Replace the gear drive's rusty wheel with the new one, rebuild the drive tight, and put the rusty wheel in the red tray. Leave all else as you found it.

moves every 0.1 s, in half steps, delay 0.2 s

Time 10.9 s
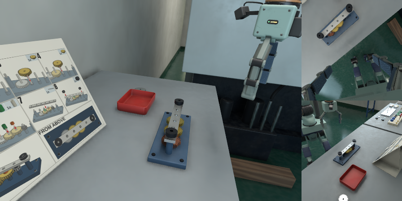C524 R565535359501600501562499578138e643439326

hold
B503498500
B510493500
B520487500
B531480500
B540475500
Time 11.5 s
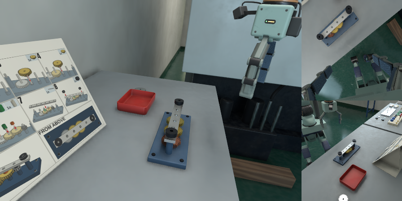C524 R564535362501600501562499578138e642439328

B545471501
B550468501
B552466500
B553465500
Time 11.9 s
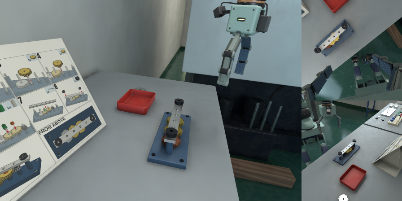C524 R557535381501600501562499578138e636439346

B552466500
B549469501
B543473501
B535478500
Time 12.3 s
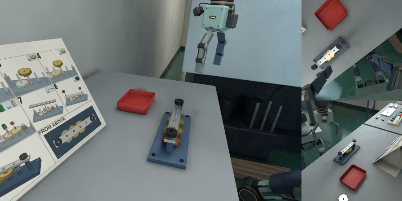C524 R549535407501600500562499578138e627439372

B527483500
B517489500
hold
hold
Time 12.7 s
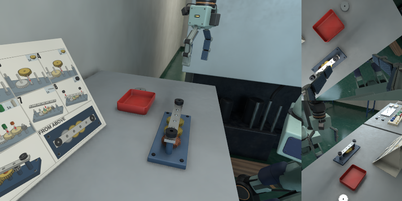C524 R543535423501600500562499578138e621439390

hold
hold
hold
hold
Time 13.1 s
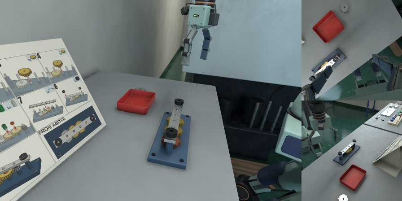C524 R543535423501600500562499578138e620439391

R496504493500514500493
R492508485500528500486
R489510482500534500500
R490510484500534500489
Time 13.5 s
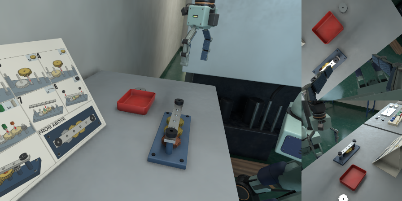C524 R542535423501600500568499574133e620439391

R490510486500534500500
R490510484500534500491
R491510482500534500500
R491510482500532500491
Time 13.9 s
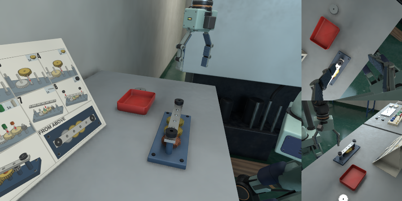C524 R540538419501600501584499554115e619439391

R490510484500534500500
R490510484500534500491
R492510483500534500500
R492510483498532500491
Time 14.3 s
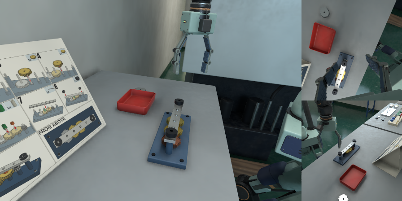C524 R538540415501600500595499530101e617440391

R492512483499532502500
R490512484500534502491
R492510483500534500500
R492510483500532500491
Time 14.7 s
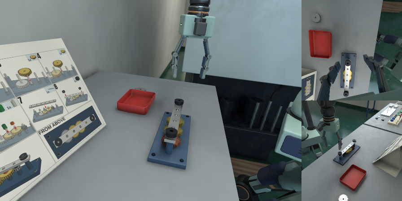C524 R536542412501600500600499506086e615440391

R492510485500532500500
R492510485500532500500
R494506491500520500500
hold
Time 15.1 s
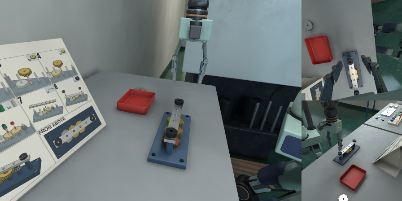C524 R534544408501600500598499480073e613441390

R500500500
hold
R500500500500502500503
R498502499500514500500
R497506495500526500496
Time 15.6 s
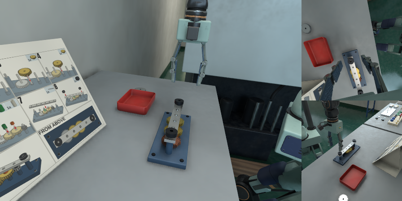C524 R534545407501600500597499475073e612441390

R496508493500534500500
R496508493500536500493
R497508495500534500500
R497508495500534500500
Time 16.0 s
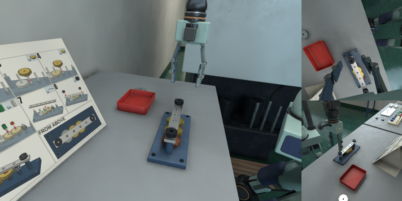C524 R533546407501600500591499459070e612441390

R497508495500534500500
R497508495500534502495
R497506495500534502500
R497506495500534500500
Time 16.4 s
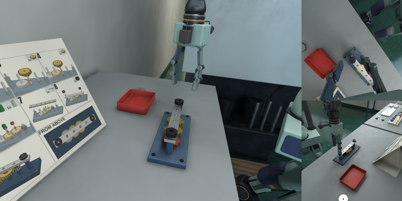C524 R532548405501600500577499436066e610441390

R497506495500534500500
R497508495500534500496
R499508494500534500500
R497508495500534500500
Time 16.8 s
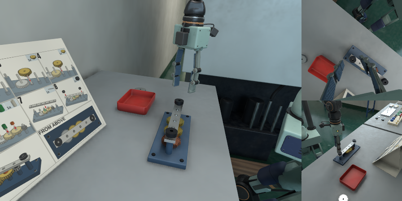C524 R532549404500600500558499419061e609442389

R497508495500534500497
R497508495500534500495
R497508495500534500500
R499506494500530500500
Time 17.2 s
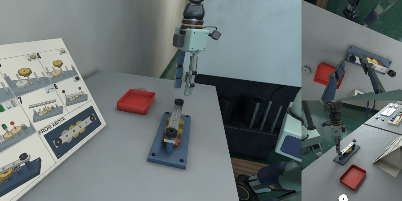C524 R531551403500600499535499406054e608442388

R499504496500518500500
hold
hold
R500500500500500500500
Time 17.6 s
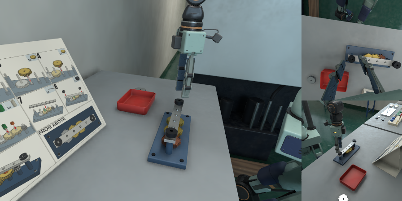C524 R530552402500600499515499401052e607442388

R500502500
R498512500
R498522500
R496526501
R496528499
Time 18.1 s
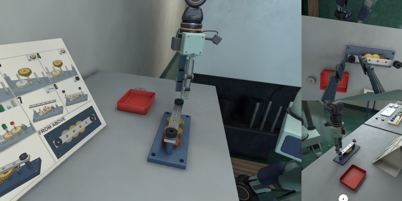C524 R530554402500600499515499401052e606443388

R498528499
R498526500
R498516500
hold
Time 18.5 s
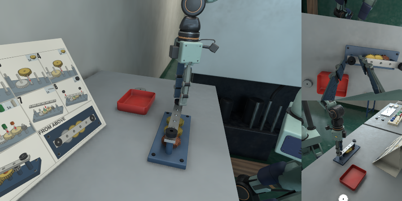C524 R530560402501600499515499401052e603444388

hold
hold
hold
R500500500500516500484
R500502500500528500468
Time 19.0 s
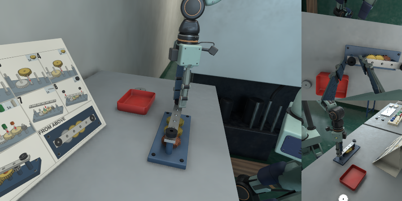C524 R529562402500600499515499401052e602444388

R500502500500522500500
hold
hold
hold
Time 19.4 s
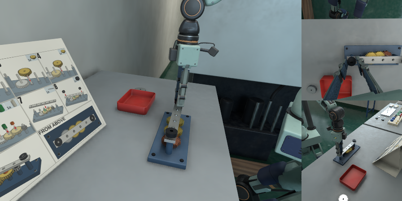C524 R529562402500600499500499400031e602444388

hold
hold
hold
R500500500500488500500
R500500500500476500500
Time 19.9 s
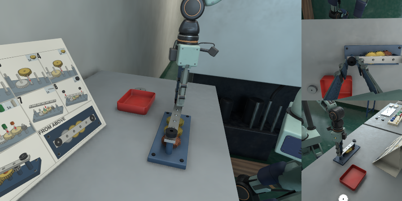C524 R529562402500600499500499400030e602444388

R500500500500462500500
R500498500500448500500
R500498500500430500500
R500498500500412500500
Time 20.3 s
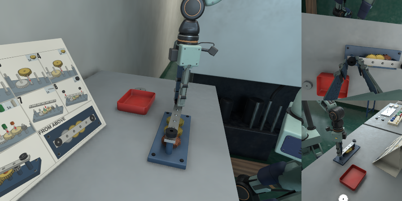C524 R529562402500600499517499401030e602444388

R500498500500402500500
R500498500500402500500
R500498500500402500500
R500498500500402500500
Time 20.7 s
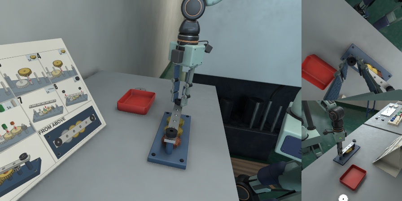C524 R529562402501600500571499429030e602444390

R500498500500402500500
R500498500500400500500
R500498500500402500500
R500498500500402500500
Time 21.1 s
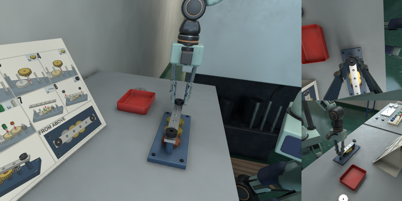C524 R529562402501600500600499495030e603444393

R500498500500402500500
R500498500500404500500
R500498500500400500500
R500498500500408500500
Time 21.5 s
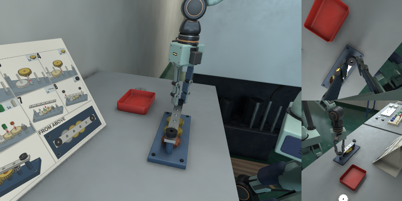C524 R529562402500600501577499563030e603444395

R500498500500444500500
R500498500500478500500
hold
hold
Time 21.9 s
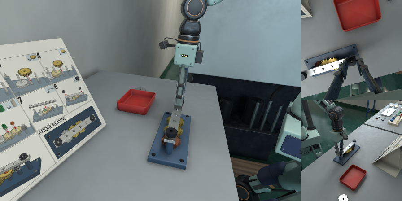C524 R529562402500600501527499596030e604444397

hold
hold
R500498498
R500496498
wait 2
R500496498500478500500
R500496498500454500500
R500496498500432500500
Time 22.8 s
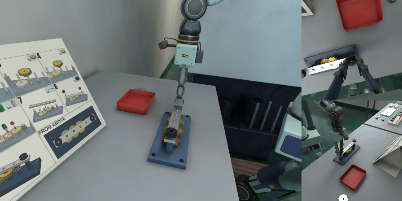C524 R529562402500600501525499597030e604444397

R500496498500418500500
R500496498500410500500
R500496498500410500500
R500496498500410500500
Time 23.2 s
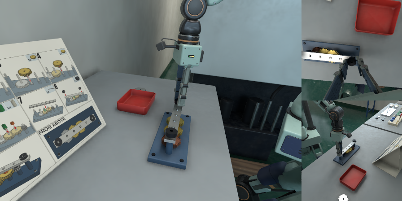C524 R529562402500600501479499598030e604445399

R500494498500410500500
R500496498500410500500
R500496498500410500500
R500496498500410500500e503504522
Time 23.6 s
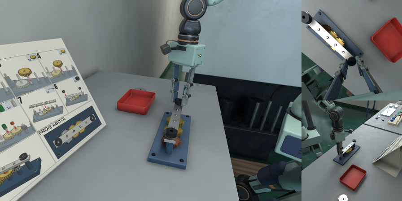C524 R529562402499600500423499564030e604445402

R500496498500410500500e504504524
R500494498500412500500e503504520
R500494498500412500500e505504519
R500496498500410500500
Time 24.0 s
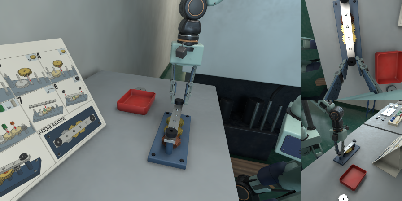C524 R529562402499600500400499501030e604446407

R500496498500410500500
R500494500500410500500
R500494500500416500500
R500494500500450500500
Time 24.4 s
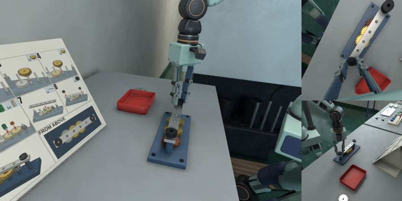C524 R529562402500600500420500439030e605447411

R500494500500482500500
hold
hold
R500494500500478500500
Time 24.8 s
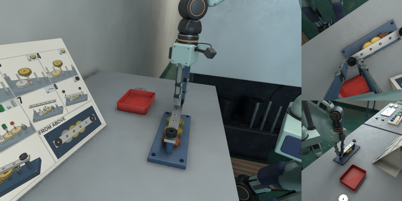C524 R529562402500600500451500413030e605449414

R500494500500456500500
R502496500500440500500
R502496500500432500500
R502496500500430500500e502516541
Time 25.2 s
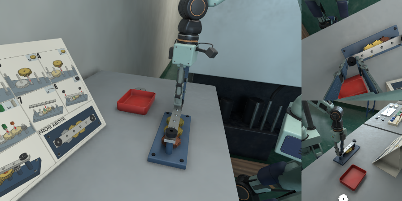C524 R529562402500600500465500406030e605449416

R502496500500432500500e499530564
R501496498500438500500e496548583
R501498498498446499500e489578608
R501496498498454499500e484604619
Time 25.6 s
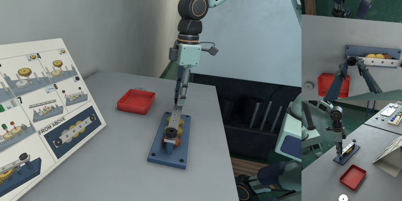C524 R529561402500600500516500401030e605453425

R502496500498468500500e484596595
R500496500498484500500e487568557
Re494534526
R500496500498498499500
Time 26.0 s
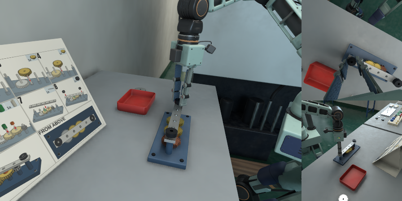C524 R529561402500600500548500412030e602471446

hold
hold
R500496500498500500515
R500496500498500500512
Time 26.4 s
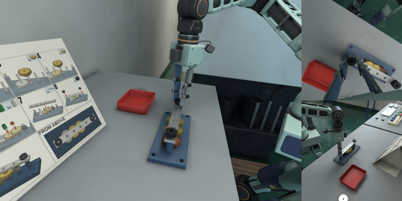C524 R529561402500600500551500414030e601475449

hold
hold
R502500500500506500500
R502500500500530500500
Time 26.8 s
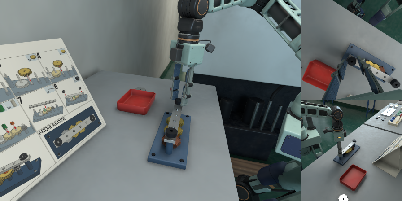C524 R529561402500600499551499414042e602475450

R500500498500558500500
R500500498500584498500
R500500500500600500500
R502500501500606500500
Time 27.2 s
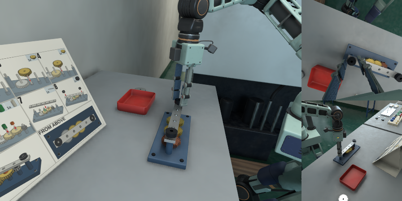C524 R529561402500600499530499405042e602472447

R502500500500608500500e509462461
R500500500500608500500e506464459
R500500500500608500500e506462455
R500498500500608500500e505464453
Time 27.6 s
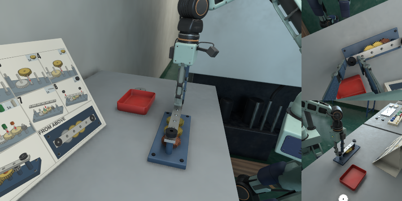C524 R529561402500600499456499410042e604463439

R500498500500606500500
R500500500500606500500
R500500500500606500500
R500500500500606500500
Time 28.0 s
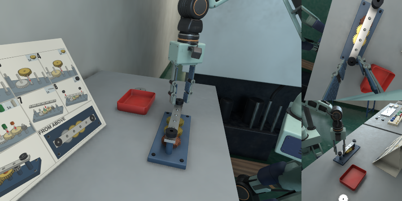C524 R529561402499600500405499470042e605456429

R500500500500606500500
R500500500500608500500
R500500500500606500500e499486469
R500498500500604500500e500490473
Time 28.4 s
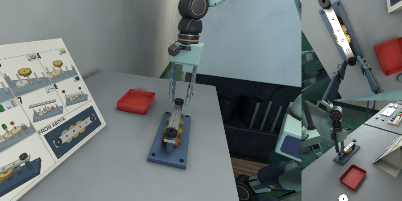C524 R529561402499600500412499547042e605450419

R500500502500606500500
R500500500500606500500
R500500500500606500500
R500500500500606500500
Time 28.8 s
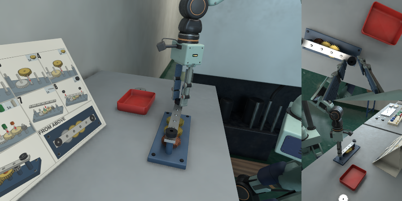C524 R529561402500600501473499596042e605447412

R501500498500606500500
R501500498500606500500
R500500500500608500500
R499500502500606500500
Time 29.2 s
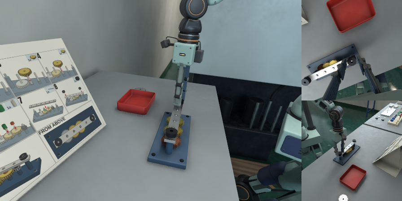C524 R529561402500600501550499587042e605446406

R500500502500606500500
R500500500500606500500e500498490
R500500500500606500500
R500500500500608500500
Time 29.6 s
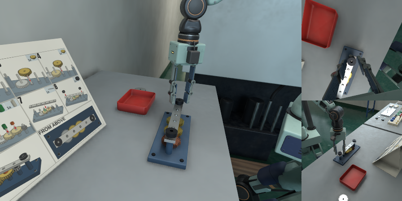C524 R529561402501600500597499524042e604445401

R500500498500606500500
R500500500500606500500
R498500500500606500500
R500500500500604500500
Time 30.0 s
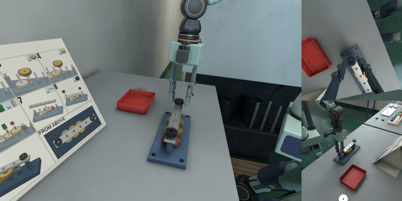C524 R530561402501600499585499447042e604445398

R500500500500600500500
R500500500500576500500
R500500500502548500500e496498484
R500500500500522500500e499498486
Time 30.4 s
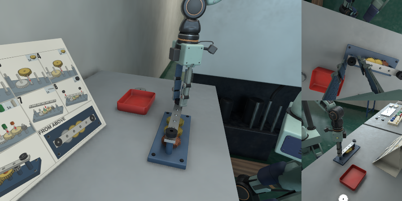C524 R529561402500600499523499403042e603444395

R500500498500506500500
hold
R500500500500500500478
hold
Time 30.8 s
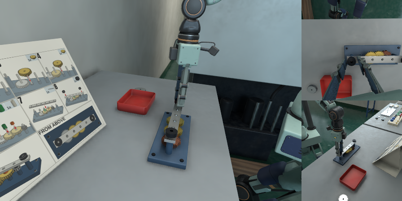C524 R529561402500600499501499400042e603444393

hold
hold
hold
hold
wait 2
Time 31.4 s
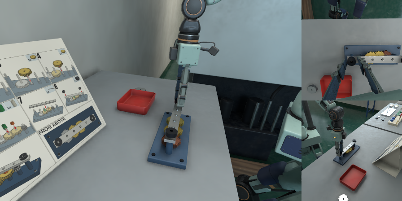C524 R529561402500600499501499400040e603444393

hold
hold
hold
hold
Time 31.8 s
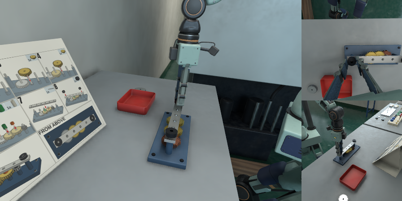C524 R529561402500600499500499400030e603444393

R500498500500488500500
R500498500500476500500
R500498500500462500500
R500498500500448500500
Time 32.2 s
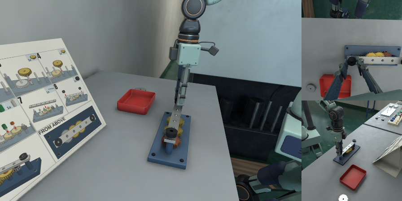C524 R529561402500600499506499400030e603444393

R500498500500428500500
R500496498500410500500
R500496498500400500500
R500496498500400500500
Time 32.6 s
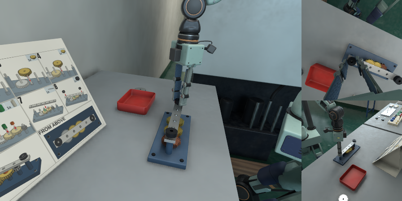C524 R529561402500600499550499413030e603444394

R500496498500400500500
R500496498500400500500
R500496498500400500500
R500496498500398500500
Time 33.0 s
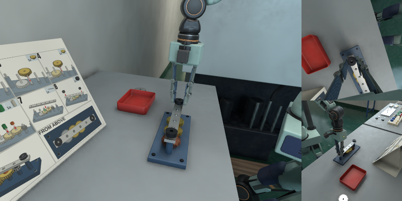C524 R529561402501600500596499470030e603444396

R500496498500398500500
R500496498500398500500
R500496498500398500500e505502519
R500496498500398500500e503504522
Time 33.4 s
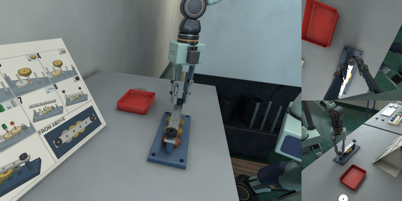C524 R529561402501600500590499544030e604445399

R500496498500400500500
R500496498500398500500
R500496498500400500500
R500498498500400500500
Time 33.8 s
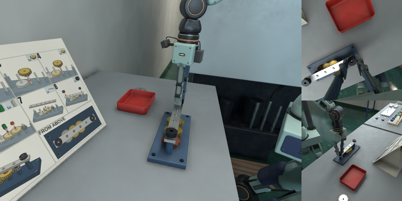C524 R529561402500600501534499594030e604445403

R500498498500400500500
R500498498500400500500
R500498498500400500500e503508528
R500498498500398500500
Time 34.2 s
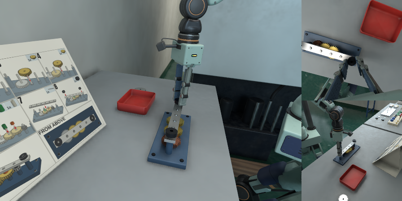C524 R529561402500600501460499592030e605446407

R500496498500398500500
R500496498500400500500
R500496498500400500500
R500496498500398500500
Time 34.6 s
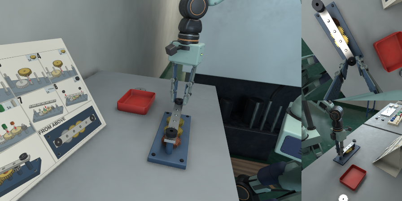C524 R529561402499600501408499539030e605448413

R500496498500398500500e500518543
R500498498500398500500e499520548
R500498498498400499500
R500498500500404498500
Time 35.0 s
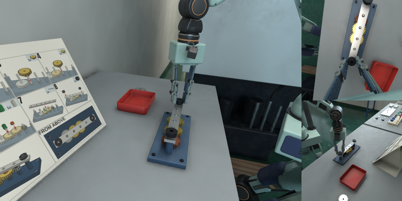C524 R529561402499600500406499465030e605451420

R500498500500424500500
R500498498500450500500
R500498498500474500500
hold
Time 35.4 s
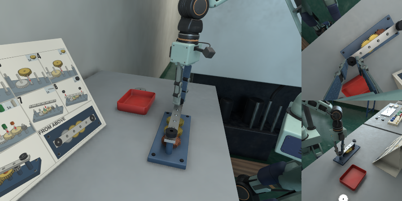C524 R529561402499600500444499417030e605455429

hold
R500496500
R500494500
hold
R500492498
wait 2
R500496498
R500498498500500500514
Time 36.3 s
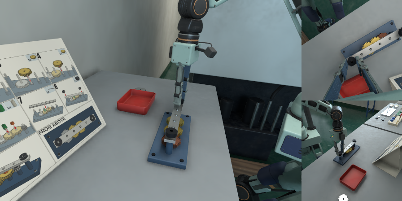C524 R529561402499600500451499413030e605456430

R500500498500500500512
hold
hold
R502500501500506500500
R502500501500528500500
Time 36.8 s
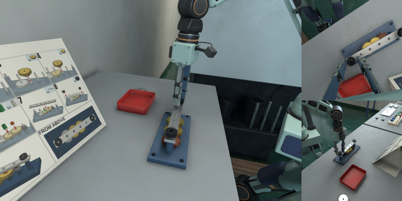C524 R529561401499600500451499413042e605456430

R500500500500554500500
R500500498500578500500
R500500500500596500500
R500500500500600500500
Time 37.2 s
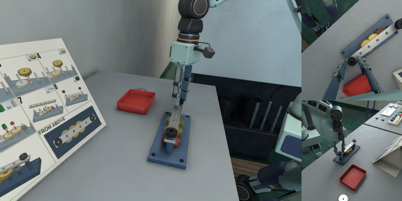C524 R529561402499600500434499425042e605454427

R500500500500602500500
R500498500500602500500
R502498501500600500500
R500500502500600500500
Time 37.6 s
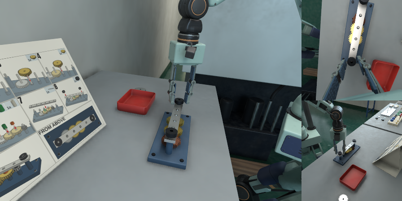C524 R529561402499600500401499490042e605450418

R500500500500602500500
R500500500500602500500
R500500500500602500500e500494482
R500500500500600500500
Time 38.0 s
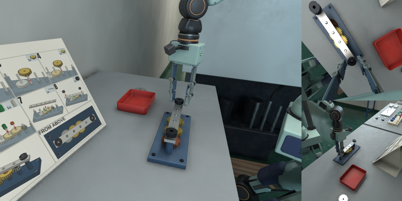C524 R529561402500600501421499561042e605447411

R500500502500602500500
R500500500500600500500
R500500500500602500500
R500498500500600500500
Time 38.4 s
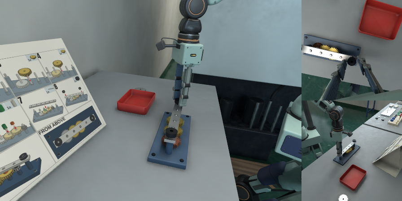C524 R529561402500600501485499599042e605446406

R502498500500602500500
R500500500500602500500
R500500500500602500500
R500500498500602500500
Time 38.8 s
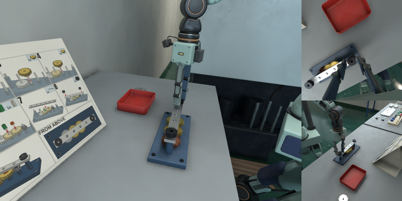C524 R529561402501600500558499582042e604445402

R500500500500600500500
R498500500500602500500
R500500500500602500500
R500500500500602500500
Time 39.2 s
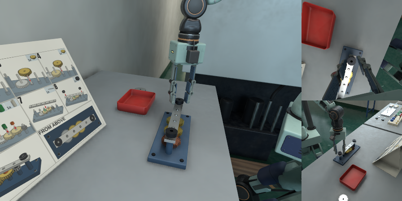C524 R529561402501600500598499519042e604444398

R500500500500602500500
R500502500500600500500e499500494
R500502500502602500500e499502494
R500500500500602500500
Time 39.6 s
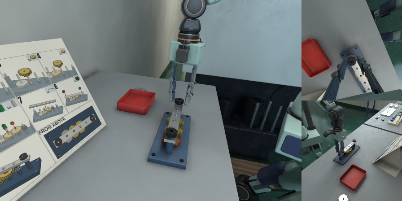C524 R529561402500600499584499445042e603444395

R500500498500598500500
R500500500500574500500
R500500500500548500500
R500500500500524500500
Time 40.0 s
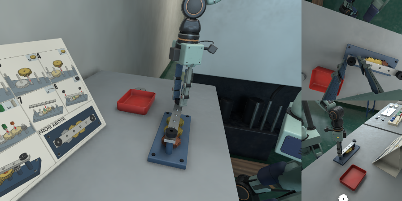C524 R529561402500600499523499403042e603444393

R500500500500508500500
hold
R500500500500500500478
hold
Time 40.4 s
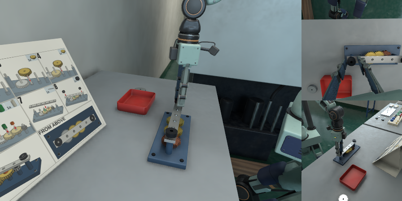C524 R529561402500600499500499400042e603444392

hold
hold
hold
hold
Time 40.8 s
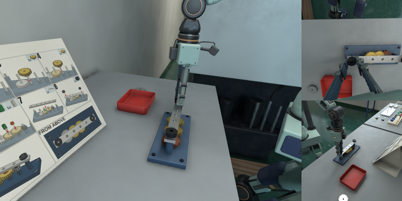C524 R529561402500600499500499400031e603444392

hold
hold
R500500498500488500500
R500498500500476500500
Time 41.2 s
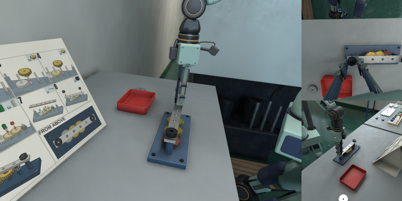C524 R529561402500600499500499400030e603444392

R500498500500462500500
R500496500500448500500
R500496500500426500500
R500494500500410500500
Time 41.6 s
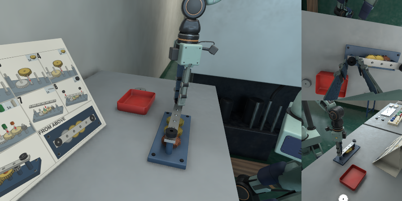C524 R529561402500600499522499402030e603444393

R500494500500402500500
R500492500500400500500
R500492500500398500500
R500492500500400500500
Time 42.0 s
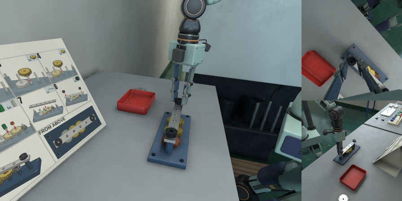C524 R529561402501600499578499437030e603444395

R500492500500398500500
R500492500500398500500
R500492500500398500500
R500492500500400500500e505500519
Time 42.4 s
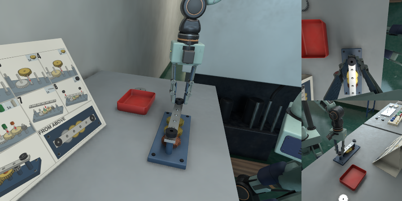C524 R529561402501600500600499508030e604444397

R500492500500398500500
R500492500500398500500
R500492500500400500500
R500492500500400500500
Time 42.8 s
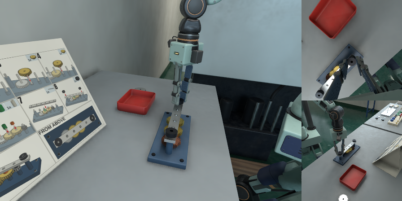C524 R529561402501600501566499575030e604445401

R500492498500400500500
R500492498500398500500
R500492498500400500500
R500492500500398500500e506504525
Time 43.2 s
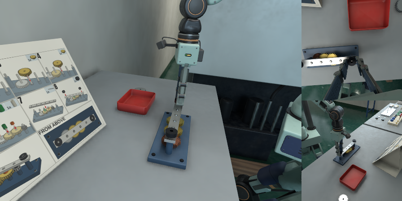C524 R529561402500600501497499600030e604445404

R500492500500400500500
R500492500500400500500
R500490500500398500500
R500490498500398500500
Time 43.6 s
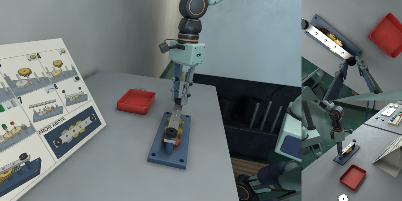C524 R529561402500600501429499571030e605447409

R501490498500398500500
R501492498500398500500
R500492500498398500500e504516540
R500492500498398500500e503518545
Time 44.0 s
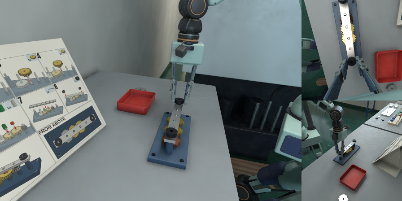C524 R529561402499600501400499502030e605448415

R500492500500400500500e502520543
R500492500500404500500
R500492500500424500500
R500492500500450500500
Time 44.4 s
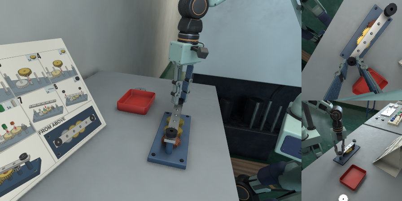C524 R529561402499600500426499433030e605452423

R500492500500476500500
R500492500500492500500
hold
hold
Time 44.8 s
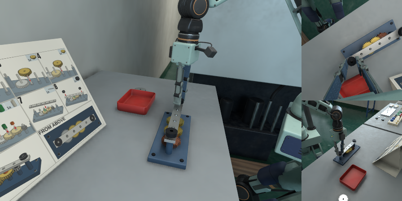C524 R529561402499600500450499413030e605455428

R502494500
R502498500500502500515
R502498500500500500512
hold
hold
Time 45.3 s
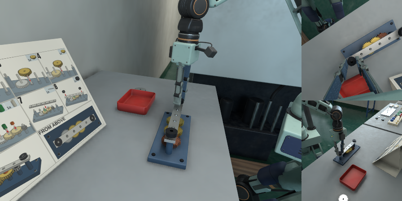C524 R529561402499600500450499413033e605455429

R502502500500506498500
R500502500500528500500
R500500500500556500500
R502500500500580500500
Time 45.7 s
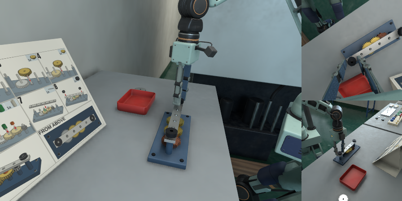C524 R529561402500600499447499415042e605455428

R500500500500594500500
R500500500500600500500
R500498500500602500500
R500498500500602500500
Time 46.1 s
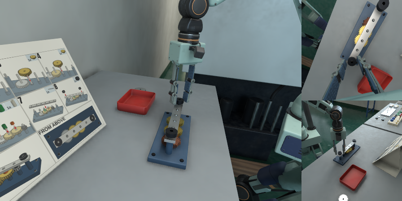C524 R529561402499600500408499461042e605451421

R500498500500602500500
R498500500500602500500
R498500499500602500500
R500500498500600500500
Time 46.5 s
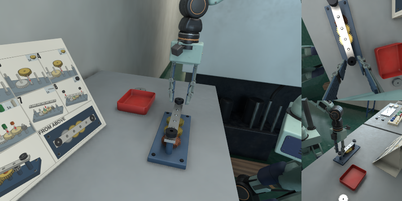C524 R529560402499600500407499537042e605448413

R500500500500602500500
R500500500500602500500
R500500500500602500500e499496486
R500500500500602500500
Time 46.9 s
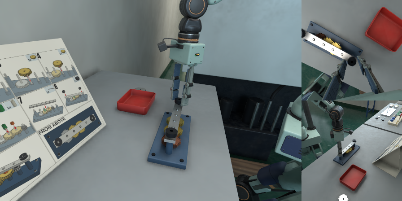C524 R529561402500600501458499591042e605446407

R500498500500600500500
R500498500500602500500
R500500500500602500500
R500500500500602500500
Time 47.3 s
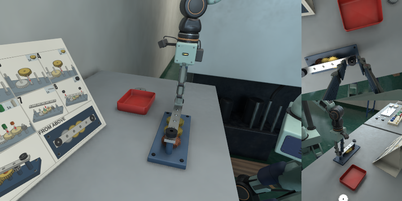C524 R529560402500600501532499595042e604445403

R500500500500602500500
R500500500500602500500
R500500500500602500500
R500500500500600500500
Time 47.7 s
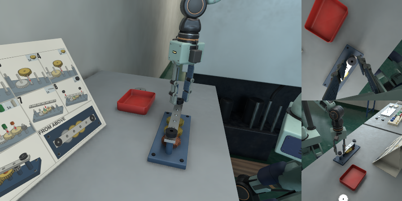C524 R529560402501600500589499546042e604445399

R500500500500600500500
R500500500500602500500
R500500500500602500500
R500500500500602500500
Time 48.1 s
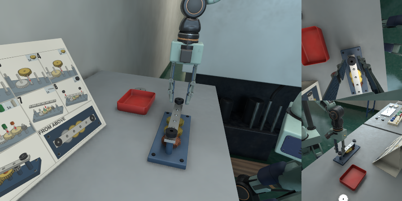C524 R529561402501600499596499471042e604444396

R500500500500600500500
R500500500500602500500
R500500500500598500500
R500500500500574500500
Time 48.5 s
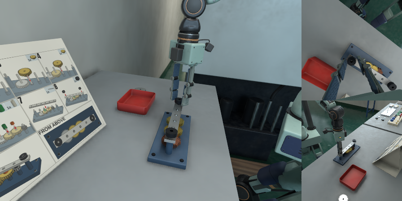C524 R529561402500600499549499413042e603444393

R500500500500548500500
R500500500502526500500
hold
hold
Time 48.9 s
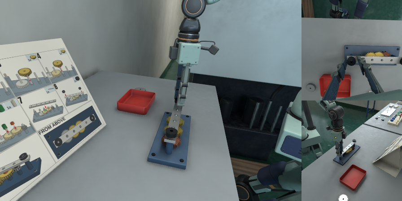C524 R529561402500600499502499400042e603444391

R500500500500498500478
hold
hold
hold
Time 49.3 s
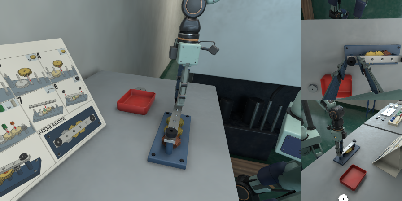C524 R529561402500600500501500400036e603444391

hold
hold
hold
hold
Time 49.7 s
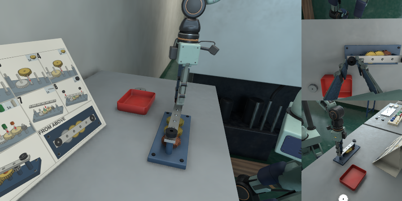C524 R529561402500600500501500400030e603444391

R501500498498490500500
R501500498498476500500
R501500498500462500500e501500512
R501500498500448500500
R501498498500428498500
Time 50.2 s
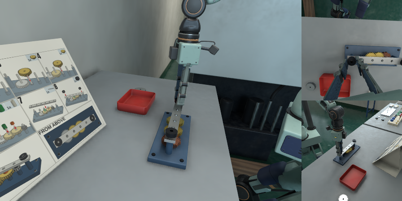C524 R529561402500600500509500400030e603444391

R501496498500410498500
R502496500500400500500
R502494500498398500500
R502494500500398498500
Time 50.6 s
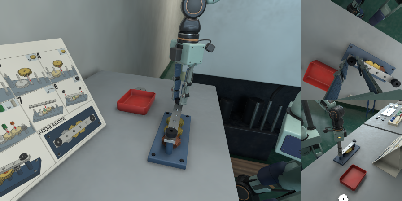C524 R529561402500600500557500418030e603444394

R501494498500398500500
R501494498500400500500
R500494498500400498500
R500494498500400498500
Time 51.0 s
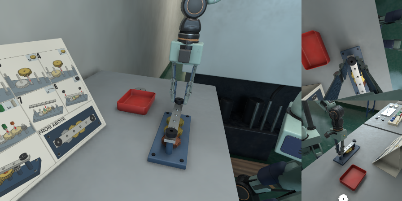C524 R529561402500600500598500480030e604444396

R500494498500400500500
R500494498500400500500
R500494498500398500500
R500494498500400500500e503504522
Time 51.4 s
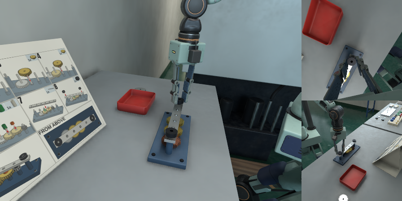C524 R529560402500600501585499553030e604444399

R500494498500398500500
R500494498500398500500
R500494498500398500500
R500494498500398500500
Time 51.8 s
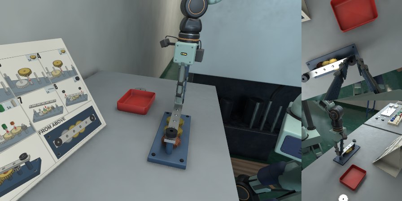C524 R529560402500600501526499597030e605445403

R500494498500400500500
R500494498500400500500
R500494498500398500500
R500494498500398500500
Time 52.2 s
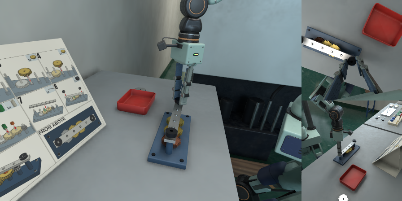C524 R529560402500600501452499588030e605446407

R500494498500398500500e501510531
R500494498500400500500e502510534
R500494498500400500500e502512533
R500494498500400500500e502512534
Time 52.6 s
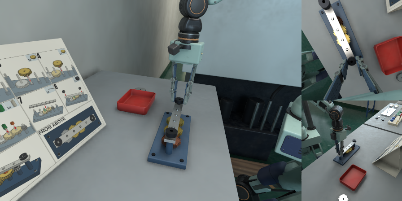C524 R529560402499600500405499530030e605447412

R501494498500398500500
R501494498500398500500
R501494498500404500500
R501494498500424500500
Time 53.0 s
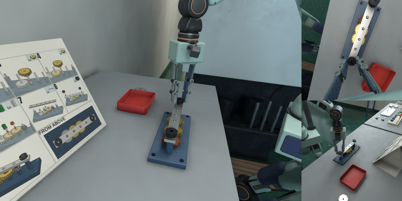C524 R529560402499600500410499456030e606450420

R501494498500450500500
R500494498498476500500
R501494498500492500500
hold
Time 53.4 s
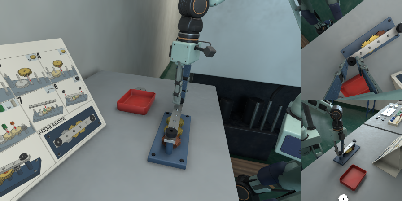C524 R529560402499600500448499415030e606453426

hold
R501496498
R501500498498500499514
R501500498498500499512
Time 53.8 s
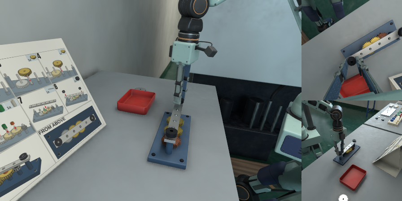C524 R529560402499600500451500413030e605454426

R500502500500502500500
hold
R500500500500506500500
R500500500500528500500
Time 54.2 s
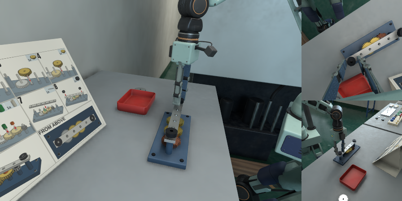C524 R529560402499600499451499413042e605454427

R500500502500554500500
R500500502500578500500
R500500500500594500500
R500500500500600500500
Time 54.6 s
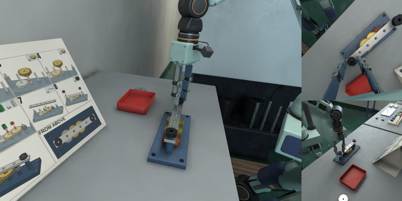C524 R529560402499600499428499431042e605452424

R500498500500602500500
R500498500500602500500
R500500500500602500500
R500500500500602500500
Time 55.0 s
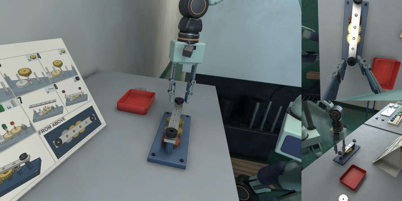C524 R529560402499600500400499498042e605449416

R500500500500602500500
R500500500500602500500
R500498500500602498500
R500498500500602498500e499498486
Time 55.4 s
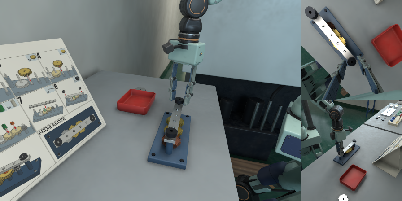C524 R529560402499600501427499568042e605446409

R500500500500602500500e499498486
R500500502500602500500
R500500500500602500500
R500500500500602500500
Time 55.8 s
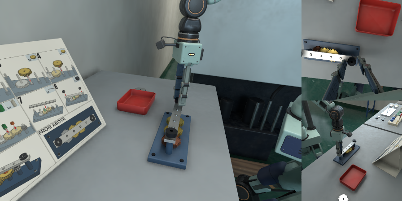C524 R529560402500600501494499600042e605446405

R502500500500600500500
R502498500500600500500
R500498498500602500500
R500498500500602500500
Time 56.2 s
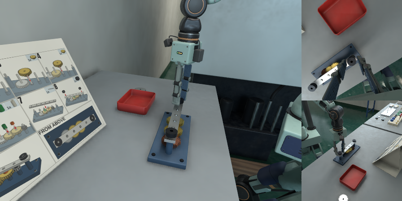C524 R529560402501600500565500576042e604445401

R500500500500604500500
R500500500500602500500
R500500500500602500500
R500500500500600500500
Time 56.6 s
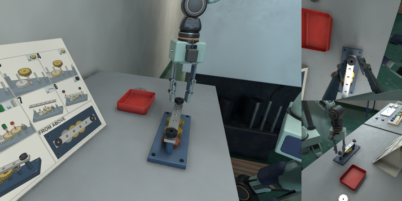C524 R529560402501600500600499509042e604444397

R500500498500602500500
R500500498500604500500
R498500500500602500500
R500500500500600500500
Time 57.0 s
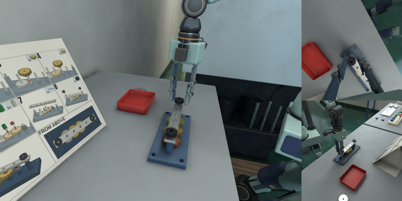C524 R529560402500600499578499438042e604444394

R500500500500598500500
R500500500500576500500
R500500500500552500500
R500500500500526500500
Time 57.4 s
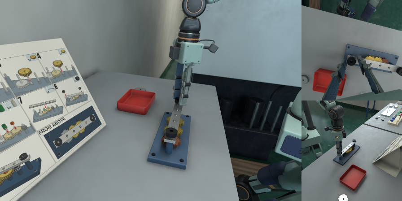C524 R529560402500600499517499401042e603444392

R500500500
hold
R500500500500498500478
R500500500
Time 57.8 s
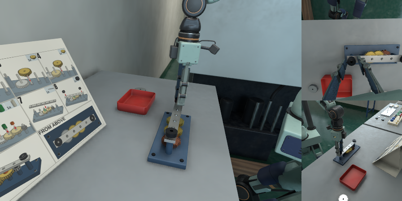C524 R529560402499600499500499400042e603444391

hold
hold
hold
hold
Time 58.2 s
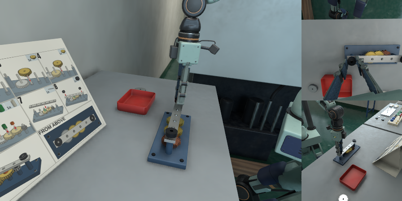C524 R529560402499600499501499400031e603444391

hold
hold
R500500498500488500500
R500500498500476500500
R500498498500462500500e501500512
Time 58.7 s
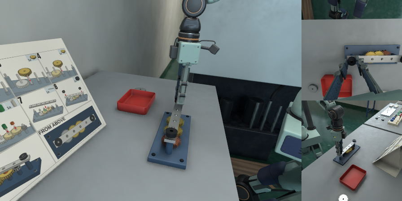C524 R529560402499600499501499400030e603444391

R500498498500448500500
R500498498500428500500
R500498498500410500500
R500496498500400500500
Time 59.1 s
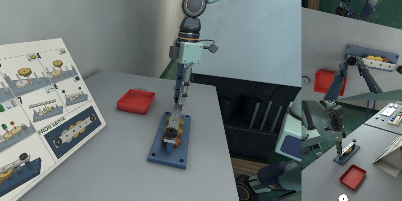C524 R529560402500600499527499404030e604444393

R500496498500398500500
R500494498500398500500
R500494500500398500500
R500498500500398500500
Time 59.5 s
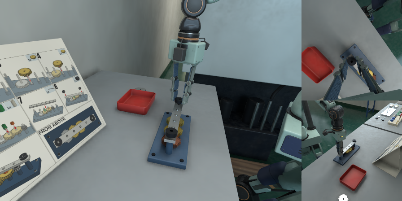C524 R529560402501600499583499445030e604444395

R500500500500400500500
R500500500500398500500
R500500502500400500500
R500500502500400500500
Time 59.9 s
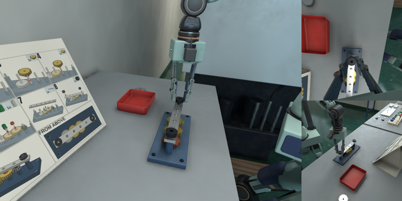C524 R529559402501600500598499518030e604444397

R500500502500400500500
R500500500500398500500
R500500500500398500500e501504522
R500500500500398500500
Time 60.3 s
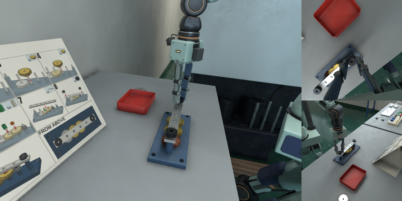C524 R529559402500600500560499580030e605444400

R500500500500398500500
R500500498500400500500
R500500500500398500500
R500500500500398500500
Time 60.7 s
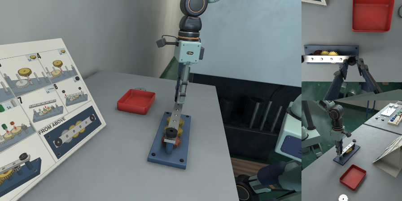C524 R529559402500600501488499599030e605445404

R500498500500398500500
R500498500500398500500
R500500500500400500500e503510530
R500500500500402500500e502510534
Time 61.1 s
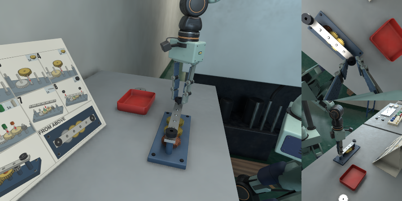C524 R529559402500600501422499563030e605446408

R500500500500400500500
R500500500500398500500
R500500500500398500500
R500500500500400500500
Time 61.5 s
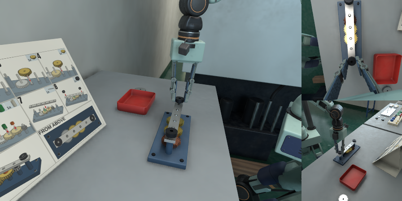C524 R529559402499600500400499493030e606448415

R500500502500404500500
R500500500500424500500
R500500500500450500500
R500500500500476500500
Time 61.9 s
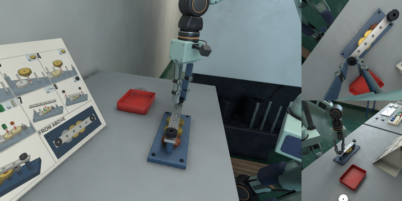C524 R529559402499600500432499427030e606451422

hold
hold
hold
hold
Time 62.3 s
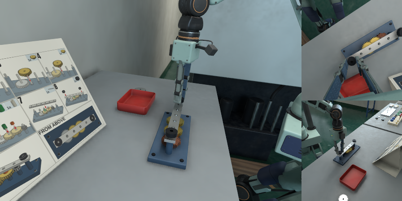C524 R529559402499600500450499413030e606453425

R500502500
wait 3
R500498500
R500496500
hold
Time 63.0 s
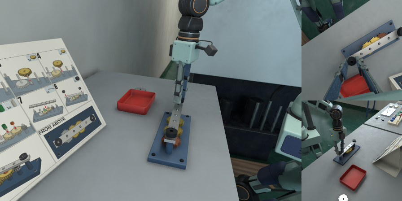C524 R529560402499600500450499413030e606453425

R500496498
hold
hold
hold
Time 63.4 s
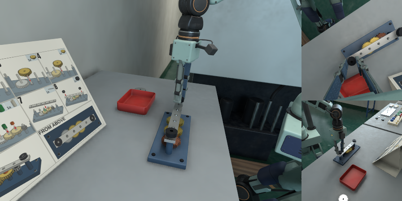C524 R529559402499600500450499413030e606452425

R500492502
R500482502
R501472504500508500500
R504468507500518500500
R507474511500528498500
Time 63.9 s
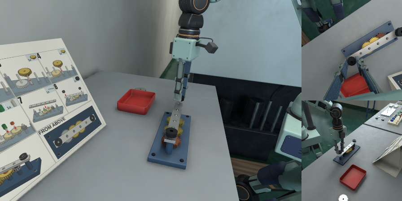C524 R529557402499600500450499413030e607452424

R510482516500536498500
R509490520500538500500
R511496520500538500500
R511500520500538500500
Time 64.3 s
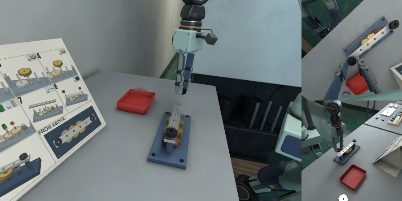C524 R530552404500600500434500425030e610449421

R509500518500536500500
R508500517500536500500
R508500517500538500500
R510500516500538500500
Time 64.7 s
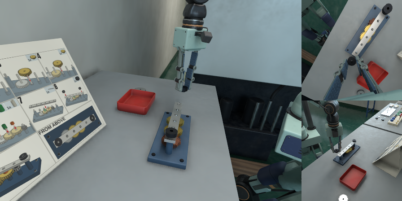C524 R533551409499600499416499446030e613447418

R510500516500536500500
R508500515502536500500
R507500513502538500500
R507500513500538500500
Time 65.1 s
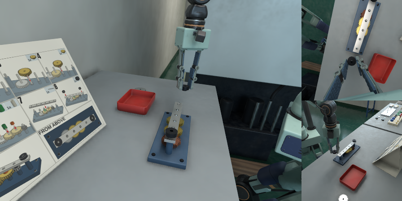C524 R535551412499600500404499472030e615445415

R508502515500538500500
R508504515500536500500
R507504511500536500500
R507506511500538500500
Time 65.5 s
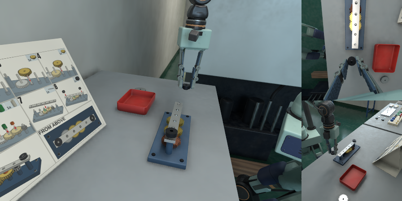C524 R536551415499600500400499501030e616444412

R505506513500538500500
R505508513500536500500
R505510511500536500500
R504510509500538500500
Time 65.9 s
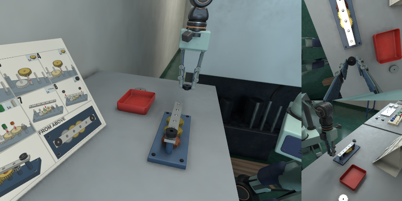C524 R537553418499600500404499528030e616444411

R502510510500538500500
R501512506500536500500
R501516506500538500500
R501516506500538500500
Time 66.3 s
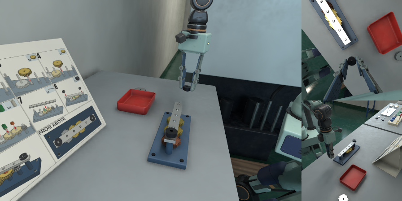C524 R538555420499600500416499554030e615443410

R501514504500536500500
R500514502500536500500
R502516501500538500500e495504505
R502516501500538500500
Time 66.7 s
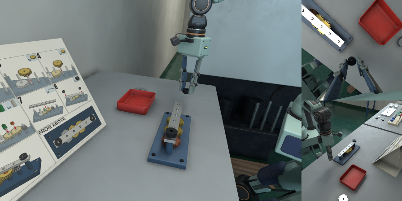C524 R539558421500600500434499576030e614444410

R500516502500536500500
R500516500500536500500
R501518498500538500500
R501518498500538500500
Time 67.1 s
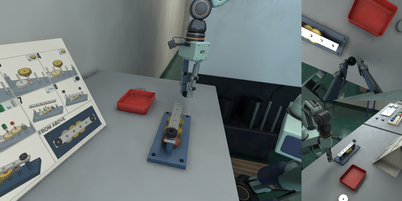C524 R539562422500600500458500591030e612445411

R500518500500536500500
R500520502500538500500
R500522500500538500500
R500524498502538500500
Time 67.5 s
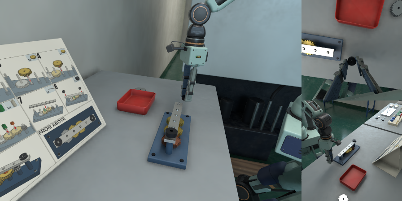C524 R539566422500600500486500599030e610445411

R500526498502536500500
R500526500500530502500
R502528500500522502500
R500524500500512500500
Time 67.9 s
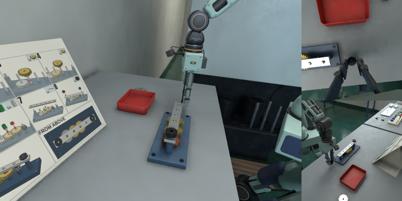C524 R539571421501600501514499599030e607446411

R498518500
R498512500
R500508500
hold
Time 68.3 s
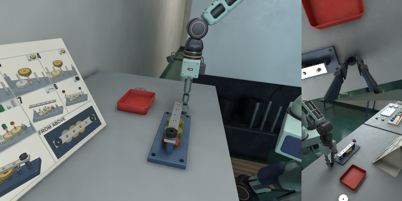C524 R539577421501600501524499597030e604448412

hold
hold
R500500502
R500502502
R500504500
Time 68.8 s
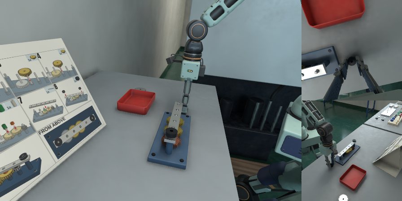C524 R539578421500600501524499597030e603448413

R500504498
hold
hold
hold
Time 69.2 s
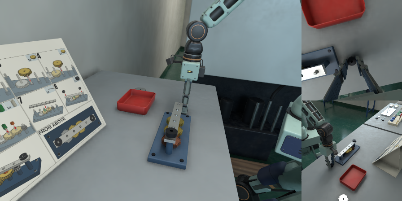C524 R539578421500600501524499597030e603449413

R500502500
R500504500
hold
R500506502
hold
hold
R500504502
R500502502500500500518
R500500502
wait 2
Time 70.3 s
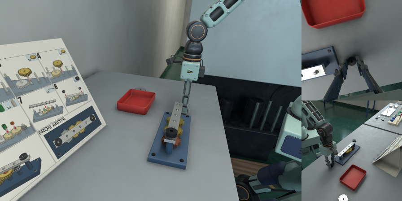C524 R539579422500600501524499597030e603449413

hold
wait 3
R502492500
R501482498
R500470500
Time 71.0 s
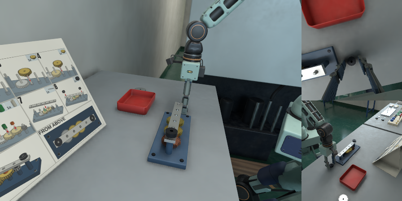C524 R539578422500600501524499597048e603449413

R498462500500502500500
R498452500500510500500
R500444502500518500500
R502440500500526500500
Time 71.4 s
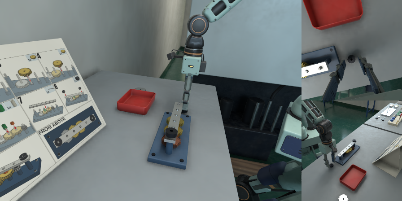C524 R539573422500600501525499597048e606447411

R501438498500534500500
R497444488500536498500
R493454479500536498500
R488470468500536500500
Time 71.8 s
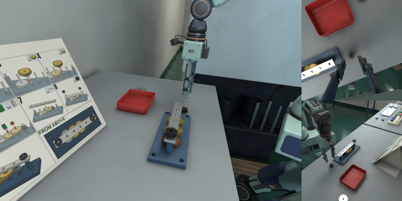C524 R539560422500600501543499590048e612443404

R488486460500536500500
R485494456500538500500
R485496456498538500500
R488498458498536500500
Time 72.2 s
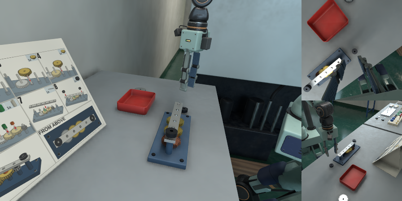C524 R537553415501600501565499576048e614442400

R488500460500536500500
R488502460500536500500
R488504460498536500500
R489502462498536500500
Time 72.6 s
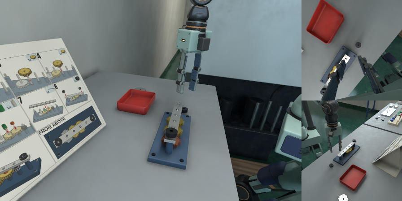C524 R534552406501600501584499554048e612442398

R487502462500536500500
R487500462500536500500
R489500462500536500500
R489500462500536500500
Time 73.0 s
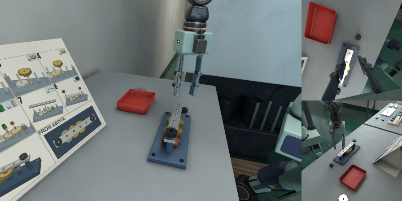C524 R532553397501600500596499529048e610442396

R487500462498536500500
R485500463498538500500
R487500464500538500500
R487500462500536500500
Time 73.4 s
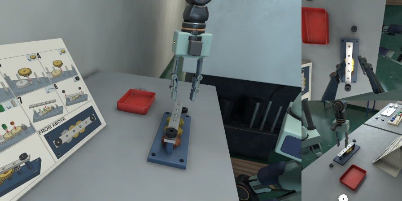C524 R529553389501600500600499502048e607443394

R486500460500536502500
R486500458500536502500e486504495
R488500458500536500500
R488500458498536500500
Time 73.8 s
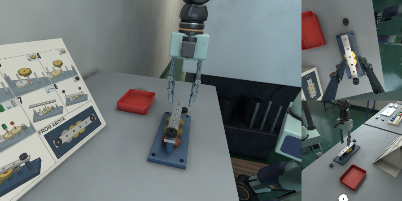C524 R526553381501600500597499474048e604444392

R487502456498536500500
R487500454500536500500
R486500452500536500500
R486500450500536500500
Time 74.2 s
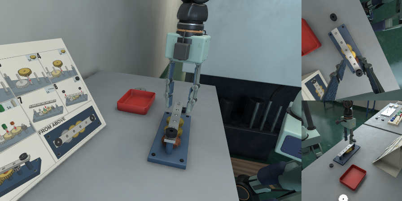C524 R523553371501600499586499449048e600445390

R486498450500536500500
R486502450500532500500
R487508456500528500500
R490520469500522502500
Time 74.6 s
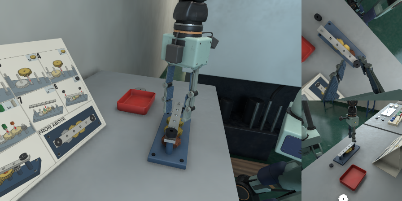C524 R520552361501600500569499427048e596447386

R493528481499518502500
R498530492498514500500
R498526499500508500500
R500520500500504500500
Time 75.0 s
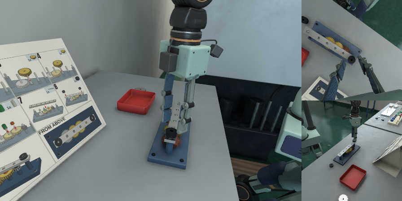C524 R518556353500600500555499416048e591449383

R500516500
R500510500
R500506500
R500504500
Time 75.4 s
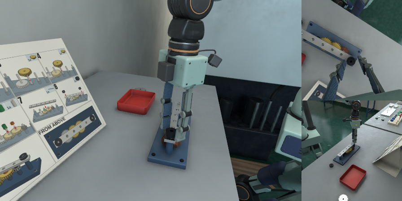C524 R518561353501600499551499414048e589450382

R500502500
hold
hold
R499498502500500500490e504498491
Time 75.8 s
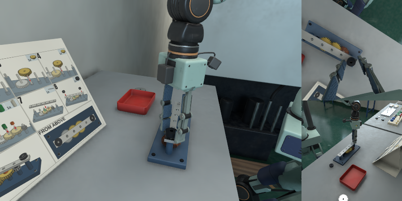C524 R518562353501600499551499414048e589451382

R499498504500500500472e505498488
hold
hold
hold
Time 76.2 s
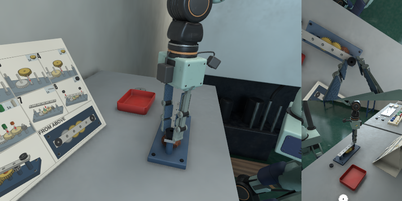C524 R517562354501600499551499414031e590450381

hold
R500500500
hold
hold
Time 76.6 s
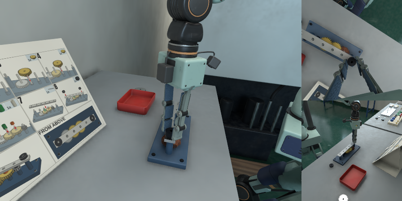C524 R517562354500600499551499414030e590450381

R500500500500490500500
R500500500500476500500
R500500500500462500500
R500500500500448500500
R500500500500426500500
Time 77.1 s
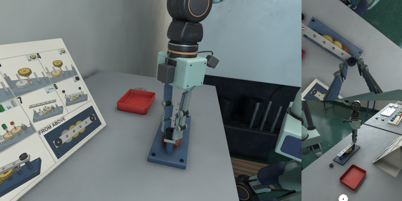C524 R517562354501600499561499421030e590450381

R500500500500408500500
R500500500500398500500
R500500500500396500500
R500500500500396500500
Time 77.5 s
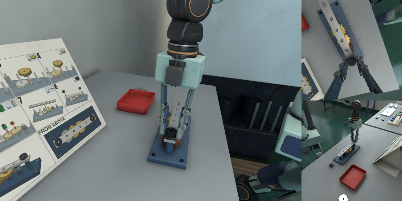C524 R517562354501600500595499468030e589451384

R500500500500396500500e491508529
R500500500500396500500
R500500500500396500500
R500500500500396500500
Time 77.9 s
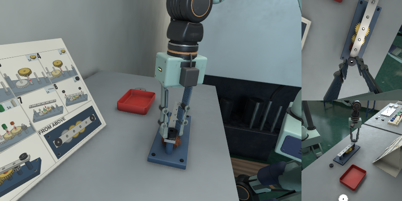C524 R517562354501600501590499544030e587452389

R500502500500396500500
R500502500500396500500
R500500500500396498500e486514534
R500502502500396498500e484518537
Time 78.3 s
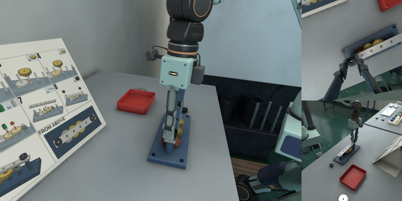C524 R517562354500600501533499594030e585454394

R500502502500398500500e486518534
R500502502500398500500
R500500502500396500500
R500500502500396500500
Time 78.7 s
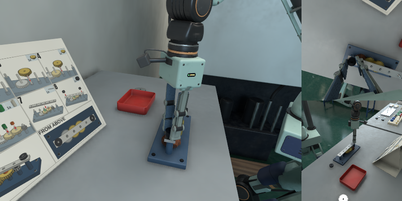C524 R517562354499600501458499591030e582457401

R500500502500398500500
R499500502500396500500e480530536
R499500502500396500500e478532536
R499500502500396500500e479532532
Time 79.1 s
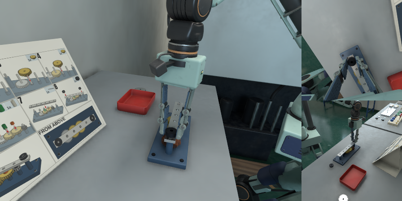C524 R517562353499600500406499535030e580461408

R499500502500398500500e482532529
R499500502500398500500e482532527
R499500502500396500500e482532527
R499500502500398500500e481534525
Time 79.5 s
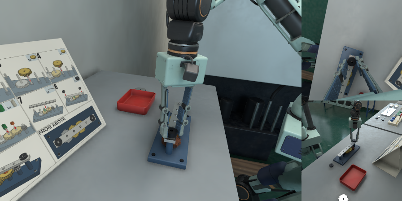C524 R517561353499600499409499459030e576468415

R499500502500396500500e481536523
R499500502500398500500e482536521
R499500502500396500500e484536520
R498500500500396500500e484536518
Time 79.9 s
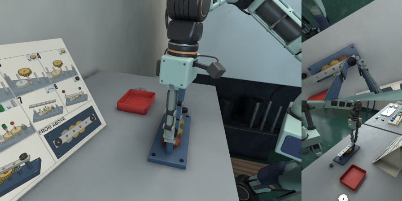C524 R517561353500600499464499407030e572475421

R498500500500402500500e485534514
R498500500500424500500e488526511
R500500500500450500500
R500500500500474500500
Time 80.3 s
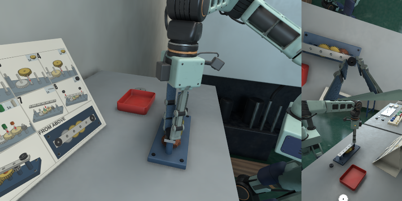C524 R517561354501600499536499407030e568483424

hold
hold
R500500500500500500514
R500500500500500500512
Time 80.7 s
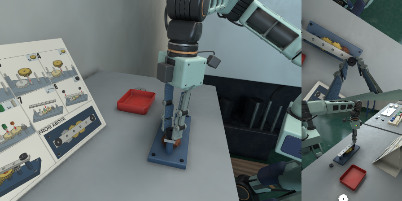C524 R517561354501600499551499414030e567485425

hold
hold
R500500498500504500500
R500500500500528500500
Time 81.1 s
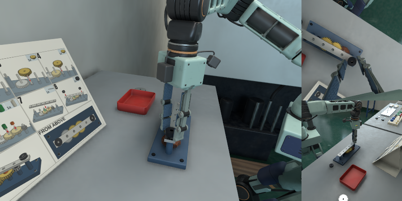C524 R517561354501600499551499414042e567485425

R500500500500556500500
R500500500500580500500e512476489
R500500500500596500500e513472486
R500500500500602500500e515466484
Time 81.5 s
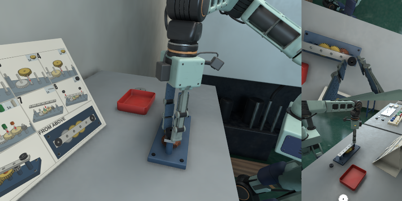C524 R517561354500600499524499403042e568482424

R500500500500604500500e516464480
R500500500500604500500e517466477
R500500500500606500500e519466477
R500498500500604500500e519466475
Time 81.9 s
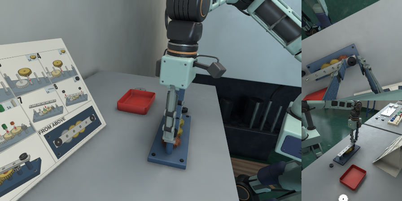C524 R517562354500600499451499413042e571475421

R500500500500604500500e516466473
R500500500500606500500e518468471
R500500500500604500500e518470471
R500498500500604500500e517472469
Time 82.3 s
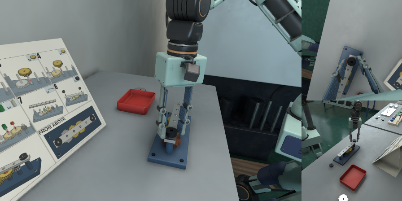C524 R517562353499600500403499474042e575468415

R500498500500604500500e517472469
R500500500500604500500e515476470
R500500500500604500500
R500500500500604500500
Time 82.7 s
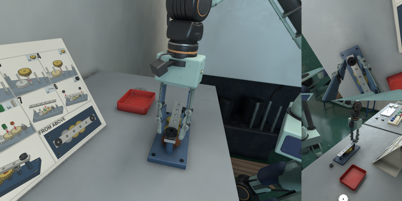C524 R517561354499600500413499550042e579462408

R500500500500604500500
R500500500500604500500
R500500500500604500500e512486472
R500500500500604500500e511488477
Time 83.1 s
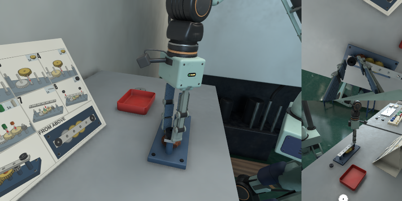C524 R517562354500600501474499596042e582457401

R500500500500604500500
R500500500500602500500
R500500500500604500500
R500500500500604500500
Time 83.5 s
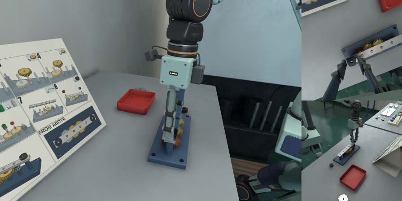C524 R517562354500600501549499587042e585454395

R502498500500604500500
R500498500500604500500
R500500500500602500500e506496482
R500500500500604500500e506496484
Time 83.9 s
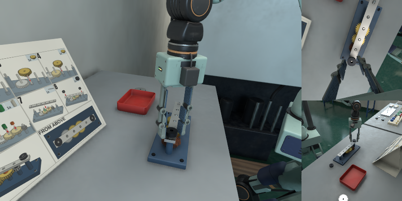C524 R517561354501600500596499527042e587452389

R500500502500604500500e508494482
R500500500500602500500e507496478
R500500500500602500500e505498480
R500500500502578500500
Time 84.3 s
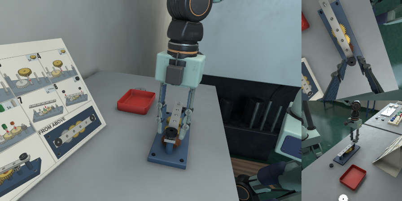C524 R517561354501600499587499451042e589451385

R500500500502550500500
R500500500500524500500
hold
hold
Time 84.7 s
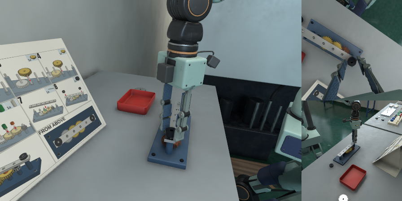C524 R517562354501600499552499415042e590450381

R500500498500500500478
hold
R500500500
hold
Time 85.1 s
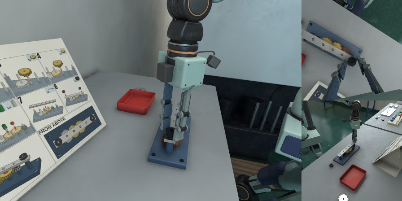C524 R517561354500600499551499414037e590450381

hold
hold
hold
hold
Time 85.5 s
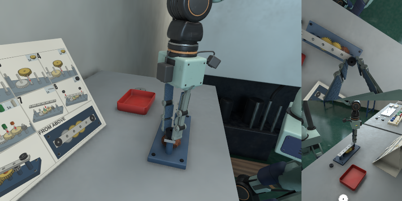C524 R517561354500600499551499414030e590450381

R500500500500488500500
R500500500500476500500
R500500500500462500500
R500500500500448500500
R500500500500428500500
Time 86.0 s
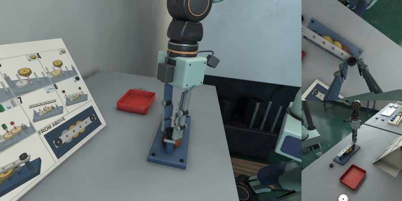C524 R517561354501600499558499419030e590450381

R500500500500410500500
R500500500500402500500
R500500500500400500500
R500500500500398500500e490506527
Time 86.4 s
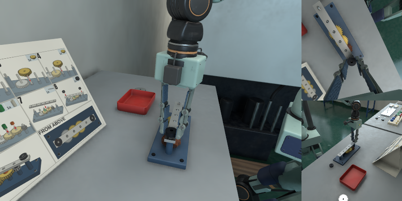C524 R517561354501600500591499459030e589451384

R500500500500400500500
R500500500500400500500
R500500500500398500500
R500500500500398500500
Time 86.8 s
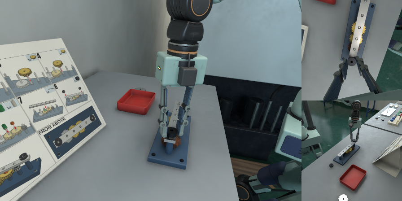C524 R517561354501600500595499532030e587452389

R500500500500400500500
R500500500500400500500e487514532
R500500500500400500500
R500500500500398500500
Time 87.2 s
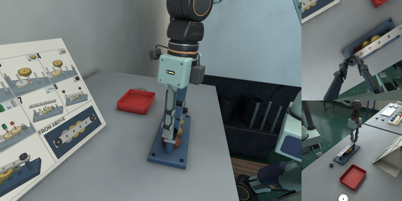C524 R517561354500600501546499589030e586453394

R500500500500398498500
R500500500500398498500
R500500500500400500500e483520533
R500500500500400500500
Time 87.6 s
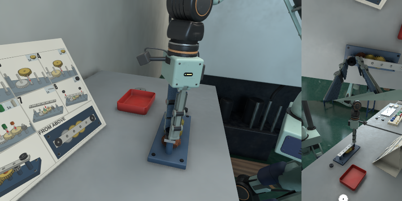C524 R517561354500600501473499596030e583456400

R500500500500400500500
R500500500500398500500
R500500500500400500500e481528533
R500500500500398500500
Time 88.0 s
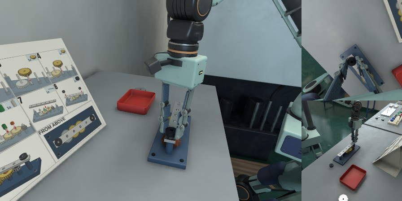C524 R517561353499600501414499551030e580461407

R500500500500398500500
R500500500500400500500
R500500500500400500500
R500500502500400500500e482536529
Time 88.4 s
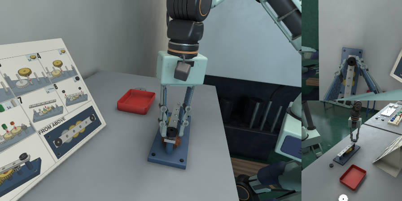C524 R517561353499600500403499477030e576466414

R500500502500398500500e480540530
R500500502500400500500e481536525
R500500500500404500500e484534520
R500500500500424500500
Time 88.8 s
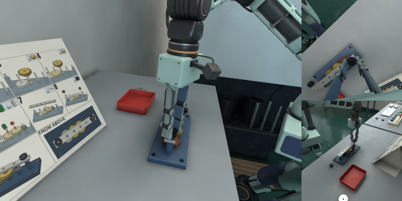C524 R517561353499600499445499417030e573474420

R500500500500450500500
R500500500500474500500
hold
hold
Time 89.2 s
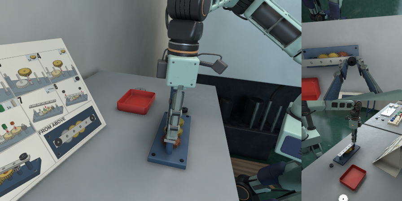C524 R517561353500600499498499400030e570479423

R500500500500500500515
R500500500500500500512
hold
hold
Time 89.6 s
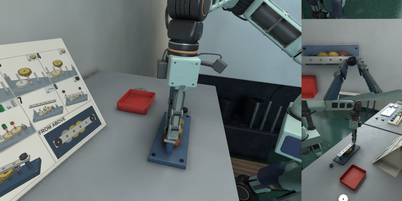C524 R517561353500600499501499400032e570480423

R500500500500504500500
R500500500500528500500
R500500500500556500500
R500500500500578500500e511476485
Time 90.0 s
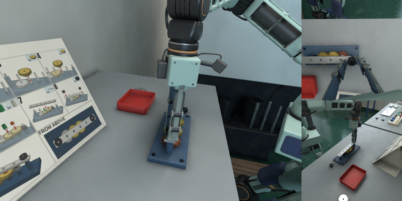C524 R517561354500600499500499400042e570479423

R500500500500594500500e512472483
R500500502500602500500e516468480
R500500500500600500500
R500500500500602500500
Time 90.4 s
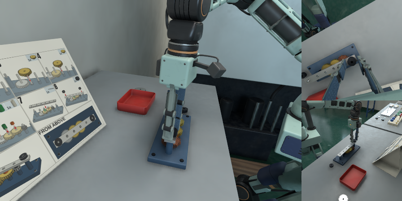C524 R517561353499600499448499415042e572474420

R500498500500602500500
R500500500500604500500e516470473
R500500500500602500500e513476476
R500500500500600500500
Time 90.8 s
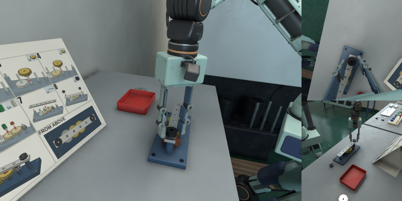C524 R517561354499600500403499475042e576467414

R500500500500600500500
R500500498500602500500
R500498500500602500500
R500498500500602500500
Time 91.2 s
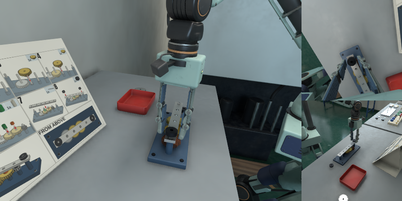C524 R517561354499600501412499548042e579461408

R500500500500602500500e514484474
R500500500500602500500e513486476
R502498500500600500500e514486474
R500498500500602500500e514486472
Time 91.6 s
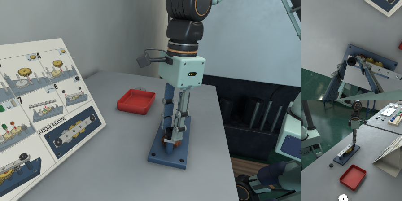C524 R517561354500600501471499596042e583457401

R500500500500602500500e512488472
R500500500500602500500e510488475
R500500500500602500500e510490475
R500500500500602500500e508492475
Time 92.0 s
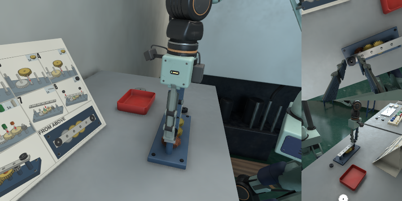C524 R517561354501600501545499589042e585454395

R500502500500600500500e509492477
R500500500500602500500e508492475
R500500500500602500500e509494477
R500500498502600500500e507496478
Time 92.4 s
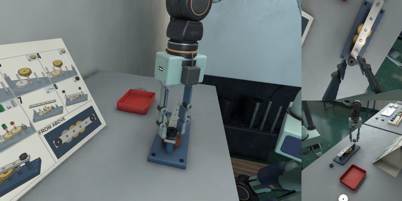C524 R517561354501600500594499533042e587452389

R500500500502602500500e507496478
R500498500500602500500e507496480
R500498500500596500500e508496482
R500500500500574500500
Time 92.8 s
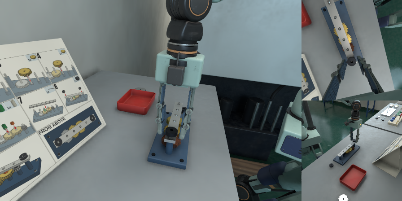C524 R517561354501600500591499458042e589451384

R500500500500550502500
R500500500500526500500
hold
hold
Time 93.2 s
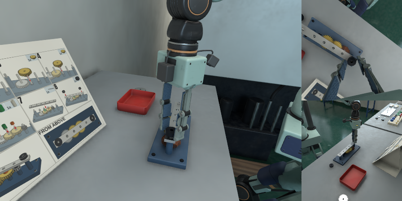C524 R517561354500600499554499416042e590450381

R500500500500500500478
hold
hold
hold
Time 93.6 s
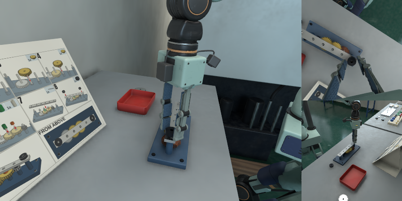C524 R517561354501600499551499414041e590450381

hold
hold
hold
hold
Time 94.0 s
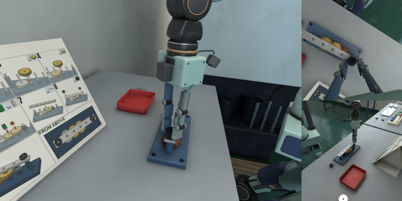C524 R517561354501600499551499414030e590450381

R500500500500488500500
R500500500500474500500
R500500500500462502500
R500500500500450502500
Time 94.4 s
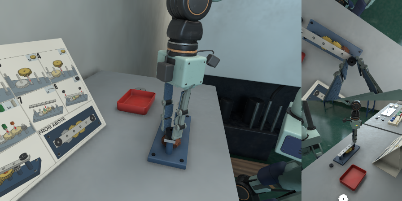C524 R517561354501600499556499417030e590450381

R500500502500428500500
R500500502500408500500
R500500502500400500500
R500500502500398500500e492506525
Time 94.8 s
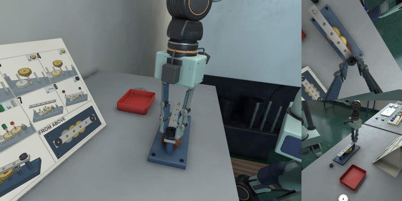C524 R517561354501600499587499450030e589450383

R500500502500400502500e492506527
R500500502500400502500e492506525
R500500502500398500500
R500500502500398500500
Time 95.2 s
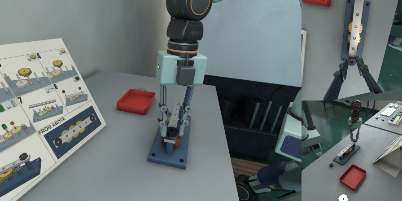C524 R517561354501600500597499523030e588452388

R500500502500400500500
R500500500500400500500
R500500500500398500500
R500500500500398500500e488512534
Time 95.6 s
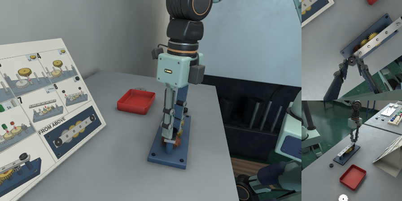C524 R517561354501600501555499584030e586453393

R500500502498400500500
R500500502498400500500
R500500500500400500500
R498500500500398500500
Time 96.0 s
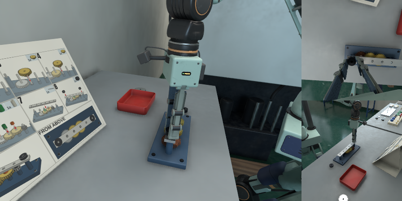C524 R517561354500600501482499598030e583455399

R500500500500400500500e484524535
R500502500500398500500
R500502500500400500500
R500502500500398500500
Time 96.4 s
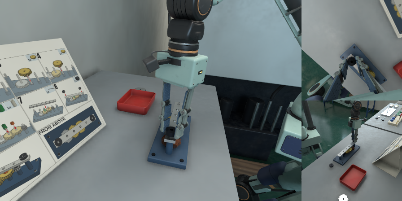C524 R517561354499600501419499559030e581459406

R500502500500400498500
R500502500500398500500e479532532
R500502500500398500500e479536534
R500502500500400498500
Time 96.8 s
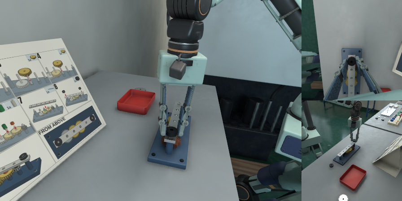C524 R517561353499600500401499487030e577464412

R500502500500400500500
R500502500500398500500
R500502500500398498500e481538525
R500500500500402500500e481538523
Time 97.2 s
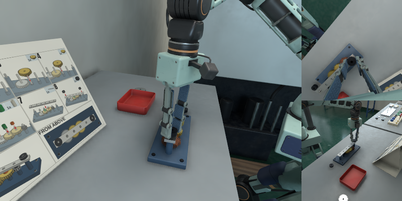C524 R517561353499600499436499423030e574471418

R500502500500424500500
R500502500500450500500
R500502500500476500500
R500502502500492500500
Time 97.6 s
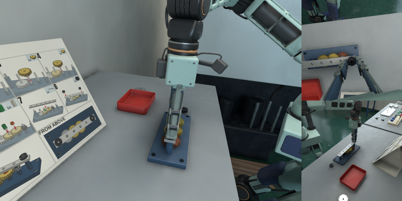C524 R517561353500600499495499400030e570478423

hold
hold
R500502500500500500514
R500502500500500500512
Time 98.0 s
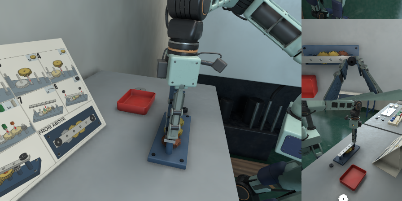C524 R517561353500600499502499400030e570479423

hold
R502500500
R502500500500516500500
R500498500500542500500
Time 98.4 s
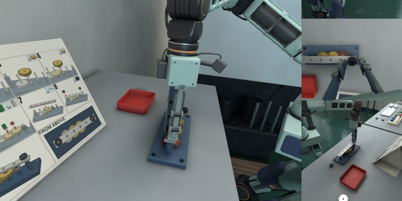C524 R517561354500600499502499400042e570479423

R500498500500568500500e509480485
R500500500500588500500e510474483
R500500500500598500500e513470478
R500500500500602500500
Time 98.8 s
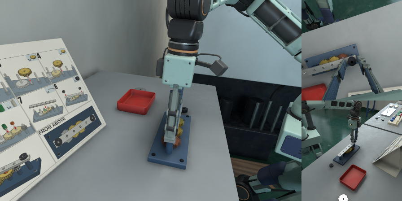C524 R517561354499600499465499406042e571476422

R500500500500602500500
R500500500500602500500
R500498500500602500500
R500498500500602500500e515474476
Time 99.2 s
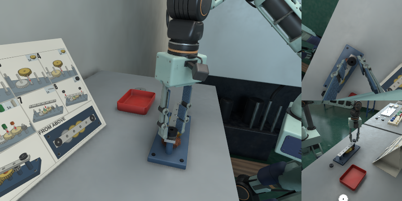C524 R517561353499600500410499456042e575469416

R500498500500600500500
R500500500500600500500
R500500498500602500500
R500500500500602500500
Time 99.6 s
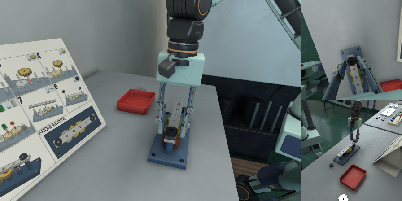C524 R517561354499600501405499531042e578463410

R498500500500600500500e514482474
R500498500500600500500e513484476
R500498500500602500500
R500500500500602500500
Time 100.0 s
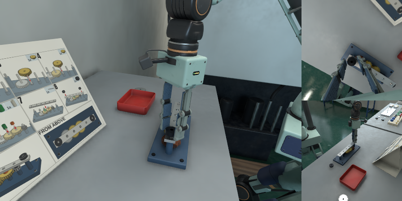C524 R517561354500600501453499588042e582458403

R500500500500602500500
R500500500500602500500
R500500500500602502500
R500500500500602502500e509492477
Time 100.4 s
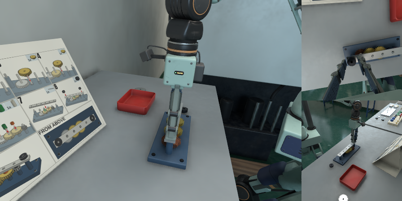C524 R517561354501600501527499596042e584455397

R500500500500602500500
R500500500500602500500
R500500500500602500500
R500500500500602500500
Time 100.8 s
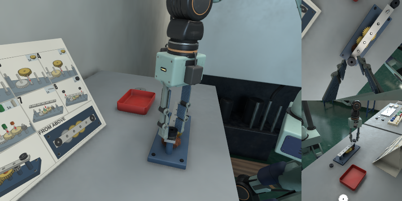C524 R517561354501600500586499551042e587452391

R500500500500600500500
R500500500500602500500
R500500500500602500500
R500500500500602500500e504498484
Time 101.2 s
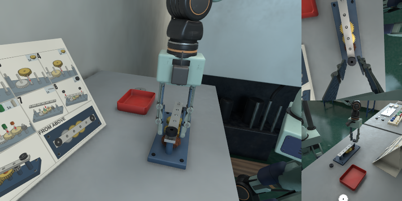C524 R517561354501600500597499477042e588451386

R500500500500588500500
R500500502500562500500
R500500500500536500500
hold
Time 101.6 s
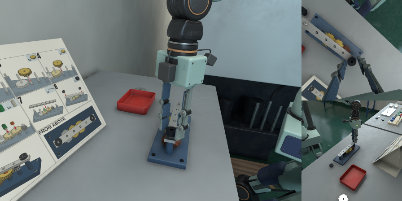C524 R517561354500600499560499420042e590450382

R500500500500502500500
hold
R500500500502500500478
hold
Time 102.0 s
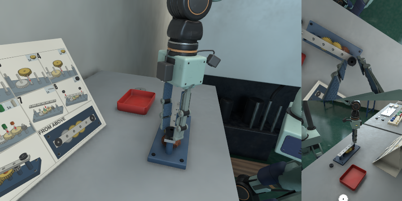C524 R517561354500600499551499414042e590450381

R500500500500500500500
hold
hold
hold
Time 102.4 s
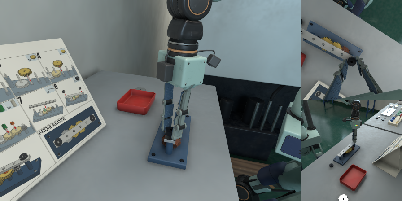C524 R517561354500600499551499414030e590450381

hold
hold
R500500500500488500500
R500500500500476500500
R500500500500462500500
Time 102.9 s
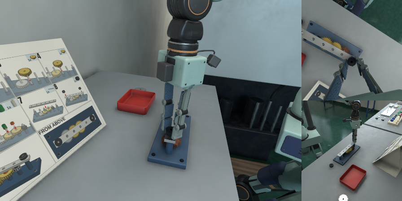C524 R517561354500600499551499414030e590450381

R500500502500450500500
R500500502500428500500
R500500502500408500500
R500500502500402500500
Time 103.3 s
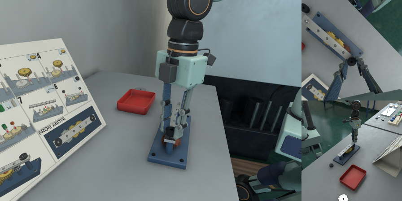C524 R517561354501600499572499431030e590450382

R500500502500400500500e490506527
R500500502500400500500
R500500500500400500500
R500500500500400500500
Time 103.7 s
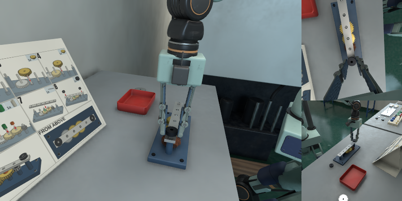C524 R517561354501600500600499495030e588451387

R500500500500398500500
R500500500500400500500
R500502500500398500500e487512530
R500502500500398500500
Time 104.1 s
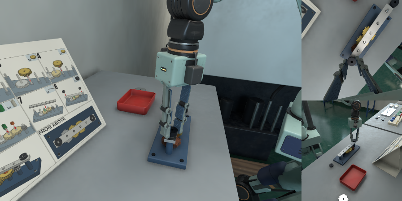C524 R517561354500600501576499565030e587452391

R500502500500398500500
R500500500500400500500
R500500500500400500500
R500500500500400500500e483518533
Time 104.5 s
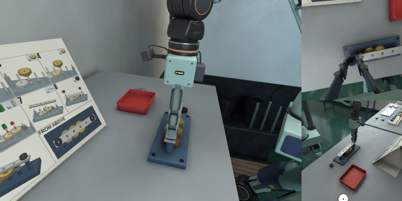C524 R517561354500600501510499599030e584455397

R500500502500400500500e482522535
R500500502500400500500
R498500500500400500500
R500500500500398500500
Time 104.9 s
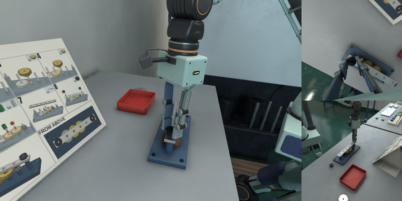C524 R517561354499600501439499579030e582458404

R500500500500398500500e481528533
R500500500500398500500e479532534
R500500500500400500500e482530529
R500500500500400500500e482530527
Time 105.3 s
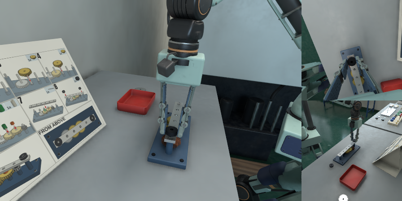C524 R517561353499600500401499515030e578463411

R500500500500400500500e482532527
R500500500500400500500e483532525
R500500500500398500500e483534523
R500500500500400500500e483534523
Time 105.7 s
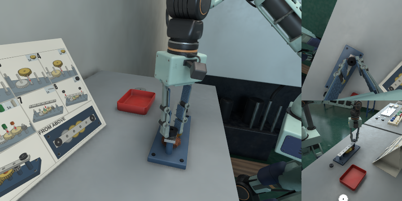C524 R517561353499600500417499444030e574470417

R500500500500402500500e484534520
R500500500500426500500e489526515
R500500500500450500500
R500500500500474500500
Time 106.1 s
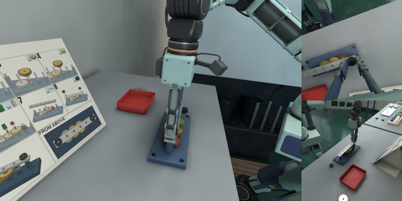C524 R517561353500600499478499402030e571477422

hold
hold
R500500500500500500514
R500500500500500500512
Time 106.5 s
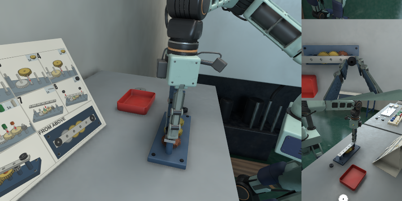C524 R517561353500600499502499400030e570480423

R500500500
hold
R500500500500506500500
R500500500500528500500
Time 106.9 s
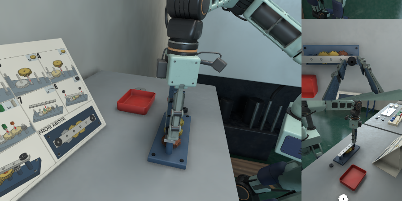C524 R517561354500600499502499400042e570480423

R500500500500556500500
R500500500500580500500
R500500500500594500500e512472483
R500500500500600500500e514470482
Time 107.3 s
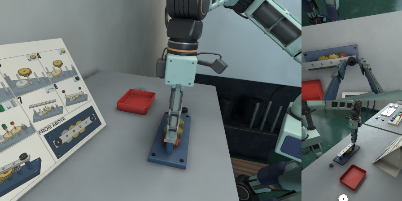C524 R517561354500600499480499402042e571477422

R500500500500602500500e517468477
R500500500500602500500e519466475
R500500500500600500500e518468473
R500498500500604500500e518470471
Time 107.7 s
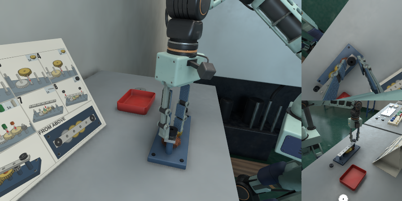C524 R517561353499600500420499440042e574470417

R500498500500604500500e518472471
R500500500500600500500e516472471
R500500500500602500500e515474470
R500500500500602500500e517476469
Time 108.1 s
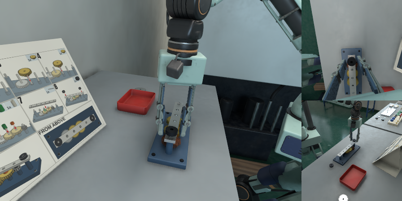C524 R517561353499600500401499512042e578464411

R500498500500602500500e517478467
R500498500500602500500e515480470
R500500500500600500500e513482470
R500500500500600500500e513484470
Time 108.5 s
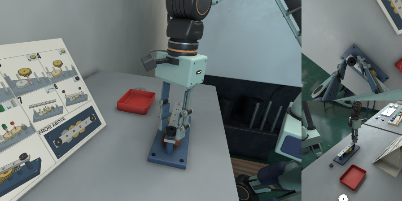C524 R517561354500600501437499578042e581458404

R500500500500600500500e511486470
R500500500500604500500e512486472
R500500500500602500500e510488473
R500500500500602500500e510490473
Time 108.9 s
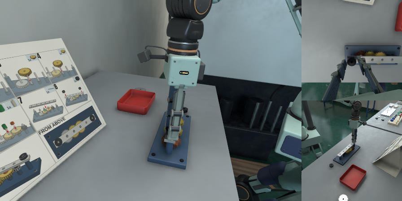C524 R517561354500600501508499600042e584455398

R500500500500602500500e510490475
R500500500500602500500e510492475
R500500500500602500500e510492475
R500498500500600500500e509492477
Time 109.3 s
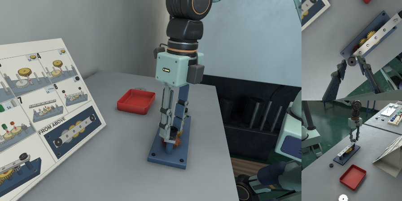C524 R517561354501600500575499566042e586453392

R500498500500600500500e509494479
R500500500500602500500e507496478
R500500500500602500500e507496478
R500500500502602500500e507494480
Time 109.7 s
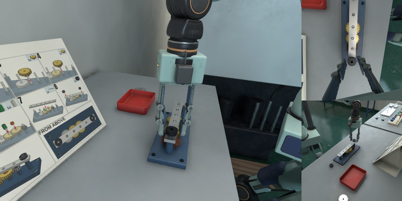C524 R517561354501600499600499495042e588451387

R500500502502598500500
R500500500500576500500
R500500500500550500500
R500500500500524500500
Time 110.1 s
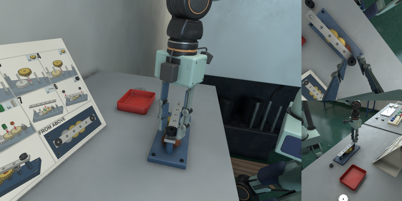C524 R517561354501600499570499428042e589450382

R500500500
hold
R500500500500500500478
hold
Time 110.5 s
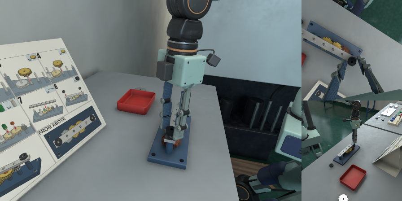C524 R517561354501600499551499414042e590450381

hold
hold
hold
hold
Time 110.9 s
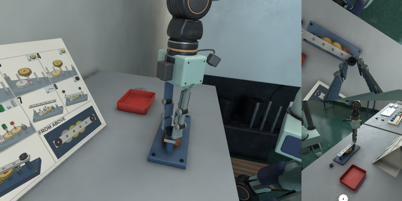C524 R517561354501600499551499414031e590450381

hold
hold
R500500502500488500500
R500500502500476500500
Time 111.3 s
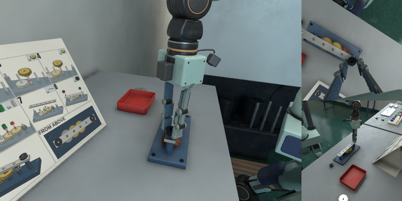C524 R517561354501600499551499414030e590450381

R500498502500462500500
R500498502500450500500
R500496500500428502500
R500496500500408502500
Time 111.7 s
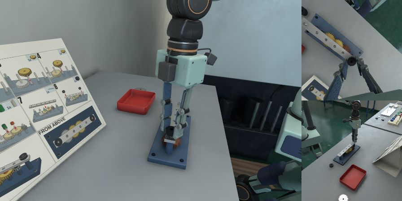C524 R517561354501600499568499427030e590450382

R500494500500400500500
R500494500500400500500e494504526
R500494500500398500500
R500494502500398500500
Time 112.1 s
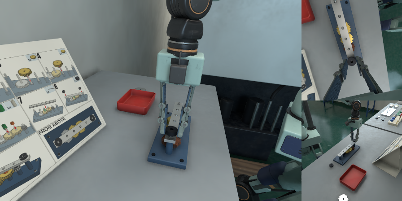C524 R517561354501600500599499485030e589451385

R500494502500400500500
R500494500500400500500
R500494500500398500500
R502500500500398500500e491510531
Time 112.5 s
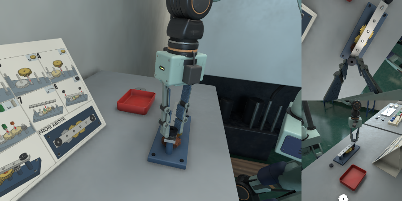C524 R517560354501600501582499557030e587452390

R500502500500398500500
R500500500500400500500
R500500500500400498500
R502502500500398498500
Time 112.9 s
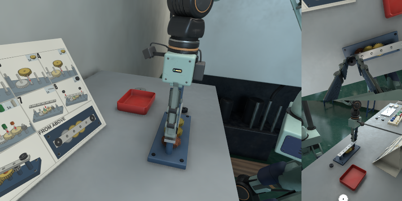C524 R517560354500600501520499598030e585454396

R500500500500398500500e486518534
R500500500500400500500
R500500502500400500500
R500500500500400500500
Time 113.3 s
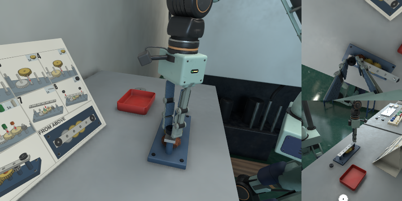C524 R517560354499600501447499585030e583457402

R500500500500398500500
R498500500500398500500e481528533
R500500500500400500500e479532534
R500500500500398500500
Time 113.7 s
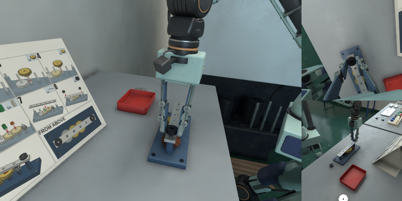C524 R517560354499600500403499525030e580461408

R500500500500398500500
R502500500500400500500
R500500500500400500500e482534527
R500500500500400500500e480538526
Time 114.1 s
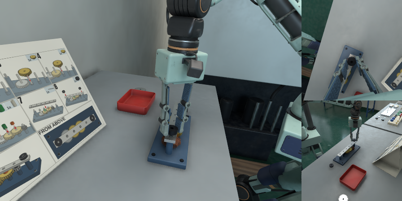C524 R517560353499600500413499451030e576468415

R500500500500398500500e481536523
R500500500500402500500e482532521
R500500500500424500500e487526514
R500500500500452500500e492516508
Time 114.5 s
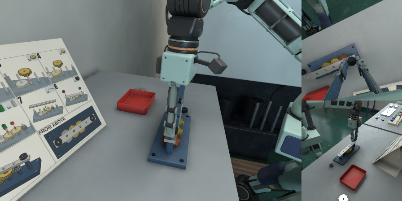C524 R517560353500600499470499405030e572475421

R500500500500476500500e497508503
R500498500500492500500e498502500
hold
hold
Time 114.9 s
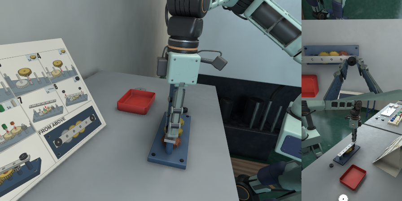C524 R517560354500600499501499400030e570479423

R500492500
R501482498500502500500
R501474494500510500500
R499472486500520500500
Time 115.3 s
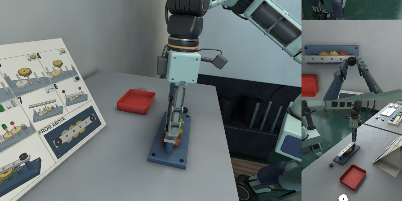C524 R517558354500600499501499400030e570479423

R498480476500530500500
R501492469500536500500
R501498469500536500500
R499500469500536500500
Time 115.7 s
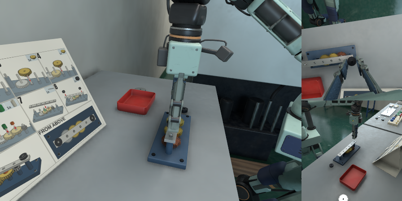C524 R517554350500600499484499401030e571475420

R499500471500536500500e494494475
R499498471500538500500e496494476
R500498473500538502500e498492476
R500502473500538502500
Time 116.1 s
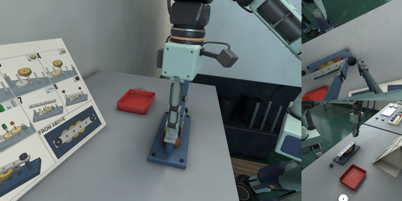C524 R517554343500600499458499409030e570473413

R500504475500536500500
R500504475498536500500
R501508477498538500500
R502512481500536500500
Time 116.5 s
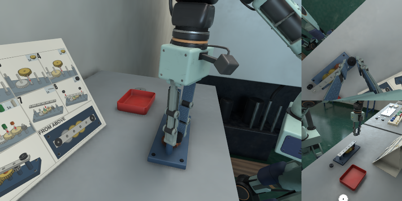C524 R517554338499600500434499425030e569472408

R500514484500536500500
R500516484500538500500
R501520487500536500500
R500522492500536500500
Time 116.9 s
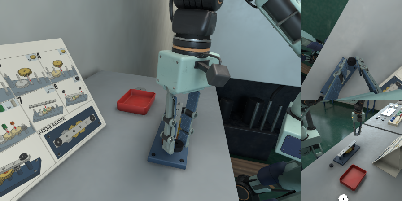C524 R517557333499600500416499446030e569470403

R501522494500538500500
R501522496500536500500e497502495
R502524500500536500500
R500526502498536500500
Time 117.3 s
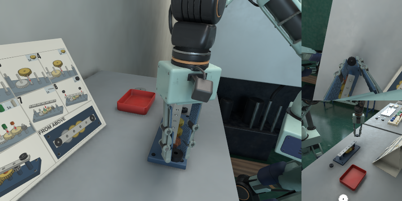C524 R517562331499600500404499472030e568470399

R498526500498538500500
R500528498500536500500
R500532500500536500500
R500534500500536500500
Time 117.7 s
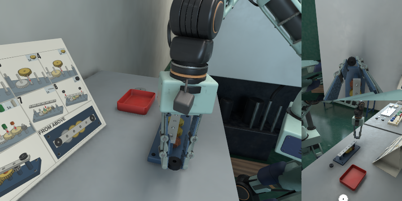C524 R517568332499600500400499500030e568470398

R500532500500528500500
R500528500500516500500
R500524500500508500500
R502518500
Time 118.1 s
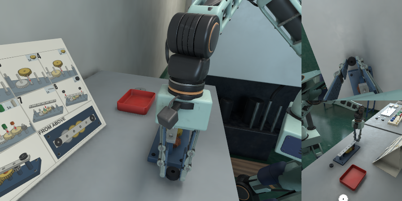C524 R517575331500600500403500522030e567470396

R500514500
R500508500
hold
hold
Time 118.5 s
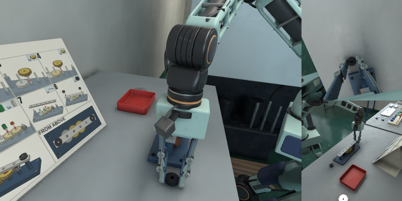C524 R517579331500600500403500525030e565472395

hold
R500500500500500500516
hold
hold
hold
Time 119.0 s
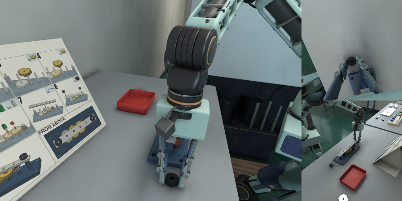C524 R517579331500600500403500524031e565472395

hold
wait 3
R500492502
R500482502
R500470500e508492506
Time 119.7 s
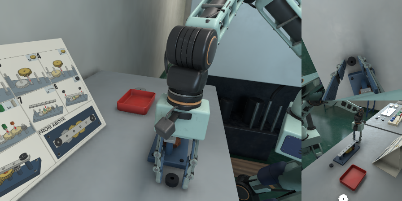C524 R517579331500600500403500524046e565472395

R500462500e510490506
R500452502e516484504
R500442502e519478503
R502434508e524474506
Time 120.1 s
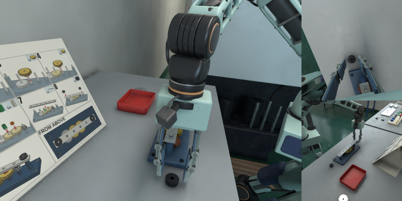C524 R517573332500600500403500524046e567470396

R502432518e528474514
R507452546e534474529
R508476574e538474544
R511494588e540478552
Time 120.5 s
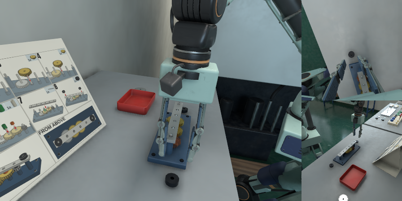C524 R517559333499600500403499524046e573465398

R513500587e539482550
R512502582e538486544
R509502578e534490539
R508502574e533490535
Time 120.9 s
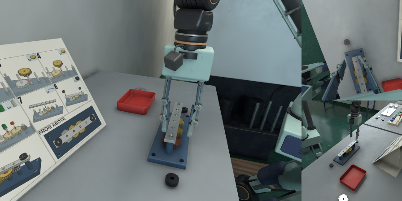C524 R520556351499600500403499524046e582459408

R509500570e532492531
R509500562e529494526
R509502553e524494523
R506512542e515498519
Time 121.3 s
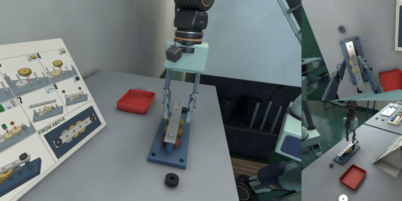C524 R522557367499600500403499524046e589457416

R502522533e504504516
R500526518e496508509
R500526508e491508506
R499522502
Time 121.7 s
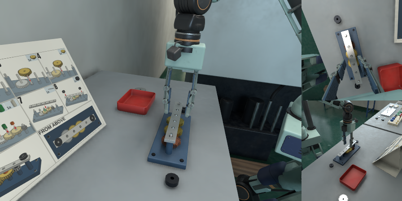C524 R523559377499600500403499524046e593457421

R499518502
R500512500
R501506498
hold
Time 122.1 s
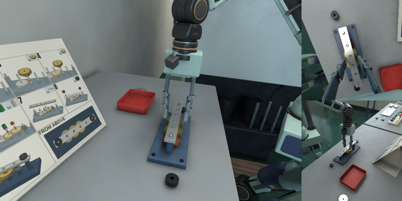C524 R523564378500600500403500524046e591459422

R500500500
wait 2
R500502500500500500490
R500504500500500500472
hold
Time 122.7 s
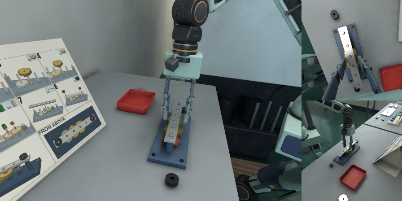C524 R523565378500600500403500524046e590459421

hold
hold
hold
hold
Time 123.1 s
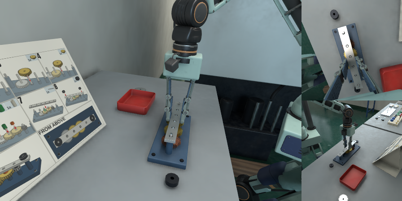C524 R523565378500600500403500524028e590459422

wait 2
R498498500
R498496500
R500492498
R501490498
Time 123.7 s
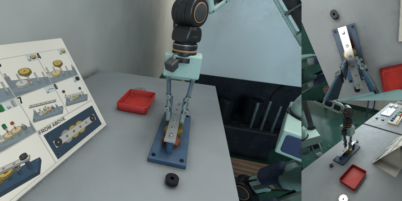C524 R523565378500600500403500524027e590459422

R500488500
R500486502
R500486502
R500486500
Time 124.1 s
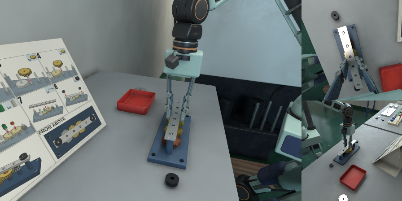C524 R523563378500600500403500524027e591458421

R500488500
R500490500
R498492500
R498494500
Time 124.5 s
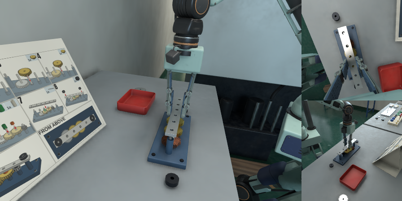C524 R523560378500600500403500524027e592457421

R500496500
hold
hold
hold
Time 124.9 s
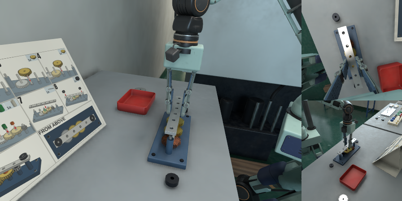C524 R523559378500600500403500525027e593457421

R508500498
R517500494
R529498491
R537496491
R545496491
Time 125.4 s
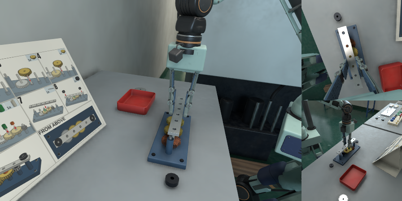C524 R525559377499600500403499524027e594456420

R554496487
R562498485e545476489
R566504484e545478489
R557522488e529486491
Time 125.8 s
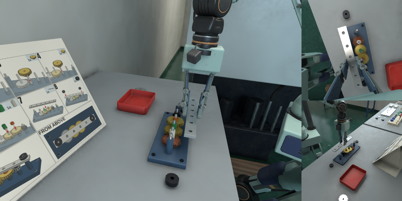C524 R536559374499600500403499525027e601451418

R543540490e507496494
R521550495e484506502
R508550498e472512505
R502546500e470514505
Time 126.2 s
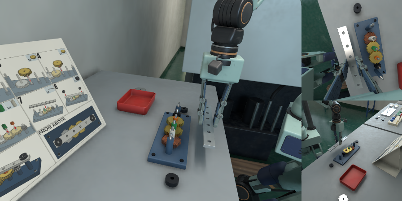C524 R547565372499600500403499524027e607448416

R500540500
R500534500
R500530500
R500522502
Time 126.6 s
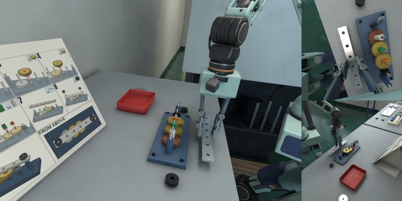C524 R547575372500600500403500525027e601451417

R500516500
R500510500
R500508498
hold
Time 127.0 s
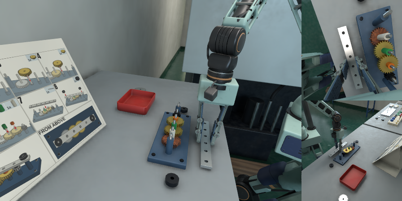C524 R547580372500600500403500524027e597453417

hold
hold
R500500500
R500500500500500500515
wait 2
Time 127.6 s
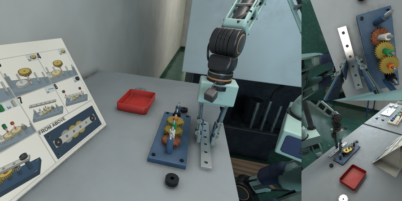C524 R547580372499600500403499524027e597453417

hold
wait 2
R500492500
R500482500
R500472500
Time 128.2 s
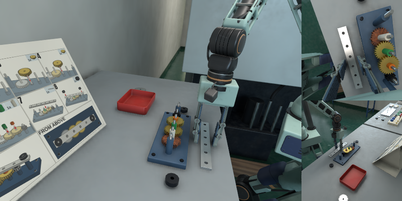C524 R547580372499600500403499524042e597453417

R500464500500500500503
R500452498500500500503
R500444498500500500496
R495438503e535486502
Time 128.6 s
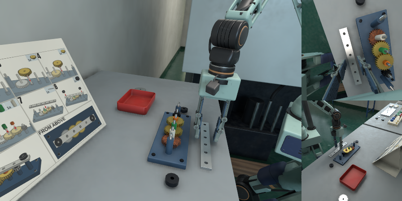C524 R547574372499600500403499525043e601451416

R483436508500500498491
R459454518
R440480525
R433494531
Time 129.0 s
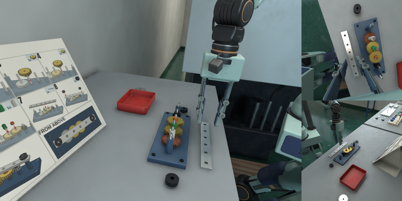C524 R546561372499600500403499525036e609447416

R435498530500500500496
R445502526500500502500
R452506522
R465516515
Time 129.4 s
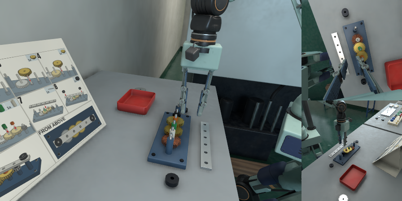C524 R533558378500600500403500524032e601452420

R476526510
R489530505
R496528501
R500524500
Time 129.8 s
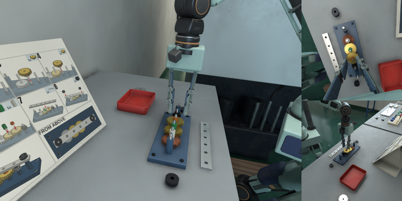C524 R524561382500600500403500525032e594457422

R500518500
R500512500e495508505
R500508500e495506505
Re499502502
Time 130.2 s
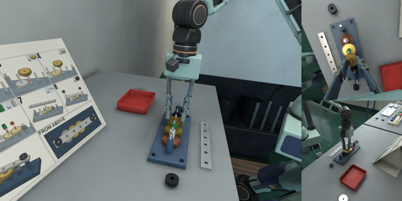C524 R524567382499600500403499524032e592458423

hold
hold
R502500500500500500494
R502498500500500500490
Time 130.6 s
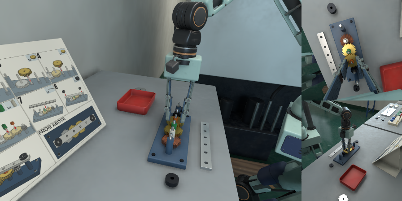C524 R524567382499600500403499525032e592459423

R502498500500500500482
hold
hold
hold
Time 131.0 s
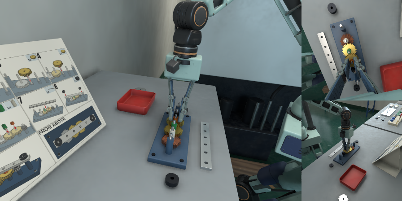C524 R524567382499600500403499525016e592459423

R500500500500500500494
hold
hold
R500492500
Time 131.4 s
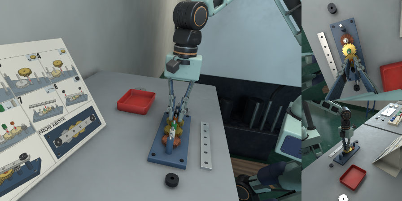C524 R524567382499600500403499525015e592459423

R500484500
R502474500
R500466498
R493460496
R480460493
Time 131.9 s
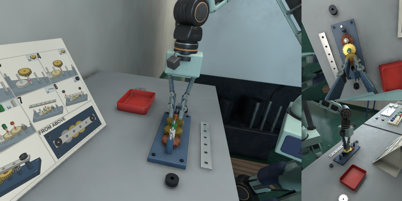C524 R524564382499600500403499525015e594458423

R461474483
R442492473
R429502464
R425502461
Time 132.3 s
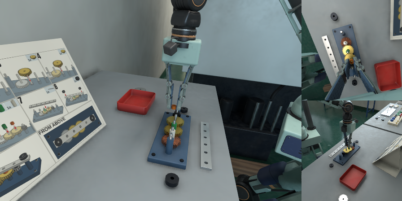C524 R520556380499600500403499525015e593457421

R427500462e434542475
R430502466e440544474
R437514470
R446526474
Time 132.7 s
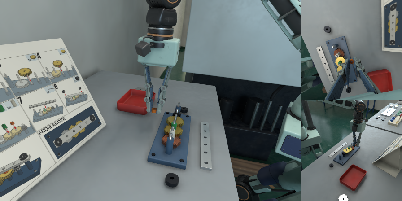C524 R504556372500600500403500524015e578466416

R463540482
R479550489
R492550494
R499546496
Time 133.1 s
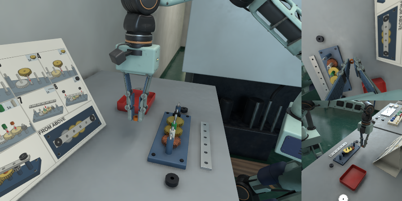C524 R493561367500600500403500525015e567475410

R500542500
R500538502
R500532500
R500526498
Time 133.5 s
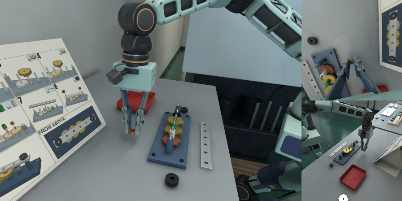C524 R492572366499600500403499525015e564479410

R498522499
R498518500
R500510500
R502506500
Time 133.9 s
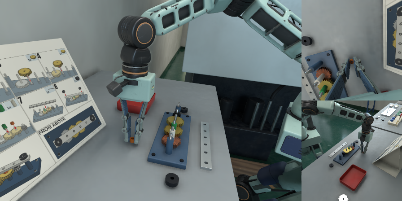C524 R492578366499600500403499525015e563481410

hold
hold
hold
R500498500500500500515
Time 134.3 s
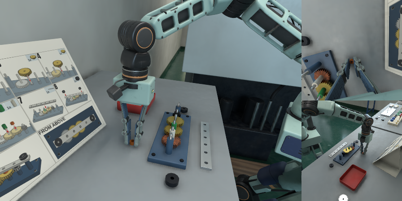C524 R492580366499600500403499525015e563482410

hold
R500500500
hold
hold
hold
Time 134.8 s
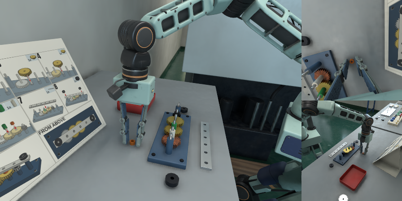C524 R492580366499600500403499525031e563481410

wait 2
R500492500e499502504
R500482500
R500472502
R500464502
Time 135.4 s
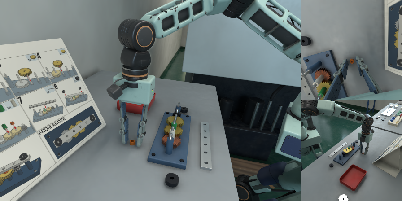C524 R492578366499600500403499525030e563482411

R498452500
R500444498
R502436500
R511432502
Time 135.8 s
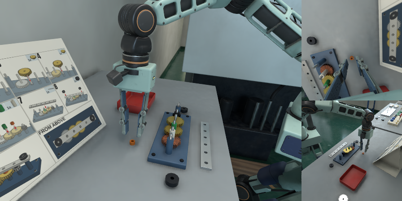C524 R492570366499600500403499525030e565478411

R535448508
R563474513e548458527
R575490519e553458532
R572496517
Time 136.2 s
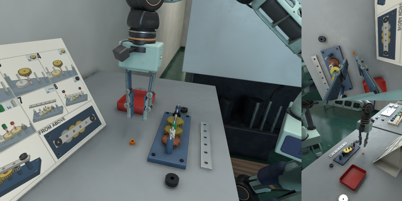C524 R497558367499600500403499525030e570472410

R567500514
R563500513
R555504513
R548512513
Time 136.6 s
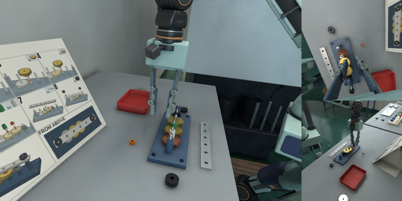C524 R512557370498600500403498525030e582462416

R535522510
R520530505
R509530502
R502528501
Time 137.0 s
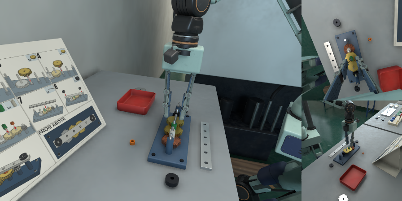C524 R521560373499600500403499525030e590457418

R500522500
R498518500
R500512500
R500508500
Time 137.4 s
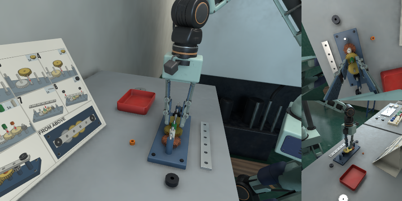C524 R522566373499600500403499525030e588459419

hold
hold
hold
R498500500500500500496
hold
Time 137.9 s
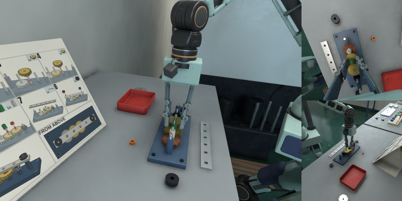C524 R522567373499600500403499525030e587460419

hold
hold
R500500500500500500485
hold
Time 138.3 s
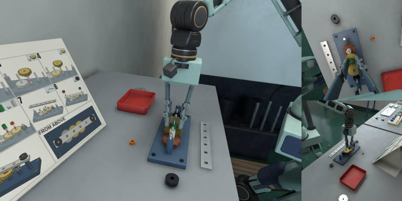C524 R522567373499600500403499525026e587460419

hold
hold
hold
R500500500500500500494
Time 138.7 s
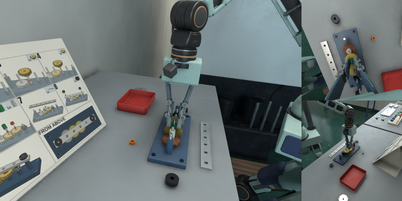C524 R522567373499600500403499525015e587460419

hold
hold
R500492500
R500482500e505498505
R500472500
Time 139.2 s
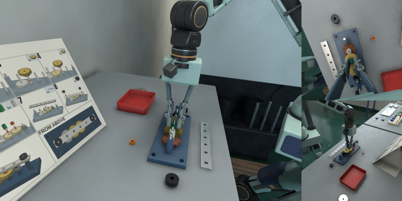C524 R522567373499600500403499525015e587460419

R498466500
R498454499
R495448497
R474460488
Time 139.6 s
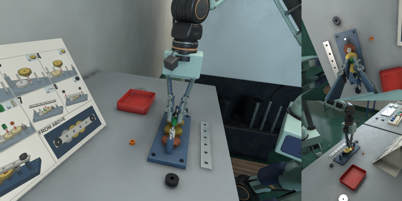C524 R522562373499600500403499525015e589458419

R451478475
R432492465
R425498463
R425500463
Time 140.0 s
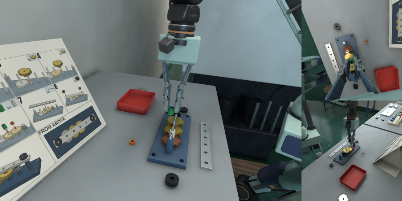C524 R516553370500600500403500525015e587459416

R427504462
R432512465e445548468
R439524470
R456540480
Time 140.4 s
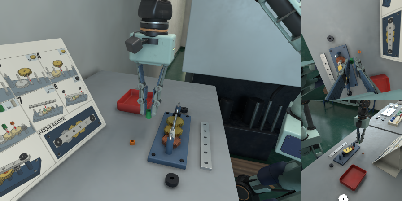C524 R500553362500600500403500525015e572468409

R473552490
R487554497
R494552499
R498546500
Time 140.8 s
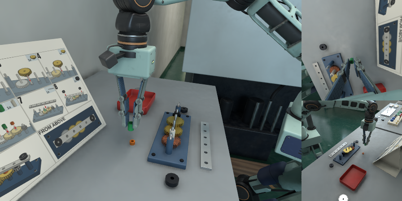C524 R490561358500600500403500525015e563477404

R500538502
R502532500
R502528500
R500524500
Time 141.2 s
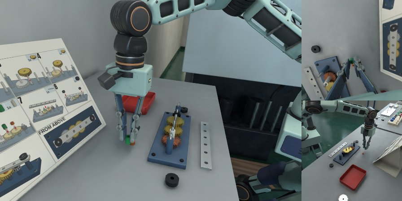C524 R489571358500600500403500525015e561481404

R500518500
R500510500
R500504500
R500502500
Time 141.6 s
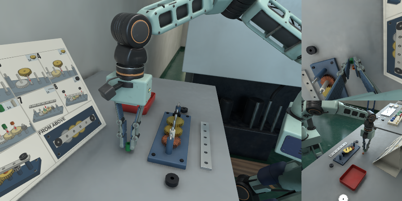C524 R489576358499600500403499525015e560483404

hold
hold
hold
hold
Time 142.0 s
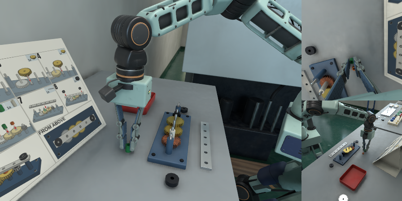C524 R489577357499600500403499525015e560483404

R500502502
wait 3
R500500500500500500515
hold
hold
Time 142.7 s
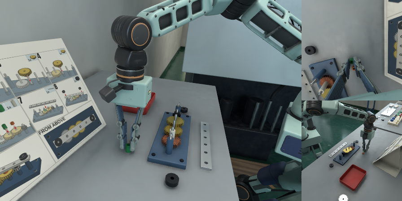C524 R490577358499600500403499525015e560483405

hold
hold
hold
R500492498
R500484498
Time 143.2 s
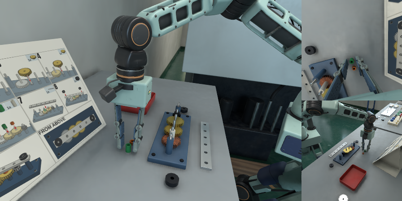C524 R490577358499600500403499525030e560483405

R500472500e505494503
R500464500e505492503
R500454502
R502446500
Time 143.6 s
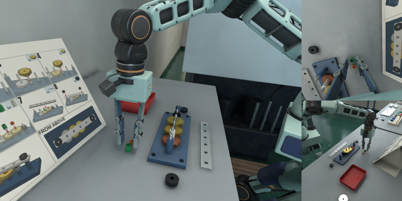C524 R489573358499600500403499525030e561482405

R509438504
R520440505
R544458512
R568480516
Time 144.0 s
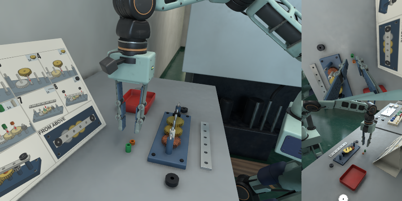C524 R491561358499600500403499525030e564477405

R576496516
R576498514e550462529
R567500512e545468524
R559502512e539472517
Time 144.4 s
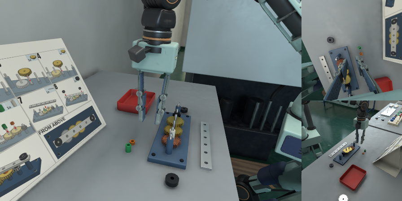C524 R505557361499600500403499525030e574467410

R549510508
R541520506
R524530504
R511534502
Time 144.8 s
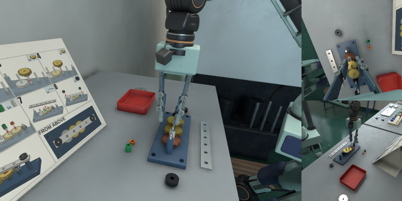C524 R517558363499600500403499525030e583460414

R502532501
R500528500
R500524500
R500518500
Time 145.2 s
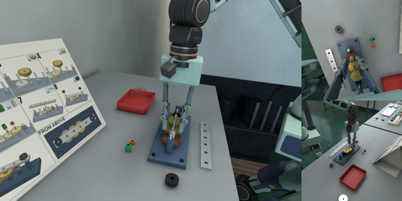C524 R520565364499600500403499525030e583461415

R500512500
R500508500
hold
hold
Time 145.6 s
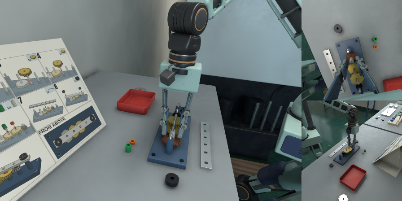C524 R520569364499600500403499525030e582462415

hold
R500500500500500500481
hold
hold
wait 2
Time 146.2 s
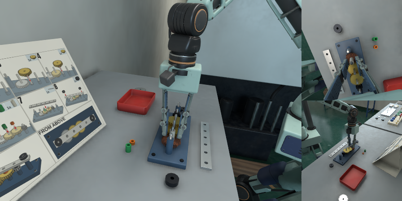C524 R520569364499600500403499525024e581462415

hold
R500500500500500500494
hold
hold
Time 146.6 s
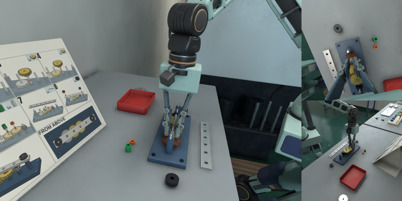C524 R520569364499600500403499525015e581462415

R500490500
R502480500
R500470500
R500464500
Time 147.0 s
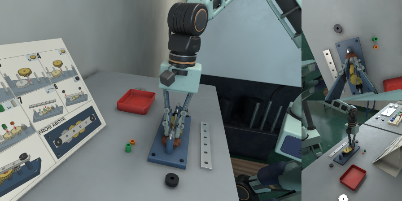C524 R519568364499600500403499525015e582462415

R500452498
R495446497e512490499
R479448489
R458462479
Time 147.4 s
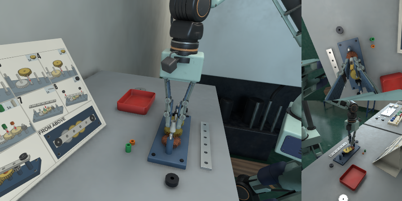C524 R520560364499600500403499525015e585459414

R437480470
R424494467
R421500464
R423504463
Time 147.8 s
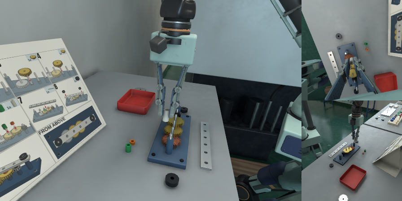C524 R511551360500600500403500525015e580462411

R428512466
R435524469
R451540477
R472552488e473536490
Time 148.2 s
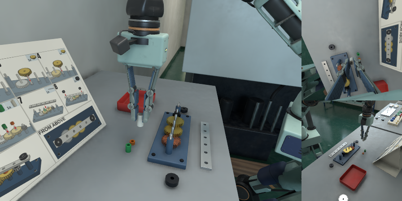C524 R495552352501600500403501525015e566472402

R487554497e485526506
R496552501e490518509
R502546501
R502542501
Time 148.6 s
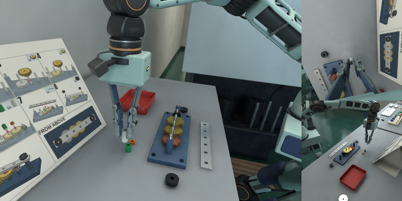C524 R488563349500600500403500525015e560481398

R500536500
R500532500
R498522499
R500516500
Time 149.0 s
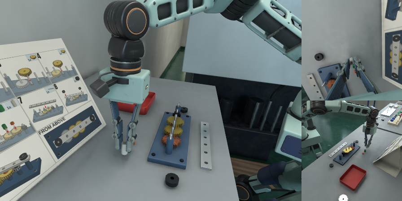C524 R488572349500600500403500525015e558484399

R500512500
hold
R500502500
hold
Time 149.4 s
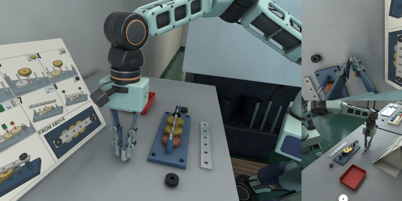C524 R488576349499600500403499525015e557485399

hold
hold
R500502500500500500515
hold
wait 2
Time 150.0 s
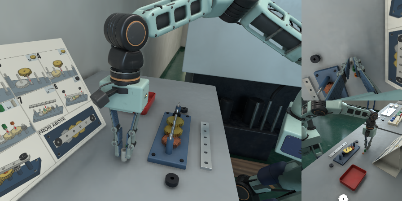C524 R488576349499600500403499525018e557485399

hold
hold
R500490500
R500480498
R500470498
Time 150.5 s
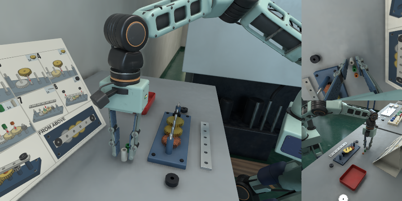C524 R488576349499600500403499525030e557485399

R500464500
R500454502
R502446501500500500505
R512442507e516478508
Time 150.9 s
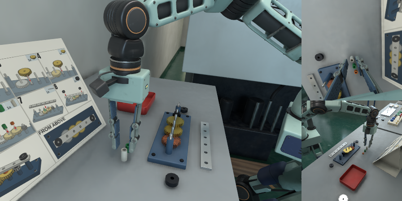C524 R488569349499600500403499525030e558483398

R521442519500500500509
R539464540
R554488553500500500511
R564500558
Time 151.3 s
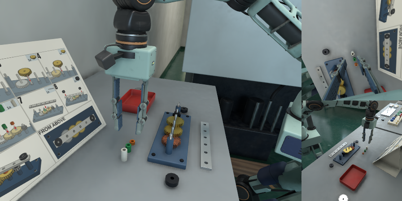C524 R491557352499600500403499525042e563477400

R566500558500500498513
R566502558e555464548
R563502557501500498509e556468544
R559500556
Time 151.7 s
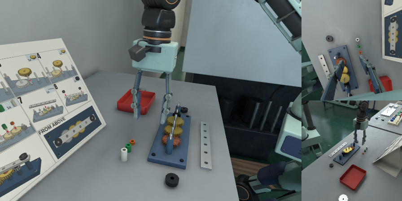C524 R505557364498600500403499525061e575467411

R556500552500500498504
R550502545
R544506539
R534516529
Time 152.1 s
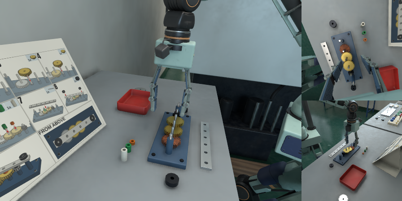C524 R517557376498600500403499525071e588460419

R524528523
R510536514
R501536506502500500504
R500534500
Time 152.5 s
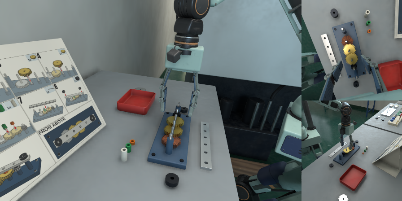C524 R524562382499600500403499525071e595457422

R502528500500500500500
R502522500500500500497
R500516500500500500500
R500510498
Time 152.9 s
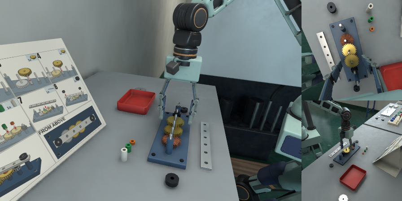C524 R524569382499600500403499525075e592459423

R500506500
Re498506507
hold
hold
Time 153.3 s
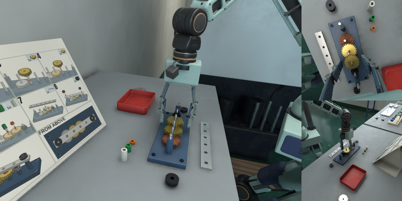C524 R524571382499600500403499525072e591459423

hold
R500500500500500500492
hold
R498500500
hold
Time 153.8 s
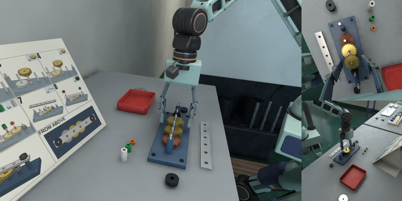C524 R524571382499600500403499525071e591460424

hold
R500500500500500500485
hold
hold
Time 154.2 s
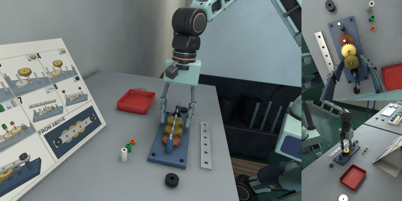C524 R524571382499600500403499525064e590460424

hold
hold
R500500500500500500492
hold
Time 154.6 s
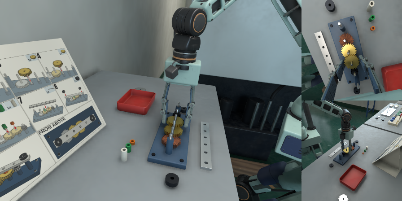C524 R524571382499600500403499525055e590460424

hold
R500498500
R500496500
R500492500
R500488500
R500484500
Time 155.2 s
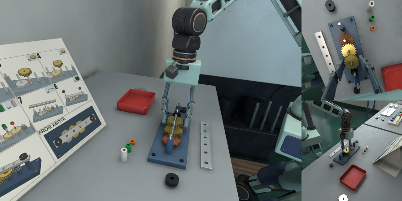C524 R524570382499600500403499525054e591460424

R502480500
R502476500
R502472500
R500470500
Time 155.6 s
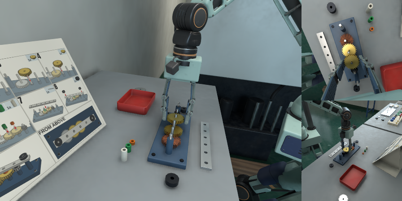C524 R524567382499600500403499525054e592459423

R500470500
R500472500
R500476500
R500480500
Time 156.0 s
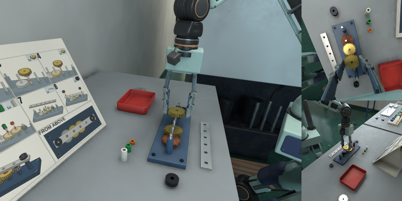C524 R524561382499600500403499525054e595457422

R500486500
hold
hold
hold
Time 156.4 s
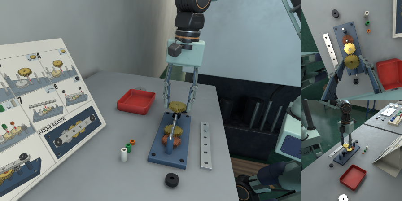C524 R524557382499600500403499525054e596455422

R493498504
R485498508
R477498514
R471498515
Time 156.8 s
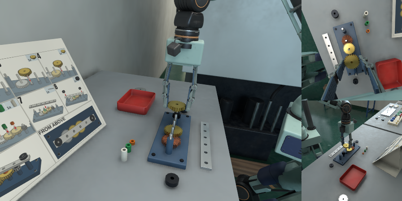C524 R523557383499600500403499525054e596456422

R464498519
R457500525
R449500527
R445500528e464532513
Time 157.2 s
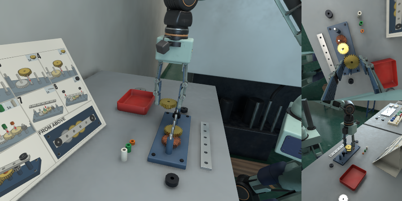C524 R516557387500600500403500525054e592459423

R441506529
R446516530
R460530522
R473542515
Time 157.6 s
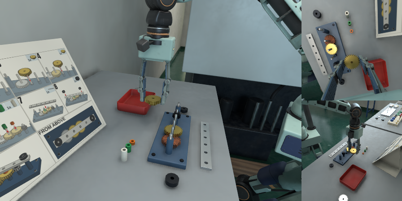C524 R504558393500600500403500525054e584466425

R485546508
R496544501
R500540500
R500534502
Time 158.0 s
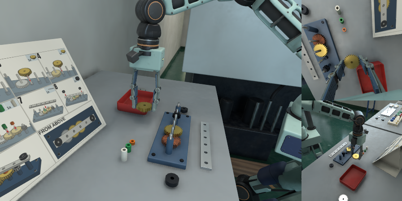C524 R499567396500600500403500525054e578472426

R500530502
R500524500
R502518500
R502514500
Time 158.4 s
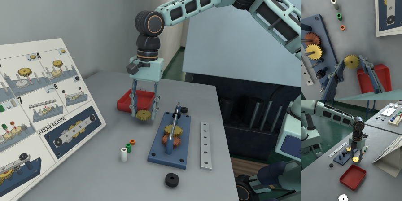C524 R499575396499600500403499525054e576475427

R500510500
R498508500
hold
hold
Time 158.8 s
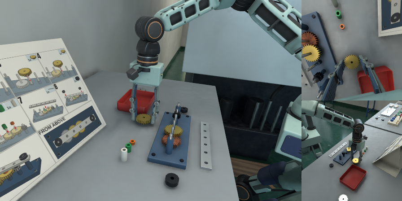C524 R499578396499600500403499525054e575476427

hold
hold
R500502500500500500516
hold
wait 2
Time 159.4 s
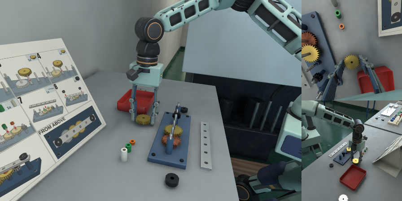C524 R499578396499600500403499525058e575476427

hold
hold
R500490500
R500480500e507498504
R500470502
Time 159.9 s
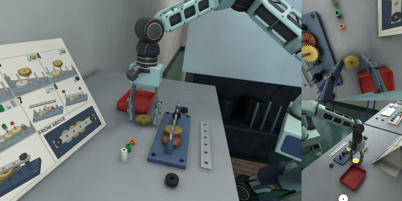C524 R499578396499600500403499525070e575476427

R500462502
R501450498
R505442495
R512438489
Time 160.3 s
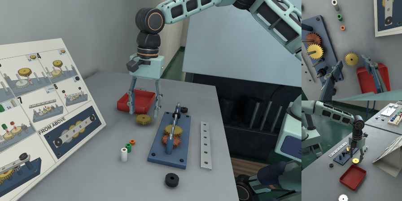C524 R499571396499600500403499525070e577475428

R523442478
R541466457
R556490443
R559500440e526472488
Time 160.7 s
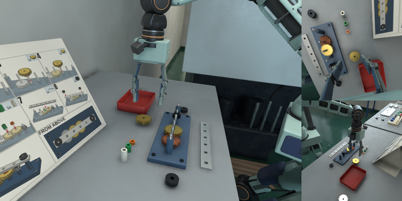C524 R503558392499600500403499525070e581468425

R557498445
R552500450
R547506456
R535520465
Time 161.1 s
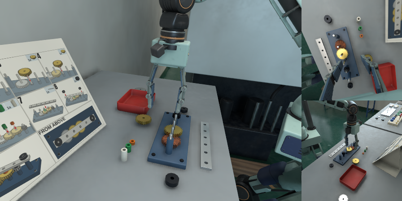C524 R515558380499600501403499525070e588461421

R521534476
R510542489
R501542496
R498538500
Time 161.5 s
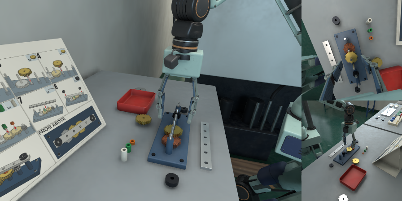C524 R522563373499600501403499525070e589458419

R498532500
R500524500
R502518500
R500512502
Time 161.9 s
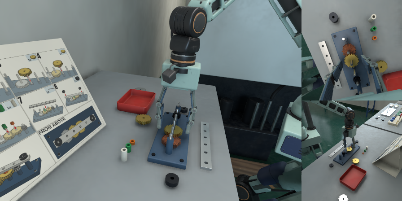C524 R522571373499600500403499525070e586461419

hold
R498502500
hold
hold
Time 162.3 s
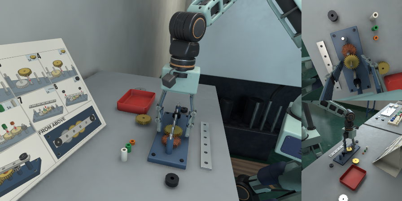C524 R522573373499600500403499525070e584462419

hold
R502500500500500500494
hold
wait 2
R500500500500500500485
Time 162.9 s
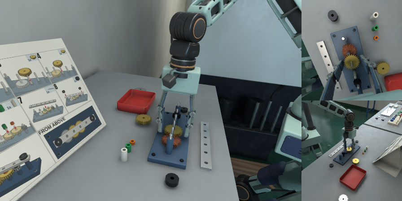C524 R522573373499600500403499525064e585462419

hold
hold
hold
hold
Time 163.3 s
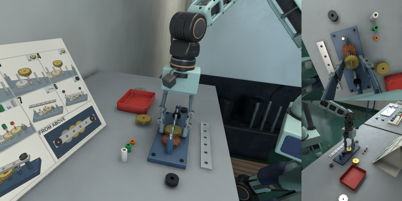C524 R522573373499600500403499525055e585462419

R500502500500500500492
hold
hold
R500494500
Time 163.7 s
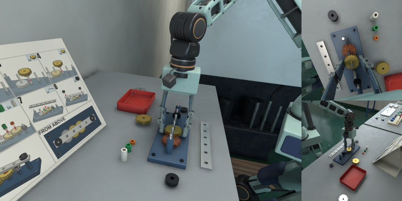C524 R522573373499600500403499525054e585462419

R500486500e506498507
R500474500
R500468502
R500460500
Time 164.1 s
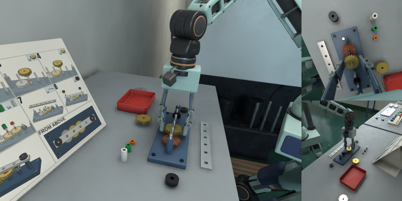C524 R522571373499600500403499525054e585462419

R500452500
R498444500
R492440502
R469454510
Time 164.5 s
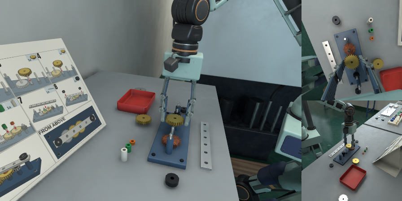C524 R522562373499600500403499525054e589459419

R444472516
R427488520
R424498519
R430506517e451542502
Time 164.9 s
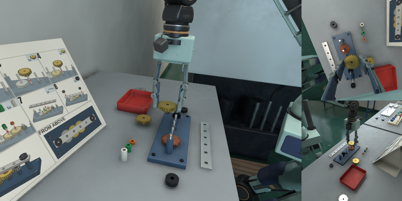C524 R513554376500600500403500525054e588459418

R437514513
R451526510
R465538507
R481546505
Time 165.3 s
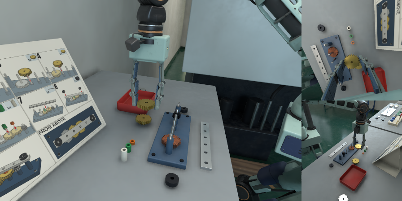C524 R499556379500600500403500525054e577468418

R494548501
R500544498
R500540498
R500534500
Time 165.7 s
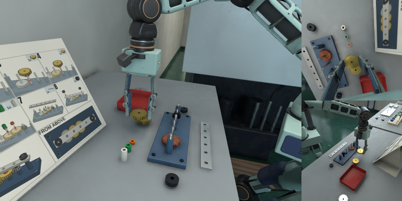C524 R495566380499600500403499525054e572474418

R500530500
R500526500
R500522500
R502518500
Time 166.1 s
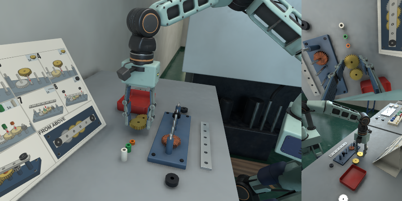C524 R495574380499600500403499525054e570476418

R502514500
R500508500
R498504500
hold
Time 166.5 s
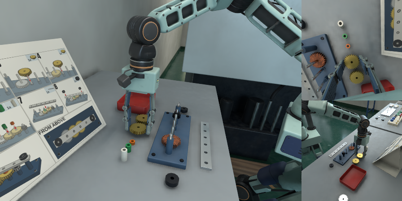C524 R495577380499600500403499525054e569478419

hold
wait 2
R500502500500500500516
hold
hold
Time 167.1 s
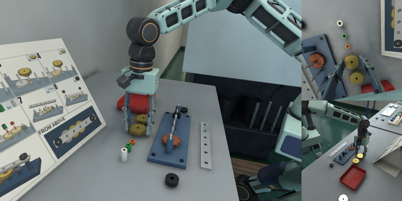C524 R495578380499600500403499525054e568478419

hold
hold
hold
R500492500
R500482500e503498505
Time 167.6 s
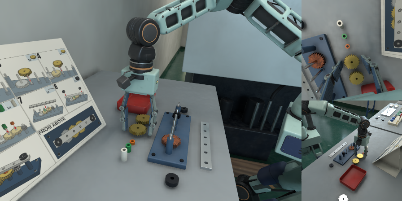C524 R495578380499600500403499525070e568478419

R500470500
R498462500
R498452499
R501444498
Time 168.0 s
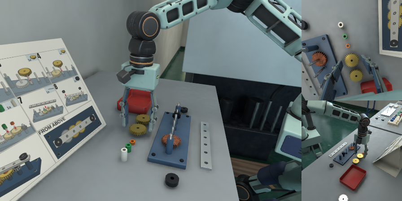C524 R495573380499600500403499525070e569478419

R513438495
R527442485
R546462470
R562486458
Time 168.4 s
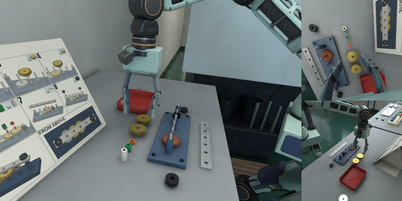C524 R497561379499600500403499525070e572472418

R569498454e532468496
R569500454
R560506460
R550514467
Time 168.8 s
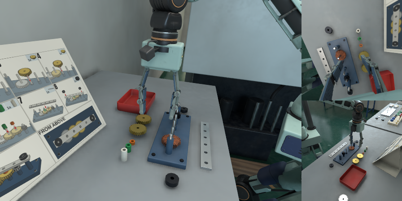C524 R510558370499600501403499525070e580464416

R532530480
R517544492
R506548499
R502540500
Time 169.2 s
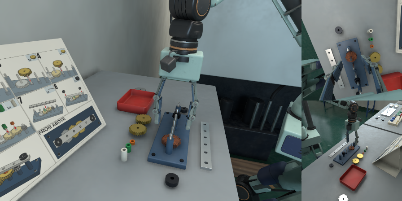C524 R519563364499600501403499525070e584460414

R500534500
R500528500
R500524502
R500518500
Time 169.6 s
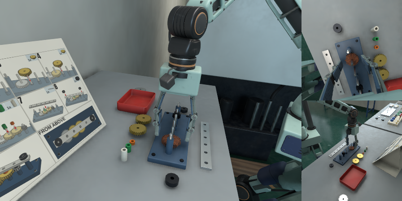C524 R520571364500600500403499525070e581463415

R500512500
R500506500
hold
R500502500
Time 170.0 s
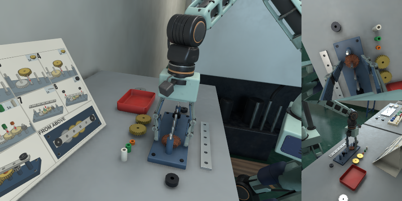C524 R520575364499600500403499525070e579464415

hold
hold
hold
R500500500500500500477
hold
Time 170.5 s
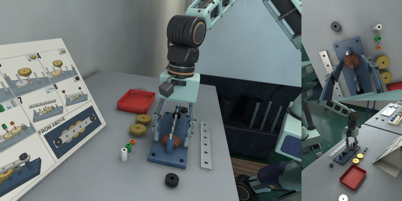C524 R520575364499600500403499525070e579464415

hold
hold
hold
hold
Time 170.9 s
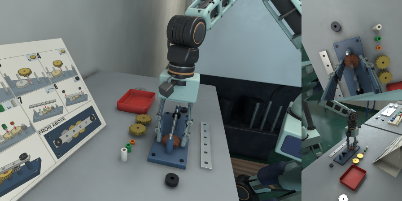C524 R520575364499600500403499525055e579464415

hold
R500500500500500500490
hold
hold
hold
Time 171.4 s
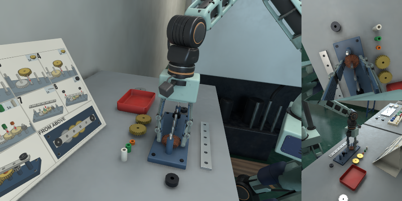C524 R520575364499600500403499525054e579464415

hold
R500492500e502502508
R500484500e506500507
R500474502
R500466502
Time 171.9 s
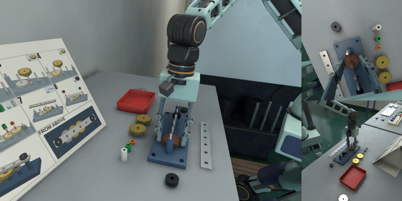C524 R520574364499600500403499525054e579464415

R500458502
R500452502
R498446500
R499444504
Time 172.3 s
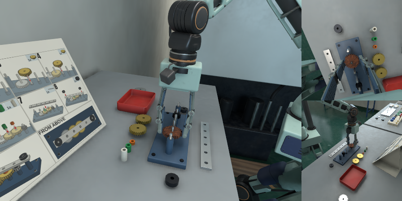C524 R520566364499600500403499525054e582462415

R499450523
R505458544
R508476566
R512494582e536494538
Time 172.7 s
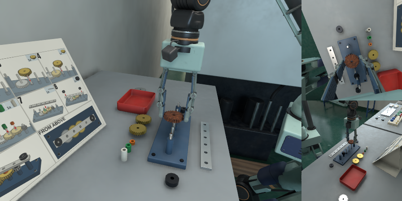C524 R520555367499600500403499525054e587458415

R513504585
R513504587
R512500583
R513498585
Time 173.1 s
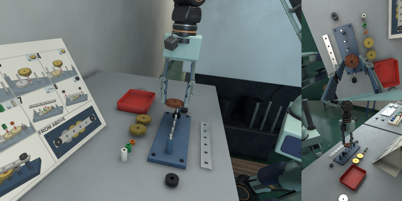C524 R522554385499600500403499525054e596456422

R511498588
R510500590
R510500592e529510534
R510500590
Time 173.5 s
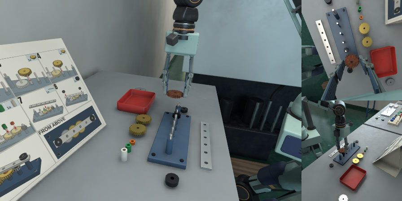C524 R525554403499600500403499525054e603456428

R511500586
R514502581
R513502577
R509504570
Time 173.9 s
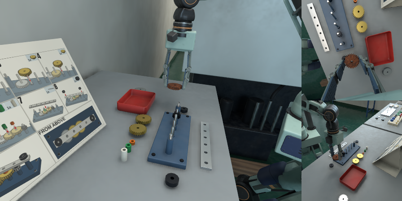C524 R527554423499600500403499525054e610458435

R507516562
R505530552
R503542538
R504550524e496524524
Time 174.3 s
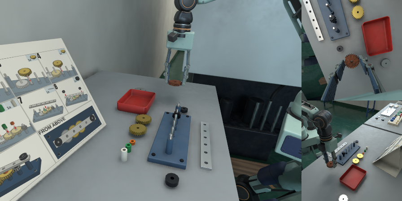C524 R529557437499600500403499525054e613460440

R502552510
R501548504
R500540502
R504536501
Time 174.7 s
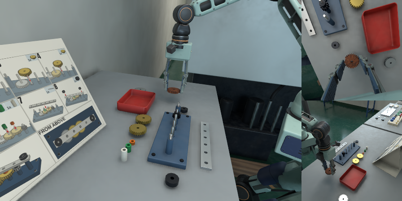C524 R530568442499600500403499525054e612465445

R502530500
R500526500
R500522498
R502518500
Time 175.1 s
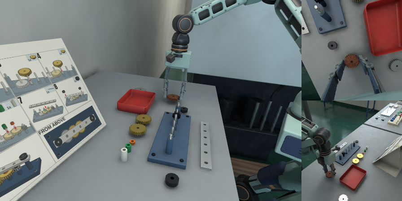C524 R530575442499600500403499525054e610468447

R500514500
R500510500
R500506500
hold
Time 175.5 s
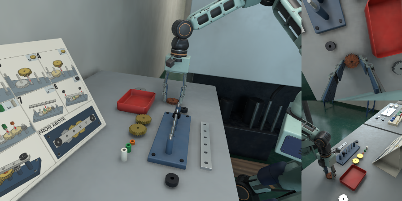C524 R530579442499600500403499525054e608469448

hold
R500500498
hold
hold
R500500500
hold
R500502500500500500518
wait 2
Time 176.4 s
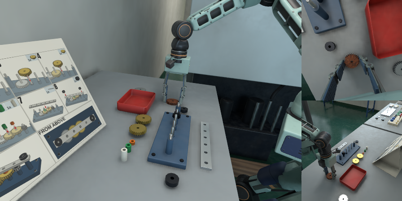C524 R530580442499600500403499525054e608470448

hold
hold
hold
R500490500
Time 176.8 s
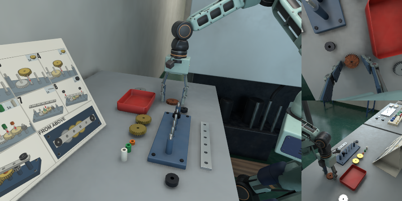C524 R530580442499600500403499525072e608470448

R500482500
R500470500
R500462500
R499452502
R492448508e509492496
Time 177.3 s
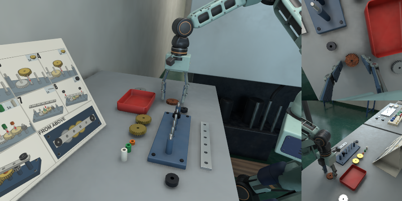C524 R530576442499600500403499525072e609468447

R472458521500502500500
R451476537
R438490548500504498500
R431498554
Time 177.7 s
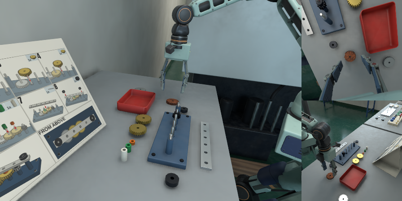C524 R527566444499600501403499525072e610466446

R431502554500504500500
R433500554500504502500
R436500551502504501500
R440502550502504501500
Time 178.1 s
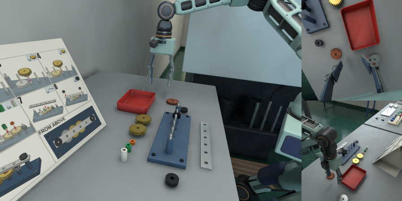C524 R513565455500600499404500528072e598476448

R447506544502504501500e448552498
R452510541
R462522530502502501500
R473534517
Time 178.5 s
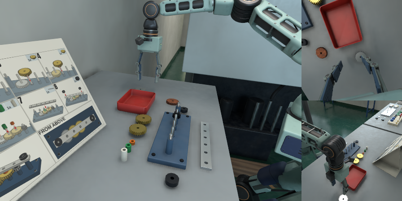C524 R500565465500600500405500531072e586487448

R486540510502502501500
R495540505
R500534502
R500530502
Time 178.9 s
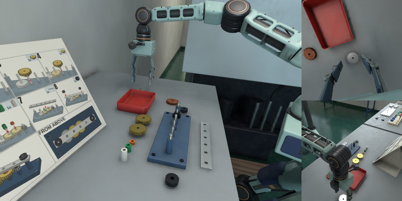C524 R494572470500600500405500532072e579495447

R500522500
R500518498
R500510498
R500506498
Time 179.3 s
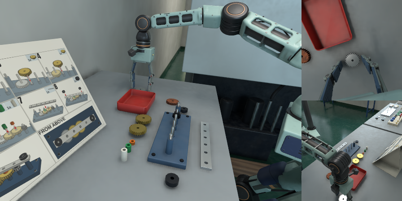C524 R494578470500600501405499532072e579497448

hold
hold
hold
R498500500500500500492
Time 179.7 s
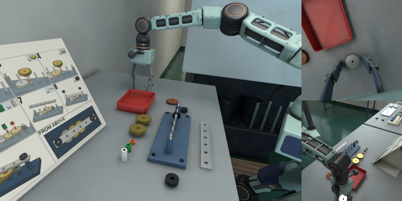C524 R494580470499600501405499532072e579498448

R497500503500500500477
R497500503
hold
hold
hold
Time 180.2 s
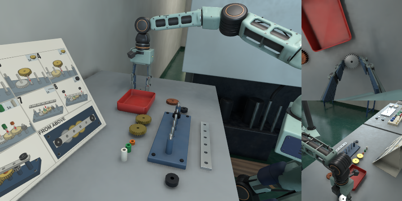C524 R494580470499600501405499532055e578498447

R500500500500500500492
hold
hold
R500492500
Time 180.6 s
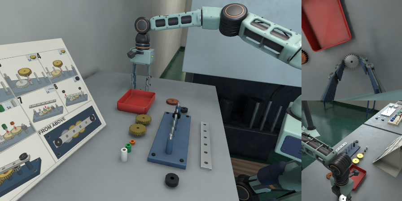C524 R494580470499600501405499532055e578498447

R500482500
R498468500
R498458499
R498448500
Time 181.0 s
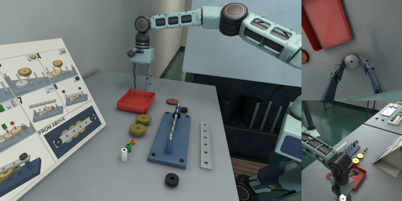C524 R494578470500600501405499532054e578498447

R500440500
R502432491
R503430481500498500500
R510444458e519462495
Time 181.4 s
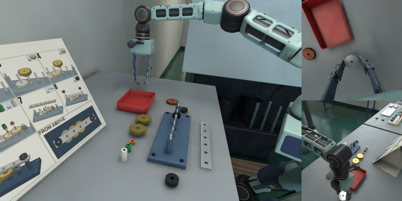C524 R493568470499600501405499532054e578494445

R519464436
R522484422500498500500
R523496416
R524502414498498499500
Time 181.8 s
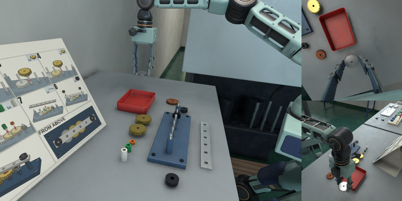C524 R496556462499600501405499531054e582485443

R524498412
R524498412498498499500
R523500416e515474486
R521500417498498500500e513478486
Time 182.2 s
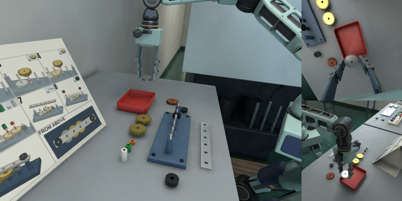C524 R500556443499600501405499530054e588475441

R521498417498496500500
R520498413
R520498413500498498500
R520498413500498498500
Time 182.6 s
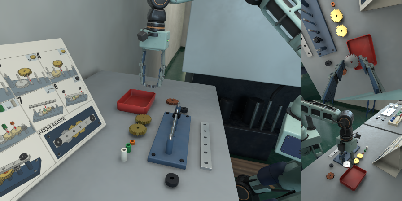C524 R505556425499600501404499528054e591469437

R520498415
R524500414498498500500
R525500416e497486478
R521500419500498500500
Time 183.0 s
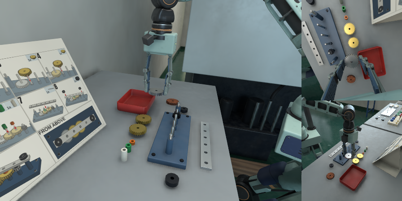C524 R509556406499600501404499527054e591464431

R518498421
R514496424500498498500
R514496431
R513498437498498500500
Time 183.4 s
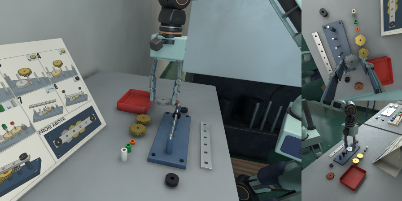C524 R514556388499600501403499526054e590461425

R515500443
R512500450
R511500452
R509504461
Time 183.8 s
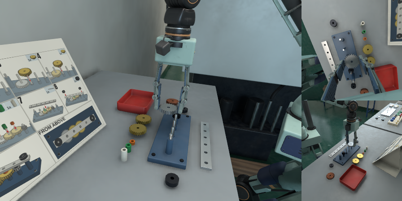C524 R517555374499600500403499524054e588459419

R508508467
R507512478
R503516487
R501516496
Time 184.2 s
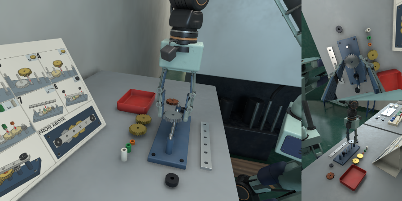C524 R519557365499600500403499524054e586459415

R500514500
R500508500e495506505
Re495506505
hold
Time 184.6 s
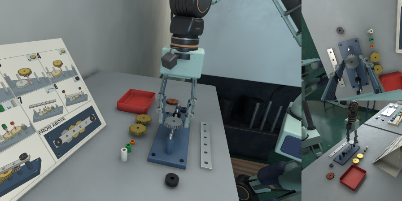C524 R519560364499600500403499524054e585460415

hold
hold
R502502500
R502504500
R500506500
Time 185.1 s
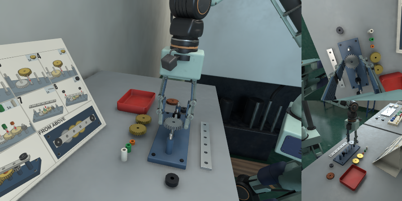C524 R519561364499600500403499524054e584460415

R500508498
R500508500
R500506500
R500508500
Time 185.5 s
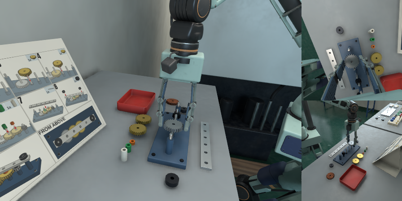C524 R520562364499600500403499524054e584461415

R501508498
hold
hold
hold
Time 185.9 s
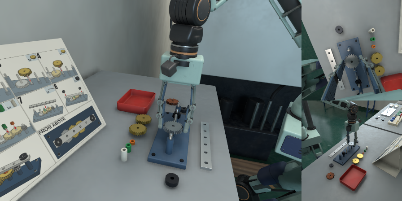C524 R520564364499600501403499524054e583461415

R501504498
R501510498
R501518498
R501522498
R501524498
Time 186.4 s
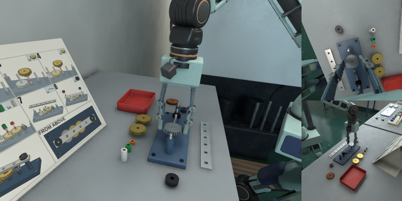C524 R520565364499600500403499524054e583461415

R501526498
R501526498
R501522498
R501518498
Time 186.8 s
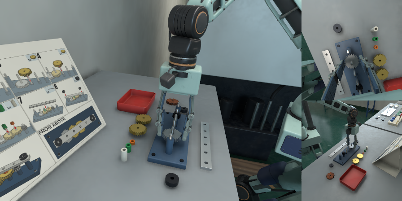C524 R520571364499600500403499524054e581463415

R501516498
R501510498
R500506498
R500504498
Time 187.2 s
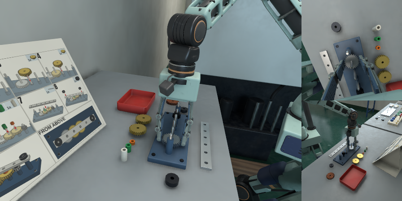C524 R520575364499600500403499525054e579465415

hold
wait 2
R500502498500500500515
hold
hold
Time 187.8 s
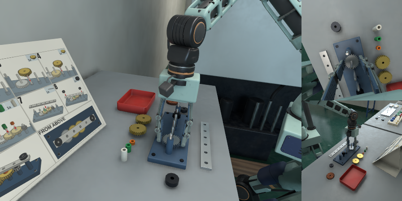C524 R520575364499600500403499525054e579465415

hold
hold
hold
R502490500
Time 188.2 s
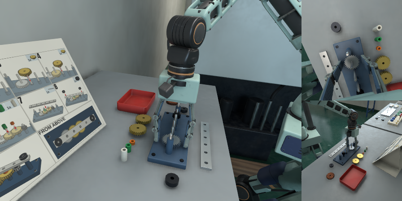C524 R519575363499600500403499525070e578465415

R502480500
R500470502
R499462502
R498452500e517488504
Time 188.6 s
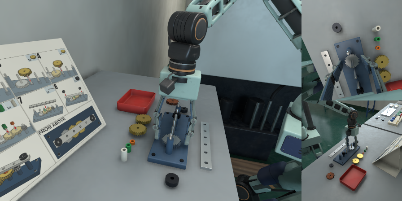C524 R520572363499600500403499524070e579464415

R495444503
R479450513
R457460527
R440482540
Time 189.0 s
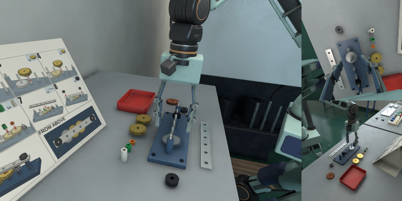C524 R519562364499600500403499524070e583461415

R429496546
R429504546
R434506543
R449518535
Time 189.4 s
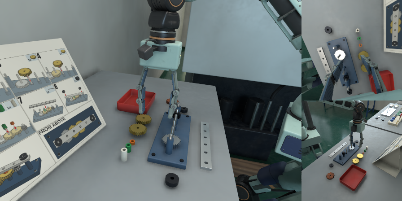C524 R505558373500600500403500525070e579465417

R463532526e474534511
R482544513
R495552503
R500550500
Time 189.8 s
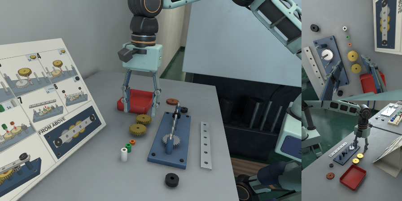C524 R495563380500600500403500524070e572473418

R500544498
R500536500
R500530500
R500524498
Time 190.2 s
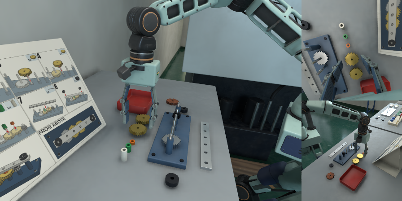C524 R495573380500600500403499525070e570477419

R500518500
R500510500
R500506500
hold
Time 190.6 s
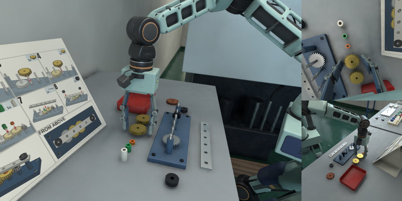C524 R495578380499600500403499525070e568479419

hold
hold
R498498500500500500494
R498498500500500500479
hold
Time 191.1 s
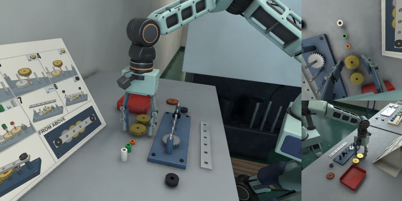C524 R495578380499600500403499525070e568479419

hold
hold
hold
R500500500500500500492
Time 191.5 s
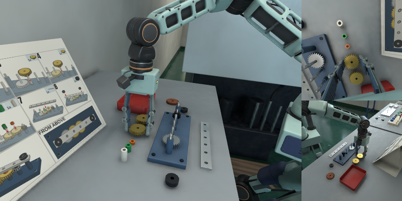C524 R495578380499600500403499525054e568479419

hold
hold
R500492500
R500482500
R500470500
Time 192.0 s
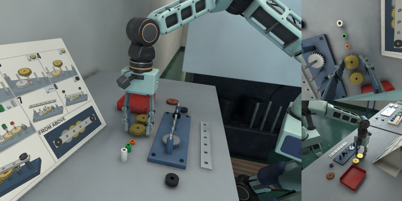C524 R495578380499600500403499525054e568479419

R500462500
R500450500
R500440500e512484499
R506432499
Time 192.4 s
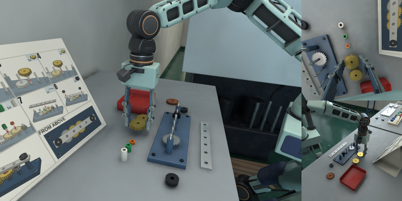C524 R495573380499600500403499525054e570477419

R514434499
R533446494
R552464487
R560484485
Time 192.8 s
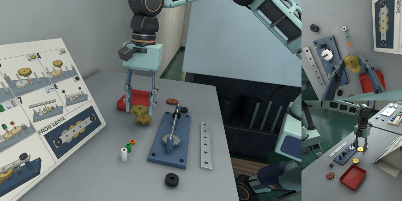C524 R496559380499600500403499525054e574472418

R560494485
R556500486
R552500487e531480507
R547498489e526482506
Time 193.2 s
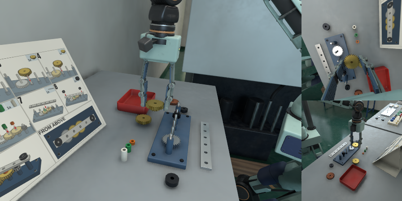C524 R508554377499600501403498525054e583463419

R539498490e525482500
R531504492
R523510494
R516514496
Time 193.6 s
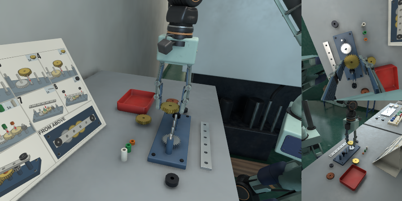C524 R518555374499600500403499525054e590458419

R508514498
R502512500
hold
R500502500
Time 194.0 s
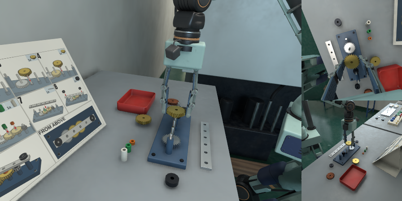C524 R522557373499600501403499525054e591457419

R500500500
hold
hold
R500502498
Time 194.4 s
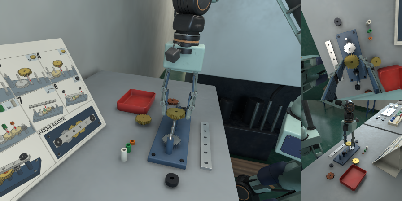C524 R522558373499600500403499525054e590458419

R500504498
R500506500
R500506500
R500508500
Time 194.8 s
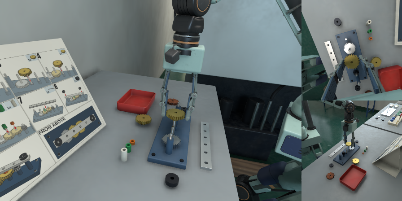C524 R522559373499600500403499525054e590458419

R500508502
R500506502
R500504500
hold
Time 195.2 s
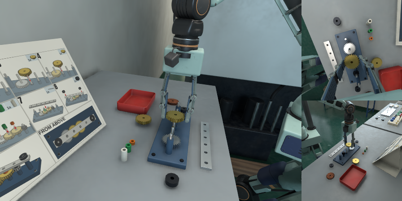C524 R522561373499600500403499525054e589458419

hold
hold
R500504500
R500510500
R502518500
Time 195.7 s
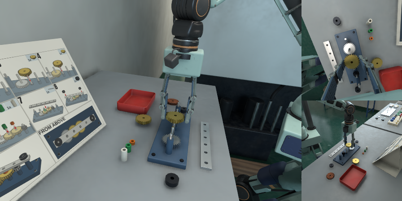C524 R522562373499600500403499525054e589459419

R502522500
R500524500
R500522500
R500518500
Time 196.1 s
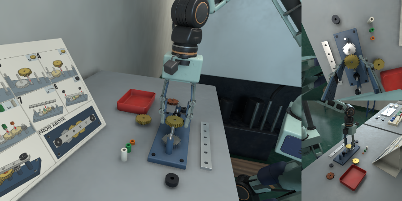C524 R522566373499600500403499524054e588460419

R500514500
R500512500
R500510500
R500508500
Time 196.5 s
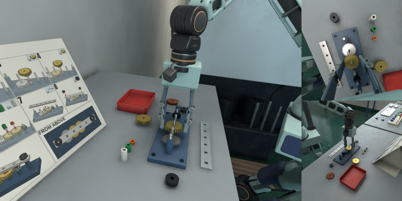C524 R522570373499600500403499525054e586461420

R500506500
R500504500
R500502500
hold
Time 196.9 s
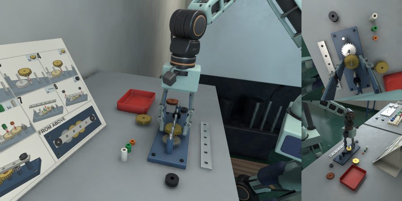C524 R522572373499600500403499524054e585462420

hold
R500500500
R500502498
R500504500
R500504500
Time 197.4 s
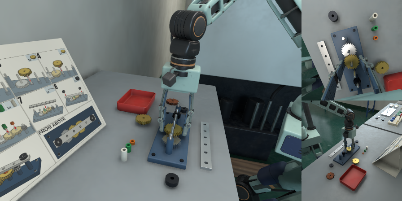C524 R522572373499600500403499525054e585462420

R500504500
hold
hold
R500502500500500500516
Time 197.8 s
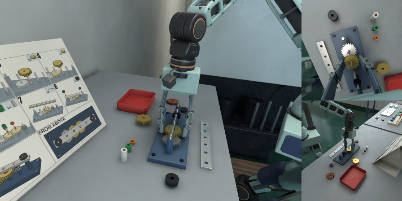C524 R522573373499600500403499524054e584462420

hold
hold
hold
hold
hold
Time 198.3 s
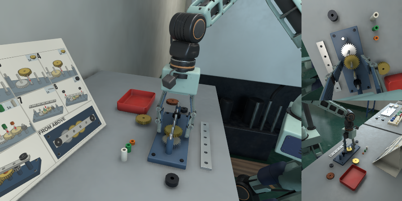C524 R522574373499600500403499524070e584463420

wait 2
R500490500
R500480500
R500470500
R500462500e514492505
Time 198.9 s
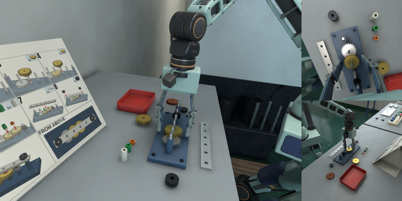C524 R522572373499600500403499525070e584462420

R498452500
R493448506
R475456523
R455470544
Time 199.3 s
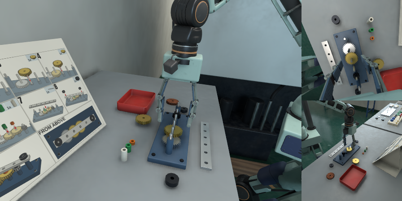C524 R521563373499600500403499525070e588460420

R443486561
R440496566
R441502562
R444506557
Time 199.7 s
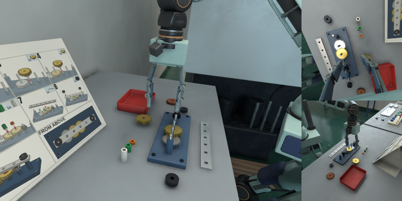C524 R512557383500600500403500524070e587462422

R452516547e473536517
R465528535
R480542519
R495550505
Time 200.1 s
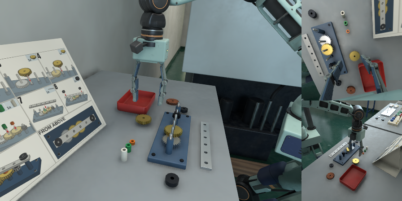C524 R501560395500600500403500524070e581469426

R500548500
R500544500
R500536498
R500530498
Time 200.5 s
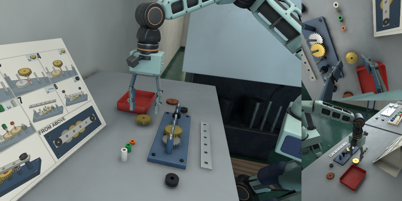C524 R499570396500600500403500525070e577474427

R502524500
R502520500
R500514500
hold
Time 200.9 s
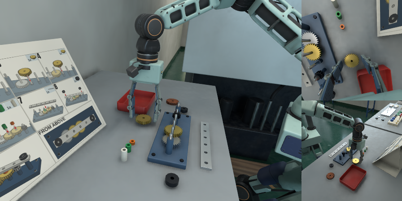C524 R499576396499600500403499524070e576476428

R498502500
hold
R500500500
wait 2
R500500500500500500479
hold
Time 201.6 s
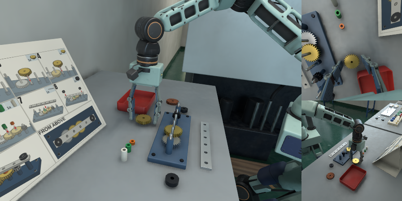C524 R499578396499600500403499524070e575477428

hold
hold
hold
hold
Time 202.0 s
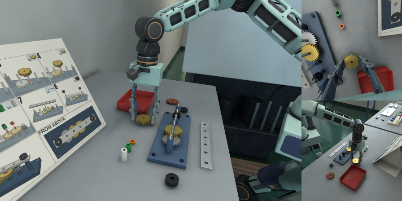C524 R499578396499600500403499524055e575477428

R500500500500500500492
hold
hold
hold
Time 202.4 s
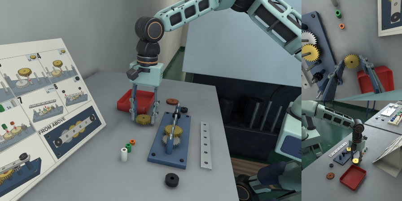C524 R499578396499600501403499524055e575477428

hold
R500492500
R500484500
R500470500
R500460500
R500450498e512486499
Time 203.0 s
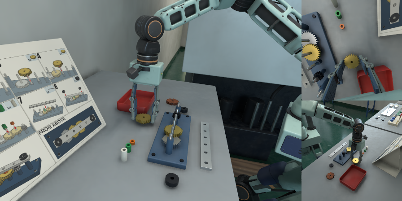C524 R499576396499600501403499524054e576476428

R501442498
R507434496
R516432490
R533446482
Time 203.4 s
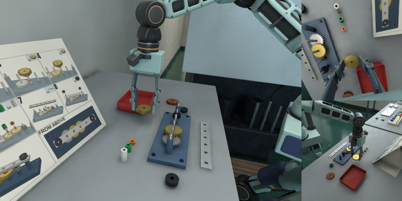C524 R499566396499600500403499524054e578473427

R549466474
R556484470
R557496472e534474498
R549500474
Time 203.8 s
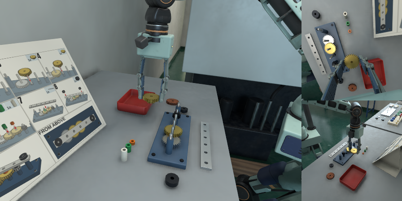C524 R506555392499600501403499524054e585464425

R546500476
R542498477
R536500479
R529504483
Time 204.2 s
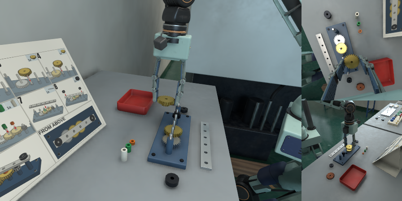C524 R517555386499600501403499524054e593459424

R521510487
R513512493
R505514497
R500512500
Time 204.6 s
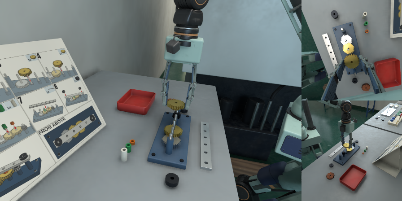C524 R523556382499600501403499524054e596456422

hold
R500502500
R500500500
hold
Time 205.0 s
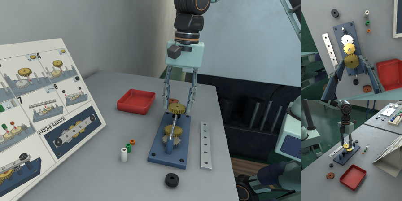C524 R524558382499600500403499525054e596456422

hold
R502502501
R502506501
R502508500
R500506498
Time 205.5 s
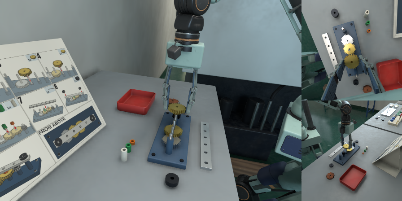C524 R524559382499600500403499524054e595456422

R500506500
R500506500
R502506500
R502504500
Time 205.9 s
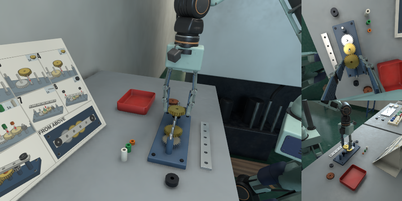C524 R524560382499600501403499525054e595457422

R502502500
hold
hold
hold
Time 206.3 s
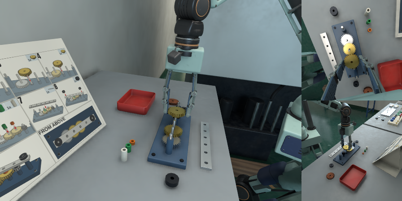C524 R524562382499600501403499524054e595457422

R502504500
R502508500
R502514500
R502518500
R502518500
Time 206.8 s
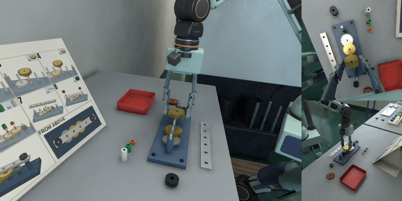C524 R524563382499600501403499524054e594457423

R502516500
R501512498
R501510498
R501508498
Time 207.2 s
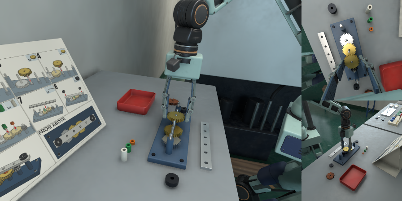C524 R524566382499600501403499525054e593458423

R502506500
R502504500
hold
R500502498
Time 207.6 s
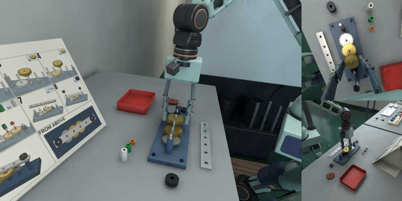C524 R524568382499600501403499524054e592459423

hold
hold
hold
R502500500e498506509
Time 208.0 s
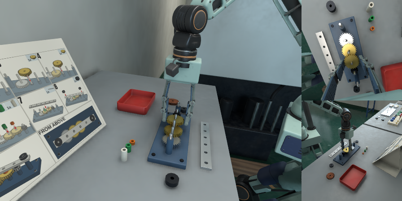C524 R524569382499600501403499524054e591459423

R500504500e498506509
R502506500
hold
R502502500
hold
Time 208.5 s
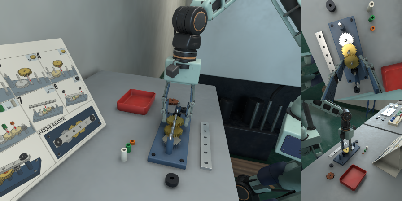C524 R524570382499600501403499524054e591460424

R500502500
hold
hold
R501502498500500500515
hold
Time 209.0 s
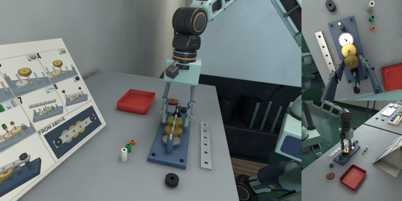C524 R524570382499600501403499524054e591460424

hold
R499500502
hold
hold
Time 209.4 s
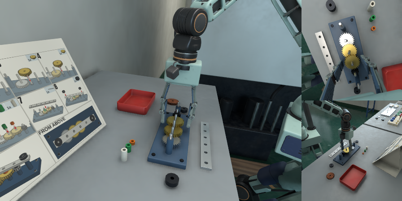C524 R524571382499600501403499524070e590460424

hold
hold
R500492500
R500482498
R500472500
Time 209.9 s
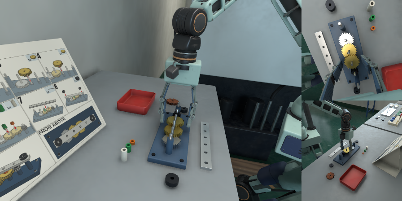C524 R524571382499600501403499525070e590460424

R500464500
R497458495
R487456489500500500495
R469470473
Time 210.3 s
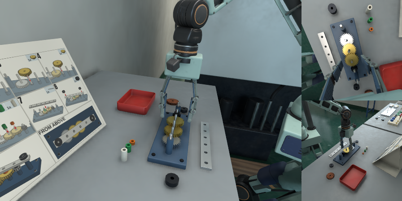C524 R524565382499600500403499525070e593458423

R452486456500500498487
R442498446
R439500443500500500489
R437498443e437536468
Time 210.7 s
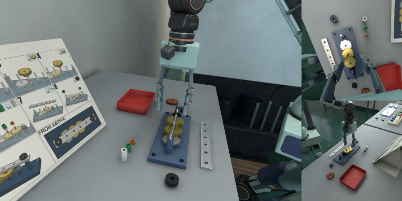C524 R518558377499600500403499525059e589459420

R435498444500500502489e440540465
R435500444
R439500445500500502493
R443500446
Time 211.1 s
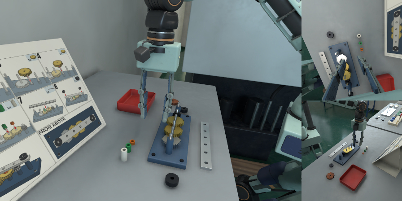C524 R504558364500600500403500525042e574467413

R449504451
R457516459
R468532471
R484542485
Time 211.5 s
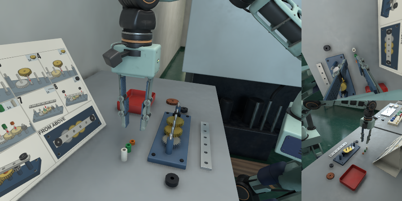C524 R492558353500600501403500525035e564476401

R495546497499500502503
R500544500
R500538500500500500497e492514510
R500532500500500500500e492516508
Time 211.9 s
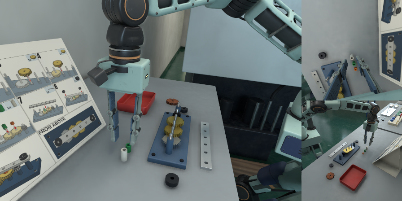C524 R488566349500600500403500525035e559482398

R500528500
R500520500
R500514500
R500512502
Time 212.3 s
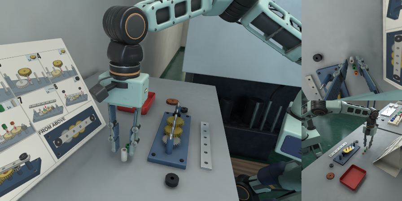C524 R488574349500600500403500525032e557485399

R500508502
hold
hold
hold
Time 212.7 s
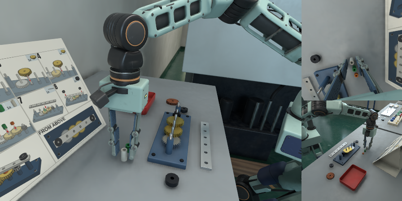C524 R488576349500600500403500525032e557486399

R500500500500500500494
R500500502500500500479
hold
hold
hold
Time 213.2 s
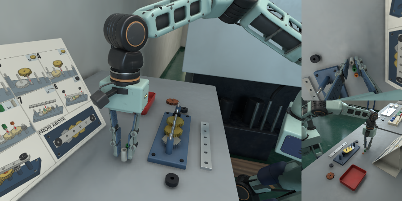C524 R488576349500600500403500525018e557486399

hold
R500500500500500500494
hold
hold
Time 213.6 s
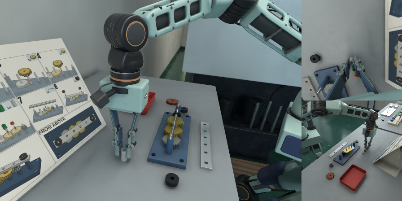C524 R488576349500600500403500525015e557486399

R500492500
R500482500
R500470500
R500464500
R500454500
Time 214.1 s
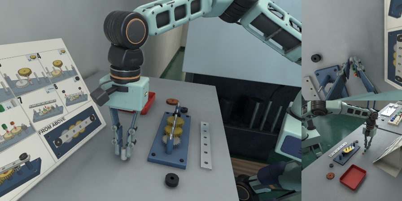C524 R488575349499600500403499525015e558485399

R500446502
R507438502
R514436505
R534446514
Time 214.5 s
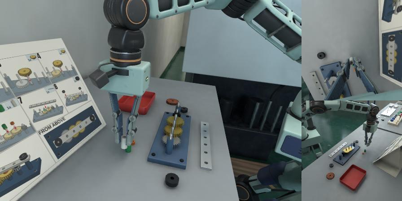C524 R488565350499600500403499525015e560481398

R553460524e542456537
R563478530e546456544
R563492530e547462540
R560500526
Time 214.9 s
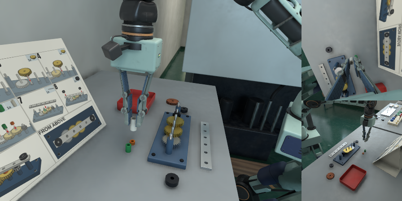C524 R495553352499600500403499525015e567472402

R556500525
R549500523
R546500520
R539500517
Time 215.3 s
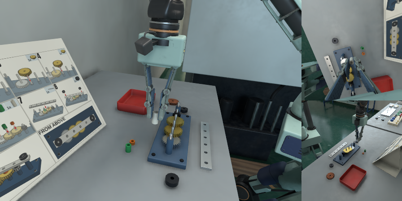C524 R508552358499600500403499525015e577464410

R537502516
R528508514
R521512509
R512516505
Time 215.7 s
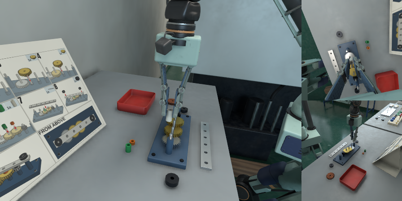C524 R517553362499600500403499525015e585459413

R505516503
R500512502
hold
hold
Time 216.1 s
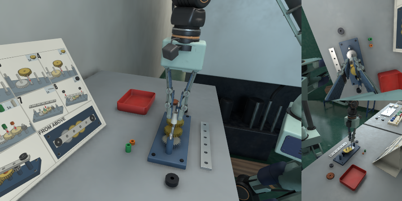C524 R520556364500600500403500525015e587458414

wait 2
R498504500
R498506499
R500504498
R502502500
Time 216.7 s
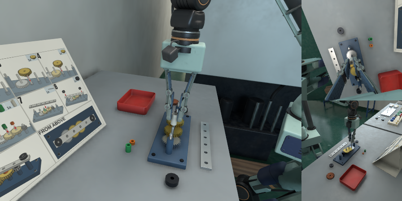C524 R519557364500600500403500525015e586458414

hold
hold
hold
R500502500
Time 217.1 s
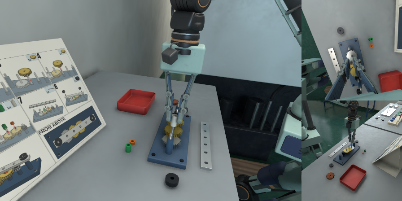C524 R520557364500600500403500525015e586459414

R500502502
R500504502
R500504500
R500506500
R500506500
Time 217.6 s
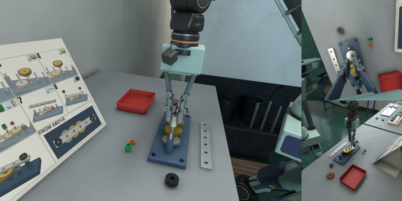C524 R520558364500600500403500525015e586459414

R500506500
R502506500
hold
R500502500
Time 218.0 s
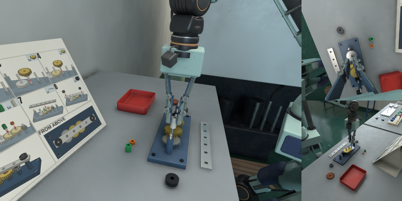C524 R520559364500600500403500525015e585459414

hold
hold
R500506500
R500512500
R500518500e491508506
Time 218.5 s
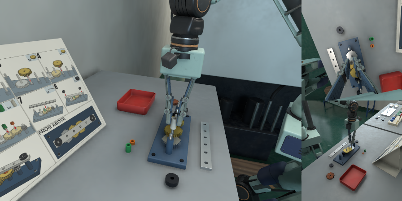C524 R520560364500600500403500525015e585459414

R500522500e489510507
R500522500e491510504
R500522500
R500520500
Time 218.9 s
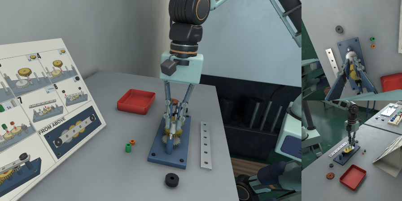C524 R520564364500600500403500525015e583461415

R498518500
R500512500
R500508500
R500506500
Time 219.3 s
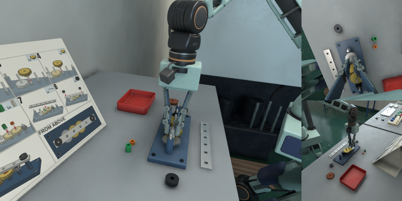C524 R519568364500600500403500525015e582462415

R500504500
hold
hold
R500500500500500500515
hold
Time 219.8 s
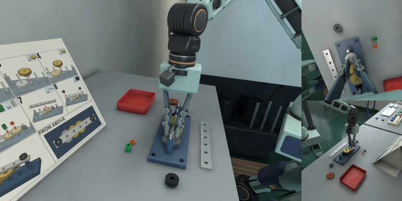C524 R520569364500600500403500525015e581463415

hold
hold
hold
hold
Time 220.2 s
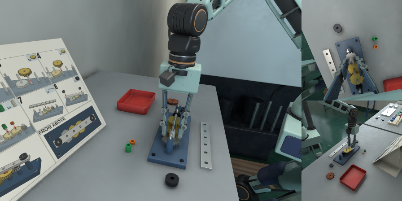C524 R520569364500600500403500525030e581463415

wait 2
R500492500
R500484500
R500472498
R500466498
R491460498
R476460496
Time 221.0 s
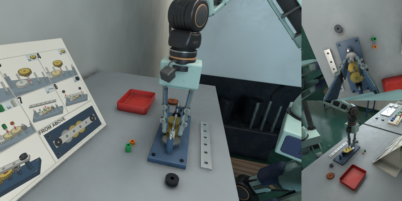C524 R519566364499600500403499525030e583461415

R456474490
R439492488
R426498485
R424500486
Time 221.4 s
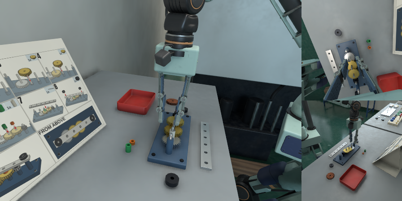C524 R515558363500600500403500525030e582462413

R426502485
R430508484e451546475
R443522487
R459534492
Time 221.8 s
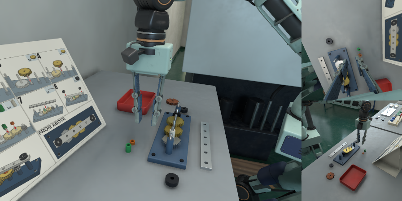C524 R499558360501600500403500525030e570471408

R477542497
R492544500
R500542500
R502538500
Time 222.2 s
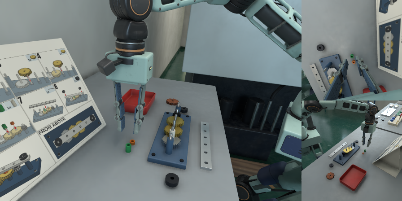C524 R489564358500600500403500525030e562479404

R502534500
R500528500
R500520500
R500516500
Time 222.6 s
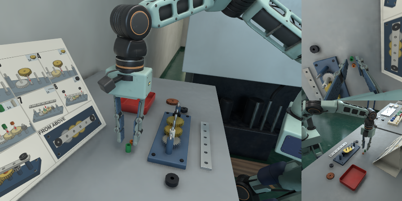C524 R489573358500600500403500525030e561482405

R500510500
R500506500
R502504500
R500504500
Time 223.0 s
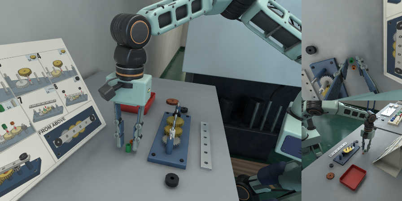C524 R489576358500600500403500525030e560483405

R500502500
hold
hold
R500498498
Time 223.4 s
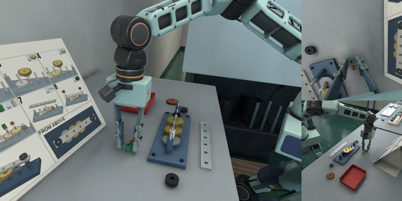C524 R489577358500600500403500525030e560483405

hold
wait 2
R500500500500500500481
hold
hold
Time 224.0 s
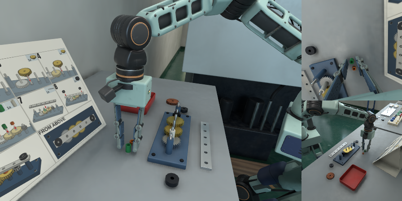C524 R489577357500600500403500525030e560483405

hold
hold
hold
R500500500500500500494
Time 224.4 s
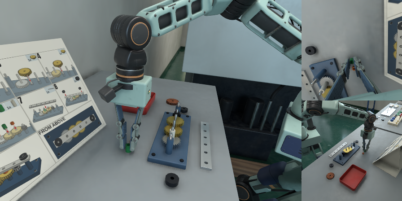C524 R489577357500600500403500525015e560483405

hold
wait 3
R500492500
R498484500
R498474500
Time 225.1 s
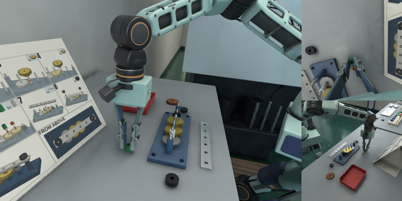C524 R489577357500600500403500525015e560483405

R500466500e507492502
R502456501
R502446501
R507436502
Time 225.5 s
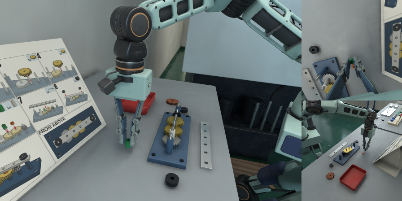C524 R489572357500600500403500525015e561481405

R514434507
R535446518
R556464527
R563482532e553456540
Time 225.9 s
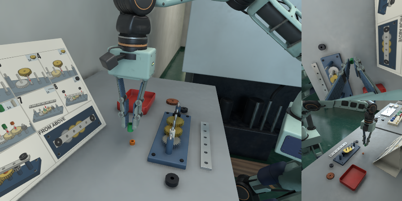C524 R491559358499600500403499525015e565475405

R565494531e551464539
R561502530e547468532
R556500525e545470524
R551500523e544474518
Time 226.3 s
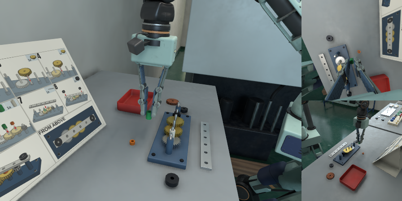C524 R504554365499600500403499525015e576466412

R546500520e541478515
R542500519e536480512
R535502516e530484511
R526508514
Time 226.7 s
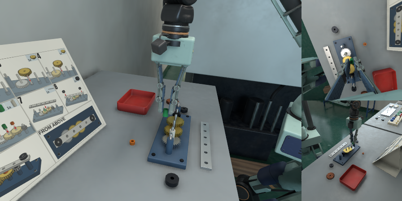C524 R515554370499600500403499525015e586459416

R519512510
R512514505
R503514503
R500512500
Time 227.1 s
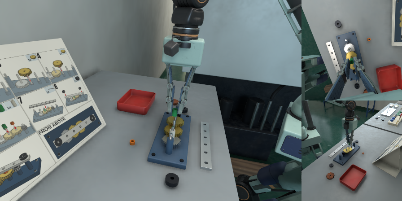C524 R521555373499600500403499525015e591457418

R500508498
R500504500
hold
hold
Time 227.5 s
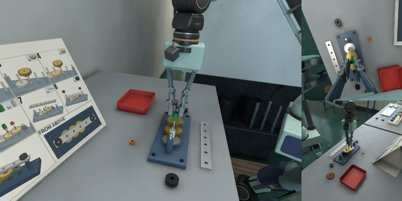C524 R522558373500600500403500525015e590457418

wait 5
R500502498
hold
R500504500
R500504502
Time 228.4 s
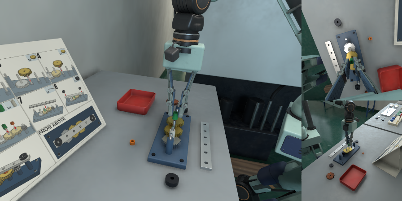C524 R522558373500600500403500525015e590457418

R500504500
R500506500
R500506500
R500506500
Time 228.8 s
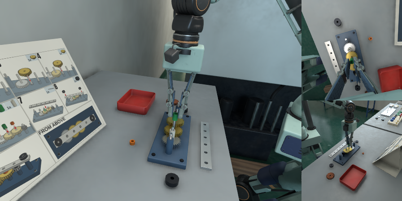C524 R522559373500600500403500525015e590458419

R502506500
hold
hold
hold
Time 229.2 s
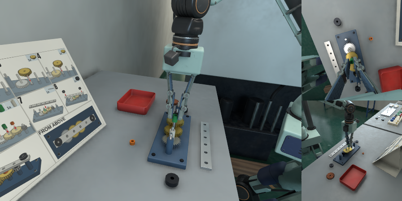C524 R522560373500600500403500525015e590458419

R500504500
R500510500
R500516500
R500518500
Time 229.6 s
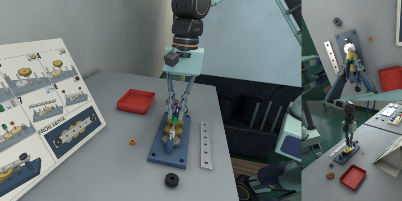C524 R522561373500600500403499525015e589458419

R500518500
R500516500
R500514500
R500510500
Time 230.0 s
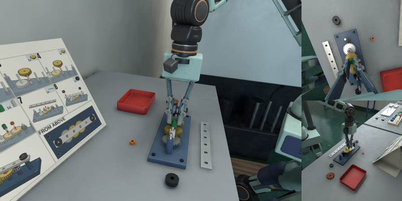C524 R522565373500600500403500525015e588459419

R500506500
R500504500
hold
hold
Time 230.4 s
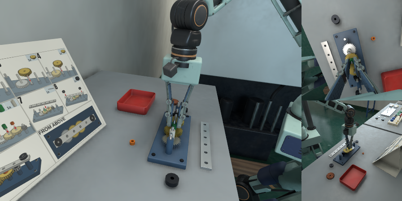C524 R522567373500600500403500525015e587460419

hold
R500500500500500500515
hold
hold
hold
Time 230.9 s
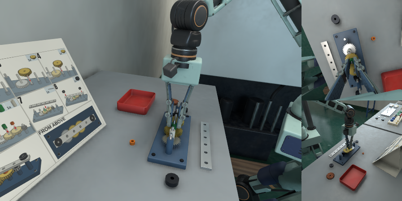C524 R522567373500600500403500525017e587460419

hold
hold
R500492500
R500482500
R498472500
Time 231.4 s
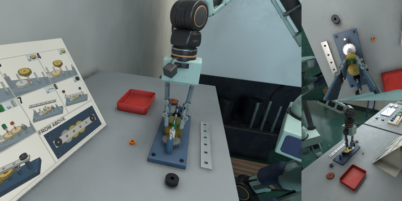C524 R522567373500600500403500525030e587460419

R496468499
R483468496
R465474490
R445486487
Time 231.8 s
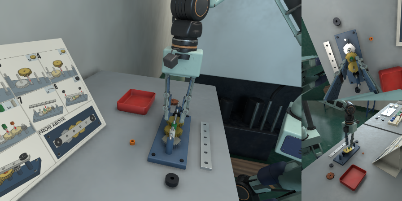C524 R521561373499600500403499525030e589458418

R432496484
R428502483e443542487
R426502485e444544483
R429504487e447542478
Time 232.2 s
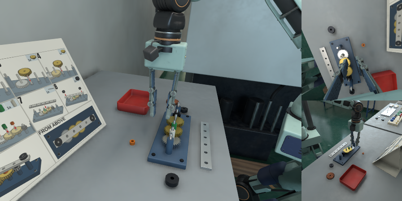C524 R509558370500600500403500525030e581463416

R435512485e455540476
R454530489e465534484
R476546496e476528494
R489550498
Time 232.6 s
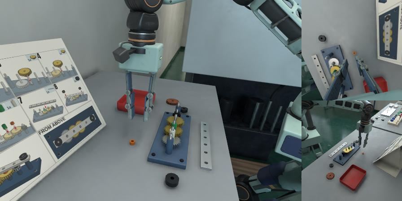C524 R494560367500600500403500525030e569473411

R496550501
R498544500
R498540500
R500534500
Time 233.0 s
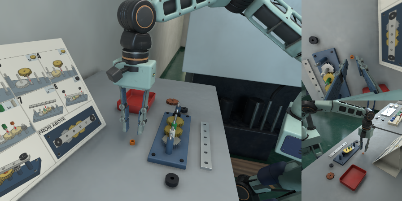C524 R492571366500600500403500525030e565478410

R500528500
R500522500
R500516500
R500510500
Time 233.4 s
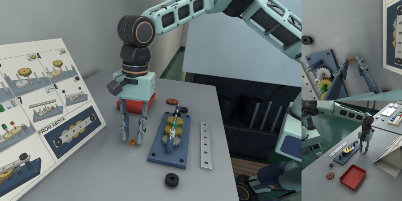C524 R492578366500600500403500524030e563481411

R500506500
hold
hold
R500500500
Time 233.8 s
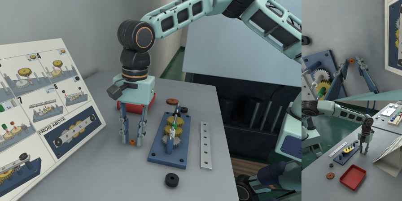C524 R492580366500600500403500525030e562482411

hold
hold
hold
hold
R500500500500500500481
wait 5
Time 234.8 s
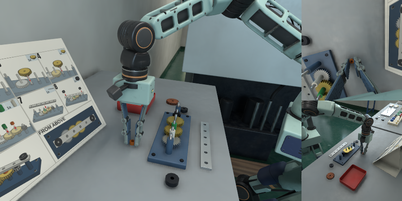C524 R492580366500600500403500525016e562482411

R500500500500500500494
hold
hold
hold
hold
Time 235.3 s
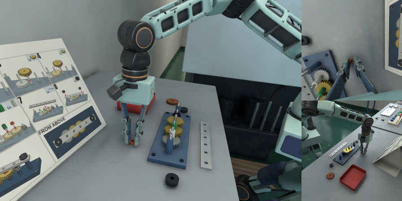C524 R492580366500600500403500525015e562482411

R500492500
R500484500
R500472500
R500462500
R502452500
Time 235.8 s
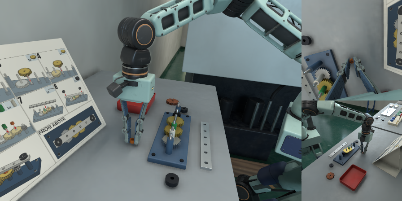C524 R492577366500600500403500524015e563481411

R504446501e513482503
R507438502
R514436507
R535448516
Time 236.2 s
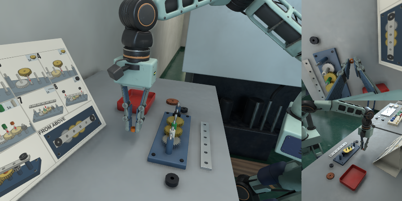C524 R492567366499600500403499525015e566477411

R554466528
R562482534
R562494534
R559498531e550472529
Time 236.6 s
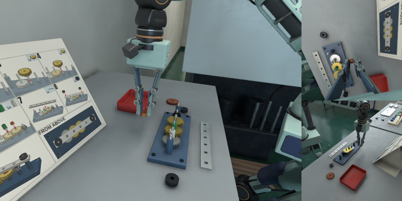C524 R501557371499600500403499525015e574469413

R556498527
R551500524
R546500522
R540500519
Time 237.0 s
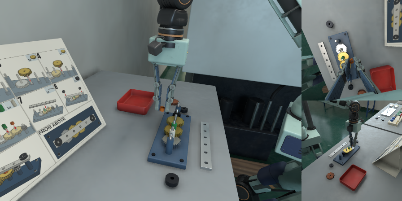C524 R514556377499600500403499525015e585461419

R535500516
R528508514
R521514511
R510518506
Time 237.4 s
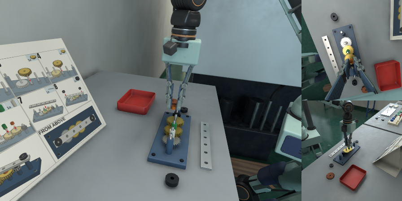C524 R522556381499600500403499525015e594457421

R502516501
R500512500
R500506500
R500504500
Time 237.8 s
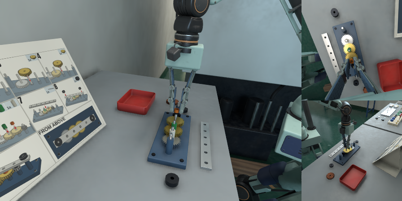C524 R524560382500600500403500525015e595456422

hold
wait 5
R500502500
R502504501
R502504501
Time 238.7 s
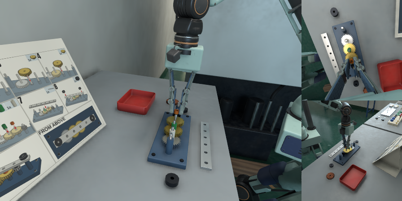C524 R524561382500600500403500525015e595457422

R500504500
R500506500
R500506500
R498508500
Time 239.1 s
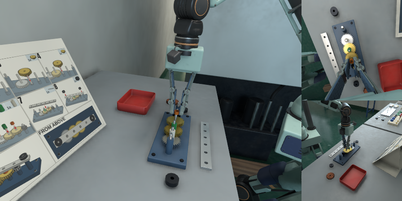C524 R524561382500600500403500525015e595457422

R498508499
hold
R500502500
hold
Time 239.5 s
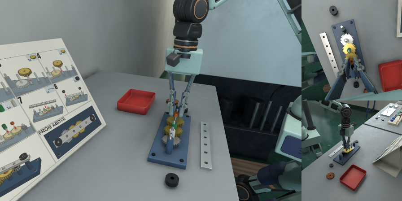C524 R524563382500600500403500525015e594457422

hold
R500504500
R500508498
R500510498
R500510500
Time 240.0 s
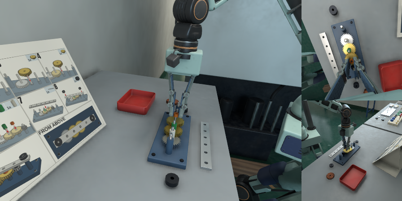C524 R524564382500600500403500525015e594457422

R500512500
R500512500
hold
R500504500
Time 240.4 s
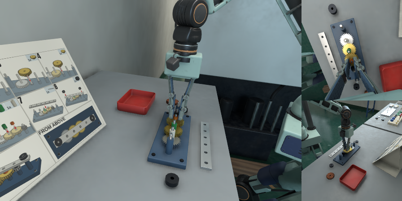C524 R524566382499600500403499525015e593458423

hold
hold
hold
R500500500500500500515
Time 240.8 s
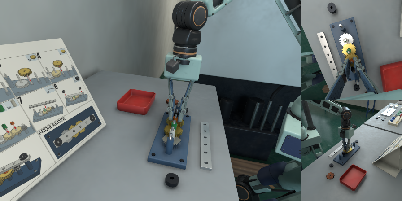C524 R524567382500600500403500525015e592459423

hold
hold
hold
hold
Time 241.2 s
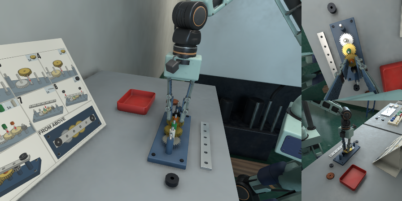C524 R524567382500600500403500525030e592459423

hold
R500492500
R500482500e507496504
R502470500e513494503
R504466499500500500504
R517464494
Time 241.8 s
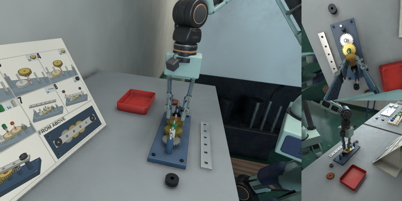C524 R524565382499600500403499525030e593458423

R533468484500500500503
R554482476
R567496469500500500506
R570502468
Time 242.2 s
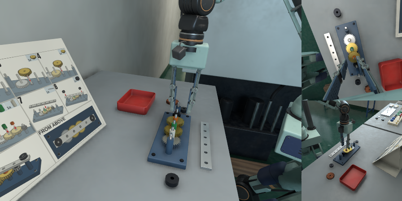C524 R528558381499600500403499525035e599454421

R569508469500500498504
R552526477
R531544484e490502500
R515552492e473512509
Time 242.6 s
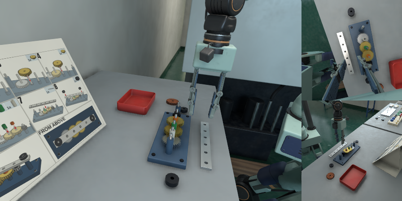C524 R543558374499600500403498525045e609447415

R505552497e467514508
R501548498e466514504
R499544496500500500504e470514503
R500538498e474514502
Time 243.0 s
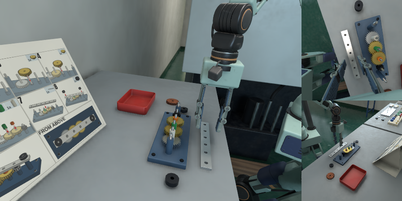C524 R547568372499600500403499525045e605449415

R500532500
R500524502500500500497
R500518500
R500512500
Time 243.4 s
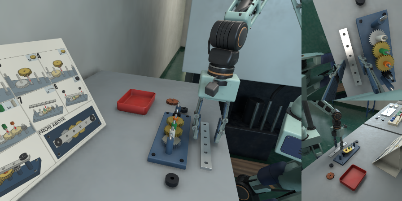C524 R547577371500600500403500525049e599452416

R500508502
hold
R500502500
hold
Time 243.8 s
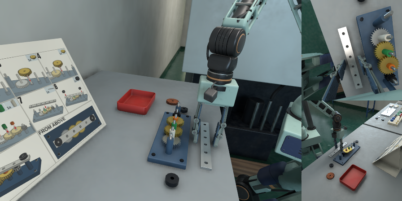C524 R547580372500600500403500525046e597453416

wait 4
R500502500500500500472
hold
hold
hold
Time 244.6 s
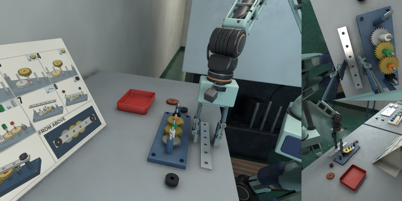C524 R547580372499600500403499525044e597453416

hold
hold
hold
hold
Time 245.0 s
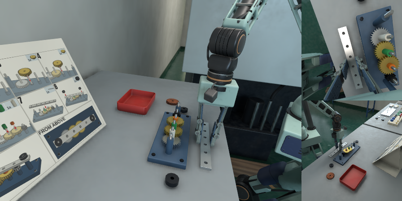C524 R547580372499600500403499525027e597453416

R500492500
R500484500
R500472500
R500464500
R502454500
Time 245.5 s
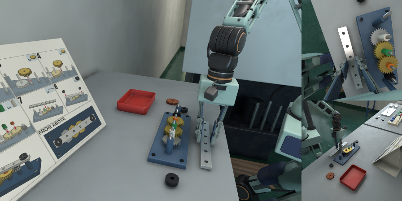C524 R547579372500600500403499525027e598452416

R502446500
R502438500
R496432501e539484499
R481440505
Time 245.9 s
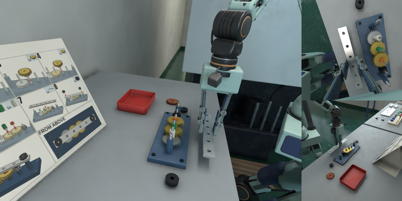C524 R547569372499600500403499525027e605448415

R461460510
R448480513
R443494512
R446500513
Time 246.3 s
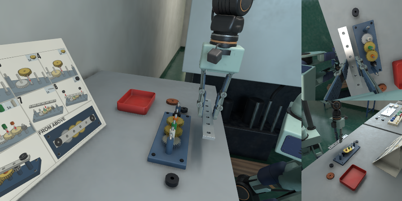C524 R543557373499600500403499525027e609447415

R449500512
R455498511
R461500510
R467504508
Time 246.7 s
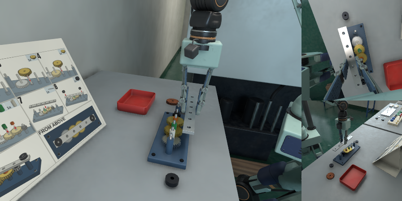C524 R532556375500600500403500525027e600452418

R475510506
R483514504
R488514501
R496510499
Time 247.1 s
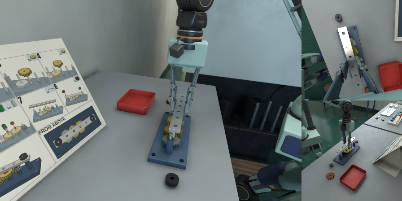C524 R524557377500600500403500525027e595455419

R500506500
R500502502
R500502502
hold
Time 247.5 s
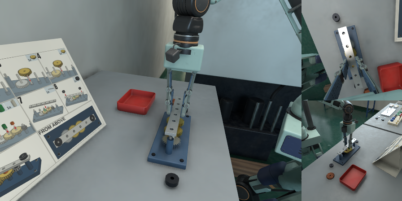C524 R523559377500600500403500525027e593456419

R500500500
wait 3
R500500500
R500502498
R500504498
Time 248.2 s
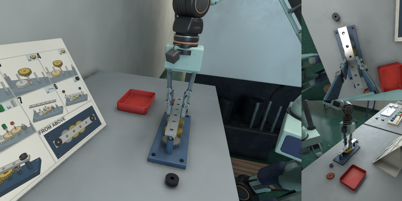C524 R523560378500600500403499525027e593456420

hold
R500502502
R500504502
R500504500
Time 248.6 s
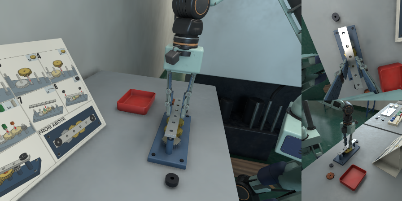C524 R523561377500600500403499525027e592457420

R500504498
R500504500
R500504502
R500504500
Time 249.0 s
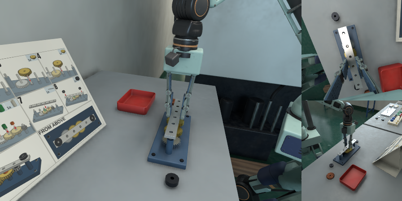C524 R523562377500600500403499525027e592457420

R500504500
R500504500
hold
R500502500
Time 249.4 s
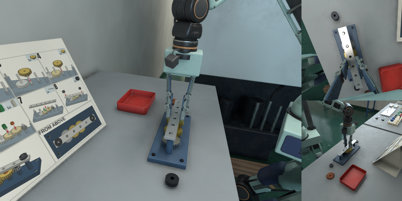C524 R523563377500600500403499525027e591457420

hold
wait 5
R500500500
R500502500
R500504500
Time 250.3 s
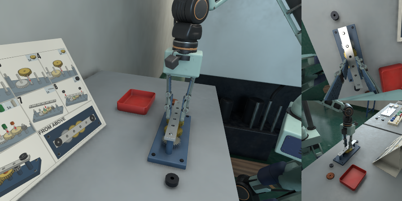C524 R523563378500600500403499525027e591458420

R500506500
hold
R500504502
hold
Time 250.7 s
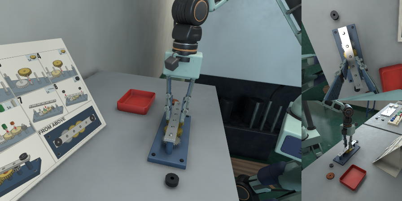C524 R523564378499600500403499525027e591458420

R500502500
hold
hold
R500502500
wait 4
R502500500
R502500500500500500519
hold
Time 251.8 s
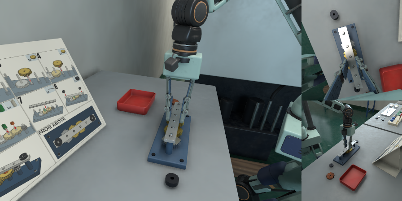C524 R523565378500600500403499525027e591458420

hold
hold
hold
hold
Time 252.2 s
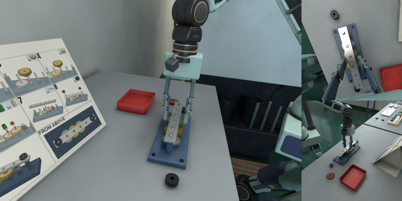C524 R523565378500600500403499525046e591458420

R500492498
R500484498
R501474498e511496502
R501466494500498500500e511494502
R497468478500492500500
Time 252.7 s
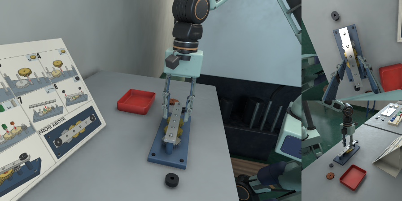C524 R523562377500600500403499525046e591457420

R492476461500484500500
R492490442500476500500
R490496433500470500500
R490500433500466500500
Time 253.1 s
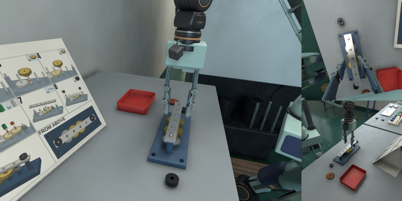C524 R522556371499600500401499516046e591457418

R491502436500464500500
R492502440500464500500
R492502442500464500500
R494500444498464500500
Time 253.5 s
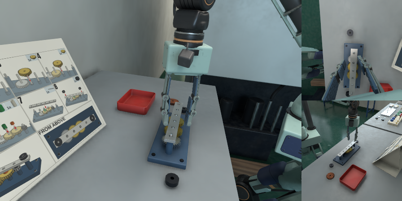C524 R520556357500600500400500490046e583460414

R495498446498464500500
R492498444498464500500
R490500443500464500500e465526476
R490506441500464502500e462530472
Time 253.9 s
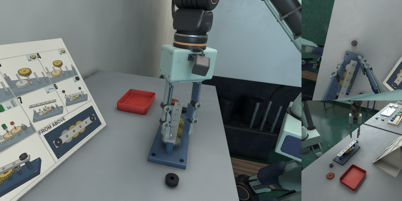C524 R519556345500600500407500464046e576464409

R491514445500466502500
R495530462498468500500
R500548484498472500500
R501554498500478500500
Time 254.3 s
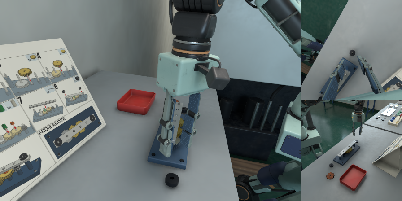C524 R517558332499600500420500441046e568470403

R501550498500482500500
R500544498
R500538500
R502534500
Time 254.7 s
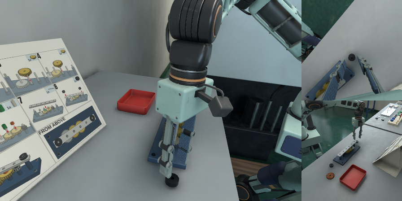C524 R517569331500600500430500429046e564476402

R500530502
R500522502500498502500
R500514500
R502510500500500500500
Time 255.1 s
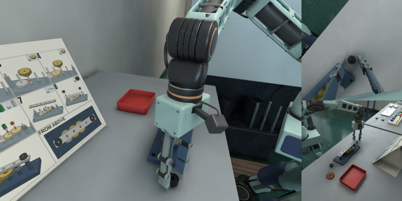C524 R517576332500600500430500429046e562478402

R500508502
R500506500
hold
R498502500
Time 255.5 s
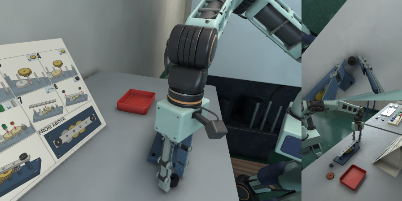C524 R517579332499600500430500428046e561479402

R498500500
hold
hold
hold
R500500500500500500474
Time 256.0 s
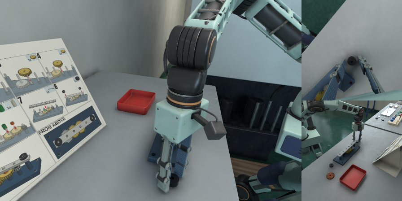C524 R517579332499600500430500428046e561480402

hold
hold
hold
hold
hold
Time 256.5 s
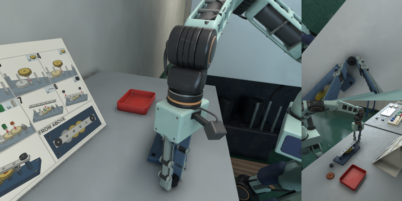C524 R517579332499600500430500428031e561479402

hold
hold
R500492500
R502482501e504498507
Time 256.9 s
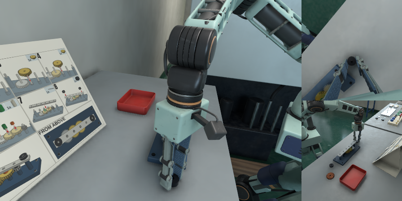C524 R517579332499600500430499428030e561479402

R500472500500498500500
R500464500500494500500
R500452498500486500500
R500446498500478500500
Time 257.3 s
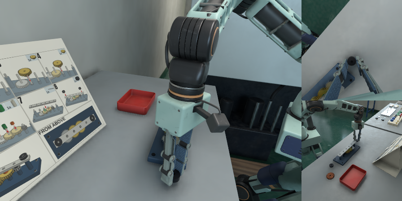C524 R517574332499600500431499427030e562479402

R498444499500470500500
R500444502500466498500
R501450514500464500500
R498458527500462500500
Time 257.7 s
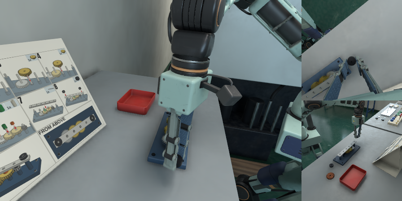C524 R517563331499600499446499416030e564475403

R499474537500464500500e508504533
R499488546500464500500
R500498549502466500500
R498498550502468500500
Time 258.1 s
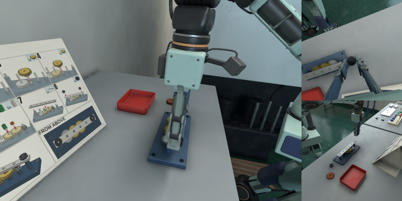C524 R517555338499600499471499404030e567474408

R499500548500472500500
R500500541500478498500
R500504535501484498500
R500508527502488500500
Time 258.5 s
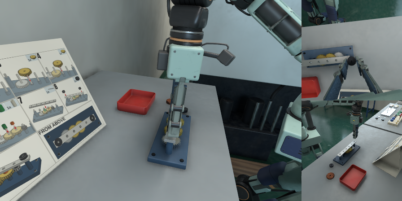C524 R517555348499600499493499400030e570475417

R502512518
R502514510500496500500
R501512504
R500508500
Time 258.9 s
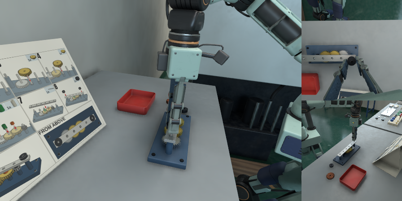C524 R517557353500600500501500400030e571476421

R500504500
R500504500
hold
hold
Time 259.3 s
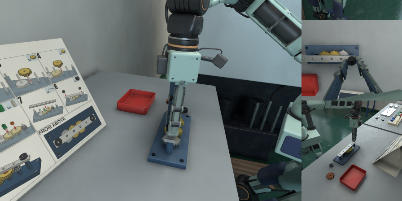C524 R517559354500600499502499400030e571477422

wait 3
R500502500
R500504500
R500504500
R500504500
R500504500
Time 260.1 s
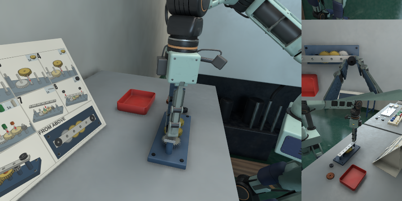C524 R517559354500600499502499400030e571477422

hold
R500504502
hold
R502502501
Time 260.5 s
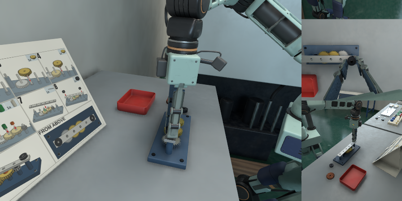C524 R517560354500600499502499400030e571478422

hold
R500502502500500500500
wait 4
R500502502500512500500
R500502502500524500500e500498500
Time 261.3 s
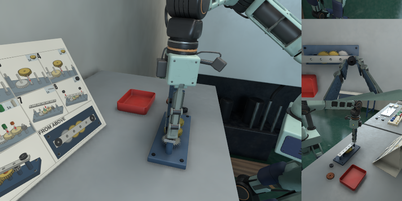C524 R517560353500600499502499400030e571478422

R500502502500538500500
R500502502500552500500
R500504502500574500500
R500504502500590500500
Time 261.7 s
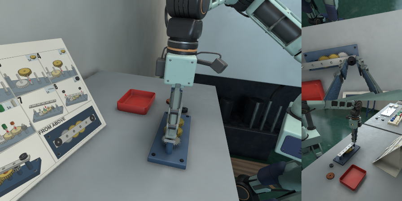C524 R517560353500600499480499402030e571477421

R500504502500600500500e516470480
R500504502500600500500e515472478
R500504502500600500500e517470475
R500504502500602500500e518470473
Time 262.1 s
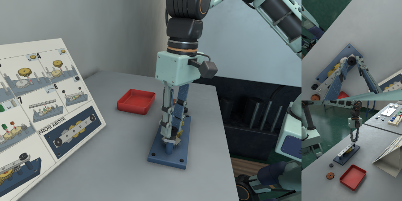C524 R517560354499600499423499436030e574470417

R500504500500604500500e518470471
R500504500500602500500e517472469
R500504500500602500500e515474468
R500504500500604500500e515476468
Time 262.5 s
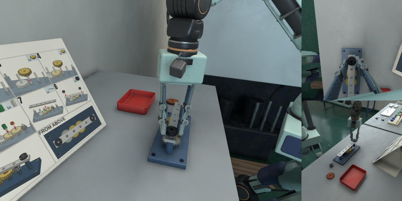C524 R517560354499600500400499506030e578464412

R500504500500602500500e515478468
R500504500500600500500e513482468
R500504500500602500500
R500504500500602500500
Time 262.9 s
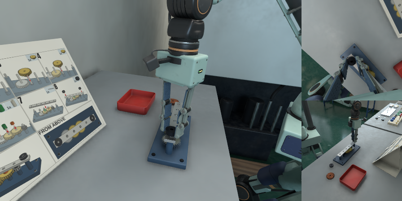C524 R517560354499600500431499573030e581459405

R500504500500602500500
R499504502500602500500
R499504502500602500500
R498504500500602500500
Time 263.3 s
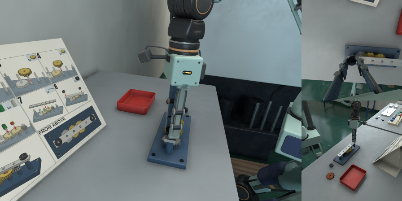C524 R517560354500600501501499600030e585455398

R498504500500602500500e505494480
R499504502500602500500
R499504502500602500500
R499504502500602500500
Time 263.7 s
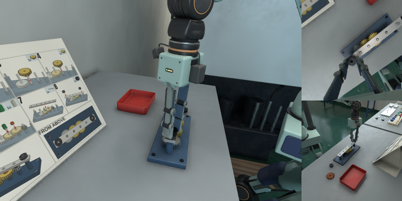C524 R517561354500600500569499572030e587453392

R499504502500600500500
R499504502500602500500
R499504502500602500500
R499504502500602500500
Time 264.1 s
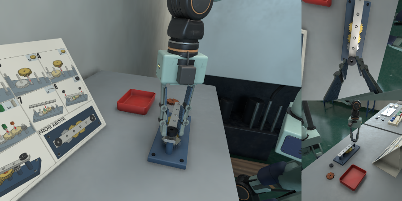C524 R517561353501600500600499505030e588451387

R499504502500602500500
R499504502500598500500
R500504502500574500500e500500492
R500504502500552500500
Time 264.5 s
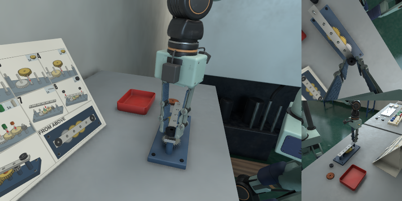C524 R517561353500600499576499435030e590450382

R500504502500526500500
hold
hold
R500504502500500500515
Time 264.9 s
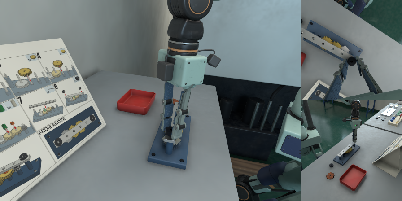C524 R517561353500600499551499414030e590450380

R500504502500500500512
hold
hold
R500500498500498500500
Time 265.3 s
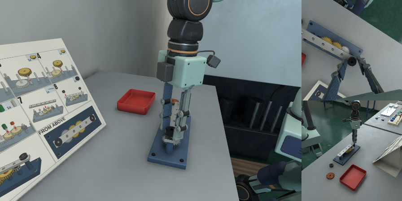C524 R517561354500600499551499414042e590450380

R500500498500484500500
R500500500500466500500
R500500502500436500500
R500500502500410500500
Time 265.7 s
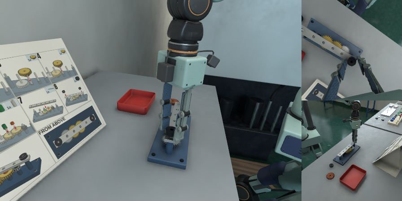C524 R517561353500600499558499419042e590450381

R500500500500398500500
R500500500500396500500
R500500500500396500500
R500500500500396500500e490506527
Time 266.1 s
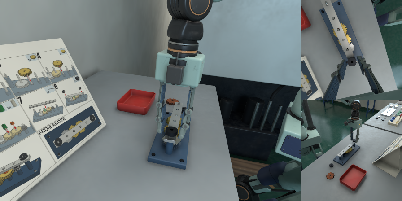C524 R517561354500600499596499472042e589450384

R500500500500396500500e488508528
R500500500500398500500e490508525
R502500500500394500500e490508525
R500500500500396500500e490510525
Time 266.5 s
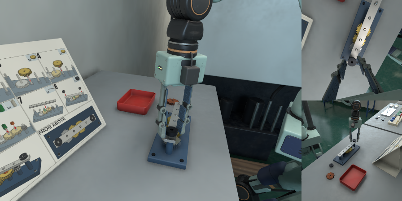C524 R517561354501600500588500548042e587452389

R500500500500396500500e490510525
R500500500500398500500e488512526
R500500500500396500500e486512528
R500502500500398500500e486514528
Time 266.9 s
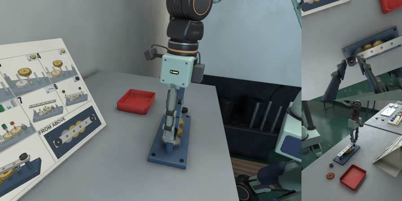C524 R517561354500600501529499596042e586453394

R500502500500396500500e487516530
R500500500500396500500e487518530
R500498500500396500500e485520530
R500500500500396500500e485522530
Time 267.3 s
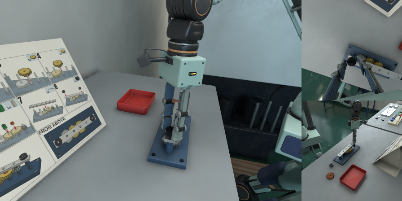C524 R517561354500600501453499588042e583456401

R500500500500398500500e485522530
R500500500500398500500e483524531
R500500500500396500500e481526531
R500500500500396500500e483528531
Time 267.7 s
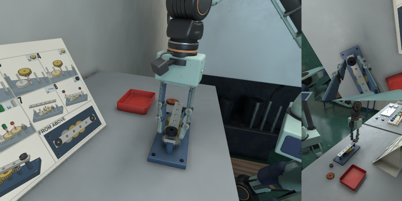C524 R517561354499600500404499530042e580461408

R500500500500396500500e482530529
R500500500500398500500e482532527
R500502500500398500500e482534527
R500502500500398500500e481534525
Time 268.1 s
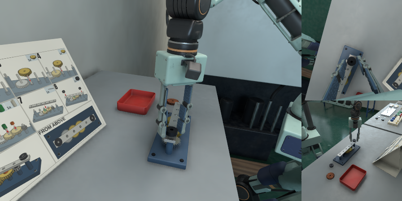C524 R517561354499600500412499453042e576467414

R500500500500396500500e483534523
R500500500500400500500e484532520
R500500500500424500500e487526515
R502500500500450500500e492518510
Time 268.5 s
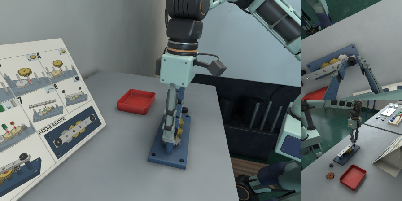C524 R517561354500600499470499405042e572474420

R502500500500476500500
R500500500500492500500
R500500500
R500502500500500500478
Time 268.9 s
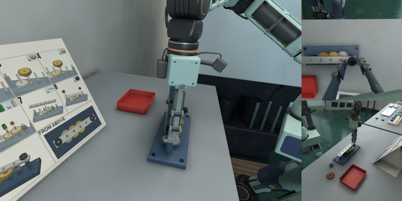C524 R517561354500600499501499400042e570478423

hold
R500500500
hold
hold
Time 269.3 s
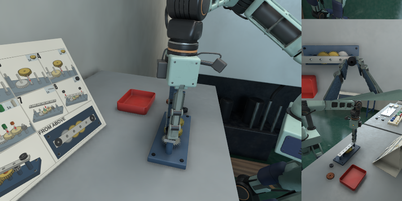C524 R517561353500600499502499400031e570479423

hold
hold
hold
R500500500500512500500
R500498500500524500500
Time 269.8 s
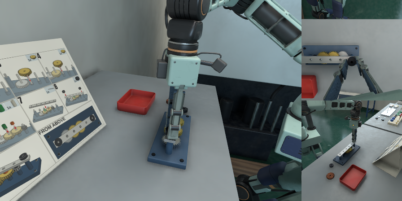C524 R517561353500600499502499400030e570478423

R500498500500538500500
R500498502500552500500
R500500502500572500500e511476485
R500500502500590500500e512472483
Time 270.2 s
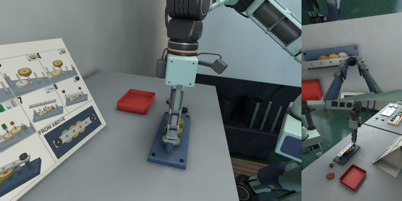C524 R517561353500600499485499401030e571477422

R500500500500598500500e515468478
R500500500500602500500e516468473
R500500500500604500500e518468471
R500500500500602500500e518470471
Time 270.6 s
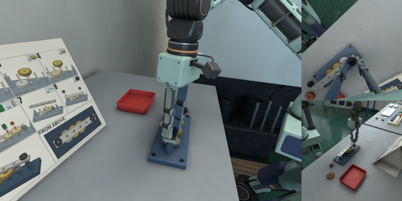C524 R517561353499600499430499428030e574471418

R500500500500600500500e515472470
R500500500500600500500e515472470
R500500500500600500500e515474468
R500500500500602500500e515476468
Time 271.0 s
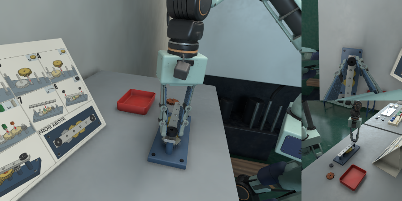C524 R517561353499600500400499497030e578464412

R500500500500600500500
R500500500500600500500
R500500500500602500500
R500500500500602498500
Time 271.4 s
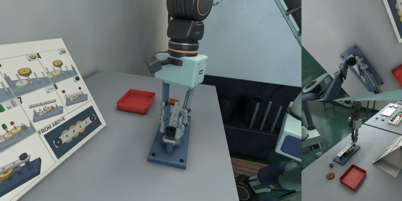C524 R517561354499600500425499566030e581459405

R500500500500602500500
R500500500500600500500e509490477
R500500500500600500500
R500500500500602500500
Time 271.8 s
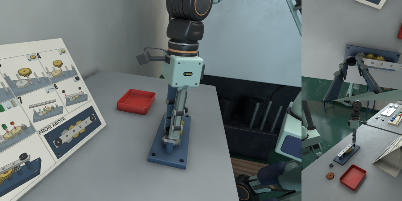C524 R517561354500600501492499600030e584455397

R500500500500600500500
R500500500500600500500
R500500500500602500500
R500500500500600500500
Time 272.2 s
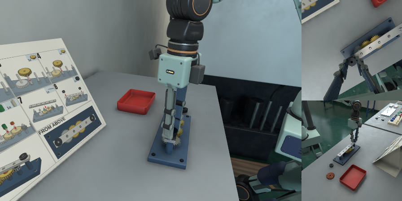C524 R517561354501600501562499578030e586453392

R500500500500602500500
R500500500500602500500e506496484
R500500500500602500500
R500500500500600500500
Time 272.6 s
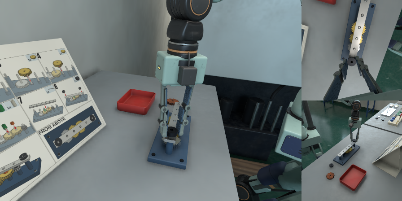C524 R517561354501600500599499514030e588451386

R500500500500600500500
R498500500500598500500
R498500500500576500500
R498500500500550500500
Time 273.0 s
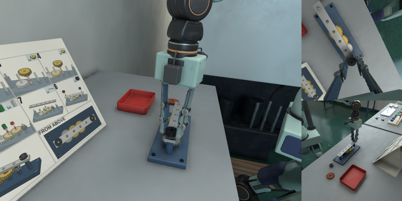C524 R517561354501600499581499442030e589450382

R498500500500524500500
hold
hold
R498500500500500500514
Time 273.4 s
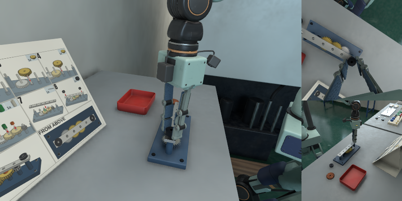C524 R517561354500600499552499414030e590450380

R498500500500500500512
hold
hold
R502500500500498500500
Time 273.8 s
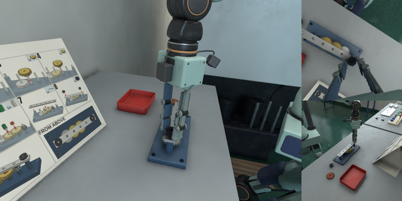C524 R517561354500600499551499414042e590450380

R502500500500484500500
R500500500500466500500
R500500500500436500500
R500500500500410500500
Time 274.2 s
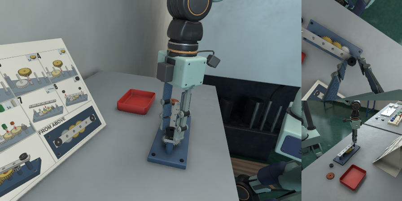C524 R517561354500600499555499417042e590450380

R500500502500400500500e492504527
R500500500500398500500e491506529
R500500500500396500500
R500500500500396500500
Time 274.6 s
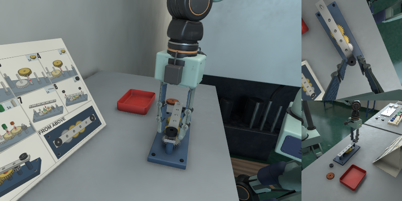C524 R517561354501600500593499463042e589451384

R500500500500396500500
R500500500500396500500
R502502500500396500500
R502502500500396498500
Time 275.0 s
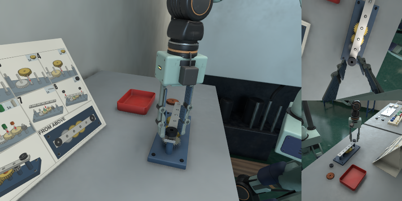C524 R517561354500600500592500539042e588452389

R500500500500396498500e485512532
R498500500500396500500e486512534
R500500500500398500500e489512530
R500500498500398500500e488514528
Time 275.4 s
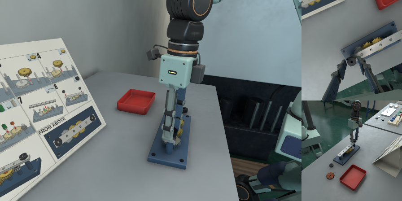C524 R517561354501600501537499593042e585453394

R500500500500396500500e487516530
R500500502500396500500e487518532
R500500502500396500500
R500500500500396500500
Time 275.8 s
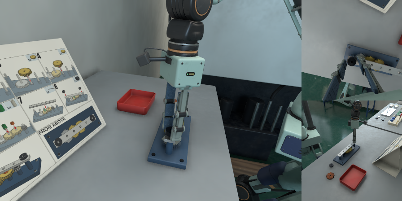C524 R517561354500600501462499593042e583456401

R500500500500396500500
R500500500500396500500e481526533
R500500500500396500500e480530536
R500500500500396500500e481530531
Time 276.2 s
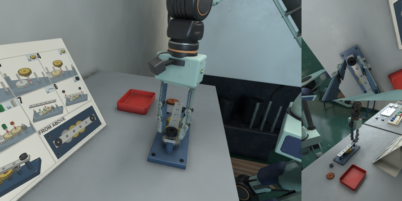C524 R517561354499600500408499539042e580460407

R500500500500396500500e482530529
R500500500500396500500e482532529
R500500500500398500500e482532527
R500500500500396500500e481534525
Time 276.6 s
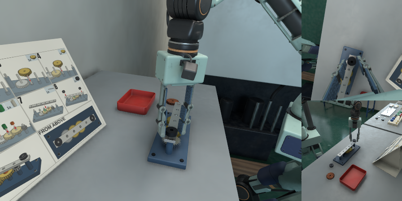C524 R517561353499600500407499462042e576467415

R500500500500396500500e483534523
R500502500500400500500e482534521
R500502500500424500500e487526515
R500502500500450500500e492518508
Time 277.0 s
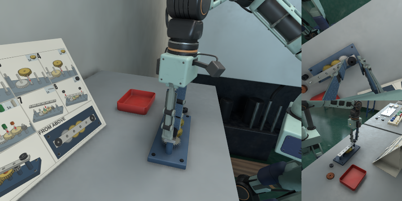C524 R517561353500600499461499408042e572474420

R500500498500474500500e497510503
Re498502500
hold
R500500500500502500478
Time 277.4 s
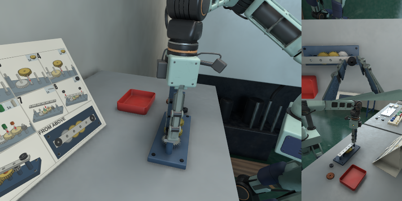C524 R517561354500600499502499400042e570479423

hold
hold
hold
hold
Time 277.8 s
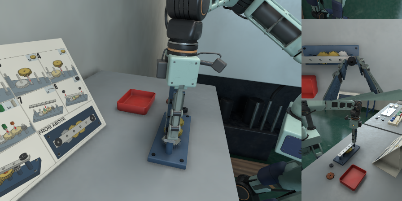C524 R517561353500600499501499400031e570478422

hold
hold
hold
R500500500500510500500
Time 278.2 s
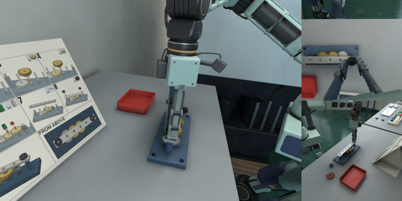C524 R517561353500600499501499400030e570478422

R500500500500524500500
R500500500500538500500
R500502500500552500500
R500502500500572500500e511478485
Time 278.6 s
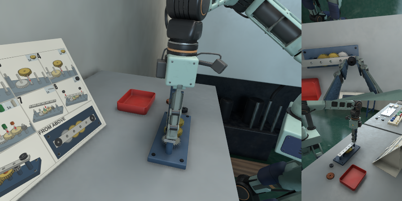C524 R517561353500600499489499401030e571477422

R500502500500590500500e514474482
R500502500500598500500e515470478
R500502500500600500500e517468475
R500502500500602500500e516468471
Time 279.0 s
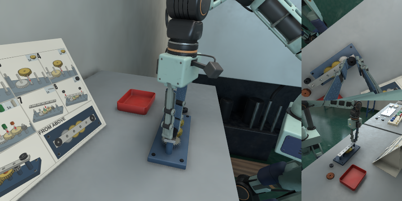C524 R517561353499600499437499422030e573473419

R500502500500602500500e516470471
R500502500500600500500e515472470
R500502500500602500500e515472468
R500502500500602500500e515476468
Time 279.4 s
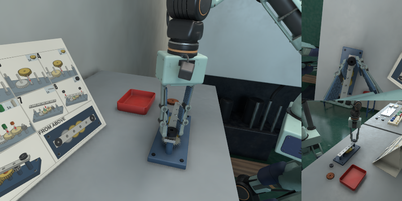C524 R517561354499600500401499487030e577466413

R500502500500602500500
R500502498500600500500
R498502499500602500500
R498502500500600500500
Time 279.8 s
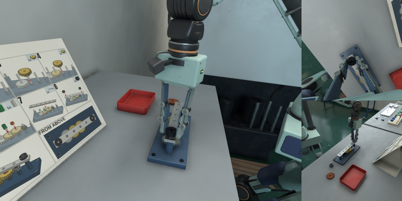C524 R517561354499600500419499559030e580460406

R498502500500600500500
R498502500500602500500e508488475
R498502500500602500500
R498502500500600500500
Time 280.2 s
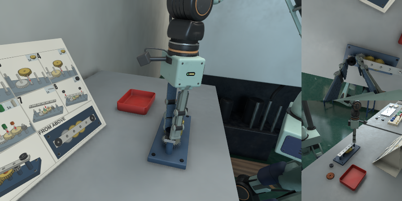C524 R517561354500600501482499598030e584456399

R498502500500602500500
R498502500500600500500
R500502500500600500500
R500502500500602500500
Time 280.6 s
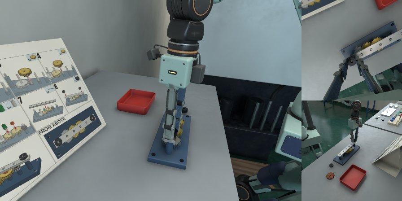C524 R517561354501600501555499584030e586453393

R498502500500602500500e506494482
R500502500500602500500e504496484
R500502500500602500500
R500502500500598500500
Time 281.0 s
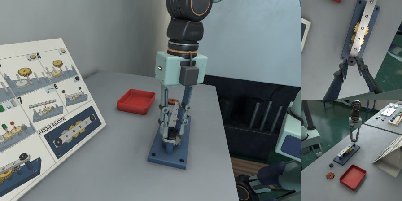C524 R517561354501600500597499523030e587452388

R498502500500600500500
R500502502500600500500
R500502502500596500500
R500502500500576500500
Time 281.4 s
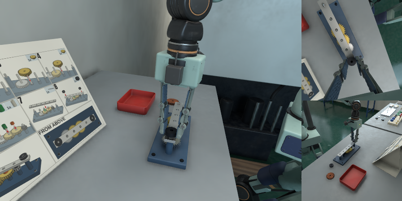C524 R517561354501600499586499450030e589451383

R500502500500550500500
R500500500500524500500
hold
hold
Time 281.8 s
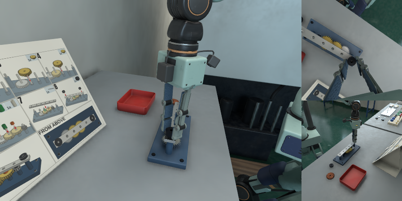C524 R517561353500600499552499415030e590450380

R500500500500500500514
R500500500500500500512
hold
hold
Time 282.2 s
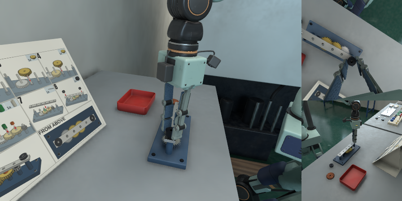C524 R517561354500600499551499414032e590450380

R500500500500498500500
R500500500500484500500
R500500500500466500500
R500502500500436500500
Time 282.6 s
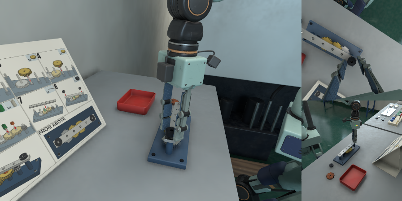C524 R517561354500600499553499415042e590450380

R500502500500410500500e491504523
R500500502500398500500e492504527
R500500502500396500500e494504524
R500500500500396500500e493506522
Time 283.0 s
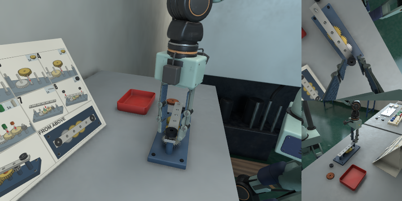C524 R517561354501600499589499454042e589450383

R500500500500396500500e491506523
R500500500500398500500
R500500500500398500500
R500500500500396500500
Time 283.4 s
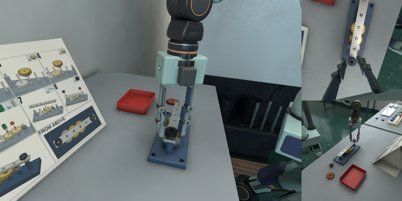C524 R517561354501600500595499530042e588451388

R500500500500396500500
R500500500500396500500
R500500500500394500500e485514532
R500502500500396498500e484516535
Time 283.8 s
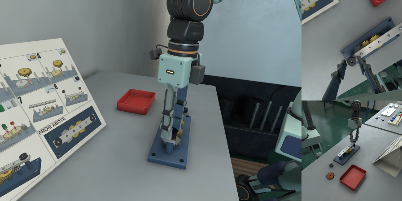C524 R517561354500600501547499588042e586453392

R498502500500398500500e485516530
R500500498500396500500e487516530
R500500500500398500500e487518530
R498500500500396500500e485520530
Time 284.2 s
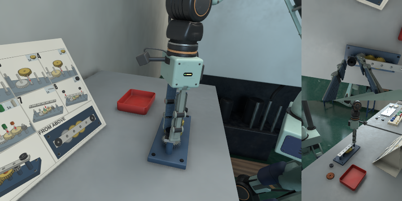C524 R517561354500600501471499596042e583456399

R500500500500396500500e483522533
R500500500500396500500
R500500500500396500500
R500500500500396500500
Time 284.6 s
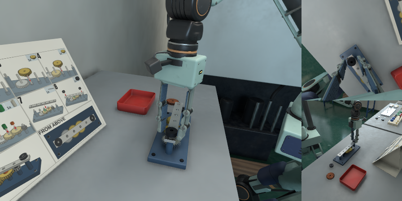C524 R517561353499600500412499548042e580460406

R502500500500396500500e483530531
R502502500500396500500e481532531
R502502500500396500500e480532530
R502500500500396500500e482532527
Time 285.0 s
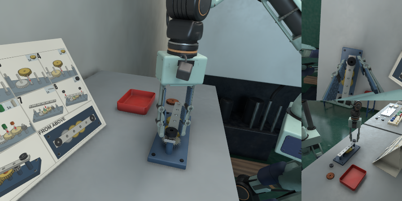C524 R517561353499600500404499472042e577465413

R500500500500398500500e484534527
R500500500500396500500e483536525
R500500500500400500500e482534521
R500500500500424500500e487526515
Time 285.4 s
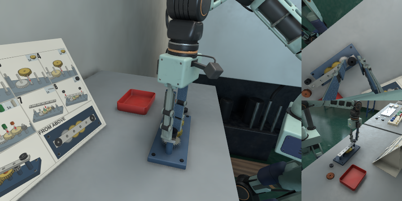C524 R517561353500600499452499412042e573472419

R500500500500452500500
R500502500500476500500
hold
R500500500
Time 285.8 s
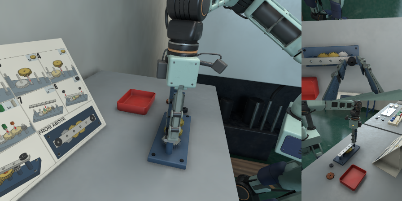C524 R517561353500600499500499400042e570478422

R500500500500500500478
hold
hold
R500500500
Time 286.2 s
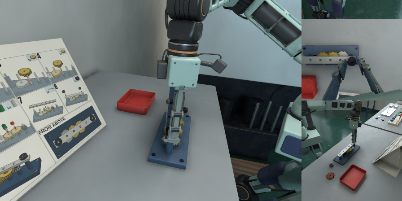C524 R517561353500600499502499400034e570478423

hold
hold
hold
hold
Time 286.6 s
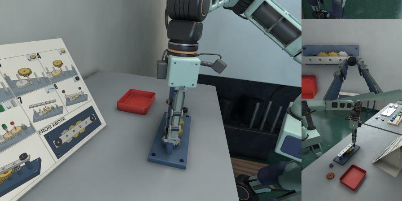C524 R517561353500600499502499400030e570479423

R500500500500512500500
R500500500500524500500
R500500500500538500500
R500500500500552500500
R500502500500572500500e509478485
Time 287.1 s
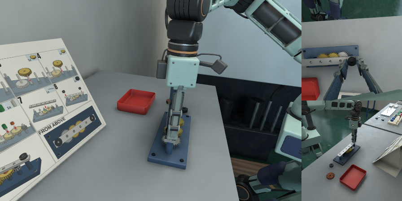C524 R517561353500600499493499400030e571478422

R500502500500590500500e512474481
R500502500500600500500e515470476
R500502500500602500500e516470473
R498502500500600500500e516470471
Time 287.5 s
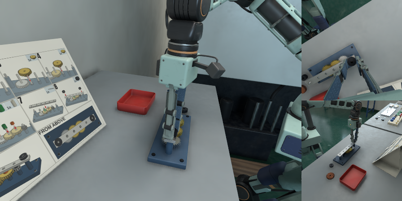C524 R517561353500600499444499417030e573473419

R498502500500600500500e516470471
R498502500502600500500e513472470
R498502500502600500500
R500502500500602500500
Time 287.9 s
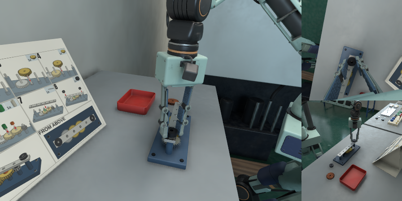C524 R517561353499600499402499478030e577466413

R500502500500602500500
R500502500500600500500
R500502500500600500500e512484472
R500502500500602498500
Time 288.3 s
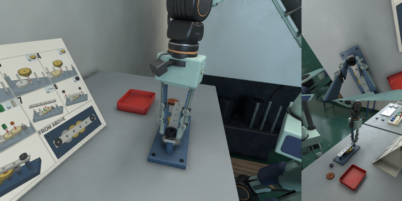C524 R517561353499600500414499551030e580460406

R500502500500600498500
R500502500500602500500
R500500500500600500500
R500500500500600500500
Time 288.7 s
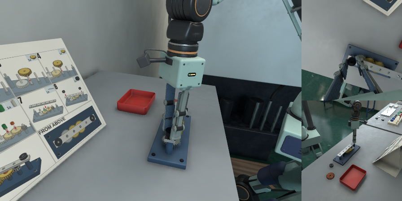C524 R517561354500600501473499596030e583456399

R500500500500602500500e507490478
R500500500500600500500e507492480
R500500500500600500500e509492477
R500502500500602500500
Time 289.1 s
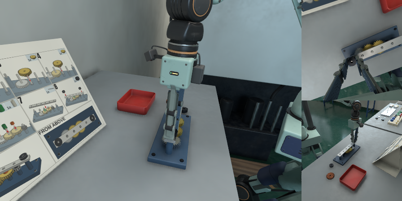C524 R517561354500600501547499588030e585453393

R500502500500602500500
R500500500500600500500
R500500500500600500500
R500500500500600500500
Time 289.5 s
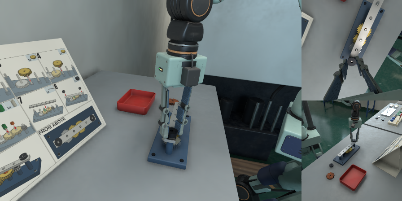C524 R517562354501600500595499532030e587452388

R500500500500602500500
R500500500500600500500
R500500500500596500500
R500500498500576500500e500500492
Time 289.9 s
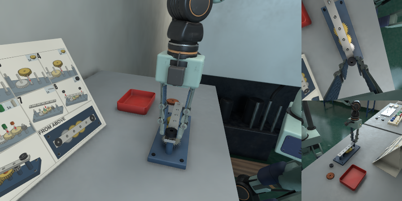C524 R517562354501600500591499458030e589450383

R500500498500552500500
R498500500500526500500
hold
hold
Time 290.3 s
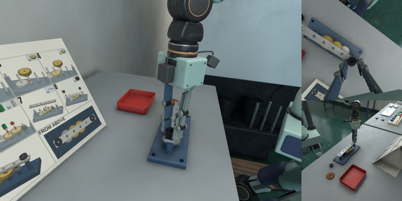C524 R517562354500600499554499416030e590450380

R500500498500500500514
R500500498500500500512
R500500500
hold
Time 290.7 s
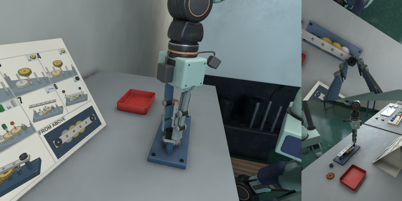C524 R517562354500600499551499414031e590450380

R500500500500496500500
R500500500500484500500
R500500502500466500500
R500502502500436500500
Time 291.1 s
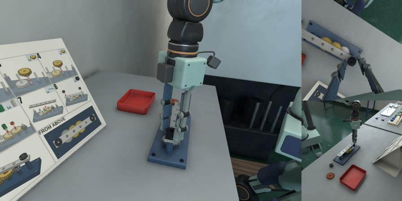C524 R517562353500600499552499415042e590450380

R500502500500410500500
R500500498500398500500
R500500500500396500500
R500500500500396500500
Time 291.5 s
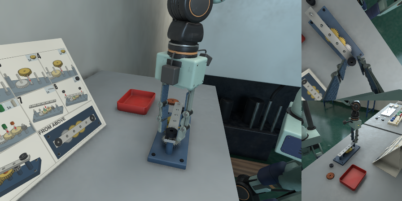C524 R517562354500600500584499445042e589450383

R500500500500396498500
R500500500500396500500e491508529
R500500502500396500500
R502500501500396500500
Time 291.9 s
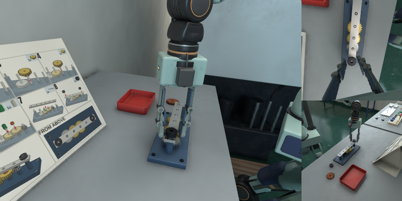C524 R517562354501600500598499520042e588451387

R500500500500396500500
R500500500500396500500
R500500500500396500500e485514530
R500502500500398500500
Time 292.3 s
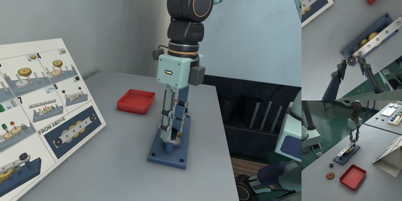C524 R517562354500600501555499583042e586453393

R498502500500398500500
R500500500500398500500
R500498500500398500500
R500500500500398500500e481522533
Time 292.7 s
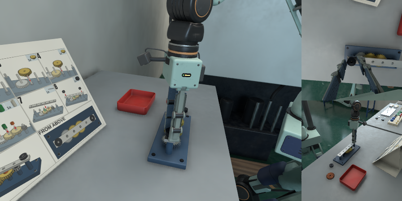C524 R517562354500600501480499598042e583456399

R498500499500396500500e480526536
R500500500502394500500e481526533
R502500500500396500500
R502502500500396500500
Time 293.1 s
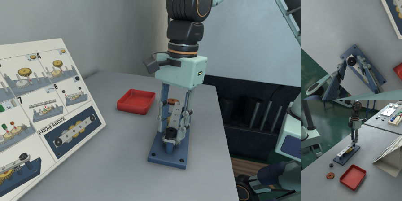C524 R517562354499600500417499556042e580460406

R500502502500396500500
R500502500500398500500
R500500500500396500500e479534530
R500500498500396500500e479538530
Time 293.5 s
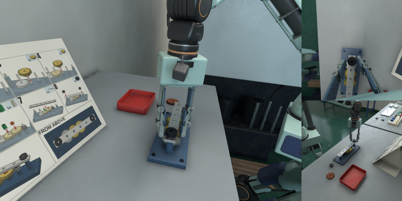C524 R517562353499600500402499481042e577465413

R498500500500396500500e481536525
R500500500500396500500e483536523
R500500500500402500500e482532521
R500502500500422500500e487526515
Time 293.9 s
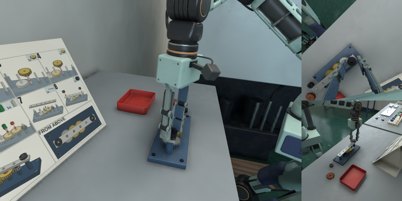C524 R517562353500600499444499417042e573473419

R500502500500450500500e492518508
R500500500500476500500
hold
R500500500
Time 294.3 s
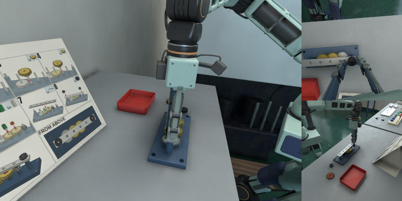C524 R517562353500600499498499400042e570478422

R500502500500500500478
hold
hold
hold
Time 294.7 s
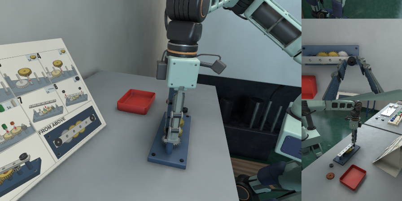C524 R517562354500600499502499400039e570479423

hold
hold
hold
hold
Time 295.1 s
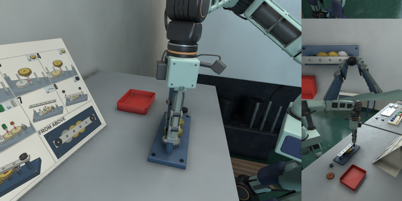C524 R517562353500600499502499400030e570479423

R502500500500512500500
R502500500500524500500
R502500500500538500500
R502500500500550500500
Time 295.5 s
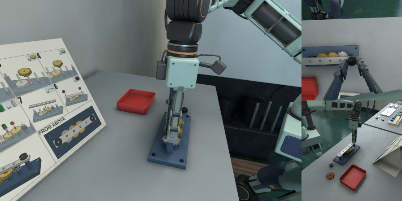C524 R517562353500600499496499400030e570478422

R502500500500568500500e509478487
R502500500500584500500e512474483
R502500500500592500500e513470478
R500500500500592500500e515472476
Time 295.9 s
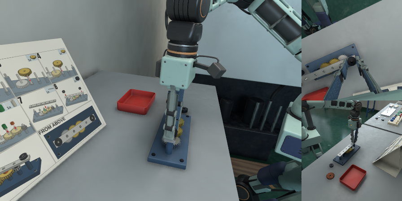C524 R517562353499600499454499411030e572475420

R500500500500592500500e514472474
R500500500500592500500e514472474
R500500500500590500500
R500500500500588500500
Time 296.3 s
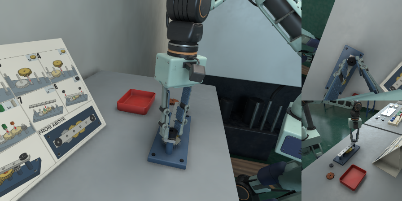C524 R517562354499600499408499461030e575468416

R500500500500570500500
R500500500500548500500
R500500500500524500500
R500500500500508500500
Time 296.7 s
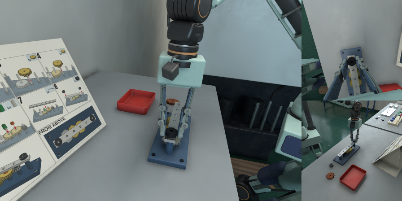C524 R517562354499600500402499518030e578463410

hold
hold
R498500500500522498500
R498500500500542498500
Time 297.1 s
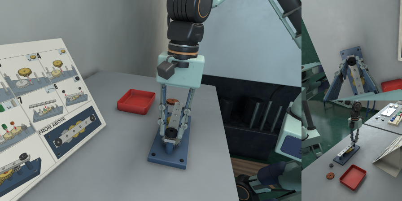C524 R517562354499600500403499525030e579462409

R500500500500550500500e505492486
R500500500500552500500e505492486
R500500500500554500500e504492484
R498498500500554500500
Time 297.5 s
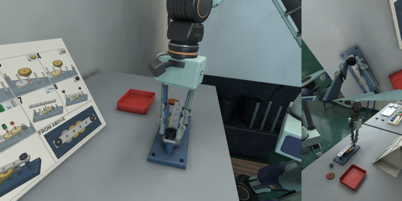C524 R517562354499600500415499552030e580460407

R498498500500552500500
R498500500500548500500
R498500500500532500500
R498500500500514500500
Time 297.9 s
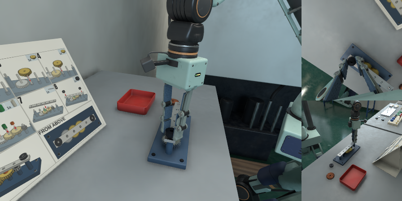C524 R517562354499600501440499580030e582458403

hold
hold
R500500500500514500500
R500500502500524500500
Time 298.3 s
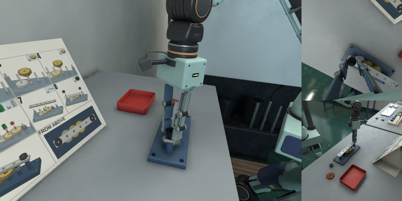C524 R517562354500600501447499585030e582458402

R500500502500528500500
R500500502500528500500
R498500500500528500500
R500500500500528500500
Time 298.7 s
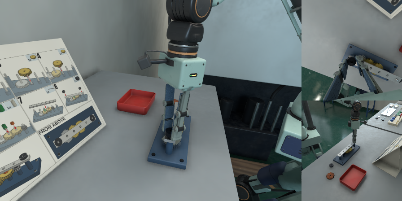C524 R517562354500600500459499591031e582457401

R500500500500526500500
R500500500500524500500
R500500500500516500500
hold
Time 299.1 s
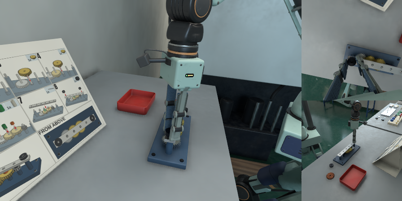C524 R517562354500600500476500597031e583456399

hold
R500498500500512500500
R500498500500524500500
R500498500500528500500
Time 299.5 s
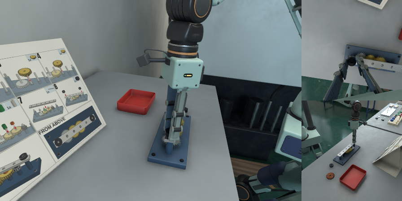C524 R517562354500600500481500598031e583456399

R500498500500528500500
R500498500500526500500
R500498500500526500500
R500498500500526500500
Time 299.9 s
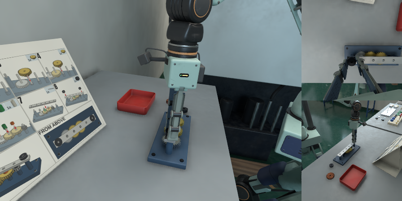C524 R517562354500600501500499600030e584455397

R500498500500522500500
R500500500500518500500
R500500500500514500500
hold
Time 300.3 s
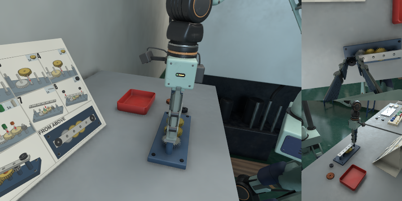C524 R517562354500600501514499599031e585454396

hold
R502500500500504500500
hold
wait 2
R500498500
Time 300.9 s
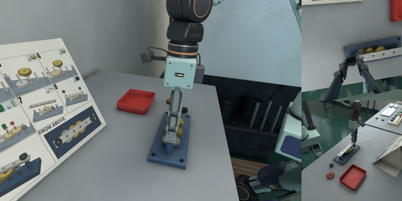C524 R517562354500600501518499598031e585454395

R500496500
R500494500
hold
hold
hold
R500494500500502500515
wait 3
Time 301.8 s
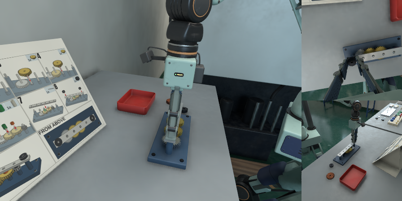C524 R517561354500600500519500598035e585454395

hold
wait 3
R500492500
R500482500
R501474506500496500500e510494508
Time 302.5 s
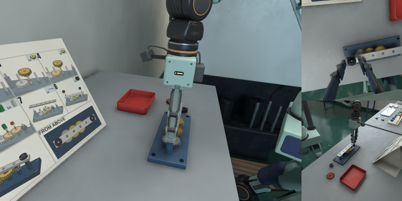C524 R517561354500600501519499598046e585454395

R506472517500492500500e515492513
R511480536500486500500
R516492550500480500500
R519498561500474500500
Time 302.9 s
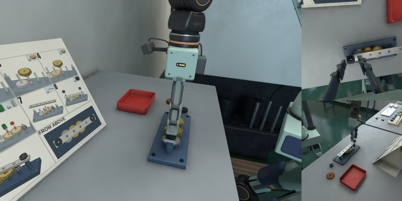C524 R517556355500600501516499599046e588452397

R523500568500470500500
R523500570501466498500
R521500567501464498500
R517500562500462500500
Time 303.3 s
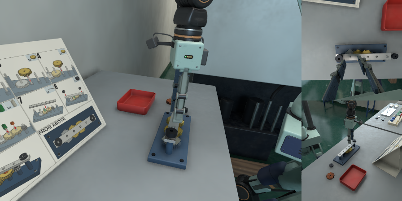C524 R521555368499600500498500600046e595449402

R519500559500462500500
R521498559500464500500e525496527
R521500559502464500500
R518500557502464500500
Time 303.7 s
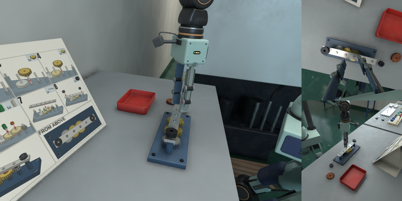C524 R526555382499600500470499595046e602447407

R518500555500464498500
R518500555500464498500
R520502555502464500500
R520502555502462500500
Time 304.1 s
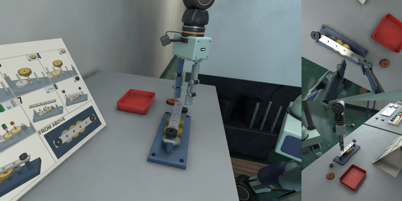C524 R530555394499600500445499584046e607446412

R521502559500462500500
R519500561500464500500
R521502561500464500500
R519512561500464500500e519510536
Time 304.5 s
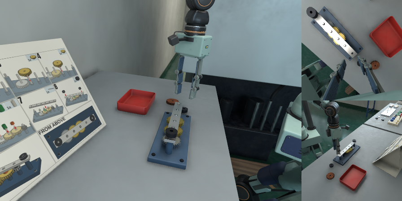C524 R534555406499600500424499565046e613446416

R518524555502466500500e512516540
R511540536502470500500
R503552514500474500500
R500554502500480500500
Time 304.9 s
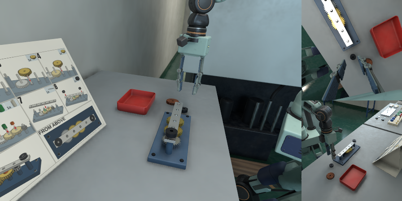C524 R539558419499600500410499543046e617448423

R502552500502484500500
R502544500502488500500
R500538500500494500500
R498532500
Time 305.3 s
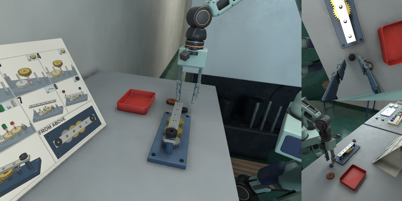C524 R539569421499600500404499527046e613453430

R498526500
R500522502
R500514502
R500508500
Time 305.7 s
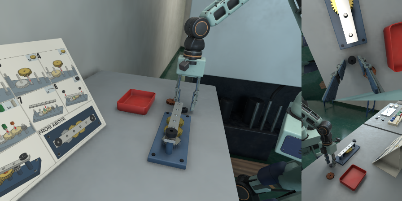C524 R539577421500600500403500525046e610456432

R500504498
R500502500
R500502500
hold
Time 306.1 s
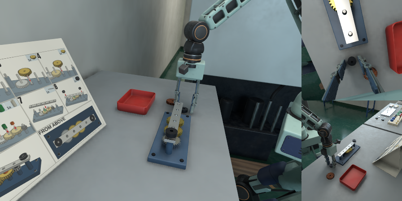C524 R539579421499600500403499525046e609456433

hold
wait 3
R500500502500500500474
hold
hold
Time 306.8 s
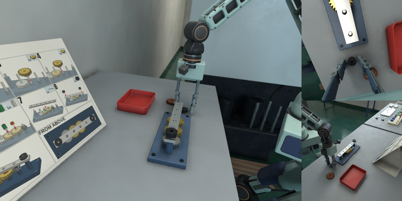C524 R539579421499600500403499525046e609457433

hold
hold
hold
hold
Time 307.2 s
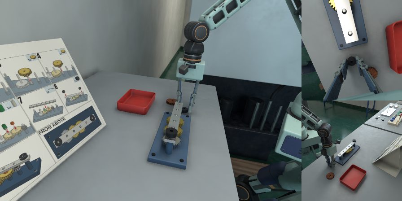C524 R539579422499600500403499525030e609457433

hold
R500492500
R500484500500498500500
R500474500500494500500
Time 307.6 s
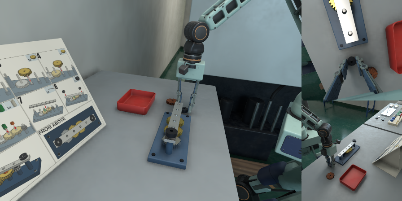C524 R539579421499600500403499525030e609457433

R500466498500488500500
R500460498500478500500
R500458500500470500500
R500458502500466500500
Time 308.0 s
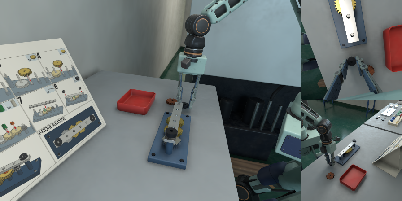C524 R539573421499600500402499518030e611455432

R502460501500464500500
R500464500500464498500e517502510
R500466500500466498500e514504513
R498468499500466500500e511504512
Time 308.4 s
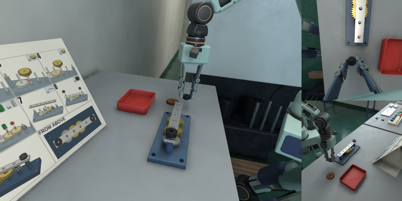C524 R539564421499600500400499492030e617453431

R496470493500464500500e508504508
R490476486500464500500
R487482481500466500500
R486490475500466500500
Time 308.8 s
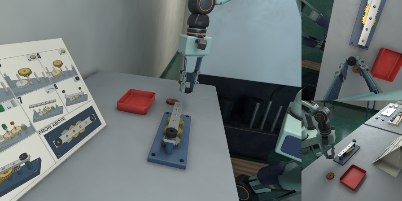C524 R539557420499600500406499466030e619454434

R485496473500464500500
R485500471500464500500
R485500471500466500500
R484500469500466500500
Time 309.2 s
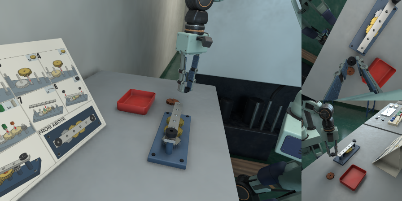C524 R536555415499600500418499442030e617456435

R483500465498466500500
R483500465498468500500
R484500467500472500500
R485504473500476500500
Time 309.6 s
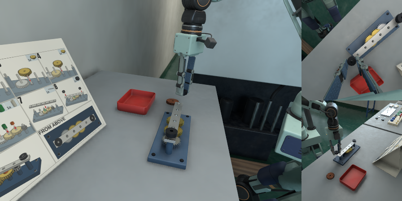C524 R532555408500600499436499423030e611459437

R488510478500482500500
R495514487500490500500
R498514492500494502500
R500510498
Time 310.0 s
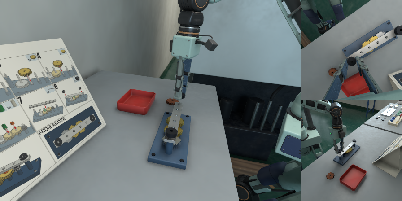C524 R529557402500600499449499414030e606461438

R500506500
hold
R500502500
hold
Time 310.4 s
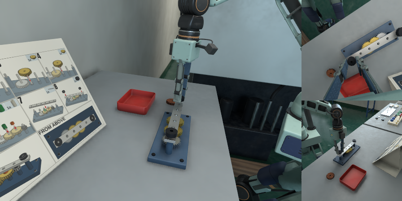C524 R529559402499600500450499413030e605462438

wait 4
R500502500
hold
R498504500
R498504500
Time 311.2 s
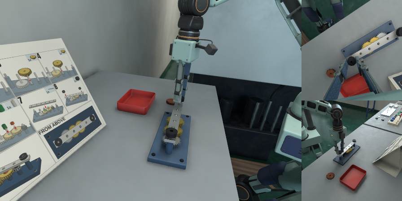C524 R529559402499600500450499413030e605462438

R500504500
hold
R500502500
R500504502
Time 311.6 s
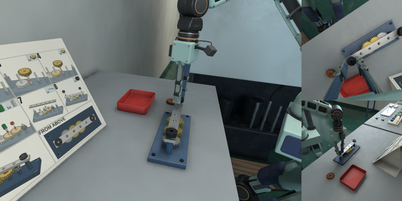C524 R529560402499600500450499413030e604462438

hold
hold
R500500500
hold
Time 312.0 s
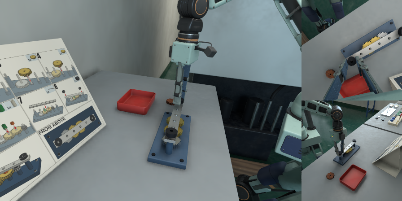C524 R529561402499600500450499413030e604462438

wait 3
R500502500500510500500
R500502500500524500500
R500502500500538500500
R500502500500552500500e500488484
R500502500500572500500
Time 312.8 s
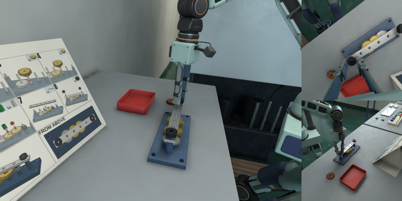C524 R529561402499600500443499418030e604461437

R500502500500590500500
R500504500500600500500
R500504500500602500500
R500504500500602500500
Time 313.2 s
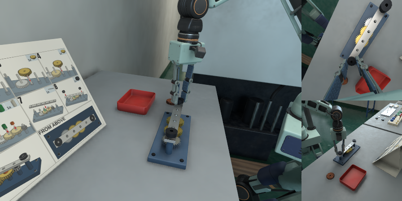C524 R529561402499600500410499456030e605457431

R500504500500602500500
R500504500500600500500
R500504500500602500500e500486467
R500504500500602500500e499488471
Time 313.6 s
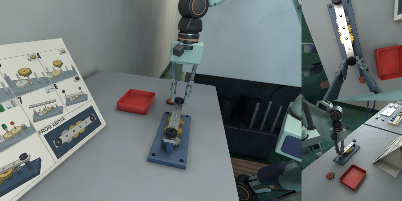C524 R529561402499600500405499530030e605451421

R500504500500602500500
R500504500500600500500
R498504500500600500500
R498504500500602500500
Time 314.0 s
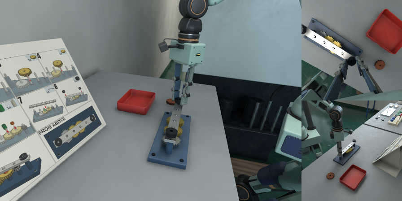C524 R529561402500600501452499588030e605448414

R498504500500602500500
R500504500500602500500
R500504500500602500500
R500504500500602500500
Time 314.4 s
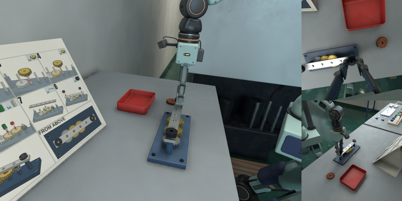C524 R529561402500600501525499597030e605446407

R500504500500600500500
R500504502500600500500e498498490
R500504502500602500500
R500504502500600500500
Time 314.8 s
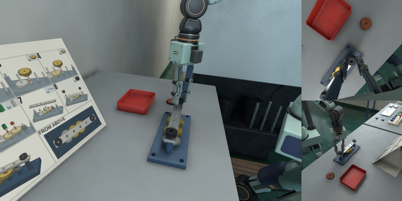C524 R529561402501600500585499553030e604445403

R500504502500600500500
R499504502500602500500
R499504502500600500500
R499504502500600500500
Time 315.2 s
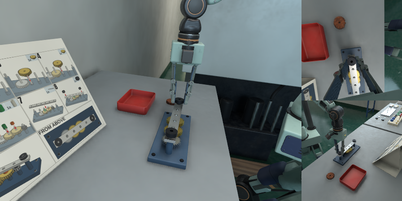C524 R529561402501600499598499480030e604445400

R499504502500600500500
R499504502500602500500
R499504502500596500500
R500504502500576500500
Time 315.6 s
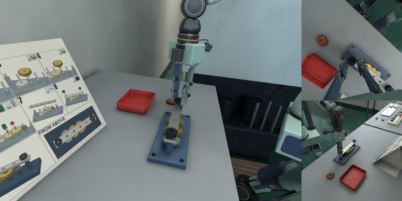C524 R529561402500600499557499418030e603444396

R500504502500550500500
R500504500500526500500e495502489
hold
hold
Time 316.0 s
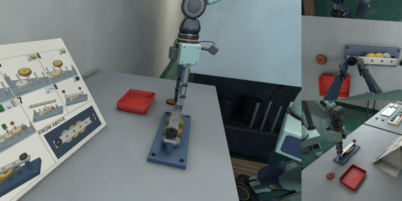C524 R529561402500600499504499400030e603444394

hold
R500504500500498500514
R500504500500498500512
hold
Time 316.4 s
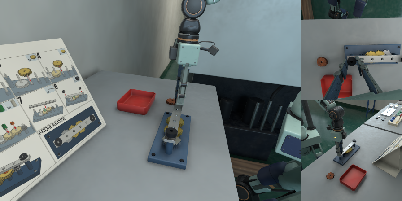C524 R529561402500600499500499400030e603444393

hold
R500500500500492500500
R502500500500476500500
R502500500500450500500
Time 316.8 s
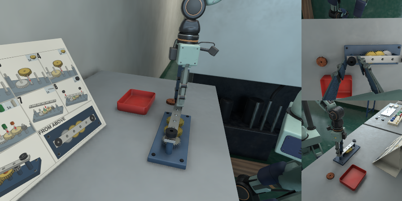C524 R529561402500600499501499400042e603444393

R500500502500422500500
R500500500500404500500
R500500500500398500500
R500500500500394500500
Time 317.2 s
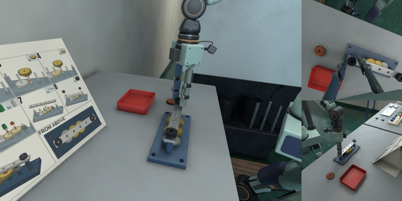C524 R529561402500600499544499410042e603444394

R500500500500394500500
R500500500500396500500
R500500500500396500500
R500500500500396500500
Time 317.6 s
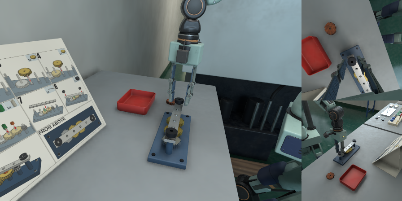C524 R529561402500600500595500468042e603444396

R500500500500396500500
R500500500500396500500
R500500500500398500500e501504522
R500500500500398500500
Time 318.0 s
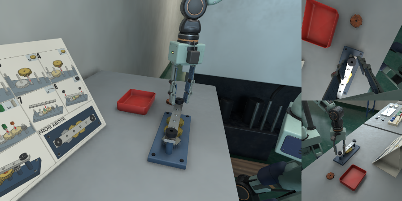C524 R529561402500600500590500544042e604445399

R500500500500396500500
R500500498500396500500
R500500500500396500500
R500500500500394500500
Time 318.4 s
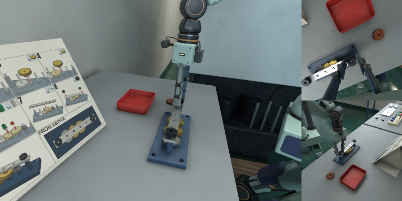C524 R529561402500600500533500594042e604445403

R500500500500396500500
R500500500500398500500
R500500502500396500500e501508531
R500500500500396500500e502510534
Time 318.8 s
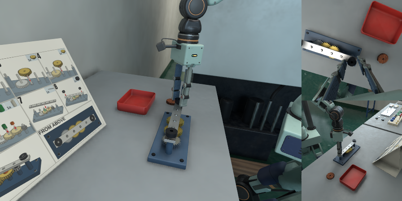C524 R529561402500600500457499590042e605446408

R500500500500396500500e502510533
R500498500500396500500e502512533
R500500500500396500500e500514535
R500500500500396500500e501516537
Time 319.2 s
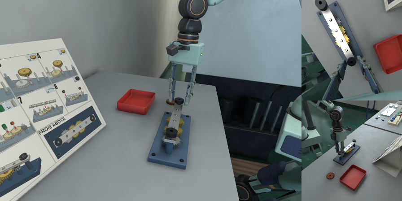C524 R529561402499600500406499534042e605448414

R500500498500396500500e499518539
R500500500500396500500e500522543
R500500500500396500500
R500500500500412500500
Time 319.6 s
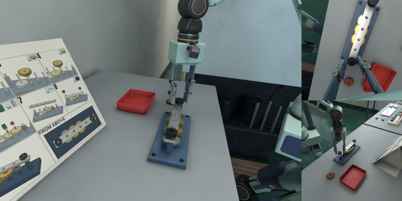C524 R529561402499600500409499457042e605452422

R500500500500436500500
R500500500500462500500
hold
hold
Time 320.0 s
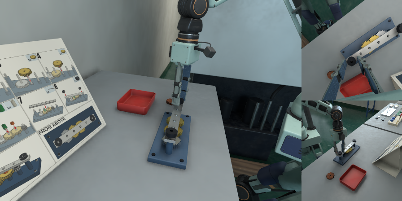C524 R529561402500600499448499415042e605456430

hold
R500500500500500500478
hold
hold
hold
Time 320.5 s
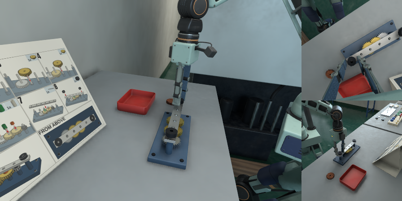C524 R529561402500600500451499413040e605457431

hold
hold
hold
hold
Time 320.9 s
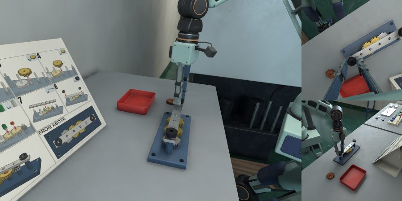C524 R529561402500600500451499413030e605457431

R500500500500512500500
R500502500500524500500
R500502500500538500500
R500502500500552500500
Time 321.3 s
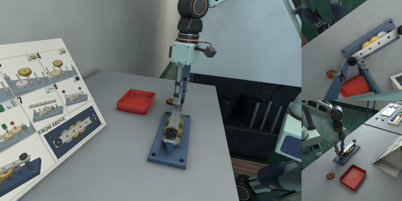C524 R529561402500600500446499416030e605456430

R500502500500572500500
R500502500500592500500
R500502500500600500500
R500502500500600500500
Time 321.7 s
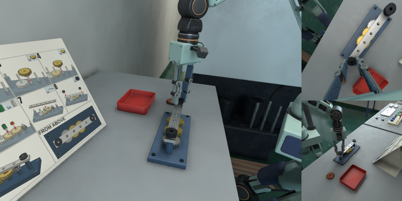C524 R529561402499600500414499449030e605453425

R500502500500600500500
R500502500500600500500
R500502500500600500500
R500502500500600500500e498492476
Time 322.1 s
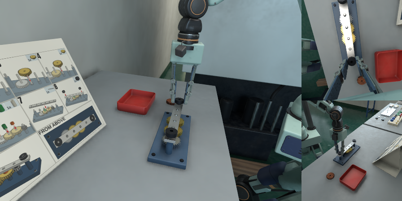C524 R529561402499600500402499522030e605449416

R500502498500602500500e497494478
R500502498500600500500
R500502498500600500500
R500502500500600500500
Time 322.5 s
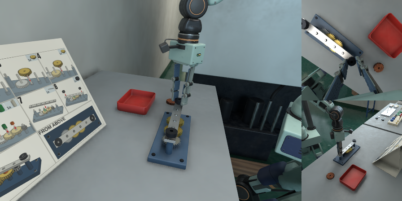C524 R529561402500600501444499583030e605447410

R500502500500600500500
R500502500500600500500
R498502500500602500500
R498502500500602500500
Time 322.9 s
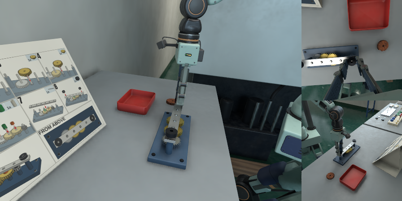C524 R529561402500600501516499599030e605446405

R498502500500600500500
R498502500500600500500
R500502500500600500500
R500502500500602500500
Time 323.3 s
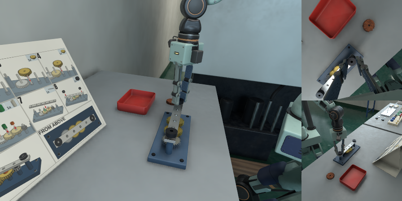C524 R529561402501600500579499561030e604445401

R500502500500602500500
R500502500500600500500
R500502500500600500500
R500502500500600500500e497500495
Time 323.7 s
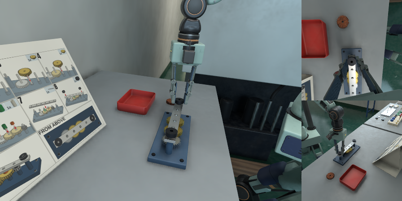C524 R529561402501600500599499489030e604444397

R500502500500602500500
R500502500500602500500
R500502500500602500500
R500502500500598500500
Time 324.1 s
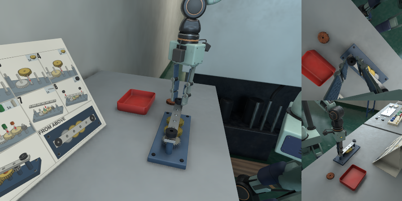C524 R529561402500600499565499424030e603444395

R500502500500574500500
R500502500500550500500
R500502500500526500500
hold
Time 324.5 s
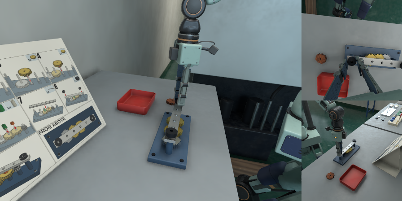C524 R529561402500600499508499400030e603444393

hold
R500502500500498500514
R500502500500498500512
hold
hold
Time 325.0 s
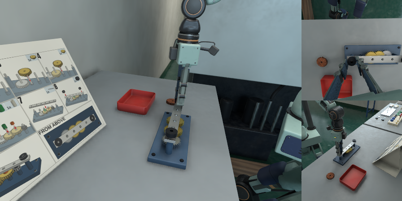C524 R529561402500600499500499400030e603444392

hold
hold
R500500500500498500500
R500500500500484500500
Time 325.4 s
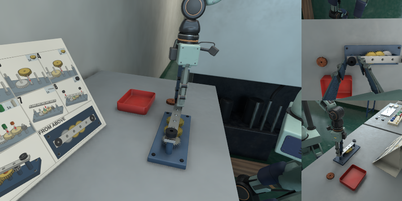C524 R529561402500600499501499400042e603444392

R500498500500466500500
R500498500500436500500
R500500500500410500500
R500500500500400500500
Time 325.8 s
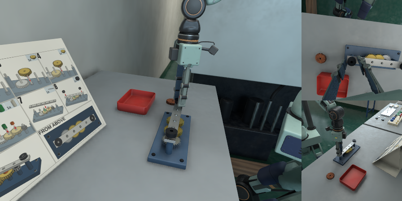C524 R529561402500600499519499402042e603444393

R500500500500396500500
R500500502500394500500
R500502502500396500500
R500500500500396500500e501502520
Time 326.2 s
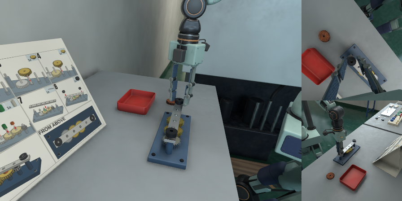C524 R529561402500600500581500442042e603444395

R500500498500398500500
R500500500500398500500
R500502498500394498500
R500500500500394498500
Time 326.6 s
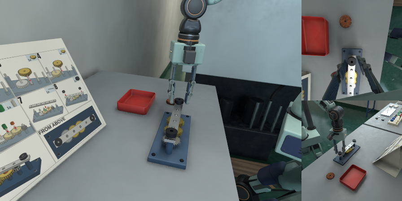C524 R529561402500600500599500515042e604444398

R498500500500396500500
R500500500500396500500
R500500500500396500500
R500500500498396500500
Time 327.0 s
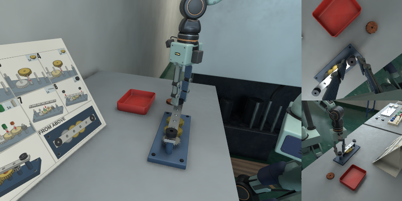C524 R529561402501600501559499581042e604445402

R500500500500398500500e502506526
R500500500500398500500
R500500500500396500500
R500500500500396500500
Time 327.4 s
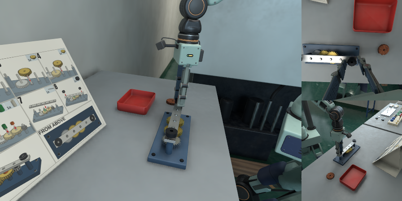C524 R529561402500600501485499599042e604446406

R500500500500398500500
R500500500500396500500
R500500500500396500500
R500500500500396500500e501514537
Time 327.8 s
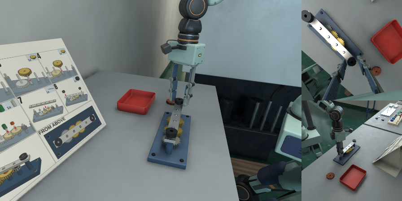C524 R529561402499600501420499560042e605447411

R500500500500396500500e502518541
R500500502500394500500e502518541
R500500500500396500500e500520541
R500500500500396500500
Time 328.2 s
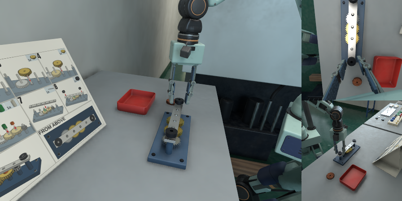C524 R529561402499600500401499486042e605450419

R500500500500402500500
R500500500500422500500
R500500500500450500500
R500500500500476500500
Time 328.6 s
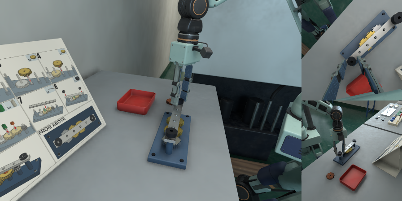C524 R529561402499600499437499422042e605455427

R500500500500492500500
hold
R500500500500500500478
hold
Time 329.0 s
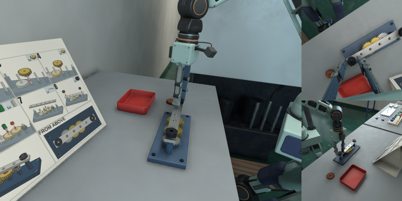C524 R529561402499600499451499413042e605456430

hold
hold
hold
hold
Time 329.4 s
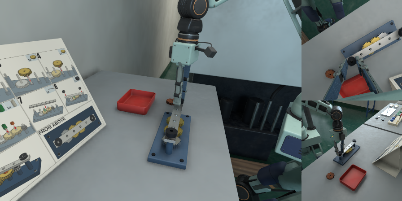C524 R529561402499600499451499413031e605456430

hold
hold
R500500500500512500500
R500500500500526500500
R500502500500538500500
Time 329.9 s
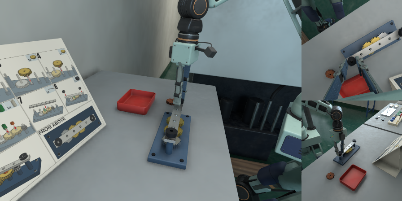C524 R529561402499600499451499413030e605456430

R500502500500550500500
R500502500500572500500
R500502500500592500500
R500502500500600500500
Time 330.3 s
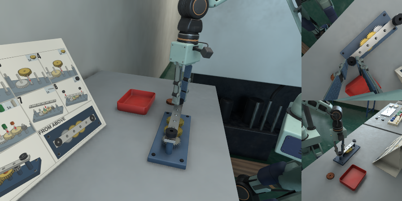C524 R529561402499600500429499429030e605454427

R500502498500600500500
R500502498500602500500
R500502498500602500500e499488471
R500502498500600500500
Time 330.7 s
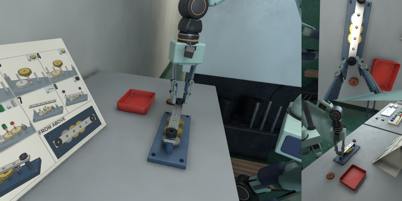C524 R529561402499600500400499493030e605450418

R500502498500598500500
R500502498500600500500
R500502500500602500500
R500502500500600500500
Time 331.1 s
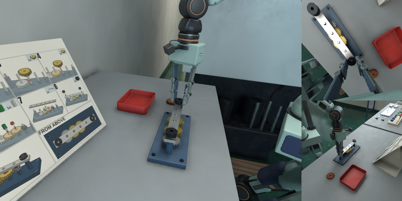C524 R529561402499600501423499563030e605447412

R500502500500602500500
R500502500500602500500
R500502500500602500500
R500502500500602500500
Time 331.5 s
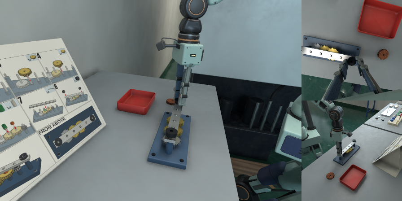C524 R529561402500600501487499599030e605446406

R500504500500600500500
R500504500500600500500
R498504500500600500500
R498504500500602500500
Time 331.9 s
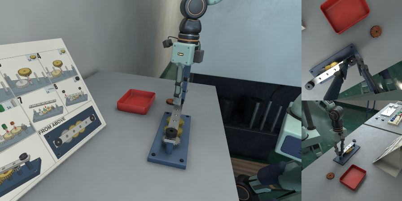C524 R529561402500600501560499580030e604445401

R499504502500602500500
R500502502500602500500e499500494
R500502502500600500500
R500502502500600500500
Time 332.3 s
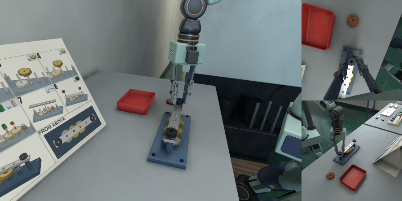C524 R529561402501600500598499517030e604445398

R500502502500602500500
R500502502500600500500
R500502502500602500500
R500502502500602500500
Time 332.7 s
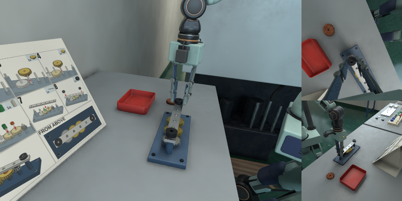C524 R529561402501600499584499445030e603444396

R500502502500598500500
R500502500500576500500
R500502500500550500500
R500502500500524500500
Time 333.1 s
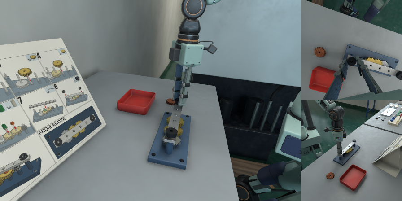C524 R529561402500600499524499403030e603444393

R500502500500508500500
hold
hold
R500502500500498500515
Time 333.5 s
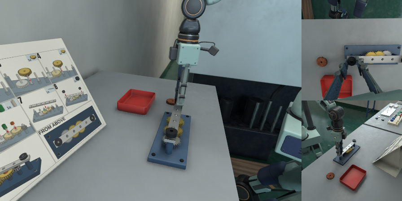C524 R529561402500600499500499400030e603444392

R500502500500498500512
hold
hold
R500500500500500500500
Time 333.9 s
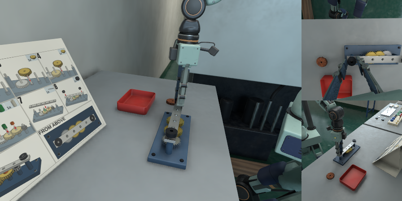C524 R529561402500600499501499400041e603444392

hold
R500500500500492500500
R500500500500476500500
R500500500500450500500
R500500498500422500500
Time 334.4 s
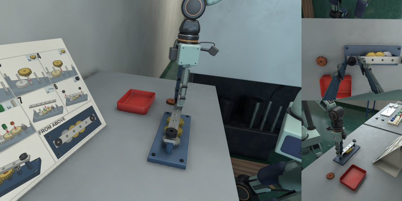C524 R529561402500600499505499400042e603444392

R500500498500404500500
R500502500500396500500
R500502500500394500500
R500500500500396500500
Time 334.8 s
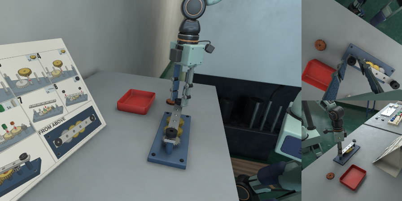C524 R529561402500600499561499421042e603444394

R500498500500396500500e503502520
R500498500500398500500
R500500502500398500500
R500500500500396500500
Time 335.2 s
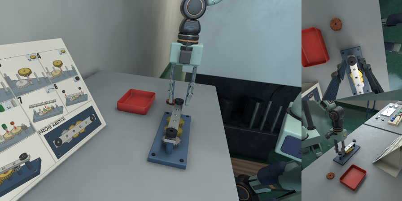C524 R529561402501600500599499487042e603445397

R500500500500396500500
R500500500500398500500
R500500500500396500500
R500500500500396500500
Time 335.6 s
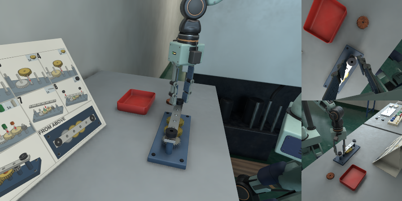C524 R529561402500600501580499560042e604445400

R500500500500396500500
R500500500500398498500e500506527
R500500500500394500500e501506529
R500500500500396500500e502506524
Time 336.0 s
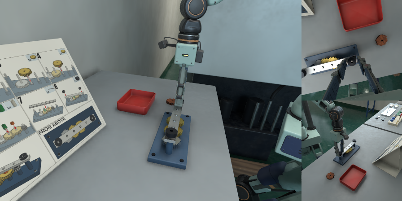C524 R529561402500600501514499599042e604445403

R500500500500396500500e500506525
R498500500500398500500e500508527
R500500500500398500500
R502502500500396500500
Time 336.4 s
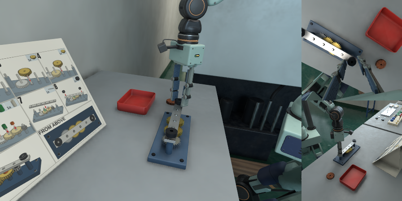C524 R529561402500600501440499580042e604447409

R500500500500396500500
R500500500500396500500
R500500500500398500500
R500500500500396500500e500520543
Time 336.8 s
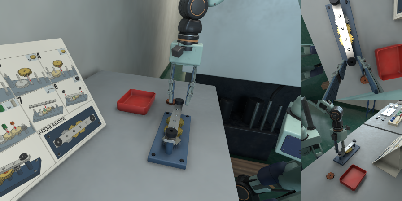C524 R529561402499600500401499515042e605449415

R500500500500396500500e499524548
R500500500500398500500
R500502500500410500500
R500502500500436500500
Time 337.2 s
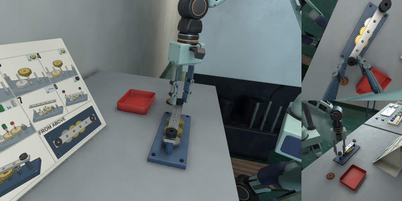C524 R529561402499600500420499441042e605453424

R500500500500464500500
R500500498500486500500
hold
hold
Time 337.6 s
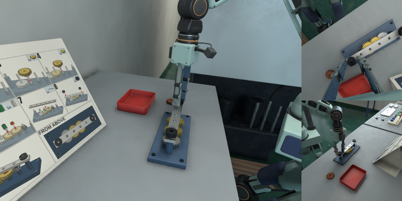C524 R529561402499600499450499413042e605456430

R500500500500500500478
hold
hold
hold
hold
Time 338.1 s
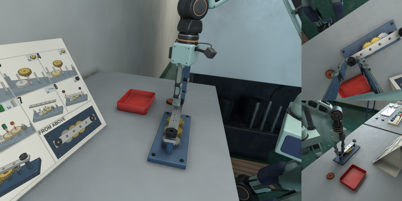C524 R529561402500600500451499413034e604456430

hold
hold
hold
R500500498500512500500
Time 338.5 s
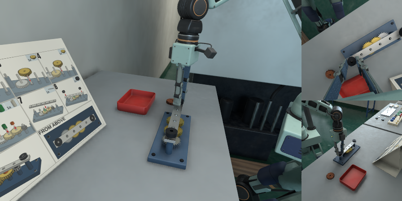C524 R529561402500600500451500413030e604456430

R500500500500524500500
R500500500500538500500
R500500498500552500500
R500500498500572500500
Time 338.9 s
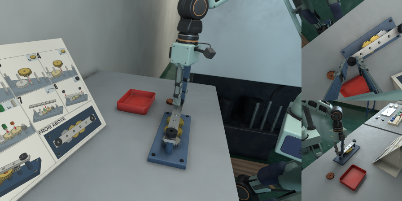C524 R529561402500600500443500418030e605456429

R500500498500590500500
R500500498500600500500
R500500498500600500500
R500500498500602500500
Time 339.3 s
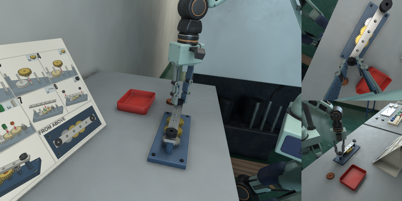C524 R529561402500600500410500457030e605452423

R500500498500602500500
R500500498500600500500
R500500498500600500500e498492476
R500500498500602500500e499492478
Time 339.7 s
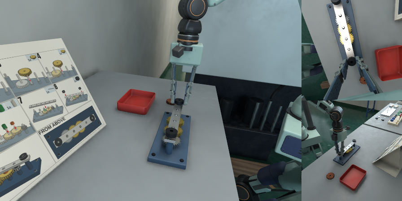C524 R529561402500600500405500531030e605448414

R500500498500600500500e498494476
R500500498500600500500e498494476
R500500500500600500500e499494478
R500500500500602500500
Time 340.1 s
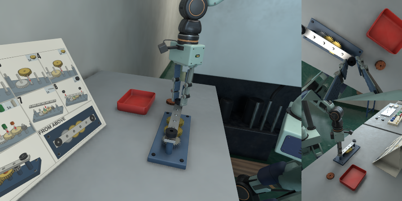C524 R529561402500600500453499588030e604447409

R500500500500600500500
R500500500500600500500
R500500500500600500500
R500500500500602500500
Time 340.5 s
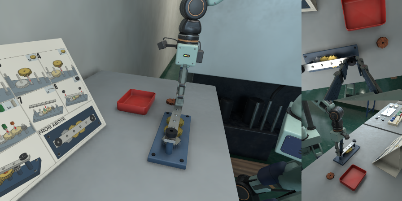C524 R529562402500600500526499597030e604445404

R500500500500602500500
R500500500500600500500
R500500500500602500500
R500500500500602500500
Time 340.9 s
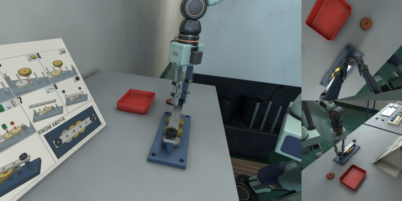C524 R529562402500600500585499553030e604445400

R500500500500602500500
R500500500500602500500
R500500502500600500500
R500500502500600500500
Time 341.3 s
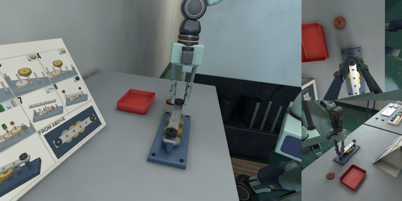C524 R529562402501600500598499480030e603444396

R500500502500602500500
R500500500500602500500
R500500500500598500500e497500497
R500500500500576500500e498500500
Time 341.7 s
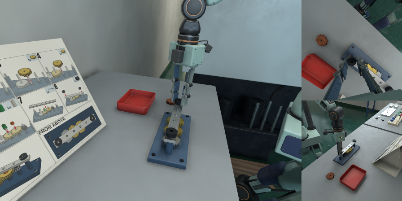C524 R529562402500600499558499418030e603444393

R498500500500550500500e497502497
R498500500500524500500
R498500500500508500500
hold
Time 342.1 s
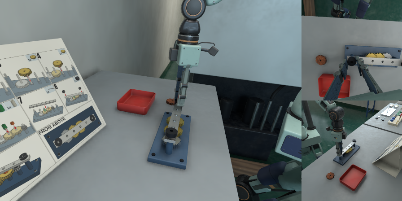C524 R529562402500600499504499400030e602444393

hold
R498500500500500500514
R498500500500500500512
hold
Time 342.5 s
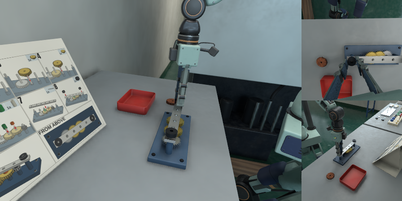C524 R529562402500600499500499400030e602444392

hold
R502500500500490500500
R502500500500476500500
R502500500500452500500
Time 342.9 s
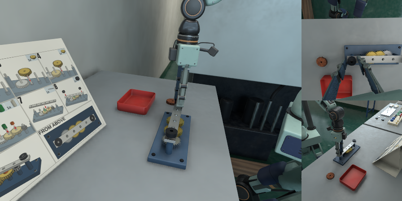C524 R529562402500600499500499400042e602444392

R500500500500422500500
R500500500500402500500
R500500500500396500500
R500500500500396500500
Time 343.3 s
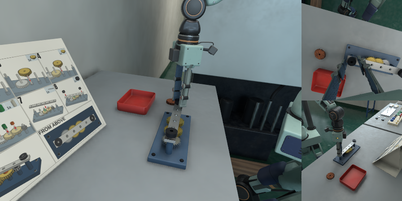C524 R529562402500600500535500406042e603444393

R500500500500396500500
R500500498500396498500
R500500500500396498500
R500500500500394500500
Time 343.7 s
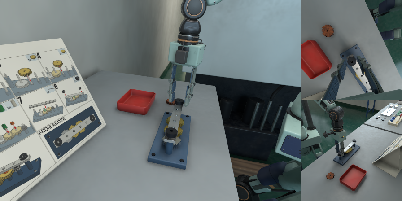C524 R529562402500600500591500459042e603444396

R500500500500394500500
R500500500500394500500e503502522
R500500500498398500500
R500500502500398500500
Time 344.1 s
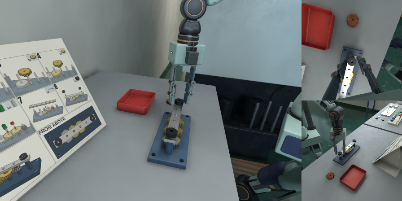C524 R529562402501600501594499535042e603445399

R500500500500396500500
R500500500500396500500
R500500500500396500500
R500502500500394500500
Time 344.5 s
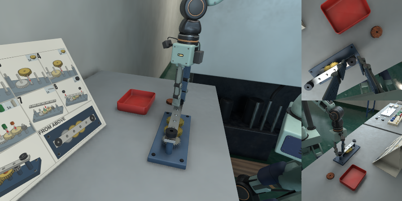C524 R529562402500600501542499591042e604445403

R500502500500396500500
R500500500500396500500e501508531
R500500498500394500500
R500500500500394500500
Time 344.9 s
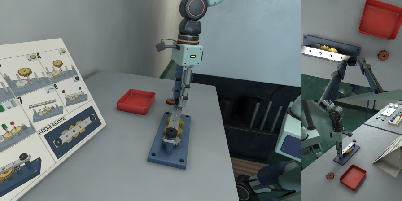C524 R529562402500600501466499594042e604446407

R500500500500396500500
R500500500500398500500
R500502500500398500500
R500502500500396500500
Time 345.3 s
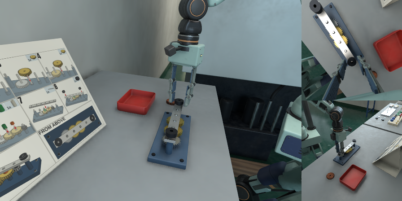C524 R529562402499600500409499542042e605448414

R500500500500396500500e500520543
R500500500500396500500e499522546
R500500502500396500500e499524546
R500500500500410500500e499522539
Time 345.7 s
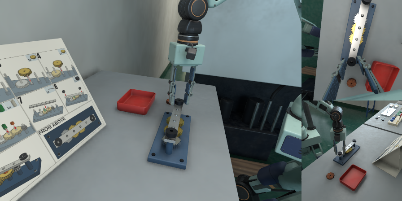C524 R529562402499600500406499467042e605451421

R500500500500438500500
R500500500500464500500
hold
hold
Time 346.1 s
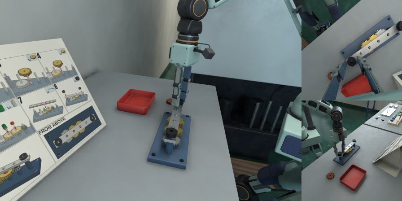C524 R529562402500600499445499417042e604456430

hold
R500500500500500500478
hold
hold
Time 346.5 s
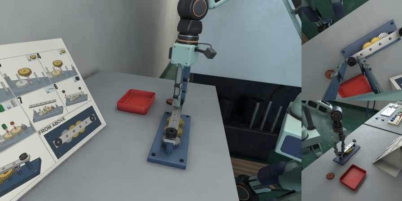C524 R529562402500600499450499413042e604456430

hold
hold
hold
hold
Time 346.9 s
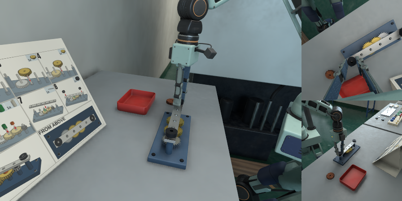C524 R529562402500600499451499413030e604456430

hold
R500500500500512500500
R500500500500524500500
R500500500500538500500
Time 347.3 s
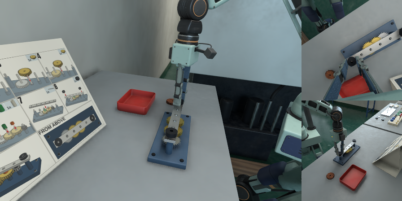C524 R529562402500600499450499414030e604456430

R500500500500550500500
R500500500500570500500
R500500500500588500500
R500500500500596500500
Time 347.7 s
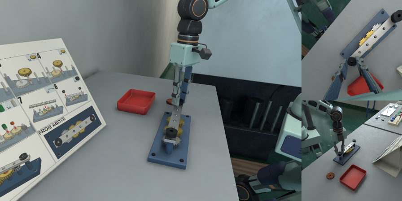C524 R529562402499600499425499434030e605454427

R500500500500596500500
R500502500500596500500
R500502500500596500500
R500502498502596500500
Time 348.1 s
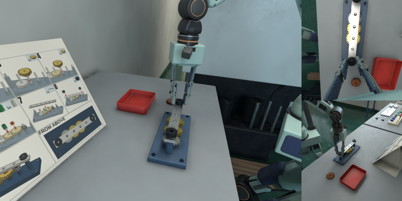C524 R529562402499600500400499500030e605450418

R500502498502598500500
R500502498500596500500
R500500498500592500500
R500500498500572500500e500498490
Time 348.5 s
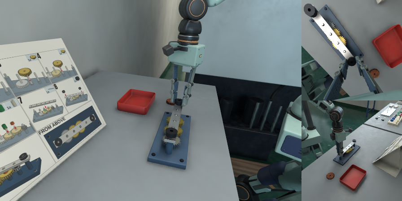C524 R529562402500600501425499567030e604447411

R500500498500550500500
R500500498500526500500
hold
hold
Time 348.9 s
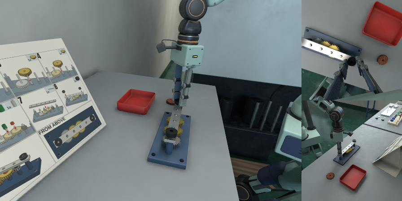C524 R529562402500600501464499593030e604447408

R500500498500516500500
R500500500500534500500
R500500500500540500500
R500500500500542500500
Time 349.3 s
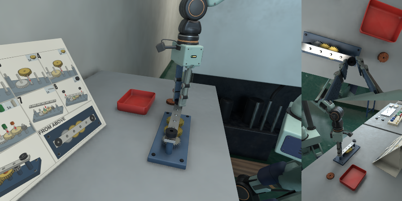C524 R529562402500600501473499596030e604446407

R500500500500542500500
R500500500500542500500
R500500500500544500500
R500500500500544500500
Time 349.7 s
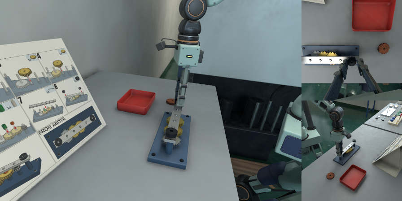C524 R529562402500600501501499600030e604446405

R500500500500528500500
R500500500500512500500
hold
hold
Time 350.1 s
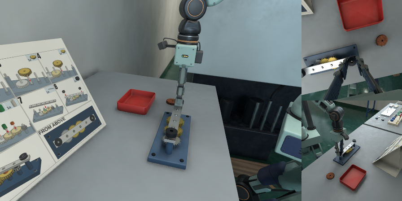C524 R529562402501600501524499597031e604446404

R500500500500516500500
R500500500500530500500
R500500500500536500500
R500500500500536500500
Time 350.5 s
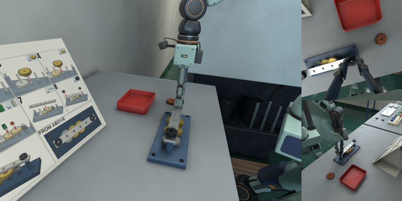C524 R529562402501600501531499595031e604446404

R500500500500534500500
R500500500500530500500
R500502500500528500500
R500502500500526500500
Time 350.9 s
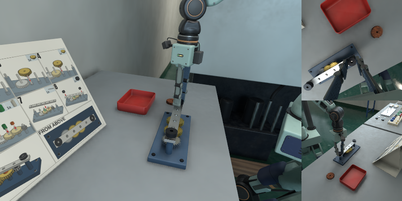C524 R529562402501600501552499585030e604445402

R500500500500520500500
R500500500500514500500
R500500500500510500500
hold
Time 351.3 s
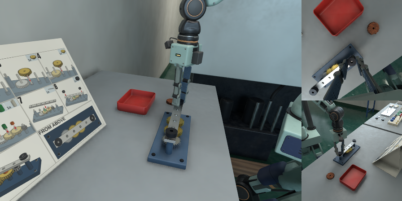C524 R529562402501600500564499577031e603445402

hold
R500498500
R500496500
R500494498
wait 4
R498494499500504500515
hold
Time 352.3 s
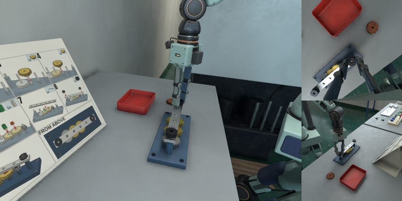C524 R529562402501600500565499576031e604445401

hold
hold
R502500501
hold
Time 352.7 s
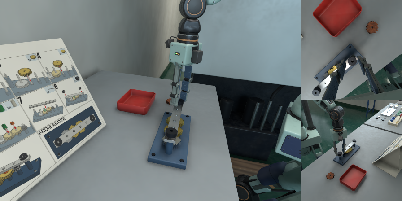C524 R529561402501600500566499575046e604445401

hold
hold
R500492500
R500484500500500500504
R500476510500498500500
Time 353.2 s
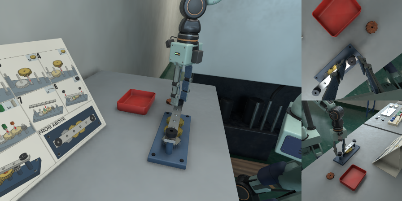C524 R529561402501600500567499575046e604445401

R501478522500496500500
R501486539500492500500
R501496553500488500506
R501500570500482500500
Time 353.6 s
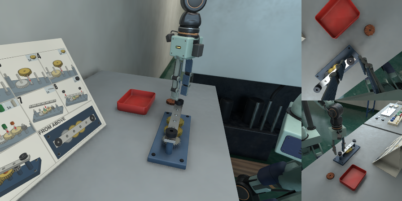C524 R529556405501600500565499576050e606444401

R501502580500476500507
R503502586500472500500
R503500588500472500506
R504506583502472500500
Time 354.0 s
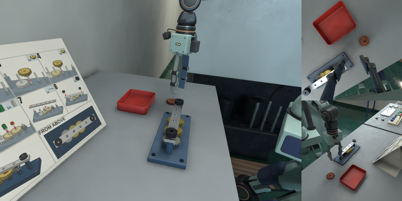C524 R529556421501600500553500585062e606445405

R502514574502474500504
R499532556500478500500
R499548539500482502500e487520538
R499554521502486501500e487518532
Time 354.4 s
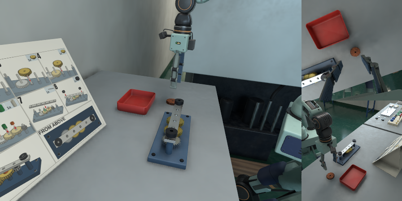C524 R530558438501600500534500594072e605448413

R500552508502490501500
R500546500500494500500
R502540500500498500505
R500534502
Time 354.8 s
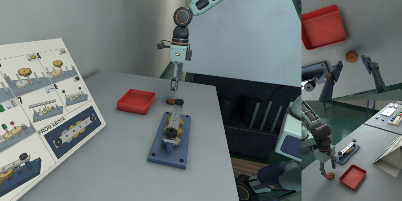C524 R530570442500600500525500597072e602452420

R500530500
R500524500500500500497
R500518500
R500512500
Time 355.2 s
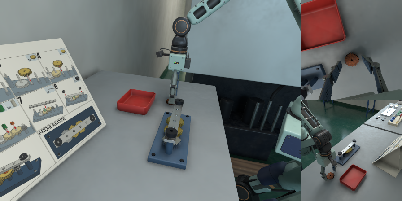C524 R530577442500600500525499597077e599455423

R500508500
hold
R500502500
hold
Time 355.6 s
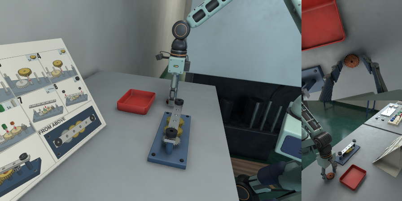C524 R530580442501600500524500597074e597456424

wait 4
R500500500500500500473
hold
hold
hold
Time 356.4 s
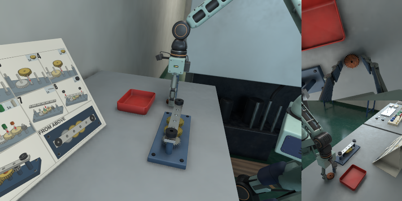C524 R530580442500600500524499597068e597456424

hold
hold
hold
hold
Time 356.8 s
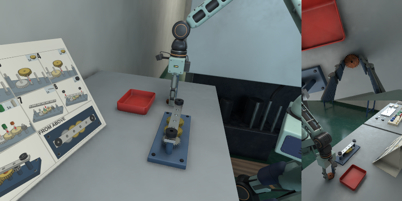C524 R530580442500600500524499597055e597456424

R500492498
R500484498
R500472500
R500464502
R500454502
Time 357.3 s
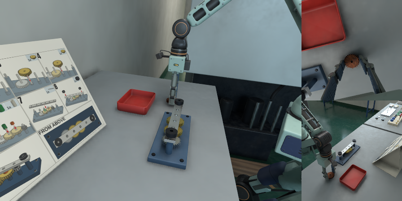C524 R530578442500600501525499597055e598455423

R496448501
R478448495
R458456488
R436476481
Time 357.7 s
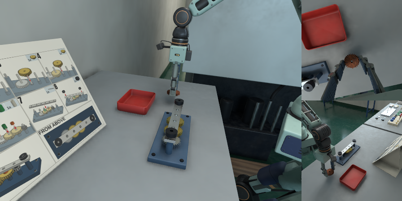C524 R529567442500600501525499597055e601452420

R423496480
R419504481
R421502482
R425498481
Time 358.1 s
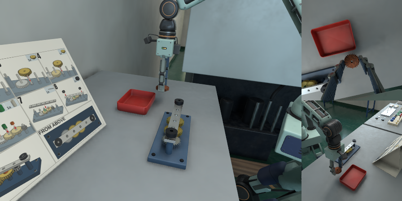C524 R515563438501600500524500597055e594456420

R432500482
R438504484
R445512487
R458524490
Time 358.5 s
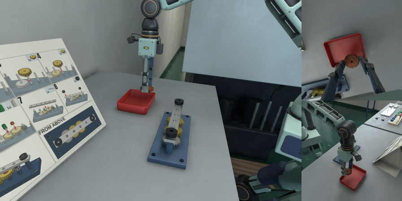C524 R499564434501600500525500597055e582464421

R476536494
R491540496
R497536497
R500530498
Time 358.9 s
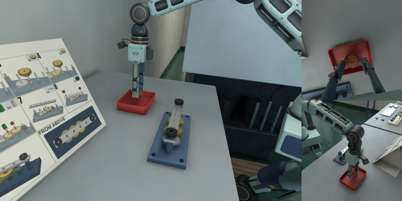C524 R492570433501600500525499597055e574472420

R500526500
R500522500
R500514500
R500508500
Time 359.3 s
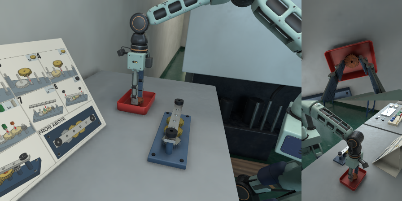C524 R492576432501600500524500597055e573474421

R500504502
R500502502
R500502500
hold
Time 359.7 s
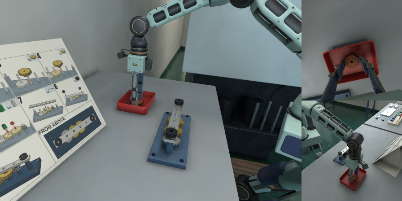C524 R491578432500600500524499597055e572475421

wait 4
R500500500
R500502500
hold
R500504502
hold
R500504500
hold
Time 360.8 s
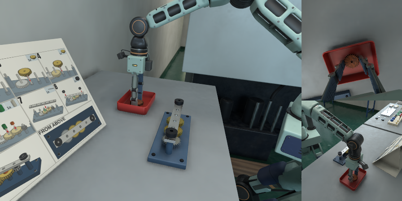C524 R491579432500600500524499597055e572475421

hold
R500502502
R502502501500500500519
hold
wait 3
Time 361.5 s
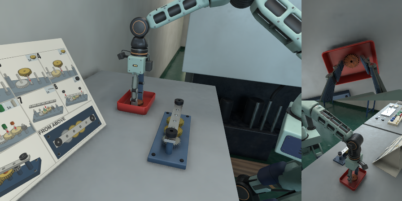C524 R492579432501600500525499597071e572475421

hold
R498490499
R500480498
R500470500
R500464502
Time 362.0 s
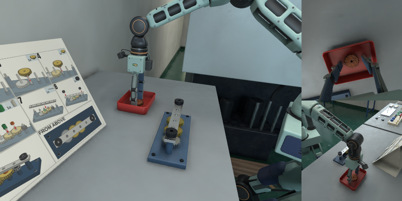C524 R491578432500600500525500597074e572475421

R499450502e513488501
R500440500500500500504
R505430503
R516426504500500500516
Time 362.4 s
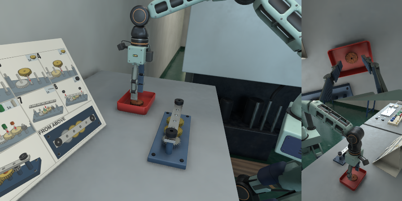C524 R491569432500600500524500597074e574472421

R536428505
R559438506500500500521
R576450508
R581464511500500498522
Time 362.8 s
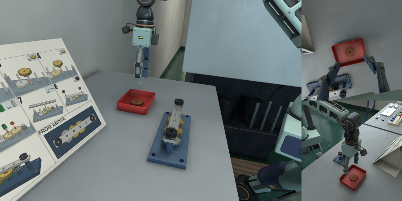C524 R497553433500600501525499597092e580465419

R579474513
R575476511500500498517
R568478510
R564480509500500498511
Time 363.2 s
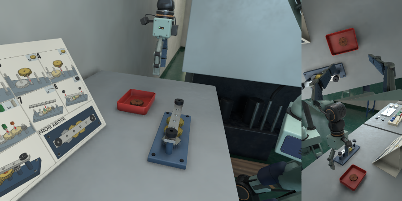C524 R514546436500600501525499597119e596453416

R558484509
R551484506500500498505
R545484506
R540486505
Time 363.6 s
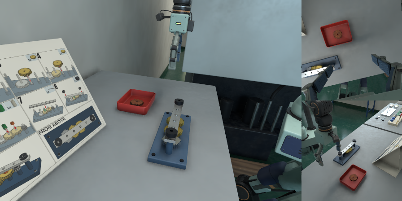C524 R528541438499600501524499597136e607446411

R536488505
R530490505
R524492504
R517494504
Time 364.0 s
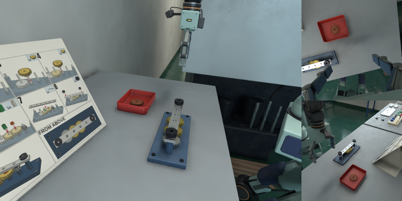C524 R536538439500600501524499597137e614443407

R513498503
R506500501
R502500500
hold
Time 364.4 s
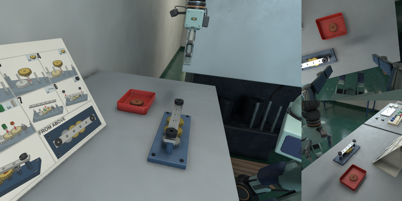C524 R540537439500600501524499597137e617442404

hold
hold
hold
hold
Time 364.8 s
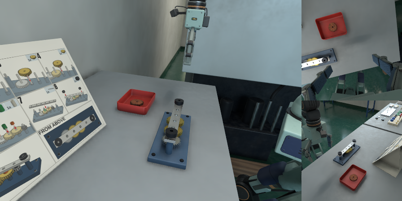C524 R540537439500600501525499597137e617442404

hold
hold
hold
hold
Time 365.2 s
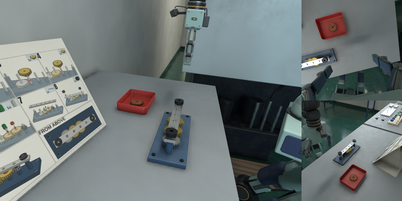C524 R540537439500600501525499597137e617442404

done
